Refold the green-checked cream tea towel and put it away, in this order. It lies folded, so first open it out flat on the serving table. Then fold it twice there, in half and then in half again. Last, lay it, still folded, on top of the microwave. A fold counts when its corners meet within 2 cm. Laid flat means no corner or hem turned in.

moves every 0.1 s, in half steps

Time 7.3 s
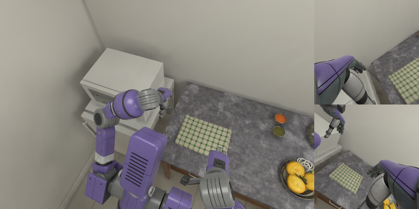C558 R533675289500600500541500591096t515488623i521606624m504606625r487607622e542683222 L495689364500600500459500409096t515512623i521394624m504394625r487393622e426687351

hold
L502500499
L505504497496502497500
L512508493493504492500
L520512487488506486500e494508510
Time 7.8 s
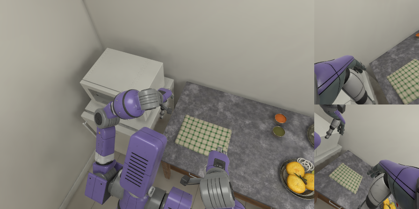C558 R533675289500600500541500591096t515488623i521606624m504606625r487607622e542683222 L496690364503600498458499409096t515512623i521394624m504394625r487393622e427688352

L528516480481508483500e492510511
L535520472474510478500e491516516
L541520462467510473500e490520519
L541518450458510469500e487524523
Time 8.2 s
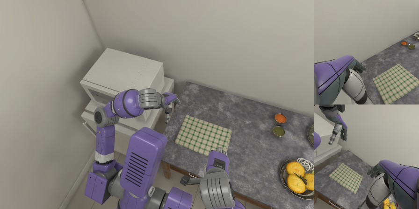C558 R533675289500600500541500591096t515488623i521606624m504606625r487607622e542683222 L504693357517596479451490413096t515512623i521394624m504394625r487393622e425691355

L541514438448510467500e485530527
L538504429438508466500e484534529
L532492421424506466500e482538530
L521480418415504469500e480542529
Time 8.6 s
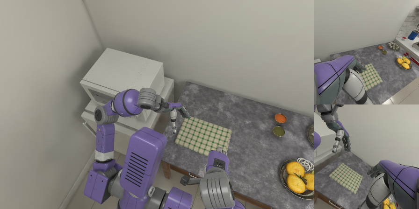C558 R533675289500600500541500591096t515488623i521606624m504606625r487607622e542683222 L513693340536571439441467426096t515512623i521394624m504394625r487393622e421698361

L511464421405502472500e475546530
L499446428395500480500e475550530
L487430443383500487500e474550528
L479416466374500491500e470558528
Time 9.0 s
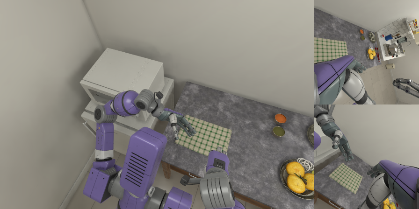C558 R533675289500600500541500591096t515488623i521606624m504606625r487607622e542683222 L514680323543504410433434466096t515512623i521394624m504394625r487393622e416707366

L470406498374502494500e471560525
L462400530372504495500e467564523
L459404566371504498500e467560518
L458420598367504502500e467564516
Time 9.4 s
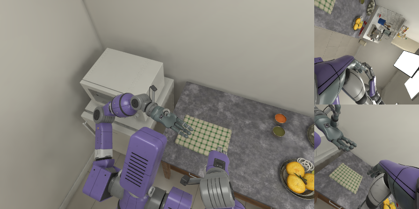C558 R533675289500600500541500591096t515488623i521606624m504606625r487607622e542683222 L507657330541429443431435531096t515512623i521394624m504394625r487393622e409719371

L461446624367504507500e466564512
L468482641367506511500e464564509
L474520644369506515500
L481560645369506519500
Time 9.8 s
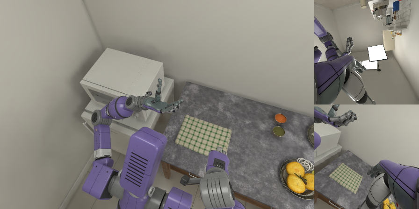C558 R533675289500600500541500591096t515488623i521606624m504606625r487607622e542683222 L500651361547415524436486576096t515512623i521394624m504394625r487393622e402732373

L486596633372506525500e460558497
L487622610378504528500e462550493
L488648586380504532500e463548491
L484666559386502533500e464542488
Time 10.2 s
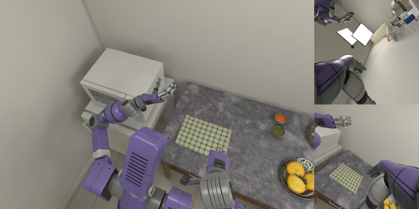C558 R533675289500600500541500591096t515488623i521606624m504606625r487607622e542683222 L497679387561477576436542564096t515512623i521394624m504394625r487393622e393743371

L479672528395500537500e465538487
L470672503403498540500e465534485
L462670480409498541500e464530484
L454660462415496544500e469526485
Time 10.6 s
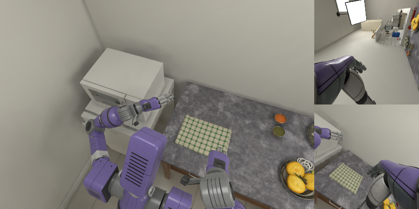C558 R533675289500600500541500591096t515488623i521606624m504606625r487607622e542683222 L491718389556549567421556525096t515512623i521394624m504394625r487393622e385751368

L447642449424496544500e473520485
L440626441433496544500e473518485
L437608439443496542500e476514486
L439590440451496540500e480512488
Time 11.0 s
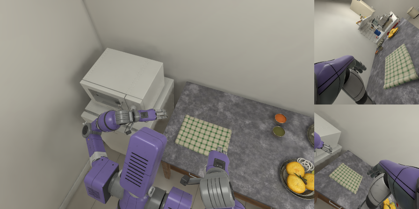C558 R533675289500600500541500591096t515488623i521606624m504606625r487607622e542683222 L478747375533589533406535499096t515512623i521394624m504394625r487393622e379756364

L439576442457496537500e484510488
L444560448465498533500e485508490
L451544456472498529500e487506493
L460534465479498523500e493504495
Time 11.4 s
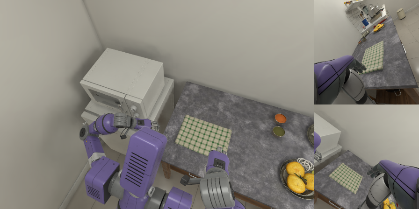C558 R533675289500600500541500591096t515488623i521606624m504606625r487607622e542683222 L465762363509599508401510491096t515512623i521394624m504394625r487393622e375758362

L472522474485500518500e496502497
L482512485491500512500e497502499
L492506493
hold
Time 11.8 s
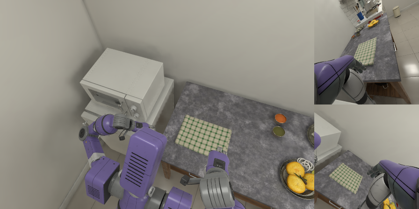C558 R533675289500600500541500591096t515488623i521606624m504606625r487607622e542683222 L460765358500600500401500490096t515512623i521394624m504394625r487393622e374758361

hold
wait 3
R500500500501500502500
R500502504501502506500
R499506510505504513500
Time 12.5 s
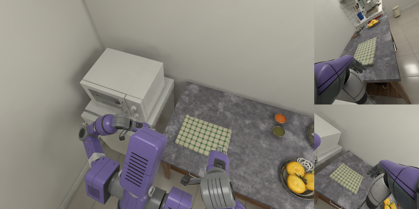C558 R533675290498600501542500591096t515488623i521606624m504606625r487607622e543683222 L460765359500600500401500490096t515512623i521394624m504394625r487393622e375758361

R499510514507504521500
R498512517508506527500e511514492
R495512521509508536500e510514490
R493512524511512544500e518520490
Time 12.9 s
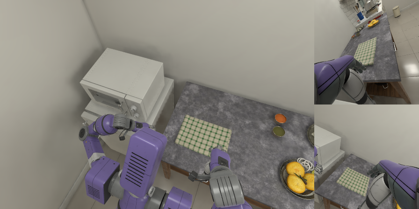C558 R531677294479597507545504589096t515488623i521606624m504606625r487607622e545686221 L460765359500600500401500490096t515512623i521394624m504394625r487393622e375758361

R492512527511514553500e525526491
R494510531510516560500e525528491 L500500500
R493506533509518570500e527532492
R493498533507520579500e530536493
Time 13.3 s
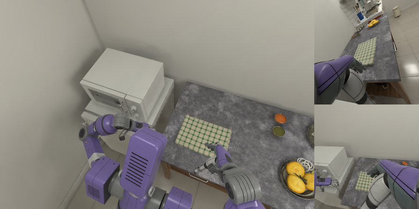C558 R528679300440578518550519584096t515488623i521606624m504606625r487607622e550692220 L460765359500600500401500490096t515512623i521394624m504394625r487393622e374758361

R497494536502522590500e533542493
R505488538498522599500e536546494
R516482541492524610500e537550496
R528478542484522616500e536552499
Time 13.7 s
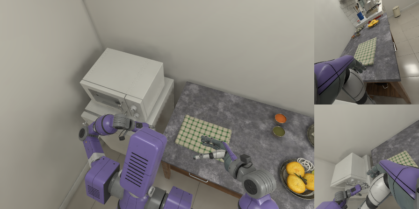C558 R527674309407520530536555576096t515488623i521606624m504606625r487607622e558701219 L460765359500600500401500490096t515512623i521394624m504394625r487393622e374758361

R541480546475520625500e537556500
R559486550467518635500e536558503
R576498556458512639500e535562506
R589518563452506645500e535564513
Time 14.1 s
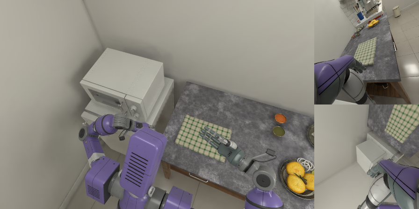C558 R540668321432444547474578557096t515488623i521606624m504606625r487607622e566713220 L460765358500600500401500490096t515512623i521394624m504394625r487393622e374758361

R597544572443500650500e533564518
R598572579437494656500e531570519
R588604586432488658500e528568521
R571632589429486658500e524564528
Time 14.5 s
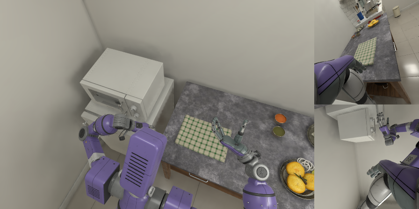C558 R564682339508438578406522527096t515488623i521606624m504606625r487607622e572728224 L460765358500600500401500490096t515512623i521394624m504394625r487393622e374758361

R550648587431490648500e523564529
R526648577434496632500e517556532
R502646570434500621500e516552537
R485642556436504608500
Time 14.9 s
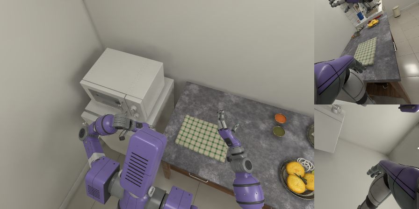C558 R571717357534510594425443533096t515488623i521606624m504606625r487607622e576741232 L460765358500600500401500490096t515512623i521394624m504394625r487393622e375758361

R485628543441514596500
R497622527442522585500e509522534
R509610513446530573500e507514526
R514594501452538563500e506508528
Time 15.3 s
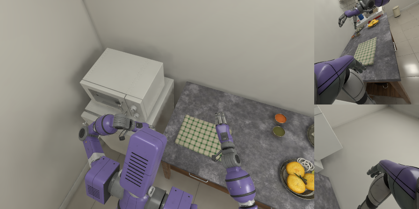C558 R569745363522565573477431568096t515488623i521606624m504606625r487607622e578746239 L460765359500600500401500490096t515512623i521394624m504394625r487393622e374758361

R511590494456542556500e506508531
R507584487458544553500e505508534
R505578479461546549500e504506532
R502568474463548541500e504506532
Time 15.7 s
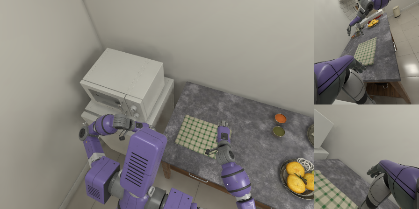C558 R570765359509589544525456586096t515488623i521606624m504606625r487607622e579748245 L460765359500600500401500490096t515512623i521394624m504394625r487393622e375758361

R502560470466548534500e503500530
R501552468470548528500e503498530
R502542467473546522500e502500529
R504534466475546516500e502498529
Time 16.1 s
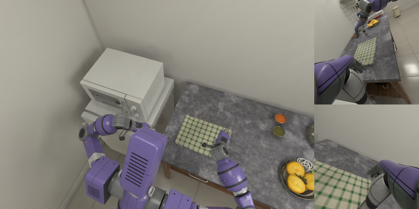C558 R570776351499598521562484577096t515488623i521606624m504606625r487607622e580748251 L460765359500600500401500490096t515512623i521394624m504394625r487393622e374758361

R504528466478544510500e503494526
R504520466481538506500e503494521
R503514469484534504500e500496521
R504510470485532501500e500498521
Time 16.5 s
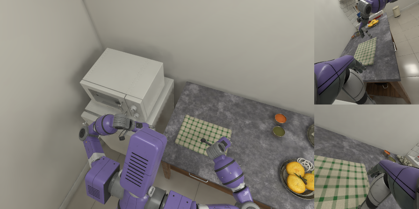C558 R571781343497600508583498556096t515488623i521606624m504606625r487607622e580747256 L460765359500600500401500490096t515512623i521394624m504394625r487393622e375758361

R503508473488528500500e499496519
R504506477490524499500e501496513
R504502482492520498500e501494511
R501502486495514498500
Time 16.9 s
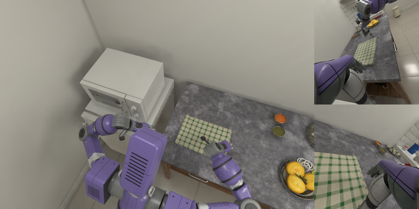C558 R572782338498600501592501540096t515488623i521606624m504606625r487607622e580746259 L460765359500600500401500490096t515512623i521394624m504394625r487393622e374758361

R501500490497510499500
R502500495497506499500
hold
hold
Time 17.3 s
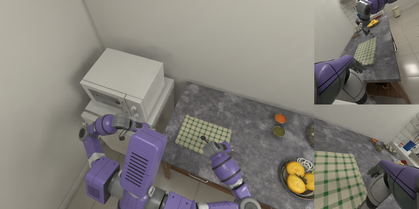C558 R572783336499600500594501535096t515488623i521606624m504606625r487607622e580746260 L460765359500600500401500490096t515512623i521394624m504394625r487393622e375758361

Rm500499500
R500504500t500506501i500494501m500494500r500494500
R500508500t500511501i500489501m500488500r500488500
R500510500t500512501i500488501m500488500r500488500
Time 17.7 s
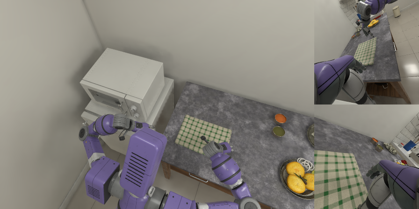C558 R572784337499600500594501535085t515496624i521596626m504597625r488598622e580746260 L460765359500600500401500490096t515512623i521394624m504394625r487393622e375758361

R500510500t500513500i500488500m500488500r500488500
R500510500t500512500i500489500m500488500r500488500
R501510502t500512500i500489500m500488500r500488500
R501508502t500512500i500489500m500488500r500488500
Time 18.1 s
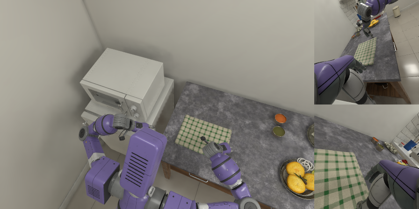C558 R572786337499600500594501535055t515511624i521582626m504582625r488582622e580747259 L460765359500600500401500490096t515512623i521394624m504394625r487393622e375758361

R500510500t500501500i500499500m500499500r500495500
R500510500t500505500i500497500m500499500r500495500
R500510500t500502500i500495500m500495500r500496500
R500510500t500504500i500495500m500495500
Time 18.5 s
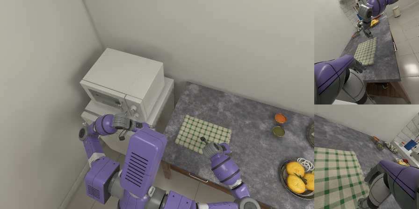C558 R572788337499600500594501535045t515517625i521576626m504577625r488575622e580747259 L460765359500600500401500490096t515512623i521394624m504394625r487393622e375758361

R500510500t500500499i500499500m500499500
R500510500t500506499i500497499m500499499
R500510500t500501500i500499500m500498500
R501510502t500501500i500498500m500499500
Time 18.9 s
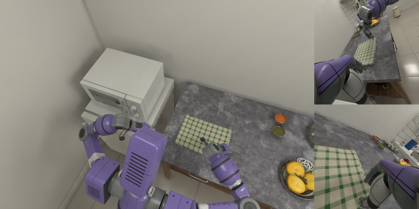C558 R572790337499600499594501535040t515519624i521574625m504575625r488574622e580748259 L460765359500600500401500490096t515512623i521394624m504394625r487393622e375758361

R501510502t500505500i500496500m500498500
R500510500t500500501i500501500m500499500
R500508500t500499500i500502500
R500508500i500502500
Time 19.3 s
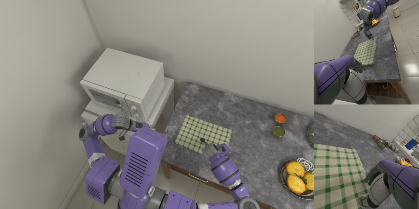C558 R573792337499600500594501535039t515520624i521574625m504574625r488574622e580749259 L460765359500600500401500490096t515512623i521394624m504394625r487393622e375758361

R498510501t500499500
R500510500
R500510500
R500508500
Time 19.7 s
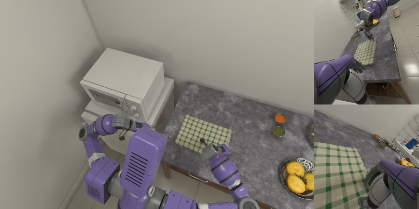C558 R572794337499600500594501535039t515519624i521574625m504574625r488574622e580750259 L460765359500600500401500490096t515512623i521394624m504394625r487393622e375758361

R500508500
R500510500
R500510500
hold
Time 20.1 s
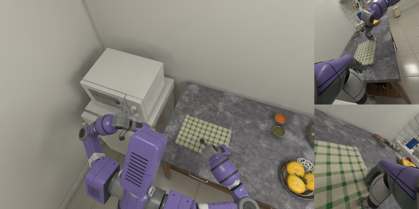C558 R572796337499600500594501535039t515519624i521574625m504574625r488574622e580750259 L460765359500600500401500490096t515512623i521394624m504394625r487393622e375758361

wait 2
R500502500
R500504500
R500504500
hold
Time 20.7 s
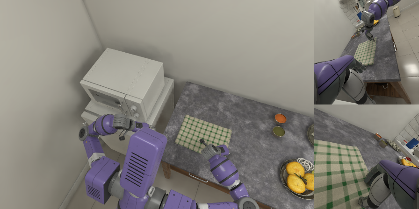C558 R572796337499600500594501535039t515519624i521574625m504574625r488574622e580750259 L460765359500600500401500490096t515512623i521394624m504394625r487393622e375758361

R500502500m500501500
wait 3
Rt500505500i500495500m500496500r500495500
R500502500
Rt500505500i500495500m500496500r500495500
Rt500505500i500495500m500496500r500495500
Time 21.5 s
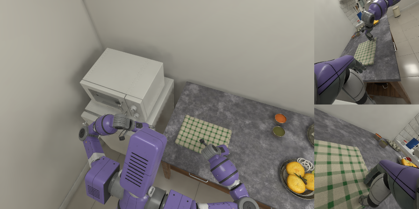C558 R572796337499600500594501535032t515523625i521570625m504570625r488569622e580750259 L460765359500600500401500490096t515512623i521394624m504394625r487393622e375758361

Rt500505500i500495500m500496500r500495500
Rt500505500i500494500m500496501r500495500
Rt500506500i500494500m500496501r500495500
Rt500506500i500494500m500495500r500495500
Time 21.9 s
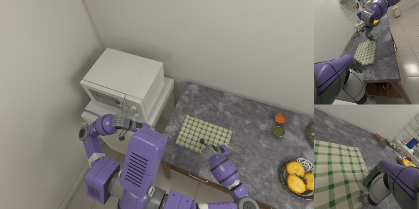C558 R572796337499600500594501535022t515527625i521563626m504566626r488563622e580750259 L460765358500600500401500490096t515512623i521394624m504394625r487393622e375758361

Rt500506500i500494500m500494500r500495500
Rt500507500i500494500m500494500r500495500
Rt500507499i500494499m500494499r500495500
Rt500508499i500493499m500494499r500494500
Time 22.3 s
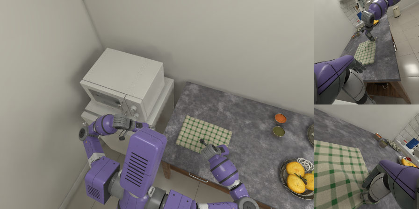C558 R572796337499600500594501535009t516533625i521555626m504560626r488557622e580750259 L460765358500600500401500490096t515512623i521394624m504394625r487393622e375758361

Rt499508499i500494500m500494500r500494500
Rm500495500r500494500
Rt500507500i500494499m500495500r500494499
Rt500507499m500494499
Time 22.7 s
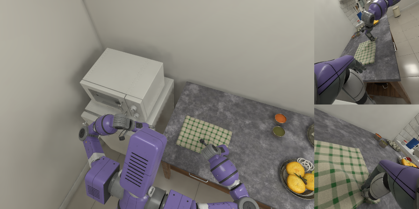C558 R572796337499600500594501535000t515539625i521550625m504554626r487549622e580750259 L460765359500600500401500490096t515512623i521394624m504394625r487393622e375758361

Rt500508499m500494500
Ri500499500m500496500r500499500
Rt501509497i499496499m500498499
Rt501514495i499493497m500497497
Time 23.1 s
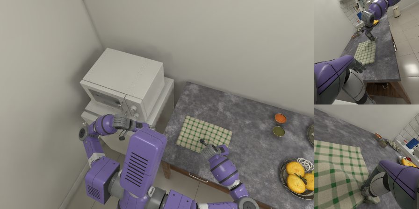C558 R572796337499600500594501535000t515541625i521550626m504551626r487547621e580750259 L460765359500600500401500490096t515512623i521394624m504394625r487393622e375758361

Rt501516494i499491496m500496497
hold
Rt502514495
Ri498491497
hold
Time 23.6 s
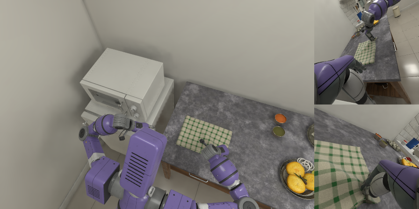C558 R572797337499600500594501535000t514544624i522551626m504549625r487547621e580750259 L460765359500600500401500490096t515512623i521394624m504394625r487393622e375758361

hold
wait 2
R500492500
R500480500
R500474500
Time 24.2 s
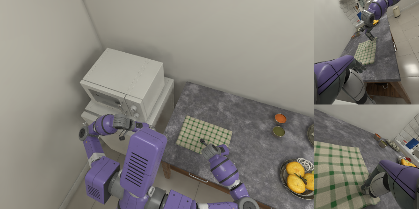C558 R572795337499600499594501535000t514544624i521550626m504549625r487547621e580750259 L460765359500600500401500490096t515512623i521394624m504394625r487393622e375758361

R500474500
R500484500
hold
Rt501502499i500499499m500501500r500504500
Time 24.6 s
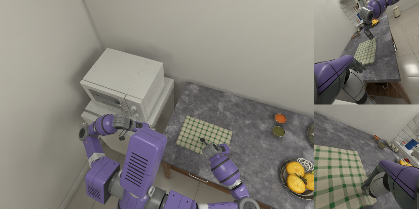C558 R572791337499600500594501535000t514544624i521550626m504549625r487547621e580749259 L460765359500600500401500490096t515512623i521394624m504394625r487393622e375758361

hold
Rt501505499i499497499
Rt501507498i499495499m501499500
Rt501504499i499496499m501500500
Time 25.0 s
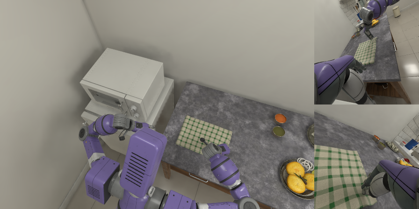C558 R572791337499600500594501535000t514543625i521552626m504550625r487551621e580749259 L460765359500600500401500490096t515512623i521394624m504394625r487393622e375758361

Rt501502499i500497499
Rt501502499
hold
hold
hold
hold
Ri500499499
hold
Ri500500499
Rt500503499i500501500
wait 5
Rt501503498i500502500
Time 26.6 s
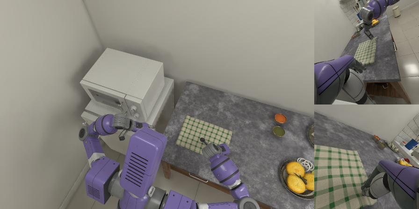C558 R572791337499600500594501535000t514541625i521549625m504550625r487551621e580749259 L460765359500600500401500490096t515512623i521394624m504394625r487393622e375758361

hold
hold
Rt501505499i501501500m500499500
R501500502500496500500
R503502501500484500500t500498500i501508502m499506501r500506501
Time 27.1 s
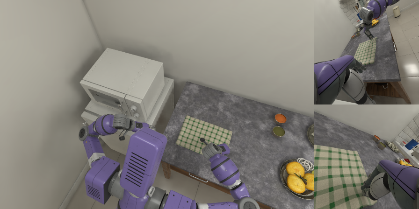C558 R572791337499600500593501536000t514541624i522549625m504550625r487551621e580749259 L460765359500600500401500490096t515512623i521394624m504394625r487393622e375758361

R504502500500472500500t500485500i502519502m499517501r500516501
R506502499502466499500t500477499i502523501m500521501r500520500
R505502502502466499500t500480500i500521500m500515500r500513499
R505504502500466500500t501489500i498512499m500510500r500510499
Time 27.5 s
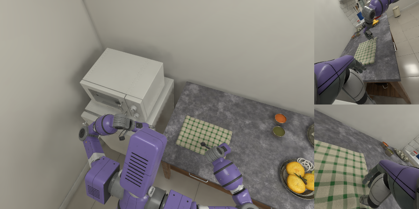C558 R573792337500600500583500556035t514521624i523571627m504570626r487570622e580748252 L460765358500600500401500490096t515512623i521394624m504394625r487393622e375758361

R505504502500466500500i498505499m500505499r500506500
R507502501500466500500
R506502499501466502500t500501500
R504502500503466501500t500501500m500501500
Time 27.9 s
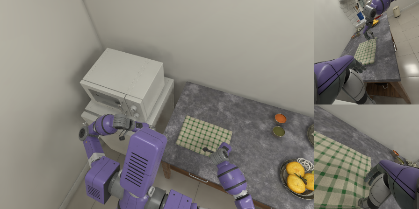C558 R575792337500600499565501576043t515517624i521576626m504575625r487576622e580747246 L460765359500600500401500490096t515512623i521394624m504394625r487393622e375758361

R505504502502466499500i500499499
R505506502500468500500
R504506500500472500500
R502508499500484500500
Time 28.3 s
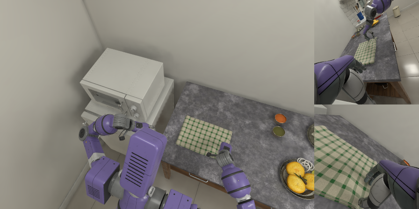C558 R576794338500600499546500589042t515518624i521575625m504575625r487576622e579746242 L460765359500600500401500490096t515512623i521394624m504394625r487393622e375758361

R500512500
R500516500
R500514500
R500510500
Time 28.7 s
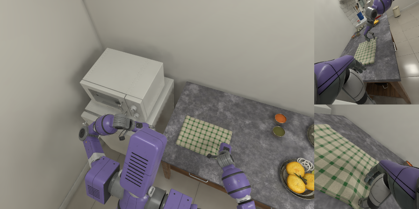C558 R576796338500600499544500590042t515518624i521575625m504575625r487576622e579746241 L460765359500600500401500490096t515512623i521394624m504394625r487393622e375758361

R500504500
hold
Rt501501500
Rt501503500i500498500m500498500r500497500
Rt500505500i500496500m500496500r500495500
Rr500495500
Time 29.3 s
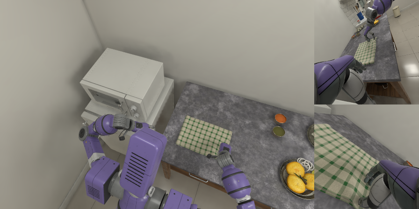C558 R576797338500600500544500590039t515519624i521573625m504574625r487573622e579746241 L460765358500600500401500490096t515512623i521394624m504394625r487393622e375758361

Rt500505500i500496500m500496500r500495500
Rt500504500i500496500m500496500r500495500
Rt500505500m500496500r500495500
Rt500505500i500496500m500496500r500495500
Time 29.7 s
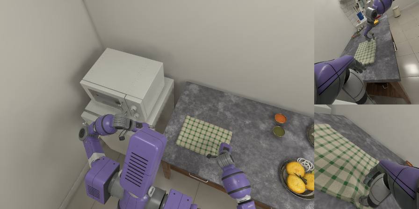C558 R576796338500600500544500590031t515523625i521568625m504569625r487566622e579746241 L460765358500600500401500490096t515512623i521394624m504394625r487393622e375758361

Rt500505500m500495500r500495500
Rt500506499i500497500r500495500
Rt500506499i500497500m500495500r500495500
Rt501506500i500496500m500495500r500495500
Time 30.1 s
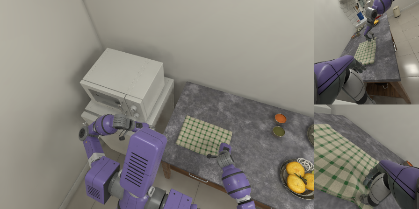C558 R576796338500600499544500590022t514527624i521564625m504565625r487560622e579746241 L460765358500600500401500490096t515512623i521394624m504394625r487393622e375758361

Rm500495500r500495500
Rt500505500i500496500m500495500r500495500
Rt500507500i500496501m500495500r500494500
Rt500507500m500495500r500494500
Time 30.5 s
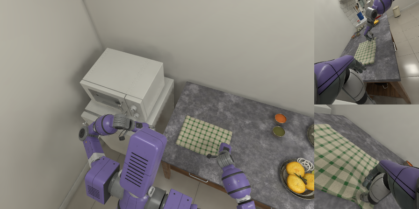C558 R576796338500600500544500590014t515530625i521560626m504559626r487554622e579746241 L460765358500600500401500490096t515512623i521394624m504394625r487393622e375758361

Rt500508499i500495500m500494500r500494500
Rt500509499i500493500m500494500r500495500
Rt500509499i500493499m500494499
Ri500493499m500493499
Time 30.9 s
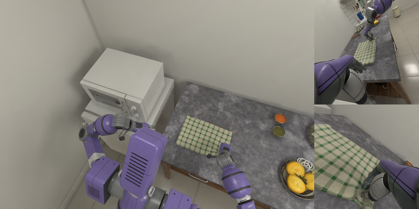C558 R576796338500600500544500590002t514537625i521553626m504554626r487547622e579746241 L460765358500600500401500490096t515512623i521394624m504394625r487393622e375758361

Rt501507499i500493498m500493499
Rt501508498i499496498m501496498
Rt501514496i499493497m501495497
Rt502518494i498491496m501494496
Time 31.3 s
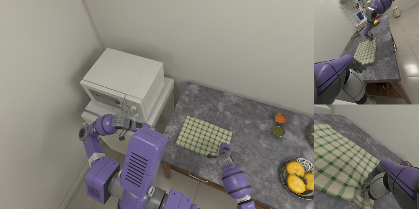C558 R576796338500600500544500590001t514537626i522552626m504553627r487547622e579746241 L460765358500600500401500490096t515512623i521394624m504394625r487393622e375758361

Rt502518494i499490497
hold
hold
hold
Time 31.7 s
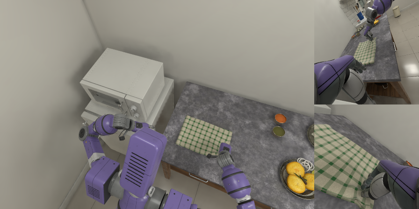C558 R576796338500600500544500590000t514537626i522551626m504553626r487547622e579746241 L460765359500600500401500490096t515512623i521394624m504394625r487393622e375758361

hold
hold
R498492501
R496478502
R495468503e502488504
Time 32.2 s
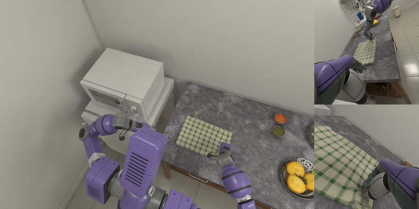C558 R575793338500600499544500590000t514537626i522551626m504553626r487547622e579746242 L460765359500600500401500490096t515512623i521394624m504394625r487393622e375758361

R492464502502500499500
R486458503504498500500
R480452502508496498500
R476448502509496495500
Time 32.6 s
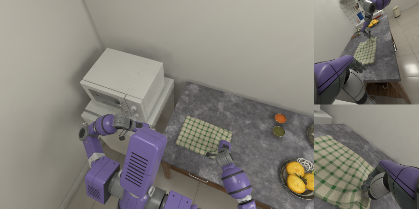C558 R572784339502600504542496591000t514537626i522551626m504553626r487547622e579744241 L460765359500600500401500490096t515512623i521394624m504394625r487393622e375758361

R476452502507496496500
R485472501
R496488502502498499500
hold
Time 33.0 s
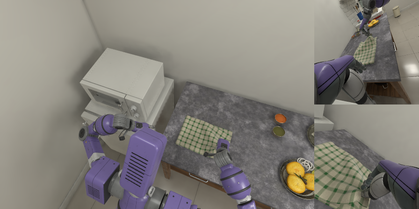C558 R570779339503600506540493591000t514537626i522551626m504553626r487547622e579743241 L460765359500600500401500490096t515512623i521394624m504394625r487393622e375758361

hold
hold
hold
hold
R472470506504492500500
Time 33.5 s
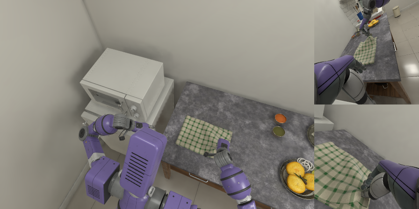C558 R570779339503600506541493591000t514537626i522551626m504553626r487547622e579743241 L460765359500600500401500490096t515512623i521394624m504394625r487393622e375758361

R441438514506482499500
R429422516508478498500
R431424515508478498500
R431424515508478498500e505480543
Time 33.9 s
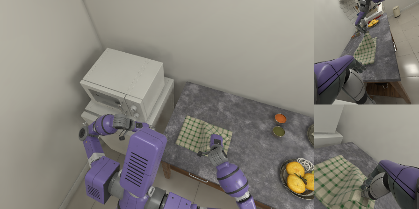C558 R556764342503599513527487595000t514537626i522551626m504553626r487547622e580741247 L460765359500600500401500490096t515512623i521394624m504394625r487393622e375758361

R432424517508480498500
R432424517508480498500
R432424517509478500500
R436424517512476500500
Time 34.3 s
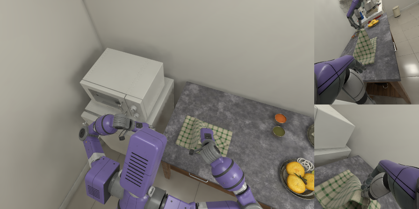C558 R541748346502598519512481597000t515537626i522551626m504553626r487547622e580736259 L460765359500600500401500490096t515512623i521394624m504394625r487393622e375758361

R438422516514474501500
R439424513517472502500
R443424513518470504500
R443422513521470505500e495478523
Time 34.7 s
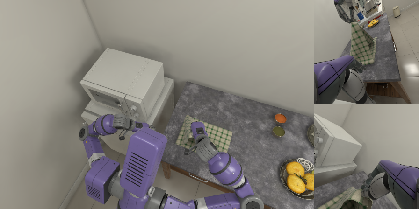C558 R528731349496595530492469595000t515537626i522551626m504553626r487547622e579732267 L460765359500600500401500490096t515512623i521394624m504394625r487393622e375758361

R443422513522470506500
R441422514521470505500
R442422516521468505500
R444426515521470505500
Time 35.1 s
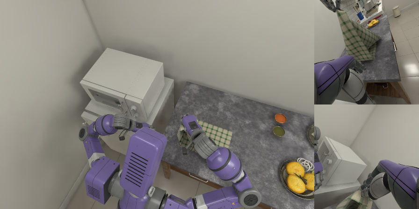C558 R515714353485589542473455585000t515537626i522551626m504553626r487547622e577727275 L460765359500600500401500490096t515512623i521394624m504394625r487393622e375758361

R449432512519472506500
R465454508514482504500
hold
R500498500
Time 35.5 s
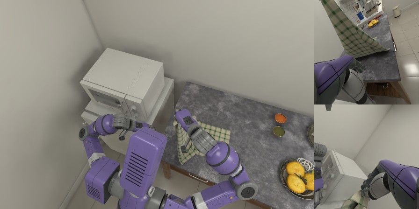C558 R507704355477585548463447576000t515537626i522551626m504553626r487547622e575725281 L460765359500600500401500490096t515512623i521394624m504394625r487393622e375758361

hold
hold
hold
hold
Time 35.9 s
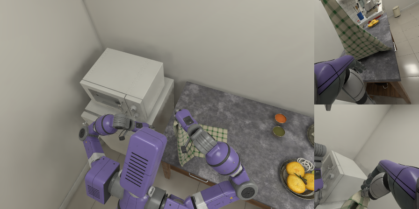C558 R508704355477585548463447576000t515537626i522551626m504553626r487547622e575725281 L460765359500600500401500490096t515512623i521394624m504394625r487393622e375758361

hold
hold
hold
hold
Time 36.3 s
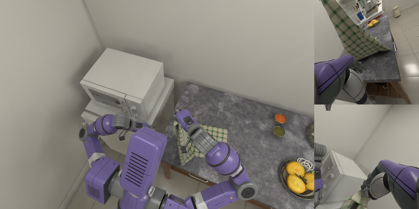C558 R508704355477585548463447576000t515537626i522551626m504553626r487547622e575726281 L460765359500600500401500490096t515512623i521394624m504394625r487393622e375758361

hold
hold
hold
hold
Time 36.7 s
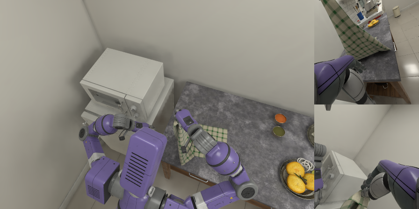C558 R508704355477585548463447576000t515537626i522551626m504553626r487547622e575726281 L460765359500600500401500490096t515512623i521394624m504394625r487393622e375758361

hold
hold
hold
hold
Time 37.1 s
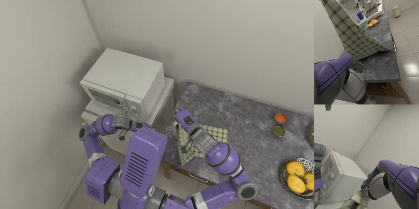C558 R508704355477585548463447576000t515537626i522551626m504553626r487547622e575726281 L460765359500600500401500490096t515512623i521394624m504394625r487393622e375758361

hold
hold
hold
R484490493
R468478483
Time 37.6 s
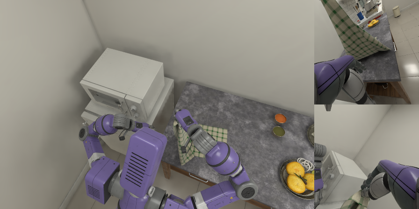C558 R507703354477585548463447576000t515537626i522551626m504553626r487547622e574725281 L460765359500600500401500490096t515512623i521394624m504394625r487393622e375758361

R459474479
R459474479
R461474478
R462476480
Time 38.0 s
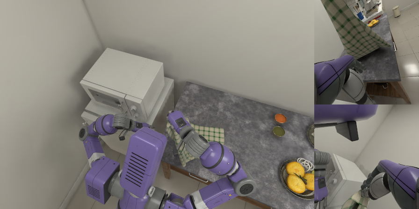C558 R498698350477585548463447576000t515537626i522551626m504553626r487547622e571718285 L460765359500600500401500490096t515512623i521394624m504394625r487393622e375758361

R475484488
hold
hold
hold
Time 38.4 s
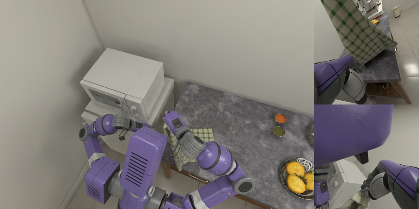C558 R495696348477585548463447576000t515537626i522551626m504553626r487547622e570716286 L460765359500600500401500490096t515512623i521394624m504394625r487393622e375758361

hold
hold
hold
hold
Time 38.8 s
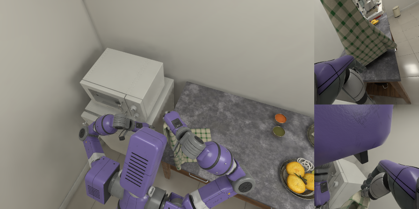C558 R495696348477585548463447576000t515537626i522551626m504553626r487547622e570716286 L460765359500600500401500490096t515512623i521394624m504394625r487393622e375758361

hold
hold
hold
hold
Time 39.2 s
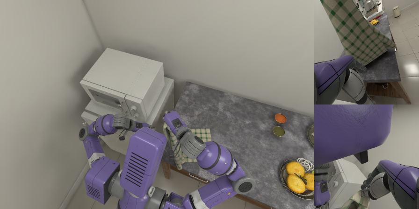C558 R495696348477585548463447576000t515537626i522551626m504553626r487547622e570716286 L460765359500600500401500490096t515512623i521394624m504394625r487393622e375758361

hold
hold
hold
hold
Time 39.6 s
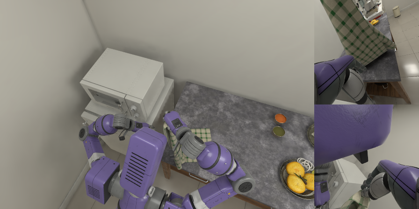C558 R495696348477585548463447576000t515537626i522551626m504553626r487547622e570716286 L460765359500600500401500490096t515512623i521394624m504394625r487393622e375758361

hold
hold
hold
hold
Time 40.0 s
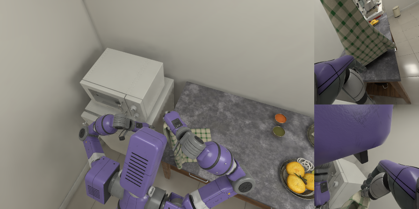C558 R495696348477585548463447576000t515537626i522551626m504553626r487547622e570716286 L460765359500600500401500490096t515512623i521394624m504394625r487393622e375758361

hold
hold
hold
hold
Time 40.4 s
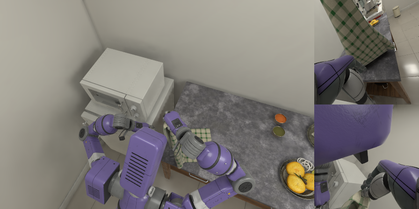C558 R495696348477585548463447576000t515537626i522551626m504553626r487547622e570716286 L460765359500600500401500490096t515512623i521394624m504394625r487393622e375758361

hold
hold
R519498485496514500500e504486477
R536498471490528499500e507476462
R546496463488534500500e505474459
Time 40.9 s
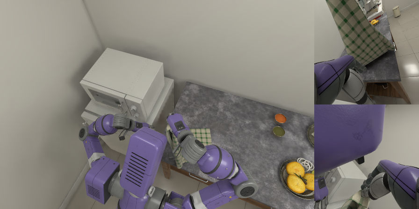C558 R500696344483587547474450583000t515537626i522551626m504553626r487547622e571713282 L460765358500600500401500490096t515512623i521394624m504394625r487393622e375758361

R543498467488532500500
R543498467488532500500
R543498467488534500500
R543496467487534501500
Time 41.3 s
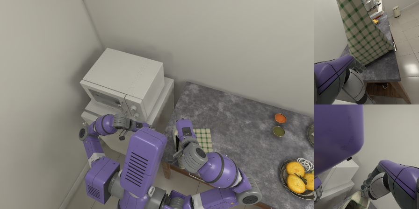C558 R510695337494590542495457590000t515537626i522551626m504553626r487547622e571709275 L460765358500600500401500490096t515512623i521394624m504394625r487393622e375758361

R543496467486532499500
R546496468487534498500
R544498469488534500500
R543498467488534500500
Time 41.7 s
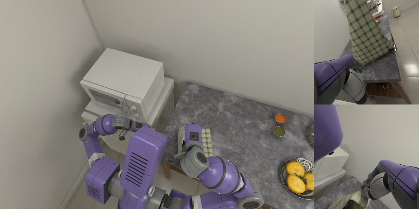C558 R520695330503594534518466592000t514537626i522551626m504553626r487547622e570705271 L460765359500600500401500490096t515512623i521394624m504394625r487393622e375758361

R543498467487532498500
R544498469487532498500
R541498471488532500500e495484482
R524498482493520499500e496488489
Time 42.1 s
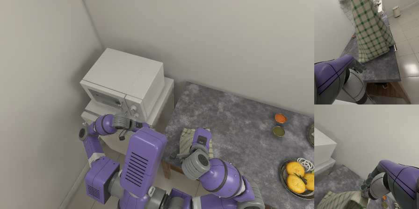C558 R530695323510596525539473588000t514537626i522551626m504553626r487547622e569702267 L460765359500600500401500490096t515512623i521394624m504394625r487393622e375758361

R510498492e497494495
hold
hold
hold
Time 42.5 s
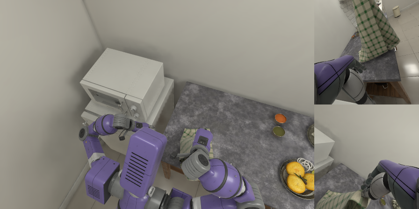C558 R530695323511597524540474588000t514537626i522551626m504553626r487547622e569702266 L460765359500600500401500490096t515512623i521394624m504394625r487393622e375758361

hold
hold
hold
hold
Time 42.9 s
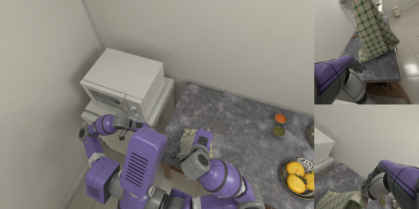C558 R530695323511596524539474588000t514537626i522551626m504553626r487547622e569702266 L460765359500600500401500490096t515512623i521394624m504394625r487393622e375758361

hold
hold
hold
hold
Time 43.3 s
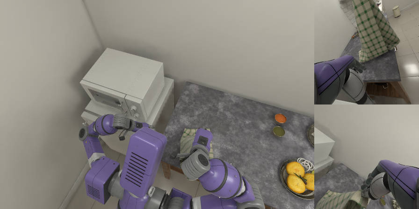C558 R530695323511596524539474588000t514537626i522551626m504553626r487547622e569702266 L460765359500600500401500490096t515512623i521394624m504394625r487393622e375758361

hold
hold
hold
hold
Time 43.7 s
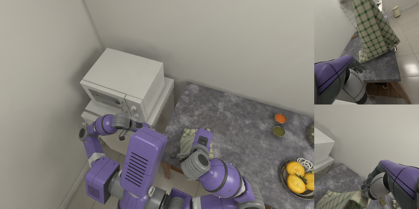C558 R530695323511596524539474588000t514537626i522551626m504553626r487547622e569702266 L460765359500600500401500490096t515512623i521394624m504394625r487393622e375758361

hold
hold
hold
hold
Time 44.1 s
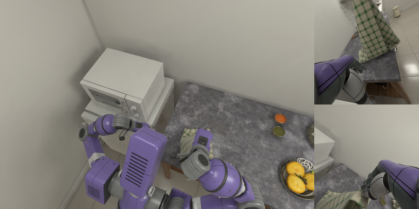C558 R530695323511596524539474588000t514537626i522551626m504553626r487547622e569702266 L460765359500600500401500490096t515512623i521394624m504394625r487393622e375758361

hold
hold
hold
hold
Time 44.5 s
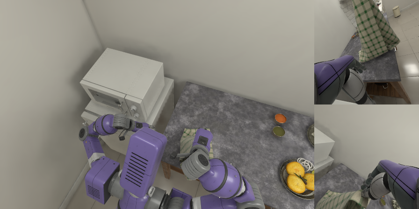C558 R530695323511596524539474588000t514537626i522551626m504553626r487547622e569702266 L460765359500600500401500490096t515512623i521394624m504394625r487393622e375758361

hold
hold
hold
hold
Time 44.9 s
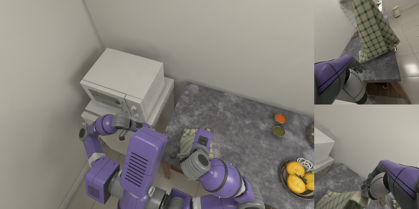C558 R530695323511596524539474588000t514537626i522551626m504553626r487547622e569702266 L460765359500600500401500490096t515512623i521394624m504394625r487393622e375758361

hold
hold
hold
hold
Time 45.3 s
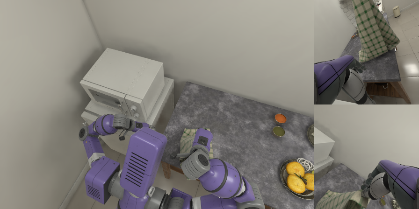C558 R530695323511596524539474588000t514537626i522551626m504553626r487547622e569702266 L460765359500600500401500490096t515512623i521394624m504394625r487393622e375758361

hold
hold
hold
hold
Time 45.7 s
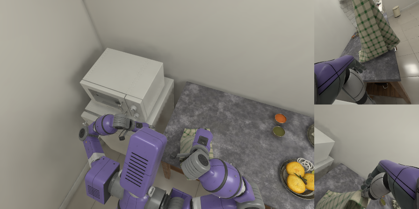C558 R530695323511596524539474588000t514537626i522551626m504553626r487547622e569702266 L460765359500600500401500490096t515512623i521394624m504394625r487393622e375758361

hold
hold
hold
hold
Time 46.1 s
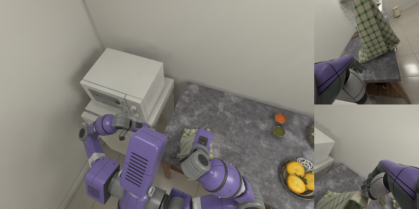C558 R530695323511596524539474588000t514537626i522551626m504553626r487547622e569702266 L460765359500600500401500490096t515512623i521394624m504394625r487393622e375758361

hold
hold
hold
R495476516513498495500
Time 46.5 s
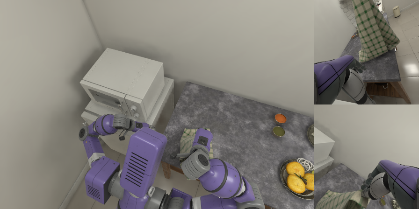C558 R530694323511596525539473588000t514537626i522551626m504553626r487547622e569702266 L460765359500600500401500490096t515512623i521394624m504394625r487393622e375758361

R492452532526496488500
R489440538532494487500
R491440537532494487500
R491440537532494487500
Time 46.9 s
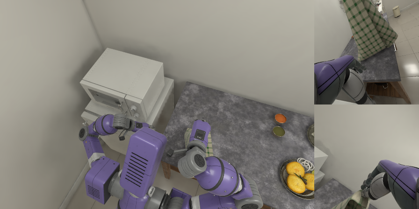C558 R528681332518587546532451581000t514537625i522551626m504553626r487546622e567699269 L460765359500600500401500490096t515512623i521394624m504394625r487393622e375758361

R490442535532494487500
R489442534532492487500e496502525
R490442531530492488500e495502528
R491444530526494493500e491502534
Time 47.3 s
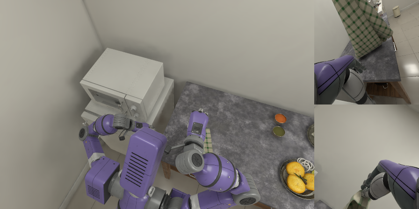C558 R526668339522573564523432570000t514537625i522551626m504553626r487546622e565698274 L460765359500600500401500490096t515512623i521394624m504394625r487393622e375758361

R492444527522496495500e489498534
R489442526521494493500
R490442524519494494500e487494526
R492444523519496494500e484498534
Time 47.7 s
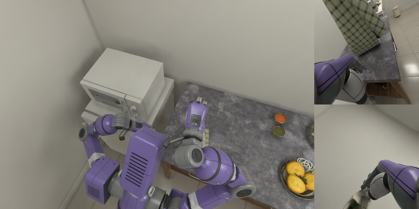C558 R524655345522562575518422560000t514537625i522551626m504553626r487546622e562697280 L460765358500600500401500490096t515512623i521394624m504394625r487393622e375758361

R490444524519496494500e485498531
R490444524519494494500e484500534
R491446521519494494500e484500534
R496468514
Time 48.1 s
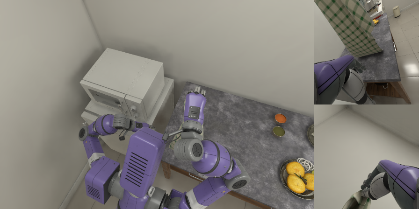C558 R522644350522551583512414550000t514537625i522551626m504553626r487546622e559697287 L460765359500600500401500490096t515512623i521394624m504394625r487393622e375758361

R498488505506500499500
hold
hold
hold
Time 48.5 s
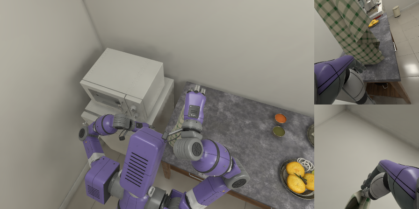C558 R522643350522550584512413548000t514537625i522551626m504553626r487546622e558697288 L460765359500600500401500490096t515512623i521394624m504394625r487393622e374758361

hold
hold
hold
hold
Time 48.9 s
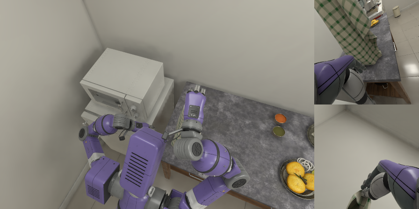C558 R522643350522550584512413548000t514537625i522551626m504553626r487546622e558697288 L460765359500600500401500490096t515512623i521394624m504394625r487393622e374758361

hold
hold
hold
hold
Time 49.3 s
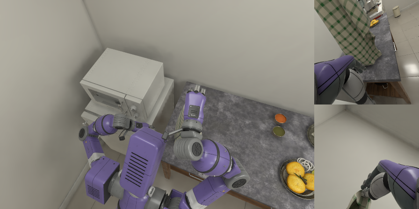C558 R522643350522550584512413548000t514537625i522551626m504553626r487546622e558697288 L460765359500600500401500490096t515512623i521394624m504394625r487393622e374758361

hold
hold
hold
hold
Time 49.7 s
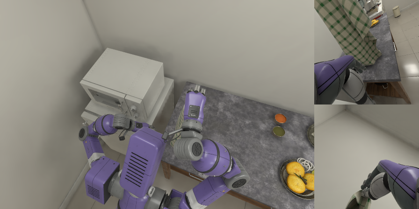C558 R522643350522550584512413548000t514537625i522551626m504553626r487546622e558697288 L460765359500600500401500490096t515512623i521394624m504394625r487393622e374758361

hold
hold
hold
hold
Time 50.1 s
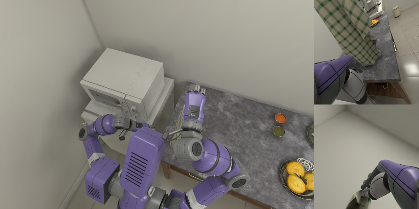C558 R522643350522550584512413548000t514537625i522551626m504553626r487546622e558697288 L460765359500600500401500490096t515512623i521394624m504394625r487393622e374758361

hold
hold
hold
hold
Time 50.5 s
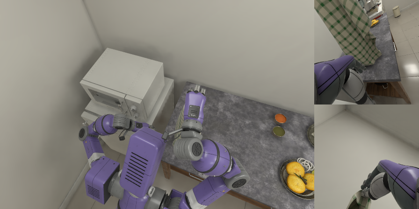C558 R522643350522550584512413548000t514537625i522551626m504553626r487546622e558697288 L460765359500600500401500490096t515512623i521394624m504394625r487393622e374758361

hold
hold
hold
hold
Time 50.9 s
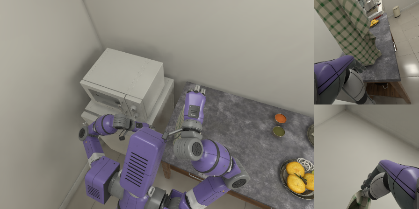C558 R522643350522550584512413548000t514537625i522551626m504553626r487546622e558697288 L460765359500600500401500490096t515512623i521394624m504394625r487393622e374758361

hold
hold
hold
hold
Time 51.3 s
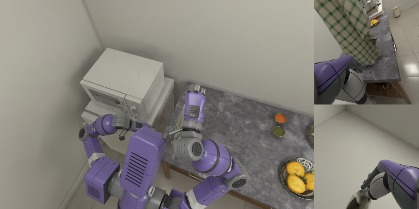C558 R522643350522550584512413548000t514537625i522551626m504553626r487546622e558697288 L460765359500600500401500490096t515512623i521394624m504394625r487393622e374758361

hold
hold
hold
hold
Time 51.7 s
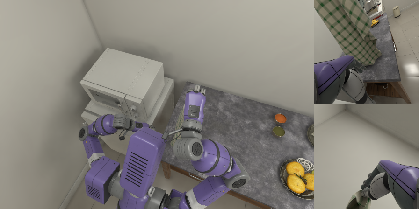C558 R522643350522550584512413548000t514537625i522551626m504553626r487546622e558697288 L460765359500600500401500490096t515512623i521394624m504394625r487393622e374758361

hold
hold
hold
hold
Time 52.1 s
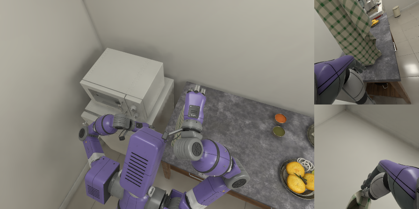C558 R522643350522550584512413548000t514537625i522551626m504553626r487546622e558697288 L460765359500600500401500490096t515512623i521394624m504394625r487393622e374758361

hold
hold
hold
hold
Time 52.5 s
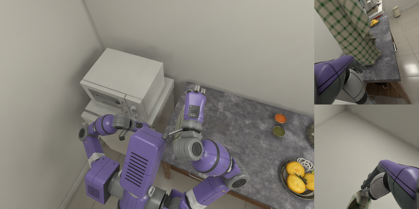C558 R522643350522550584512413548000t514537625i522551626m504553626r487546622e558697288 L460765359500600500401500490096t515512623i521394624m504394625r487393622e374758361

hold
hold
hold
hold
R525508500
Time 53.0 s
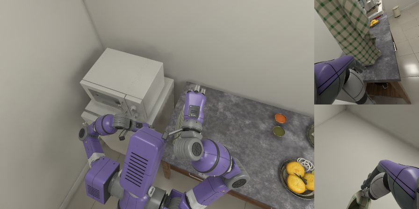C558 R522643350522550584512413548000t514537625i522551626m504553626r487546622e558697288 L460765359500600500401500490096t515512623i521394624m504394625r487393622e374758361

R551518497500504500500
R564528497500506500500
R562534496498506501500
R563548495496506502500
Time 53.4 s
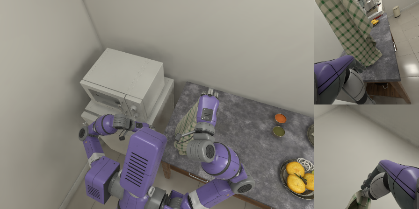C558 R536650350525550583514414548000t514537625i522551626m504553626r487546622e565704284 L460765359500600500401500490096t515512623i521394624m504394625r487393622e374758361

R563560495494508501500
R568568495494508501500
R565568494492508502500e536552453
R562568493493508504500
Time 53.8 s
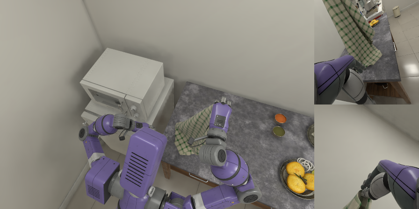C558 R550664348529554579518416551000t514537625i522551626m504553626r487546622e573715276 L460765359500600500401500490096t515512623i521394624m504394625r487393622e374758361

R562568493493508504500
R565570494490510503500
R565570494489510504500
R563570495488512507500
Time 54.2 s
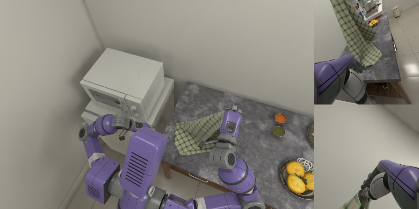C558 R564680347533560573525420555000t514537625i522551626m504553626r487546622e578726266 L460765359500600500401500490096t515512623i521394624m504394625r487393622e375758361

R563570495486512508500
R561568494484512509500
R561568494484512509500e504520457
R563570495484514509500e502518458
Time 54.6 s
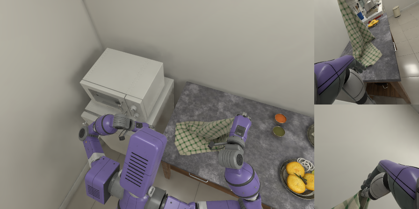C558 R577695346535570562535429561000t514537625i522551626m504553626r487546622e580732257 L460765359500600500401500490096t515512623i521394624m504394625r487393622e374758361

R558564493485512506500
R537542496490508503500
hold
R500500500
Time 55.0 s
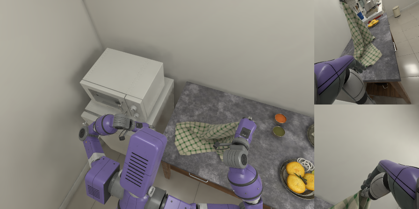C558 R584702345536574557539433563000t514537626i522551626m504553626r487546622e580735252 L460765359500600500401500490096t515512623i521394624m504394625r487393622e375758361

hold
hold
hold
hold
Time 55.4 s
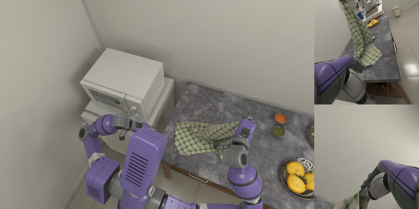C558 R584702345536574557539433563000t514537626i522551626m504553626r487546622e580735252 L460765359500600500401500490096t515512623i521394624m504394625r487393622e375758361

hold
hold
hold
hold
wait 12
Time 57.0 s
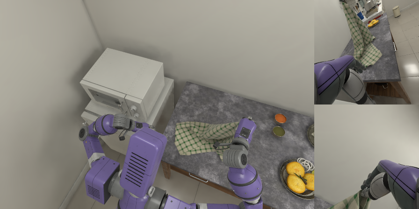C558 R584702345536574557539433563000t514537626i522551626m504553626r487546622e580735252 L460765359500600500401500490096t515512623i521394624m504394625r487393622e375758361

L522506502500484500500t500496501i500504501m500504500r500505500
L542512502500468500500t500490501i500510501m500510500r500510500
L553516501500462500500t500489501i500512501m500512500r500512500
L554516502500462500500t500487500i500512500m500512500r500512500
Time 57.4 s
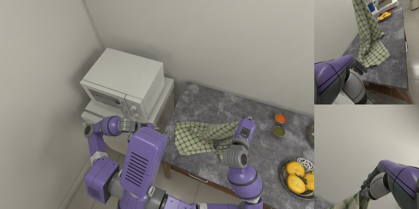C558 R584702345536574557539433563000t514537626i522551626m504553626r487546622e580735252 L468768359500600500405500469081t515501624i521406626m504405625r488405622e382759365

L553514501500462500500t500488500i500511500m500512500r500512500
L553514501500462500500t500488500i500511500m500512500r500512500
L551514502500462500500t500487500i500511500m500512500r500512500
L553516501502462499500t500499500i500500499m500501500r500505500e567490518
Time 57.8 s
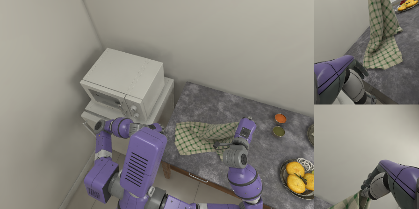C558 R584702345536574557539433563000t514537626i522551626m504553626r487546622e580735252 L480771359499600499418499443051t515486624i521420626m504420625r488420622e397759370

L553516501502462499500t500495500i500502500m500501500r500504500e562472516
L551516502500462500500t499500500i500503500m500503500e559458516
L547516499500462500500t500496500m500505500r500504500e560454513
L545516496502460499500t500496500i500504500m500505500e560452510
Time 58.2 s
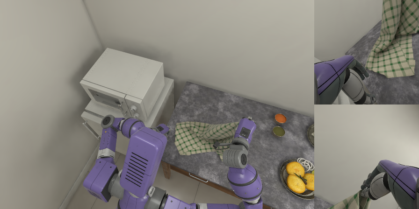C558 R584702345536574557539433563000t514537626i522551626m504553626r487546622e580735252 L490774359499600500437499422047t515484625i521423625m504422625r488424622e410752373

L544518492501460497500i500502500m500501500e562452505
L541520491499462498500t500499500i500502500m500502500e564456499
L538520490500462500500t500498500i500502500e564454497
L538518490500462500500t500499500i500501500e564450492
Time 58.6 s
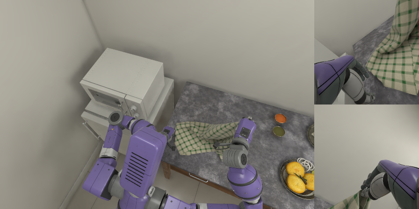C558 R584702345536574557539433563000t514537626i522551626m504553626r487546622e580735252 L499779358500600500462500407041t515481625i521425625m504425625r488425622e424742374

L537518489500462500500e566452487
L537520489500462500500t500501500e569456480
Re501504502 L540520489500462500500e568458479
L540520489500462500500e570462473
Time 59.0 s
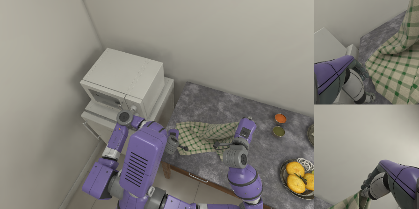C558 R584703345536574557539433563000t514537626i522551626m504553626r487546622e580734251 L507783356500600499490499401042t515482625i521425625m504425625r488425622e438732370

L537520489499462498500e563488474
L538516490501462497500e561504473
L538520490500462500500
L537520489500464500500
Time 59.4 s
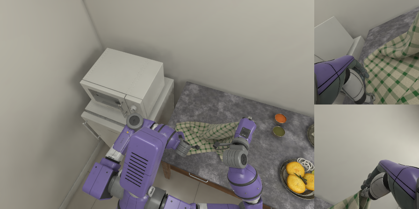C558 R584702345536574557539433563000t514537626i522551626m504553626r487546622e580735252 L515787353500600499518499402042t515482625i521425625m504425625r488425622e452732364

L535524490500464500500
L532526492500466500500
L519532494500480500500
L508536498
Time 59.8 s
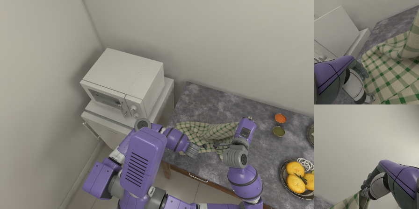C558 R584702345536574557539433563000t514537626i522551626m504553626r487546622e580735252 L521793352500600499537499407042t515482625i521425625m504425625r488425622e462737358

L502532499
L500520500
L500510500
hold
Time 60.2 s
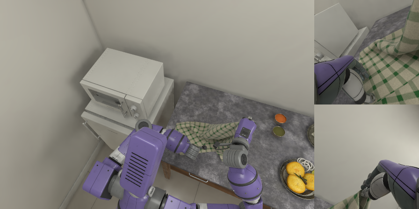C558 R584702345536574557539433563000t514537626i522551626m504553626r487546622e580735252 L521797352500600499536499407042t515482625i521425625m504425625r488425622e462740358

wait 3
Lt500499500
hold
L500502500
L500504500
hold
hold
Lt500496500i500504500m500504500r500504500
Lt500495500i500505500m500505500r500505500
Lt500494500i500505500m500505500r500505500
Lt500495500i500505500m500505500r500505500
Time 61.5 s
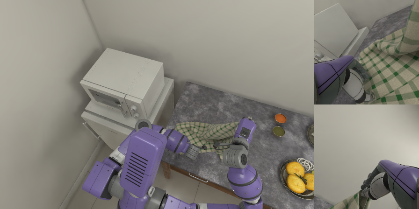C558 R584702345536574557539433563000t514537626i522551626m504553626r487546622e580735252 L521797352501600499536499407034t515478625i521429625m504429625r488429622e462740358

Lt500495500i500505500m500505500r500505500
Lt500494500i500505500m500505500r500505500
Lt500494500i500506500m500505500r500505500
Lt500494500i500506500m500505500r500505500
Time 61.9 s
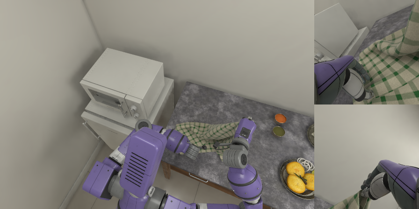C558 R584702345536574557539433563000t514537626i522551626m504553626r487546622e580735252 L521797352501600499536499407023t515473625i521434626m504436625r488436622e462740358

Lt500494500i500507500m500505500r500505500
Lt500494499i500508499m500505500r500505500
Lt500493499i500509499m500505500r500505500
Li500508499m500505500r500505500
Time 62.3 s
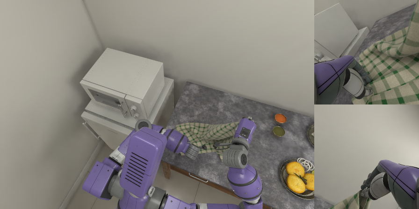C558 R584702345536574557539433563000t514537626i522551626m504553626r487546622e580735252 L521797352501600500536499407009t515466624i521441626m504442625r488442622e462740358

Lt500496500i500506500m500505500r500505500
Lt500496500i500506500m500505500r500506500
Lt500495500i500507499m500506500r500506500
Lt500494500i500509498m500506500r500506500
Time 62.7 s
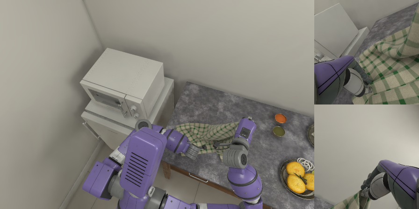C558 R584702345536574557539433563000t514537626i522551626m504553626r487546622e580735252 L521797352501600500536499407002t515464625i521446627m504448626r487449622e462740358

Lt500495499i500506498m500504499
Lt501491497i499508497
Lt501486496i499509497m500504498
Lt502482495i499509497m500504498
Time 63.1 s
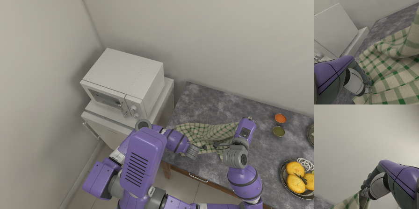C558 R584702345536574557539433563000t514537626i522551626m504553626r487546622e580735252 L521797352501600499536499407000t515464625i522451625m504451626r488453622e462740358

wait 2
Lm501504498
L498502501
L500490500
L501476502
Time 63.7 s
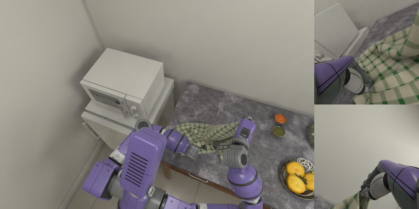C558 R584702345536574557539433563000t514537626i522551626m504553626r487546622e580735252 L521796352501600499536499407000t515462626i522450625m504451626r488453622e462740358

L499462503503504501500e498474501
Re498498496 L498454508505510502500e494462501
L498446513511518503500
L496438518515524503500
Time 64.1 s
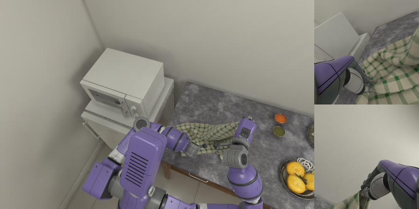C558 R584702345536574557539433563000t514537626i522551626m504553626r487546622e580735252 L521786354500600504530504405000t515462626i522450625m504451626r488453622e461733358

L494438519516528505500
L494444517514526504500
L496468509508514502500
hold
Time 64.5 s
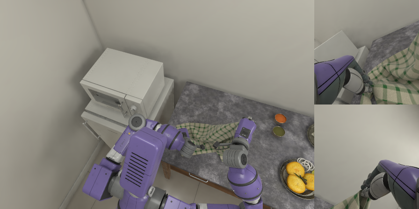C558 R584702345536574557539433563000t514537626i522551626m504553626r487546622e580735252 L519775357499599513513513402000t515462626i522450625m504451626r488453622e457725360

hold
hold
hold
hold
hold
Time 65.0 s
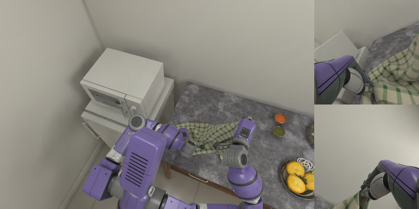C558 R584702345536574557539433563000t514537626i522551626m504553626r487546622e580735252 L520775357498599514513514402000t515462626i522450625m504451626r488453622e457725360

hold
hold
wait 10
R521494500502502499500 L494464517511508499500
R542488497505504497500 L487428535521514500500e468434499
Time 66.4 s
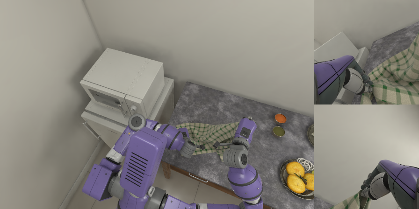C558 R585702345537574557539432562000t514537626i522551626m504553626r487546622e580735251 L519773359499599516511516402000t515462626i522451625m504451626r488453622e456723360

R551484497507506496500 L485412543525518500500e457398487
R550484495507506496500 L484414541524518498500e452402483
R549484498504506495500 L484414541524516498500e450428488
R549484498504504495500 L484414541524516498500e450448496
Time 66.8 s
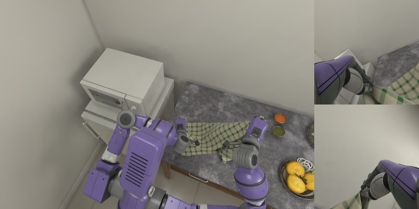C558 R597698344541570558540429558000t514537625i522551626m504553626r487546622e580735250 L516754368503594534499534406000t515462626i522451625m504451626r488453622e446705357

R548486501507504496500 L484416541524516498500e449466503
R550484500507506496500 L485414543525516500500e446472505
R549484503506506494500 L486416544525516500500
R548482504506506494500 L488418545524516498500
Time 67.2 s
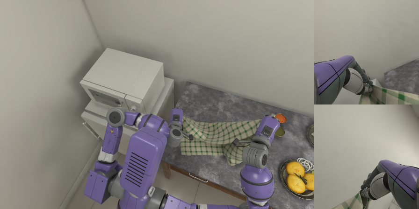C558 R607695344545566560540425553000t514537625i522551626m504553626r487546622e580735250 L513736378508587549488550414000t515462626i522451625m504451626r488453622e435698358

R547482506506506494500 L491418546523516496500e451490506
R546480509506506494500 L494418547521514497500e459504513
R546482513506506494500 L497418549520510496500t502483494e469512515
R547482515506508494500 L501420552518508495500e479518516
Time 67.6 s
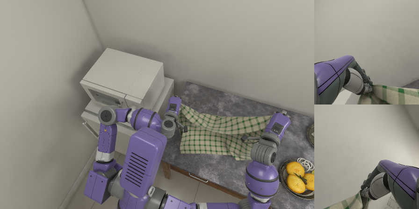C558 R617691346550562560539422549000t514537625i522551626m504553626r487546622e580735254 L512718388515578561481563425000t515462626i522451625m504451626r488453622e426698360

R547480515508508493500 L502420554518506495500e486526519
R544478517508508493500 L503422555518506495500e490520515
R545480519508508493500 L505422554519508494500e493518513
R544480522506508494500 L505422554518508492500e496514509
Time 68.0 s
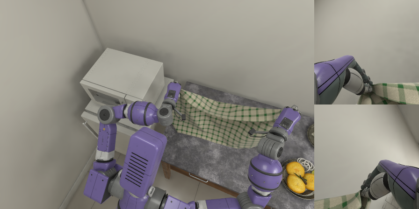C558 R627686350556557560538418542000t514537625i522551626m504553626r487546622e580734261 L513700400521569570480573434000t515462626i522451625m504451626r488453622e424702363

R543482524506506494500 L507430553517508493500
R542484527508506493500 L508436555518506495500
R540486531507508492500 L511444558519506494500
R538490536507508492500 L514458559517508493500
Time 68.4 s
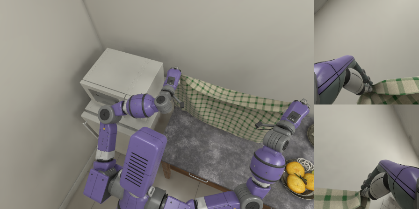C558 R637683356561552560537415537000t514537625i522551626m504553626r487546622e579732269 L515686412527559576480581445000t515462626i522451625m504451626r488453622e425703363

R537496543509506491500 L519474563515506494500
R535500547512506489500 L521486564513506495500e518512504
R534506550511506487500 L526500563511506494500e521516505
R533508555511506487500 L527506565511504494500e528524505
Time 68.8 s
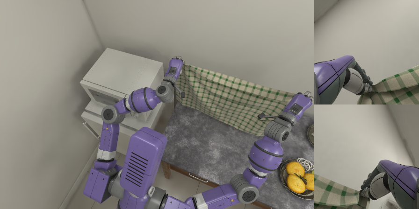C558 R644682366567543561532410529000t514537625i522551626m504553626r487546622e576731279 L519682426532551580481586453000t515462626i522451625m504451626r488453622e428705364

R529510562511504487500 L528514567511504494500e534524504
R529512562511504487500 L527514565511504496500
R524512553512506489500 L524512555509504495500
R521508543510506490500 L521508546507504496500
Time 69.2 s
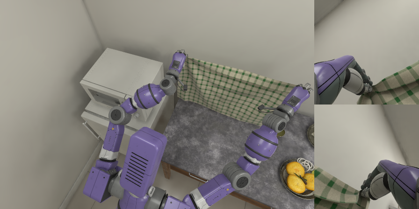C558 R651684378572532562524405521000t514537625i522551626m504553626r487546622e570730293 L525684440536544582482590459000t515462626i522451625m504451626r488453622e436710364

R520506537507504492500 L518508540507504496500
R510506526 L510504526
L504502511
R500502500 L500498500502500499500
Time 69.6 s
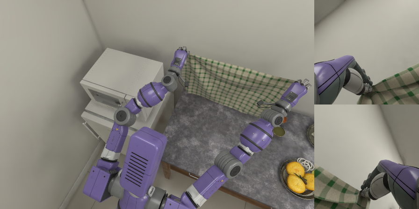C558 R653685384574528561521404518000t514537625i522551626m504553626r487546622e563722302 L527685446538542583483591462000t515462626i522451625m504451626r488453622e441713364

hold
L500500500
hold
hold
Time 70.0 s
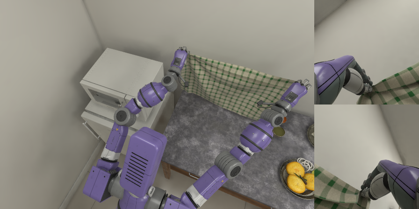C558 R653685384574528561521404518000t514537625i522551626m504553626r487546622e563723302 L527685446538541583483591463000t515462626i522451625m504451626r488453622e441713364

hold
hold
hold
hold
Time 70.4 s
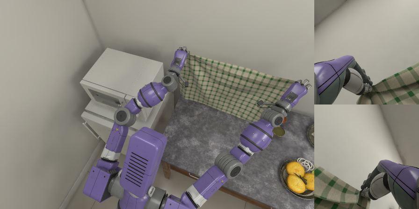C558 R653685384574528561521404518000t514537625i522551626m504553626r487546622e563723302 L527685446538541583483591463000t515462626i522451625m504451626r488453622e441713364

hold
hold
hold
hold
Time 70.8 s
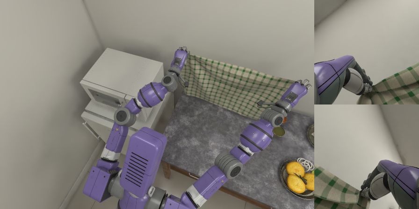C558 R653685384574528561521404518000t514537625i522551626m504553626r487546622e563723302 L527685445538541583483591463000t515462626i522451625m504451626r488453622e441713364

hold
hold
hold
hold
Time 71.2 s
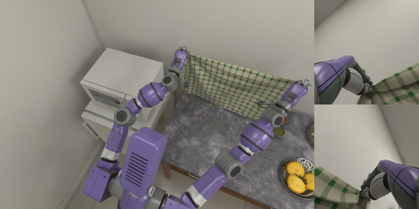C558 R653685384574528561521404518000t514537625i522551626m504553626r487546622e563723302 L527685445538541583483591463000t515462626i522451625m504451626r488453622e441713364

hold
hold
hold
hold
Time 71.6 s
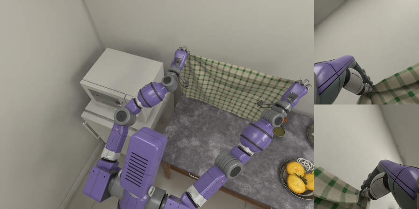C558 R653685384574528561521404518000t514537625i522551626m504553626r487546622e563723302 L527685445538541583483591463000t515462626i522451625m504451626r488453622e441713364

hold
hold
hold
hold
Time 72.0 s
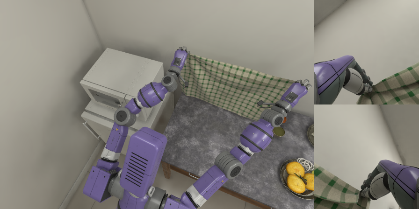C558 R653685384574528561521404518000t514537625i522551626m504553626r487546622e563723302 L527685445538541583483591463000t515462626i522451625m504451626r488453622e441713364

hold
hold
hold
hold
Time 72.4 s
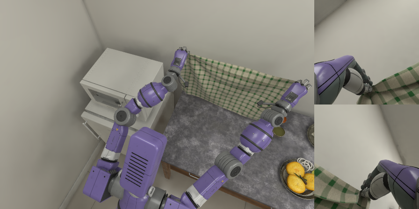C558 R653685384574528561521404518000t514537625i522551626m504553626r487546622e563723302 L527685445538541583483591463000t515462626i522451625m504451626r488453622e441713364

hold
hold
hold
hold
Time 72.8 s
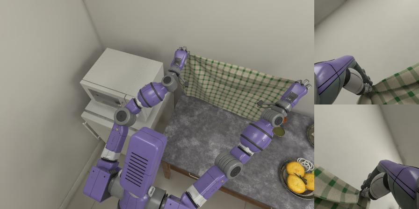C558 R653685384574528561521404518000t514537625i522551626m504553626r487546622e563723302 L527685446538541583483591463000t515462626i522451625m504451626r488453622e441713364

hold
hold
hold
hold
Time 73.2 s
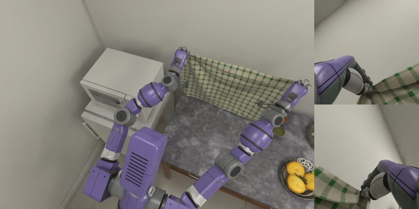C558 R653685384574528561521404518000t514537625i522551626m504553626r487546622e563723302 L527685445538541583483591463000t515462626i522451625m504451626r488453622e441713364

hold
hold
hold
hold
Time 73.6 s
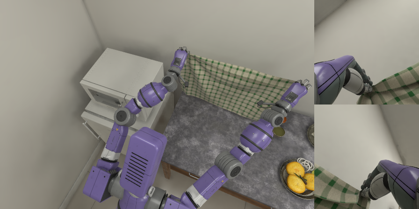C558 R653685384574528561521404518000t514537625i522551626m504553626r487546622e563723302 L527685445538541583483591463000t515462626i522451625m504451626r488453622e441713364

hold
hold
hold
hold
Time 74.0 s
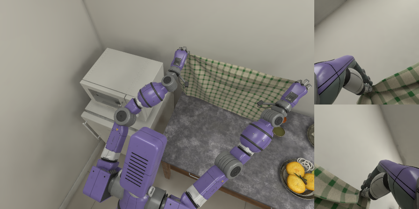C558 R653685384574528561521404518000t514537625i522551626m504553626r487546622e563723302 L527685445538541583483591463000t515462626i522451625m504451626r488453622e441713364

hold
hold
R501524497496500505500 L498526496498500501500
R498550492491500512500 L495554491495500503500
R492562482488498516500 L489562481493500504500e459516520
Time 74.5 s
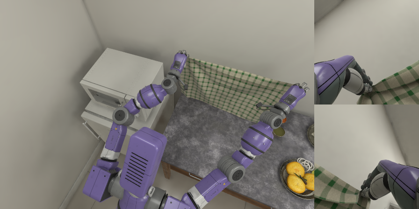C558 R653692383572534560527406522000t514537625i522551626m504553626r487546622e567729299 L527693444537543582482590461000t515462626i522451625m504451626r488453622e439715366

R484556470487498514500 L482554467491500505500
R479548454487498514500e541546421 L473546451489500504500
R475542443487496514500e537536414 L471544443487500505500
R474546437488496516500e531532412 L473546438488500507500
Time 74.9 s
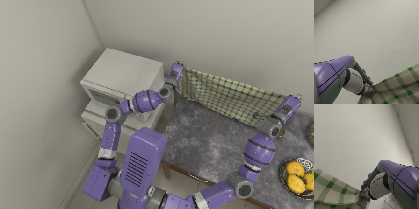C558 R648703372567547557535412531000t514537625i522551626m504553626r487546622e576740283 L521703433536550579479586454000t515462626i522451625m504451626r488453622e427717369

R474550437490496515500 L472550436486502508500
R474558437489496513500 L470558437486502508500
R472562433487496514500 L468564433483502507500e455510506
R474562432487494514500 L471564434483502507500e463508504
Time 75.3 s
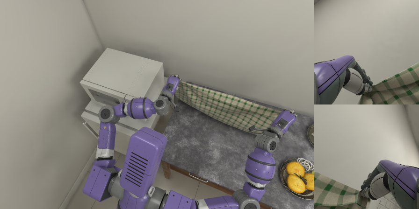C558 R642716359561558554543418539000t514537625i522551626m504553626r487546622e580746264 L515716419535560572475580446000t515462626i522451625m504451626r488453622e417719371

R476564431487494514500 L470564432484502509500e465508503
R474564432488496516500 L470566432482504510500e470512503
R475562434486496517500 L471566434481504511500e471510502
R475564434485494518500 L471568434477506513500e475506500
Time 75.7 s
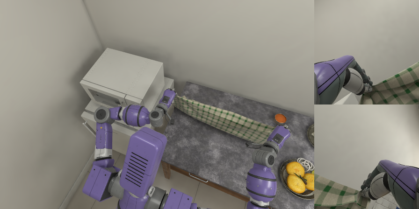C558 R636731344552569550549428548000t514537625i522551626m504553626r487546622e579745244 L508730404532570563468571437000t515462625i522451625m504451626r488453622e410722372

R478564435485492518500 L472566436476508515500
R478566435482494517500 L473566438475508516500
R475566434482494517500 L471568438472508515500
R474564437485494518500 L471566438472508515500
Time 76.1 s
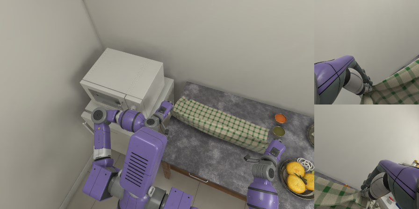C558 R630746330541580543554441559000t514537625i522551626m504553626r487546622e574737226 L502745390528584547457555428000t514462625i522451625m504451626r488453622e405724372

R477562437485494518500 L471566438475508516500e484508500
R476564436482492517500 L472566436475508516500e484504500
R476566436480492518500 L472568436473508517500
R478562439478492519500e475474468 L473564439473508517500
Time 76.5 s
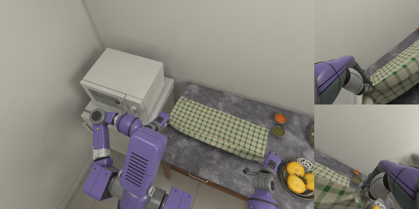C558 R624760316529590533558456569000t514537625i522551626m504553626r487546622e568728215 L495760376520594529447535423000t514462625i522451625m504451626r488453622e402727372

R477560442473492522500e480478477 L474562441472508520500
R478554444471492523500 L476558445472506520500
R478556444471490523500 L475560443471506523500
R477556446471490523500 L475558443473506522500
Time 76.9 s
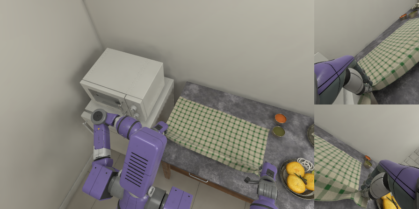C558 R618773304512598515558480579000t514537625i522551626m504553626r487546622e564723211 L489773363506599509440511421000t514462625i522451625m504451626r488453622e403730372

R477558446470490524500 L474558441473506522500
R479556445470492521500 L475558443472506520500e513516502
R480554447472492520500 L477554446472506520500e513516502
R486532467482494512500 L486534467e510512501
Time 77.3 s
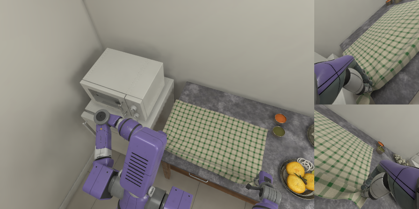C558 R613784292497600496554505584000t514537625i522550626m504553626r487546622e563723211 L484784350492599490437487423000t514462625i522451625m504451626r488453622e405734373

R496510489 L494510489494502506500
L497500499
L500498500500500500500
hold
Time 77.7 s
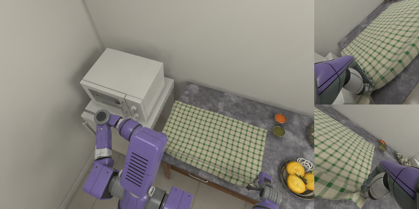C558 R613784291497600494553507584000t514537625i522550626m504553626r487546622e563723211 L483785350491599489437486424000t514462625i523451625m504451626r488453622e406734373

hold
hold
hold
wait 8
R502512504497496504500 L503512505496500502500
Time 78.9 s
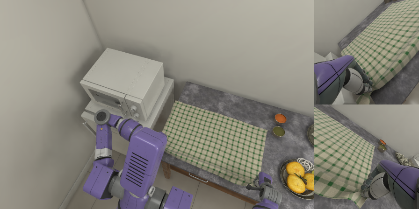C558 R613785291497600494553507584000t514537625i522550626m504553626r487546622e563723211 L483785350491599489437486424000t514462625i523451625m504451626r488453622e406734373

R504524507496494505500 L503522510495500503500
R508530510495496503500 L504528511497500504500
R507528508 L502528508499500503500
R505526504 L503526505
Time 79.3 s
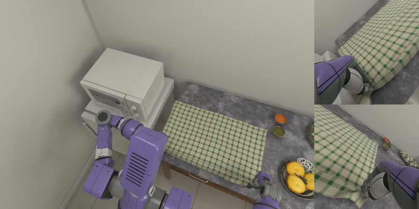C558 R614790293495599491550510586000t514537625i522550626m504553626r487546622e566726214 L484790352489598487437483424000t514462625i522451625m504451626r488453622e406737374

R503526501 L502524504
R501524497 L500526500
R499522494 L498524496
R499514494 L498514496
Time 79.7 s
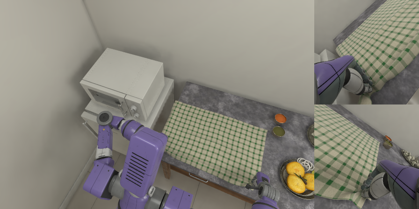C558 R614795293495599491550510586000t514537625i522551626m504553626r487546622e567727215 L484795352489598486437483424000t514462625i522451625m504451626r488453622e406741374

L499506498m500505498
hold
hold
hold
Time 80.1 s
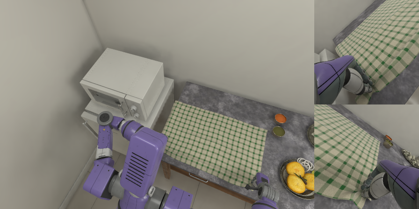C558 R614796292495599491550510586000t514537625i522550626m504553626r487546622e567727215 L484796351489598487437483424000t514462625i522451625m503451626r488453622e406741374

R499500489 L498500492498500501500
R496500480 L498500483
R494500476 L496500477496500502500
R492500477 L496500477
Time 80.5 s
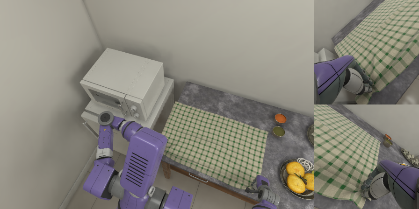C558 R613796288495599491550510586000t514537625i522551626m504553626r487546622e565725213 L484796348488598485438481424000t514462625i522451625m503451626r488453622e407741374

R494500476 L497500479497500504500
R495500478 L498500480e514492501
L499500487
R498500496
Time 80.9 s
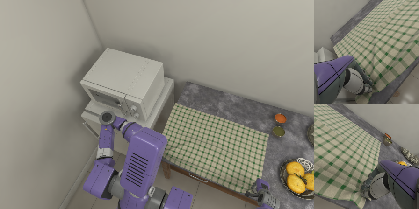C558 R612796285495599491550510586000t514537625i522551626m504553626r487546622e563723210 L483796344487598484438479424000t514462625i522451625m503451626r488453622e410740374

R500500500
hold
Rt502517495r500501500 Lt502484495m501504498
Rt502508497i499500499m500501499r499508501 Lt501493497i498501499m500497499r499493501
Rt501492499i499515501m500514500r498521502 Lt501508499i499485502m500482501r499483501
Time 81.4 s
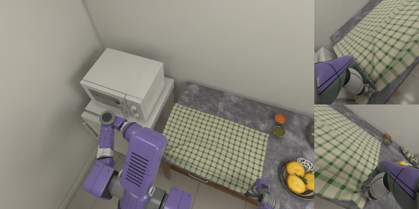C558 R612796285495599491550510586000t514538625i521551626m504555626r487552623e562723210 L483796344487598484438479424000t513463625i521450625m504449626r487449622e410741374

Rt501481499i500523501m500519500r498529501 Lt501519499i500475500m500479500r499474500
Rt500479500i500522499m500516499r500519499 Lt502521499i500475500m501479499r500481500
Ri500514499m500511500r502510498 Lt500514500i500482498m501487499r501490499
Rm500506500 Lt500505500i499493499r501494499
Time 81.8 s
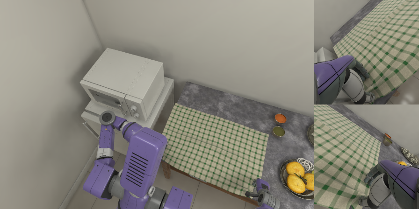C558 R612796285495599491550510586041t515518625i521575626m504574625r487575622e562723210 L483796344487598484438479424043t515483624i521425626m504425625r487427622e410741374

Lm500498500
R500500500
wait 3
Li501499500
R500498500 L500498500
hold
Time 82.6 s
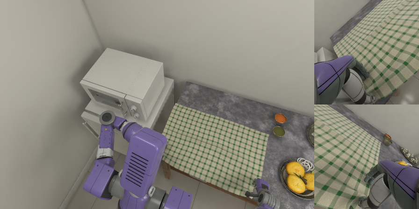C558 R612796285495599491550510586044t515517625i521576626m504576626r487576622e562723210 L483796344487598484438479424044t515483624i521424626m504424625r487423622e410740374

R500494500 L500494500
R500490500 L500488500i500501500
R500486500 L500486500
R500486500500498500500 L501484502
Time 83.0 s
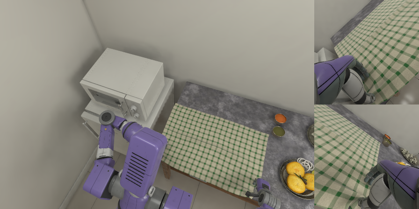C558 R612794285495599491550510586044t515517625i521576626m504576626r487576622e562722210 L483794344487598484438479424044t515483624i521424626m504424625r487423622e410739374

R501484506 L503480510501498497500
R506478515502498499500 L509472520506494494500
R511468528505498497500 L513464532510488492500
R515462540507496496500 L518460540511486492500
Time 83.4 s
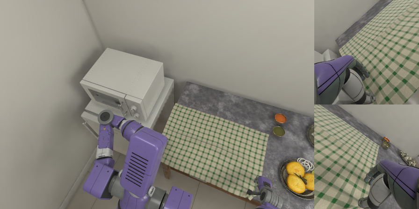C558 R614789288496600493549508587044t515517625i521576626m504576626r487576622e563723211 L485788348491599487441484421044t515483624i521424626m504424625r487423622e409737374

R519462547507496496500 L522464549513486491500
R519470551507496496500 L524474555512486493500e502480499
R524484560505496497500 L527490562509486495500
R528500564504496498500 L530506568507488496500
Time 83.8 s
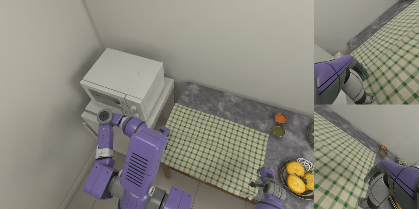C558 R618783299499600497547503588044t515517625i521576626m504576626r487576622e568728217 L490783360497600494449493414044t515483624i521424626m504424625r487423622e410733374

R530512570502496499500 L532514571505490497500
R530516570502496499500 L532514574505490497500
R530516570504496498500 L532514574505488497500e519508501
R528514567503496496500 L528514567505488497500e514506501
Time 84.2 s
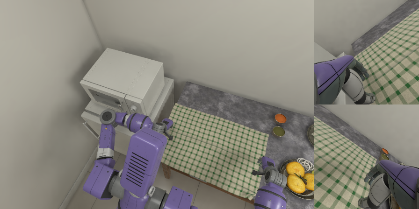C558 R624785314499600499544501590044t515517625i521576626m504576626r487576622e576741230 L497786376499600497456497410044t515483624i521424626m504424625r487423622e413736374

R517510543 L519508542
R506502515
hold
hold
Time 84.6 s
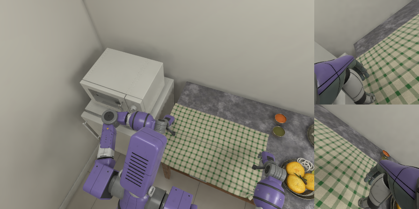C558 R627786319500600499543501590044t515517625i521576626m504576626r487576622e578746236 L499787381499600499458499409044t515483624i521424626m504424625r487423622e414737374

E498501
R501500502 E482504
L500500500 E454511
E428517
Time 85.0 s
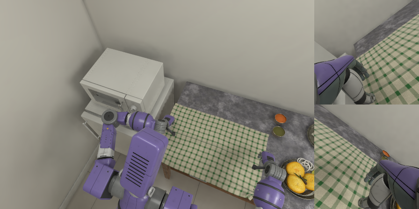C558 R627786320500600499543501590044t515517625i521576626m504576626r487576622e578746236 L499787382500600499458499409044t515483624i521424626m504424625r487423622e414737374

E417520
E429517
hold
hold
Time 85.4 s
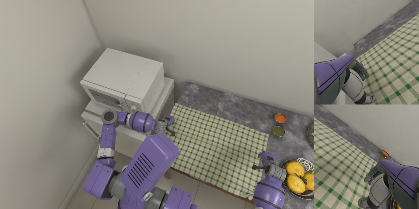C558 R627786320500600499543501590044t515517625i521576626m504576626r487576622e578746236 L499787382500600499458499409044t515483624i521424626m504424625r487423622e414737374

hold
hold
hold
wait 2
R493496454503498500500
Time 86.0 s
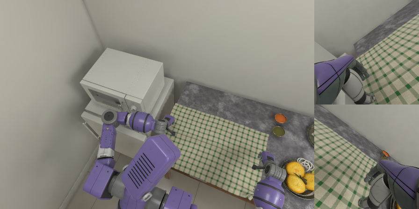C558 R627786320500600499543501590044t515517625i521576626m504576626r487576622e578746236 L499787382500600499458499409044t515483624i521424626m504424625r487423622e414737374

R486492408506496499500
R484490388507498498500e452410403
R485494394507498498500
R486502405507498498500
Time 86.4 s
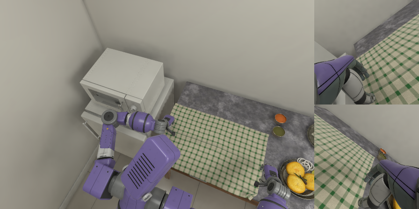C558 R624785299502600504541496591044t515517625i521576626m504576626r487576622e569729218 L499787382500600499458499409044t515483624i521424626m504424625r487423622e414737374

R488508412507500498500
R487510416507500498500
R488510422507500498500
R493508454
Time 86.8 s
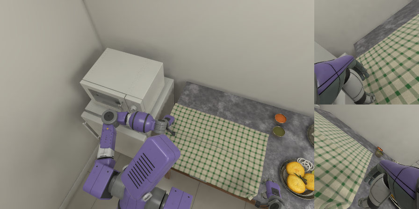C558 R621787281504599509541490591044t515517625i521576626m504576626r487576622e559724205 L499787381500600499458499409044t515483624i521424626m504424625r487423622e414737374

R498504483
hold
hold
R484504510505500497500
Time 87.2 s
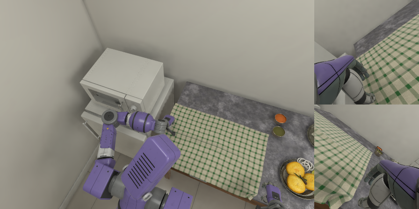C558 R621787279504599510541489591044t515517625i521576626m504576626r487576622e558725204 L499787382500600499458499409044t515483624i521424626m504424625r487423622e414737374

R468510518511500496500
R461520520512500494500
R464528520512500494500
R478528511
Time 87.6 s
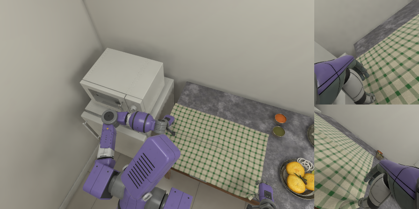C558 R614791283508598518540480589044t515517625i521576626m504576626r487576622e555725201 L499787382500600499458499409044t515483624i521424626m504424625r487423622e414737374

R491526505
R499520502
R502516501
hold
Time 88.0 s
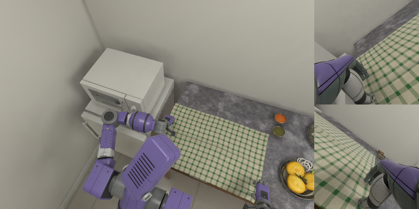C558 R613796284508598519540479589044t515517625i521576626m504576626r487576622e556726202 L499787382500600499458499409044t515483624i521424626m504424625r487423622e414737374

R501502498
R505502494t501500500
R507502491
R512502489
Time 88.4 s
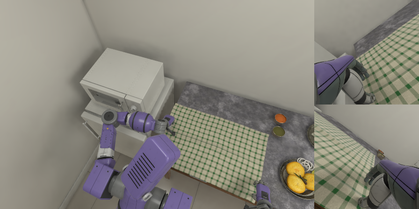C558 R614796283508598519540480589043t516518624i521576626m504576626r487576622e556727201 L499787382500600499458499409044t515483624i521424626m504424625r487423622e414737374

R512502489
R512502489t499499500
R512502489t499498500
Rt498498500
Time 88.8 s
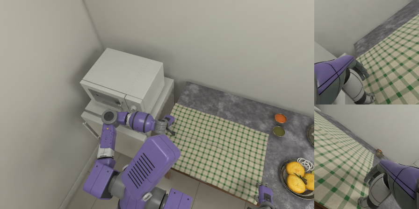C558 R616796281508598519540480589042t516519624i521576626m504576626r487576622e555729201 L499787382500600499458499409044t515483624i521424626m504424625r487423622e414737374

R504500498
R504490501
R509476502t498498500
R520458503492500504500t500499500
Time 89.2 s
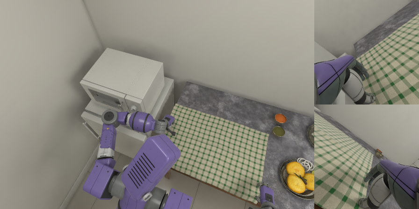C558 R617794281508598519540480589044t514517624i521576626m504576626r487576622e555729201 L499787382500600499458499409044t515483624i521424626m504424625r487423622e414737374

R528448504481500508500t501500500
R520466503485500506500
hold
Rt500501500
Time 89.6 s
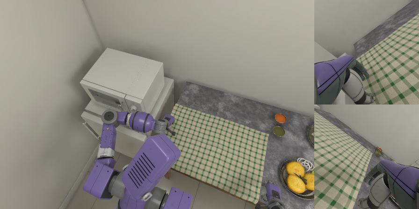C558 R621787281504599510541489591045t515517624i521576626m504576626r487576622e558725205 L499787382500600499458499409044t515483624i521424626m504424625r487423622e414737374

R500500500500500500500
R499500502
hold
R501500506
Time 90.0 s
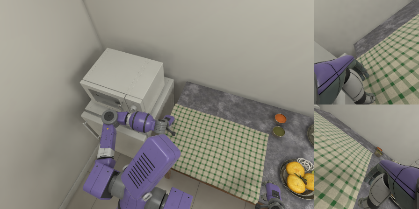C558 R621787281504599510541489591044t515517624i521576626m504576626r487576622e558725205 L499787382500600499458499409044t515483624i521424626m504424625r487423622e414737374

R507502536497500500500
R514506572495500503500
R518510591492500504500
R517508588493500502500
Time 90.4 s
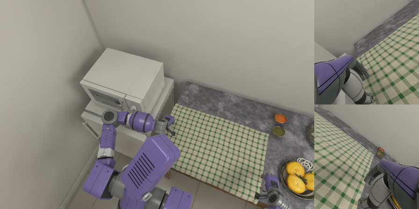C558 R623788294502600506541494591044t515517624i521576626m504576626r487576622e566727214 L499787382500600499458499409044t515483624i521424626m504424625r487423622e414737374

R516506586493500502500
R516506589493500502500
R516508592493500502500
R517508585494500501500
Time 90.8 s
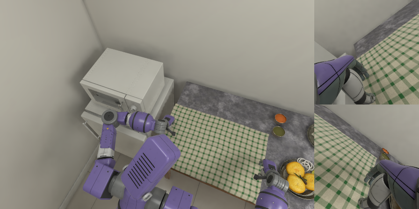C558 R627789312500600501541499591044t515517624i521576626m504576626r487576622e576741229 L499787382500600499458499409044t515483624i521424626m504424625r487423622e414737374

R510504551497500500500
R502500517
hold
hold
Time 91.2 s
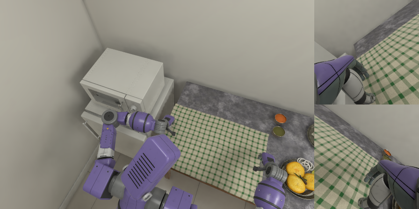C558 R628790319500600499541501591044t515517624i521576626m504576626r487576622e578746236 L499787381500600499458499409044t515483624i521424626m504424625r487423622e414737374

R503510502 L498518496
R508520503500502500500 L495534493
R508524503 L493538492
R506524502 L496536492
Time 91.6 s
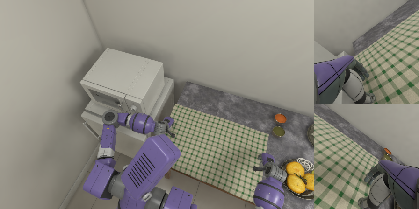C558 R629793320500600499542501591044t515517624i521576626m504576626r487576622e578748237 L499792380500600499458499409044t515483624i521424626m504424625r487423622e414740374

R503520500 L498528496
R500516500 L500520497
R500512500 L498516499
R500512500 L500514500
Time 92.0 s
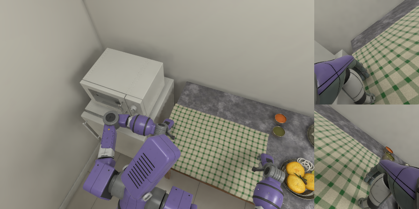C558 R629797320500600499542501591044t515517624i521576626m504576626r487576622e578748237 L498797380500600499458499409044t515483624i521424626m504424625r487423622e414743374

hold
L500504500
Ri500500499 Li499499500
hold
Rt500503500i500496500m500497500r500497500 Lt500497500i500503500m500502500r500503500
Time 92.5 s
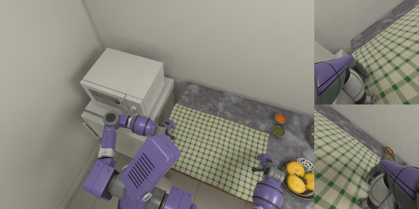C558 R629797320500600500542500591043t515518624i521576625m504576625r487576622e578749237 L498798380500600499458499409043t515483624i521425625m504424625r487423622e414743374

Rt500505500i500496500m500495500r500495500 Lt500495500i500505500m500504500r500505500
R500504500i500496500m500495500r500495500 Lt500495500m500504500r500505500
Rt500504500i500495500m500495500r500495500 Lt500495500i500505500m500504500r500505500
Rt500504500m500495500r500495500 Lt500496500i500505500m500504500r500505500
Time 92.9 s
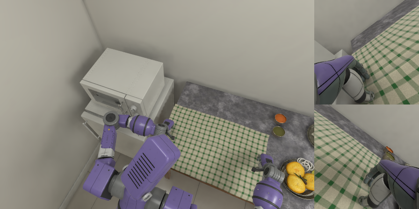C558 R629797320500600500542500591033t515522624i521570625m504570625r487570622e578749237 L498798380500600499458500409033t515477625i521430625m504429625r487430622e414743374

Rt500504500i500496500m500495500r500494500 Lt500496500i500505500m500504500r500505500
Rt500504500i500495500m500495500r500494500 Lt500495500i500505500m500504500r500505500
Rt500505500i500495500m500495500r500494500 Lt500495500i500505500m500504500r500505500
Rt500505500i500495500m500495500r500494500 Lt500495500i500505500m500504500r500505500
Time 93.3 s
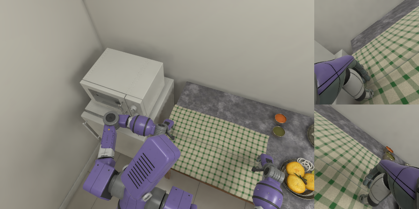C558 R629797319500600499542501591022t515527625i521564625m504564625r487562622e578749237 L498798380500600499458499409022t515472625i521436625m504435625r487436622e414743374

Rt500505500i500495500m500495500r500494500 Lt500495500i500505500m500504500r500505500
Rt500505500i500495500m500495500r500494500 Lt500495500i500505500m500504500r500505500
Rt500505500i500495500m500495500r500494500 Lt500495500i500505500m500504500r500505500
Rt500506500i500495500m500495500r500494500 Lt500494500i500505500m500504500r500505500
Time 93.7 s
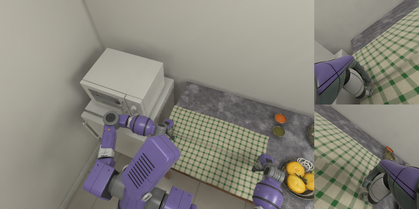C558 R629797319500600499542501591011t515532625i521558625m504558625r487555622e578749237 L498797380500600499458499409011t515467625i521442626m504440625r487443622e414743374

Rt500506500i500495500m500495500r500494500 L500506500t500494500i500506500m500504501r500505500
Rt500506500i500495500m500495500r500494500 Lt500494500i500506500m500504501r500505500
Rt500507500i500495500m500495500r500495499 Lt500493500i500506500m500505500r500506500
Rt500507499i500494499m500494499 Lt500492499i500507498m500506499r500506500
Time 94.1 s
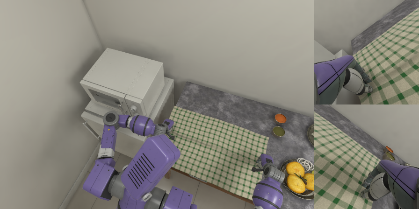C558 R629797319500600499542501591001t515537625i521552626m504553626r487547622e578749237 L498797380500600499458499409002t515462626i521446627m504445626r487449622e414743374

Rt500509499i500494498m500494499 Lt500491499i500508498m500506499r500505500
Rt500508499 Lt500497499m500506500
Rt501509497i499496499m501499499 Li499503499m500506499
Rt501514495i499493498m501497498 Lt500493498i499505499m500502499
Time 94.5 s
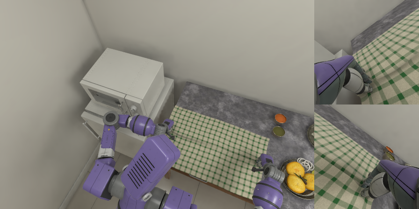C558 R629797319500600499542501591000t515538626i522552626m504550626r487547621e578749237 L498797380500600499458499409000t515463626i521448626m504449626r487453622e414743374

Rt501517494i498490497m501496498 Lt500487497i499506498m500502499
Lt501483495i499509497m500503498
Lt501481494i499510496
hold
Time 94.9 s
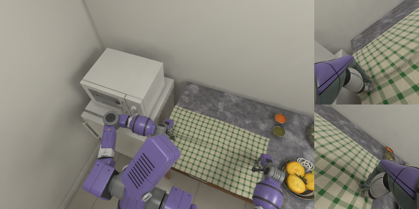C558 R629797319500600500542501591000t515538625i521551626m504550625r487547621e578749237 L498797380500600499458499409000t515461626i521448626m504448626r487453622e414743374

hold
hold
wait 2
R502486504 L502488504e503486500
R504466508 L502468507e500476500
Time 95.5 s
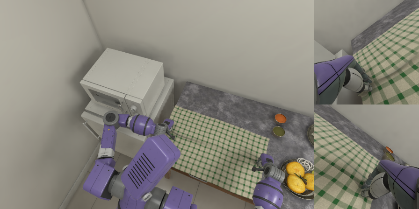C558 R629795320500600499542501591000t514538625i520551626m505550625r487547621e578749237 L499796380500600499458499409000t515461626i522447626m504447626r487453622e414742374

R508444516505502497500 L507446513505500497500e501468498
R508432522513506493500 L508434519509500495500
R514418531522508489500 L513422528517500491500
R518408542527510486500 L519410538524500489500
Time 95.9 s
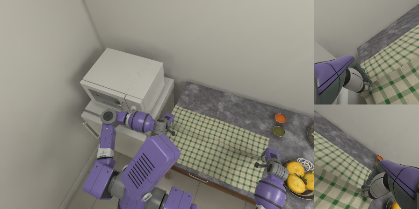C558 R632780326506599510545488588000t515538626i520551626m505550625r487547621e578747239 L501781385505600508459510409000t516461626i522447626m504447626r487453622e414736374

R520404546529510482500e501500506 L522402543528500487500e504458495
R520404546529512482500e503500515 L521404545528500487500e501460493
R520408549528512484500e504502524 L521408545527500488500e505464494
R522410553531512481500 L524408550528500487500e508468493
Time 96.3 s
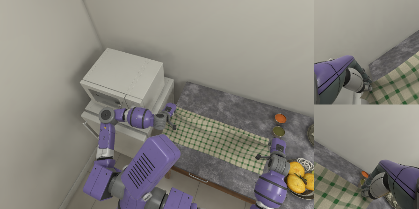C558 R637759337520593530550464579000t515538626i520550626m505550626r487547621e579747243 L506760396513595529461532414000t516461626i522447626m504447626r487453622e414727373

R523422554531512481500 L526418554528500487500e509476495
R524426557530514478500 L527420560528500487500e509478495
R524428560530514478500 L527422562528500487500
R524434557527514478500 L525430558528500487500
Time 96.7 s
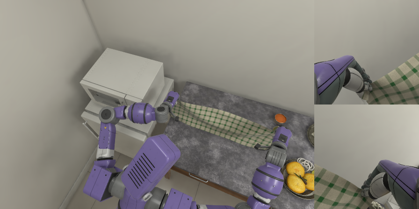C558 R643743350536581547549441564000t515538626i520550626m505549626r487547621e580749251 L512742409522585547465552422000t516460626i522447626m504449626r487453622e417723372

R515464532521510483500 L515464530520500491500
R500500503512506492500 L498506496
R486530469501500498500 L483538464500500500500
R475550447492496507500 L474554446492500504500e482512504
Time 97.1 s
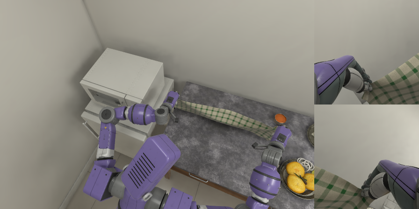C558 R642744349542576550548435559000t515538626i520550626m505549625r487547621e580751250 L511745407524583551466556425000t516460626i522447626m504449626r487453622e416724372

R471564431486492512500 L469564432487500507500e482514504
R467568425482490514500 L466568427483500509500e485514503
R467572423482490514500 L466572427481504511500e485518503
R467572423486492512500 L465568429483510509500e478520503
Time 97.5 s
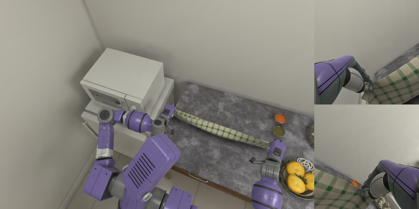C558 R635758333532584543549446569000t515538626i520550626m505549625r487547621e576742231 L504759392520589541461545420000t516460626i522447626m504449626r487453622e412727373

R465576421487492510500 L464574426481516511500e472526503
R465574421487492510500 L466572427483518512500e475524503
R467574423490494510500 L468572428483518512500e477522500
R465576421490494510500 L466572427483518512500
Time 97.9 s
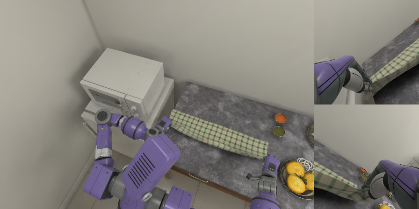C558 R628774317525589538548455575000t515538626i520550626m505549625r487547621e569728218 L497775375517595528448532421000t516460626i522447626m504449626r487453622e407733373

R464574423488492508500e470454471 L466570427483516512500
R466572424489492507500e472476470 L468570428483516512500
R468574424489494507500 L469572430483518512500
R469570430489494507500 L469568432483516512500
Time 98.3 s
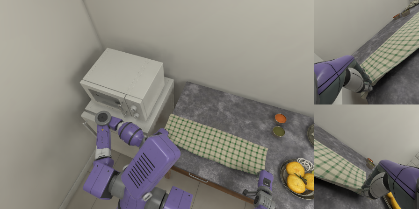C558 R621790300519593532547463580000t515538626i520550626m505549625r487547621e563724211 L490790360511598514436518426000t516460626i522447626m504449626r487453622e404739374

R476546456 L479544455488510508500
R490518484496498502500 L492516484495504503500
hold
hold
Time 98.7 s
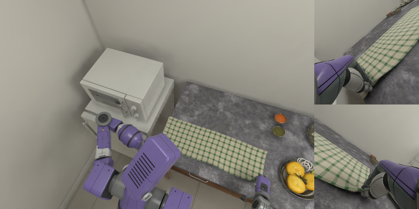C558 R618794296517594530546465582000t515538626i520550626m505549625r487547621e560728206 L488794355509599510433514427000t516460626i522447626m504449626r487453622e403743374

hold
Ri500492497
Rt501509496i500499499m499503499r499506501 Lt500491496i499504498m500498499r500494501
Rt501493499i501513501m499515500r499519502 Lt500508499i500489500m500485500r499485501
Rt500482499i500524500m500526501r500526501 Lt500520499i500479500m500480500r500476501
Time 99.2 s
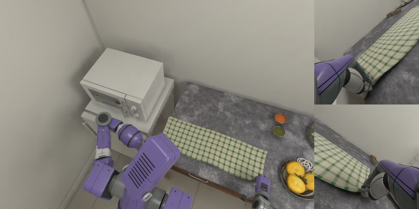C558 R618794296517594530546465582000t514538624i521553626m504554625r486554622e561728206 L488794355509599510433514427000t515460625i521445626m504444625r487447623e403743374

Rt501479500i500523500m500520501r501523500 Lt500524499i500479499r500478499
Ri500515499m500512500r501512499 Lt499516499m500488500r501487499
Lr501493499
Rt500498500
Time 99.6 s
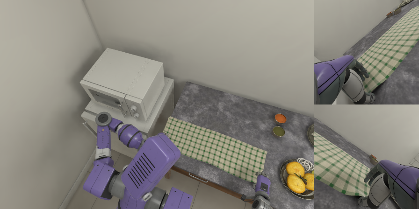C558 R618794296517594530546465582043t515518625i521576626m504575626r487576622e561728206 L488794355509599510433514427043t515482624i521425625m504425625r488425622e403743374

hold
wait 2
R501500498
hold
hold
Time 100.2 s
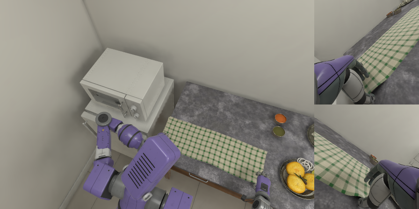C558 R619794296517594530546465582044t515517625i521576626m504576626r487576622e560728206 L488794355509599510433514427044t515483624i521424625m504424625r488423622e403743374

R498500499 L498500499
R498494496 L500496497
R497488495 L498494496e503488500
R497486495 L498490496
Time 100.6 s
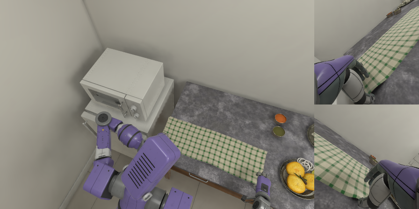C558 R618792295517594530546465582044t515517625i521576626m504576626r487576622e560728205 L487793355509599510433514427044t515483624i521424625m504424625r488423622e403742374

R495484496499498502500 L499486494
R495480506496488502500 L502484494500504500500
R492476519493478502500 L507482491500510500500
R490474533490470503500 L519480489499518502500
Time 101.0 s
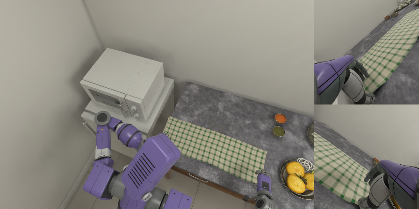C558 R616788298513595528537469588044t515517625i521576626m504576626r487576622e560732204 L488789353510599510430514430044t515483624i521424625m504424625r488423622e403739374

R489472537489466504500 L532476489498528503500
R487472538489464504500 L536476490498532503500
R485474539490464503500 L537476489498534503500
R481478543490464503500 L537476489498534503500e511476499
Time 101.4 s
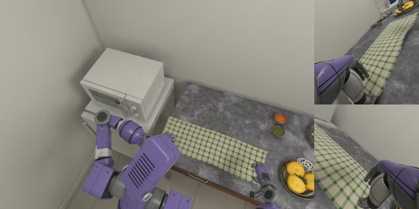C558 R613782306504597523513477596044t515517625i521576626m504576626r487576622e566736211 L496784350508599506415510449044t515483624i521424625m504424625r488423622e405736374

R476482550492466501500 L538476487498532503500
R468492556493466499500 L542482485498532503500
R463498563494464498500 L549486483499532502500
R459500567492464497500 L557492479499532502500
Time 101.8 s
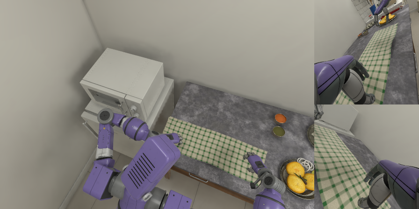C558 R606780318499598518487482598044t515517625i521576626m504576626r487576622e573740222 L506781347507600503405508471044t515483624i521424625m504424625r488423622e411732374

R459502565492466497500 L563500478499532504500
R458502566494464498500 L567502477499532504500e567496497
R458502566494464498500 L567502477500530503500e566496494
R457500568494464498500 L568502475500530503500e569500491
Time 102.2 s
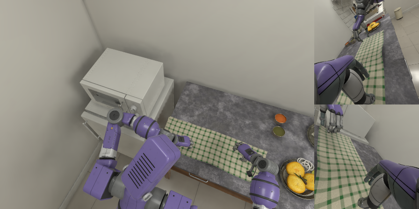C558 R596781332497599512461488591044t515517625i521576626m504576626r487576622e578744238 L520781342504600501400504494044t515483624i521424625m504424625r488423622e424731373

R459502565492466497500 L567502477499530504500e568504488
R457502568492464497500 L568502475499532504500e568506485
R457502568494464498500 L567504477500532503500e568514482
R459502565494464498500e499502594 L564504477499530502500e563516481
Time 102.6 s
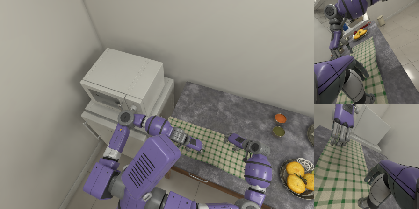C558 R587781346497600506438493578044t515517625i521576626m504576626r487576622e581746257 L535782337500600500401500517044t515483624i521424625m504424625r488423622e440733370

R459504562494466498500 L559506478499526502500
R458508559495466496500 L553512478500520500500
R463516550495470496500 L546518480502514501500
R467516545497472498500 L543518481500510500500
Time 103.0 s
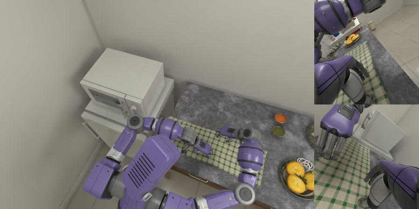C558 R579783358498600502421497561044t515517625i521576626m504576626r487576622e578747275 L546784332499600500405499531044t515483624i521424625m504424625r488423622e452737365

R466520542498474496500 L543518481501510498500
R469522539498474496500 L542518482501510498500
R469522536498474496500 L541518484500510500500
R479514524500484497500 L526512490500506500500
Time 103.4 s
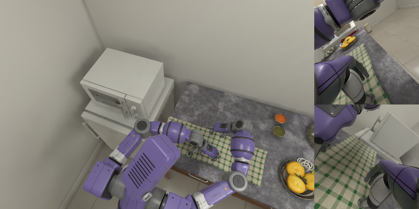C558 R572788366500600500411500545044t515517625i521576626m504576626r487576622e574748288 L555788329499600500407499538044t515483624i521424625m504424625r488423622e461741359

hold
hold
hold
hold
hold
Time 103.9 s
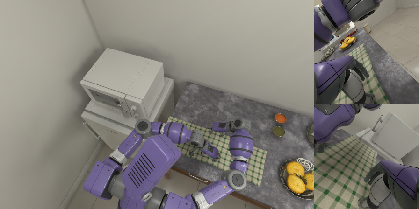C558 R572788366500600500410500544044t515517625i521576626m504576626r487576622e573748290 L555788328499600500407499538044t515483624i521424625m504424625r488423622e462742358

R500512503500498500500 L502512504500502500500
R501526506 L502526507500504500500e504510498
R501532508500496500500 L504534508500504500500
R501528506500496500500 L502530507500504500500
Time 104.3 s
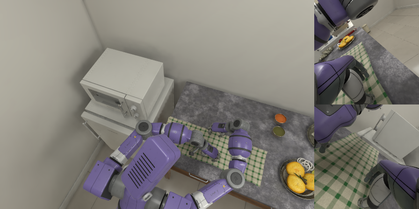C558 R572793367500600500409500542044t515517625i521576626m504576626r487576622e572750291 L556794330499600500408499540044t515483624i521424625m504424625r488423622e463744358

R500522503 L500522503
R499518502 L500516500
R499514502 L500514500
R500512500 L500514500
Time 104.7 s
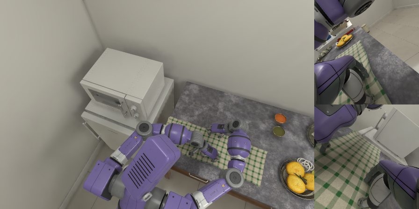C558 R572797367500600500409500542044t515517625i521576626m504576626r487576622e571752292 L556797330499600500409499541044t515483624i521424625m504424625r488423622e463746358

R500508500
L499506502
hold
Li500499501
Rt500504500i500497500m500497500r500497500 Lt500497501i500502501m501502501r500503500
Rt500506500i500495500m500495500r500494500 Lt500495500i500504500m500504500r500505500
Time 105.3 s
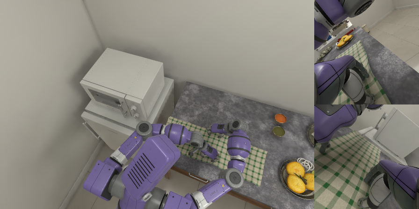C558 R572797367500600500409500542043t515517625i521575625m504575625r487576622e571752292 L556797330500600500409500541043t515483624i521425626m504424625r488424622e462747358

Rt500506500i500495500 Li500506500m500505500r500505500
Rt500506500i500495500m500495500r500494500 Lt500495500i500506500m500505500r500505500
Rt500505500i500494500m500495500r500494500 Li500505500m500505500r500505500
Rt500505500i500494500m500495500r500494500 Lt500496500i500506500m500505500r500505500
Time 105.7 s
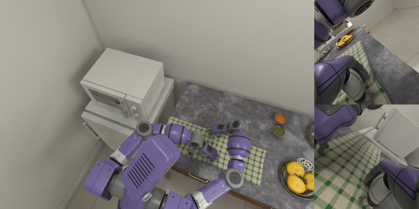C558 R572797367500600500409500542031t515523625i521569626m504569625r487568622e571752292 L556797330500600500409500541032t515477624i521430626m504430625r488431622e462747358

Rt500506500i500494500m500495500r500494500 Lt500496500i500506500m500505500r500506500
Rt500506500i500494500m500495500r500494500 Lt500495500i500506500m500505500r500505500
Rt500507499i500493499m500495500r500494500 Lt500495500i500506500m500505500r500506500
Rt500507499i500493499m500495500r500494500 Lt500495500i500506500m500505500r500506500
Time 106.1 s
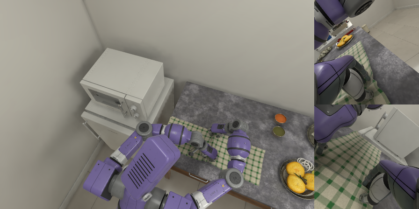C558 R572797367500600500409500542020t515528625i521562626m504563625r487560622e571752292 L556797330500600500409500541022t515473625i521436626m504436625r488438622e463747358

Rt500507500i500494500m500495500r500494500 Lt500495500i500506500m500505500r500506500
Ri500496500m500495500r500494499 Lt500495500i500507500m500505500r500506500
Rt499505500i500495500m500495500r500494499 Lt501494500i500507500m500506500r500506499
Rt499507500i500494500m500494500r500494500 Lt501493500i500507500m500506500r500506499
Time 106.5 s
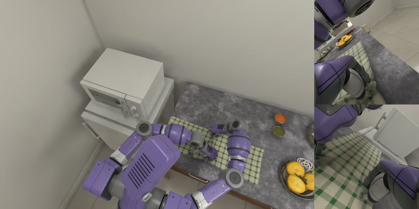C558 R572797367500600500409500542009t516533625i521557626m504558626r487552621e571752292 L556797330500600500409500541011t514469625i521443626m504442626r488444622e463747358

Rt499508499i500493499m500494499r500495500 Lt501492500i500508499m500506500r500506499
Rt499503499i500492498m500493499 Lt501491499i500509498m500506500r500506500
Ri499492498m501493499 Lt501495499m500506499r500506500
Ri499498499m501493499 Lm500506499
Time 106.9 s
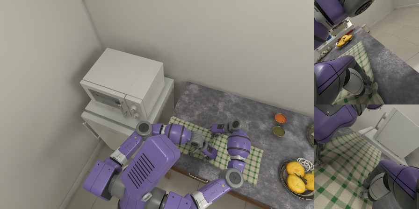C558 R571797367500600500409500542004t517534626i522552626m504553626r487547621e571752292 L556797330499600500409499541001t514466626i522451625m504449626r488450622e463747358

Rt498507498i499498499m500498499 Lt501489497i499503499m500501499r500501499
Rt499512497i499495498m500498498 Lt502484496i499505498m501501498r500502499
Rt499516495i499493497m500497497 Lt502481494i499507497m501502498
Rt500518495m501496498 L500508500r500502499
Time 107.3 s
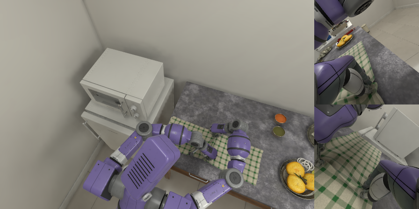C558 R572797367500600500409500542001t516534625i520550625m504551625r487547621e571752292 L556797330499600501409499541000t514465625i522451625m504449625r487451622e463747358

Rt500517495
hold
Ri500493497
Rm500496498
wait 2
R502504501 L500504500
R502492501e495500503 L500494500e498518496
R502474501e489496507 L500476500e497522490
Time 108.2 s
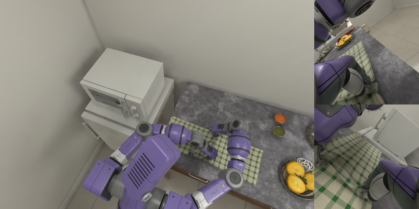C558 R572795367500600500409500542001t517535625i521550625m504551625r487547621e571752292 L556796330499600501409499541000t514464625i522451625m504449625r487452621e463748357

R502458501e485488509 L501460498t502483495e498510486
R500446500501500498500e485480509 L500446500501500498500e501496486
R500448500e485474509 L500448500e501486486
R500452500e485466509 L500452500e501478486
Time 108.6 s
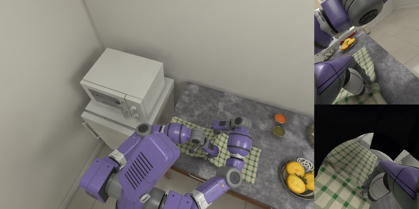C558 R572784367501600501409500542001t517535625i521550625m504551625r487547621e568748294 L556785330500600501409499541000t514464626i522450625m504448626r487452621e463747355

R500452500e485462509 L500454500e502474484
R500454500e485460509 L500456500e502472484
R500454500e485458509 L500454497e501470483
R500458500e485458509 L500458497e501472483
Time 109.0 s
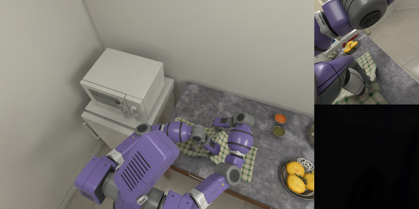C558 R572774367501600501409500542001t517535625i521550625m504551625r487547621e565740296 L556775330500600501409499541000t514464626i522450625m504448626r487452621e463741351

R499456502e483458509 L500458500e502470481
R500458500e481456511 L500460500e502470478
R500464500e477454513 L500462500e501472476
R500478500e474454513 L498474499e501478473
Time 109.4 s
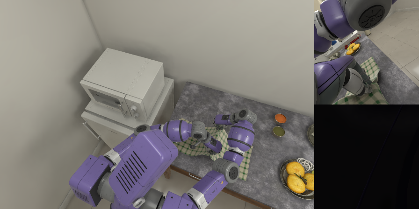C558 R572766367501600501409500542001t517535625i521550625m504551625r487547621e561730298 L556766330500600501409499541000t514464626i522450625m504448626r487452621e463735347

R500492500497500500500e477470513 L498490499499500502500e501492476
R500504500e488492508 Le502506484
L500506500
hold
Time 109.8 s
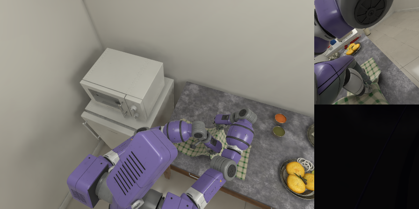C558 R572766367500600499409500542001t517535625i521550625m504551625r487547621e558727300 L556767330499600500409499541000t514464626i522450625m504448626r487452621e463735343

hold
hold
R500498500
hold
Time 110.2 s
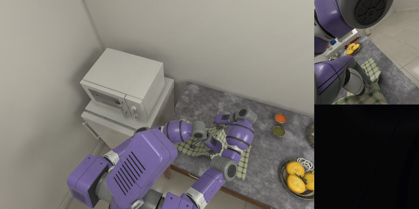C558 R572766367500600499409501542001t517535625i521550625m504551625r487547621e558727300 L556767330499600500409499541000t514464626i522450625m504448626r487453621e464735343

hold
hold
R501494498 L500492497
R500464487500500497500 L500462487500498497500e499470514
R501430476 L501430476498498496500e496438528
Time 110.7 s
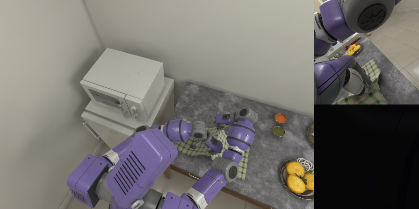C558 R572761366502600499409502542001t517535625i521550625m504551625r487547621e559727298 L556761329500600500409500540000t514464626i522450625m504448626r487452621e463733344

R502414468498500496500 L501414470497500495500e495418529
R502414466498500496500 L500414467497500495500e494414523
R502414468498500496500e526460474 L501414470497500495500e495412516
R504416470498500496500e528448471 L501416470497500495500e494410511
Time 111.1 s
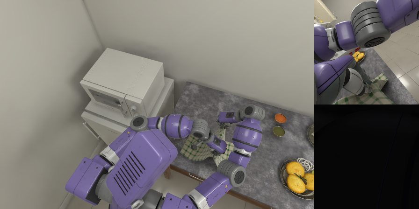C558 R573743359505600498409505542001t517535625i521550625m504551625r487547621e564722293 L556743322504600498409505540000t514464626i522450625m504448626r487452621e463715349

R504420475498500496500e520442478 L503420474497500495500e496416502
R503426480e513442487 L503426480e499422494
R504430485498500499500e506440492 L506432487498500496500e499428492
R508434486498500499500e501440496 L507434488e500432487
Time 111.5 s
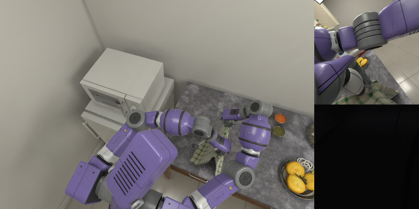C558 R574727355507600497409508542001t517534625i521550625m504551625r487547621e567709289 L557728318507600497409508540000t514464626i522450625m504448626r487452621e462697349

R508434486500500497500e498444499 L507432488e501434483
R508432486498500496500e493442502 L507430485497500498500e501434476
R506434487e488444506 L506436487e500438472
R505436491e487448507 L506438489500500497500e498442473
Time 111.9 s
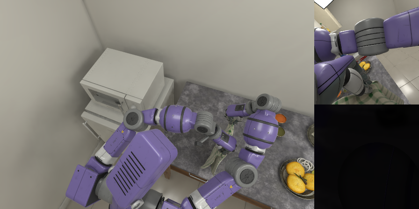C558 R575713352509600497410510542001t517534625i521550625m504551625r487547621e566697289 L559713315509600496409509540000t514464626i522450625m504448626r487452621e462683343

R502462494498500499500 L505462491500500497500e499466482
R502488497 L502486497e499490494
hold
hold
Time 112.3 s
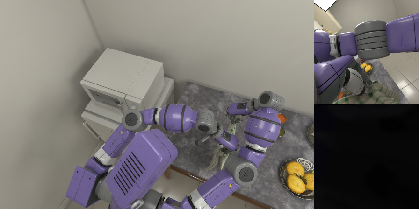C558 R576710351509599496410510542001t517534625i521550625m504551625r487547621e565693290 L559710314510599496409511540000t514464626i522450625m504448626r487452621e462679341

hold
L498500499
hold
hold
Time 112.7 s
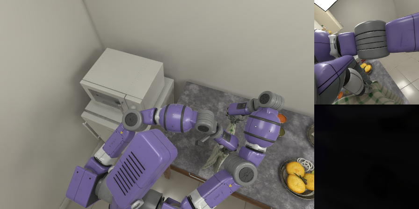C558 R576710351509599496410510542001t517535625i521550625m504551625r487547621e565693290 L559710314510599496409511540000t514464626i522450625m504448626r487452621e462679341

hold
hold
hold
hold
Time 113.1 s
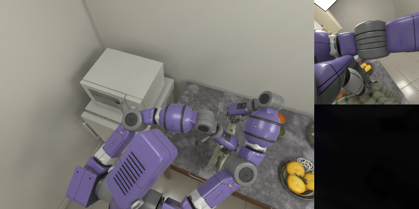C558 R576710351509599496410510542001t517535625i521550625m504551625r487547621e565693290 L559710314510599496409511540000t514464626i522450625m504448626r487452621e462679341

hold
hold
hold
hold
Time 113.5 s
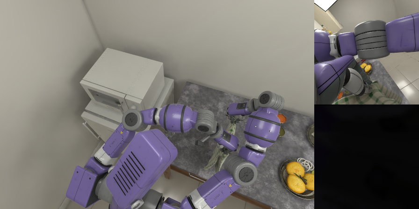C558 R576710351509599496410510542001t517535625i521550625m504551625r487547621e565693290 L559710314510599496409511540000t514464626i522450625m504448626r487452621e462679341

hold
hold
hold
hold
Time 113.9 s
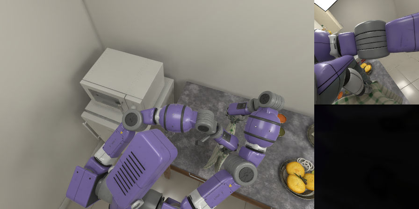C558 R576710351509599496410510542001t517535625i521550625m504551625r487547621e565693290 L559710314510599496409511540000t514464626i522450625m504448626r487452621e462679341

hold
hold
hold
hold
hold
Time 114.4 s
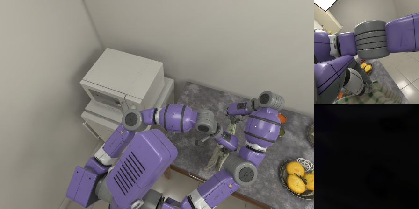C558 R576710351509599496410510542001t517535625i521550625m504551625r487547621e565693290 L559710314510599496409511540000t514464626i522450625m504448626r487452621e462679341

hold
hold
hold
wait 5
E504500
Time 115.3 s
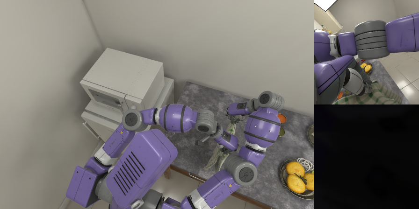C558 R576710351509599496410510542001t517535625i521550625m504551625r487547621e565693290 L559710314510599496409511540000t514464626i522450625m504448626r487452621e462679341

E524500
E555500
E583500
E594500
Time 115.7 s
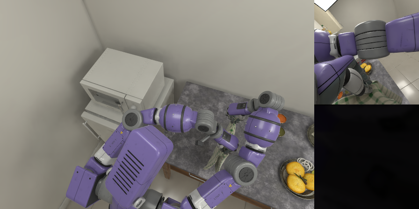C558 R576710351509599496410510542001t517535625i521550625m504551625r487547621e565693290 L559710314510599496409511540000t514464626i522450625m504448626r487452621e462679341

E582500
E553500
hold
hold
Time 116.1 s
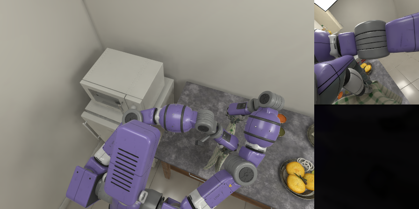C558 R576710351509599496410510542001t517535625i521550625m504551625r487547621e565693290 L559710314510599496409511540000t514464626i522450625m504448626r487452621e462679341

hold
hold
hold
hold
R511504491507504501500 L516502492498492490500
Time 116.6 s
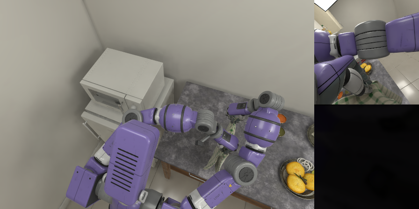C558 R576710351509599496410510542001t517535625i521550625m504551625r487547621e565693290 L560710314510599496409511539000t514464626i522450625m504448626r487452621e462679341

R525508482512510503500 L532506483494486483500
R533510476515514504500 L541508479493484479500
R529510478513512505500 L541508479494484478500
R524510480512510503500 L537508481494484478500
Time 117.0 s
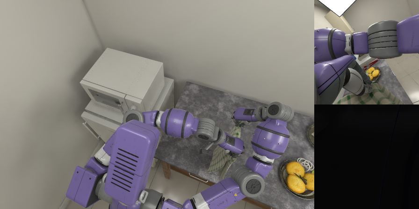C558 R582712347507600506414503550001t517535625i521549625m504551625r487547621e570698281 L569711310526596493408527527000t514464625i522450625m504448626r487453621e463679341

R521512484511508504500 L536508479494484477500
R513512490 L537508479492484477500
R503514497503502501500 L533510481493486481500e509496487
R495518503 L521512488496492486500e508504494
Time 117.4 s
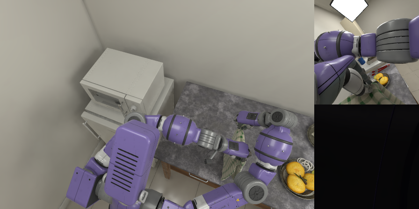C558 R584715345506599510415500553001t517535625i521549625m504551625r487547621e573702276 L576713306540591493410541516000t514464625i522450625m504448626r487453621e464678338

R490522507 L505516497e506512504
R483522510497498499500 L493522503500500500500e500518513
R477522513 L484528508501502502500e494530525
R474520514497498499500 L473528513499504503500e481532535
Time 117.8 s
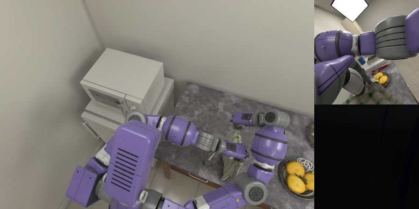C558 R580720347506599508415501552001t517534625i521549625m504551625r487547621e574705275 L575718307541591492411542517000t514464625i522450625m504448626r487453621e464682341

R470518516497498499500 L464524517500504504500e475522536
R468516517497498499500 L458520519503504505500e470520536
R467516515497498499500 L456522518500504504500e471524538
R467522515e500514504 L456526520500504504500e468526535
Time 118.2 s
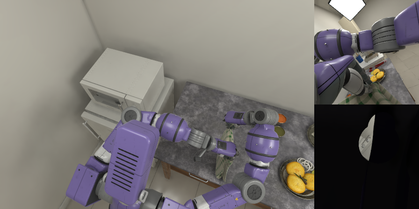C558 R573724350507600506414503551001t517534625i521549625m504551625r487547621e573708276 L566724311538592491410539519000t514464625i522450625m504448626r487453621e458687349

R470512516499498498500e497502503 L460516518500504504500
R480508509 L476510511
R493506503
L500502500501500502500
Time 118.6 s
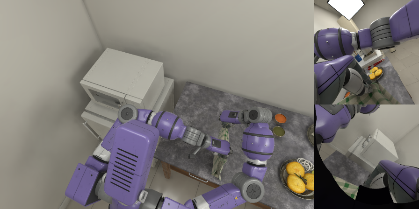C558 R570725352508600506414504551001t517535625i521550625m504551625r487547621e573708277 L561725313536593491410537521000t514464625i522450625m504448626r487453621e453689353

hold
L499500498
hold
hold
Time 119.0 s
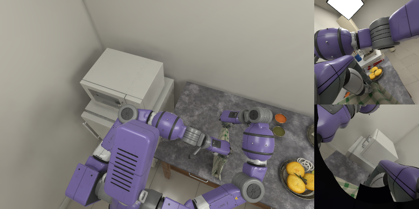C558 R570725352508600506414504551001t517535625i521550625m504551625r487547621e573708277 L561725313536593492409537521000t514464625i522450625m504448626r487453621e454688353

R500500500
hold
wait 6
R478520510497500499500 L476520511501502502500
R455540523495498498500 L452540524503506505500
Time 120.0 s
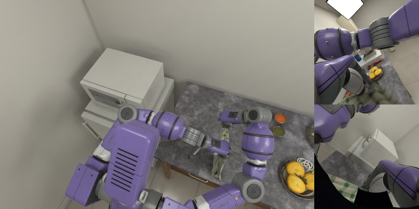C558 R568727353508600505414504550001t517535625i521550625m504551625r487547621e573709277 L559727313535593492409536521000t514464625i522450625m504448626r487453621e452689354

R445550529495496498500 L441548529501506506500
R446548527 L443548529501506506500
R447550524497498499500 L441552525501506506500
R445552525497498497500 L439552526502506508500e448516526
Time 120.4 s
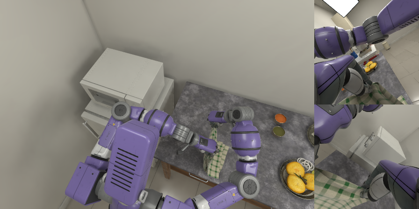C558 R557738358509600502413507549000t517535625i521550625m504551625r487547621e571714281 L547738319531595491409532526000t514464625i522450625m504448626r487453621e442695361

R443554529497496497500e489518525 L438554528502506508500
R441560529495496498500e486518526 L435558532502506508500
R441560529495496498500 L435562530502506508500
R440562528497496497500t500517495 L436562529503506507500
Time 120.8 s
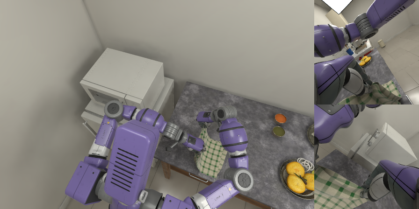C558 R545750364511599499412511546000t517535625i521550625m504550625r487547621e568718287 L533750326526596491409527530000t514464625i522450625m504448626r487453621e430699365

R440562528497498497500 L436562529503508507500
R443560529497498497500 L436560529501508506500
R443560529497496497500 L436560529502506508500e447526509
R443560529497496497500 L436560529502506508500e450522505
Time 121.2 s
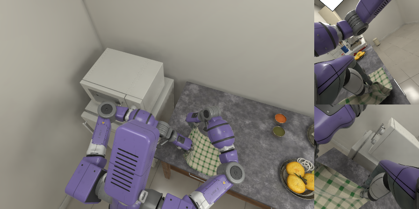C558 R532763370514599496411514543000t517535626i521550625m504550625r487547621e563724294 L519763332521597492409523535000t514464625i522450625m504448626r487453621e418706368

R442556527 L437558527503504505500
R445552525499500498500 L442554527502502504500
R447550524 L444550526502502504500
R451548523500498500500 L445548525
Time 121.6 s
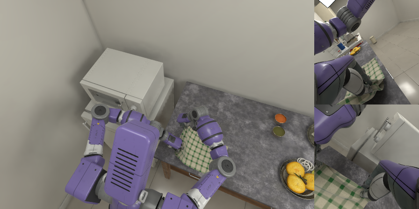C558 R520775375515599494411516542000t517535626i521550626m504550625r487547621e556730301 L506775338518598493409519538000t514464625i522450625m504448626r487453621e407712368

R451548523 L445548525499502503500
R451546523500500500500e467514528 L447546524499502503500
R453548522499500498500 L447546524
R454546524 L445548525501500502500
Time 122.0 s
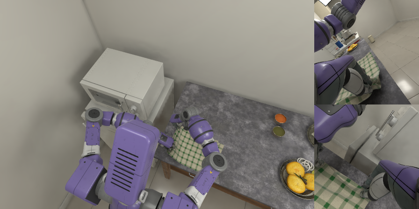C558 R510785380516599494411517542000t517535626i521550626m504550625r487547621e548733307 L494785343517598492410518539000t514464625i522450625m504448626r487453621e396719366

R451546523 L445548525501502502500e454522486
R453544522 L449544523e458520486
R471528513500500500500 L468528512
L488510503
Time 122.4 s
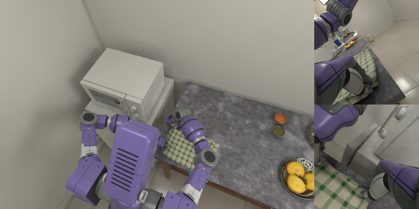C558 R501794384516599493411517541000t517535626i521550626m504550625r487547621e541737311 L484794347516598493410518539000t514464626i522450625m504448626r487453621e388723363

L500500500501500502500
hold
hold
hold
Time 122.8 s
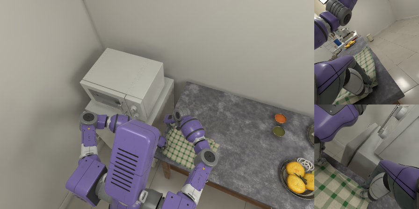C558 R501794384516599494411517542000t517535626i521550626m504550625r487547621e541737311 L484793348516599493410517539000t514464626i522450625m504448626r487453621e388723363

R500500500
hold
hold
hold
Rt499515495i499494498m500498499r500501501 Lt502486495i498506498m500503498r500498501
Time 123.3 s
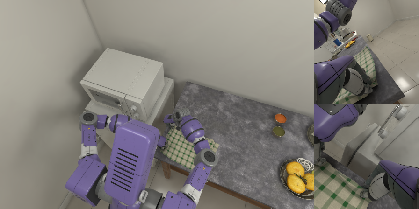C558 R501794384516599494411517542000t517535626i521550626m504550625r487547621e541737311 L484793347516599493410517540000t514464625i522450625m504448626r487453621e388723363

Rt499502498i500507501m499509501r499511502 Lt501499498i499493501m500492500r500489502
Rt498485499i500521502m500524501r498527502 Lt501516500i500477502m500479501r499473502
Rt499476499i500529500m500528500r500533500 Lt501525500i500469500m500476500r500472501
Rt499477500i500524499r501522499 Lt500523500i500477499r501482499
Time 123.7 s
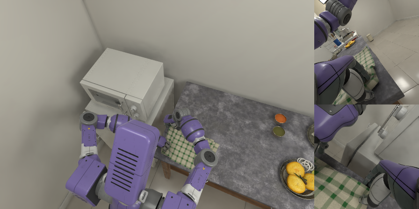C558 R501794384516599494411517542041t515518625i521573627m504576626r486577623e541737311 L484794347515599493410517540041t515481625i521426627m504426626r487426623e388723363

Ri500514497m500511499r502510498 Li500487498m500488499r501489499
Rt500496500i500506499r501503499 Lr500493499
Ri500502499m500502500
Lm500499500
hold
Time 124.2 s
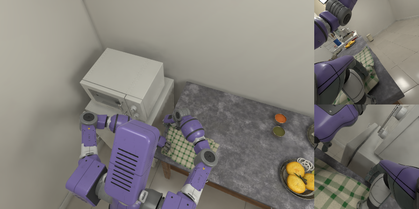C558 R501794384516599494411517542056t515511625i521582625m504583625r487583622e541737311 L484794347516599493410517540057t515489624i521418626m504418625r487417622e388723363

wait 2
L498500501
R498500501
R498498501 L498498501
R496492502 L498494501
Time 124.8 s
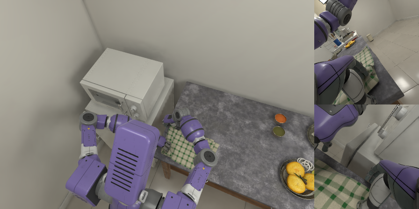C558 R501793384516599494411517542056t515511625i521582625m504583625r487583622e540737311 L484793348516599493410517540057t515489624i521418626m504418625r487417622e387723363

R496486502 L498490501
R495482503 L496488502
R502480499500504500500 L496486502500498500500
R513472490502514504500 L498482501500496500500
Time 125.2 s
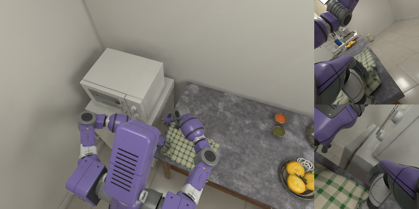C558 R500789384515599493412517544056t515511625i521582625m504583625r487583622e541736312 L483790348516599493409517539057t515489624i521418626m504417625r487417621e386722363

R526466479503524507500 L500482500501488502500
R534464473506532508500 L504480498502478504500
R537464470506534508500 L506478495500470504500
R539468465504536509500e557490443 L506478493500468504500e502474504
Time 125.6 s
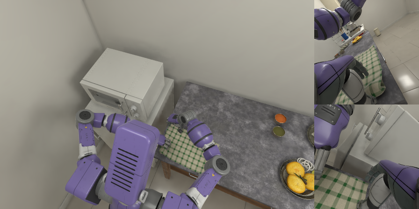C558 R507782379508600495423509564056t515511625i521582625m504583625r487583622e552735302 L484786348514599496404515523057t515489624i521418626m504417625r487417621e386716364

R541476459506536508500 L506478493500466504500
R543486450504536505500 L508476494500466504500
R541496441503536503500 L509480496500466504500
R544500438503536503500 L508482498502466504500
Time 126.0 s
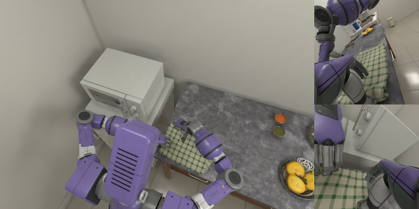C558 R516779368504600498444504582056t515511625i521582625m504583625r487583622e564734287 L486782347511599500401511498057t515489624i521418626m504417625r487417621e385717363

R544502438503536503500 L507488497502466504500
R546502437503538501500 L505494497499466503500
R546502437503536501500 L505498497499466503500
R545502435504536500500 L505500497501466502500
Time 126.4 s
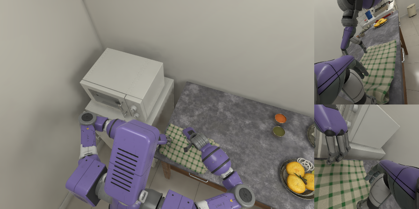C558 R526779354502600500468501595056t515511625i521582625m504583625r487583622e572734269 L487780346509600502404509473057t515489624i521418626m504417625r487417621e388723363

R543502436505536502500 L505500497501466502500e527518505
R545502435503538503500 L505500497498466501500
R546502437503538501500 L505500497498466501500
R546502437503536501500 L503500497501466502500
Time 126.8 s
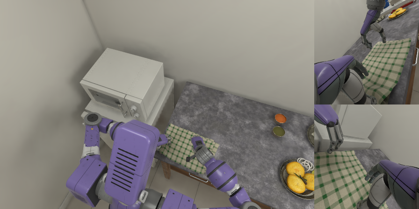C558 R536779341502600503495497600056t515511625i521582625m504583625r487583622e575731252 L488780346507600503414508450057t515489624i521418626m504417625r487417621e393727364

R544504438503536503500 L503502497501466502500
R540506438503538501500 L505504497501466502500
R529510443503536501500 L505508497499466503500e545516501
R521516444502536499500 L505514497499466503500e547518501
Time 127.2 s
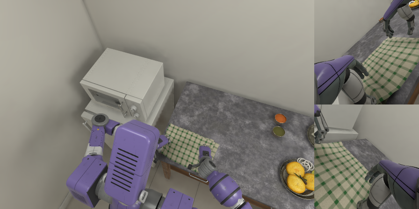C558 R543781328502600506522494597056t515511625i521582625m504583625r487583622e575725237 L489781345505600504429507429057t515489624i521418626m504417625r487417621e402732365

R515520447500534500500 L505516497501466502500
R512522448500534500500 L505520497500466500500
R509516456500530500500 L505514497500472500500
R503510477
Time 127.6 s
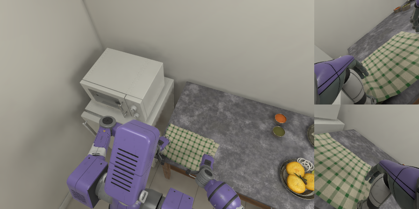C558 R546785318503600506544494590056t515511625i521582625m504583625r487583622e574722231 L490785345504600505446506416057t515489624i521418626m504417625r487417621e410737363

L500502500500496500500
R500500500499500498500
hold
hold
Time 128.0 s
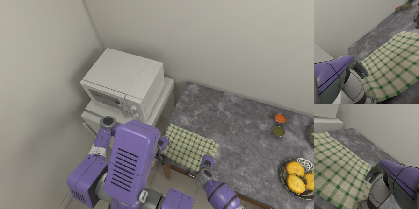C558 R546785318504600505544494590056t515511625i521582625m504583625r487583622e574722231 L489785345504600505447506416057t515489624i521418626m504417625r487417621e411738363

R498514496 L503514497501498502500
R494526492 L507526492501494502500
R493532490501500502500 L509532491500494500500
R493530490501498502500 L509532491500494500500e518516492
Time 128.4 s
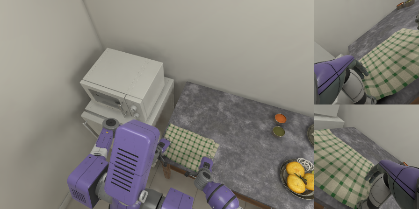C558 R545790316503600506544494590056t515511625i521582625m504583625r487583622e574723231 L491790343503600505450506414057t515489624i521418626m504417625r487417621e413741362

R493530490 L507530490500494500500
R494526492 L507526492500494500500
R497522495 L505524496
R499516498 L501518497
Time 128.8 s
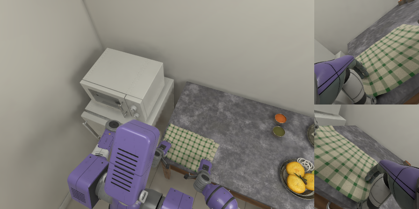C558 R544795315503600506543494590056t515511625i521582625m504583625r487583622e574725230 L492796342503600506453506412057t515489624i521418626m504417625r487417621e416744360

R500516500 L500514500
R500514500 L498514501
R500508500 L500510500
hold
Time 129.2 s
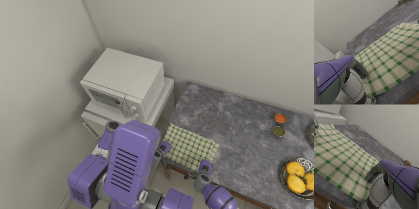C558 R544797315503600506543494590056t515511624i521582625m504583625r487583622e574726231 L492797342503600505453506412056t515489624i521418626m504418625r487417621e416745360

hold
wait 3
R501504502502500499500t500501500i500499500m500499500r500499500 L501504502502500499500t501498500i500501500m500501500r500501500
R502504504504500498500t500505500i500495500m500495500r500495500 L503504505504500498500t501495500i500505500m500505500r500505500
R503504505 L503504507
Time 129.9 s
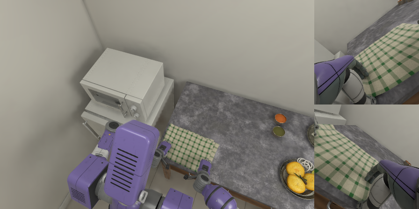C558 R544797315503600507543493590054t514510624i521579625m504580625r487580622e573726231 L492797342503600506452507412054t514490624i521421626m504420625r487420621e416746360

R505504506i500495500m500495500r500495500 L504504509i500505500m500505500r500505500
R507504510i500495500m500495500r500495500 L504504509i500506500m500505500r500505500
R507504510m500495500r500495500 L504504509i500506500m500505500r500505500
R506504508504500498500t501500500i500496500m500495500r500494500 L504504509504500498500i500506500m500505500r500505500
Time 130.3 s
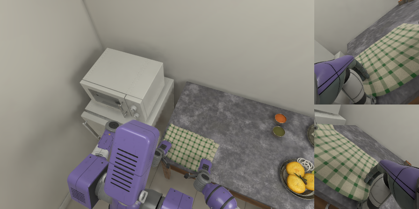C558 R544797316503600507543493590047t515511624i521574625m504574625r488573622e574727231 L493797344503600506453507412047t515489624i521428626m504426625r487426622e416745360

R503504507i500496500m500495500r500494500 L503504507t500494500i500506500m500505500r500505500
R503504507i500496500m500495500r500494500 L503504507i500506500m500505500r500505500
R504504509504502498500i500496500m500495500r500494500 L504506509504500498500t500494500i500506500m500505500r500505500
R506504508i500496500m500495500r500494500 L504506509t500493500i500507500m500505500r500505500
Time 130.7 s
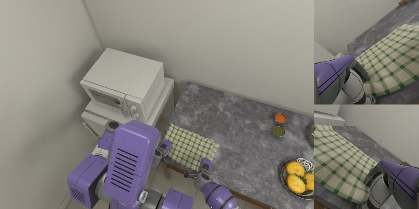C558 R545797318504600509543491590046t514507624i521568625m504568625r488566622e574727232 L494797345504600508452509413040t514489625i521435626m504433625r487432622e416745360

R505506506504500498500t501503500i500496500m500495500r500494500 L502506508504498498500i500507500m500505500r500505500
R503506507505500497500i500496500m500495500r500494500 L502506510505498497500t501492500i500507500m500505500r500505500
R503506507505500497500t500504500i500496500m500495500r500494500 L503506507506500499500t501492500i500508499m500505500r500505500e503496503
R506506508505500497500t501504500i500496500m500495500r500494499 L503506507506500499500t501491500i500508499m500505500r500505500
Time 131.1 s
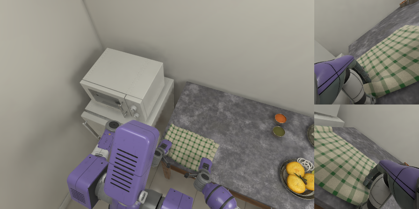C558 R545797319504599511543488590044t514504624i521563625m504562625r487558622e573728232 L494797346505599510453511413032t514488625i521444626m504439626r487438622e416745360

R506506508507500497500i500496500m500495500r500494499 L504508509505500497500i500507500m500505500r500505500
R506506508506500495500i500496500m500495500r500494500 L504508509507500497500t500490500i500506500m500506500r500505500
R506508508508500494500i500496500m500495500e501502506 L502508510507500497500t501489500i500507499m500506500r500505500
R507508510i500496500m500495500r500495500e501502506 L503508512507500497500t501488499m500506499r500505500
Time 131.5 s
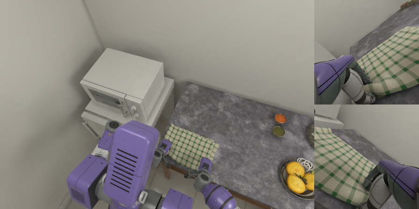C558 R546796319506599514542485589039t514503624i521558625m504555626r487551622e574727232 L495796347507599513453515413020t514484625i521452625m504446626r487445622e416745360

R509508509i500495500m500495500r500495500 L503508512t501487499m500506500r500506500
R506510508i500495500m500494500 Lt500487499m500505500r500506500
Ri500495500m500494500 L503508505t500490499m500505500r500506500
Ri500495500m500495499 Lt500490499
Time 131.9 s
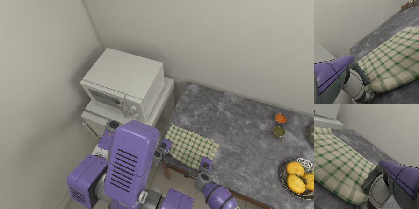C558 R546796320506599514542484589032t515504624i521553626m504549626r487547622e574727232 L495797348508599515453517413009t515476625i521454624m504451626r487452622e416744360

Ri500495499 Lt500489499
Rt500509500i500496499 Lt501491499i499501500
Rt501515500m500498499 Lt501486497i499504498m500505498
Rt501520499i500496499m500496499 Lt502482495i499507497m501506497
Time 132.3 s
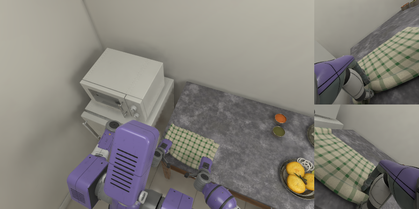C558 R546796320506599514542484589025t515507624i521548625m504547625r487547622e574727232 L495797348508599515453517413005t514473625i521453624m503452626r487453622e416745360

Rt501523499i499494498
Rt501520498i499493497m501497498
R503506501t500514498m501498499
Rt500511498 Lt502486497
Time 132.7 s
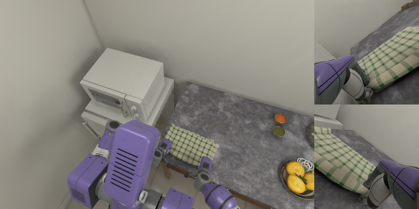C558 R547797321507599515542483589006t516524624i521545624m504545624r487547622e574728233 L495797348508599515453517413002t514471624i521454624m504453626r487453622e416745360

hold
hold
R503502501491500504500
R503500501484500508500t500510498
hold
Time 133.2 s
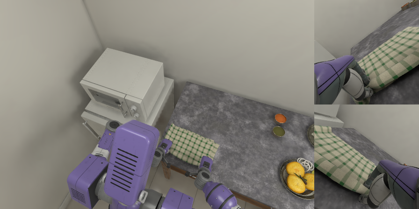C558 R547796321505599510543489590006t516524624i521545624m504545625r487547622e574728233 L495797348508599515453517413002t514470625i521454624m505453626r487453622e416745360

hold
hold
hold
R501488502 L501492502
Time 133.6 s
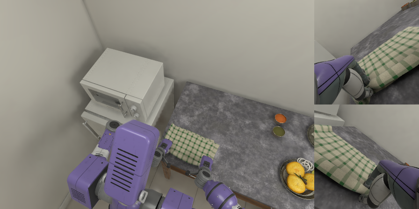C558 R547796321504600509543490590006t516525624i521545624m504545625r487547622e574728234 L495797348508599515453517413002t514470625i521454624m505453626r487453622e416745360

R502474504 L502478504
R504462509503502501500 L503466507
R508460512505502497500 L503460507502498499500
R508454514509502496500 L506452508505496497500e511476510
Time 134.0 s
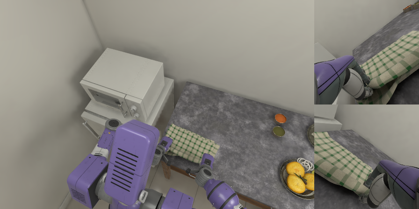C558 R548788323505599511543488589005t516526624i521545624m504546625r487547622e574725233 L496789349508598516454518413001t514469624i521453625m505454625r487453622e417742361

R510452517511504495500 L509448509507496497500e516474510
R511452519511504495500 L510446513507496497500e513476509
R508454518509502496500 L510452513507496497500e512480508
R504472509505502497500 L505470506
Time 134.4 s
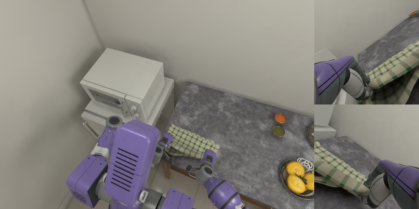C558 R550778327509598518545480587005t516526623i521545624m504546625r487547622e575723233 L498778352510597522457524413001t514469624i521453625m505454625r487453622e420737363

R502490504
hold
hold
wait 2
R512470517506504495500 L514470516505500497500
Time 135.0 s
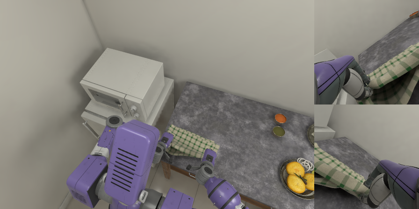C558 R550777327509598519546479586005t516526623i521545624m504546625r487547622e575723233 L498777352510597522457524413001t514469624i521453625m505454625r487453622e420736363

R526438532514508492500 L526438532511498495500
R532424540516510491500 L531422539515496493500e520456511
R532426540516512491500 L529426539515496493500e518456510
R533428544517512490500 L533430542515498493500e517460508
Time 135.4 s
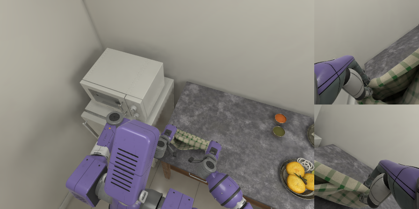C558 R557761336518594529550466579005t516526623i521545624m504546625r487547622e576722237 L505761361514594532460535415001t514469624i521453625m505454625r487453622e424729365

R535436548516510491500 L534436546514498492500e516464506
R538442555514508492500 L537442551513498494500e513466505
R541450560513504490500 L539448557511498495500e512468503
R543458564513502490500 L544458561511500495500e512474501
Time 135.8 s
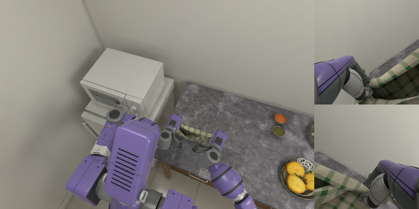C558 R566749348526589537551455573005t516526623i521545624m504546625r487547622e576724244 L513749373517590540463544418001t514469624i521453625m505454625r487453622e427721366

R544462568514502492500 L545462565513500494500e511480499
R548464570514504492500 L547464569513500494500e513482499
R547468569511502491500 L545466570512502492500e514482498
R548468570511502491500 L545466570510502493500
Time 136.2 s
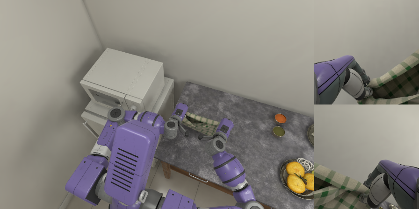C558 R576742363532584544549446568005t516526623i521545624m504546625r487547622e576727254 L523742388521586547465552422001t514469624i521453625m505454625r487453622e430717366

R545466565514502492500 L543468564511500495500
R528480542 L527480540
L509494511
L500498500
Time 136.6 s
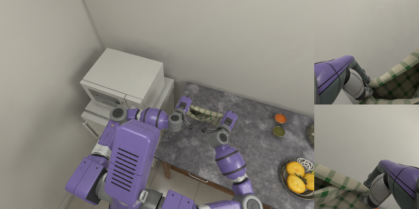C558 R581738371534581547548442565005t516526623i521545624m504546625r487547622e575728261 L528738395522583551466555424001t514469624i521453625m505454625r487453622e434715365

hold
L498502501502500499500
L500502500
hold
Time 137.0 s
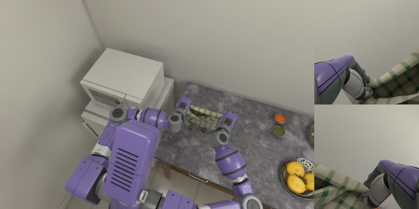C558 R581738371534581548548441565005t516526623i521545624m504546625r487547622e575728261 L528738395522583551466556424001t514469624i521453625m505454625r487453622e434715365

hold
hold
hold
hold
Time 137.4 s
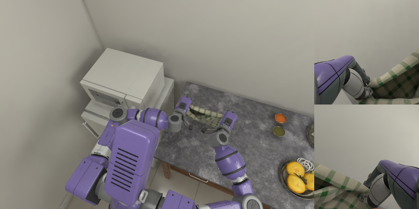C558 R581738371534581548548441565005t516526623i521545624m504546625r487547622e575728261 L528738395522583551466556424001t514469624i521453625m505454625r487453622e434715365

hold
hold
hold
hold
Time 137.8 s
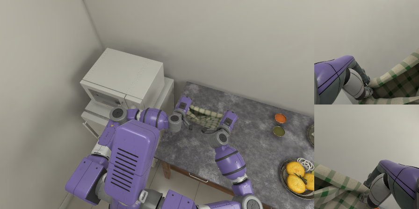C558 R581738371534581548548441565005t516526623i521545624m504546625r487547622e575728261 L528738395522583551466556424001t514469624i521453625m505454625r487453622e434715365

hold
hold
hold
hold
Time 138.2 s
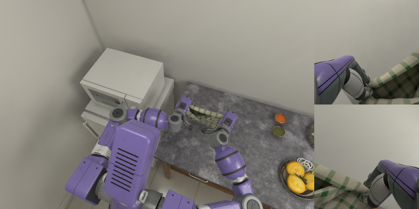C558 R581738371534581548548441565005t516526623i521545624m504546625r487547622e575728260 L528738395522583551466556424001t514469624i521453625m505454625r487453622e434715365

hold
hold
hold
hold
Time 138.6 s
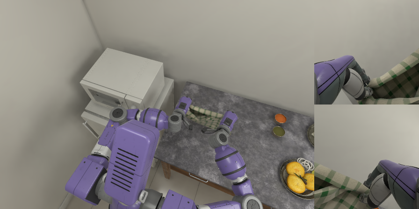C558 R581738371534581548548441565005t516526623i521545624m504546625r487547622e575728261 L528738395522583551466556424001t514469624i521453625m505454625r487453622e434715365

hold
hold
hold
hold
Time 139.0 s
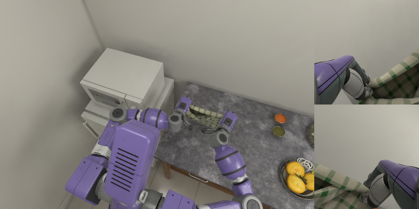C558 R581738371534581548548441565005t516526623i521545624m504546625r487547622e575728261 L528738395522583551466556424001t514469624i521453625m505454625r487453622e434715365

hold
hold
hold
hold
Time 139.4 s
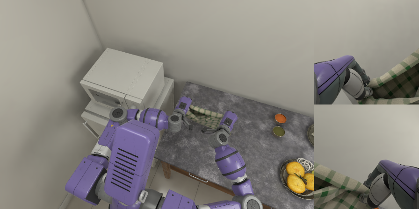C558 R581738371534581548548441565005t516526623i521545624m504546625r487547622e575728261 L528738395522583551466556424001t514469624i521453625m505454625r487453622e434715365

hold
hold
hold
hold
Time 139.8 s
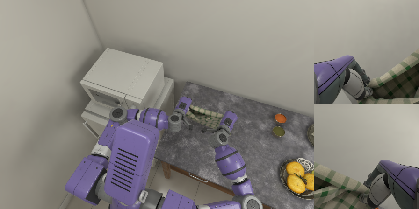C558 R581738371534581548548441565005t516526623i521545624m504546625r487547622e575728261 L528738395522583551466556424001t514469624i521453625m505454625r487453622e434715365

hold
hold
R510500522e499496518 L510500522
R515500533 L515500533
R495500489 L495500489e495496503
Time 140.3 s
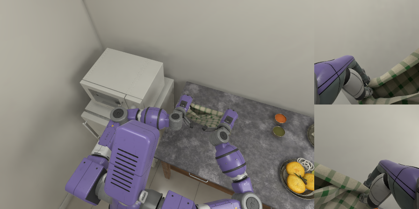C558 R582738374534581547548441565005t516526623i521545624m504546625r487547622e575728264 L529738398522583551466556424001t514469624i521453625m505454625r487453622e435716365

R474498444 L474498444e483496506
R493496479 L491496480e494498501
R519498542 L519500542e512498497
R507506519 L507506519498500501500e502500499
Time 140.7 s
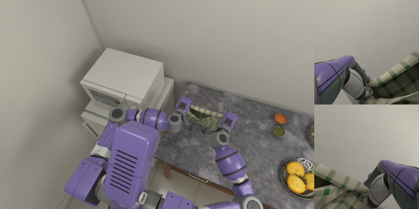C558 R581737372534581548548441565005t516526623i521545624m504546625r487547622e575728262 L529737396522583552466556425001t514469624i521453625m505454625r487453622e434715365

R482506460 L480506461e486504504
R493492479 L492492482e496498502
R517496536 L517498536e512498497
R507504521 L509504520e504500498
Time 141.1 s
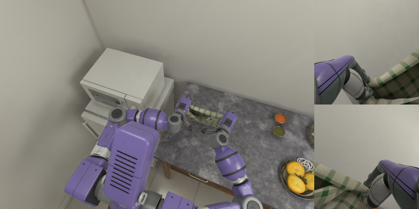C558 R581737372534581548548441565005t516526623i521545624m504546625r487547622e575728262 L528737396522583551466556425001t514469624i521453625m505454625r487453622e434715365

R482504460 L482504462e488502503
R483498457 L482498460e490502502
R503494505 L503494505
R512502532 L514504531
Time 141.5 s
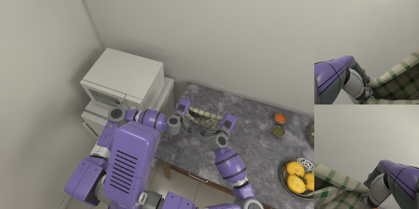C558 R579737368534581548548441565005t516526623i521545624m504546625r487547622e575727259 L527737392523583552466556425001t514469624i521453625m505454625r487453622e433715365

R509506520
hold
hold
hold
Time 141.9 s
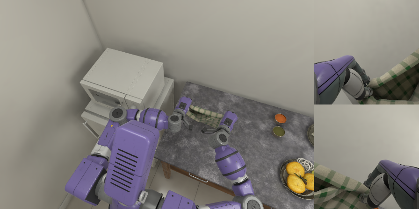C558 R580737370534581548548441565005t516526623i521545624m504546625r487547622e575728260 L528738394522583551466556425001t514469624i521453625m505454625r487453622e434715365

hold
R502502504 L502502504
R501502502 L501500502
R501502502
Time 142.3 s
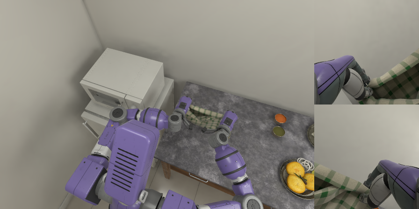C558 R581738371534581548548441565005t516526623i521545624m504546625r487547622e575728261 L528738395522583551466556424001t514469624i521453625m505454625r487453622e434715365

L501502502
R501500502
hold
hold
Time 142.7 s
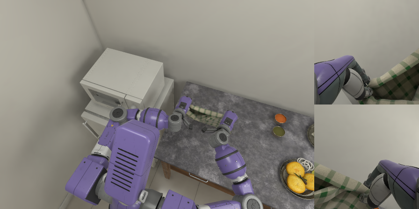C558 R581738371534581548548441565005t516526623i521545624m504546625r487547622e575728261 L528738395522583551466556424001t514469624i521453625m505454625r487453622e434715365

hold
hold
hold
hold
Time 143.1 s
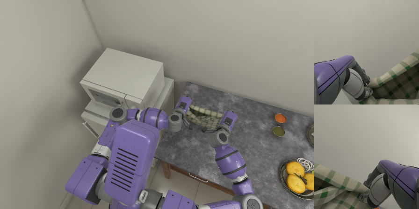C558 R581738371534581548548441565005t516526623i521545624m504546625r487547622e575728261 L528738395522583551466556424001t514469624i521453625m505454625r487453622e434715365

hold
hold
hold
hold
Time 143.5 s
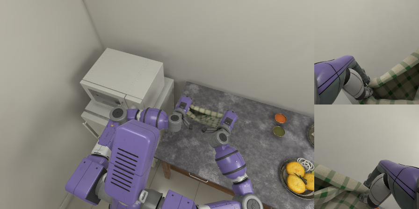C558 R581738371534581548548441565005t516526623i521545624m504546625r487547622e575728261 L528738395522583551466556424001t514469624i521453625m505454625r487453622e434715365

hold
hold
hold
hold
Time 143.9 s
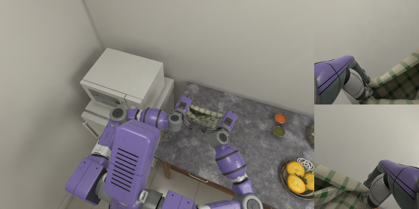C558 R581738371534581548548441565005t516526623i521545624m504546625r487547622e575728261 L528738395522583551466556424001t514469624i521453625m505454625r487453622e434715365

hold
hold
hold
R489520496 L490518498
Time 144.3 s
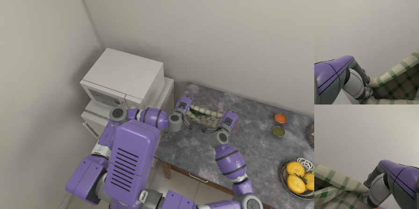C558 R581738371534581548548441565005t516526623i521545624m504546625r487547622e575728261 L528738395522583551466556424001t514469624i521453625m505454625r487453622e434715365

R479540492 L481536493
R474554477495498503500 L477546480495500503500
R473554460488496508500 L475546465491500504500e486518502
R473554451485494511500 L473546455489500505500e486514502
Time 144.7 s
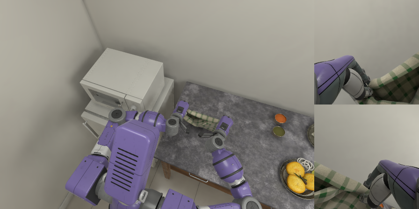C558 R576748367532583545549445568005t516526623i521545624m504546625r487547622e575730257 L524747391521585548465553423001t514469624i521453625m505454625r487453622e430720365

R471558447485492511500 L470550450485500507500
R473558451484494509500 L474548453485500507500
R475560450484494509500 L476548452487502506500
R478560453484496509500 L477548451490502507500
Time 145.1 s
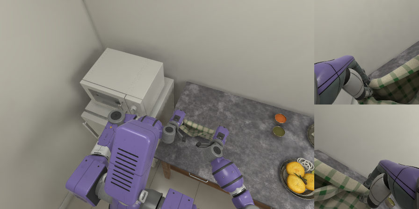C558 R570761355523590537549456576005t516526623i521545624m504546625r487547622e575730248 L518758380518590540462544418001t514469624i521453625m505454625r487453622e427725365

R478560453484496509500 L477548451490502507500e494520496
R477560455484496509500 L478548453491504504500e494520496
R479560455484494509500 L478548453489504505500e492524497
R478562453483494510500 L478550453489504505500e495528494
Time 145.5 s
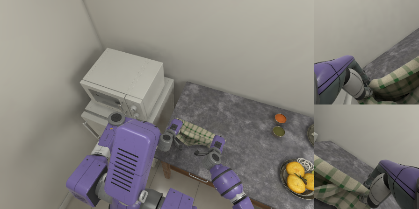C558 R565774345516595527548468582005t516526623i521545624m504546625r487547622e575729242 L513768370516593533459536416001t514469624i521453625m505454625r487453622e426730364

R478560453483496510500 L479548450490504507500e497526493
R478562453484496509500 L477550451489502505500e496528491
R478562453484494509500 L478550453489502505500e496530491
R478560453484494509500 L478548453491504504500e496528491
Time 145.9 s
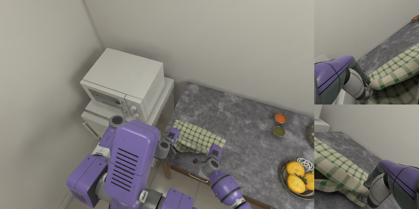C558 R560788334509598516547482586004t516526623i521545624m504546625r487547622e575728237 L508779359513596525456528415001t514469624i521453625m505454625r487453622e425736363

R480554456486496508500 L482544456492504506500
R486536474492498506500 L487530471494502505500
R496512491496500502500
hold
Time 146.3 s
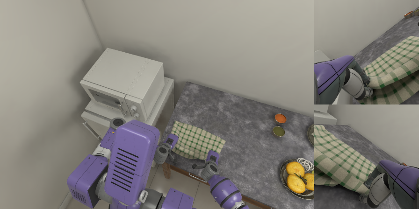C558 R557795328505599510546489588005t516526624i521545624m504546625r487547622e574729236 L505785352511597521454524415001t514469624i521453625m505454625r487453622e424740361

hold
hold
hold
L499498498
R498498496 L500496496
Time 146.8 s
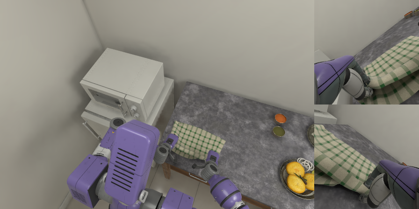C558 R557795328505599509546489588005t516526624i521545624m504546625r487547622e574729236 L505785352510597521454524415001t514469624i521453625m505454625r487453622e424740361

hold
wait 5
Rm500499499r500501500
Rt499505499i500505501m499507500r499508501
Rt499499500i501519503m499517501r499519501
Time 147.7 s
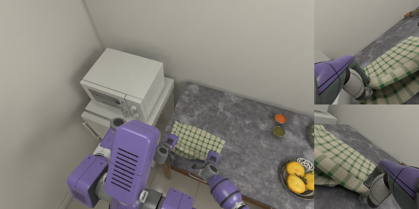C558 R557795328505599509546489588006t516526623i521546624m504548625r487549622e574728235 L505785352510597521454524415001t514469624i521453625m505454625r487453622e425740361

Rt499496501i500525502m500520501r499521500
Rt499494501i500521500m501515499r501514499
Rt500496501i500510499m500511500r501509499
hold
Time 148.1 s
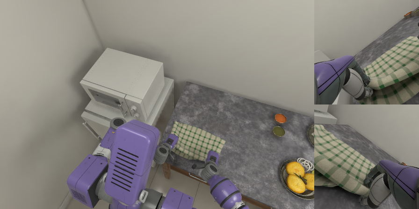C558 R557795328505599509546489588033t515522624i521571625m504568625r487570622e574728235 L505785352510597521454524415001t514469624i521453625m505454625r487453622e425740361

hold
Rm500501500
hold
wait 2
R491494500500494500500t500497500i500504500m500504500r500504500
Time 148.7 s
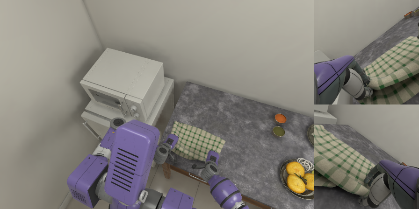C558 R556795328505599509546489588036t515521625i521572625m504572625r487573622e574728235 L505785352510597521454524415001t514469624i521453625m505454625r487453622e425740361

R478486501500490500500t500492500i500509500m500509500r500508500
R469484503500488500500
R460486509500486500500
R456488514500484500500i500501500e502506519
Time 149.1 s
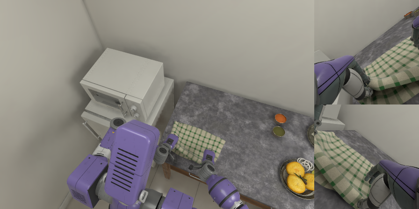C558 R549792329504599510537489592052t515513625i521580625m504581625r487580622e574729236 L505785352510597521454524415001t514469624i521453625m505454625r487453622e425740361

R455490516500484500500
R453490517500486500500
R457492516498486501500
R474494510
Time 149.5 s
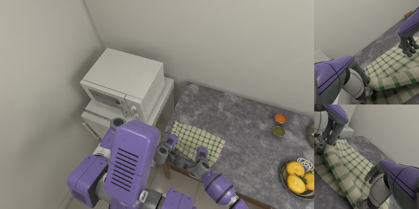C558 R540790332503599510527490596052t515513625i521580625m504581625r487580622e574732241 L505785352510597521454524415001t514469624i521453625m505454625r487453622e425740361

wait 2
R500500500
hold
R500496500t500498500i500503500m500502500r500503500
R499482494502500499500t500496500i500504500m500504500r500505500 L501494502
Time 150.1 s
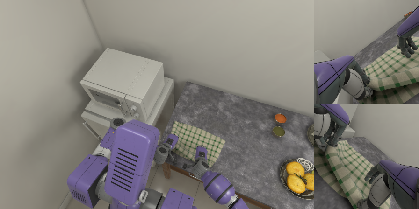C558 R540789332503599510527490596053t515513625i521581625m504581625r487581622e574732242 L505785352510597521454524415001t514469624i521453625m505454625r487453622e425740361

R498466490504500500500 L501486502
R498458490506500499500 L502474504501500497500
R500456491 L503466505503502497500
R501454493504500498500 L504454509505504497500
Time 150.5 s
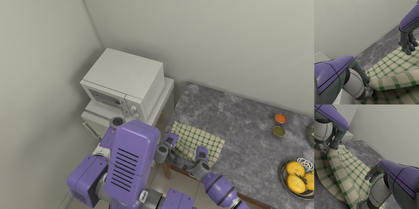C558 R539781330503599513527487595060t515509625i521584625m504584625r487585622e575728239 L506780353512597522454525415001t514469624i521453625m505454625r487453622e425738362

R502456495504500498500 L507446510505504497500e503466512
R503456497505500497500 L507442510507504497500e503462512
R506460499 L505444511507502497500
R505476502503498501500 L503466505
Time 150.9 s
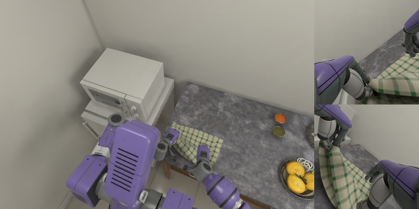C558 R540772330505599516527483595060t515509625i521584625m504584625r487585622e575723237 L507768355515595526452530418001t514469624i521453625m505454625r487453622e425731364

hold
R501498502500500500500
R500500500
R500500500
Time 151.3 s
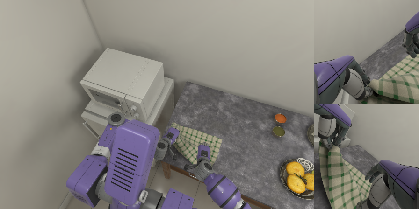C558 R540771330504599517526483595060t515509625i521584625m504584625r487585622e576723236 L507767355515595527452530418001t514469624i521453625m505454625r487453622e425731364

L500498500
hold
hold
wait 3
R495508494497484499500t500502500i500498500m500498500r500498500
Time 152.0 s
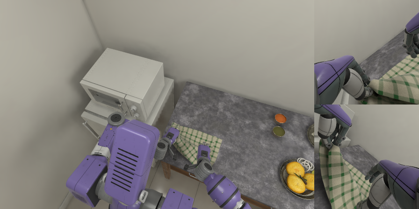C558 R541771330504599517526483595060t515509625i521584625m504584625r487585622e575723236 L507766355515595527452530418001t514469624i521453625m505454625r487453622e425731364

R494516492497470499500t500505500i500495500m500493500r500493500
R494520492496464500500t500505500i500495500m500495500r500490500 L500500500
R495522494496462500500t500504500i500495500m500495500r500495500
R495522494496460500500t500504500i500495500m500495500r500496500
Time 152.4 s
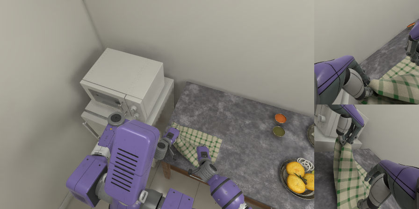C558 R539775328501599514502486599049t515514625i521579625m504579626r487577622e575720232 L507766355515595527452530418001t514469624i521453625m505454625r487453622e425731364

R497522493496460500500t500504500i500495500
R495520494496462500500t500504500i500497500
R495522494493462499500m500498500
R495522494493462499500t500508499i500496500m500497500
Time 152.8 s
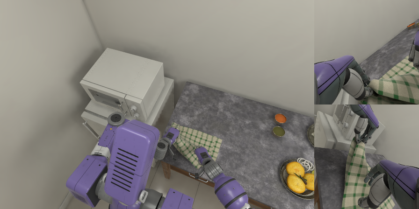C558 R538780327498599510473490596041t515518625i521574625m504574625r487575622e575719232 L507766355515595527452530418001t514469624i521453625m505454625r487453622e425731364

R496522495496462500500t500501500i500500501m501500500
R495522494496462500500i500501500m500501500
R495522494495462498500
R493530494497468497500
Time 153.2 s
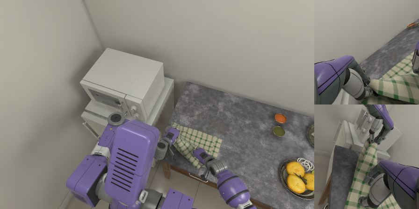C558 R537784325497600505448494585039t515520625i521574625m504574626r487575622e575722235 L507766355515595527452530418001t514469624i521453625m505454625r487453622e425731364

R494536496497476499500
R495540498498480501500
R497540497500484500500e500512515
R497532499500490500500
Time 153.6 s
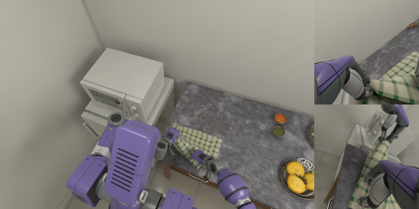C558 R536793325496600504435495576039t515520625i521574625m504574626r487575622e575725238 L507766355515595527452530418001t514469624i521453625m505454625r487453622e425731364

R500524500
R500518500 L500500500
R499514498
R500510500
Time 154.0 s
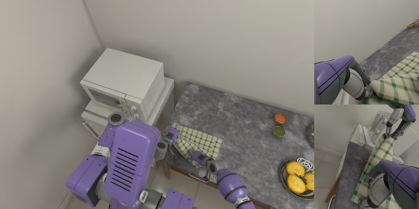C558 R535797325496600504434495575039t515520625i521574625m504574626r487575622e575727239 L507766355515595527452530418001t514469624i521453625m505454625r487453622e425731364

hold
hold
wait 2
R498504501t500505500i500495500m500495500r500495500
R497502503
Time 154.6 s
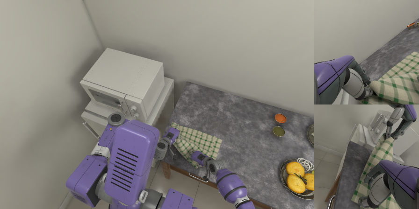C558 R535797325497600504434495575036t515521625i521572625m504572626r487572622e575727240 L507767355515595527452530418001t515469625i521453625m505454625r487453622e425731364

R496502506t500506500i500495500m500494500r500495500
R496502506t500505500i500495500m500494500r500495500
R496502506t500505500i500495500m500494500r500495500
R495502504503502501500t500505500i500495500m500494500r500495500
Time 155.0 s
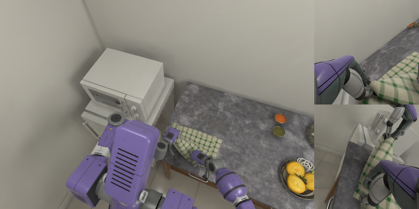C558 R534797326496600504434495575024t515526625i521566625m504564626r487566622e575728241 L507766355515595527452531418001t514469624i521453625m505454625r487453622e425731364

R495502504t500505500i500495500m500494500r500495500
R495502504501500502500t500505500i500495500m500494500r500495500
R495502504t500506500i500494500m500494500r500495500
R496502506503500501500t500506500i500494500m500494500r500495500
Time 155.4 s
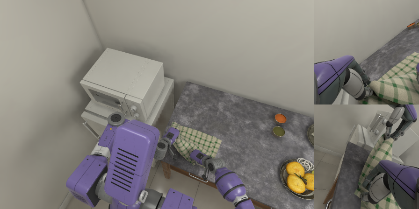C558 R534797327496600505434494575011t515532625i521560626m504557626r487559622e575728241 L507766355515595527452531418001t514469624i521453625m505454625r487453622e425731364

R496502506503500503500t500506500i500494500m500494500r500495500
R495502504t500507499i500494499m500494499r500494500
R495502504501500502500t500508499i500493499m500493499r500494500
R495502504503500501500t500505499i500494499m500493499r500494500
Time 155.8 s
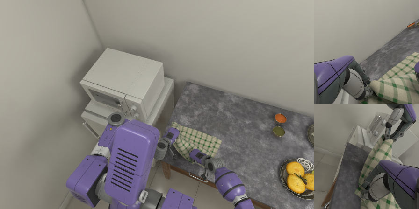C558 R532796328494600506434491575003t515534626i521554626m503551626r487552622e575729242 L507766355515595527452531418001t514469624i521453625m505454625r487453622e425731364

Rt500503499i500494499r500494500
R500504500501500502500i500494499m501498499
Ri499494499
Rt501511498i499497499m501497499
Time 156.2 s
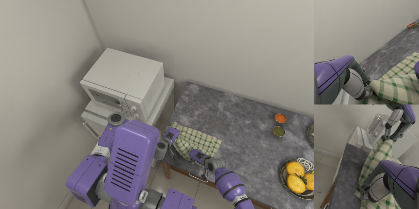C558 R532796328493600507434490574003t514532626i521551626m504550626r487547622e575729242 L507766355515595527452530418001t514469624i521453625m505454625r487453622e425731364

Rt501515496i499496498m500495498
Rt502518495i499494497m500494498
Rt502518495i499492497
hold
Rm501494497
hold
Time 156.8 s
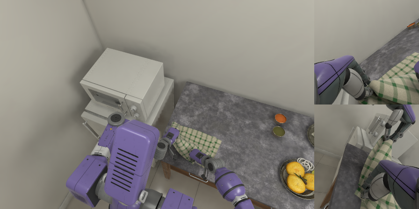C558 R532796328493600507434490574001t514535626i521552626m504549626r487548622e575729242 L507766355515595527452530418001t514469624i521453625m505454625r487453622e425731364

R502502499
R504492500
R507480501
R512472503500498500500
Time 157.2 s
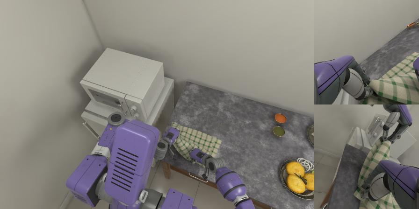C558 R533794329493600507434490574001t514535626i521552626m504549627r487548622e575728241 L507766355515595527452530418001t514469624i521453625m505454625r487453622e425731364

R515468504500496500500
R527466510501490502500
R537462514501484502500
R542460514503480503500
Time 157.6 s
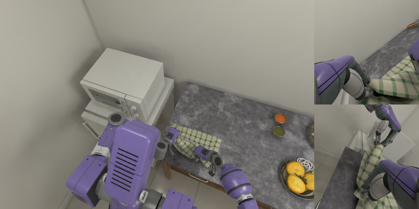C558 R539786331492599507428489568001t514535626i521552626m504549627r487548622e576726242 L507766355515595527452531418001t514469624i521453625m505454625r487453622e425731364

R542460516503478503500
R542460516502478504500
R540464515502480504500
R525476511
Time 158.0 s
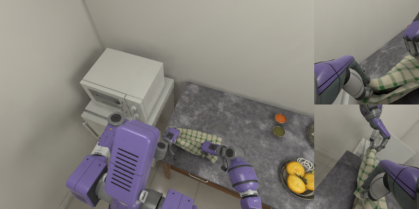C558 R548778334488599508419486557001t515535626i521552626m504549627r487548622e576726246 L507766355515595527452530418001t515469624i521453625m505454625r487453622e425731364

R508492503500496500500
hold
hold
hold
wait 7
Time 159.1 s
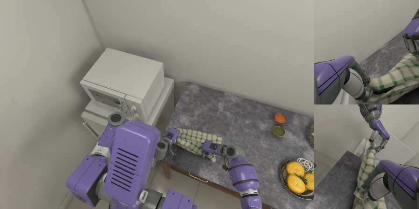C558 R548778334488599508418486556001t515535626i521552626m504549627r487548622e576726246 L507766355515595527452530418001t515469624i521453625m505454625r487453622e425731364

R490522493498504496500 L499516498498502501500
R479546488497506495500 L497532495496502502500
R471554485496506495500 L497538493495500503500
R472552487496506495500 L497538493495500503500
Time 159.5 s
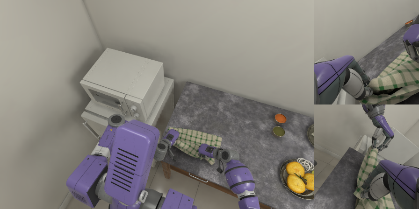C558 R544786331492599506420490559001t515535626i521552626m504549627r487548622e576728245 L507773354514596524451527417001t514469624i521453625m505454625r487453622e424734364

R471554485497506495500e498506496 L497540495495500503500e498512496
R472550487497506495500e499504498 L497538495495500503500
R485530491 L498522496497500503500
R494510496
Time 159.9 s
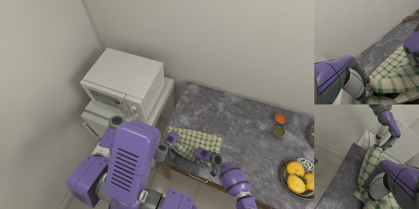C558 R539795329495600504422493562001t515535626i521552626m504549627r487548622e575729245 L506779353511597521451524416001t514469624i521453625m505454625r487453622e424736363

L500500500
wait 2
Rt501512496i500496498m500498498r500503500
Rt501503498i500504500m500507499r500510500
Rt500497499i500510500m500513500r499517501
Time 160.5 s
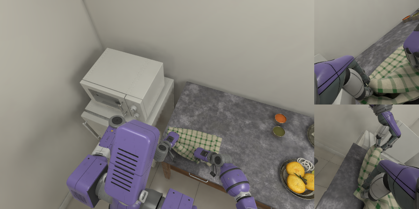C558 R539795329495600504422493562002t515536625i521553626m504552626r487552622e575729244 L506779353511597521451524416001t514469624i521453625m505454625r487453622e424736363

Rt500495499i500510499m500512499r500511499
Ri500508499m500507499r501506499
Ri500503500r501501499
hold
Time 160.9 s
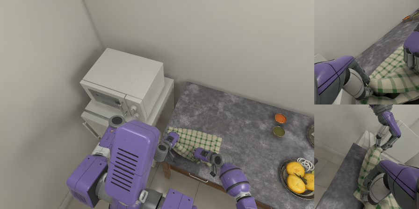C558 R539795329495600504422493562017t515531624i521563625m504563625r488563621e575729245 L506779353511597521451524416001t514469624i521453625m505454625r487453622e424736363

Rm500499500
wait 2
R497498495
R493496490
R491494489
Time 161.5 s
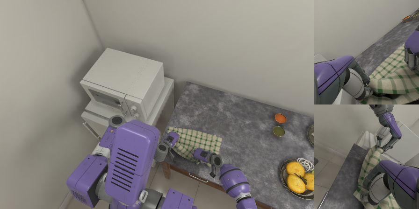C558 R538794328495600505422493562017t515531624i521563625m504562625r488563621e575728244 L506779353511597521451524416001t514469624i521453625m505454625r487453622e424736363

R491496489
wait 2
R500500500
hold
Rt500502500i500497500m500498500r500498500
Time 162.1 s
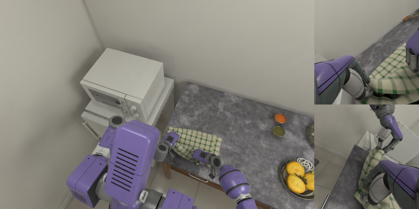C558 R537794326495600504422493562017t515531624i521563625m504562625r488563621e575728242 L506779353511597521451524416001t514469624i521453625m505454625r487453622e424736363

Rt500504500i500495500m500496500r500495500
Ri500495500m500496500
Rt500504500i500495500m500496500r500495500
Rt500504500i500495500m500496500r500495500
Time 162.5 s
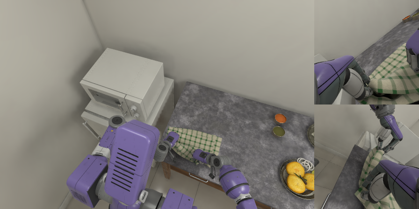C558 R537794326495600504422493562007t515535624i521557626m504557625r488557622e575728242 L506779353511597521451524416001t514469624i521453625m505454625r487453622e424736363

Rt500504500i500494500m500496500r500495500
Rt500504500i500494499m500496500r500495500
Rt500505500i500493499m500495500r500495500
Rt500506500i500494499m500495500r500495500
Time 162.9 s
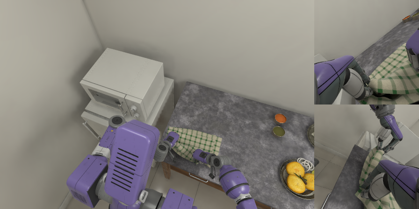C558 R537794326495600504422493562002t515536625i521552626m504553626r487551622e575728242 L506779353511597521451524416001t514469624i521453625m505454625r487453622e424736363

Rt500505499i500494498m500494499r500495500
Ri499497499
Rt501511497i499495498m501498499
Rt502516495i499492497m501498498
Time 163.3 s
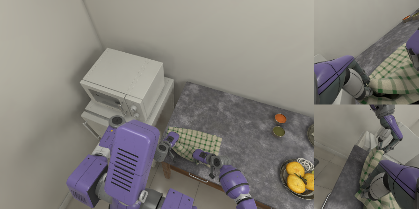C558 R537794326495600504422493562000t514536626i521551626m504551626r487547622e575728242 L506779353511597521451524416001t514469624i521453625m505454625r487453622e424736363

Rt502519495i499490497m501497498
Rm500496498
Rt502517494
Rt502518494m500495498
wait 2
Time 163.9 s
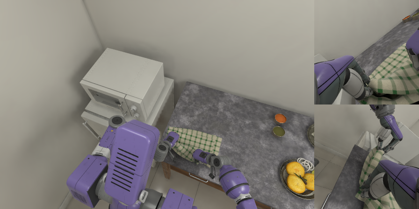C558 R537794326495600504422493562000t514536626i521550626m504551626r487547622e575728242 L506779353511597521451524416001t514469624i521453625m505454625r487453622e424736363

R503486501
R508470503
R519458509502496504500
R528454513503492507500
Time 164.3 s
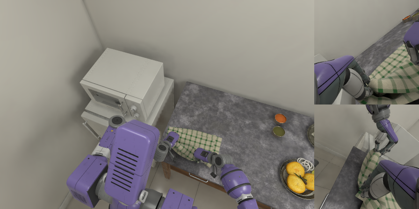C558 R539788327494600505421492561000t514536626i521550626m504551626r487547622e576726242 L506779353511597521451524416001t514469624i521453625m505454625r487453622e424736363

R534450517505492506500
R535450519505492506500
R524468513503494505500
hold
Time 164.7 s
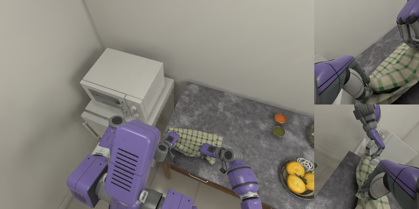C558 R546779331489599508419486556000t515536626i521550626m504551626r487547622e576725244 L506779353511597521451524416001t514469624i521453625m505454625r487453622e424736363

hold
hold
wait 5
Rm501503500r500503500
hold
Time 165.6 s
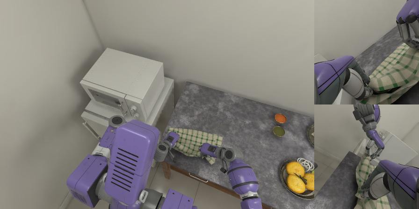C558 R546779331488599507418486556001t515536626i521550626m504554626r487549622e576725244 L506779353511597521451524416001t514469624i521453625m505454625r487453622e424736363

Rm500503500
Rm500503500r500503500
hold
Rm500503500r500503500
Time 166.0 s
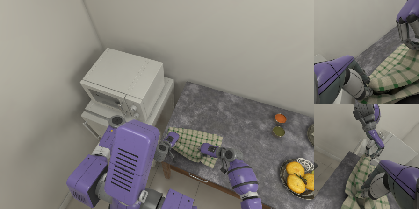C558 R546779331488599507418486556002t514537626i521550626m505558626r487552622e576725244 L506779353511597521451524416001t514469624i521453625m505454625r487453622e424736363

Rm500503500r501503500
hold
Rm500503500r501503500
hold
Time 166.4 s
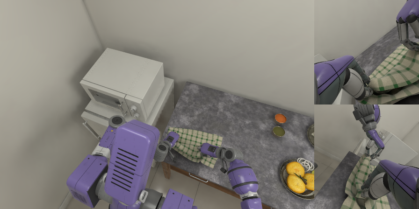C558 R546779331488599507418486556004t514537626i521550626m504561626r488556622e576725244 L506779353511597521451524416001t514469624i521453625m505454625r487453622e424736363

Rm500503500r500503500
Rm500503500
Rr500502500
Rm500503499r500502500
Rr500502500
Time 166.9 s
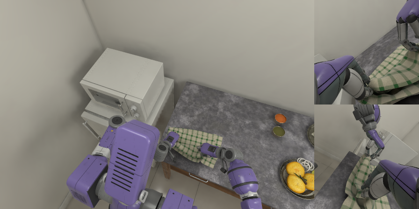C558 R546779331488599507418486556005t514537626i521550626m504565626r488559622e576725244 L506779353511597521451524416001t514469624i521453625m505454625r487453622e424736363

Rm500503499r500502500
Rm499497500r499497500
Rm499497500r499497500
hold
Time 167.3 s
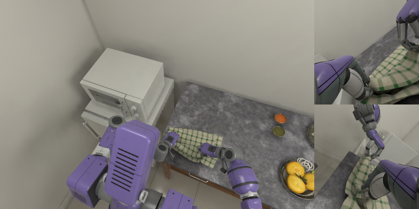C558 R546779331488599507418486556005t514537626i521550626m504564625r488558622e576725244 L506779353511597521451524416001t514469624i521453625m505454625r487453622e424736363

Rm500496499r500497500
hold
Rm500496499
Rm500497499
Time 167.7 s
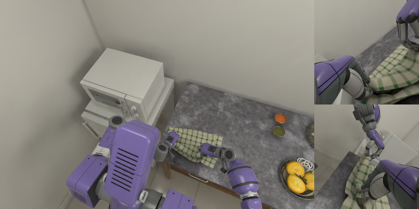C558 R546779331488599507418486556003t514537626i521550626m504560624r488555622e576725244 L506779353511597521451524416001t514469624i521453625m505454625r487453622e424736363

Rm500497499
Rm500497499
Rm500497500
Rm501497500
Rm501496499
Rm500496498
Rm500496498
Rm500496499
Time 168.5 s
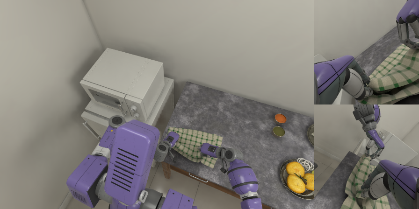C558 R546779331488599507418486556000t514537626i521550626m504554623r488555622e576725244 L506779353511597521451524416001t514469624i521453625m505454625r487453622e424736363

hold
Rm500496498
hold
R508492503503500501500 L506492504
R528472513503498503500 L523472512503502497500
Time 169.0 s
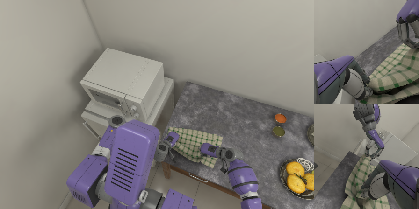C558 R546778331488599508419486556000t514537626i521550626m504553623r488555622e576725244 L507778353511597521451524416001t514469624i521453625m505454625r487453622e425736363

R547456520502496504500 L537454518506502495500
R553450524503496505500 L542450520508502494500
R554452521503498505500 L545450517508504494500
R558454517504498505500 L550454512509504496500e535470499
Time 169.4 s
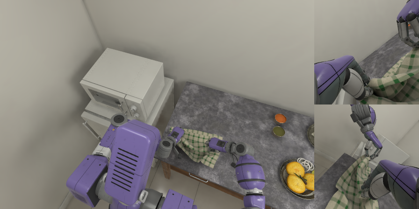C558 R557768336484598510418481554000t514537626i521550626m504553623r488555622e576725248 L516768357516595526450530419001t514469624i521453625m505454625r487453622e430731363

R560462512503498503500 L553462509509506496500
R563472504501498502500 L558472502505508496500
R569478497e501490522 L563478498503508497500
R573484491e500488520 L567484493504508498500
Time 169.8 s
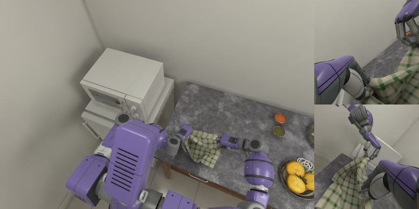C558 R570762337482598511418479553000t514537626i521550626m504553623r488555622e577723253 L528762359519594529447535423001t515469624i521453625m505454625r487453622e439727362

R574486488e500492524 L570488490504510498500
R576490487e498494529 L570488490503510497500
R566492490 L559490490501508497500
R535494495 L532494494501504497500
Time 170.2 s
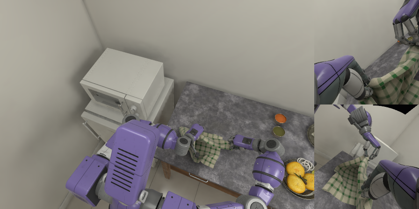C558 R586759334482598511418479553000t514537626i521550626m504553623r488555622e576722259 L542759357522593529443537427001t515469624i521453625m505454625r487453622e449725357

hold
hold
hold
R502500499
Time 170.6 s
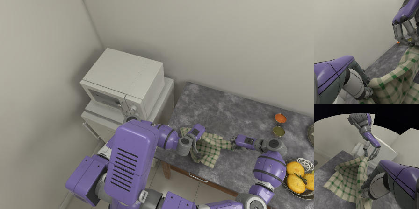C558 R587759334482598511417479553000t514537626i521550626m504553623r488555622e576722260 L543759356523593529442537427001t515469624i521453625m505454625r487453622e449725357

hold
hold
hold
hold
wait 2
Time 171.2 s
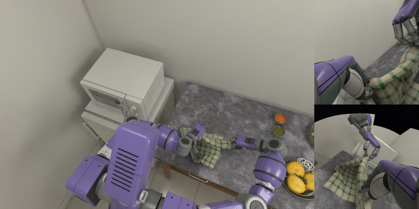C558 R587759334482598511417479553000t514537626i521550626m504553623r488555622e576722260 L543759356523593529443537427001t515469624i521453625m505454625r487453622e449726357

hold
R499482518501502502500 L497496503500498500500
R499464536501504502500 L493494508500496500500
R497458546501504502500 L492492510500496500500
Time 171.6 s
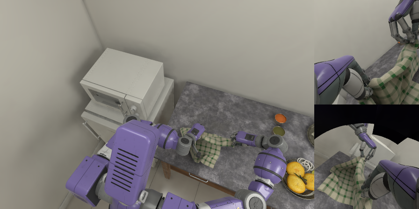C558 R587754339482598512419478554000t514537626i521550626m504553623r488555622e576721264 L542758357522593530444537426001t515469624i521453625m505454625r487453622e449725357

R497458546503504501500 L491492509500496500500
R499458545503506501500 L491492509500496500500
R499458542 L491492509500494500500
R498458543501504502500 L491492509
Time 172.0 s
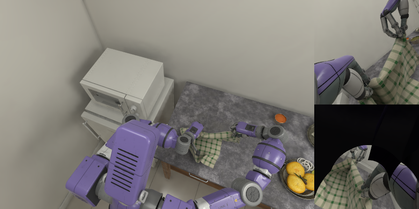C558 R586745349481597513421477556000t514537626i521550626m504553623r488555622e574717274 L540757359521593531447537424001t515469624i521453625m505454625r487453622e448725358

R499462540501506502500 L493494508500496500500
R498474525 L495496504
R500490509
hold
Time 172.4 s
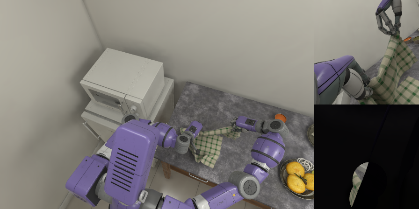C558 R586741353480597514422476558000t514537626i521550626m504553623r488555622e572714280 L540756360521593531448537423001t515469624i521453625m505454625r487453622e447724358

hold
hold
hold
hold
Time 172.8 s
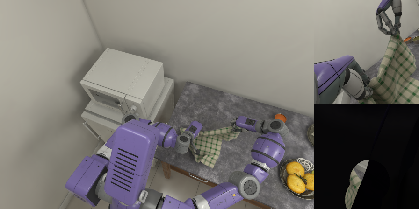C558 R586741353480597514422476558000t514537626i521550626m504553623r488555622e572714280 L540756360521593531448537423001t515469624i521453625m505454625r487453622e447724358

hold
hold
hold
hold
hold
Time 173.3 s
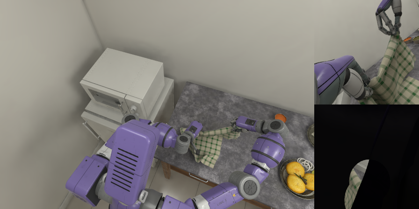C558 R586741353480597514422476558000t514537626i521550626m504553623r488555622e572714280 L540756360521593531448537423001t515469624i521453625m505454625r487453622e447724358

hold
hold
hold
hold
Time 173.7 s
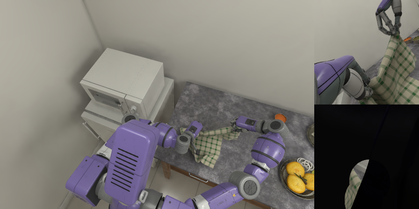C558 R586741353480597514422476558000t514537626i521550626m504553623r488555622e572714280 L540756360521593531448537423001t515469624i521453625m505454625r487453622e447724358

hold
hold
hold
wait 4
R497522497499498498500 L497500508
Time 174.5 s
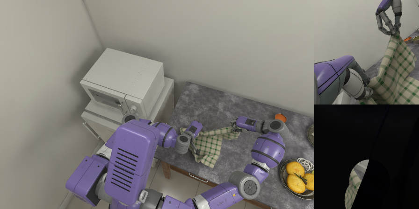C558 R586741353480597514422476558000t514537626i521550626m504553623r488555622e572714280 L540756360521593531448537423001t515469624i521453625m505454625r487453622e447724358

R494544492498496496500 L492502517e490492507
R492552488498494496500 L491504519
R491552484498494496500 L490504518
R486552474497494497500e510520460 L489514505
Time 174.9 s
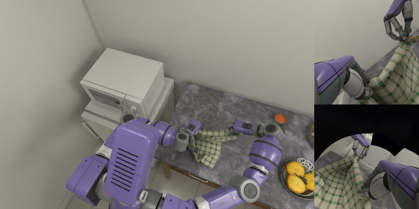C558 R585751351483598512419479555000t514537626i521550626m504553623r488555622e573719276 L538757364521593531448537423001t515469624i521453625m505454625r487453622e445724360

R480548465497494497500 L488524492499502503500
R479548459499494498500 L486532484497504503500
R478548457499494498500 L485536481
R477548455498494496500 L486540478496504502500
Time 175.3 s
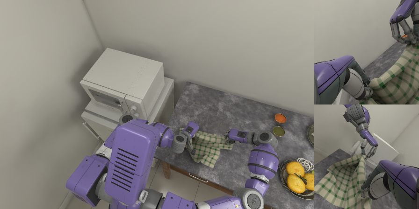C558 R580762342485598510417482552000t514537626i521550626m504553623r488555622e575723264 L535763361520593529446535424001t515469624i521453625m505454625r487453622e443728360

R477546455498494496500 L485538476495504503500
R477550455497494499500 L486540475495506504500e491514500
R477550455497496499500 L486540475494508507500e491512500
R477550455498496496500 L486542474493510508500e490514498
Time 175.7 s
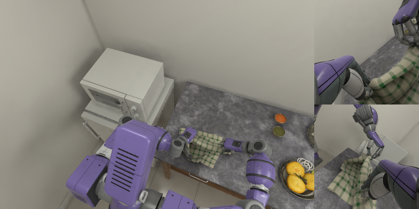C558 R575772333487599508414484549000t514537626i521550626m504553623r488555622e576726254 L532771355518595525441531425001t515469624i521453625m505454625r487453622e441731360

R477550455498496496500 L487542471492510506500e490518498
R477550455497496497500 L487542471494508505500e490518498
R478550457497496497500 L487542471494508505500
R478548457498496496500 L487538473492510506500
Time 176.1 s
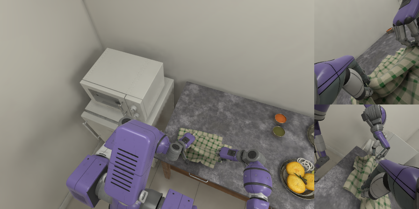C558 R571783323489599506413488547000t514537626i521550626m504553623r488555622e576726245 L529780349516597519435525428001t515469624i521453625m505454625r487453622e439735359

R477552455498496496500 L486542474492510506500
R478550457498496496500 L486542474494510505500
R479548459 L487540473494508507500
R487528473499498498500 L494524483495504504500
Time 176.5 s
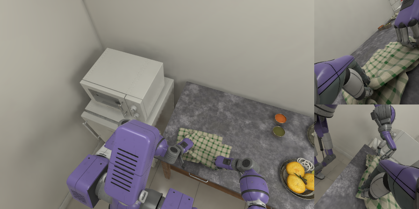C558 R566793314492600504411491545000t514537626i521550626m504553623r488555622e575725238 L526789343512598513429518432001t515469625i521453625m505454625r487453622e437740358

hold
R500502500
L498500501
R500500500
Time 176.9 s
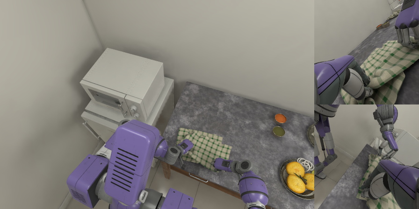C558 R566795313492600504411491544000t514537626i521550626m504553623r488555622e575725237 L526790342512599512429517432001t515469625i521453625m505454625r487453622e437740358

hold
Rt501502499i499501499m500502503r500501500 Lm500503498
Rt501496498i499515500m500509503r500506500 Lt501493498i500499500m499496500r500493501
Rt502490497i499519498m501516502r500512500 Lt500503500i500482503m499482502r499485501
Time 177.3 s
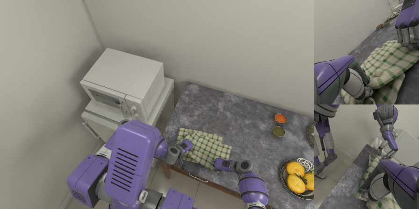C558 R566795313492600504411491544007t515536624i521557626m504559625r488558622e575725237 L526790342512599512429517432002t515468624i522451625m504451625r487449622e436740358

Rt501483497i499527496m501518500r500510499 Lt500510500i500477501m500479501r499478501
Rt500486500i500515499r500513500 Lt500513501i499480501m500479500r500479500
Ri501505501m500506500 Li499488499r501488499
Ri501498502 Lr501495498
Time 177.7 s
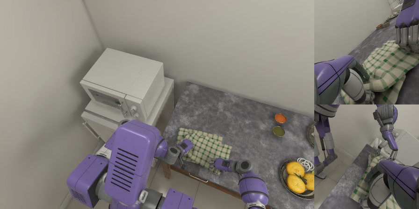C558 R566795313492600504411491544040t515520624i521575625m505574625r488573622e575725237 L526790342512599512429517432037t515479625i521428626m504427626r487427622e436740358

Rt500500501 Li500498499
Lr500499500
Ri500499500
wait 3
R500490500 L503484503e503484507
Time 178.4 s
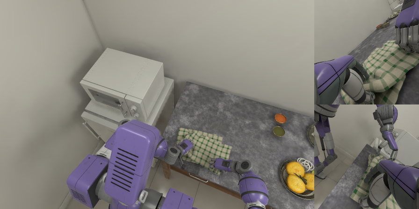C558 R566795313492600504411491544039t515520624i521574625m504574625r488574622e575725237 L526790342512599512429517432039t515480625i521427625m504427626r487426622e436740358

R501480502 L504466505500504500500
R504470505500502500500 L508450498499516503500
R508466507499502498500 L511446491497528503500
R512462512499504498500 L519452485497534503500
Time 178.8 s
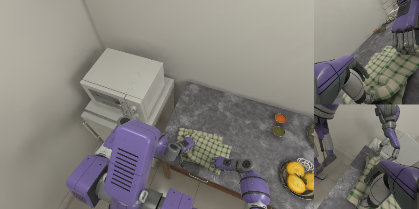C558 R567789314493600504411492545039t515520624i521574625m504574625r488574622e575723236 L527781342512599510422515440039t515480625i521427625m504426626r487426622e436734360

R516460517499504498500 L528460479498536505500
R523466527499506498500 L540476468498538505500e526466499
R528478538 L551490461498538505500e538474491
R536490550500504500500 L557498456498538505500e545482484
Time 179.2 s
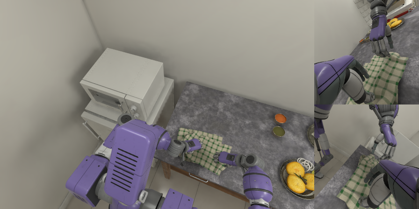C558 R571782319494600504413493548039t515520624i521574625m504574625r488574622e576724240 L535775335510599506408511464039t515480625i521427625m504426626r487426622e441727360

R541500556497504499500 L555502457498536505500e548488480
R544502561499506498500e498518573 L559502455498538505500e551488477
R542504562499506498500e495512575 L558504458498536505500e550504470
R544504561 L556502459498536505500e550514464
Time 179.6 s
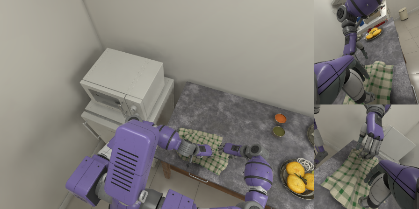C558 R580782332494600503415493551039t515520624i521574625m504574625r488574622e575728255 L548776326506600502401507490039t515480625i521427625m504426626r487426622e452725355

R543506560499504498500 L555508457498536505500
R535512548501504497500 L552516461498532505500
R525518535 L550524466501526506500
R517524518 L548536469502522508500
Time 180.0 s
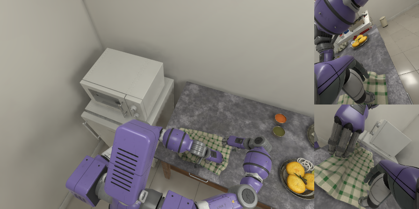C558 R587785342494600503416493553039t515520624i521574625m504574625r488574622e572730271 L559779317501600500401501514039t515480625i521427625m504426626r487426622e464727346

R510528508 L541538475501516506500
R505520502 L524526485502510504500
R501506502 L506508495
L500500500
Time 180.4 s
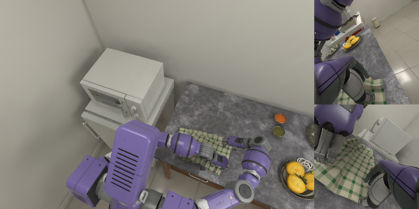C558 R589788343495600503416494553039t515520624i521574625m504574625r488574622e571731275 L565785314498600501402498522039t515480625i521427625m504426626r487426622e470729338

hold
R500502500 L500504500t500496499i500503500m500504499r500503500
R500514500 L502518495500502500500t500495499i500502500m500502499r500504500
R500524500500498500500 L503534488501504502500t501491498i500503499m500502499
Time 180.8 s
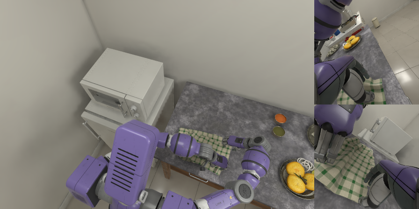C558 R589789343495600503416494553039t515520624i521574625m504574625r488574622e570731275 L565786313498600501403498522034t515477624i521429625m504429625r487428622e471730337

R499528503500496500500 L505542482501504502500t500499500i500501500
R499526503500494500500 L505540482501504502500t500498500i500502500m500501500
R500522500 L502530490t499503501i500500501m500501501
R500518500 L500522496t500498500i500501500m500500501r500504500
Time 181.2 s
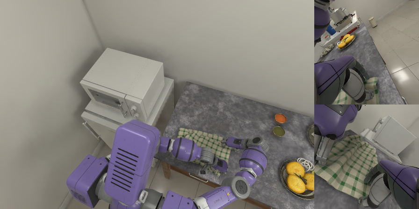C558 R589795344495600503414494551039t515520624i521574625m504574625r488574622e568733279 L565794310496600502403496525030t515475624i521430625m504430625r487430622e472734333

R500516500 L499518498t500502500i500499500r501500500e496526491
R500514500 L500518500r500499500e494536487
R500508500 Le496524491
hold
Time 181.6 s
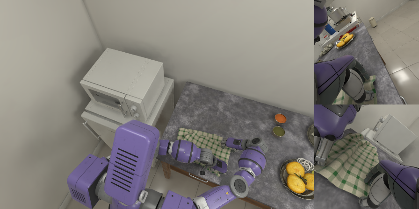C558 R589797344495600503414494551039t515520624i521574625m504574625r488574622e568734280 L565797310497600501403497525031t515476624i521430625m504430625r487430622e472739331

L499504503
Lm501500500
Rt500503500i500497500m500497500r500497500 Lt500498500i500502500m500503500r500504500
R499504503t500505500i500495500m500495500r500494500 L496502502498500496500t500496500i500504500m500505500r500506500
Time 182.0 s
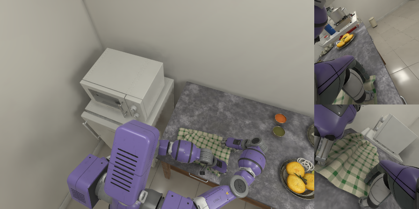C558 R589797344495600503414495551037t515520624i521572625m504572625r488572622e568734280 L565797310497600501403497525029t515475624i521431625m504431625r487432622e472740331

R497504503i500495500m500495500 L495500503497500493500r500506500
R494504505501500502500t499505500i500495500m500495500r500494500 L493498503t500497500i500504500m500505500r500506500
R492504506t499506500i500495500m500495500r500494500 L493498503t500497500i500504500m500505500r500506500
R491504504i500495500m500495500r500494500 L495500503t500497500i500504500m500505500r500506500
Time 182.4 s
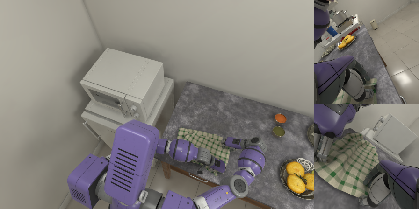C558 R588797345495600503414494551028t515523625i521565625m504566625r488564622e568734280 L564797310500600500403500525019t515471624i521436625m504438625r487440622e469741334

R493504503502500504500t499507500i500495500m500495500r500494500 L495500503t500497500i500504500m500505500r500506500
R493504503t500508499i500495500m499495500r500494500 L495500503t500497500i500504500m500505500r500506500
R493504503502500504500t500508499i500495500m499495500r500494500 L495500503501500502500t500496500i500504500m500505500r500506500
R493504503t500508499i500495500m500495500r500494500 L495500503t500496500i500505500m500505500r500506499
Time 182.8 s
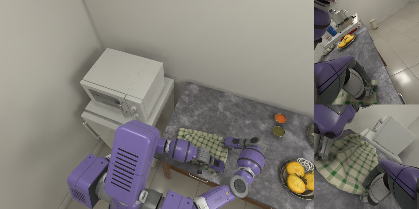C558 R587797345494600504414492551015t515529625i521559626m504560626r488556622e567735280 L563797311500600501403500525010t515467624i521441625m504444625r487447622e468741335

R493504503502500504500i500495500m500494500r500494500 L495500503501500502500t500496500i500505500m500505500r500506499
R493504503t500505500i500494500m500494500r500494499 L495500503t500496500i500505500m500505500r500505500
R495504503t500505500i500494500m500494500r500494499 L496502502t500496500i500505500m500506500
R495504503501500502500t500506500i500494500m500494500r500495500 L498502501t500495500i500505500m500506499
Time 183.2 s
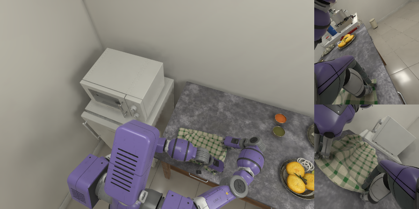C558 R585797346492600504414491551007t515531625i521553626m504553626r487549621e567735280 L562797311499600501403499525001t515464625i521447626m504449626r487453622e467741335

R495504503t500508499i500493498m500493499 Lt500495500i500506499m500505499
Rt501506499i500496499m500497499 Lt500493499i500506498
Rt501512497i500495498m501496498 Lt500495499i500503499m500502499
Rt502517495i499493497m501495497 Lt500491497i500506498m501504498
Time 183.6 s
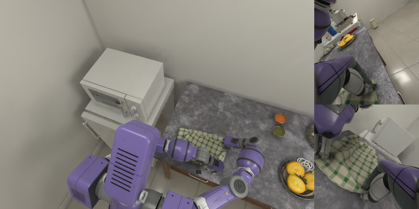C558 R585797346492600505414490551003t514532625i522550625m504551626r487547622e567735280 L562797311499600501403499525000t515464625i521448626m504450626r487453622e467741336

Rt502519495i499491497m501494497 Lt501487496i499509497m501505498
Lt501485495i499510496m501506497
hold
hold
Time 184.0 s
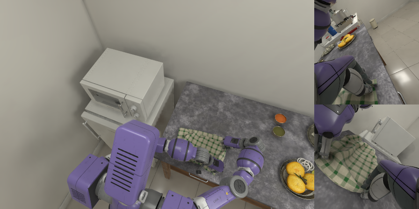C558 R585797346492600505414490551002t515534626i522550626m504551626r487547622e567735280 L562797311499600501403499525000t515463625i522448626m504451626r487453622e467741336

hold
Lt501485495
R500502500 L500500500
R498492501 L498490501
R498482501 L498482501
R496476502 L498476501
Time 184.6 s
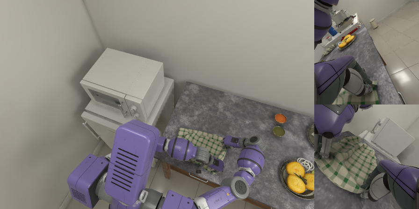C558 R585794346492600505414491551002t515534626i522551626m504551626r487547622e568735279 L561794311499600501403499525000t515463625i522449626m504451626r487453622e467740336

R493470503501502502500 L497472499499500498500
R491462509503506505500e512484483 L494464501498498492500
R490458511506508508500 L492458502495496485500
R487452515506508508500 L491452504495496480500e468496535
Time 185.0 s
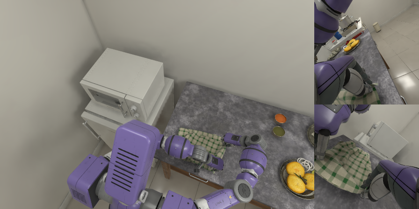C558 R582786348488599508417486554001t515534626i522551626m504551626r487547622e570732275 L560786311507600499403507523000t515463625i522449626m504451626r487453622e464739341

R488458512506508508500 L492458502496496482500
R493476508 L496476500
R498494501 L499494498498498496500
hold
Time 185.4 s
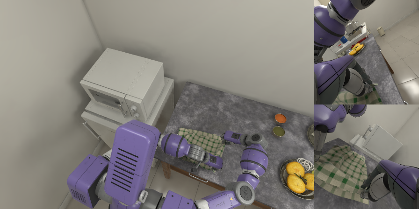C558 R581782350486598510419483556001t515534626i522551626m504551626r487547622e571731273 L560781311514599498403514521000t515463625i522449626m504451626r487453622e460739344

R500500500
hold
L500500500
hold
R495490504501500502500 L495490504499500498500e494488511
R483458516503504505500 L481458515498500490500e475468536
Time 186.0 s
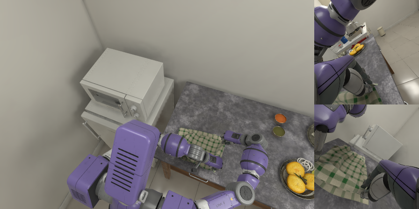C558 R581781350485598510419482556001t515534626i522551626m504551626r487547622e571731273 L560781312514599498403515521000t515463625i522449626m504451626r487453622e460738345

R470428527507506510500 L468430526495500485500e454472548
R463418530509506511500 L461416529496498482500e445488543
R461414531509506511500 L461414529496498482500
R465416529509506511500 L462416528496498482500
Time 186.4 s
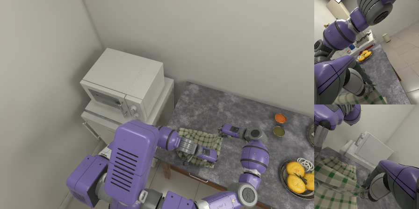C558 R573764356479596517423473558001t515534626i522551626m504551626r487547622e573727272 L552764317527596495406527519000t515463625i522449626m504451626r487453622e449734355

R465418529510506513500 L463418530495498480500
R464416532510506513500 L462416528495500480500
R462416533510506513500 L461416529496500482500
R461420531509506511500e502480508 L461420529496498482500
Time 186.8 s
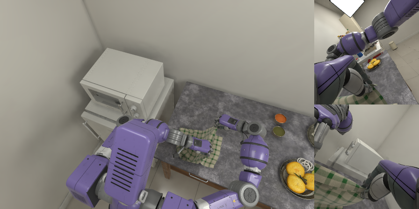C558 R565746363471593524429462559001t515534626i522551626m504551626r487547622e573724273 L545746323541591493411541518000t515463625i522449626m504451626r487453622e438731361

R459422530508508512500e502480508 L458422528496498482500
R456426529508506512500e500484509 L453428528494500483500
R452430531509504511500 L450432530495500485500e440480519
R449434532508504507500 L446432531497498488500
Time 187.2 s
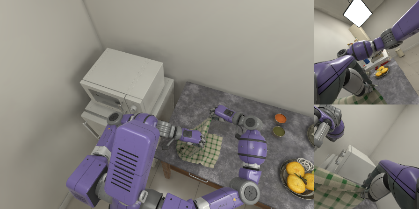C558 R555730370465588531435453560001t515534625i522551626m504551626r487547622e573720276 L535729330552585491417553515000t515463625i522449626m504451626r487453622e425728365

R444434532507502506500 L444434530498498490500
R440440532505502506500 L439442530498498490500
R438442533505502506500 L435444532498500490500
R435444532507502506500 L435446532498500492500
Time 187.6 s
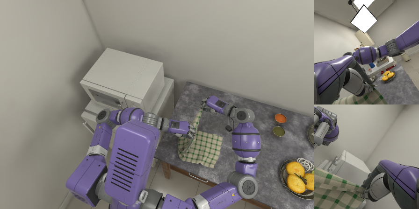C558 R543717377462586535438448559001t515534625i522551626m504551626r487547622e571717281 L523716336559580491421560513000t515463625i522449626m504451626r487453622e411724367

R435444532507502506500 L434446533498498492500
R437444531507502506500e487476530 L435446530498498490500
R435444532507502506500e486472531 L433446531498500490500
R435446532505502506500 L435446532498500492500
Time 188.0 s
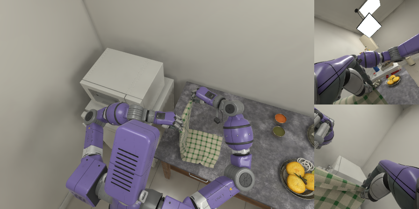C558 R529704384459582539441443557001t515534625i522551626m504551626r487548622e568712288 L508704343565576490425565512000t515463625i522449626m504451626r487453622e397720366

R435446532505502506500 L435448532498498492500
R437446531507502506500 L437448531498498490500
R444452528506502504500 L442454527498500492500
R467472515 L465472516
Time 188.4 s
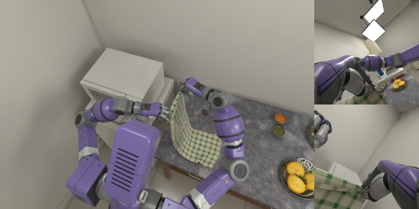C558 R515693390456579543443439555001t515534625i522551626m504551626r487548622e563707296 L495693349569571491429570511000t515463625i522449626m504451626r487453622e385719363

R491492504501500502500 L491492504499500498500
R503502501501500502500
hold
hold
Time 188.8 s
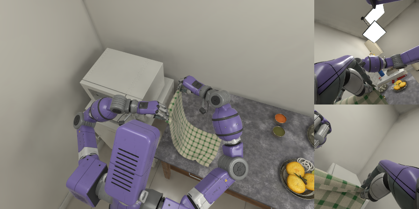C558 R514692391456579543444438555001t515534625i522551626m504551626r487548622e562707297 L494692350570571490430571510000t515463625i522449626m504451626r487453622e384719363

hold
R502500499
hold
hold
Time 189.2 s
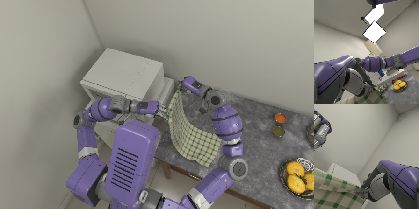C558 R514692391456579543444438555001t515534625i522551626m504551626r487548622e562707297 L494692350570571490430571511000t515463625i522449626m504451626r487453622e384719363

L498498501
hold
L500500500
hold
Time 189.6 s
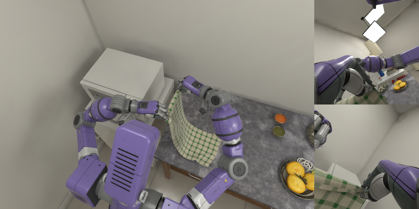C558 R514692391456579543444438555001t515534625i522551626m504551626r487548622e562707297 L494692350570571490430571511000t515463625i522449626m504451626r487453622e384719363

hold
hold
hold
hold
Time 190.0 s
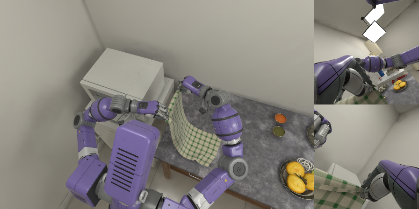C558 R514692391456579543444438555001t515534625i522551626m504551626r487548622e562707297 L494692350570571490430571510000t515463625i522449626m504451626r487453622e384719363

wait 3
R498498501 L498498501e495492498
R490486507503502501500 L489486505499500498500
R479472512504502505500 L478472510498500496500
R473466513504504505500 L471466513498500496500
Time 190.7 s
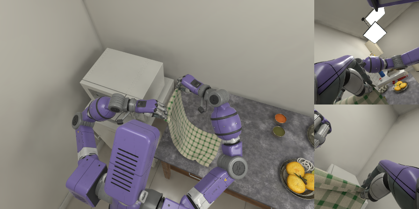C558 R512689392455577545445437555001t515534625i522551626m504551626r487548622e561706298 L492689351571570490431572510000t515463625i522449626m504451626r487453622e383718362

R473464513504504505500 L472464515500500496500
R473464513504504505500 L474464514500500496500
R477468513504502505500e490476511 L477468513498500496500
R486480508e494484505 L484480508
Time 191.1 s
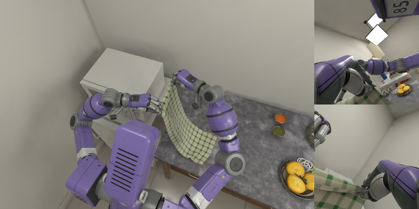C558 R506681395454575548449433554001t515535625i522551626m504551626r487548622e559702301 L486682354573568490433574510000t515463625i522449626m504451626r487453622e381717362

Re497496503
R500498500
L502502499500500500500
hold
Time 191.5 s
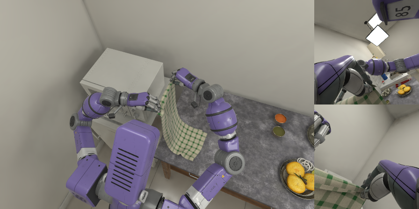C558 R506681395453574548449433554001t515535625i522551626m504551626r487548622e558701301 L486681354573567490433574510000t515463625i522449626m504451626r487453622e380716361

hold
hold
hold
hold
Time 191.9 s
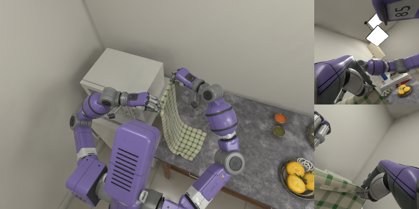C558 R505681395453574548449433554001t515535625i522551626m504551626r487548622e558701301 L486681354573567490433574510000t515463625i522449626m504451626r487453622e380716361

hold
hold
hold
hold
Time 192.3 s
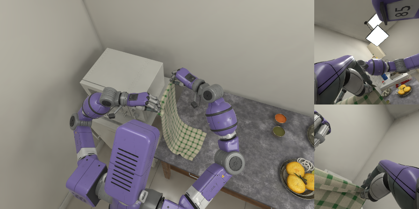C558 R505681395453574548449433554001t515535625i522551626m504551626r487548622e558701301 L486681354573567490433574510000t515463625i522449626m504451626r487453622e380716362

hold
hold
hold
hold
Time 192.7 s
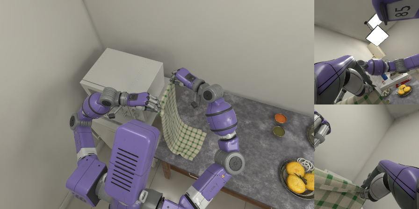C558 R505681395453574548449433554001t515535625i522551626m504551626r487548622e558701301 L486681354573567490433574510000t515463625i522449626m504451626r487453622e380716362

hold
hold
R521472488506502504500 L518472492498504496500
R544444476510504508500 L536444483498510492500
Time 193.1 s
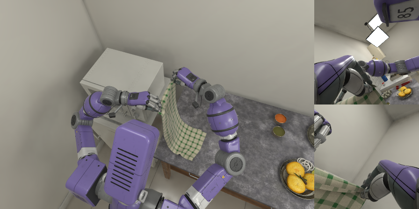C558 R508676394453572551451431552001t515535625i522551626m504551626r487548622e559701300 L488676353574566488435575511000t515463625i522449626m504451626r487453622e382716362

R556432470512506512500 L548430476498514492500
R556436472512504512500 L546432477498512492500e561462518
R551434472513504509500 L545430479498512492500
R551436472513504509500 L545434479498512490500
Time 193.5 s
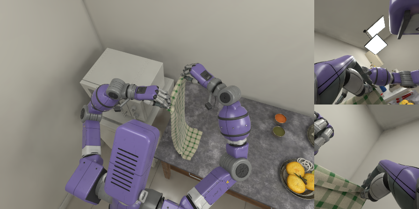C558 R519662388449563559458423547001t515535625i522551626m504551626r487548622e563699296 L498662348576562479440579516000t515463625i522449626m504451626r487453622e397708367

R553442471512504512500 L547442478498512490500
R557446471512504512500 L549444477498510492500
R557454471511504510500e512494479 L551452477498510492500
R558456469510504508500e512490479 L554456473497508493500
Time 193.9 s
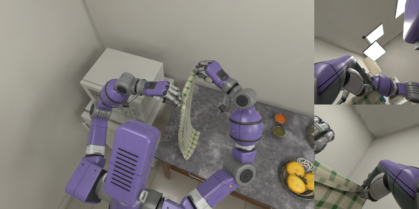C558 R532651382446554565466416541001t515535625i522551626m504551626r487548622e565698292 L509650343577557472447582520000t515463625i522449626m504451626r487453622e412701368

R560464468510504508500e513494481 L556464474497506495500
R561472470510502507500e510496484 L558470473497504495500
R565476470510502507500 L562474472497504495500
R565480468508502507500 L561480470500504496500
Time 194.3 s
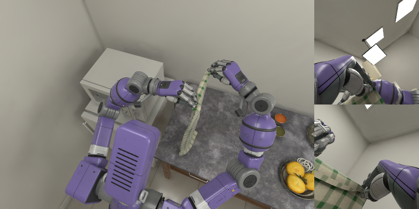C558 R545644375445546569471411536001t515535625i522551626m504551626r487548622e567697287 L522644337578554468450584520000t515463625i522449626m504451626r487453622e424696366

R566486467508504507500 L563486469500504496500
R568486466510504507500 L565486468498504496500e549480482
R567488469510502507500 L564486471498504496500
R566486467508502507500 L564486471498504496500
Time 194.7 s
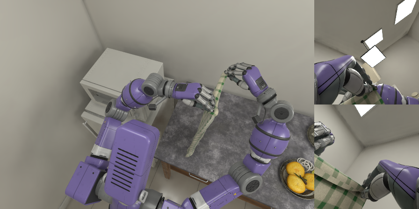C558 R560641369444538573477408531001t515535625i522551626m504551626r487548622e569698284 L536641331578552465453585522000t515463625i522449626m504451626r487453622e436691362

R567488469507502506500 L564488471497504495500
R568486466509502505500 L565486468
R566488467510502507500 L565486468498502496500e555482466
R566488467508504507500 L565486468498504496500e546470466
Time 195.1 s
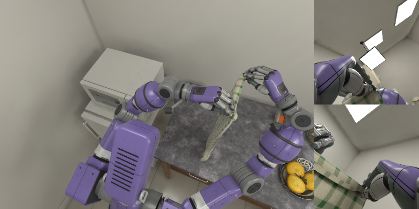C558 R574638361443531576482405525001t515535625i522551626m504551626r487548622e569695283 L550638324578550462455587522000t515463625i522449626m504451626r487453622e449688355

R567488469507504506500 L565488470498504496500e542468463
R562486472507502506500e492472497 L558486473497504495500e539470460
R538490482506502504500e487462501 L536490481e522480477
Le510496493
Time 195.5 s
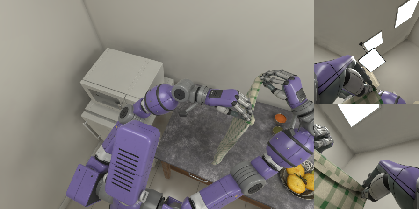C558 R585636356444525579486403521001t515535625i522551626m504551626r487548622e568689283 L560636319578547460458588522000t515462625i522449626m504452626r487453622e457683348

L497492499
hold
hold
R502500499 L502500499
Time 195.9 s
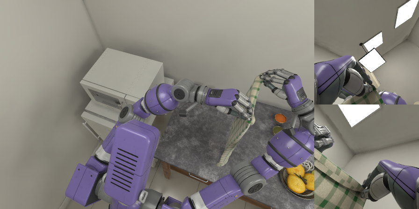C558 R585636357444526579485403521001t515535625i522551626m504551626r487548622e567687282 L560636319578547460458588522000t515462625i522449626m504452626r487453622e457683348

hold
hold
hold
hold
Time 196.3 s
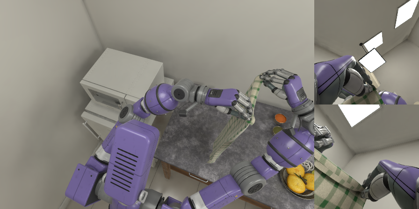C558 R585636357444526579485403521001t515535625i522551626m504551626r487548622e567687282 L560636319579547460458588522000t515463625i522449626m504452626r487453622e457683348

hold
hold
hold
hold
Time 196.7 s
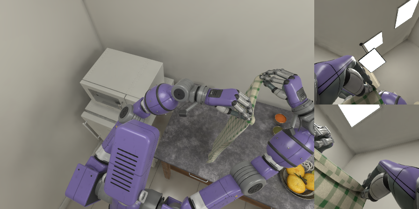C558 R585636357444526579485403521001t515535625i522551626m504551626r487548622e567687282 L560636319579547460458588522000t515463625i522449626m504452626r487453622e457683348

hold
hold
hold
hold
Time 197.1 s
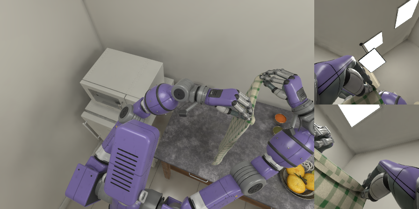C558 R585636357444526579485403521001t515535625i522551626m504551626r487548622e567687282 L560636319579547460458588522000t515463625i522449626m504452626r487453622e457683348

hold
hold
hold
hold
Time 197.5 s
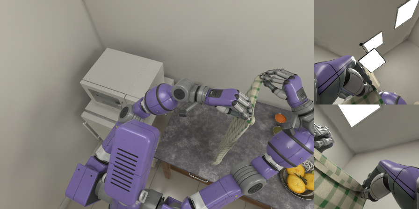C558 R585636357444526579485403521001t515535625i522551626m504551626r487548622e567687282 L560636319579547460458588522000t515463625i522449626m504452626r487453622e457683348

hold
hold
hold
hold
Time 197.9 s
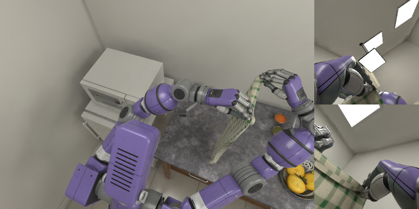C558 R585636357444526579485403521001t515535625i522551626m504551626r487548622e567687282 L560636319579547460458588522000t515463625i522449626m504452626r487453622e457683348

hold
hold
hold
hold
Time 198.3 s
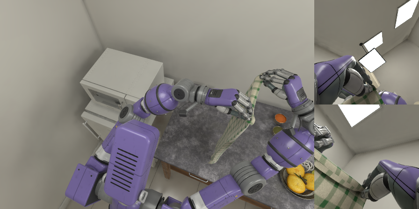C558 R585636357444526579485403521001t515535625i522551626m504551626r487548622e567687282 L560636319579547460458588522000t515463625i522449626m504452626r487453622e457683348

hold
hold
hold
hold
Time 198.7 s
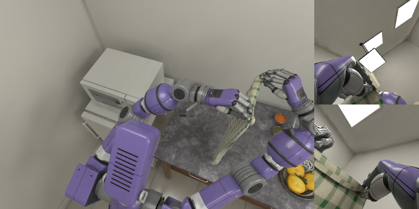C558 R585636357444526579485403521001t515535625i522551626m504551626r487548622e567687282 L560636319579547460458588522000t515463625i522449626m504452626r487453622e457683348

hold
hold
hold
hold
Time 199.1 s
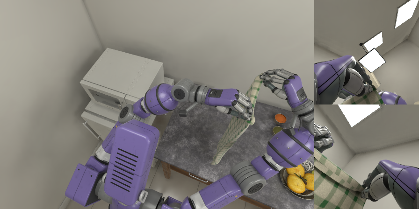C558 R585636357444526579485403521001t515535625i522551626m504551626r487548622e567687282 L560636319579547460458588522000t515463625i522449626m504452626r487453622e457683348

hold
hold
hold
hold
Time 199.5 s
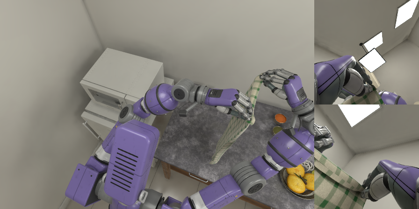C558 R585636357444526579485403521001t515535625i522551626m504551626r487548622e567687282 L560636319579547460458588522000t515463625i522449626m504452626r487453622e457683348

hold
hold
hold
hold
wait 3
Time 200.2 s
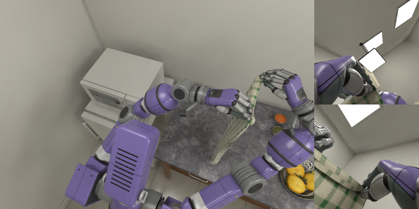C558 R585636357444526579485403521001t515535625i522551626m504551626r487548622e567687282 L560636319579547460458588522000t515463625i522449626m504452626r487453622e457683348

hold
hold
hold
R495520504497498499500 L496520500501500502500e488502512
R490540507497498497500 L490538502e472514526
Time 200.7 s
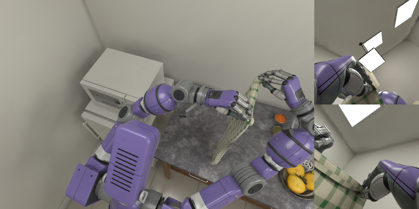C558 R584639357443527578485404522001t515535625i522551626m504551626r487548622e568689282 L559639319578548460457588522000t515463625i522449626m504452626r487453622e456683349

R483548510494498496500 L483546510502500504500e470524531
R475542512493496494500 L476544511502500504500
R464542517493496494500 L466544513503500505500
R455538521492496493500 L455540516503498505500
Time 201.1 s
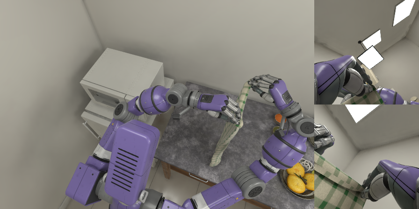C558 R578648360443533575480406527001t515535625i522551626m504551626r487548622e571700280 L553648322577551461455586523000t515463625i522449626m504452626r487453622e449688355

R449540523490496493500 L450542521503498507500
R448542526490496493500 L448542522503500507500
R445548525490496492500e507528490 L448548522503498507500
R444552526489496490500 L446552522504496509500
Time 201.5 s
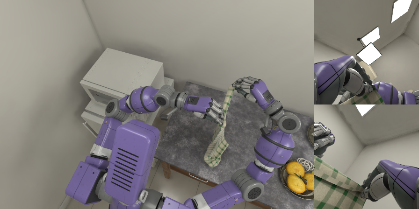C558 R566658365443542571474409533001t515535625i522551626m504551626r487548622e572707279 L542658327576555464450583524000t515463625i522449626m504452626r487453622e437693362

R440556528489494490500 L441556525504496509500
R437560531489494490500 L437560527504496509500e426520521
R437560531487494491500 L440562528502496510500
R436562529486494489500 L439562526504494509500
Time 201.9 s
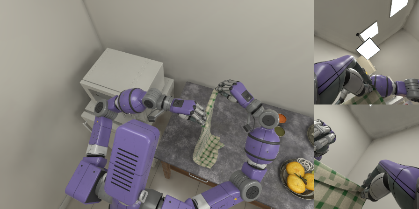C558 R553671371444553564466415540001t515535625i522551626m504551626r487548622e572712279 L529671333573561469444580524000t515463625i522449626m504452626r487453622e420698367

R438562528489496490500 L441564525504494509500
R435562530488496488500e496514506 L439564526504494509500
R437560531488494488500e494508511 L439562526502496510500
R438558528489494490500 L441560525503496512500
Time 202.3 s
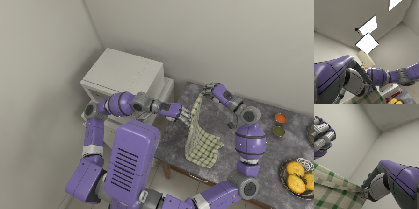C558 R539685377447563557457422546001t515535625i522551626m504551626r487548622e571715281 L516685338570566474438575523000t515463625i522449626m504452626r487453622e405705368

R438562528486494489500 L441560525505496511500
R439560530488494488500 L443560524505496511500e433524489
R439560530487492486500 L444562526503496512500e432524485
R440560528487494486500 L444560526503496512500
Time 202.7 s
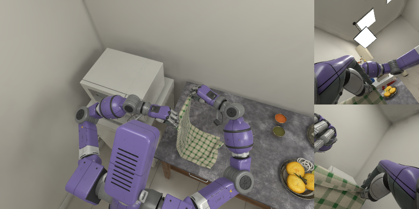C558 R526698383451573548448431550001t515535625i522551626m504551626r487548622e569718286 L503698344566572478432569523000t515463625i522449626m504452626r487453622e391711366

R440560528487494486500 L444560526503496512500
R441560529488494488500 L444560526503496512500
R441558529488494488500e478496539 L444560526503496512500
R444556528488494488500e478494534 L447558524503496512500
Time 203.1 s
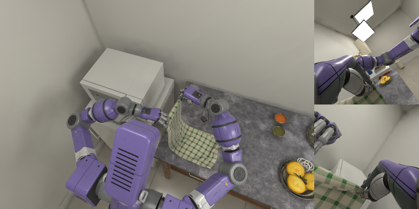C558 R514711389456581538439441554001t515534626i522551626m504551626r487547622e565718293 L491711349561577482426563522000t515463625i522449626m504452626r487453622e378716360

R464534517494496492500 L466536513
R487512506498498496500 L489512505
L502500499501500502500
hold
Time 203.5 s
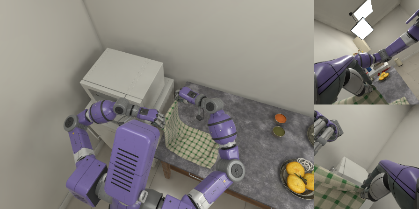C558 R511714390457583536437444554001t515534626i522551626m504551626r487547622e562718296 L488714350559579483424561522000t515463625i522449626m504452626r487453622e374718358

hold
hold
L500500500
hold
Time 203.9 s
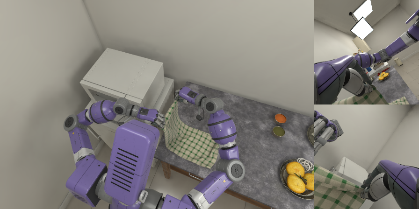C558 R511714390457583536437444554001t515534626i522551626m504551626r487547622e563718296 L488714350559579483424561522000t515463625i522449626m504452626r487453622e374718358

hold
hold
hold
hold
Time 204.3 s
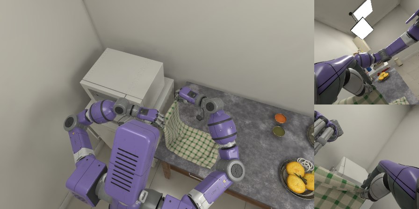C558 R511714390457583536437444554001t515534626i522551626m504551626r487547622e563718296 L488714350559579483424561522000t515463625i522449626m504452626r487453622e374718358

hold
hold
hold
hold
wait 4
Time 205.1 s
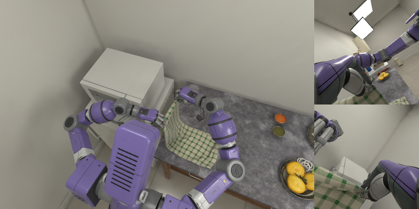C558 R511714390457583536437444554001t515534626i522551626m504551626r487547622e563718296 L488714350559579483424561522000t515463625i522449626m504452626r487453622e374718358

R529472487505504506500 L527472487497502495500
R557442471510506513500 L553444476498504490500
R575428463513508514500 L569430468497504488500e563470531
R574430464515506513500 L569432468497504488500e565466527
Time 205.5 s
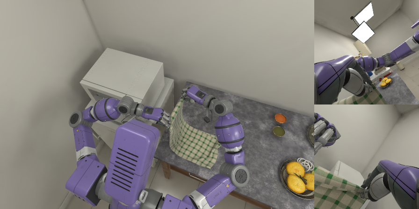C558 R521704386453577543443436553001t515534626i522551626m504551626r487547622e566717290 L498705346563575480428566523000t515463625i522449626m504452626r487453622e383714363

R568432466516506515500 L564432471496506486500e570468523
R567434469514508516500 L562434472494506487500
R569432468513508514500 L564434471495504489500
R569432468513506514500 L564434471497504488500
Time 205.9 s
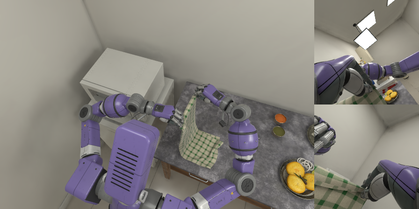C558 R535689379448567553453426548001t515535626i522551626m504551626r487547622e570716283 L512690340568569475435572523000t515463625i522449626m504452626r487453622e398707367

R565434470513506514500e510486478 L560436472497504488500
R560436472512506512500e509482481 L557436476495504489500
R560434472514506511500 L557436476496506491500
R558438473514506511500 L557440476496506491500
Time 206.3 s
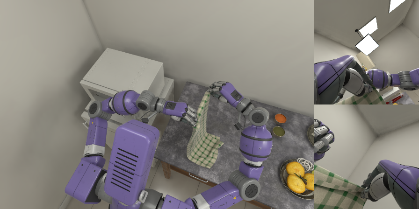C558 R549675373445556562462417542001t515535625i522551626m504551626r487547622e572713280 L525676334571564471441577524000t515463625i522449626m504452626r487453622e413701368

R558436473514506511500 L557438476498506490500
R556436474512506512500 L555440477498504490500e568468486
R558434473514506511500 L556436474496504491500e569468482
R556438472513506509500 L555440475496504491500e565472479
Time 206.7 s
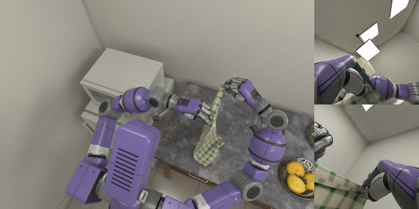C558 R561660367443545569472411535001t515535625i522551626m504551626r487547622e572709279 L537663329574558466447581524000t515463625i522449626m504452626r487453622e429695365

R555444475511506510500 L552446478497504493500e562476476
R551452477510506508500 L550454479497504493500e561478474
R545460479510506507500 L546464481497502493500
R540468482507506506500 L541472483497502493500
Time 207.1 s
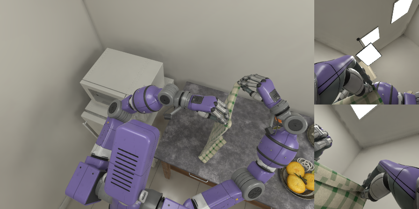C558 R572650362444536575479407529001t515535625i522551626m504551626r487548622e572703279 L548653324575554463452584524000t515463625i522449626m504452626r487453622e442690360

R538472482507506506500 L537474485
R538474482506506504500 L537476485497500495500
R536476481506506504500 L536478483497500495500e531484477
R536476483506506504500 L535480484497500495500e528478479
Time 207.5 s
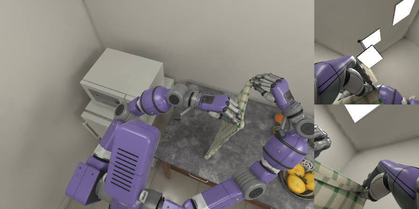C558 R580644358446530578483405525001t515535625i522551626m504551626r487548622e571699279 L556647321577551461455586523000t515463625i522449626m504452626r487453622e450688354

R533480485504504505500 L529484487497500495500
R527484487503502503500 L526488490
R524488491503502501500e495482503 L522488490e510478484
R521492493503502501500e495470503 L518492492e505476487
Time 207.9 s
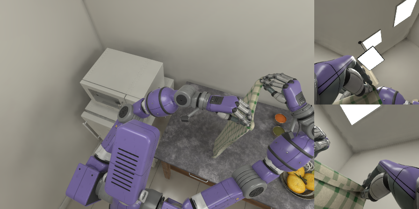C558 R587640355446527580486404523001t515535625i522551626m504551626r487548622e570694280 L562645318578549460457587522000t515463625i522449626m504452626r487453622e455684350

R521492493503500501500 L516492492499500498500
R521490493503500501500 L518492492
R522502496e475448512 L520502495e514494483
R515494493501500502500e467434511 L516492492499500498500e508484483
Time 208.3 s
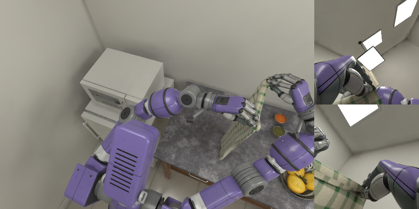C558 R591638354446525581486403521001t515535625i522551626m504551626r487548622e567684281 L566643316578548460457588522000t515463625i522449626m504451626r487453622e458682347

R504496494e474454505 L508494494
Re487478500
hold
L501500502
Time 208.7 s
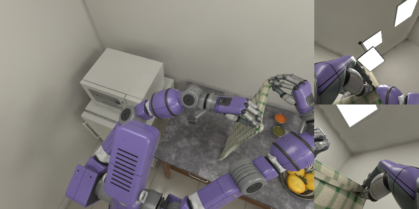C558 R592638353446524581487403521001t515535625i522551626m504551626r487548622e564678282 L568642315578547460458588522000t515463625i522449626m504452626r487453622e459681345

hold
hold
hold
hold
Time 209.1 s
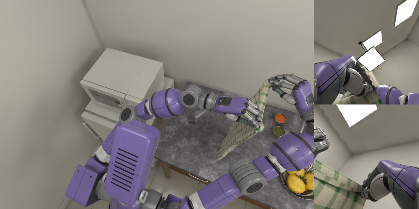C558 R592638353446525581487403521001t515535625i522551626m504551626r487548622e564678282 L568642316578547460458588522000t515463625i522449626m504452626r487453622e459681345

hold
hold
hold
hold
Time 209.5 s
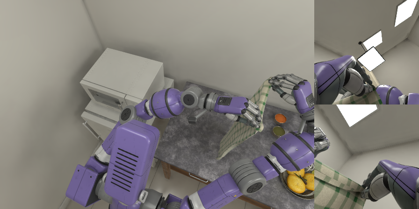C558 R592638353446525581487403521001t515535625i522551626m504551626r487548622e564678282 L568642316578547460458588522000t515463625i522449626m504452626r487453622e459681345

hold
hold
hold
hold
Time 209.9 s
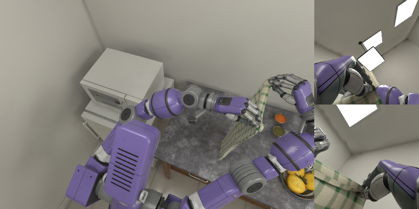C558 R592638353446525581487403521001t515535625i522551626m504551626r487548622e564678282 L568642316578547460458588522000t515463625i522449626m504452626r487453622e459681345

hold
hold
hold
hold
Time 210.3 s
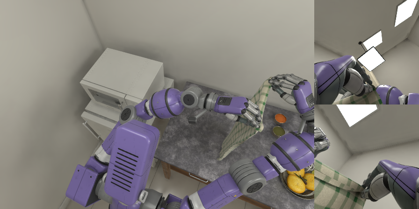C558 R592638353446525581487403521001t515535625i522551626m504551626r487548622e564678282 L568642316578547460458588522000t515463625i522449626m504452626r487453622e459681345

hold
hold
hold
hold
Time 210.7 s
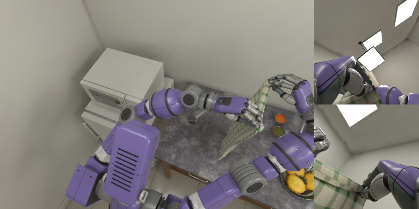C558 R592638353446525581487403521001t515535625i522551626m504551626r487548622e564678282 L568642316578547460458588522000t515463625i522449626m504452626r487453622e459681345

hold
hold
hold
R495504509e521544497 L491500504
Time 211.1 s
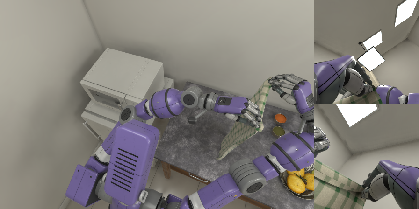C558 R592638353446525581487403521001t515535625i522551626m504551626r487548622e564678282 L568642316578547460458588522000t515463625i522449626m504452626r487453622e459681345

R483510512 L480502509
R478514510499500498500 L476504511e470496520
R473512508499498498500 L476506509500500500500e470494520
R471510509 L473506508e474504521
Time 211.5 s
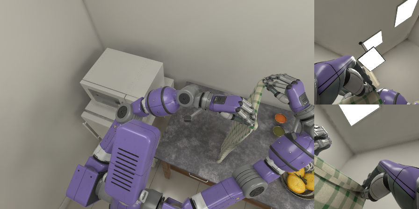C558 R588640355446526580486403522001t515535625i522551626m504551626r487548622e570693280 L563643318579547460458588522000t515463625i522449626m504452626r487453622e453680349

R473514513498498501500 L475508512
R475516514497496499500 L477510513501500502500
R477516513 L477512513
R475514512499498498500 L475514512501502502500
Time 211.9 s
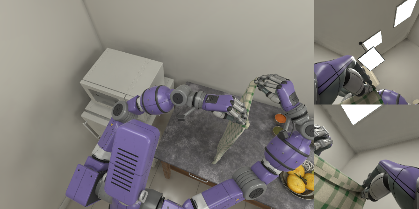C558 R582644358445527579485404523001t515535625i522551626m504551626r487548622e572699279 L558645320578548460458588522000t515463625i522449626m504452626r487453622e448682353

R475514512497498499500 L474514510502502504500
R475516514497498497500 L476514509
R475518514497498497500 L476514511501500502500
R475516514497498499500 L475516512501500502500
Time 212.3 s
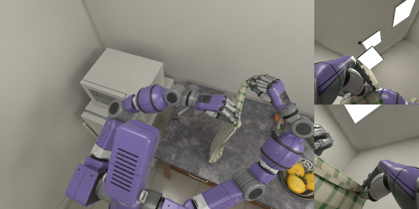C558 R577647360444530577483405525001t515535625i522551626m504551626r487548622e572703279 L553648322578549460456587523000t515463625i522449626m504452626r487453622e443684357

R473516513497496499500 L475516512
R471522513496496495500 L471520513502500504500
R467526515493496494500 L468524512503500505500
R464528519490496493500 L465528514503498507500e457500516
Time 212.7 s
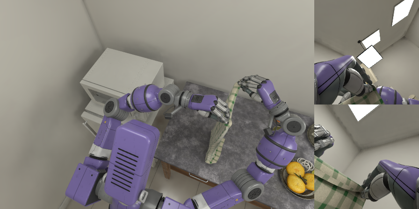C558 R570652363443534575480406528001t515535625i522551626m504551626r487548622e572707279 L546653325577552461454586524000t515463625i522449626m504452626r487453622e437686360

R462528518490496493500 L465528514503498505500e454500515
R458536519490496492500 L459534517503498505500
R454546524489496490500 L454544519503496507500
R448550526489494490500 L448550522504496509500
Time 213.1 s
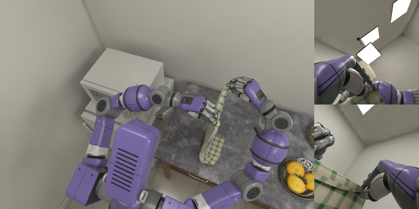C558 R562659367443543570473410534001t515535625i522551626m504551626r487548622e572710279 L538660329575556464450583524000t515463625i522449626m504452626r487453622e425687364

R442558527489494490500e501518497 L443558524502494510500
R440558528489494490500 L443560524504494509500
R440560528486494489500 L443560524504494509500
R441560529486494489500 L443560524504496509500e433516502
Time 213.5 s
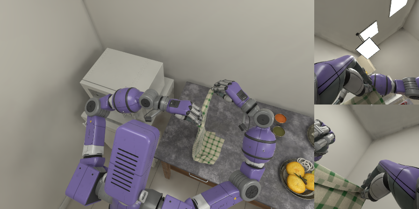C558 R549672372444554563465416541001t515535625i522551626m504551626r487548622e572714280 L526673334573561469444579524000t515463625i522449626m504452626r487453622e410692366

R441560529488496488500 L444560526505496511500e429518499
R440558528488496488500 L443558524504494509500
R444558526486494489500 L445558523502494510500
R444554526489494490500 L446554522502496510500
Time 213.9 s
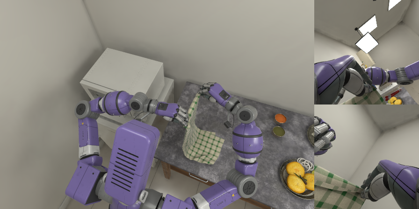C558 R536686378447564556456423547001t515535625i522551626m504551626r487548622e570716283 L513686339570566474438575523000t515463625i522449626m504452626r487453622e396697365

R445550525489494490500 L451550523504496509500
R450550525489494490500e488500523 L451550523504496509500
R451546523491492489500e488496523 L453546522502496510500
R469530514494496492500 L471528513
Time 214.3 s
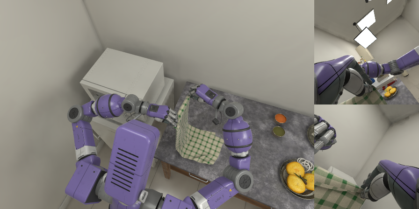C558 R525697383450572548448431550001t515535626i522551626m504551626r487547622e568717288 L503697344567571478432570523000t515463625i522449626m504452626r487453622e385702363

R489510505 L490510502
hold
L502500499501500502500
R500500500
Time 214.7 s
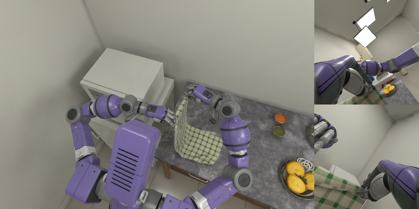C558 R524698384451573547447432551001t515535626i522551626m504551626r487547622e568717288 L501698345566572478431569523000t515463625i522449626m504452626r487453622e383703363

hold
L500498500
hold
hold
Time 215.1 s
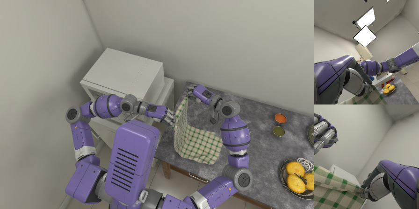C558 R524698384451573547447432551001t515535626i522551626m504551626r487547622e568717288 L501698345565572479431569523000t515463625i522449626m504452626r487453622e383702363

hold
hold
hold
hold
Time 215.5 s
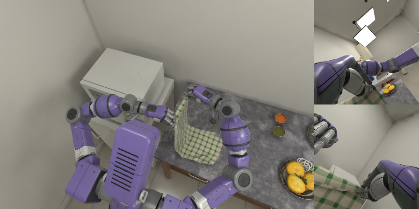C558 R524698384451573547447432551001t515535626i522551626m504551626r487547622e568717288 L501698345565572479431569523000t515463625i522449626m504452626r487453622e384702363

hold
hold
hold
hold
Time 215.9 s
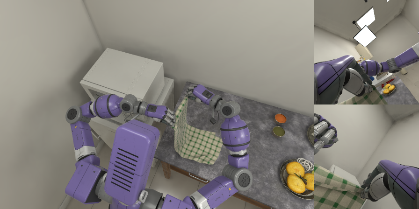C558 R524698384451573547447432551001t515535626i522551626m504551626r487547622e568717288 L501698345565572478431569523000t515463625i522449626m504452626r487453622e384702363

hold
hold
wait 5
R484464508502500504500 L484464508498500496500
R469428514504502505500 L468428517498500492500e482484490
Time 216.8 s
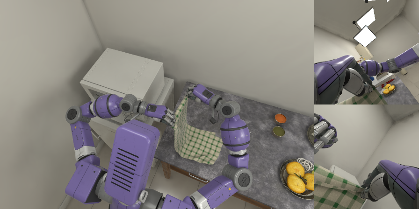C558 R523696384450573547448431551001t515535626i522551626m504551626r487547622e567716289 L500696345566572478432570523000t515463625i522449626m504452626r487453622e383702362

R460408518504502505500 L456410520498500492500
R462414518504502505500 L458414519497500493500
R462412518505502506500 L463414519497500493500
R464416519507502506500 L464416519497500493500
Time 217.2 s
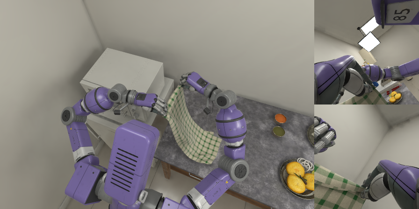C558 R515676388448569550451428549001t515535626i522551626m504551626r487547622e562706297 L492677349570567477436574521000t515463625i522449626m504452626r487453622e380698360

R464412519506502504500e469446529 L463412519498500492500
R462414518504504505500e470442525 L460414518498500492500e509492500
R461420516505504506500e469448523 L460422518497500493500e511498504
R464434517507502506500e468460521 L463434519497498493500
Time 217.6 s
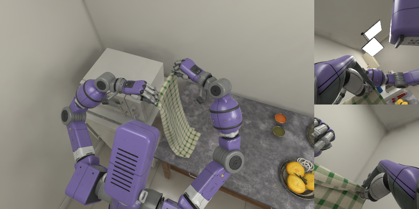C558 R507658392446565553454424547001t515535626i522551626m504551626r487547622e555694303 L483659353574563476440578520000t515463625i522449626m504452626r487453622e381696361

R463448519506502504500 L461446520497498495500
R462458518506502504500 L459458517497498495500
R460466518504502505500 L460466518497496495500e496504500
R461464516504502505500 L460466518e500504500
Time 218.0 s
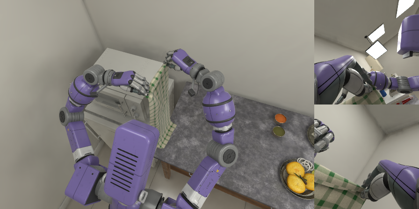C558 R498648396445562556457421544001t515535626i522551626m504551626r487547622e548688307 L475648357577559476443581517000t515463625i522449626m504452626r487453622e379695359

R464468517504502505500 L462468518498498496500
R466466513506502504500 L465468514500498496500
R471484513 L471484513
R476488511 L476490511
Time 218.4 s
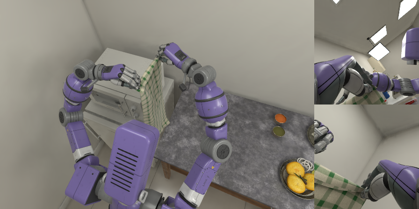C558 R491642399444559558460419543001t515535625i522551626m504551626r487547622e543684310 L467643361579558477445582516000t515463625i522449626m504452626r487453622e378694359

R481496511 L478496510
R482496508 L480496509
R487496506 L487496506
L496498502
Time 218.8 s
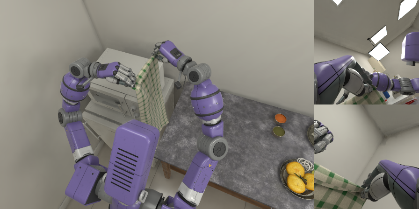C558 R487641401444559558460419543001t515535625i522551626m504551626r487547622e540683312 L464642363579558477445582517000t515462625i522449626m504452626r487453622e377694359

hold
hold
hold
hold
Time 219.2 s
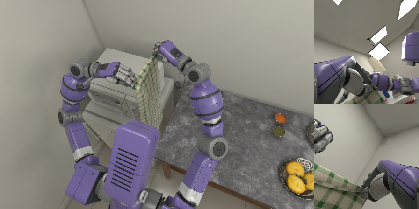C558 R487641401444559559460419543001t515535625i522551626m504551626r487547622e539683312 L464642363579558477445582517000t515462625i522449626m504452626r487453622e377694359

hold
hold
hold
hold
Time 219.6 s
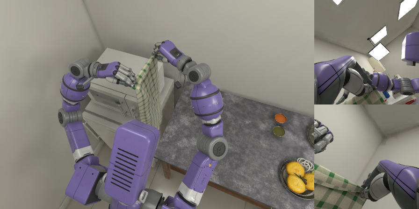C558 R487641401444559559460419543001t515535625i522551626m504551626r487547622e539683312 L464642363579558477445582517000t515462625i522449626m504452626r487453622e377694359

hold
hold
hold
hold
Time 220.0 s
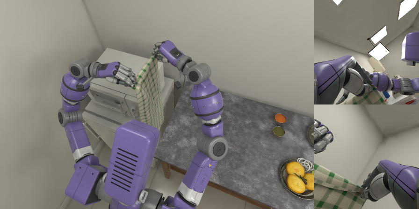C558 R487641401444559559460419543001t515535625i522551626m504551626r487547622e539683312 L464642363579558477445582517000t515462625i522449626m504452626r487453622e377694359

hold
hold
hold
hold
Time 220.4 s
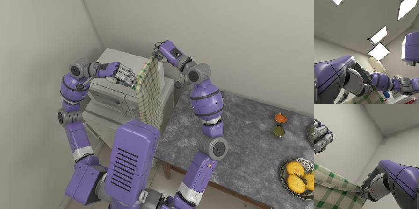C558 R487641401444559559460419543001t515535625i522551626m504551626r487547622e539683312 L464642363579558477445582517000t515462625i522449626m504452626r487453622e377694359

hold
hold
hold
hold
hold
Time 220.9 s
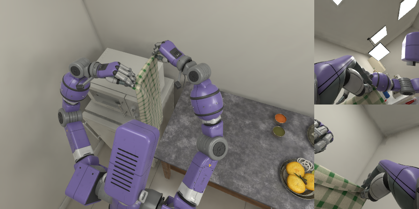C558 R487641401444559559460419543001t515535625i522551626m504551626r487547622e539683312 L464642363579558477445582517000t515462625i522449626m504452626r487453622e377694359

hold
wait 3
R505514497497500499500 L505514497
R509528496497500497500 L511528495501500502500
R511536495496500495500 L513534494
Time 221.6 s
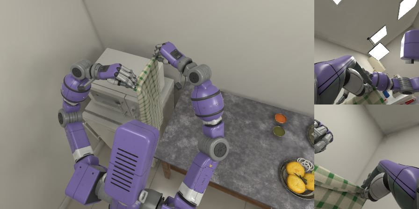C558 R488644401445560558459420544001t515535626i522551626m504551626r487547622e541685312 L465645362578558478444581517000t515462625i522449626m504452626r487453622e377696359

R511540495496500495500e525514488 L511540495500500504500
R507552497496498495500 L507550497501500506500
R504560498495498494500 L505560497503500505500
R503568501493498494500 L504568498503500505500e473528488
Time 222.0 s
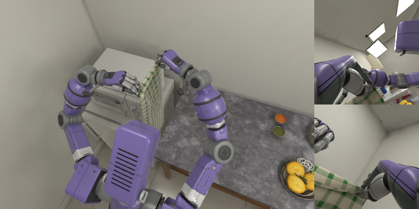C558 R490655400447564556456423546001t515535626i522551626m504551626r487547622e546690310 L467655361576561478442579517000t515462625i522449626m504452626r487453622e374701358

R503570501493498494500 L502570499501500506500
R502570499493498494500 L503570497502500508500
R502570499492496493500 L505570496503500507500
R502570499492496493500 L504568498503500507500
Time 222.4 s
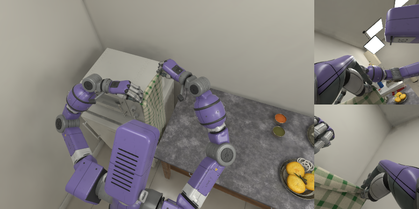C558 R490670400449569551452428549001t515535626i522551626m504551626r487547622e550697309 L467670361573565479438576518000t515462625i522449626m504452626r487453622e368707355

R502566499493498494500e516524491 L503564501501502506500
R500540500e510512493 L502540499500502504500
L502514499501500502500
R500500500
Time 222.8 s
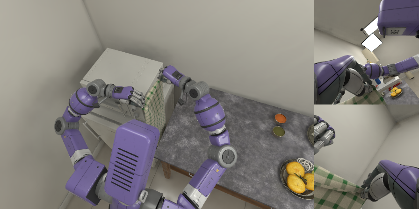C558 R491679399450572549449430551001t515535626i522551626m504551626r487547622e552701308 L468679361571567479436574519000t515463625i522449626m504452626r487453622e366710354

R500500500499500498500 L498500501
hold
hold
hold
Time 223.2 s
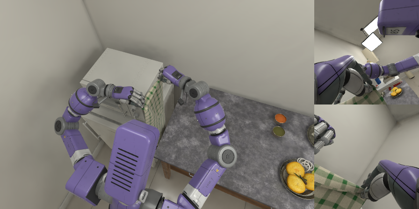C558 R491679399451572549449431551001t515535626i522551626m504551626r487547622e552701308 L468679361571567480436574519000t515462625i522449626m504452626r487453622e366710354

hold
hold
hold
hold
hold
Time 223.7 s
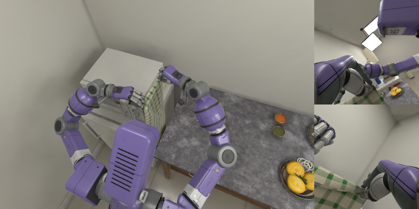C558 R491679399451572549449431551001t515535626i522551626m504551626r487547622e552701308 L468679361571567480436574519000t515462625i522449626m504452626r487453622e366710354

hold
hold
hold
hold
hold
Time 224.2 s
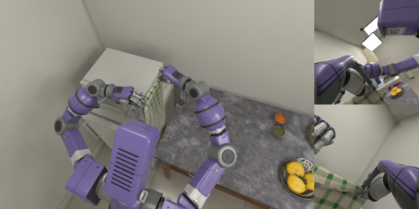C558 R491679399451572549449431551001t515535626i522551626m504551626r487547622e552701308 L468679361571567480436574519000t515463625i522449626m504452626r487453622e366710354

R529506487 L529506487
R558512473 L558512473500502500500e525492517
R575516468 L575516466e534492522
R571514467 L573514467500502500500
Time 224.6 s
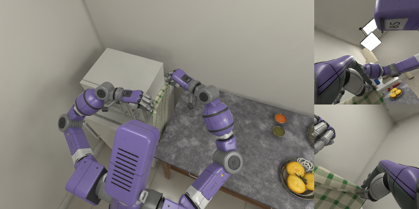C558 R502682394451572549449431551001t515535626i522551626m504551626r487547622e557704303 L479682355571567479436574520000t515462625i522449626m504452626r487453622e371709357

R567516469 L567514469
R565514470 L565514470
R569516468 L569514468500502500500
R571514467 L571514467e547488520
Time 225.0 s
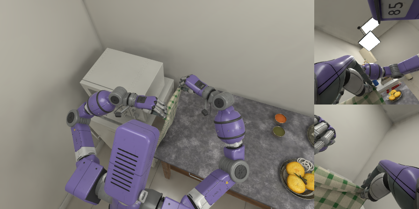C558 R517685388451572549449431551001t515535626i522551626m504551626r487547622e564709295 L494685349570567477436574521000t515462625i522449626m504452626r487453622e381709362

R567514469e524510465 L567512469e545482517
R565512470e521508464 L565512470499502498500e549482515
R567510469501500502500e519510465 L567510469
R571508467501502502500 L571508467502502499500
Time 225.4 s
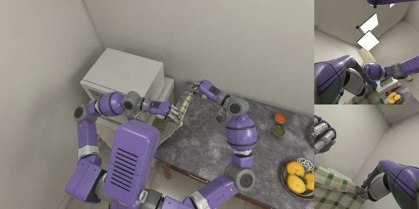C558 R531687381450571549450430551001t515535626i522551626m504551626r487547622e568711287 L509687342570567476436574521000t515463625i522449626m504452626r487453622e392704365

R571508467501502502500 L571508467502502499500
R569506468501502502500 L569506468500502500500
R567506469503502501500 L567506469500502500500
R565504470503502501500 L565504470500502500500e560476501
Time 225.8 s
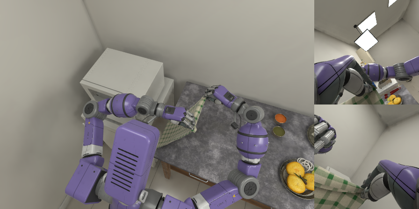C558 R546689374450570552451429550001t515535626i522551626m504551626r487547622e571714281 L524689335569567475437574523000t515463625i522449626m504452626r487453622e405700367

R565500470502504504500 L564500471500502500500e558472497
R556496474502504504500 L556494474500502500500e553476496
R551492477503502503500 L551490477499502498500e552480494
R545490479503502503500 L545488479499502498500
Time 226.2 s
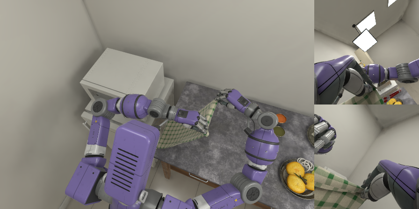C558 R558687369450567554454426550001t515535626i522551626m504551626r487547622e573714277 L536687330569567473437574524000t515462625i522449626m504452626r487453622e418696367

R529492487 L527492487
L509498496
R498498501
hold
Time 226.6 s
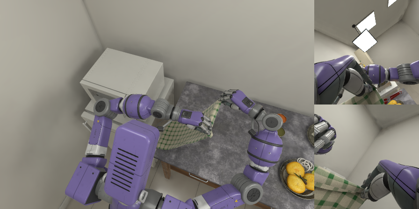C558 R560687368450567555455426550001t515535626i522551626m504551626r487547622e573713276 L538687329569567473437574524000t515462625i522449626m504452626r487453622e422694366

hold
hold
hold
hold
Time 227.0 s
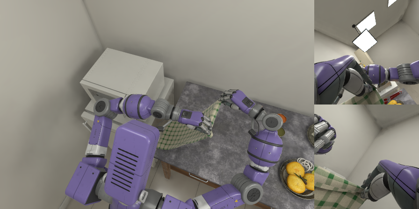C558 R561687368450567555455426550001t515535626i522551626m504551626r487547622e573713276 L538687329569567473437574524000t515462625i522449626m504452626r487453622e422694366

hold
hold
hold
hold
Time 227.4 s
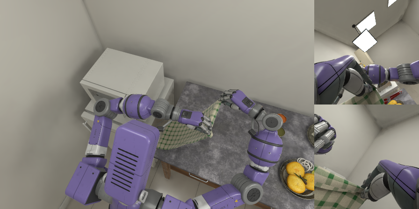C558 R561687368450567555455426550001t515535626i522551626m504551626r487547622e573713276 L538687329569567473437574524000t515462625i522449626m504452626r487453622e422694366

hold
hold
hold
hold
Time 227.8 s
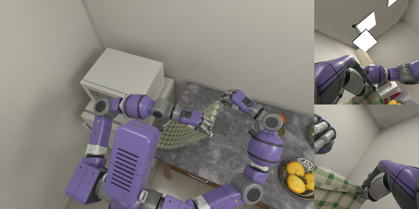C558 R561687368450567555455426550001t515535626i522551626m504551626r487547622e573713276 L538687329569567473437574524000t515462625i522449626m504452626r487453622e422694366

hold
hold
hold
hold
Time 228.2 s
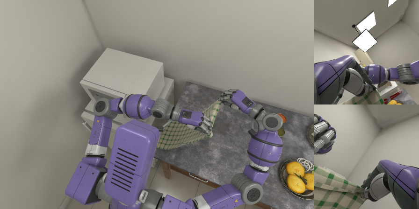C558 R561687368450567555455426550001t515535626i522551626m504551626r487547622e573713276 L538687329569567473437574524000t515462625i522449626m504452626r487453622e422694366

hold
R511500495 L509500496
R520502491 L520502491
R525502488501502502500 L525502488500502500500
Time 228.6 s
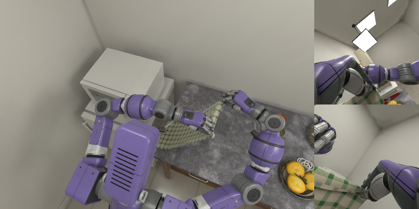C558 R563687367450567555455426550001t515535626i522551626m504551626r487547622e573713276 L541687328569567473437574524000t515462625i522449626m504452626r487453622e424694366

R524502489 L524500489
R524502489 L522500490
R522502490502500499500 L522502490
R524502489503502501500 L524502489502502499500
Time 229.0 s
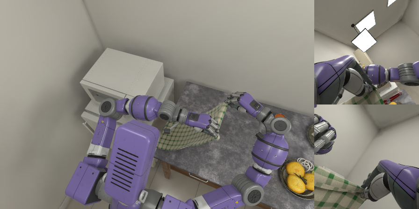C558 R568687364450566556456425549001t515535626i522551626m504551626r487547622e574713275 L546687326569567473438574525000t515462625i522449626m504452626r487453622e429694365

R524502489 L524502489
R515502493 L515502493
hold
hold
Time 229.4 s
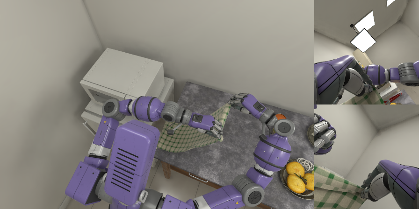C558 R571688363450566556457425549001t515535626i522551626m504551626r487547622e574713275 L548688324569567472438574526000t515462625i522449626m504452626r487453622e432694364

hold
hold
hold
hold
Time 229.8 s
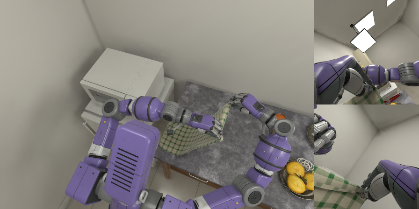C558 R571688363450566556457425549001t515535626i522551626m504551626r487547622e574713274 L548688324569567473438574526000t515462625i522449626m504452626r487453622e432694364

hold
hold
hold
hold
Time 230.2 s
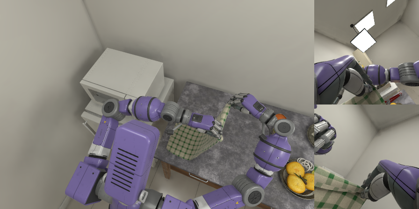C558 R571688363450566556457425549001t515535626i522551626m504551626r487547622e574713274 L548688324569567473438574526000t515462625i522449626m504452626r487453622e432694364

hold
hold
hold
hold
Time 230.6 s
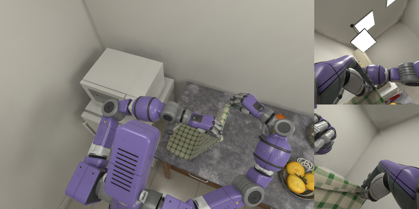C558 R571688363450566556457425549001t515535626i522551626m504551626r487547622e574713274 L548688324569567473438574526000t515462625i522449626m504452626r487453622e432694364

hold
hold
hold
hold
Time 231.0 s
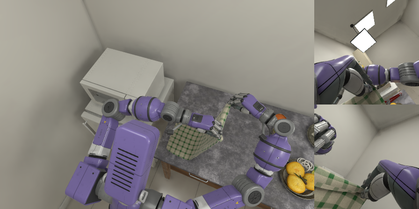C558 R571688363450566556457425549001t515535626i522551626m504551626r487547622e574713274 L548688324569567473438574526000t515462625i522449626m504452626r487453622e432694364

hold
hold
hold
R507528497497500497500e503506488 L507528497499500503500e502496499
R515558493496500495500e506516480 L516558491501498506500e505498497
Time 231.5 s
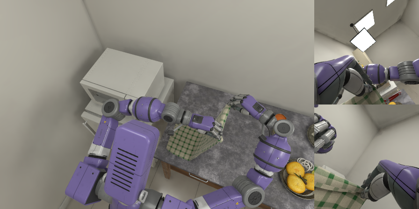C558 R572692363451567555456426551001t515535626i522551626m504551626r487547622e574713274 L549692324568568472437573525000t515462625i522449626m504452626r487453622e432694364

R520572491493500494500 L519572489503498507500e510502498
R522568490493500494500 L521572488503498505500
R525566487493500494500 L527568487503498505500
R532562483495500494500 L534564482503498505500
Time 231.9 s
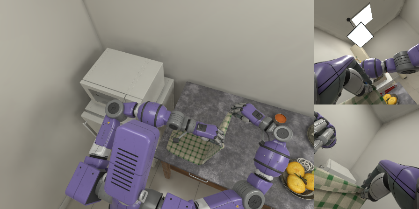C558 R577707360454572552453430554001t515535626i522551626m504551626r487547622e575718270 L554707321565571475434570526000t515462625i522449626m504452626r487453622e436694363

R539558480496500495500 L539560480503498505500
R543556478494500496500 L541558479503498505500
R540554482493500494500 L540554482502498504500
R536552483493500494500 L538554482502498504500
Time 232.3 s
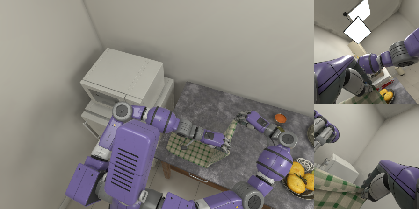C558 R586719356456575549451434556001t515535626i522551626m504551626r487547622e575720269 L563719317563574476431567526000t515462625i522449626m504452626r487453622e445690358

R526548486494500496500 L531548486
R514540492496500495500 L520540491e530492480
R491536504492496493500 L500536500501498502500e506498495
R470536516489494490500 L480536509
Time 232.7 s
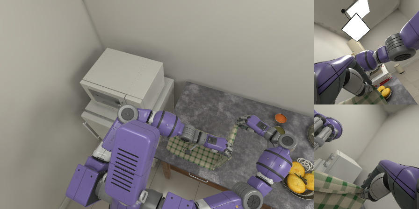C558 R587728355459579545447439559001t515534626i522551626m504551626r487547622e574722269 L565728315562575477430566526000t515462625i522449626m504452626r487453622e451687354

R454538524488494488500 L464536517501498502500
R447536524488494488500 L455538521
R445534525488492488500e499506503 L451536523502500504500
R444536528488492488500e498504510 L448538522502500504500
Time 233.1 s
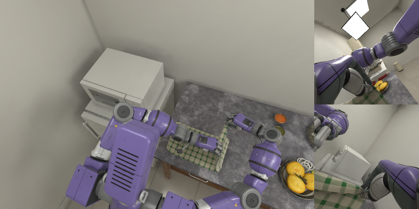C558 R576736360464586535439450561001t515534626i522551626m504550626r487547622e574724270 L556736320561576479429565526000t515462625i522449626m504452626r487453622e445687357

R444536528488492488500e495506513 L449538523
R444536526490492487500 L451538523501498502500
R447540524491492489500 L452542520500498504500
R447544524491494489500 L452542520503500505500e458532524
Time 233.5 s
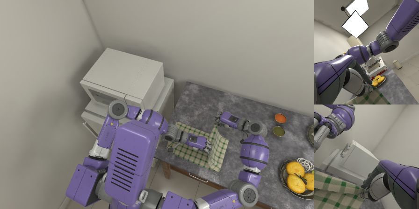C558 R564744365470592526431460561001t515534626i522551626m504550626r487547622e573726273 L545745325560577480427564525000t515462625i522449626m504452626r487453622e438688361

R448546526490494487500 L453548522503500505500e451544527
R448544526490492487500 L454546524501500506500e457544522
R450544525491494489500 L453546522e457536517
R447548524491494489500 L452550520503502505500
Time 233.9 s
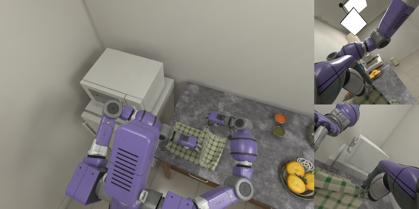C558 R554754370478596518425471560001t515534626i522551626m504550626r487547622e570728279 L535755330558579481425561526000t515462625i522449626m504452626r487453622e428697366

R449542523490494487500 L454544519
R449546523490492487500 L455548521501500506500
R453542522492494488500 L458542519
R458540519493496490500 L462540518501500506500
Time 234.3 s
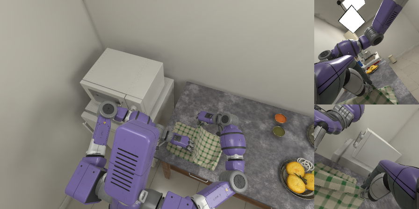C558 R543764375486598511420482558001t515534626i522551626m504550626r487547622e567730285 L525764334555581481423558527000t515462625i522449626m504452626r487453622e419704368

R464536517494496492500 L465536514
R465534516494496492500 L469532514502500504500
R476522511 L480520509502500504500
L493508503
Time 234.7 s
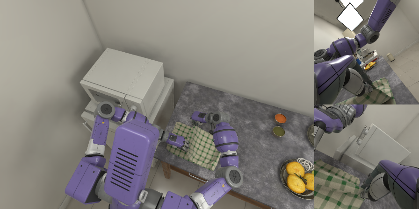C558 R538770377490599507419488557001t515534626i522551626m504550626r487547622e563732290 L520770336553583482422556528000t515462625i522449626m504452626r487453622e415705368

hold
hold
hold
hold
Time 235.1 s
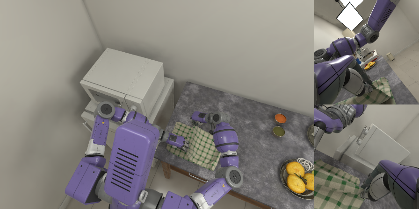C558 R538770377490599507419488557001t515534626i522551626m504550626r487547622e563732290 L520770336552583482421555528000t515462625i522449626m504452626r487453622e415705368

R489500505499498498500 L493498503
R476500511497496497500e492490517 L487498506
R469500514 L482500508
R469498514499498498500 L482502508
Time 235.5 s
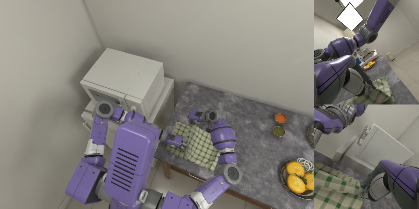C558 R533770379491599505417490555001t515534626i522551626m504550626r487547622e562731293 L517770338552583482421555527000t515462625i522449626m504452626r487453622e414703368

R472500511498496496500 L484500508
R474500510 L485500507
R482500508 L491500504
L496500502
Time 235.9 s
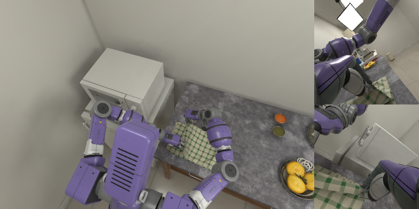C558 R528770381493600505416491554001t515534626i522551626m504550626r487547622e560731296 L514770339553583482421555528000t515462625i522449626m504452626r487453622e412702368

hold
hold
hold
hold
R533476485505504506500 L527476487499500498500
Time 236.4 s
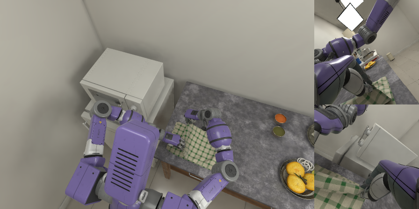C558 R529769381492600505416491554001t515534626i522551626m504550626r487547622e560731296 L515770339552583482421555527000t515462625i522449626m504452626r487453622e412702368

R564452471510508513500 L556452474497500495500
R584442462512510517500 L570442466497500495500
R579446461511508515500 L568444466499500494500e537508499
R576444465511508515500 L565442470499500494500
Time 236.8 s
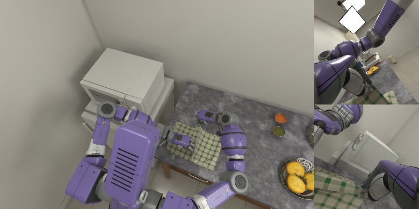C558 R545757374482597515422477558001t515534626i522551626m504550626r487547622e567729285 L529757332556581481424559527000t515462625i522449626m504452626r487453622e418704368

R576444465512510517500 L566440472497500495500
R576448463510510517500e522484457 L567444469497500495500
R576446465511510515500 L567444469499500494500
R575446466511510515500 L564446473499500494500
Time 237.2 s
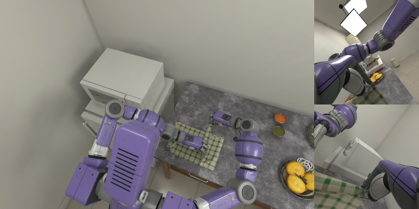C558 R561745367473593525430463561001t515534626i522551626m504550626r487547622e572726276 L544745325559578480426562527000t515462625i522449626m504452626r487453622e432694364

R574450464511508515500 L561448474497500495500
R573452467513508514500 L560452472
R571452467513510514500 L558454473498502496500
R566454467513510514500 L555456475
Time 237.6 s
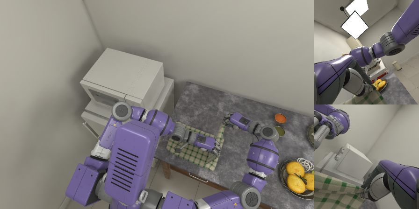C558 R576734360465587535439450561001t515534626i522551626m504550626r487547622e574724271 L556735319560577478428564526000t515462625i522449626m504452626r487453622e443690359

R556460472512508512500 L543466483498500496500
R516488492504502505500 L509492496
R475518513496496495500 L475520512
R449534528489492490500e497504508 L455534523502498499500
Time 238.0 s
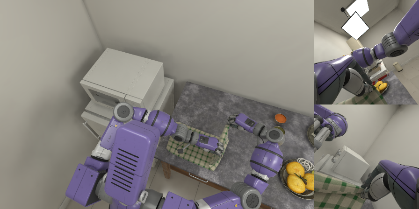C558 R577734359464586537439448561001t515535626i522551626m504550626r487547622e574724270 L556735319561576478429565526000t515462625i522449626m504452626r487453622e445690358

R443538529489492490500 L452536524501498502500
R447538524491494489500 L455536521
R447540524491494489500 L454540519502500504500
R446542527491494489500 L452544520502500504500
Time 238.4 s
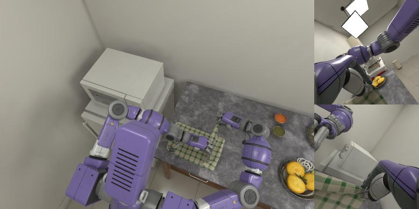C558 R566742364469591528433458561001t515534626i522551626m504550626r487547622e573725272 L546743324560577479427564526000t515462625i522449626m504452626r487453622e437692362

R443548529490492487500 L451548523502500504500
R442548527490492487500 L453550522501500506500
R444546526490494487500 L455548521501500506500
R445548525490494487500e487506530 L452548520503500505500
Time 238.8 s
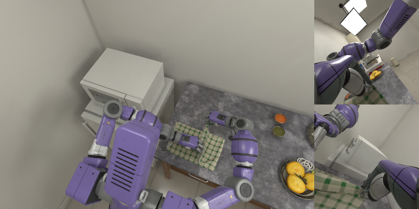C558 R554753370477595519426470560001t515534626i522551626m504550626r487547622e571728278 L536754329558579480425561526000t515462625i522449626m504452626r487453622e428698366

R445546525490492487500e486504531 L453546522502500504500
R445544525491492489500e483504534 L455544521502500504500
R447544524491494489500 L456544520501500506500
R454538524492494488500 L461538516
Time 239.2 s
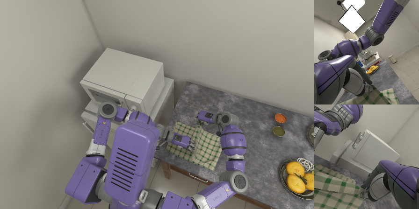C558 R543762375485598511421481558001t515534626i522551626m504550626r487547622e567729285 L526763333555581481423558527000t515462625i522449626m504452626r487453622e418706368

R458536519492492488500 L465534514502500504500
R460532518492492488500 L465532516502500504500
R461530516492492488500 L469530514500500504500
R476518511 L482518508
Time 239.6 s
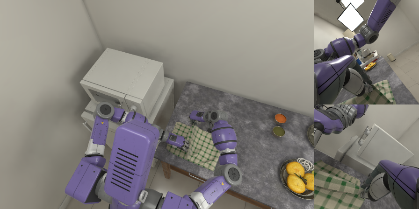C558 R535769378493600505416491554001t515534626i522551626m504550626r487547622e562730292 L519770336553583482422556527000t515462625i522449626m504452626r487453622e414706368

R493506503498498496500 L495506503501500502500
L500500500
hold
hold
hold
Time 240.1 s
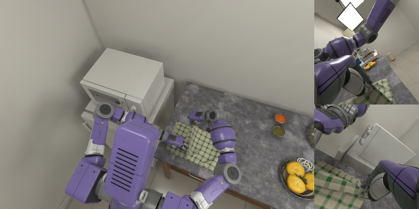C558 R535769378493600505416492554001t515534626i522551626m504550626r487547622e562730293 L519770336553583482422556527000t515462625i522449626m504452626r487453622e414706368

R489518505496498495500 L489518505501502502500
R476536511493496490500 L478534510
R470546516492494486500 L473542513
R472544515492496486500 L474540510501502502500
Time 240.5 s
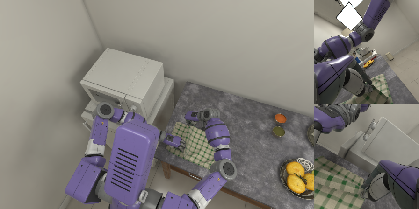C558 R530777381501600499414501551001t515534626i522551626m504550626r487547622e558732297 L514777338552584482421555528000t515462625i522449626m504452626r487453622e413707368

R475542514494496487500 L476540509
R475540513494496487500 L476540511501502502500e489520501
R475540512494496487500 L476538511e483526501
R475538512495496489500e474500525 L475536512501502502500e485524500
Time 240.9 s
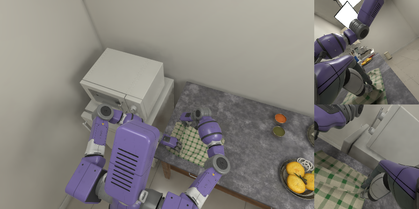C558 R525786383510599495413511548001t515534626i522551626m504550626r487547622e552733303 L509785341551584482421554530000t515462625i522449626m504452626r487453622e411711368

R476534511496496491500e474500525 L476534509e488520499
R477534513495498489500 L479534507501502502500e488520499
R476540511493498490500 L477536508e488524499
R477532513496498491500 L478532510499500503500e486522498
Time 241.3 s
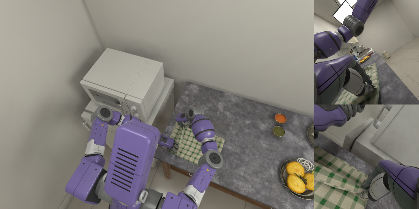C558 R520794385517598491413519546001t516534626i522551626m504550626r487547622e546734309 L504792343550585481421553531000t515462625i522449626m504452626r487453622e408715368

R486518508497498495500 L487520506
hold
hold
R500502500
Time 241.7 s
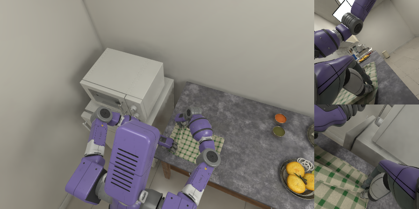C558 R519795386518598490413521545001t516534626i522551626m504550626r487547622e543734311 L503794343549585481421553530000t515462625i522449626m504452626r487453622e407717368

hold
hold
Rt501516495m500495498 L500500500501500502500m500504498
R500500500501500502500t500509496i499498499m499502499r499507500 L500498500503500505500t500494497i499501499m499497499r500493501
R500498500503500507500t500496499i499513501m499514500r499517501 L500498500505500511500t500507499i499487501m500486500r499482502
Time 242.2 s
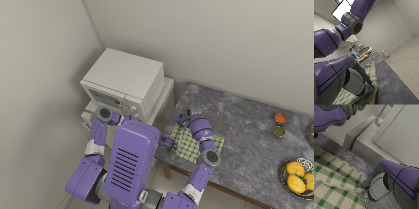C558 R519795386518598491413520545001t515534625i522551626m504551626r487549622e543734310 L503794343548586482420551531000t515462625i522449626m504451625r487452622e408716368

R500498500507500510500t500486499i500521501m500523501r500525500 L500496500508500516500t500517500i499479500m500474502r498473501
R500498500508500512500t500483500i499522499m501516499 L500494500508500523500t500519500i500481499m500480500r500482499
R498496501506500513500t500489500i499513499m501511499r501511499 L502494499510500526500t500512500i500488499m500488499r502490498
R496494502507500515500 L503494501511500528500
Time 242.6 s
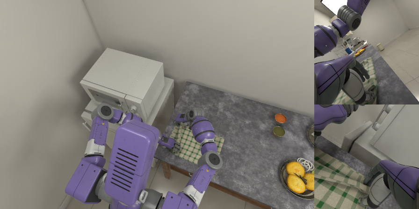C558 R519794386510599495412511546037t515520625i521573626m504571625r487573622e545736308 L503793343534593487413536534037t515479624i521428625m504427625r487427622e412708368

R498496501508500516500i500501500 L500494500511502528500
R499496498508500516500 L500492500511502528500r500499500
R500496500508500514500 L500494500511500528500
R498496501508500512500 L500496500510500522500
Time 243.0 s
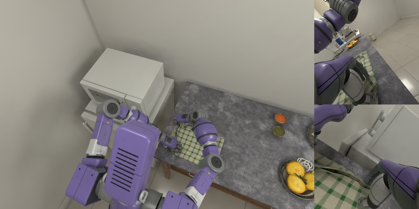C558 R518793387498600501411498546040t515519624i521574626m504574625r487574622e547739305 L502792343514599494408515536040t515481624i521426625m504426625r488426622e425694365

R498498501504500509500 L500498500508500516500
R498498501503500505500 L500498500504500509500
R500500500
hold
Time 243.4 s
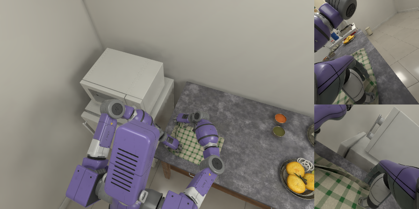C558 R517793387494600503412493546040t515519624i521574626m504574625r487574622e548740304 L502792344506600498407507536040t515481624i521426625m504426625r488425622e432688363

hold
R499492503t500504500i500496500m500498500r500497500 L505498497503500505500e524488489
R500486504t500506500i500494500m500492500r500495500 L512494497503500512500e539474480
R501488502499500498500i500494500m500490500r500495500 L514494496505500515500e540472477
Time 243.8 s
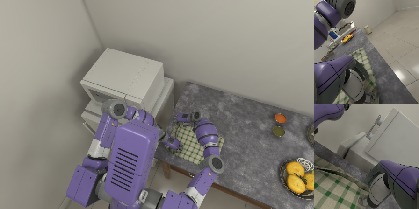C558 R517792387494600503411493546034t516522625i521571626m504571625r487572622e548740305 L503792343502600499407503536040t515481624i521426625m504426625r488425622e436686361

Rt499505500i500494500m500495500r500495500 L514494498507500515500e540480477
R498500501498500496500t499504500i500495500m500497500r500495500 L514496498507500515500e539480475
Rt499500500i500498500m499500500 L514498496505500515500e537484476
R503500501499500498500t501505499i500497499m500497500 L511500499505500515500e536488477
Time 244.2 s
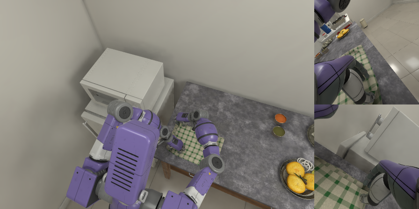C558 R517791387496600502411495546023t515527625i521565626m504565625r487565622e548739305 L505791343491600504408490537040t515481624i521426625m504426625r488425622e444682355

R503500501499500498500t500502500i500499500m500499500 L509500500508498516500e532490479
R502506499t501504499i500497499 L506504499508498518500e534494478
R502510499499500498500t500500501i500501500 L504506500509500520500
R504516498 L503510501505500515500e527502483
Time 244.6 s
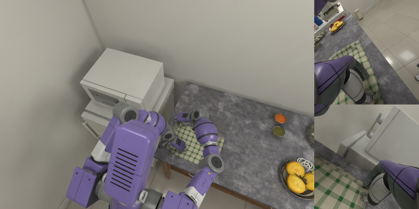C558 R518792387497600501411497546018t515530624i521563625m504564625r487565622e547739306 L506792343478597509410476536040t515481624i521426625m504426625r488425622e452680350

R504512498t500499500 L501508502e508508498
R502512499 L497508503e498508505
R501510502 L496506502e498508505
R500508500 Le498508505
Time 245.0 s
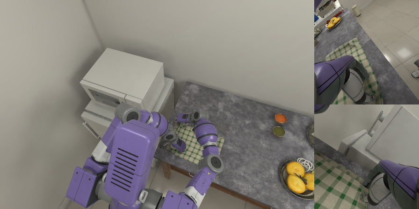C558 R519795387497600501411497546020t515530624i521564625m504564625r487565622e546740306 L506793344475596510410473535040t515481624i521426625m504426625r488425622e452681351

hold
L500500500
hold
Rt500501500i500499500m500498500r500497500
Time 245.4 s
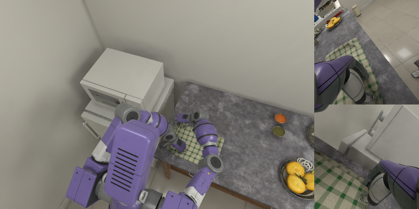C558 R519795387497600502411497546020t515529624i521564625m504564625r487565622e546740306 L506793343475596510410474535040t515481624i521426625m504426625r488425622e452682351

R500500500t500504500i500496500m500495500r500495500 L495490503499500494500
R500502500r500495500 L488478503496500486500e456496524
R500502500t500504500i500496500m500495500r500495500 L485470505494500483500e438496533
Rt500503500i500496500m500495500r500495500 L484472503492500484500e439500530
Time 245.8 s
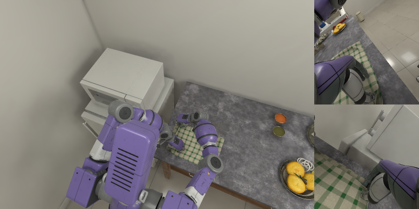C558 R519795387497600502411497546010t515534624i521560625m504558625r487558622e546740305 L504789344485599507408483536040t515481624i521426625m504426625r488425622e444681355

Rt500503500i500496500m500495500r500494500 L486472504492500484500
Rt500504500i500495500m500495500r500494500 L486474502492500484500
Ri500495500m500495500r500494500 L486472502492500484500
Rt500504500i500495500m500495500r500494500 L484476503493500485500
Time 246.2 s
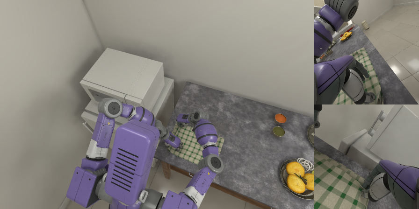C558 R519795387497600502411497546000t515538624i521554626m504552626r487551622e546740305 L501783344497600502407497536040t515481624i521426625m504426625r488425622e431681360

Rt500504500i500495500m500495500r500495500 L491484504496500491500
Rt500504500i500494499m500495499 L496494502498500496500
Rt500506500i500494498m500496499
hold
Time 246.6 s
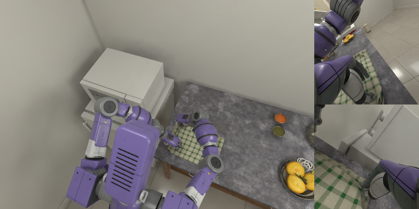C558 R519795387497600502411497546000t515538626i521551626m504549626r487547622e546740306 L500781345500600501407500536040t515481624i521426625m504426625r488425622e426682362

Rt500507498
Rt500512496i499492498m500495498
Rt501515494i499490496m501494497
Le512488492
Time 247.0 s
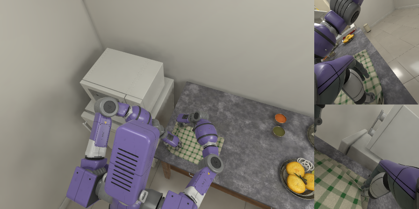C558 R519795387497600502411497546000t516538625i521549625m504548626r487547622e546740306 L500782345500600501407500536040t515481624i521426625m504426625r488425622e426682362

Ri499491497
Le514488492
Rt500516495
Le510490493
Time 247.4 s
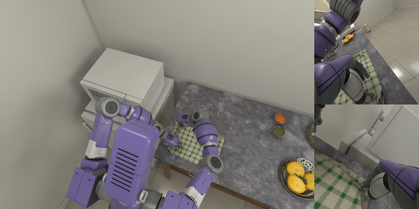C558 R519795387497600502411497546000t516539625i522549625m505548626r487547622e546740306 L500782345500600501407500536040t515481624i521426625m504426625r488425622e429679360

hold
Le510492493
Le512492492
Le514492492
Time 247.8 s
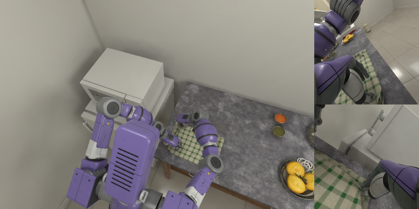C558 R519795387497600502411497546000t516539625i522550626m505548626r487547622e546740306 L500782345500600501407500536040t515481624i521426625m504426625r488425622e431678359

hold
L495498503499494498500e497492497
R498496501 L479492512498480496500
R495492503 L466484518500468496500
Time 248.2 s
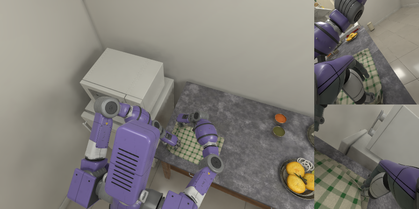C558 R519795387497600502411497546000t516539625i522550626m505548626r487547622e546740306 L498780346501600500404501527040t515481624i521426625m504426625r488425622e429676358

R491492504 L461480520501464493500
R489496505 L461482520501464493500
R489498505 L463484521499464494500
R487498506 L462484522499464494500
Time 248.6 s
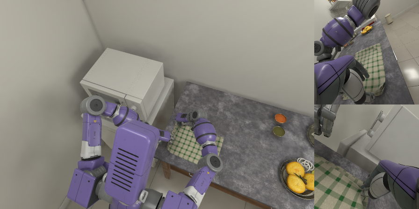C558 R516794388497600501411497546000t516539625i522550626m505548626r487547622e546740306 L490776351506600502400506500040t515481624i521426625m504426625r488425622e412678361

R487498506 L461484520500464496500
R491500504 L461482520499462494500
R495500503 L464482521501464493500e425530499
R496500502 L463484521501464493500e428540498
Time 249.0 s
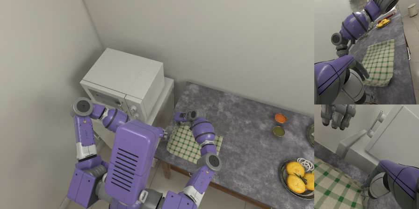C558 R514794389497600502411497546000t516539625i522550626m505548626r487547622e545740307 L482773355510599504404511473040t515481624i521426625m504426625r488425622e396682362

R496500502 L463484521500464496500e429538495
L468486517500470496500e444534493
L482494508501484497500e465522496
hold
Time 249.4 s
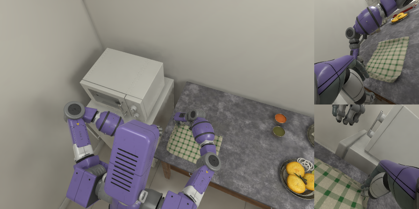C558 R514793389497600502411497546000t516539625i522550626m505548626r487547622e544739308 L476770358512599507411514457040t515481624i521426625m504426625r488425622e384689360

hold
L500502500
hold
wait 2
L501500502500484500500e503514505
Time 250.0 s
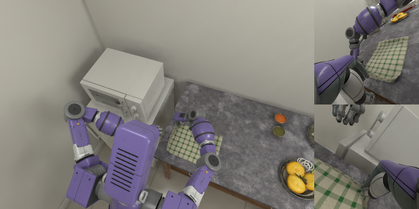C558 R514794389497600502411497546000t516539625i522550626m505548626r487547622e544739308 L476770358512599506411514457040t515481624i521426625m504426625r488425622e384689360

R500502500t500510496i499496498m499500498r500505500 L502500504500468500500e508530514
R498502501t499496499i499512502m499512500r499515501e501498502 L502500504500462500500e511540515
R496500502t499485499i500519500m500519500r499525502 L502500504500462500500e520538515
R495498503t499482500i499520500m500521501r500517500 L500500504500462500500
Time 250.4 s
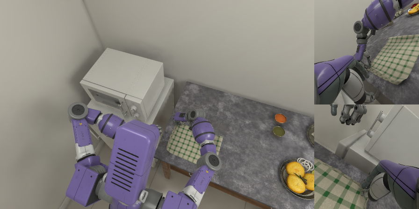C558 R514793389497600502411497546009t515535624i522560627m504559626r486562623e544739308 L476770359510599509424514436040t515481624i521426625m504426625r488425622e387696363

R494502501t500486500i499513499m500513500r501509498 L499502503500462500500
R494494505t500494500i499505499r501504498 L502498504500462500500
R494492505 L502500504500464500500
R495486504 L502500504500464500500
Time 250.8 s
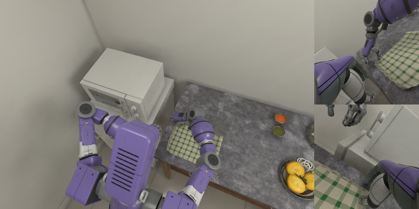C558 R512793390497600502411497546035t515522624i521572625m504572626r488572621e544739309 L476770360508599511445513418040t515481624i521426625m504426625r488425622e395699366

R497478503 L502500504501462502500
R502468504 L502500504501462502500e554502508
R506462504 L502502504501466502500
R505474502 L501500502500480500500
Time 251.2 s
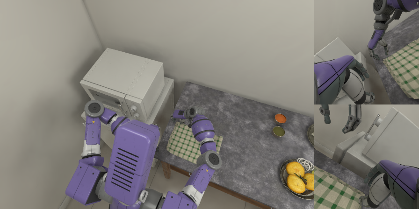C558 R513787391497600502411497546035t515521624i521572625m504572626r488573621e544736309 L476770361504599513469513406040t515481624i521426625m504426625r488425622e405700367

R501490502 L500500500500492500500
hold
hold
Rm500503499r500505500
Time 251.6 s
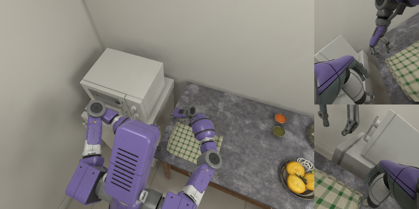C558 R513785391497600502411497546035t515521624i521572625m504572626r488573621e545735309 L476770361504599513473513405040t515481624i521426625m504426625r488425622e407701368

Rm501505501r501505501
Rm501505501r501505501
Rm500505501r501505501
Rm500506501r500505500
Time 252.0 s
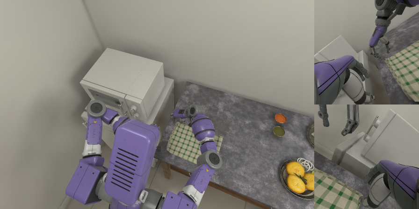C558 R513785391497600502411497546038t515521624i521572625m504577626r489579622e545735309 L476770361503599513472513405040t515481624i521426625m504426625r488425622e407701368

Rm500506501r500505500
Rm500506501r500505500
Rm500506500r500505500
Rm500506500r500505500
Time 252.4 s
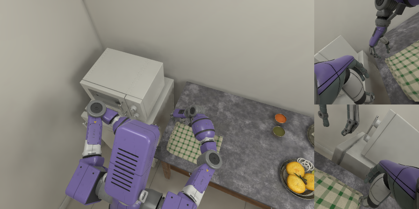C558 R513785391497600502411497546042t515521624i521572625m504585627r488586622e545735309 L476770361503599513472513405040t515481624i521426625m504426625r488425622e407701368

Rm500506500r500506500
Rm500506500r500506500
Rm500506500r499506500
R502502499499500498500m500505500r499506499
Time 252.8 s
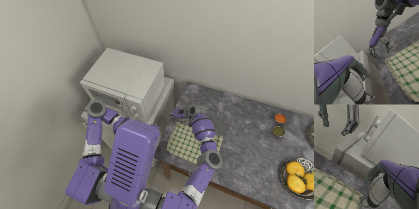C558 R513785391497600502411497546046t515521624i521572625m504593627r488593623e545735309 L476770361503599513472513405040t515481624i521426625m504426625r488425622e407701368

R502510495496500491500m500505499r500506499
R501520493492500484500m500504499r500506499
R502528495489500481500m500504499
R505532496489500481500m500504499
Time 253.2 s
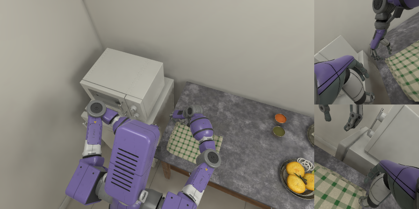C558 R514789390507600497412508546049t515521624i521572625m504599626r488600621e543735311 L476770361503599513472513405040t515481624i521426625m504426625r488425622e407701368

R506528495494500487500m500504499r500502500
R510522493m500504499
R512514492
R512508492r500501500
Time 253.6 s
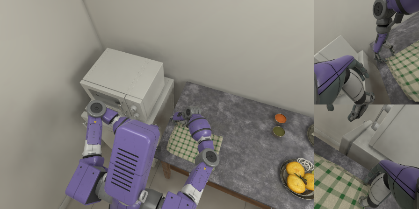C558 R516794388513599494412514546051t515521624i521572625m504603625r488602621e542736311 L476770361503599513472513405040t515481624i521426625m504426625r488425622e407701368

R509502496r500501500
R507498497r500501500
R505494497r500501500
R505488497r500501500
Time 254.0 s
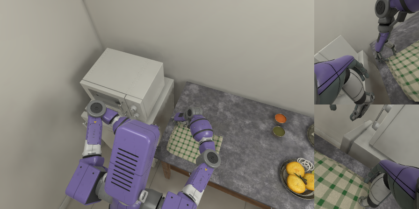C558 R517794387512599494412514546051t515521624i521572625m504604625r488603621e544736310 L476770361503599513472513405040t515481624i521426625m504426625r488425622e407701368

R504486498
R504484498
R498484501
R493482503e500486504
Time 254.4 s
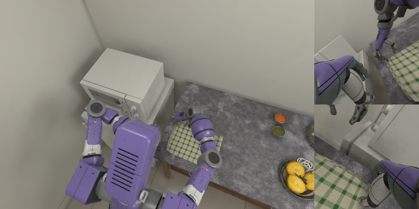C558 R518791387512599494412514546051t515521624i521572625m504604625r488604621e545734310 L476770361503599513472513405040t515481624i521426625m504426625r488425622e407701368

R482480508e493484510
R476478511e489484514
R482486508
hold
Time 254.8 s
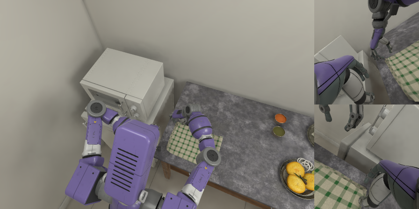C558 R514787389513599494412514546051t515521624i521572625m504604625r488604621e543731312 L476770361504599513472513405040t515481624i521426625m504426625r488425622e407700368

hold
hold
R503518501
R507534501
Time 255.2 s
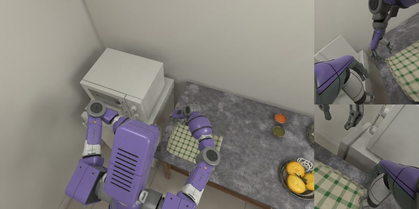C558 R514789389512599494412514546051t515521624i521572625m504604625r488604621e543732312 L476770361503599513472513405040t515481624i521426625m504426625r488425622e407700368

R510536498
R512528497
R512518497
R511508499
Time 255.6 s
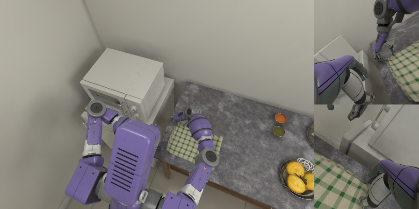C558 R517794389512599494412514546051t515521624i521572625m504604625r488604621e542735311 L476770361503599513472513405040t515481624i521426625m504426625r488425622e407700368

R511504504
R509502509
R508500512
R507498515
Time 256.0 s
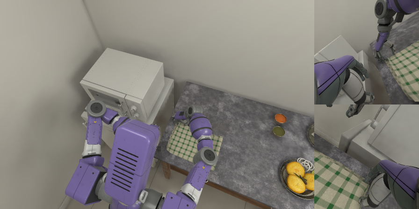C558 R519795391512599494412514546051t515521624i521572625m504604625r488604621e540734313 L476770361503599513472513405040t515481624i521426625m504426625r488425622e407700368

R508498516
R505498515
R505498515
R505496515
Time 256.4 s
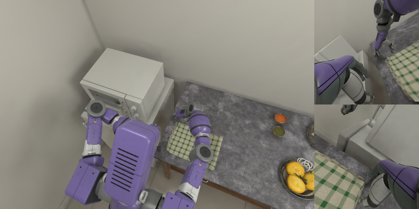C558 R520794394512599494412514546051t515521624i521572625m504604625r488604621e535733316 L476770361503599513472513405040t515481624i521426625m504426625r488425622e407700368

R503492516
R500486515
R492476512
R489470505
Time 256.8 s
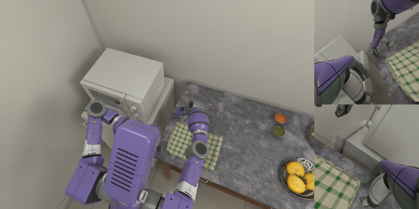C558 R519790397512599494412514546051t515521624i521572625m504604625r488604621e530729320 L476770361503599513472513405040t515481624i521426625m504426625r488425622e407700368

R489468496
R492472488
R495484489
hold
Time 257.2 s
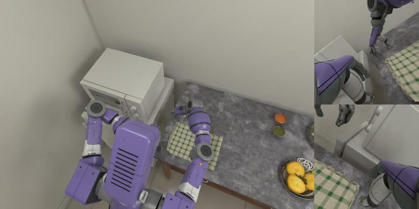C558 R518785395513599494412514546051t515521624i521572625m504604625r488604621e536729317 L476770361503599513472513405040t515481624i521426625m504426625r488425622e407700368

hold
hold
R506512484506500504500
R510524469513500505500
R512530464516498506500
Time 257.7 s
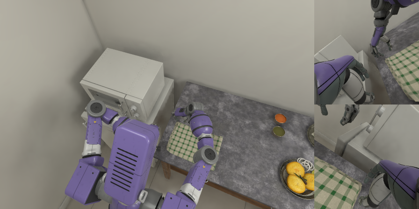C558 R519788392511599499412510546051t515521624i521572625m504604625r488604621e542733312 L476770361504599513472513405040t515481624i521426625m504426625r488425622e407700368

R505524472514498507500e546526452
R500522485509500505500
R498522496
R499522503
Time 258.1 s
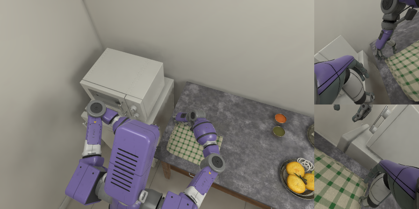C558 R519793389508600506412504546051t515521624i521572625m504604625r488604621e548737305 L476770361503599513472513405040t515481624i521426625m504426625r488425622e407700368

R497518503
R497512503
R497508503
R497504503
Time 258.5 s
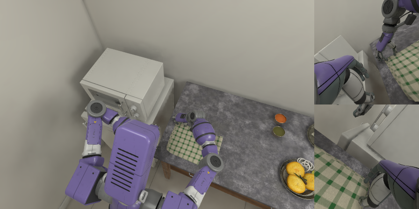C558 R519796389508600506412504547051t515521624i521572625m504604625r488604621e546738306 L476770361503599513472513405040t515481624i521426625m504426625r488425622e407700368

hold
R500496500
R500490500
R501480502
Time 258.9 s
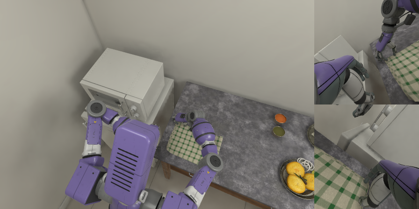C558 R518795390508600506412504546051t515521624i521572625m504604625r488604621e546738306 L476770361503599513472513405040t515481624i521426625m504426625r488425622e407700368

R498470505
R495458513
R495456518
R498472514
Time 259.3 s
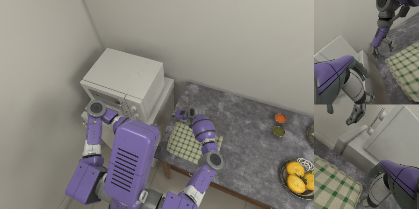C558 R518787392508600506412504546051t515521624i521572625m504604625r488604621e546734308 L476770361503599513472513405040t515481624i521426625m504426625r488425622e407700368

R500490504
hold
hold
R529482482499508503500t500492500i500508500m500497500r500497500 L512504501500516500500t500503500i500497500m500497500r500497500
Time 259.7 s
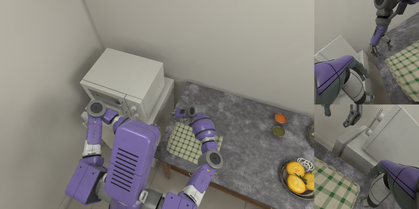C558 R518786393508600506412504546051t515521624i521572625m504604625r488604621e545734309 L476770361503599513472513405040t515481624i521426625m504426625r488425622e407700368

R558462464496518506500m500491500r500491500 L524508504498532501500
R574454455495522509500m500488500r500488500e564482447 L528508505499538503500e481494498
R571458454495520509500m500488500r500488500e556480446 L528508505498538501500e483492497
R570462450495522509500i500501500m500488500r500488500e554484440 L528508507498538501500e484494499
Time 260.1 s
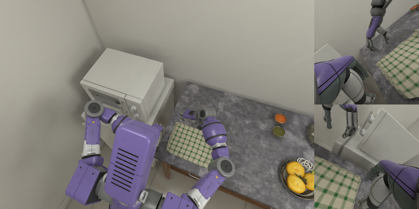C558 R531777384503600502419501558057t515514624i521580625m504591625r488591621e558731299 L482772362505599511449512415045t515483624i521423625m504423625r488423622e404700367

R568466447497524508500t500499500m500497500r500489500 L528508507498538501500e486496498
R570472441501526506500t500505500i500498500m500502500r500493500 L528508505498538501500e490498498
R566476439503528503500t500499500i501500500m500498500r500499500 L528508505498536501500e495496498
R565480435503530503500t500499500i500501500m500495500r500499500 L528508505498538501500e499496498
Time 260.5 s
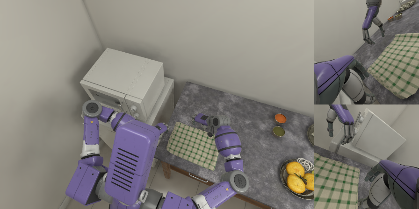C558 R546771372500600503431498573053t515516625i521579625m504588625r488581622e569729282 L488774363506599508427510432046t515483624i521423625m504423625r488423622e402699367

R566484432503532503500 L528510505497538499500e497494499
R565486431505530502500m500499500 L527512505497538499500
R566482432505530502500t501505500i500497500 L526512508498538501500
R564486433504530505500t500499500i500500501m500497500 L523516507498536501500
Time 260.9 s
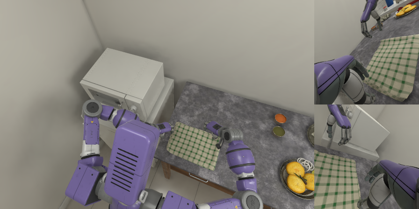C558 R560767357499600507450494587052t515514625i521580625m504584625r488581622e575726261 L494777364507600505411509456046t515483624i521423625m504423625r488423622e403697367

R564484433504530505500t500499500 L524516509498536501500
R566484432505530502500i500501500 L522520510499538503500
R566484432505530502500 L520522511501538502500e539478498
R566484432505532502500 L520524511500538500500e550474495
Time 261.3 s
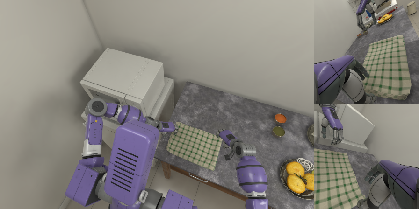C558 R574764343499599511471489595051t515514624i521580626m504581625r488581622e577720242 L499781366507600502402507482046t515483624i521423625m504423625r488423622e410693366

R561484437503530503500 L520524511500536500500e573458486
R548488451503522503500 L522518514504524498500e535506499
R531494468503514501500 L511512510502516499500e466574518
R519494478500510500500 L496508506497514503500e445586519
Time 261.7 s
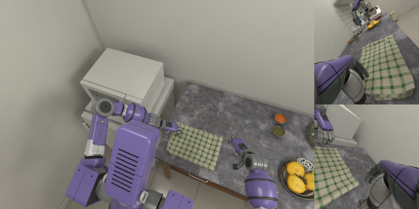C558 R584761333500599515488485598051t515514624i521580625m504580625r488581622e575714230 L503785368507600501400507501046t515483624i521423625m504423625r488423622e415696367

R515496480500510500500 L496508506498514501500e471558509
R523494478503510501500 L505508502500514500500e486542504
R526496475503510501500 L507510501500514500500e495540503
R536492464503516501500 L510516508501520502500e501552502
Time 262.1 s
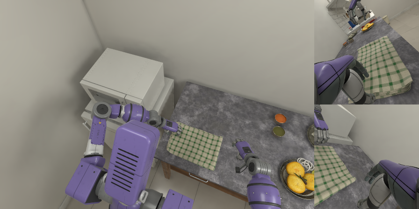C558 R589760328500599516495485599051t515514624i521580625m504580625r488581622e574711225 L503787369506600500401506512046t515483624i521423625m504423625r488423622e411707368

R549486449503524503500 L512522512501530502500e511564499
R542488457503520503500 L510518507500524500500
R519494480
R503502497 L500502500500502500500
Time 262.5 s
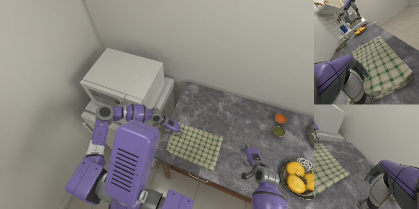C558 R596758320501598518508482598051t515514624i521580625m504580625r488581622e571706219 L505790370506600499404506526046t515483624i521423625m504423625r488423622e412716368

hold
hold
L500516500
L500530500
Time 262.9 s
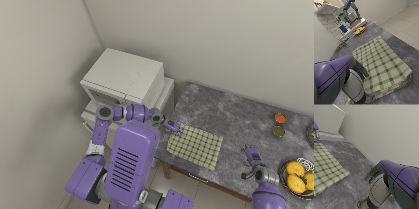C558 R596758320501598518508482598051t515514624i521580625m504580625r488581622e571706219 L505791370506600499404506526046t515483624i521423625m504423625r488423622e412717368

L500532500
R500500500 L500526500
L500520500
L500516500
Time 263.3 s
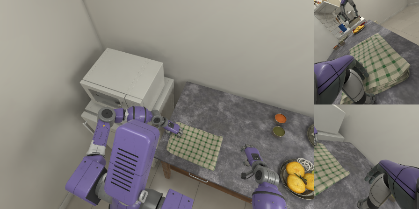C558 R596758320501598517508482598051t515514624i521580625m504580625r488581622e571706219 L505797370506600499404506526046t515483624i521423625m504423625r488423622e413721368

hold
hold
L502504499t500497500i500502500m500502500r500503500
L504504500499500498500t500495500i500505500m500505500r500505500
L506504499r500505500
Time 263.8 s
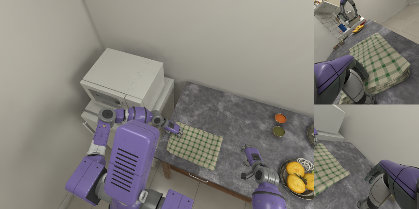C558 R596758320501598517508482598051t515514624i521580625m504580625r488581622e571706219 L505797370506600499404506526044t515484624i521425625m504425625r488425622e413721367

L505504497499500498500i500504500m500505500r500505500
L507504497500500496500i500504500m500505500r500505500
L507504497t500495500i500504500m500505500r500505500
L507504497i500504500m500505500r500505500
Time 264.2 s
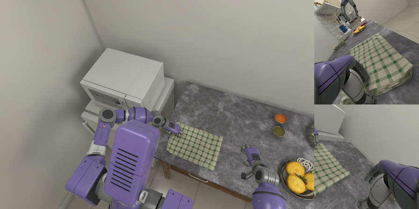C558 R596758320501598517508483598051t515514624i521580625m504580625r488581622e571706219 L506797370507600499404507526037t515482624i521431625m504431625r488432622e414722367

L507504497498500496500t500494500i500504500m500505500r500505500
L507504497t500494500i500504500m500505500r500505500
L507506497498500496500t500494500i500504500m500505500r500505500
L507506497t500493500i500505500m500505500r500505500
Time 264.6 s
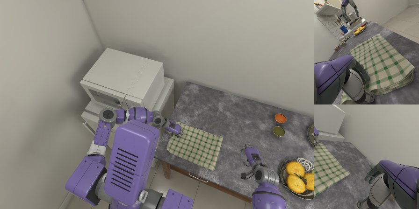C558 R596758320501598517508482598051t515514624i521580625m504580625r488581622e571706219 L508797370509600498404509526029t515480625i521436625m504438625r488438622e414723367

L507506497t500492500i500505500m500505500r500505500
L509506496t500491499i500505500m500505500r500505500
L507506497t500491499i500505500m500505500r500505500
L505504497t500491499i500505500m500505500r500506500
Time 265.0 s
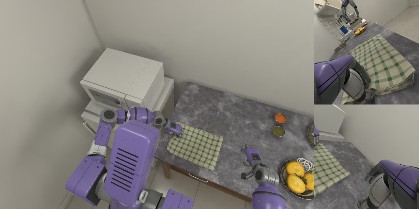C558 R596758320501598517508483598051t515514624i521580625m504580625r488581622e571706219 L509797369509600498404509526017t515475625i521442625m504444625r488444622e415723367

Li500505500m500505500r500506500
Lt500493500i500506500m500506500r500506500
Lt501492500i500506500m500506500r500505500
Lt501492500i500507499m500506500
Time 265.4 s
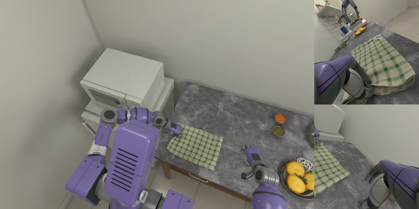C558 R596758320501598517508482598051t515514624i521580625m504580625r488581622e571706219 L510797369510600498404510526007t514470625i521447626m504449626r488452622e416723367

Lt501491499i500507498m500505499
Lt501494499i500503499m500503499
Lt501489497i499504498m501504498
Lt502484495i499507497m501506497
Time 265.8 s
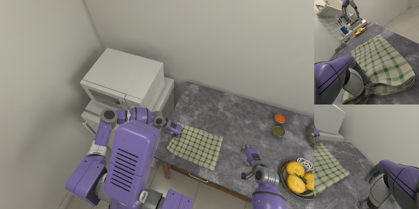C558 R596758320501598517508482598051t515514624i521580625m504580625r488581622e571706219 L510797369510599498404510526002t514468626i521452625m504451627r488453622e416723367

Lt502482495i499507497
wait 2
Lt502482495
L500504500
L499496498e501492502
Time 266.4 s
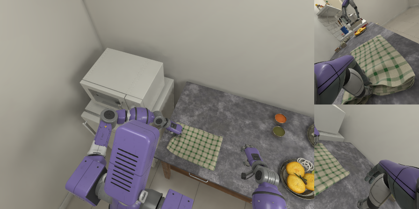C558 R596758320501598517508483598051t515514624i521580625m504580625r488581622e571706219 L510797369510600498404510526000t514468626i521454624m504452626r488453622e416723367

L501488497499500498500e499488503
L502480499497500493500
L502472499497500488500
L504468498495500485500
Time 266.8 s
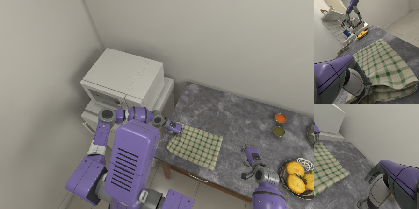C558 R596758320501598517508482598051t515514624i521580625m504580625r488581622e571706219 L510792368516599496405516526000t514467625i521454624m504452626r488453622e413722367

L507464497494500483500
L509464496494500483500
L509468496497500484500
L505484496498500490500
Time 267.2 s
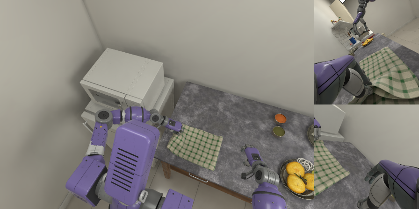C558 R596758320501598517508482598051t515514624i521580625m504580625r488581622e571706219 L513785367527596493407528525000t514467625i521454624m504452626r488453622e409725367

hold
hold
hold
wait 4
L496518500502500510500
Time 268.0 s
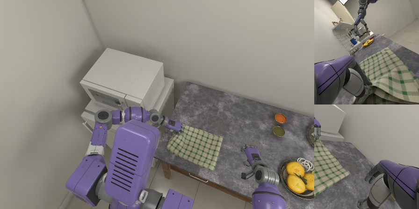C558 R596758320501598517508483598051t515514624i521580625m504580625r488581622e571706219 L513785367528596493408529525000t514467625i521454624m504452626r488453622e408725367

L492534502504500518500e526478504
L494538505506500522500e533476505
L494538505506500523500
L495536503506500522500
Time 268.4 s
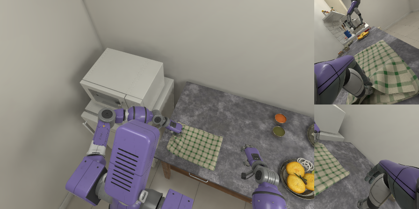C558 R596758320501598517508483598051t515514624i521580625m504580625r488581622e571707219 L510793368513599496404514526000t514467625i521454624m504452626r488453622e414721368

L499524503507500519500
L500520500506500517500
L500514500504500514500
L498506501503500507500
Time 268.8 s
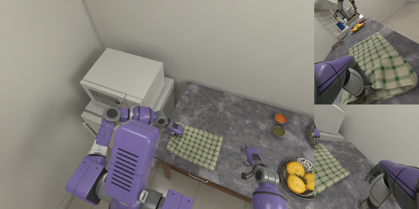C558 R596758320501598517508482598051t515514624i521580625m504580625r488581622e571706219 L510797369501600500403501526000t514467626i521454624m504453626r488453622e420719367

L498504501
hold
hold
hold
L496504500500500504500
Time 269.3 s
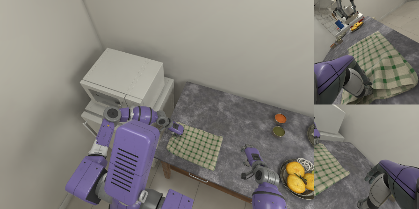C558 R596758320501598517508482598051t515514624i521580625m504580625r488581622e571706219 L510797369500600501403500526000t514467626i521454624m504453625r488453622e421718367

L494504501502500508500t502490497i500497501m500496500r499492501
L492506502t501505499i501481503m500486501r499481501
L492504502t501515499i500470502m500476500r500472500
L492504502t500519499i500471499m500478500r500479499
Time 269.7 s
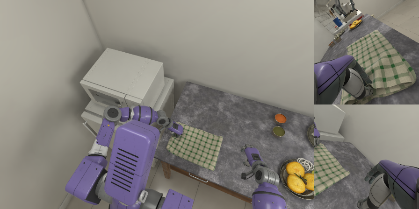C558 R596758320501598517508482598051t515514624i521580625m504580625r488581622e571706219 L508797369497600502403496526015t515471625i521442626m504440625r487435623e421717367

L492506502t500513500i499475498m501478499r501488499
L492506502t500505500i500483498m501483499
L492504502i500488499m500487499
L489504501
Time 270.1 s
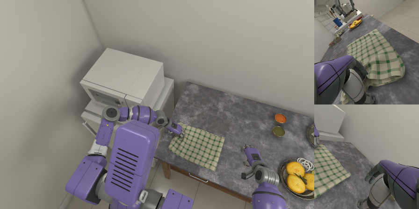C558 R596758320501598517508482598051t515514624i521580625m504580625r488581622e571707219 L507797370497600502404496526052t515484624i521417623m504417624r488423622e420717368

L489504501i500497501m500497501
L487502500i500501501m500500501
L484502499i500504501m500503502
L480504500499498503500i500505501m500505501e489490501
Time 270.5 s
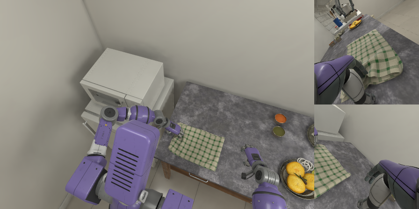C558 R596758320501598517508482598051t515514624i521580625m504580625r488581622e571706219 L504797370497600502403497526054t515484624i521415624m504415624r488423622e417716368

L480504500i500506501m500506501
L480504500500498500500i500506501m500506501
L478506499i500505501m500505501
L476506500i500504500m500505500
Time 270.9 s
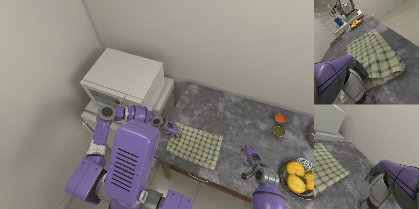C558 R596758320501598517508482598051t515514624i521580625m504580625r488581622e571706219 L500797370497600502403497524048t515484624i521421626m504421626r488423622e414715368

L478506499499498503500i500504500
L483506501
hold
hold
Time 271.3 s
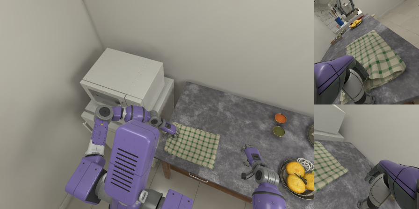C558 R596758320501598517508482598051t515514624i521580625m504580625r488581622e571706219 L498797370497600501403497523045t515484625i521424626m504424625r488423622e411714368

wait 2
L497496499501502502500t500504500i501496500m500496500r500495499
L497486499i501495500m500495500
L507482497500504500500i501495500m500495500
L516484492i500498500m500498500r500499500
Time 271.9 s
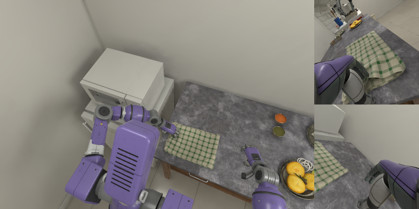C558 R596758320501598517508483598051t515514624i521580625m504580625r488581622e571706219 L498794370497600502403496525053t515487625i522419626m504419625r488418621e411713368

L522496490500504500500
L521506493500506500500i499500500
L513514494
L505516497e511504499
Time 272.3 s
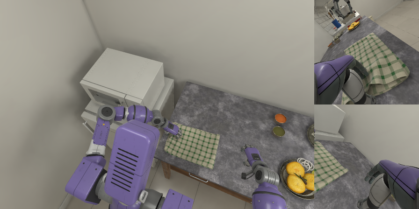C558 R596758320501598517508483598051t515514624i521580625m504580625r488581622e571706219 L502795368496600501404496528054t515488625i521419626m504418625r488418621e415715368

L502514499
L500508500
L495506498500498500500
L488504497
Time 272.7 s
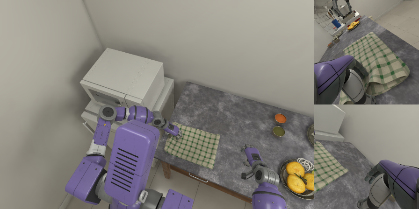C558 R596758320501598517508482598051t515514624i521580625m504580625r488581622e571706219 L502797368497600502404497528054t515488625i521419625m504418625r488418621e415715368

L478504495500496500500
L468504493500494500500
L460504490499494503500
L459502488499494503500m500501500
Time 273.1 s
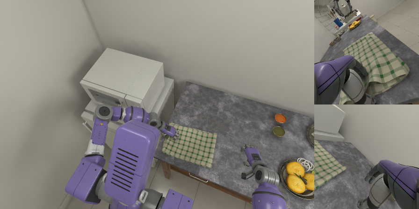C558 R596758320501598518508482598051t515514624i521580625m504580625r488581622e571706219 L496797366497600501403497524055t515488625i521418625m504418625r488418621e410712368

L457502489499492503500i501501500
L457504489500492500500
L457504489500492500500
L457504489498492501500e458498495
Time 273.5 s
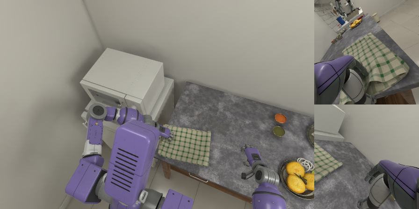C558 R596758320501598518508482598051t515514624i521580625m504580625r488581622e571706219 L487797364497600501402497519055t515488625i521418625m504418625r488418621e403709368

L458504491498494496500m501501500e446510492
L461506492498494490500e442516489
L468508493498494486500i500501500e446518487
L475508494498496486500m500501500e452522487
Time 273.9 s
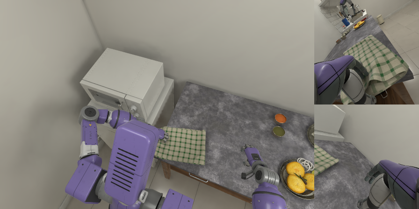C558 R596758320501598517508482598051t515514624i521580625m504580625r488581622e571706219 L480797362504600500401504514055t515488625i522418625m505418625r488418621e391712366

L482506495498498490500e464522488
L488506497498498492500i499502500e471522489
L493510499497500484500e467528486
L496512500495500476500m499501500
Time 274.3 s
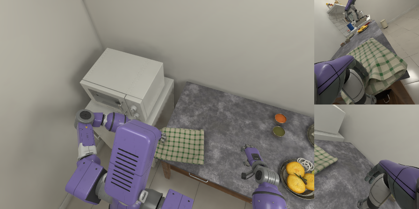C558 R596758320501598518508482598051t515514624i521580625m504580625r488581622e571706219 L478798361514599499402514513054t515488625i521419625m504419625r488418621e384717363

L496510502498500481500
L496506502
hold
hold
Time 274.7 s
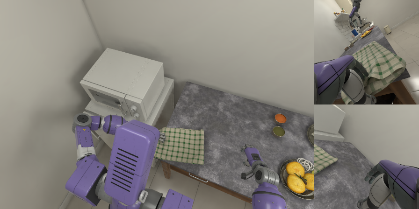C558 R596758320501598517508482598051t515514624i521580625m504580625r488581622e571706219 L478799361523597498403523513054t515488625i521419626m504419625r488418621e380721361

hold
Li500500499
Lm500500501
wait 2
Li500500501
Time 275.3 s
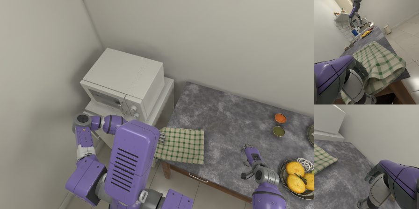C558 R596758320501598517508482598051t515514624i521580625m504580625r488581622e571706219 L478799361523597498403523513054t515488625i521419625m504419625r488418621e380721361

hold
L500504500499500498500m501500500
L500508500497502488500
L498512501495502480500
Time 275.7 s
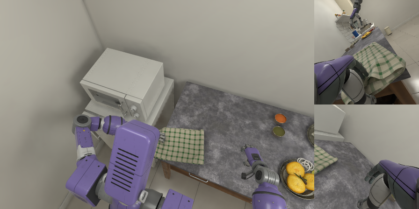C558 R596758320501598517508482598051t515514624i521580625m504580625r488581622e571706219 L478799361526596497404527513054t515488625i521419626m504419625r488418621e378725359

L496512502495502476500
L496512502496502478500i501499500
hold
L498504501500500496500m499500501
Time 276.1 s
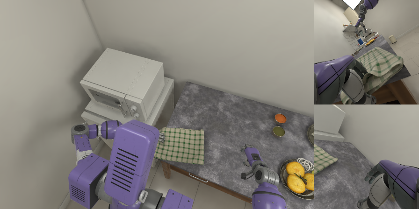C558 R596758320501598517508482598051t515514624i521580625m504580625r488581622e571706219 L478801361540592494409540513055t515488625i521418626m505418625r488418621e372737352

hold
Lm499501500
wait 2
Li499501500m500501500
L503502501t500495500i499505500m500506500r500505500
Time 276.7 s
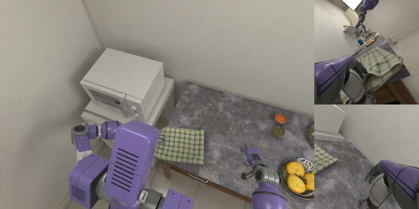C558 R596758320501598517508482598051t515514624i521580625m504580625r488581622e571706219 L478801361540591494410541513055t515488625i521418626m504418625r488418621e372738351

L504502500499500498500i500505500m500505500
L504502500t500495500i500505500m500505500r500505500
L504502500500500496500t500496500i500505500m500505500r500505500
L504502500501500497500t500496500i500505500m500505500r500505500
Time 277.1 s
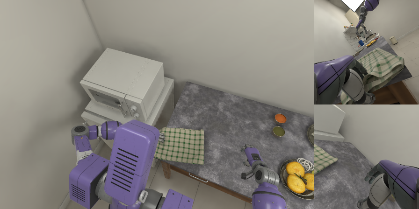C558 R596758320501598517508482598051t515514624i521580625m504580625r488581622e571706219 L479800361543590494411543513044t515482625i521423626m504423625r488424621e372739351

L506500499500500504500t500496500i500506500m500505500r500505500
L508498498501500513500t500496500i500506500m500505500r500505500
L511496499503500521500t500495500i500506500m500505500r500505500
L510494498504500527500t500495500i500507500m500505500r500505500e551414554
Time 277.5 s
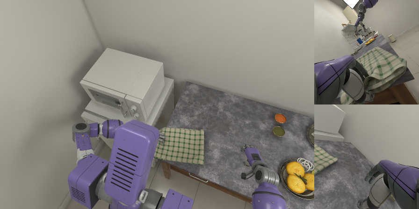C558 R596758320501598517508482598051t515514624i521580625m504580625r488581622e571706219 L480799361536593495408536514034t515477625i521429626m504428625r488431621e375733355

L510494498503500531500t500495500i500507500m500505500r500505500e565396556
L508494498505500535500t500495499i500507499m500505500r500505500e574404545
L508496498506500537500t500495499i500508499m500505500r500505500e570426532
L509496500504500533500t500495500m500505500r500505500e558454520
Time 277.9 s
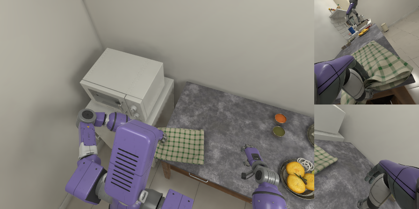C558 R596758320501598517508482598051t515514624i521580625m504580625r488581622e571706219 L482798361514599498402514514022t515472624i521436626m504434625r488437621e389714365

L509496500504500527500i500506500m500505500r500505500e541478512
L507498501504500518500t500497500i500506500m500505500r500505500
L507500501502500510500t500495500i500506500m500505500r500505500
L506500499t500494500i500507500m500505500r500505500
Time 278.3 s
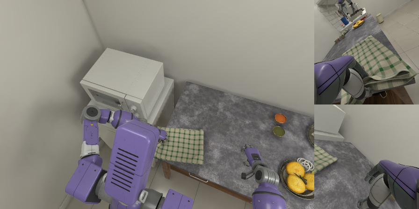C558 R596758320501598517508483598051t515514624i521580625m504580625r488581622e571706219 L483797361500600500401500514013t515469625i521442626m504440625r488444622e395711367

L506502499t500494500i500507500m500505500r500505500
Lt500492499i500508499m500505500r500505500
L502502499t501493499i500508498m500505500r500505500
Lt501496499m500506500r500505500
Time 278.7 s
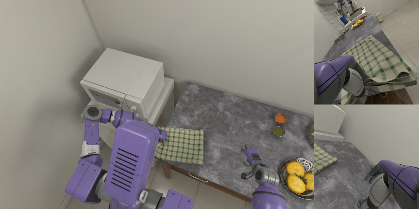C558 R596758320501598517508482598051t515514624i521580625m504580625r488581622e571706219 L484797361500600501401499514006t514468626i521449626m504445626r488450622e396711367

Lm500506499
Lt501492498i499503499m500502499
Lt502486497i499505498m501502498
Lt502482495i499507497m501503498
Lt502481495i499509497m501504498
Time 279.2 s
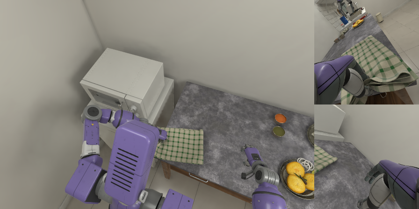C558 R596758320501598517508482598051t515514624i521580625m504580625r488581622e571706219 L484797361499600501401499514004t514467626i521449626m504447625r487453622e396711367

hold
hold
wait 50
L498504501500500496500
L494504501498500492500t502488496i500503498m500499499r499495500
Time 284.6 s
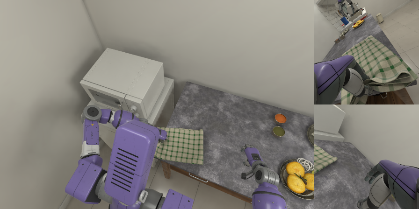C558 R596758320501598517508482598051t515514624i521580625m504580625r488581622e571706219 L484797361501600501401501514003t514467626i521449626m504447625r487452622e396711367

L490504502498500490500t501503499i500486502m499487501r499482501
L490504502498500490500t501515499i500478501m500480501r498474500
L489506501498500492500t501519499i499477499m500483500r501480500
L489506501498500492500i499479498m500483499r502490499
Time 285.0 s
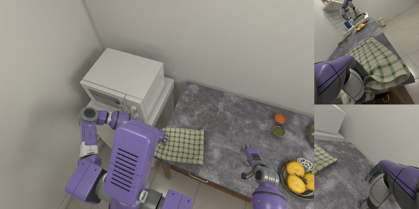C558 R596758320501598517508482598051t515514624i521580625m504580625r488581622e571706219 L481797361508600499401508514037t515481624i521428626m504428625r487427622e391713365

L491504500498500490500t500506500i499485497m500487499r502494499
L492504502499500489500i500490498m500490499
L492504502499502489500i500499500m500496500
L492502502498502490500i501504502m500503501
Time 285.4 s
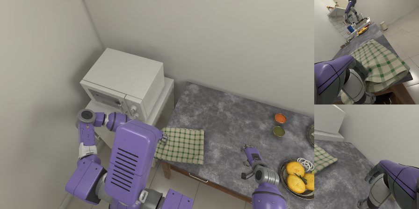C558 R596758320501598517508482598051t515514624i521580625m504580625r488581622e571706219 L480798361515599498402516515052t515484625i520418624m504417624r488422622e386716364

L490502502498500490500i501506502m500505501
L490504502498500492500t500495499i500501500m500499500
L491504500498500492500t500489499i500503500m500499500r500501500
L492504502498500492500t501486498i500505500m500501500
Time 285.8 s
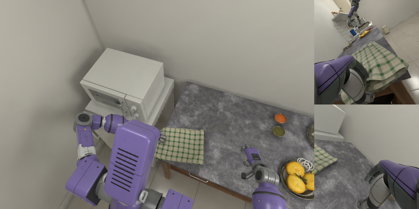C558 R596758320501598517508482598051t515514624i521580625m504580625r488581622e571706219 L478799361522598497403522514042t515477624i521422625m504419625r488423622e381721361

L492504502499500494500i500505500
L492504502i500504500m500504500r500503500
Lt499499501r500504500
Lt499502501i500502500r500504500
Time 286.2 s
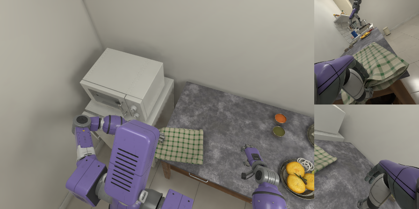C558 R596758320501598517508482598051t515514624i521580625m504580625r488581622e571706219 L477799362524597497404524514032t516470623i521425625m504422625r488426622e378723360

Lr500503500
Lm500502500r500503500
Lt500502500
hold
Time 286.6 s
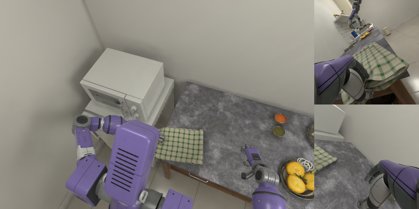C558 R596758320501598517508483598051t515514624i521580625m504580625r488581622e571706219 L477799362524597497404524514034t515472624i521425625m504422625r488429622e378723360

Li500501500
hold
Lt500501501m500501500
hold
L497500499499500498500t500502500i500499500r500499500
L497496499499500494500t500507500i500496500m500498500r499494500
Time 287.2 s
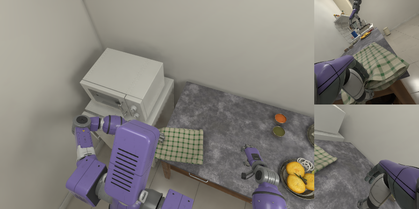C558 R596758320501598517508483598051t515514624i521580625m504580625r488581622e571706219 L477799362525597497404525514036t515474624i521425625m504422625r488429622e378724359

L493492499499500487500t500514500i500492500m500494500r500488500
L487494500498500481500t500516500i500491500m500492500r500486500
L484500499496500478500
L486508498496500478500
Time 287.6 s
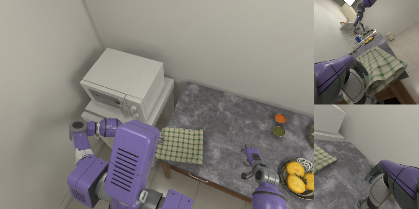C558 R596758320501598518508482598051t515514624i521580625m504580625r488581622e571706219 L475798361536593495408536514060t515490624i521416625m504415625r488415622e371732353

L491514495496500478500
L497518493495500476500
L503518492496500478500
L509516491498500481500
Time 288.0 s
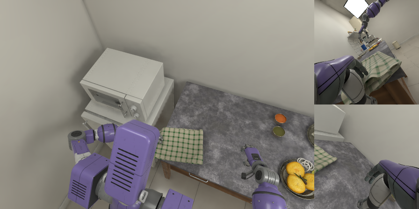C558 R596758320501598517508482598051t515514624i521580625m504580625r488581622e571706219 L475801360551586492415552513062t515492624i521415625m504414625r488414622e367744345

L516512491500498485500
L523508492500498491500
L525504493500500496500
L526500495499500498500
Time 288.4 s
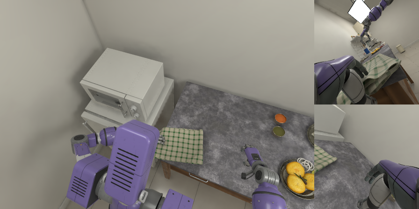C558 R596758320501598517508482598051t515514624i521580625m504580625r488581622e571706219 L479802358558581492420558512062t515492624i521415625m504414625r488414622e369750342

L524500495
L521498497
L516500497
hold
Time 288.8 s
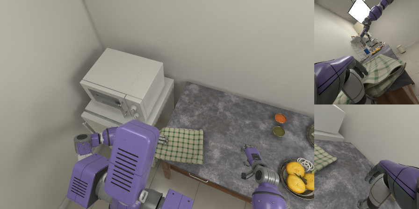C558 R596758320501598517508483598051t515514624i521580625m504580625r488581622e571706219 L484802357558581492420558512062t515492624i521415625m504414625r488414622e372751344

hold
L500498500
hold
hold
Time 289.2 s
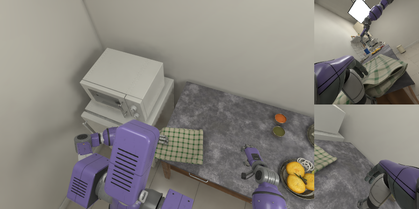C558 R596758320501598517508483598051t515514624i521580625m504580625r488581622e571706219 L484802357558581492420558512063t515492624i521415625m504414625r488414622e373751344

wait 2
L501494502
L499490503
L495488504
L491488504
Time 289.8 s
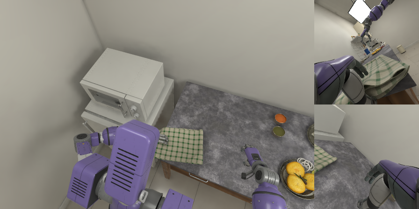C558 R596758320501598517508483598051t515514624i521580625m504580625r488581622e571706219 L484800358558581492420558512063t515492624i521415625m504414625r488414622e372750344

L487486506
L487486506
L489484505
L492482506
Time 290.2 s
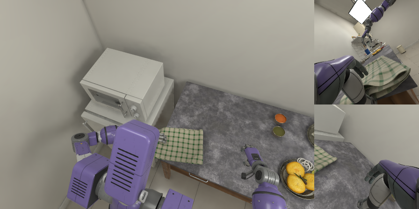C558 R596758320501598517508483598051t515514624i521580625m504580625r488581622e571706219 L481797359558581492420558512063t515492624i521415625m504414625r488414622e370748344

L496482506
L502482504
L505482502
L507484501
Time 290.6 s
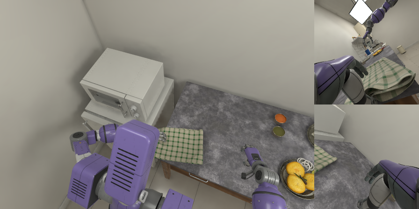C558 R596758320501598517508483598051t515514624i521580625m504580625r488581622e571706219 L481793360558581492420558512063t515492624i521415625m504414625r488414622e369745345

L510488502
L510492502
hold
L502498499
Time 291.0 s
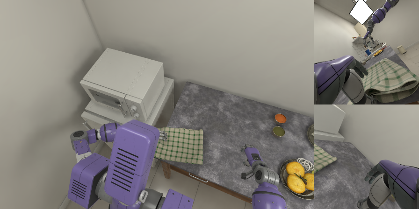C558 R596758320501598517508483598051t515514624i521580625m504580625r488581622e571706219 L483791360558581492420558512063t515492624i521415625m504414625r488414622e370745346

hold
hold
hold
hold
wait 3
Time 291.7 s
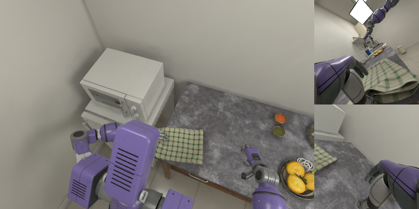C558 R596758320501598517508483598051t515514624i521580625m504580625r488581622e571706219 L483791360558581492420558512063t515492624i521415625m504414625r488414622e370745346

L481502502500500496500
L463508501499500494500
L460520494e473518466
L467532486
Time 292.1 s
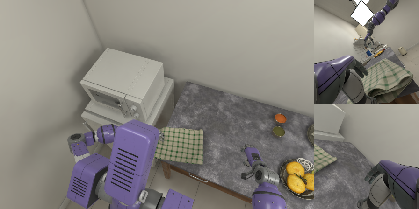C558 R596758320501598517508482598051t515514624i521580625m504580625r488581622e571706219 L477793360560580492421561512063t515492624i521415625m504414625r488414622e366747342

L480538481
L492536477
L507530477
L518520481
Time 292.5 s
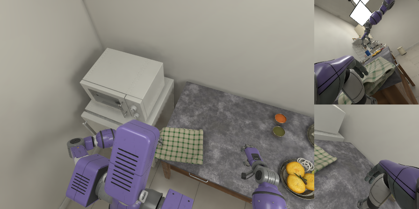C558 R596758320501598517508482598051t515514624i521580625m504580625r488581622e571706219 L475800355560579492421561512063t515492624i521415625m504414625r488414622e365751337

L526510486
L528502489
L525496493
L518494496
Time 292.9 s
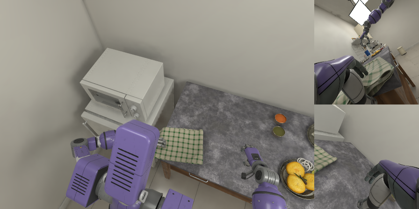C558 R596758320501598517508483598051t515514624i521580625m504580625r488581622e571706219 L481801353560580492421561512063t515492624i521415625m504414625r488414622e368753339

L512490501
L506486504
L506482508
L508482512
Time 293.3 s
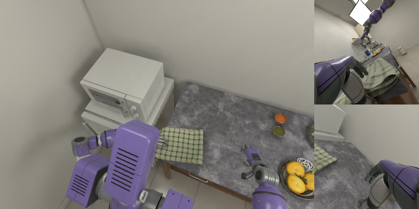C558 R596758320501598517508483598051t515514624i521580625m504580625r488581622e571706219 L482799354560580492421560512063t515493624i521415625m504414625r488414622e369752340

L511486515501500506500t500499500
L513488518501500511500
L513486518501500513500t500498500e518458540
L512486517502500514500e519454542
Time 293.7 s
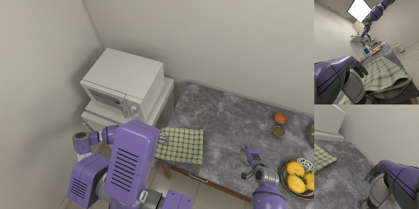C558 R596758320501598517508483598051t515514624i521580625m504580625r488581622e571706219 L485796357555583492418555512064t515493624i521415625m504414625r488414622e372746347

L513486514502500514500t500497501
L511488510502500514500
L506490508
Lt500497500
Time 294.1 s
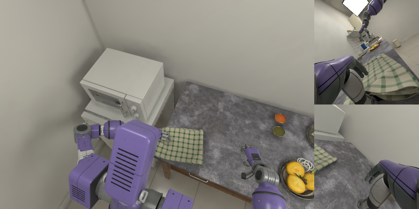C558 R596758320501598517508483598051t515514624i521580625m504580625r488581622e571706219 L486793360547588494413547513062t515491625i521415625m504414625r488414622e375738353

Lt500500499
Lt500501499
hold
hold
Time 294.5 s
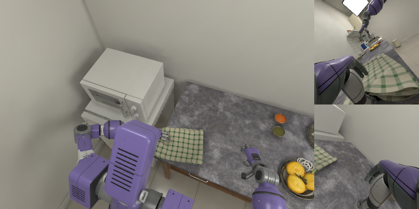C558 R596758320501598517508483598051t515514624i521580625m504580625r488581622e571706219 L486794360547588494413547513062t515491624i521415625m504414625r488414622e375739353

hold
hold
hold
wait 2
L497500499501500502500t500497500i500502500m500502500r500502500
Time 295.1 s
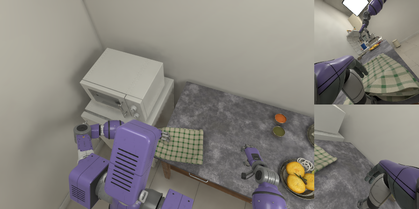C558 R596758320501598517508483598051t515514624i521580625m504580625r488581622e571706219 L486794360547588494413547513062t515492624i521415625m504414625r488414622e375739353

L496502500t500494500i500505500m500505500r500505500
L496502502501500502500m500505500
L496504502t500495500i500505500m500505500r500505500
L496502502499500503500t500496500i500505500m500505500r500505500
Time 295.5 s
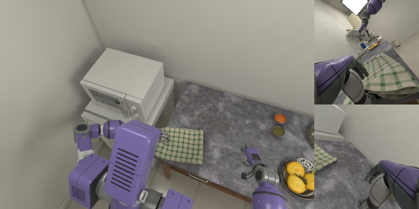C558 R596758320501598517508483598051t515514624i521580625m504580625r488581622e571706219 L485794360546589494412546513050t515485624i521421625m504421625r488420622e375738353

L496504500t500496500i500505500m500505500r500505500
L496502500502500504500t500496500i500505500m500505500r500505500
L494504501t499496500i500505500m500505500r500505500
L496502502501500502500i500505500m500505500r500505500
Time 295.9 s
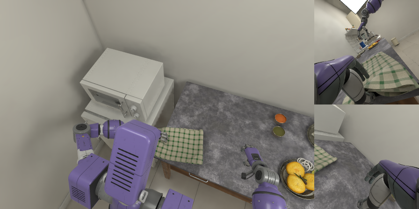C558 R596758320501598517508483598051t515514624i521580625m504580625r488581622e571706219 L484795360544590494411544513039t515481624i521428625m504427625r488426622e375737354

L496502502499500503500t500496500i500505500m500505500r500505500
L496502502t500496500i500505500m500505500r500505500
L494504501501500502500t500496500i500505500m500505500r500505500
L496502500501500502500t500496500i500505500m500505500r500505500
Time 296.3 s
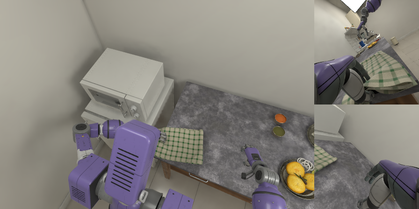C558 R596758320501598517508483598051t515514624i521580625m504580625r488581622e571706219 L483795360543590494411543513028t515477624i521434626m504434625r488433622e374736354

L496500502501500502500t500496500i500506500m500505500r500505500
L496502502499500503500t500496500i500506500m500505500r500505500
L496502500500500504500t500496500i500506500m500505500r500505500
L496502500t500496500i500506500m500505500r500505500
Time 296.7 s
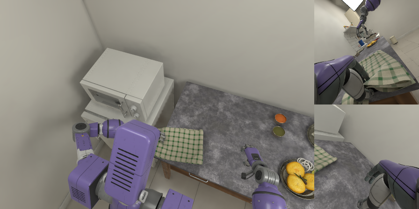C558 R596758320501598517508483598051t515514624i521580625m504580625r488581622e571706219 L482796360540591495410541513017t515472624i521441626m504440625r488439622e374735354

L496502502t500495500i500506500m500505500r500505500
L494502501501500502500t500495500i500506500m500505500r500505500
L494502501t500495500i500507499m500505500r500505500
L498500501499500503500t499495500i500507499m500505500r500505500
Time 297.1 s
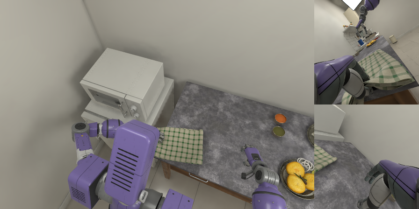C558 R596758320501598517508483598051t515514624i521580625m504580625r488581622e571706219 L481796360540592495409540513005t515467625i521448626m504446626r488446622e374734354

L500500500499500503500t500494500i500507499m500506500r500505500
L503500501502500504500t500494500m500506500r500506500
Lt500492499m500506499r500505500
Lt500491497i499505498m500503498
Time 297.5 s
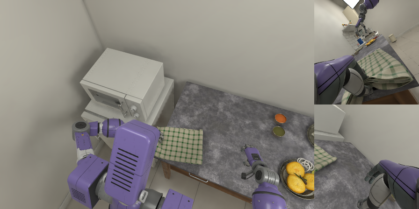C558 R596758320501598517508483598051t515514624i521580625m504580625r488581622e571706219 L481796361538592495408538513002t515467626i522450626m504450627r488452622e375733355

Lt501485496i499508497m500505497
Lt501482494i499510496m500506497
hold
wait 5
Le497514493
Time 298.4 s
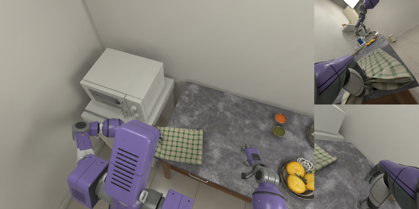C558 R596758320501598517508483598051t515514624i521580625m504580625r488581622e571706219 L482796361538592495409538513001t515467626i522451625m503451626r488452622e375733355

Le494526487
Le493528485
L502492499e494522487
L504480500499500498500
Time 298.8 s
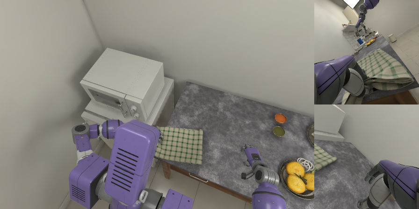C558 R596758320501598517508482598051t515514624i521580625m504580625r488581622e571706219 L482795361538592495408538513001t515467626i522451625m503451626r488452622e373738352

L509468500498500496500
L515456500499498494500
L529442500498492492500
L544424500500488491500
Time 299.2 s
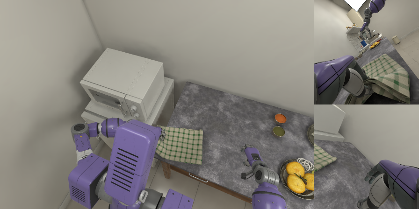C558 R596758320501598517508483598051t515514624i521580625m504580625r488581622e571706219 L486785361542591496410542509001t515467626i522451625m503451626r488452622e374736353

L551412501499484489500
L551408501499480489500
L547408502500474491500
L545406506502468490500
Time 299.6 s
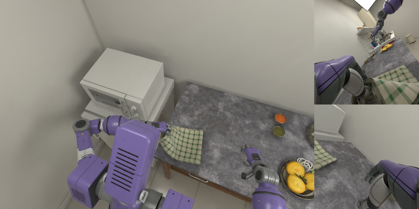C558 R596758320501598517508483598051t515514624i521580625m504580625r488581622e571706219 L497765361548587504413548495001t515467626i522451625m503451626r488452622e378732357

L543406511501464488500
L543406511501464488500
L543404511501464488500
L540408510502464490500
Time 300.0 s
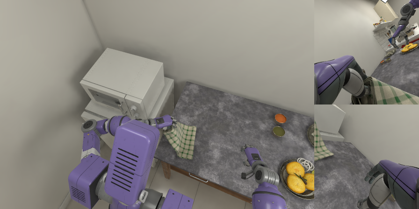C558 R596758320501598517508483598051t515514624i521580625m504580625r488581622e571706219 L506745364552583518421555474001t515467626i522452625m503451626r488452622e388738359

L534412513504464489500
L528420513505464491500e577490520
L521432517504464494500e574482517
L517440518506464495500e572478513
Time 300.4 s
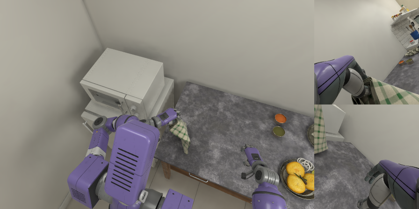C558 R596758320501598517508483598051t515514624i521580625m504580625r488581622e571706219 L512728368550580534434560456001t515467626i522452625m503451626r488452622e404737363

L514444520507464497500
L511446519505464497500
L511444519505462497500
L514446520505464497500e568454504
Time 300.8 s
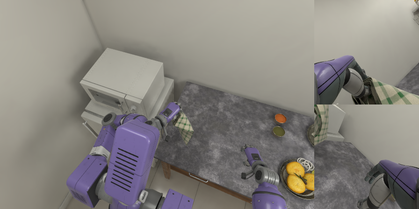C558 R596758320501598517508483598051t515514624i521580625m504580625r488581622e571706219 L514716373541577549449564442001t514467625i522452625m503451626r488452622e419731365

L514446520507464497500e563442504
L512446521507464497500e563444498
L512446521505464497500e565450492
L514442522505462496500e565448488
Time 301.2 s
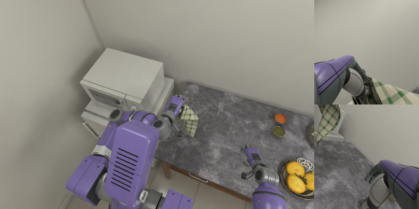C558 R596758320501598517508483598051t515514624i521580625m504580625r488581622e571706219 L516704379528574561468567433001t514467625i522452625m503451626r488452622e433719365

L514448522505464496500
L512446521507464497500
L508458516505474497500
L503480507502488499500
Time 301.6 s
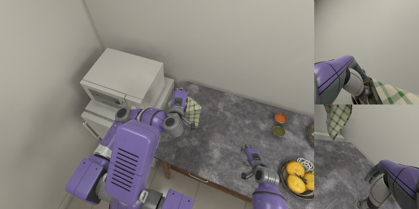C558 R596758320501598517508483598051t515514624i521580625m504580625r488581622e571707219 L518694383515571568485570430001t514467625i522452625m503451626r488452622e444710361

L501496502
hold
hold
hold
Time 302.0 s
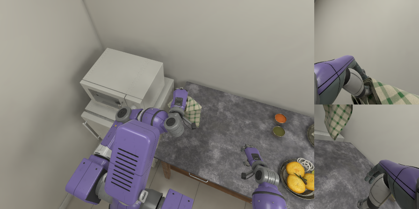C558 R596758320501598517508483598051t515514624i521580625m504580625r488581622e571707219 L518694383515571569485570430001t514467625i522452625m503451626r488452622e445709361

hold
hold
hold
hold
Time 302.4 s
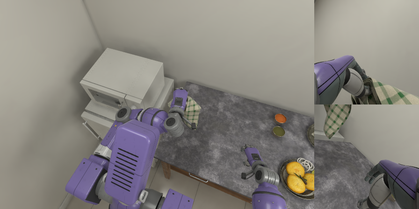C558 R596758320501598517508483598051t515514624i521580625m504580625r488581622e571707219 L518694383515571569485570430001t514467625i522452625m503451626r488452622e445709361

hold
hold
hold
hold
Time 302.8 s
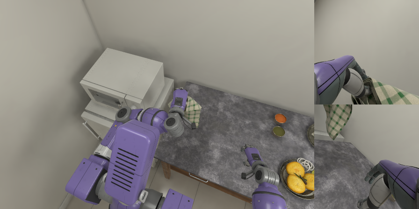C558 R596758320501598517508483598051t515514624i521580625m504580625r488581622e571707219 L518694383515571569485570430001t514467625i522452625m503451626r488452622e445710361

hold
hold
hold
hold
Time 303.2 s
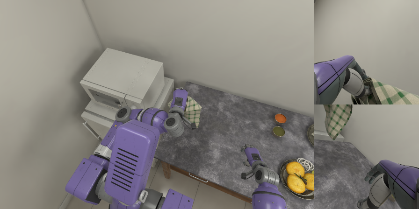C558 R596758320501598517508483598051t515514624i521580625m504580625r488581622e571707219 L518694383515571569485570430001t514467625i522452625m503451626r488452622e445710361

hold
hold
hold
hold
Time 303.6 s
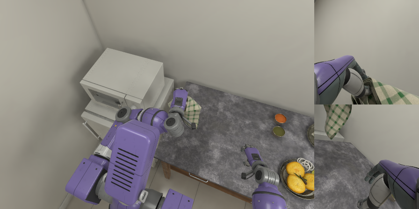C558 R596758320501598517508483598051t515514624i521580625m504580625r488581622e571707219 L518694383515571569485570430001t514467625i522452625m503451626r488452622e445710361

hold
hold
hold
hold
hold
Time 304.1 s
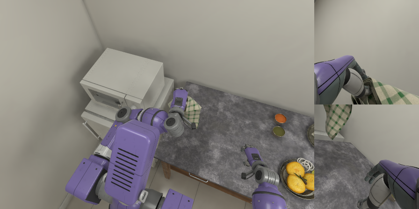C558 R596758320501598517508483598051t515514624i521580625m504580625r488581622e571707219 L518694383515571569485570430001t514467625i522452625m503451626r488452622e445709361

hold
hold
hold
hold
E511492
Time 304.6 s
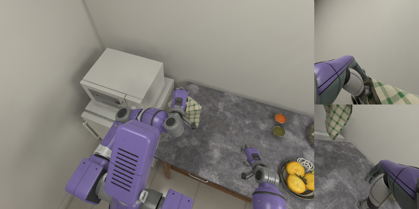C558 R596758320501598517508483598051t515514624i521580625m504580625r488581622e571707219 L518694383515571569485570430001t514467625i522452625m503451626r488452622e445710361

E536475
E569452
E597433
E611423
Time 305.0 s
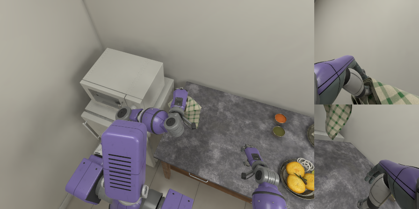C558 R596758320501598517508483598051t515514624i521580625m504580625r488581622e571707219 L518694383515571569485570430001t514467625i522452625m503451626r488452622e445710361

E604428
E579445
hold
hold
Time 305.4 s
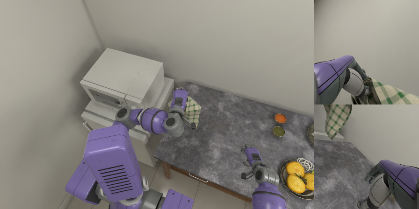C558 R596758320501598517508483598051t515514624i521580625m504580625r488581622e571707219 L518694383515571569485570430001t514467625i522452625m503451626r488452622e445709361

hold
hold
hold
hold
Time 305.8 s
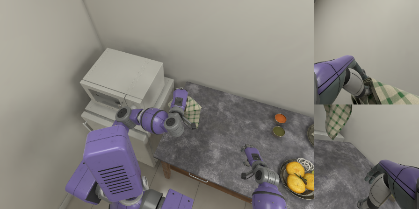C558 R596758320501598517508483598051t515514624i521580625m504580625r488581622e571707219 L518694383515571569485570430001t514467625i522452625m503451626r488452622e445710361

hold
hold
L497486505502498500500
L494470509504494499500
L493452515506490499500
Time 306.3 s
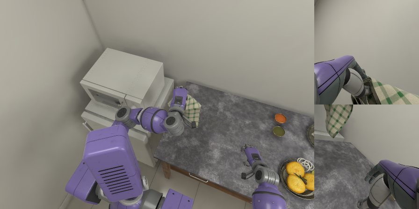C558 R596758320501598517508483598051t515514624i521580625m504580625r488581622e571707219 L517691384514570570486571431001t514467625i522452625m503451626r488452622e445708361

L490438518510488500500
L485420524513486498500e499444494
L480410531513484498500
L471416535515482499500
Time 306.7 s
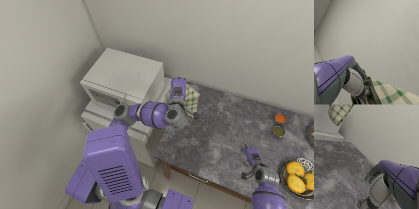C558 R596758320501598518508482598051t515514624i521580625m504580625r488581622e571706219 L514675389506564576494576436001t514467625i522452625m503451626r488452622e446697359

L464428538515482499500
L452440543515480499500
L440452547512478500500
L429468551512478502500e456484514
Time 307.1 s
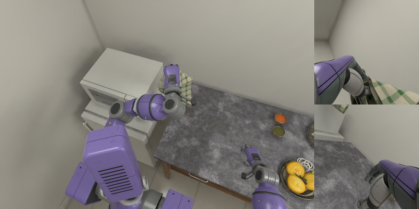C558 R596758320501598517508483598051t515514624i521580625m504580625r488581622e571706219 L504662398495557582503582443001t514467625i522452625m503451626r488452622e442691360

L419476555512478502500e447492518
L418482555512478502500e445498518
L415486556512478502500e442500517
L413484558512478502500
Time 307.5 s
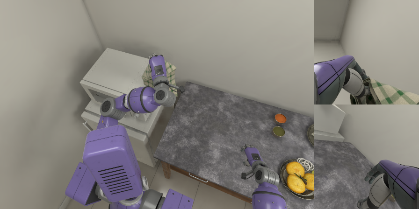C558 R596758320501598518508482598051t515514624i521580625m504580625r488581622e571706219 L485657410480549585510587452001t514467625i522452625m503451626r488452622e430689363

L415488558510478502500
L415486558510478502500
L415490558512478502500e449506508
L414492554511480504500e448500506
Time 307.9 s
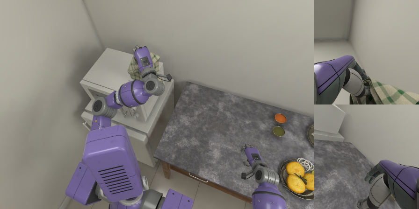C558 R596758320501598518508482598051t515514624i521580625m504580625r488581622e571706219 L466654423465542584516591460001t514467625i522452625m503451626r488452622e420691365

L412494554509480504500
L409496555507480504500
L409500555507482506500
L407502555507482506500
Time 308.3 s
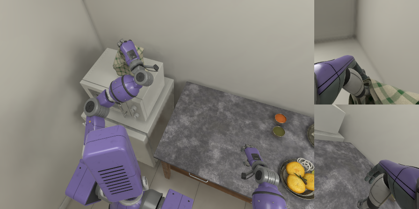C558 R596758320501598517508482598051t515514624i521580625m504580625r488581622e571706219 L447653434452536580518593468001t513467625i522452625m503451626r488452622e409692366

L410504553507482506500e457510500
L410504551507484506500e460504498
L408504551507482506500e464506497
L408502551507482506500e470506496
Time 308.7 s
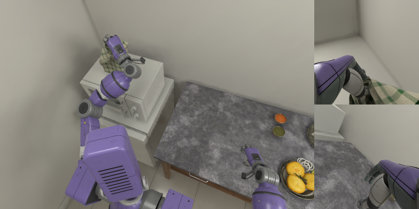C558 R596758320501598518508482598051t515514624i521580625m504580625r488581622e571706219 L426653445441530575518595475001t513467625i522452625m503451626r488452622e401694366

L409508555507482506500e478512498
L412504554507484506500e488506500
L410504551507484506500e490502498
L417502547507486506500
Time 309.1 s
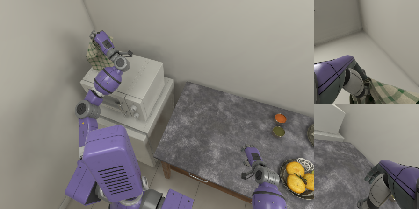C558 R596758320501598518508482598051t515514624i521580625m504580625r488581622e571706219 L406654456430524568517597482001t513467625i522452625m503451626r488452622e398695366

L426504542505486505500
L438502536505488503500
L447502532505490503500
L454502527504492503500
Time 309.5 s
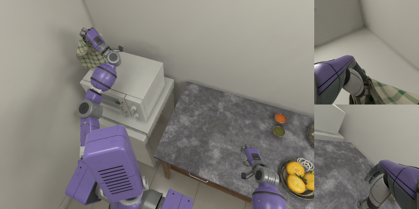C558 R596758320501598517508483598051t515514624i521580625m504580625r488581622e571706219 L391655464424520561515598487001t513467625i522452625m503451626r488452622e402695366

L463500523504492503500
L472500517
L482500511502496502500
hold
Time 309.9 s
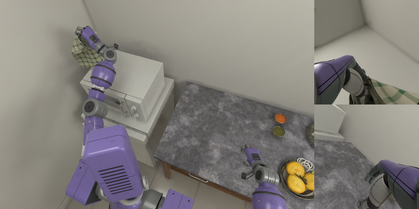C558 R596758320501598517508483598051t515514624i521580625m504580625r488581622e571706219 L385656468421518558514598489001t513467625i522452625m503451626r488452622e409693366

L498498502
hold
hold
hold
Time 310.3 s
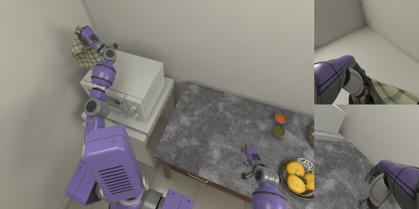C558 R596758320501598517508483598051t515514624i521580625m504580625r488581622e571706219 L384655468420517558514598490001t513467625i522452625m503451626r488452622e411692366

hold
hold
hold
hold
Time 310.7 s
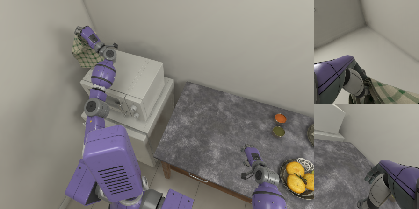C558 R596758320501598517508483598051t515514624i521580625m504580625r488581622e571706219 L384655468420518558514598490001t513467625i522452625m503451626r488452622e411692366

hold
hold
hold
hold
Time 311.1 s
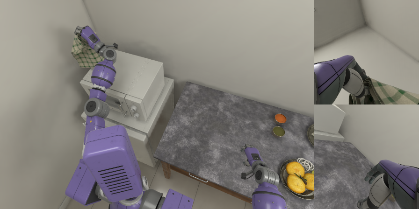C558 R596758320501598517508483598051t515514624i521580625m504580625r488581622e571706219 L384655468420518558514598490001t513467625i522452625m503451626r488452622e411693366

hold
hold
hold
hold
hold
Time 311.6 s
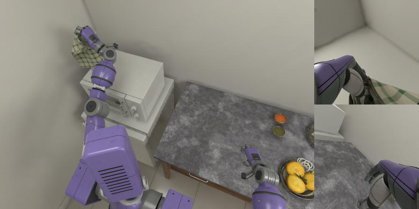C558 R596758320501598517508483598051t515514624i521580625m504580625r488581622e571706219 L384655468420518558514598490001t513467625i522452625m503451626r488452622e411693366

hold
hold
hold
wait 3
L509518496498498498500
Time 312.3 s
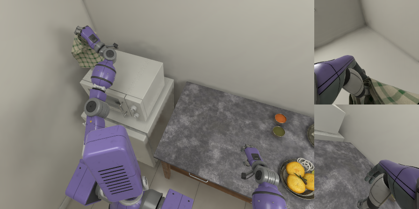C558 R596758320501598517508483598051t515514624i521580625m504580625r488581622e571706219 L384655468420518558514598490001t513467625i522452625m503451626r488452622e411692366

L518534493495496493500
L524544491494494491500
L531544488494494491500
L540544484492494488500
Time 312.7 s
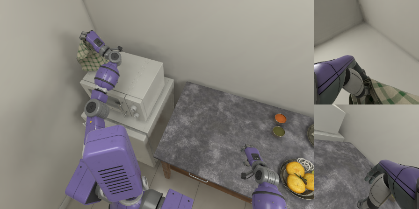C558 R596758320501598517508483598051t515514624i521580625m504580625r488581622e571706219 L389664466420524554520597487001t513467625i522452625m503451626r488452622e409697367

L547542479491494486500
L553542478491496486500
L556544477491496486500
L556542475489494484500e527504499
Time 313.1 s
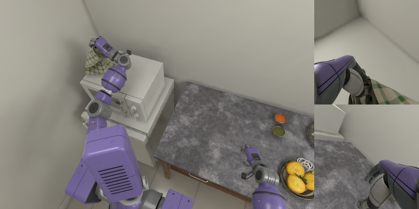C558 R596758320501598517508483598051t515514624i521580625m504580625r488581622e571706219 L400674462421536550531593481001t513467625i522452625m503451626r488452622e412700368

L556542477489494484500e533500498
L558540475491494484500
L558542475491496484500
L556540477491496486500
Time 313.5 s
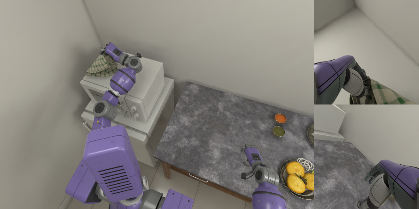C558 R596758320501598517508483598051t515514624i521580625m504580625r488581622e571707219 L413683456425549544542587476001t513467625i522452625m503451626r488452622e419701368

L554540476491496486500
L556540475491496486500
L556540475491496486500
L556538477493496486500
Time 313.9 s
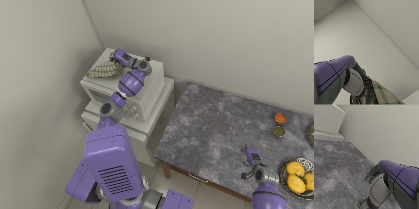C558 R596758320501598517508483598051t515514624i521580625m504580625r488581622e571707219 L425692451429559539551581472001t513467625i522452625m503451626r488452622e427703367

L556538477493496486500
L556540475493496486500
L550536475492498488500
L531522486495498493500
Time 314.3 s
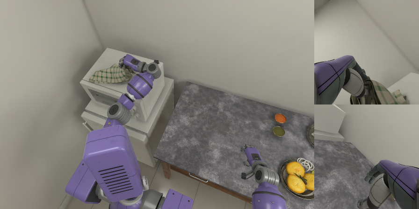C558 R596758320501598517508483598051t515514624i521580625m504580625r488581622e571707219 L436701445434567534559574469001t513467625i522452625m503451626r488452622e436704364

L511508494
L500500500500500498500
hold
hold
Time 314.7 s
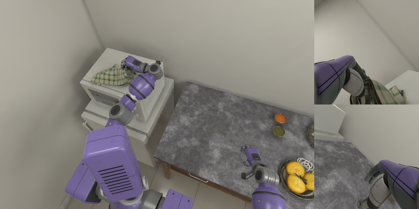C558 R596758320501598517508483598051t515514624i521580625m504580625r488581622e571707219 L438702445435568533561573469001t513467625i522452625m503451626r488452622e438704364

hold
hold
hold
hold
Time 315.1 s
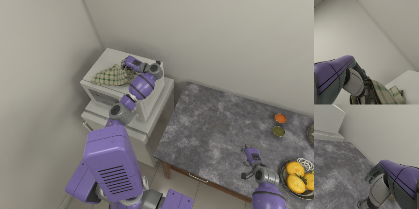C558 R596758320501598517508483598051t515514624i521580625m504580625r488581622e571707219 L438702445435568533561573469001t513467625i522452625m503451626r488452622e438704364

hold
hold
hold
hold
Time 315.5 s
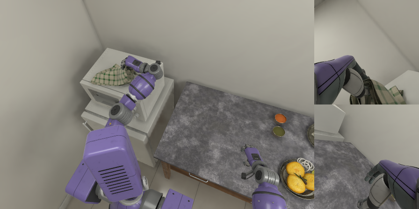C558 R596758320501598517508483598051t515514624i521580625m504580625r488581622e571707219 L438702445435568533561573469001t513467625i522452625m503451626r488452622e438704364

hold
hold
hold
hold
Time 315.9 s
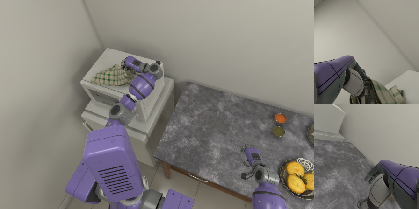C558 R596758320501598517508483598051t515514624i521580625m504580625r488581622e571707219 L438702445435568533561573469001t513467625i522452625m503451626r488452622e438704364

hold
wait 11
L502508498497500495500
L503516496495500493500
L505520497496500491500
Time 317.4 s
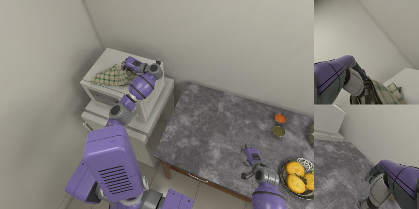C558 R596758320501598517508483598051t515514624i521580625m504580625r488581622e571707219 L438704444437571532563570467001t513467625i522452625m503451626r488452622e438705364

L504522499496500491500
L504522499494500491500
L504520499494500491500
L505520497496500489500
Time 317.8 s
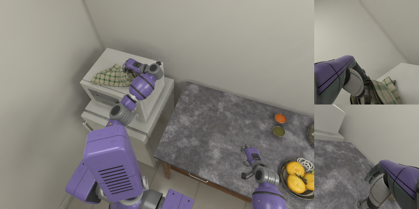C558 R596758320501598517508483598051t515514624i521580625m504580625r488581622e571707219 L440709444443577529568564465001t513467625i522452625m503451626r488452622e438705364

L505520497496500491500
L502512500497500495500
L500504500
hold
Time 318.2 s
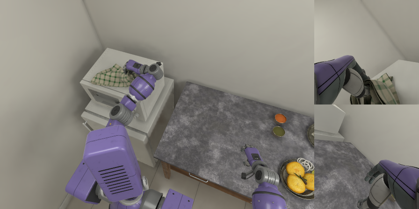C558 R596758320501598517508483598051t515514624i521580625m504580625r488581622e571707219 L440711444445579528570561464001t513467625i522452625m503451626r488452622e438706364

L500500500
hold
hold
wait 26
L502508498498500498500
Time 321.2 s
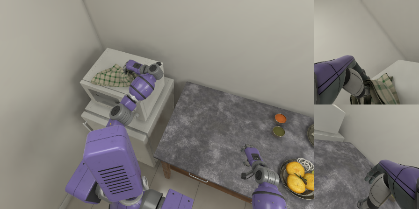C558 R596758320501598517508483598051t515514624i521580625m504580625r488581622e571707219 L440711444445579528570561464001t513467625i522452625m503451626r488452622e438706364

L505518497497502495500
L507522497497502493500
L504522499495502493500
L505522497495502493500
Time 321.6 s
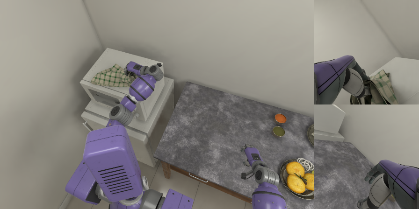C558 R596758320501598517508483598051t515514624i521580625m504580625r488581622e571707219 L442716443449582527572558461001t513467625i522452625m503451626r488452622e437708364

L505522497497502493500
L507522497497502493500
L506520499497502493500
L504512499
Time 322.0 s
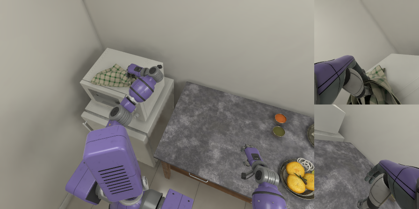C558 R596758320501598517508483598051t515514624i521580625m504580625r488581622e571707219 L443720443453585526574553459001t513467625i522452625m503451626r488452622e436711365

hold
L500500500
hold
L500500500
hold
L500494500500502502500
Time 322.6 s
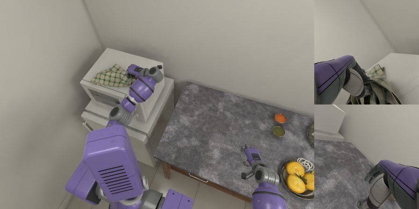C558 R596758320501598517508483598051t515514624i521580625m504580625r488581622e571707219 L443721443454585526574553459001t513467625i522452625m503451626r488452622e435711365

L500482500501502504500e496486501
L498466500504502509500
L498450500508502512500
L500440498509504514500
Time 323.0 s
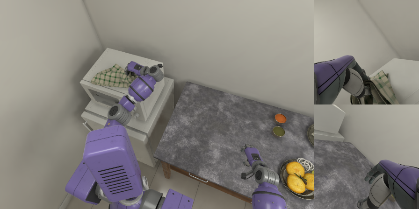C558 R596758320501598517508483598051t515514624i521580625m504580625r488581622e571707219 L443712443449580530570559460001t513467625i522452625m503451626r488452622e435708365

L503436496509506514500
L506432491511508516500
L511426486513510517500
L518418479513514519500
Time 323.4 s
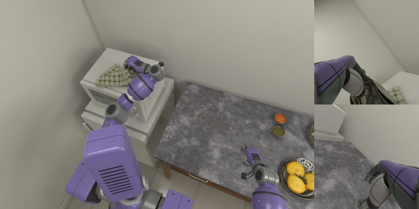C558 R596758320501598517508483598051t515514624i521580625m504580625r488581622e571707219 L444697441442571540559571461001t513467625i522452625m503451626r488452622e433704365

L524416474514518519500
L531416469514520519500
L537418467513520517500e490466500
L546422464512520513500
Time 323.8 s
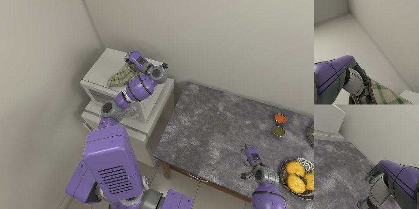C558 R596758320501598517508483598051t515514624i521580625m504580625r488581622e571707219 L451678435440558555543581461001t513467625i522452625m503451626r488452622e429699366

L553424462510520510500
L557432459509518508500
L562438455509518508500
L566450456507518507500
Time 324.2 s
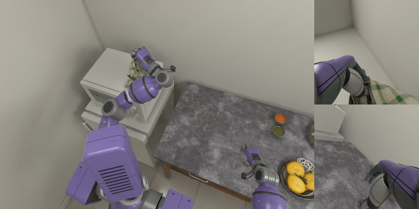C558 R596758320501598517508483598051t515514624i521580625m504580625r488581622e571707219 L464664426445551567532586461001t513467625i522452625m503451626r488452622e432693364

L568460457505516505500
L574472456502516502500e539480479
L578484457498516500500e544482476
L580500455496516497500e550492475
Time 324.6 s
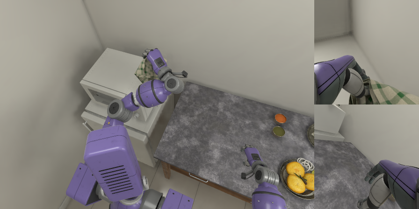C558 R596758320501598517508483598051t515514624i521580625m504580625r488581622e571707219 L481659417453550573526587458001t514467625i522452625m503451626r488452622e441689359

L578512457495514495500e548500475
L568532467493512494500e543508480
L558550475491508496500e542528484
L540554484489506494500e541550490
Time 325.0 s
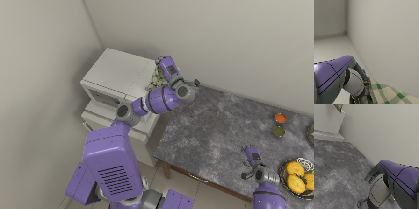C558 R596758320501598518508482598051t515514624i521580625m504580625r488581622e571706219 L495667410461555573526583451001t514467625i522452625m503451626r488453622e451690355

L528566491487502493500e534564493
L517560497489500494500e526558493
L510554500491500496500e520552494
L506546501493500496500e513542496
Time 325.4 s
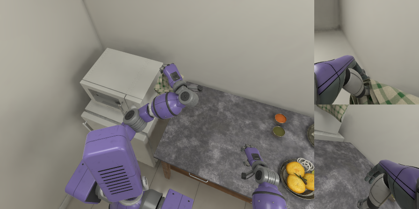C558 R596758320501598517508482598051t515514624i521580625m504580625r488581622e571706219 L498680410464563569529578444001t514467625i522452625m503451626r488453622e457703354

L504534501e507530497
L502520500498500500500e504516499
L500508500498500500500
L500504500
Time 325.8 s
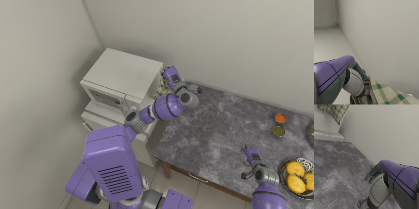C558 R596758320501598517508483598051t515514624i521580625m504580625r488581622e571706219 L499684410464565568530576443001t514467625i522452625m503451626r488453622e458708353

hold
hold
hold
hold
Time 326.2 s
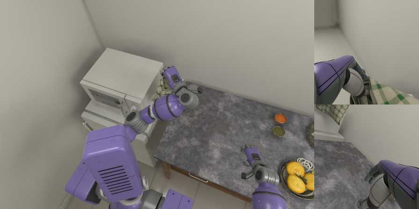C558 R596758320501598517508483598051t515514624i521580625m504580625r488581622e571706219 L499683410464565568530576443001t514467625i522452625m503451626r488453622e458707353

L500498500
hold
L500498500
hold
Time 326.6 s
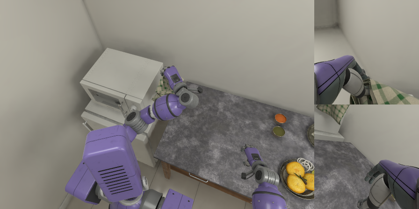C558 R596758320501598517508483598051t515514624i521580625m504580625r488581622e571706219 L499683410464564568530576443001t514467625i522452625m503451626r488453622e458707353

hold
hold
hold
hold
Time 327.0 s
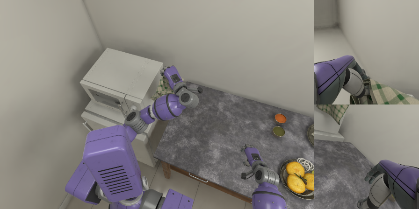C558 R596758320501598517508483598051t515514624i521580625m504580625r488581622e571706219 L499683410464564568530576443001t514467625i522452625m503451626r488453622e458707353

hold
hold
hold
hold
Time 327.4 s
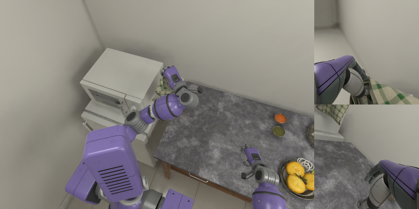C558 R596758320501598517508483598051t515514624i521580625m504580625r488581622e571706219 L499683410464564568530576443001t514467625i522452625m503451626r488453622e458707353

hold
hold
hold
hold
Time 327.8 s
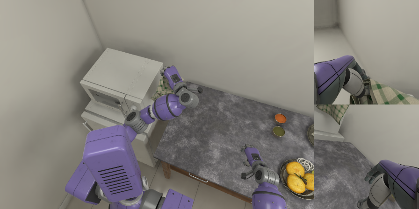C558 R596758320501598517508483598051t515514624i521580625m504580625r488581622e571706219 L499683410464564568530576443001t514467625i522452625m503451626r488453622e458707353

hold
hold
hold
hold
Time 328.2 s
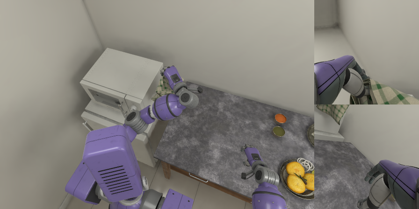C558 R596758320501598517508483598051t515514624i521580625m504580625r488581622e571706219 L499683410464564568530576443001t514467625i522452625m503451626r488453622e458707353

hold
hold
hold
hold
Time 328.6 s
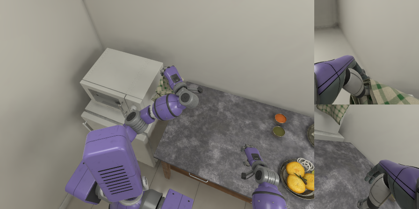C558 R596758320501598517508483598051t515514624i521580625m504580625r488581622e571706219 L499683410464564568530576443001t514467625i522452625m503451626r488453622e458707353

hold
hold
hold
hold
hold
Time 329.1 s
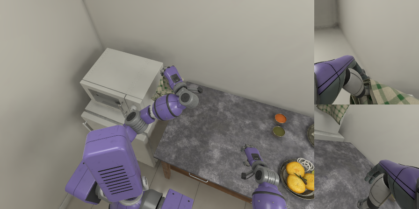C558 R596758320501598517508483598051t515514624i521580625m504580625r488581622e571706219 L499683410464564568530576443001t514467625i522452625m503451626r488453622e458707353

hold
hold
hold
hold
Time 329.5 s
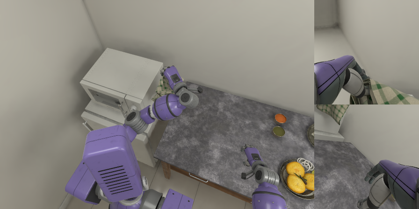C558 R596758320501598517508483598051t515514624i521580625m504580625r488581622e571706219 L499683410464564568530576443001t514467625i522452625m503451626r488453622e458707353

hold
L498500502
L488506510498498500500
L474514519496494497500
L457522530496490497500
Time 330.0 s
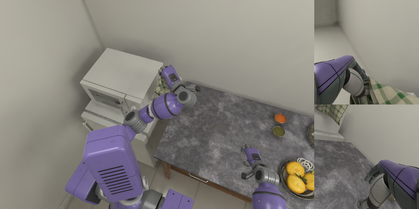C558 R596758320501598517508482598051t515514624i521580625m504580625r488581622e571706219 L495685412463566566532575443001t514467625i522452625m503451626r488453622e456708354

L443528540495488497500
L438532545493486496500
L438532545495486495500
L438532543495486495500
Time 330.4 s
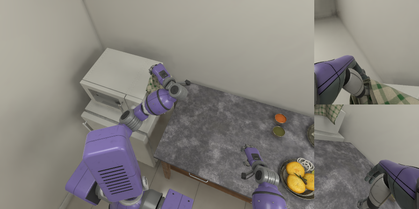C558 R596758320501598517508482598051t515514624i521580625m504580625r488581622e571706219 L482692421459570559540572443001t514467625i522452625m503451626r488453622e449712359

L438530543495488497500
L437532540493488496500
L435532540493488494500
L433532539493488494500
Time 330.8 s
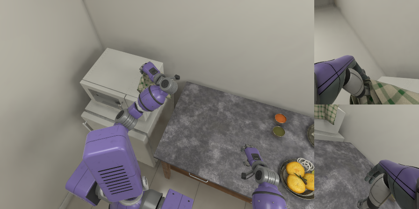C558 R596758320501598517508482598051t515514624i521580625m504580625r488581622e571706219 L468699430457574551548567444001t514467625i522452625m503451626r488453622e442716362

L436530536493488494500
L434530536493488494500
L432530535493488494500
L432530535495488493500
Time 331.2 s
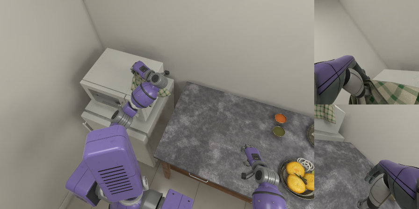C558 R596758320501598517508482598051t515514624i521580625m504580625r488581622e571706219 L453706437456578543556562445001t514467625i522452625m503451626r488453622e435719364

L432530535495488493500
L432530533493490494500
L430528535493490493500
L430528535493490493500
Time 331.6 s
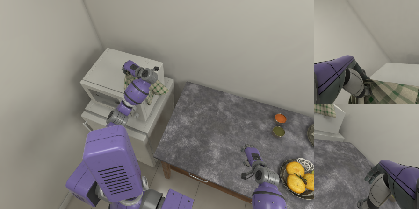C558 R596758320501598517508482598051t515514624i521580625m504580625r488581622e571706219 L439712444457583536563556447001t514467625i522452625m503451626r488453622e428721366

L428528534493492493500
L430528533493494493500
L430528533493492493500
L428528532495492493500
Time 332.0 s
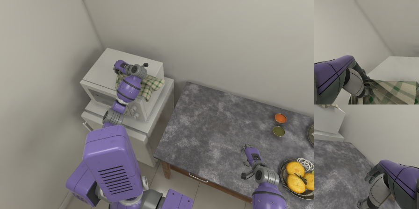C558 R596758320501598517508482598051t515514624i521580625m504580625r488581622e571706219 L424719451460587529569550448001t514468625i522452625m503451626r488453622e423721367

L428526534496494491500
L426526534494494491500
L428520534494496491500
L434518532495496493500
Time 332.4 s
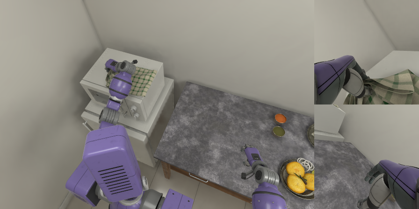C558 R596758320501598517508482598051t515514624i521580625m504580625r488581622e571706219 L408724458465591524575542449001t513467625i522452625m503451626r488452622e418718368

L442516527497498493500
L453512521497498493500
L462510519497498495500
L473506515498500498500
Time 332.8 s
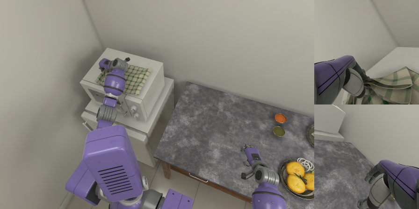C558 R596758320501598517508482598051t515514624i521580625m504580625r488581622e571706219 L399727462468593520577538449001t513467625i522452625m503451626r488452622e416712368

L482504511498500498500
L489502506
hold
hold
hold
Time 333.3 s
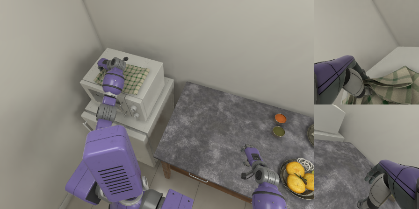C558 R596758320501598517508483598051t515514624i521580625m504580625r488581622e571706219 L397727463469593520578537449001t513467625i522452625m503451626r488452622e417708368

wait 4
Lt502486496i498503499m501500499r499496500
L498500500502502502500t502503500i500485503m500485501r499485502
L496500501t502519499i501470502m500466501r499468501
L496500501502504502500t501526499i500466499m500468499r500469499
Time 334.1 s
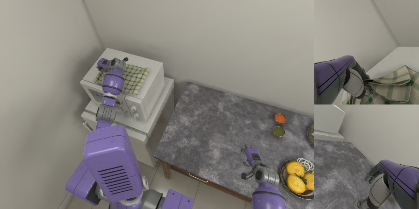C558 R596758320501598517508483598051t515514624i521580625m504580625r488581622e571706219 L396727464468592521577538448020t515472625i522439628m503435627r486436624e416711368

Li499476497r501480498
L498500502m501493498r501490498
L498498502502502500500t500503500
L500498502502504502500
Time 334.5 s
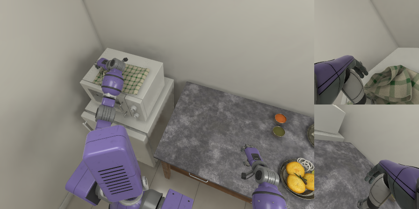C558 R596758320501598517508482598051t515514624i521580625m504580625r488581622e571706219 L396727464468592522575539447062t515492624i521415625m504415625r487414622e414712368

L498500502
L498498502502502502500
L498498502502504502500
hold
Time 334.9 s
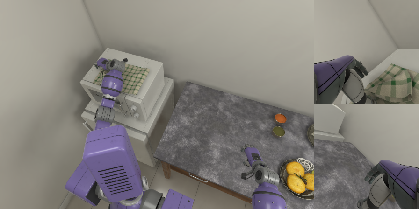C558 R596758320501598517508483598051t515514624i521580625m504580625r488581622e571706219 L395727464467591524573541446063t515492624i521415625m504415625r487414621e413714368

L498498502502502500500
L498498502502502500500
L498498502502502502500
L498500502502502502500
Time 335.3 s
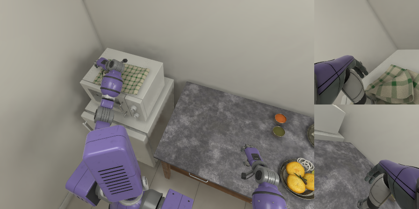C558 R596758320501598517508483598051t515514624i521580625m504580625r488581622e571706219 L395726465466591525572542445063t515492624i521415625m504415625r487414621e412716368

L498500502502504502500
hold
L500498502
hold
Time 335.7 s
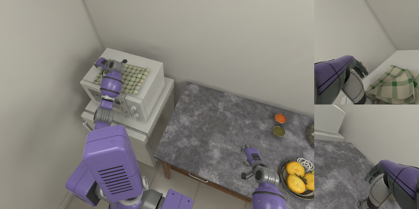C558 R596758320501598517508483598051t515514624i521580625m504580625r488581622e571706219 L394726465466590527571543444063t515492624i521415625m504415625r487414621e411717368

hold
hold
L490502498e484502499
L480504496
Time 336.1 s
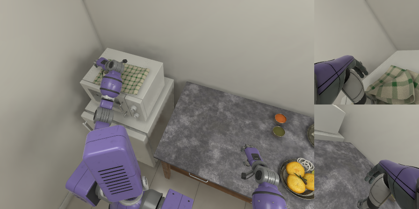C558 R596758320501598517508483598051t515514624i521580625m504580625r488581622e571706219 L394726465466590527571544444063t515492624i521415625m504415625r487414621e410717368

L475504485
L477502473502500500500
L479502461502500502500
L480500455
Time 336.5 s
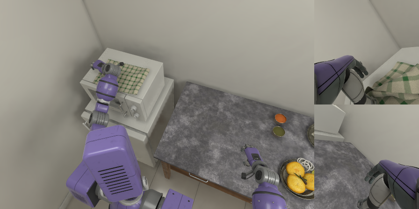C558 R596758320501598517508483598051t515514624i521580625m504580625r488581622e571706219 L389727460465589528570545445063t515492624i521415625m504415625r487414621e401724366

L480498457500500502500
L478498459502500502500
L470496467
L462496478500500502500
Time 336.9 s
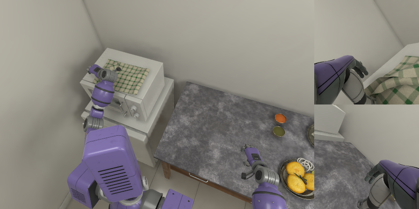C558 R596758320501598517508482598051t515514624i521580625m504580625r488581622e571706219 L384726451464589529569546445063t515492624i521415625m504415625r487414621e391731363

L455496491
L453496503502498502500
L449492512
L449490518502500502500
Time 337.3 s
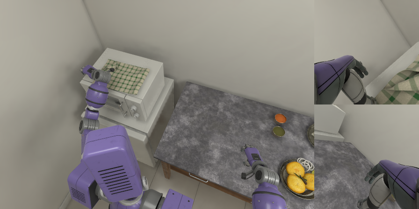C558 R596758320501598517508482598051t515514624i521580625m504580625r488581622e571706219 L374725451462588529569548446063t515492624i521415625m504415625r487414621e386730361

L457480520
L473470521
L497456524502500502500
L520452524
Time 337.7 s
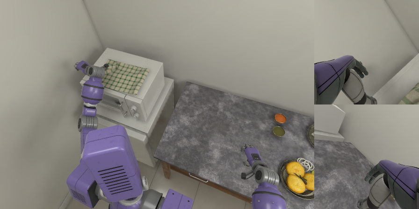C558 R596758320501598517508482598051t515514624i521580625m504580625r488581622e571706219 L368719456462587530569549446063t515492624i521415625m504415625r487414621e388724363

L517466516
L507488506
L500500500502500500500
hold
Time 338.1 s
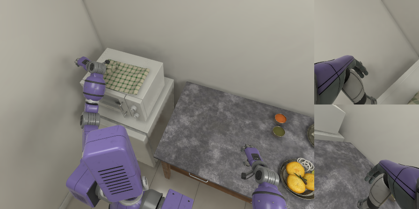C558 R596758320501598517508483598051t515514624i521580625m504580625r488581622e571706219 L370714458461587530568549446063t515492624i521415625m504415625r487414621e391721365

hold
L520506492504516503500
L540514486505532505500e452548476
L549524481509536508500
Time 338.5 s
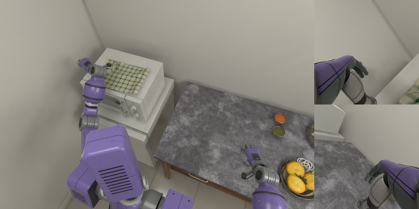C558 R596758320501598517508483598051t515514624i521580625m504580625r488581622e571706219 L375716457463585537561552440063t515492624i521415625m504415625r487414621e386726362

L552532484509536508500
L546538495509536508500
L531540506507534506500
L519532518507530504500
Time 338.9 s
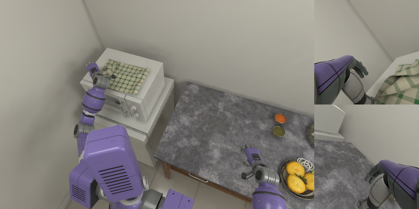C558 R596758320501598517508482598051t515514624i521580625m504580625r488581622e571707219 L384723456469581551540559430063t515492624i521415625m504415625r487414621e377736356

L511518527506526501500
L509508536504518501500
L509502545504512501500
L521500547506510501500
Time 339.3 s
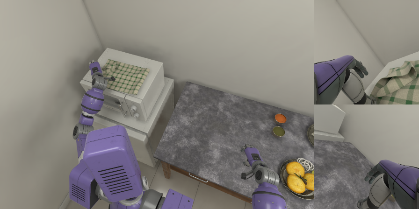C558 R596758320501598517508482598051t515514624i521580625m504580625r488581622e571707219 L386725463476578557530562427063t515492624i521415625m504415625r487414621e377736356

L533498548509510504500
L542496545511512504500
L548498544511514504500
L546500544504514501500
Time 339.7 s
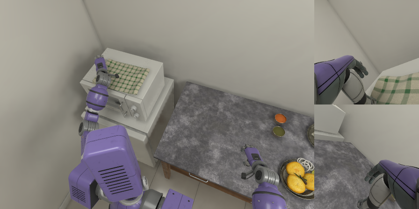C558 R596758320501598517508483598051t515514624i521580625m504580625r488581622e571707219 L395725474479574564522568430063t515492624i521415625m504415625r487414621e385735360

L543500548496514497500
L537496548500512498500
L527496546508510502500
L501494537
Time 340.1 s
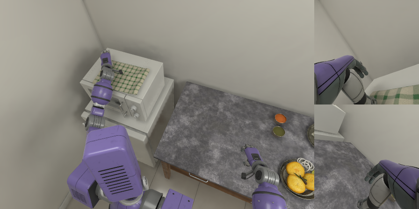C558 R596758320501598517508483598051t515514624i521580625m504580625r488581622e571707219 L403724484485573567515568429063t515492624i521415625m504415625r487414621e396728365

L473494523
L456494514
L451496509
L452494505
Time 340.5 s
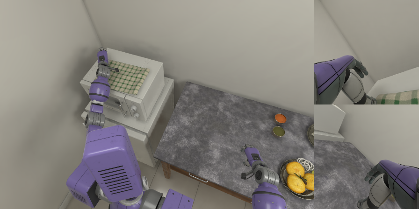C558 R596758320501598517508482598051t515514624i521580625m504580625r488581622e571707219 L395723488486572567515569429063t515492624i521415625m504415625r487414621e396723366

L453488499500496500500
L462472488496496499500
L474456476492496498500e471484494
L489450463490494498500
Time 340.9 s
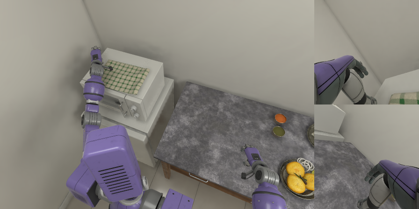C558 R596758320501598517508482598051t515514624i521580625m504580625r488581622e571706219 L387718485484574565517567428063t515492624i521415625m504415625r487414621e391721365

L504452452486490497500
L513460446485490495500
L517464444485492495500
L509478463488494498500
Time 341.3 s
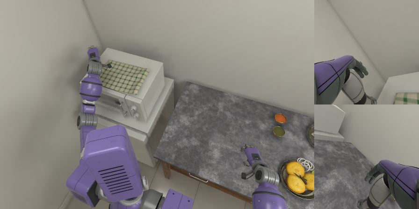C558 R596758320501598517508483598051t515514624i521580625m504580625r488581622e571706219 L389709474483580557524559423063t515492624i521415625m504415625r487414621e387720364

hold
hold
hold
hold
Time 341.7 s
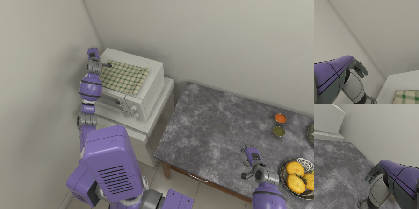C558 R596758320501598517508483598051t515514624i521580625m504580625r488581622e571706219 L389708472482582554525557422063t515492624i521415625m504415625r487414621e387720364

hold
L491498482496502499500
L483496464493504496500
L469494441487508495500
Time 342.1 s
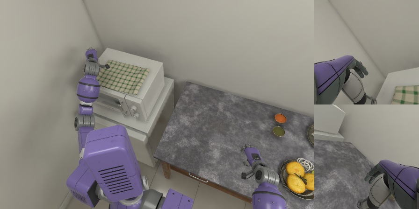C558 R596758320501598517508483598051t515514624i521580625m504580625r488581622e571706219 L387707467484584552524554419063t515492624i521415625m504415625r487414621e384721362

L460492425482510496500
L457492418482510496500
L458496416480510496500e432496462
L459502418478512496500e433490458
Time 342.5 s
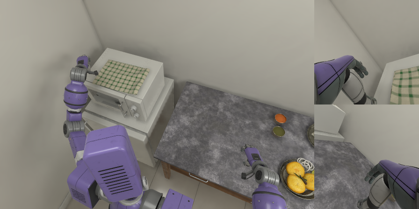C558 R596758320501598518508482598051t515514624i521580625m504580625r488581622e571706219 L379706449490590542519543412063t515492624i521415625m504415625r487414621e370722355

L457508418478512496500
L457514420478512496500
L457518422478514496500
L463518431480512496500
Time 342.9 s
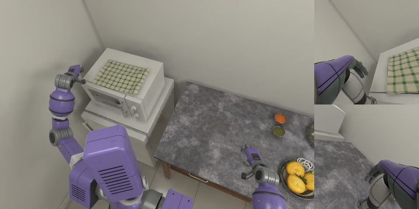C558 R596758320501598518508482598051t515514624i521580625m504580625r488581622e571706219 L370710432496596529511529405063t515492624i521415625m504415625r487414621e356720344

L471516443482510496500
L478512457486508497500
L484510468490506498500
L491506484
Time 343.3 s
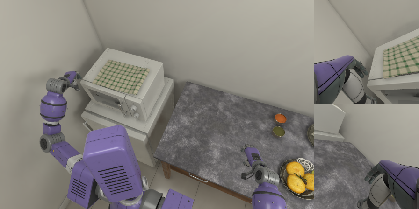C558 R596758320501598518508482598051t515514624i521580625m504580625r488581622e571706219 L366712423498598521506521402063t515492624i521415625m504415625r487414621e348717336

L497502495
L500500500498500500500
hold
hold
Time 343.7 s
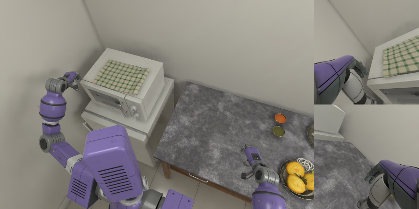C558 R596758320501598517508483598051t515514624i521580625m504580625r488581622e571706219 L366712423499598520506520402063t515492624i521415625m504415625r487414621e348717335

hold
L500500500
L500506500504502501500
L494516501510506500500
L488528500516510499500
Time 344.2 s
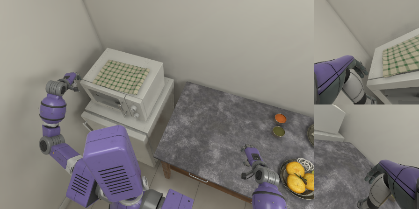C558 R596758320501598518508482598051t515514624i521580625m504580625r488581622e571706219 L365714423499597525503525403063t515492624i521415625m504415625r487414621e347719334

L480542500524512501500
L473552501529514500500
L473554501531514498500
L475556501531514498500
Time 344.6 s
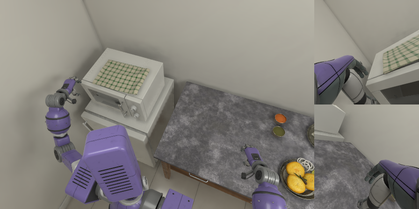C558 R596758320501598517508482598051t515514624i521580625m504580625r488581622e571706219 L360725424504589546494546411063t515492624i521415625m504415625r487414621e353743330

L479558504529514498500
L482558507529514498500
L482562507531514496500
L483556505527512495500
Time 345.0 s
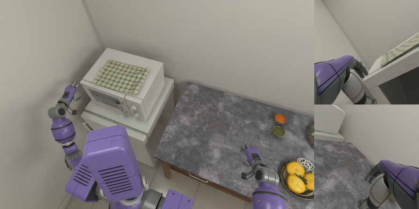C558 R596758320501598517508482598051t515514624i521580625m504580625r488581622e571706219 L357737426512576563487564425063t515492624i521415625m504415625r487414621e361760323

L487544505521508496500
L493526505513504498500
L498512502506502499500
hold
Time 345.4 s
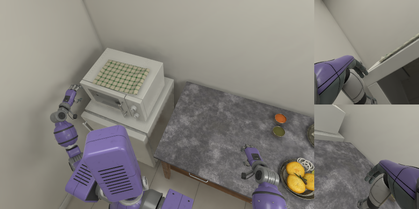C558 R596758320501598517508483598051t515514624i521580625m504580625r488581622e571706219 L355742427515571569485571431063t515492624i521415625m504415625r487414621e365765320

L500500500
hold
L504500493498500502500t500505500i500495500m500495500r500495500
L509500475494498501500t500510500i500490500m500489500r500490500
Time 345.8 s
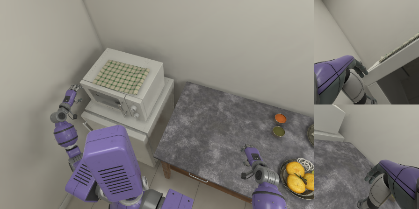C558 R596758320501598517508483598051t515514624i521580625m504580625r488581622e571706219 L356742426514572568485570430068t515495625i521412625m504412625r487411621e365765320

L517498456489494502500i500491500
L525498438485492503500m500495500
L529500426483492503500
L530500424483492503500
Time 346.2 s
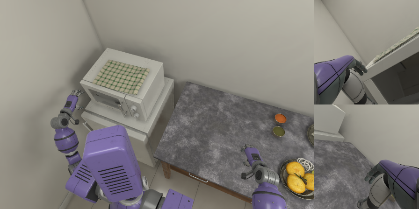C558 R596758320501598517508483598051t515514624i521580625m504580625r488581622e571706219 L361741412509578561488562422083t515502624i521405625m504404625r487404621e364768312

L526500434485492501500
L520500449487494502500
L513500468491498502500
L505500485496500501500
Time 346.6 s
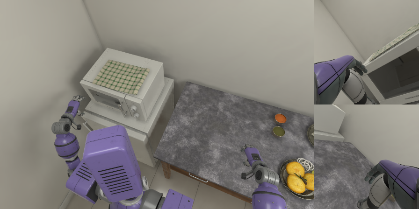C558 R596758320501598517508483598051t515514624i521580625m504580625r488581622e571706219 L364741402505583556490556418083t515502624i521405625m504404625r487404621e364770306

L501500496498500500500
hold
hold
hold
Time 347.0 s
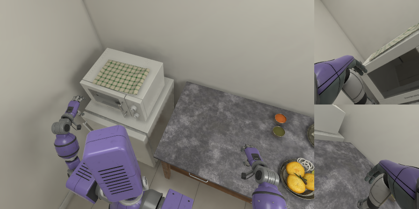C558 R596758320501598517508483598051t515514624i521580625m504580625r488581622e571706219 L364741402506583555491556417083t515502624i521405625m504404625r487404621e364770306

hold
hold
hold
hold
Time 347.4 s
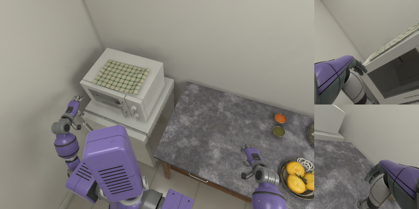C558 R596758320501598517508483598051t515514624i521580625m504580625r488581622e571706219 L365741402506583555491556417083t515502624i521405625m504404625r487404621e364770306

hold
hold
hold
hold
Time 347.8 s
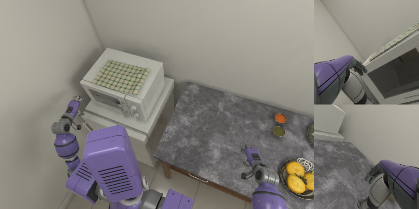C558 R596758320501598517508483598051t515514624i521580625m504580625r488581622e571706219 L365741402506583555491556417083t515502624i521405625m504404625r487404621e364770306

done
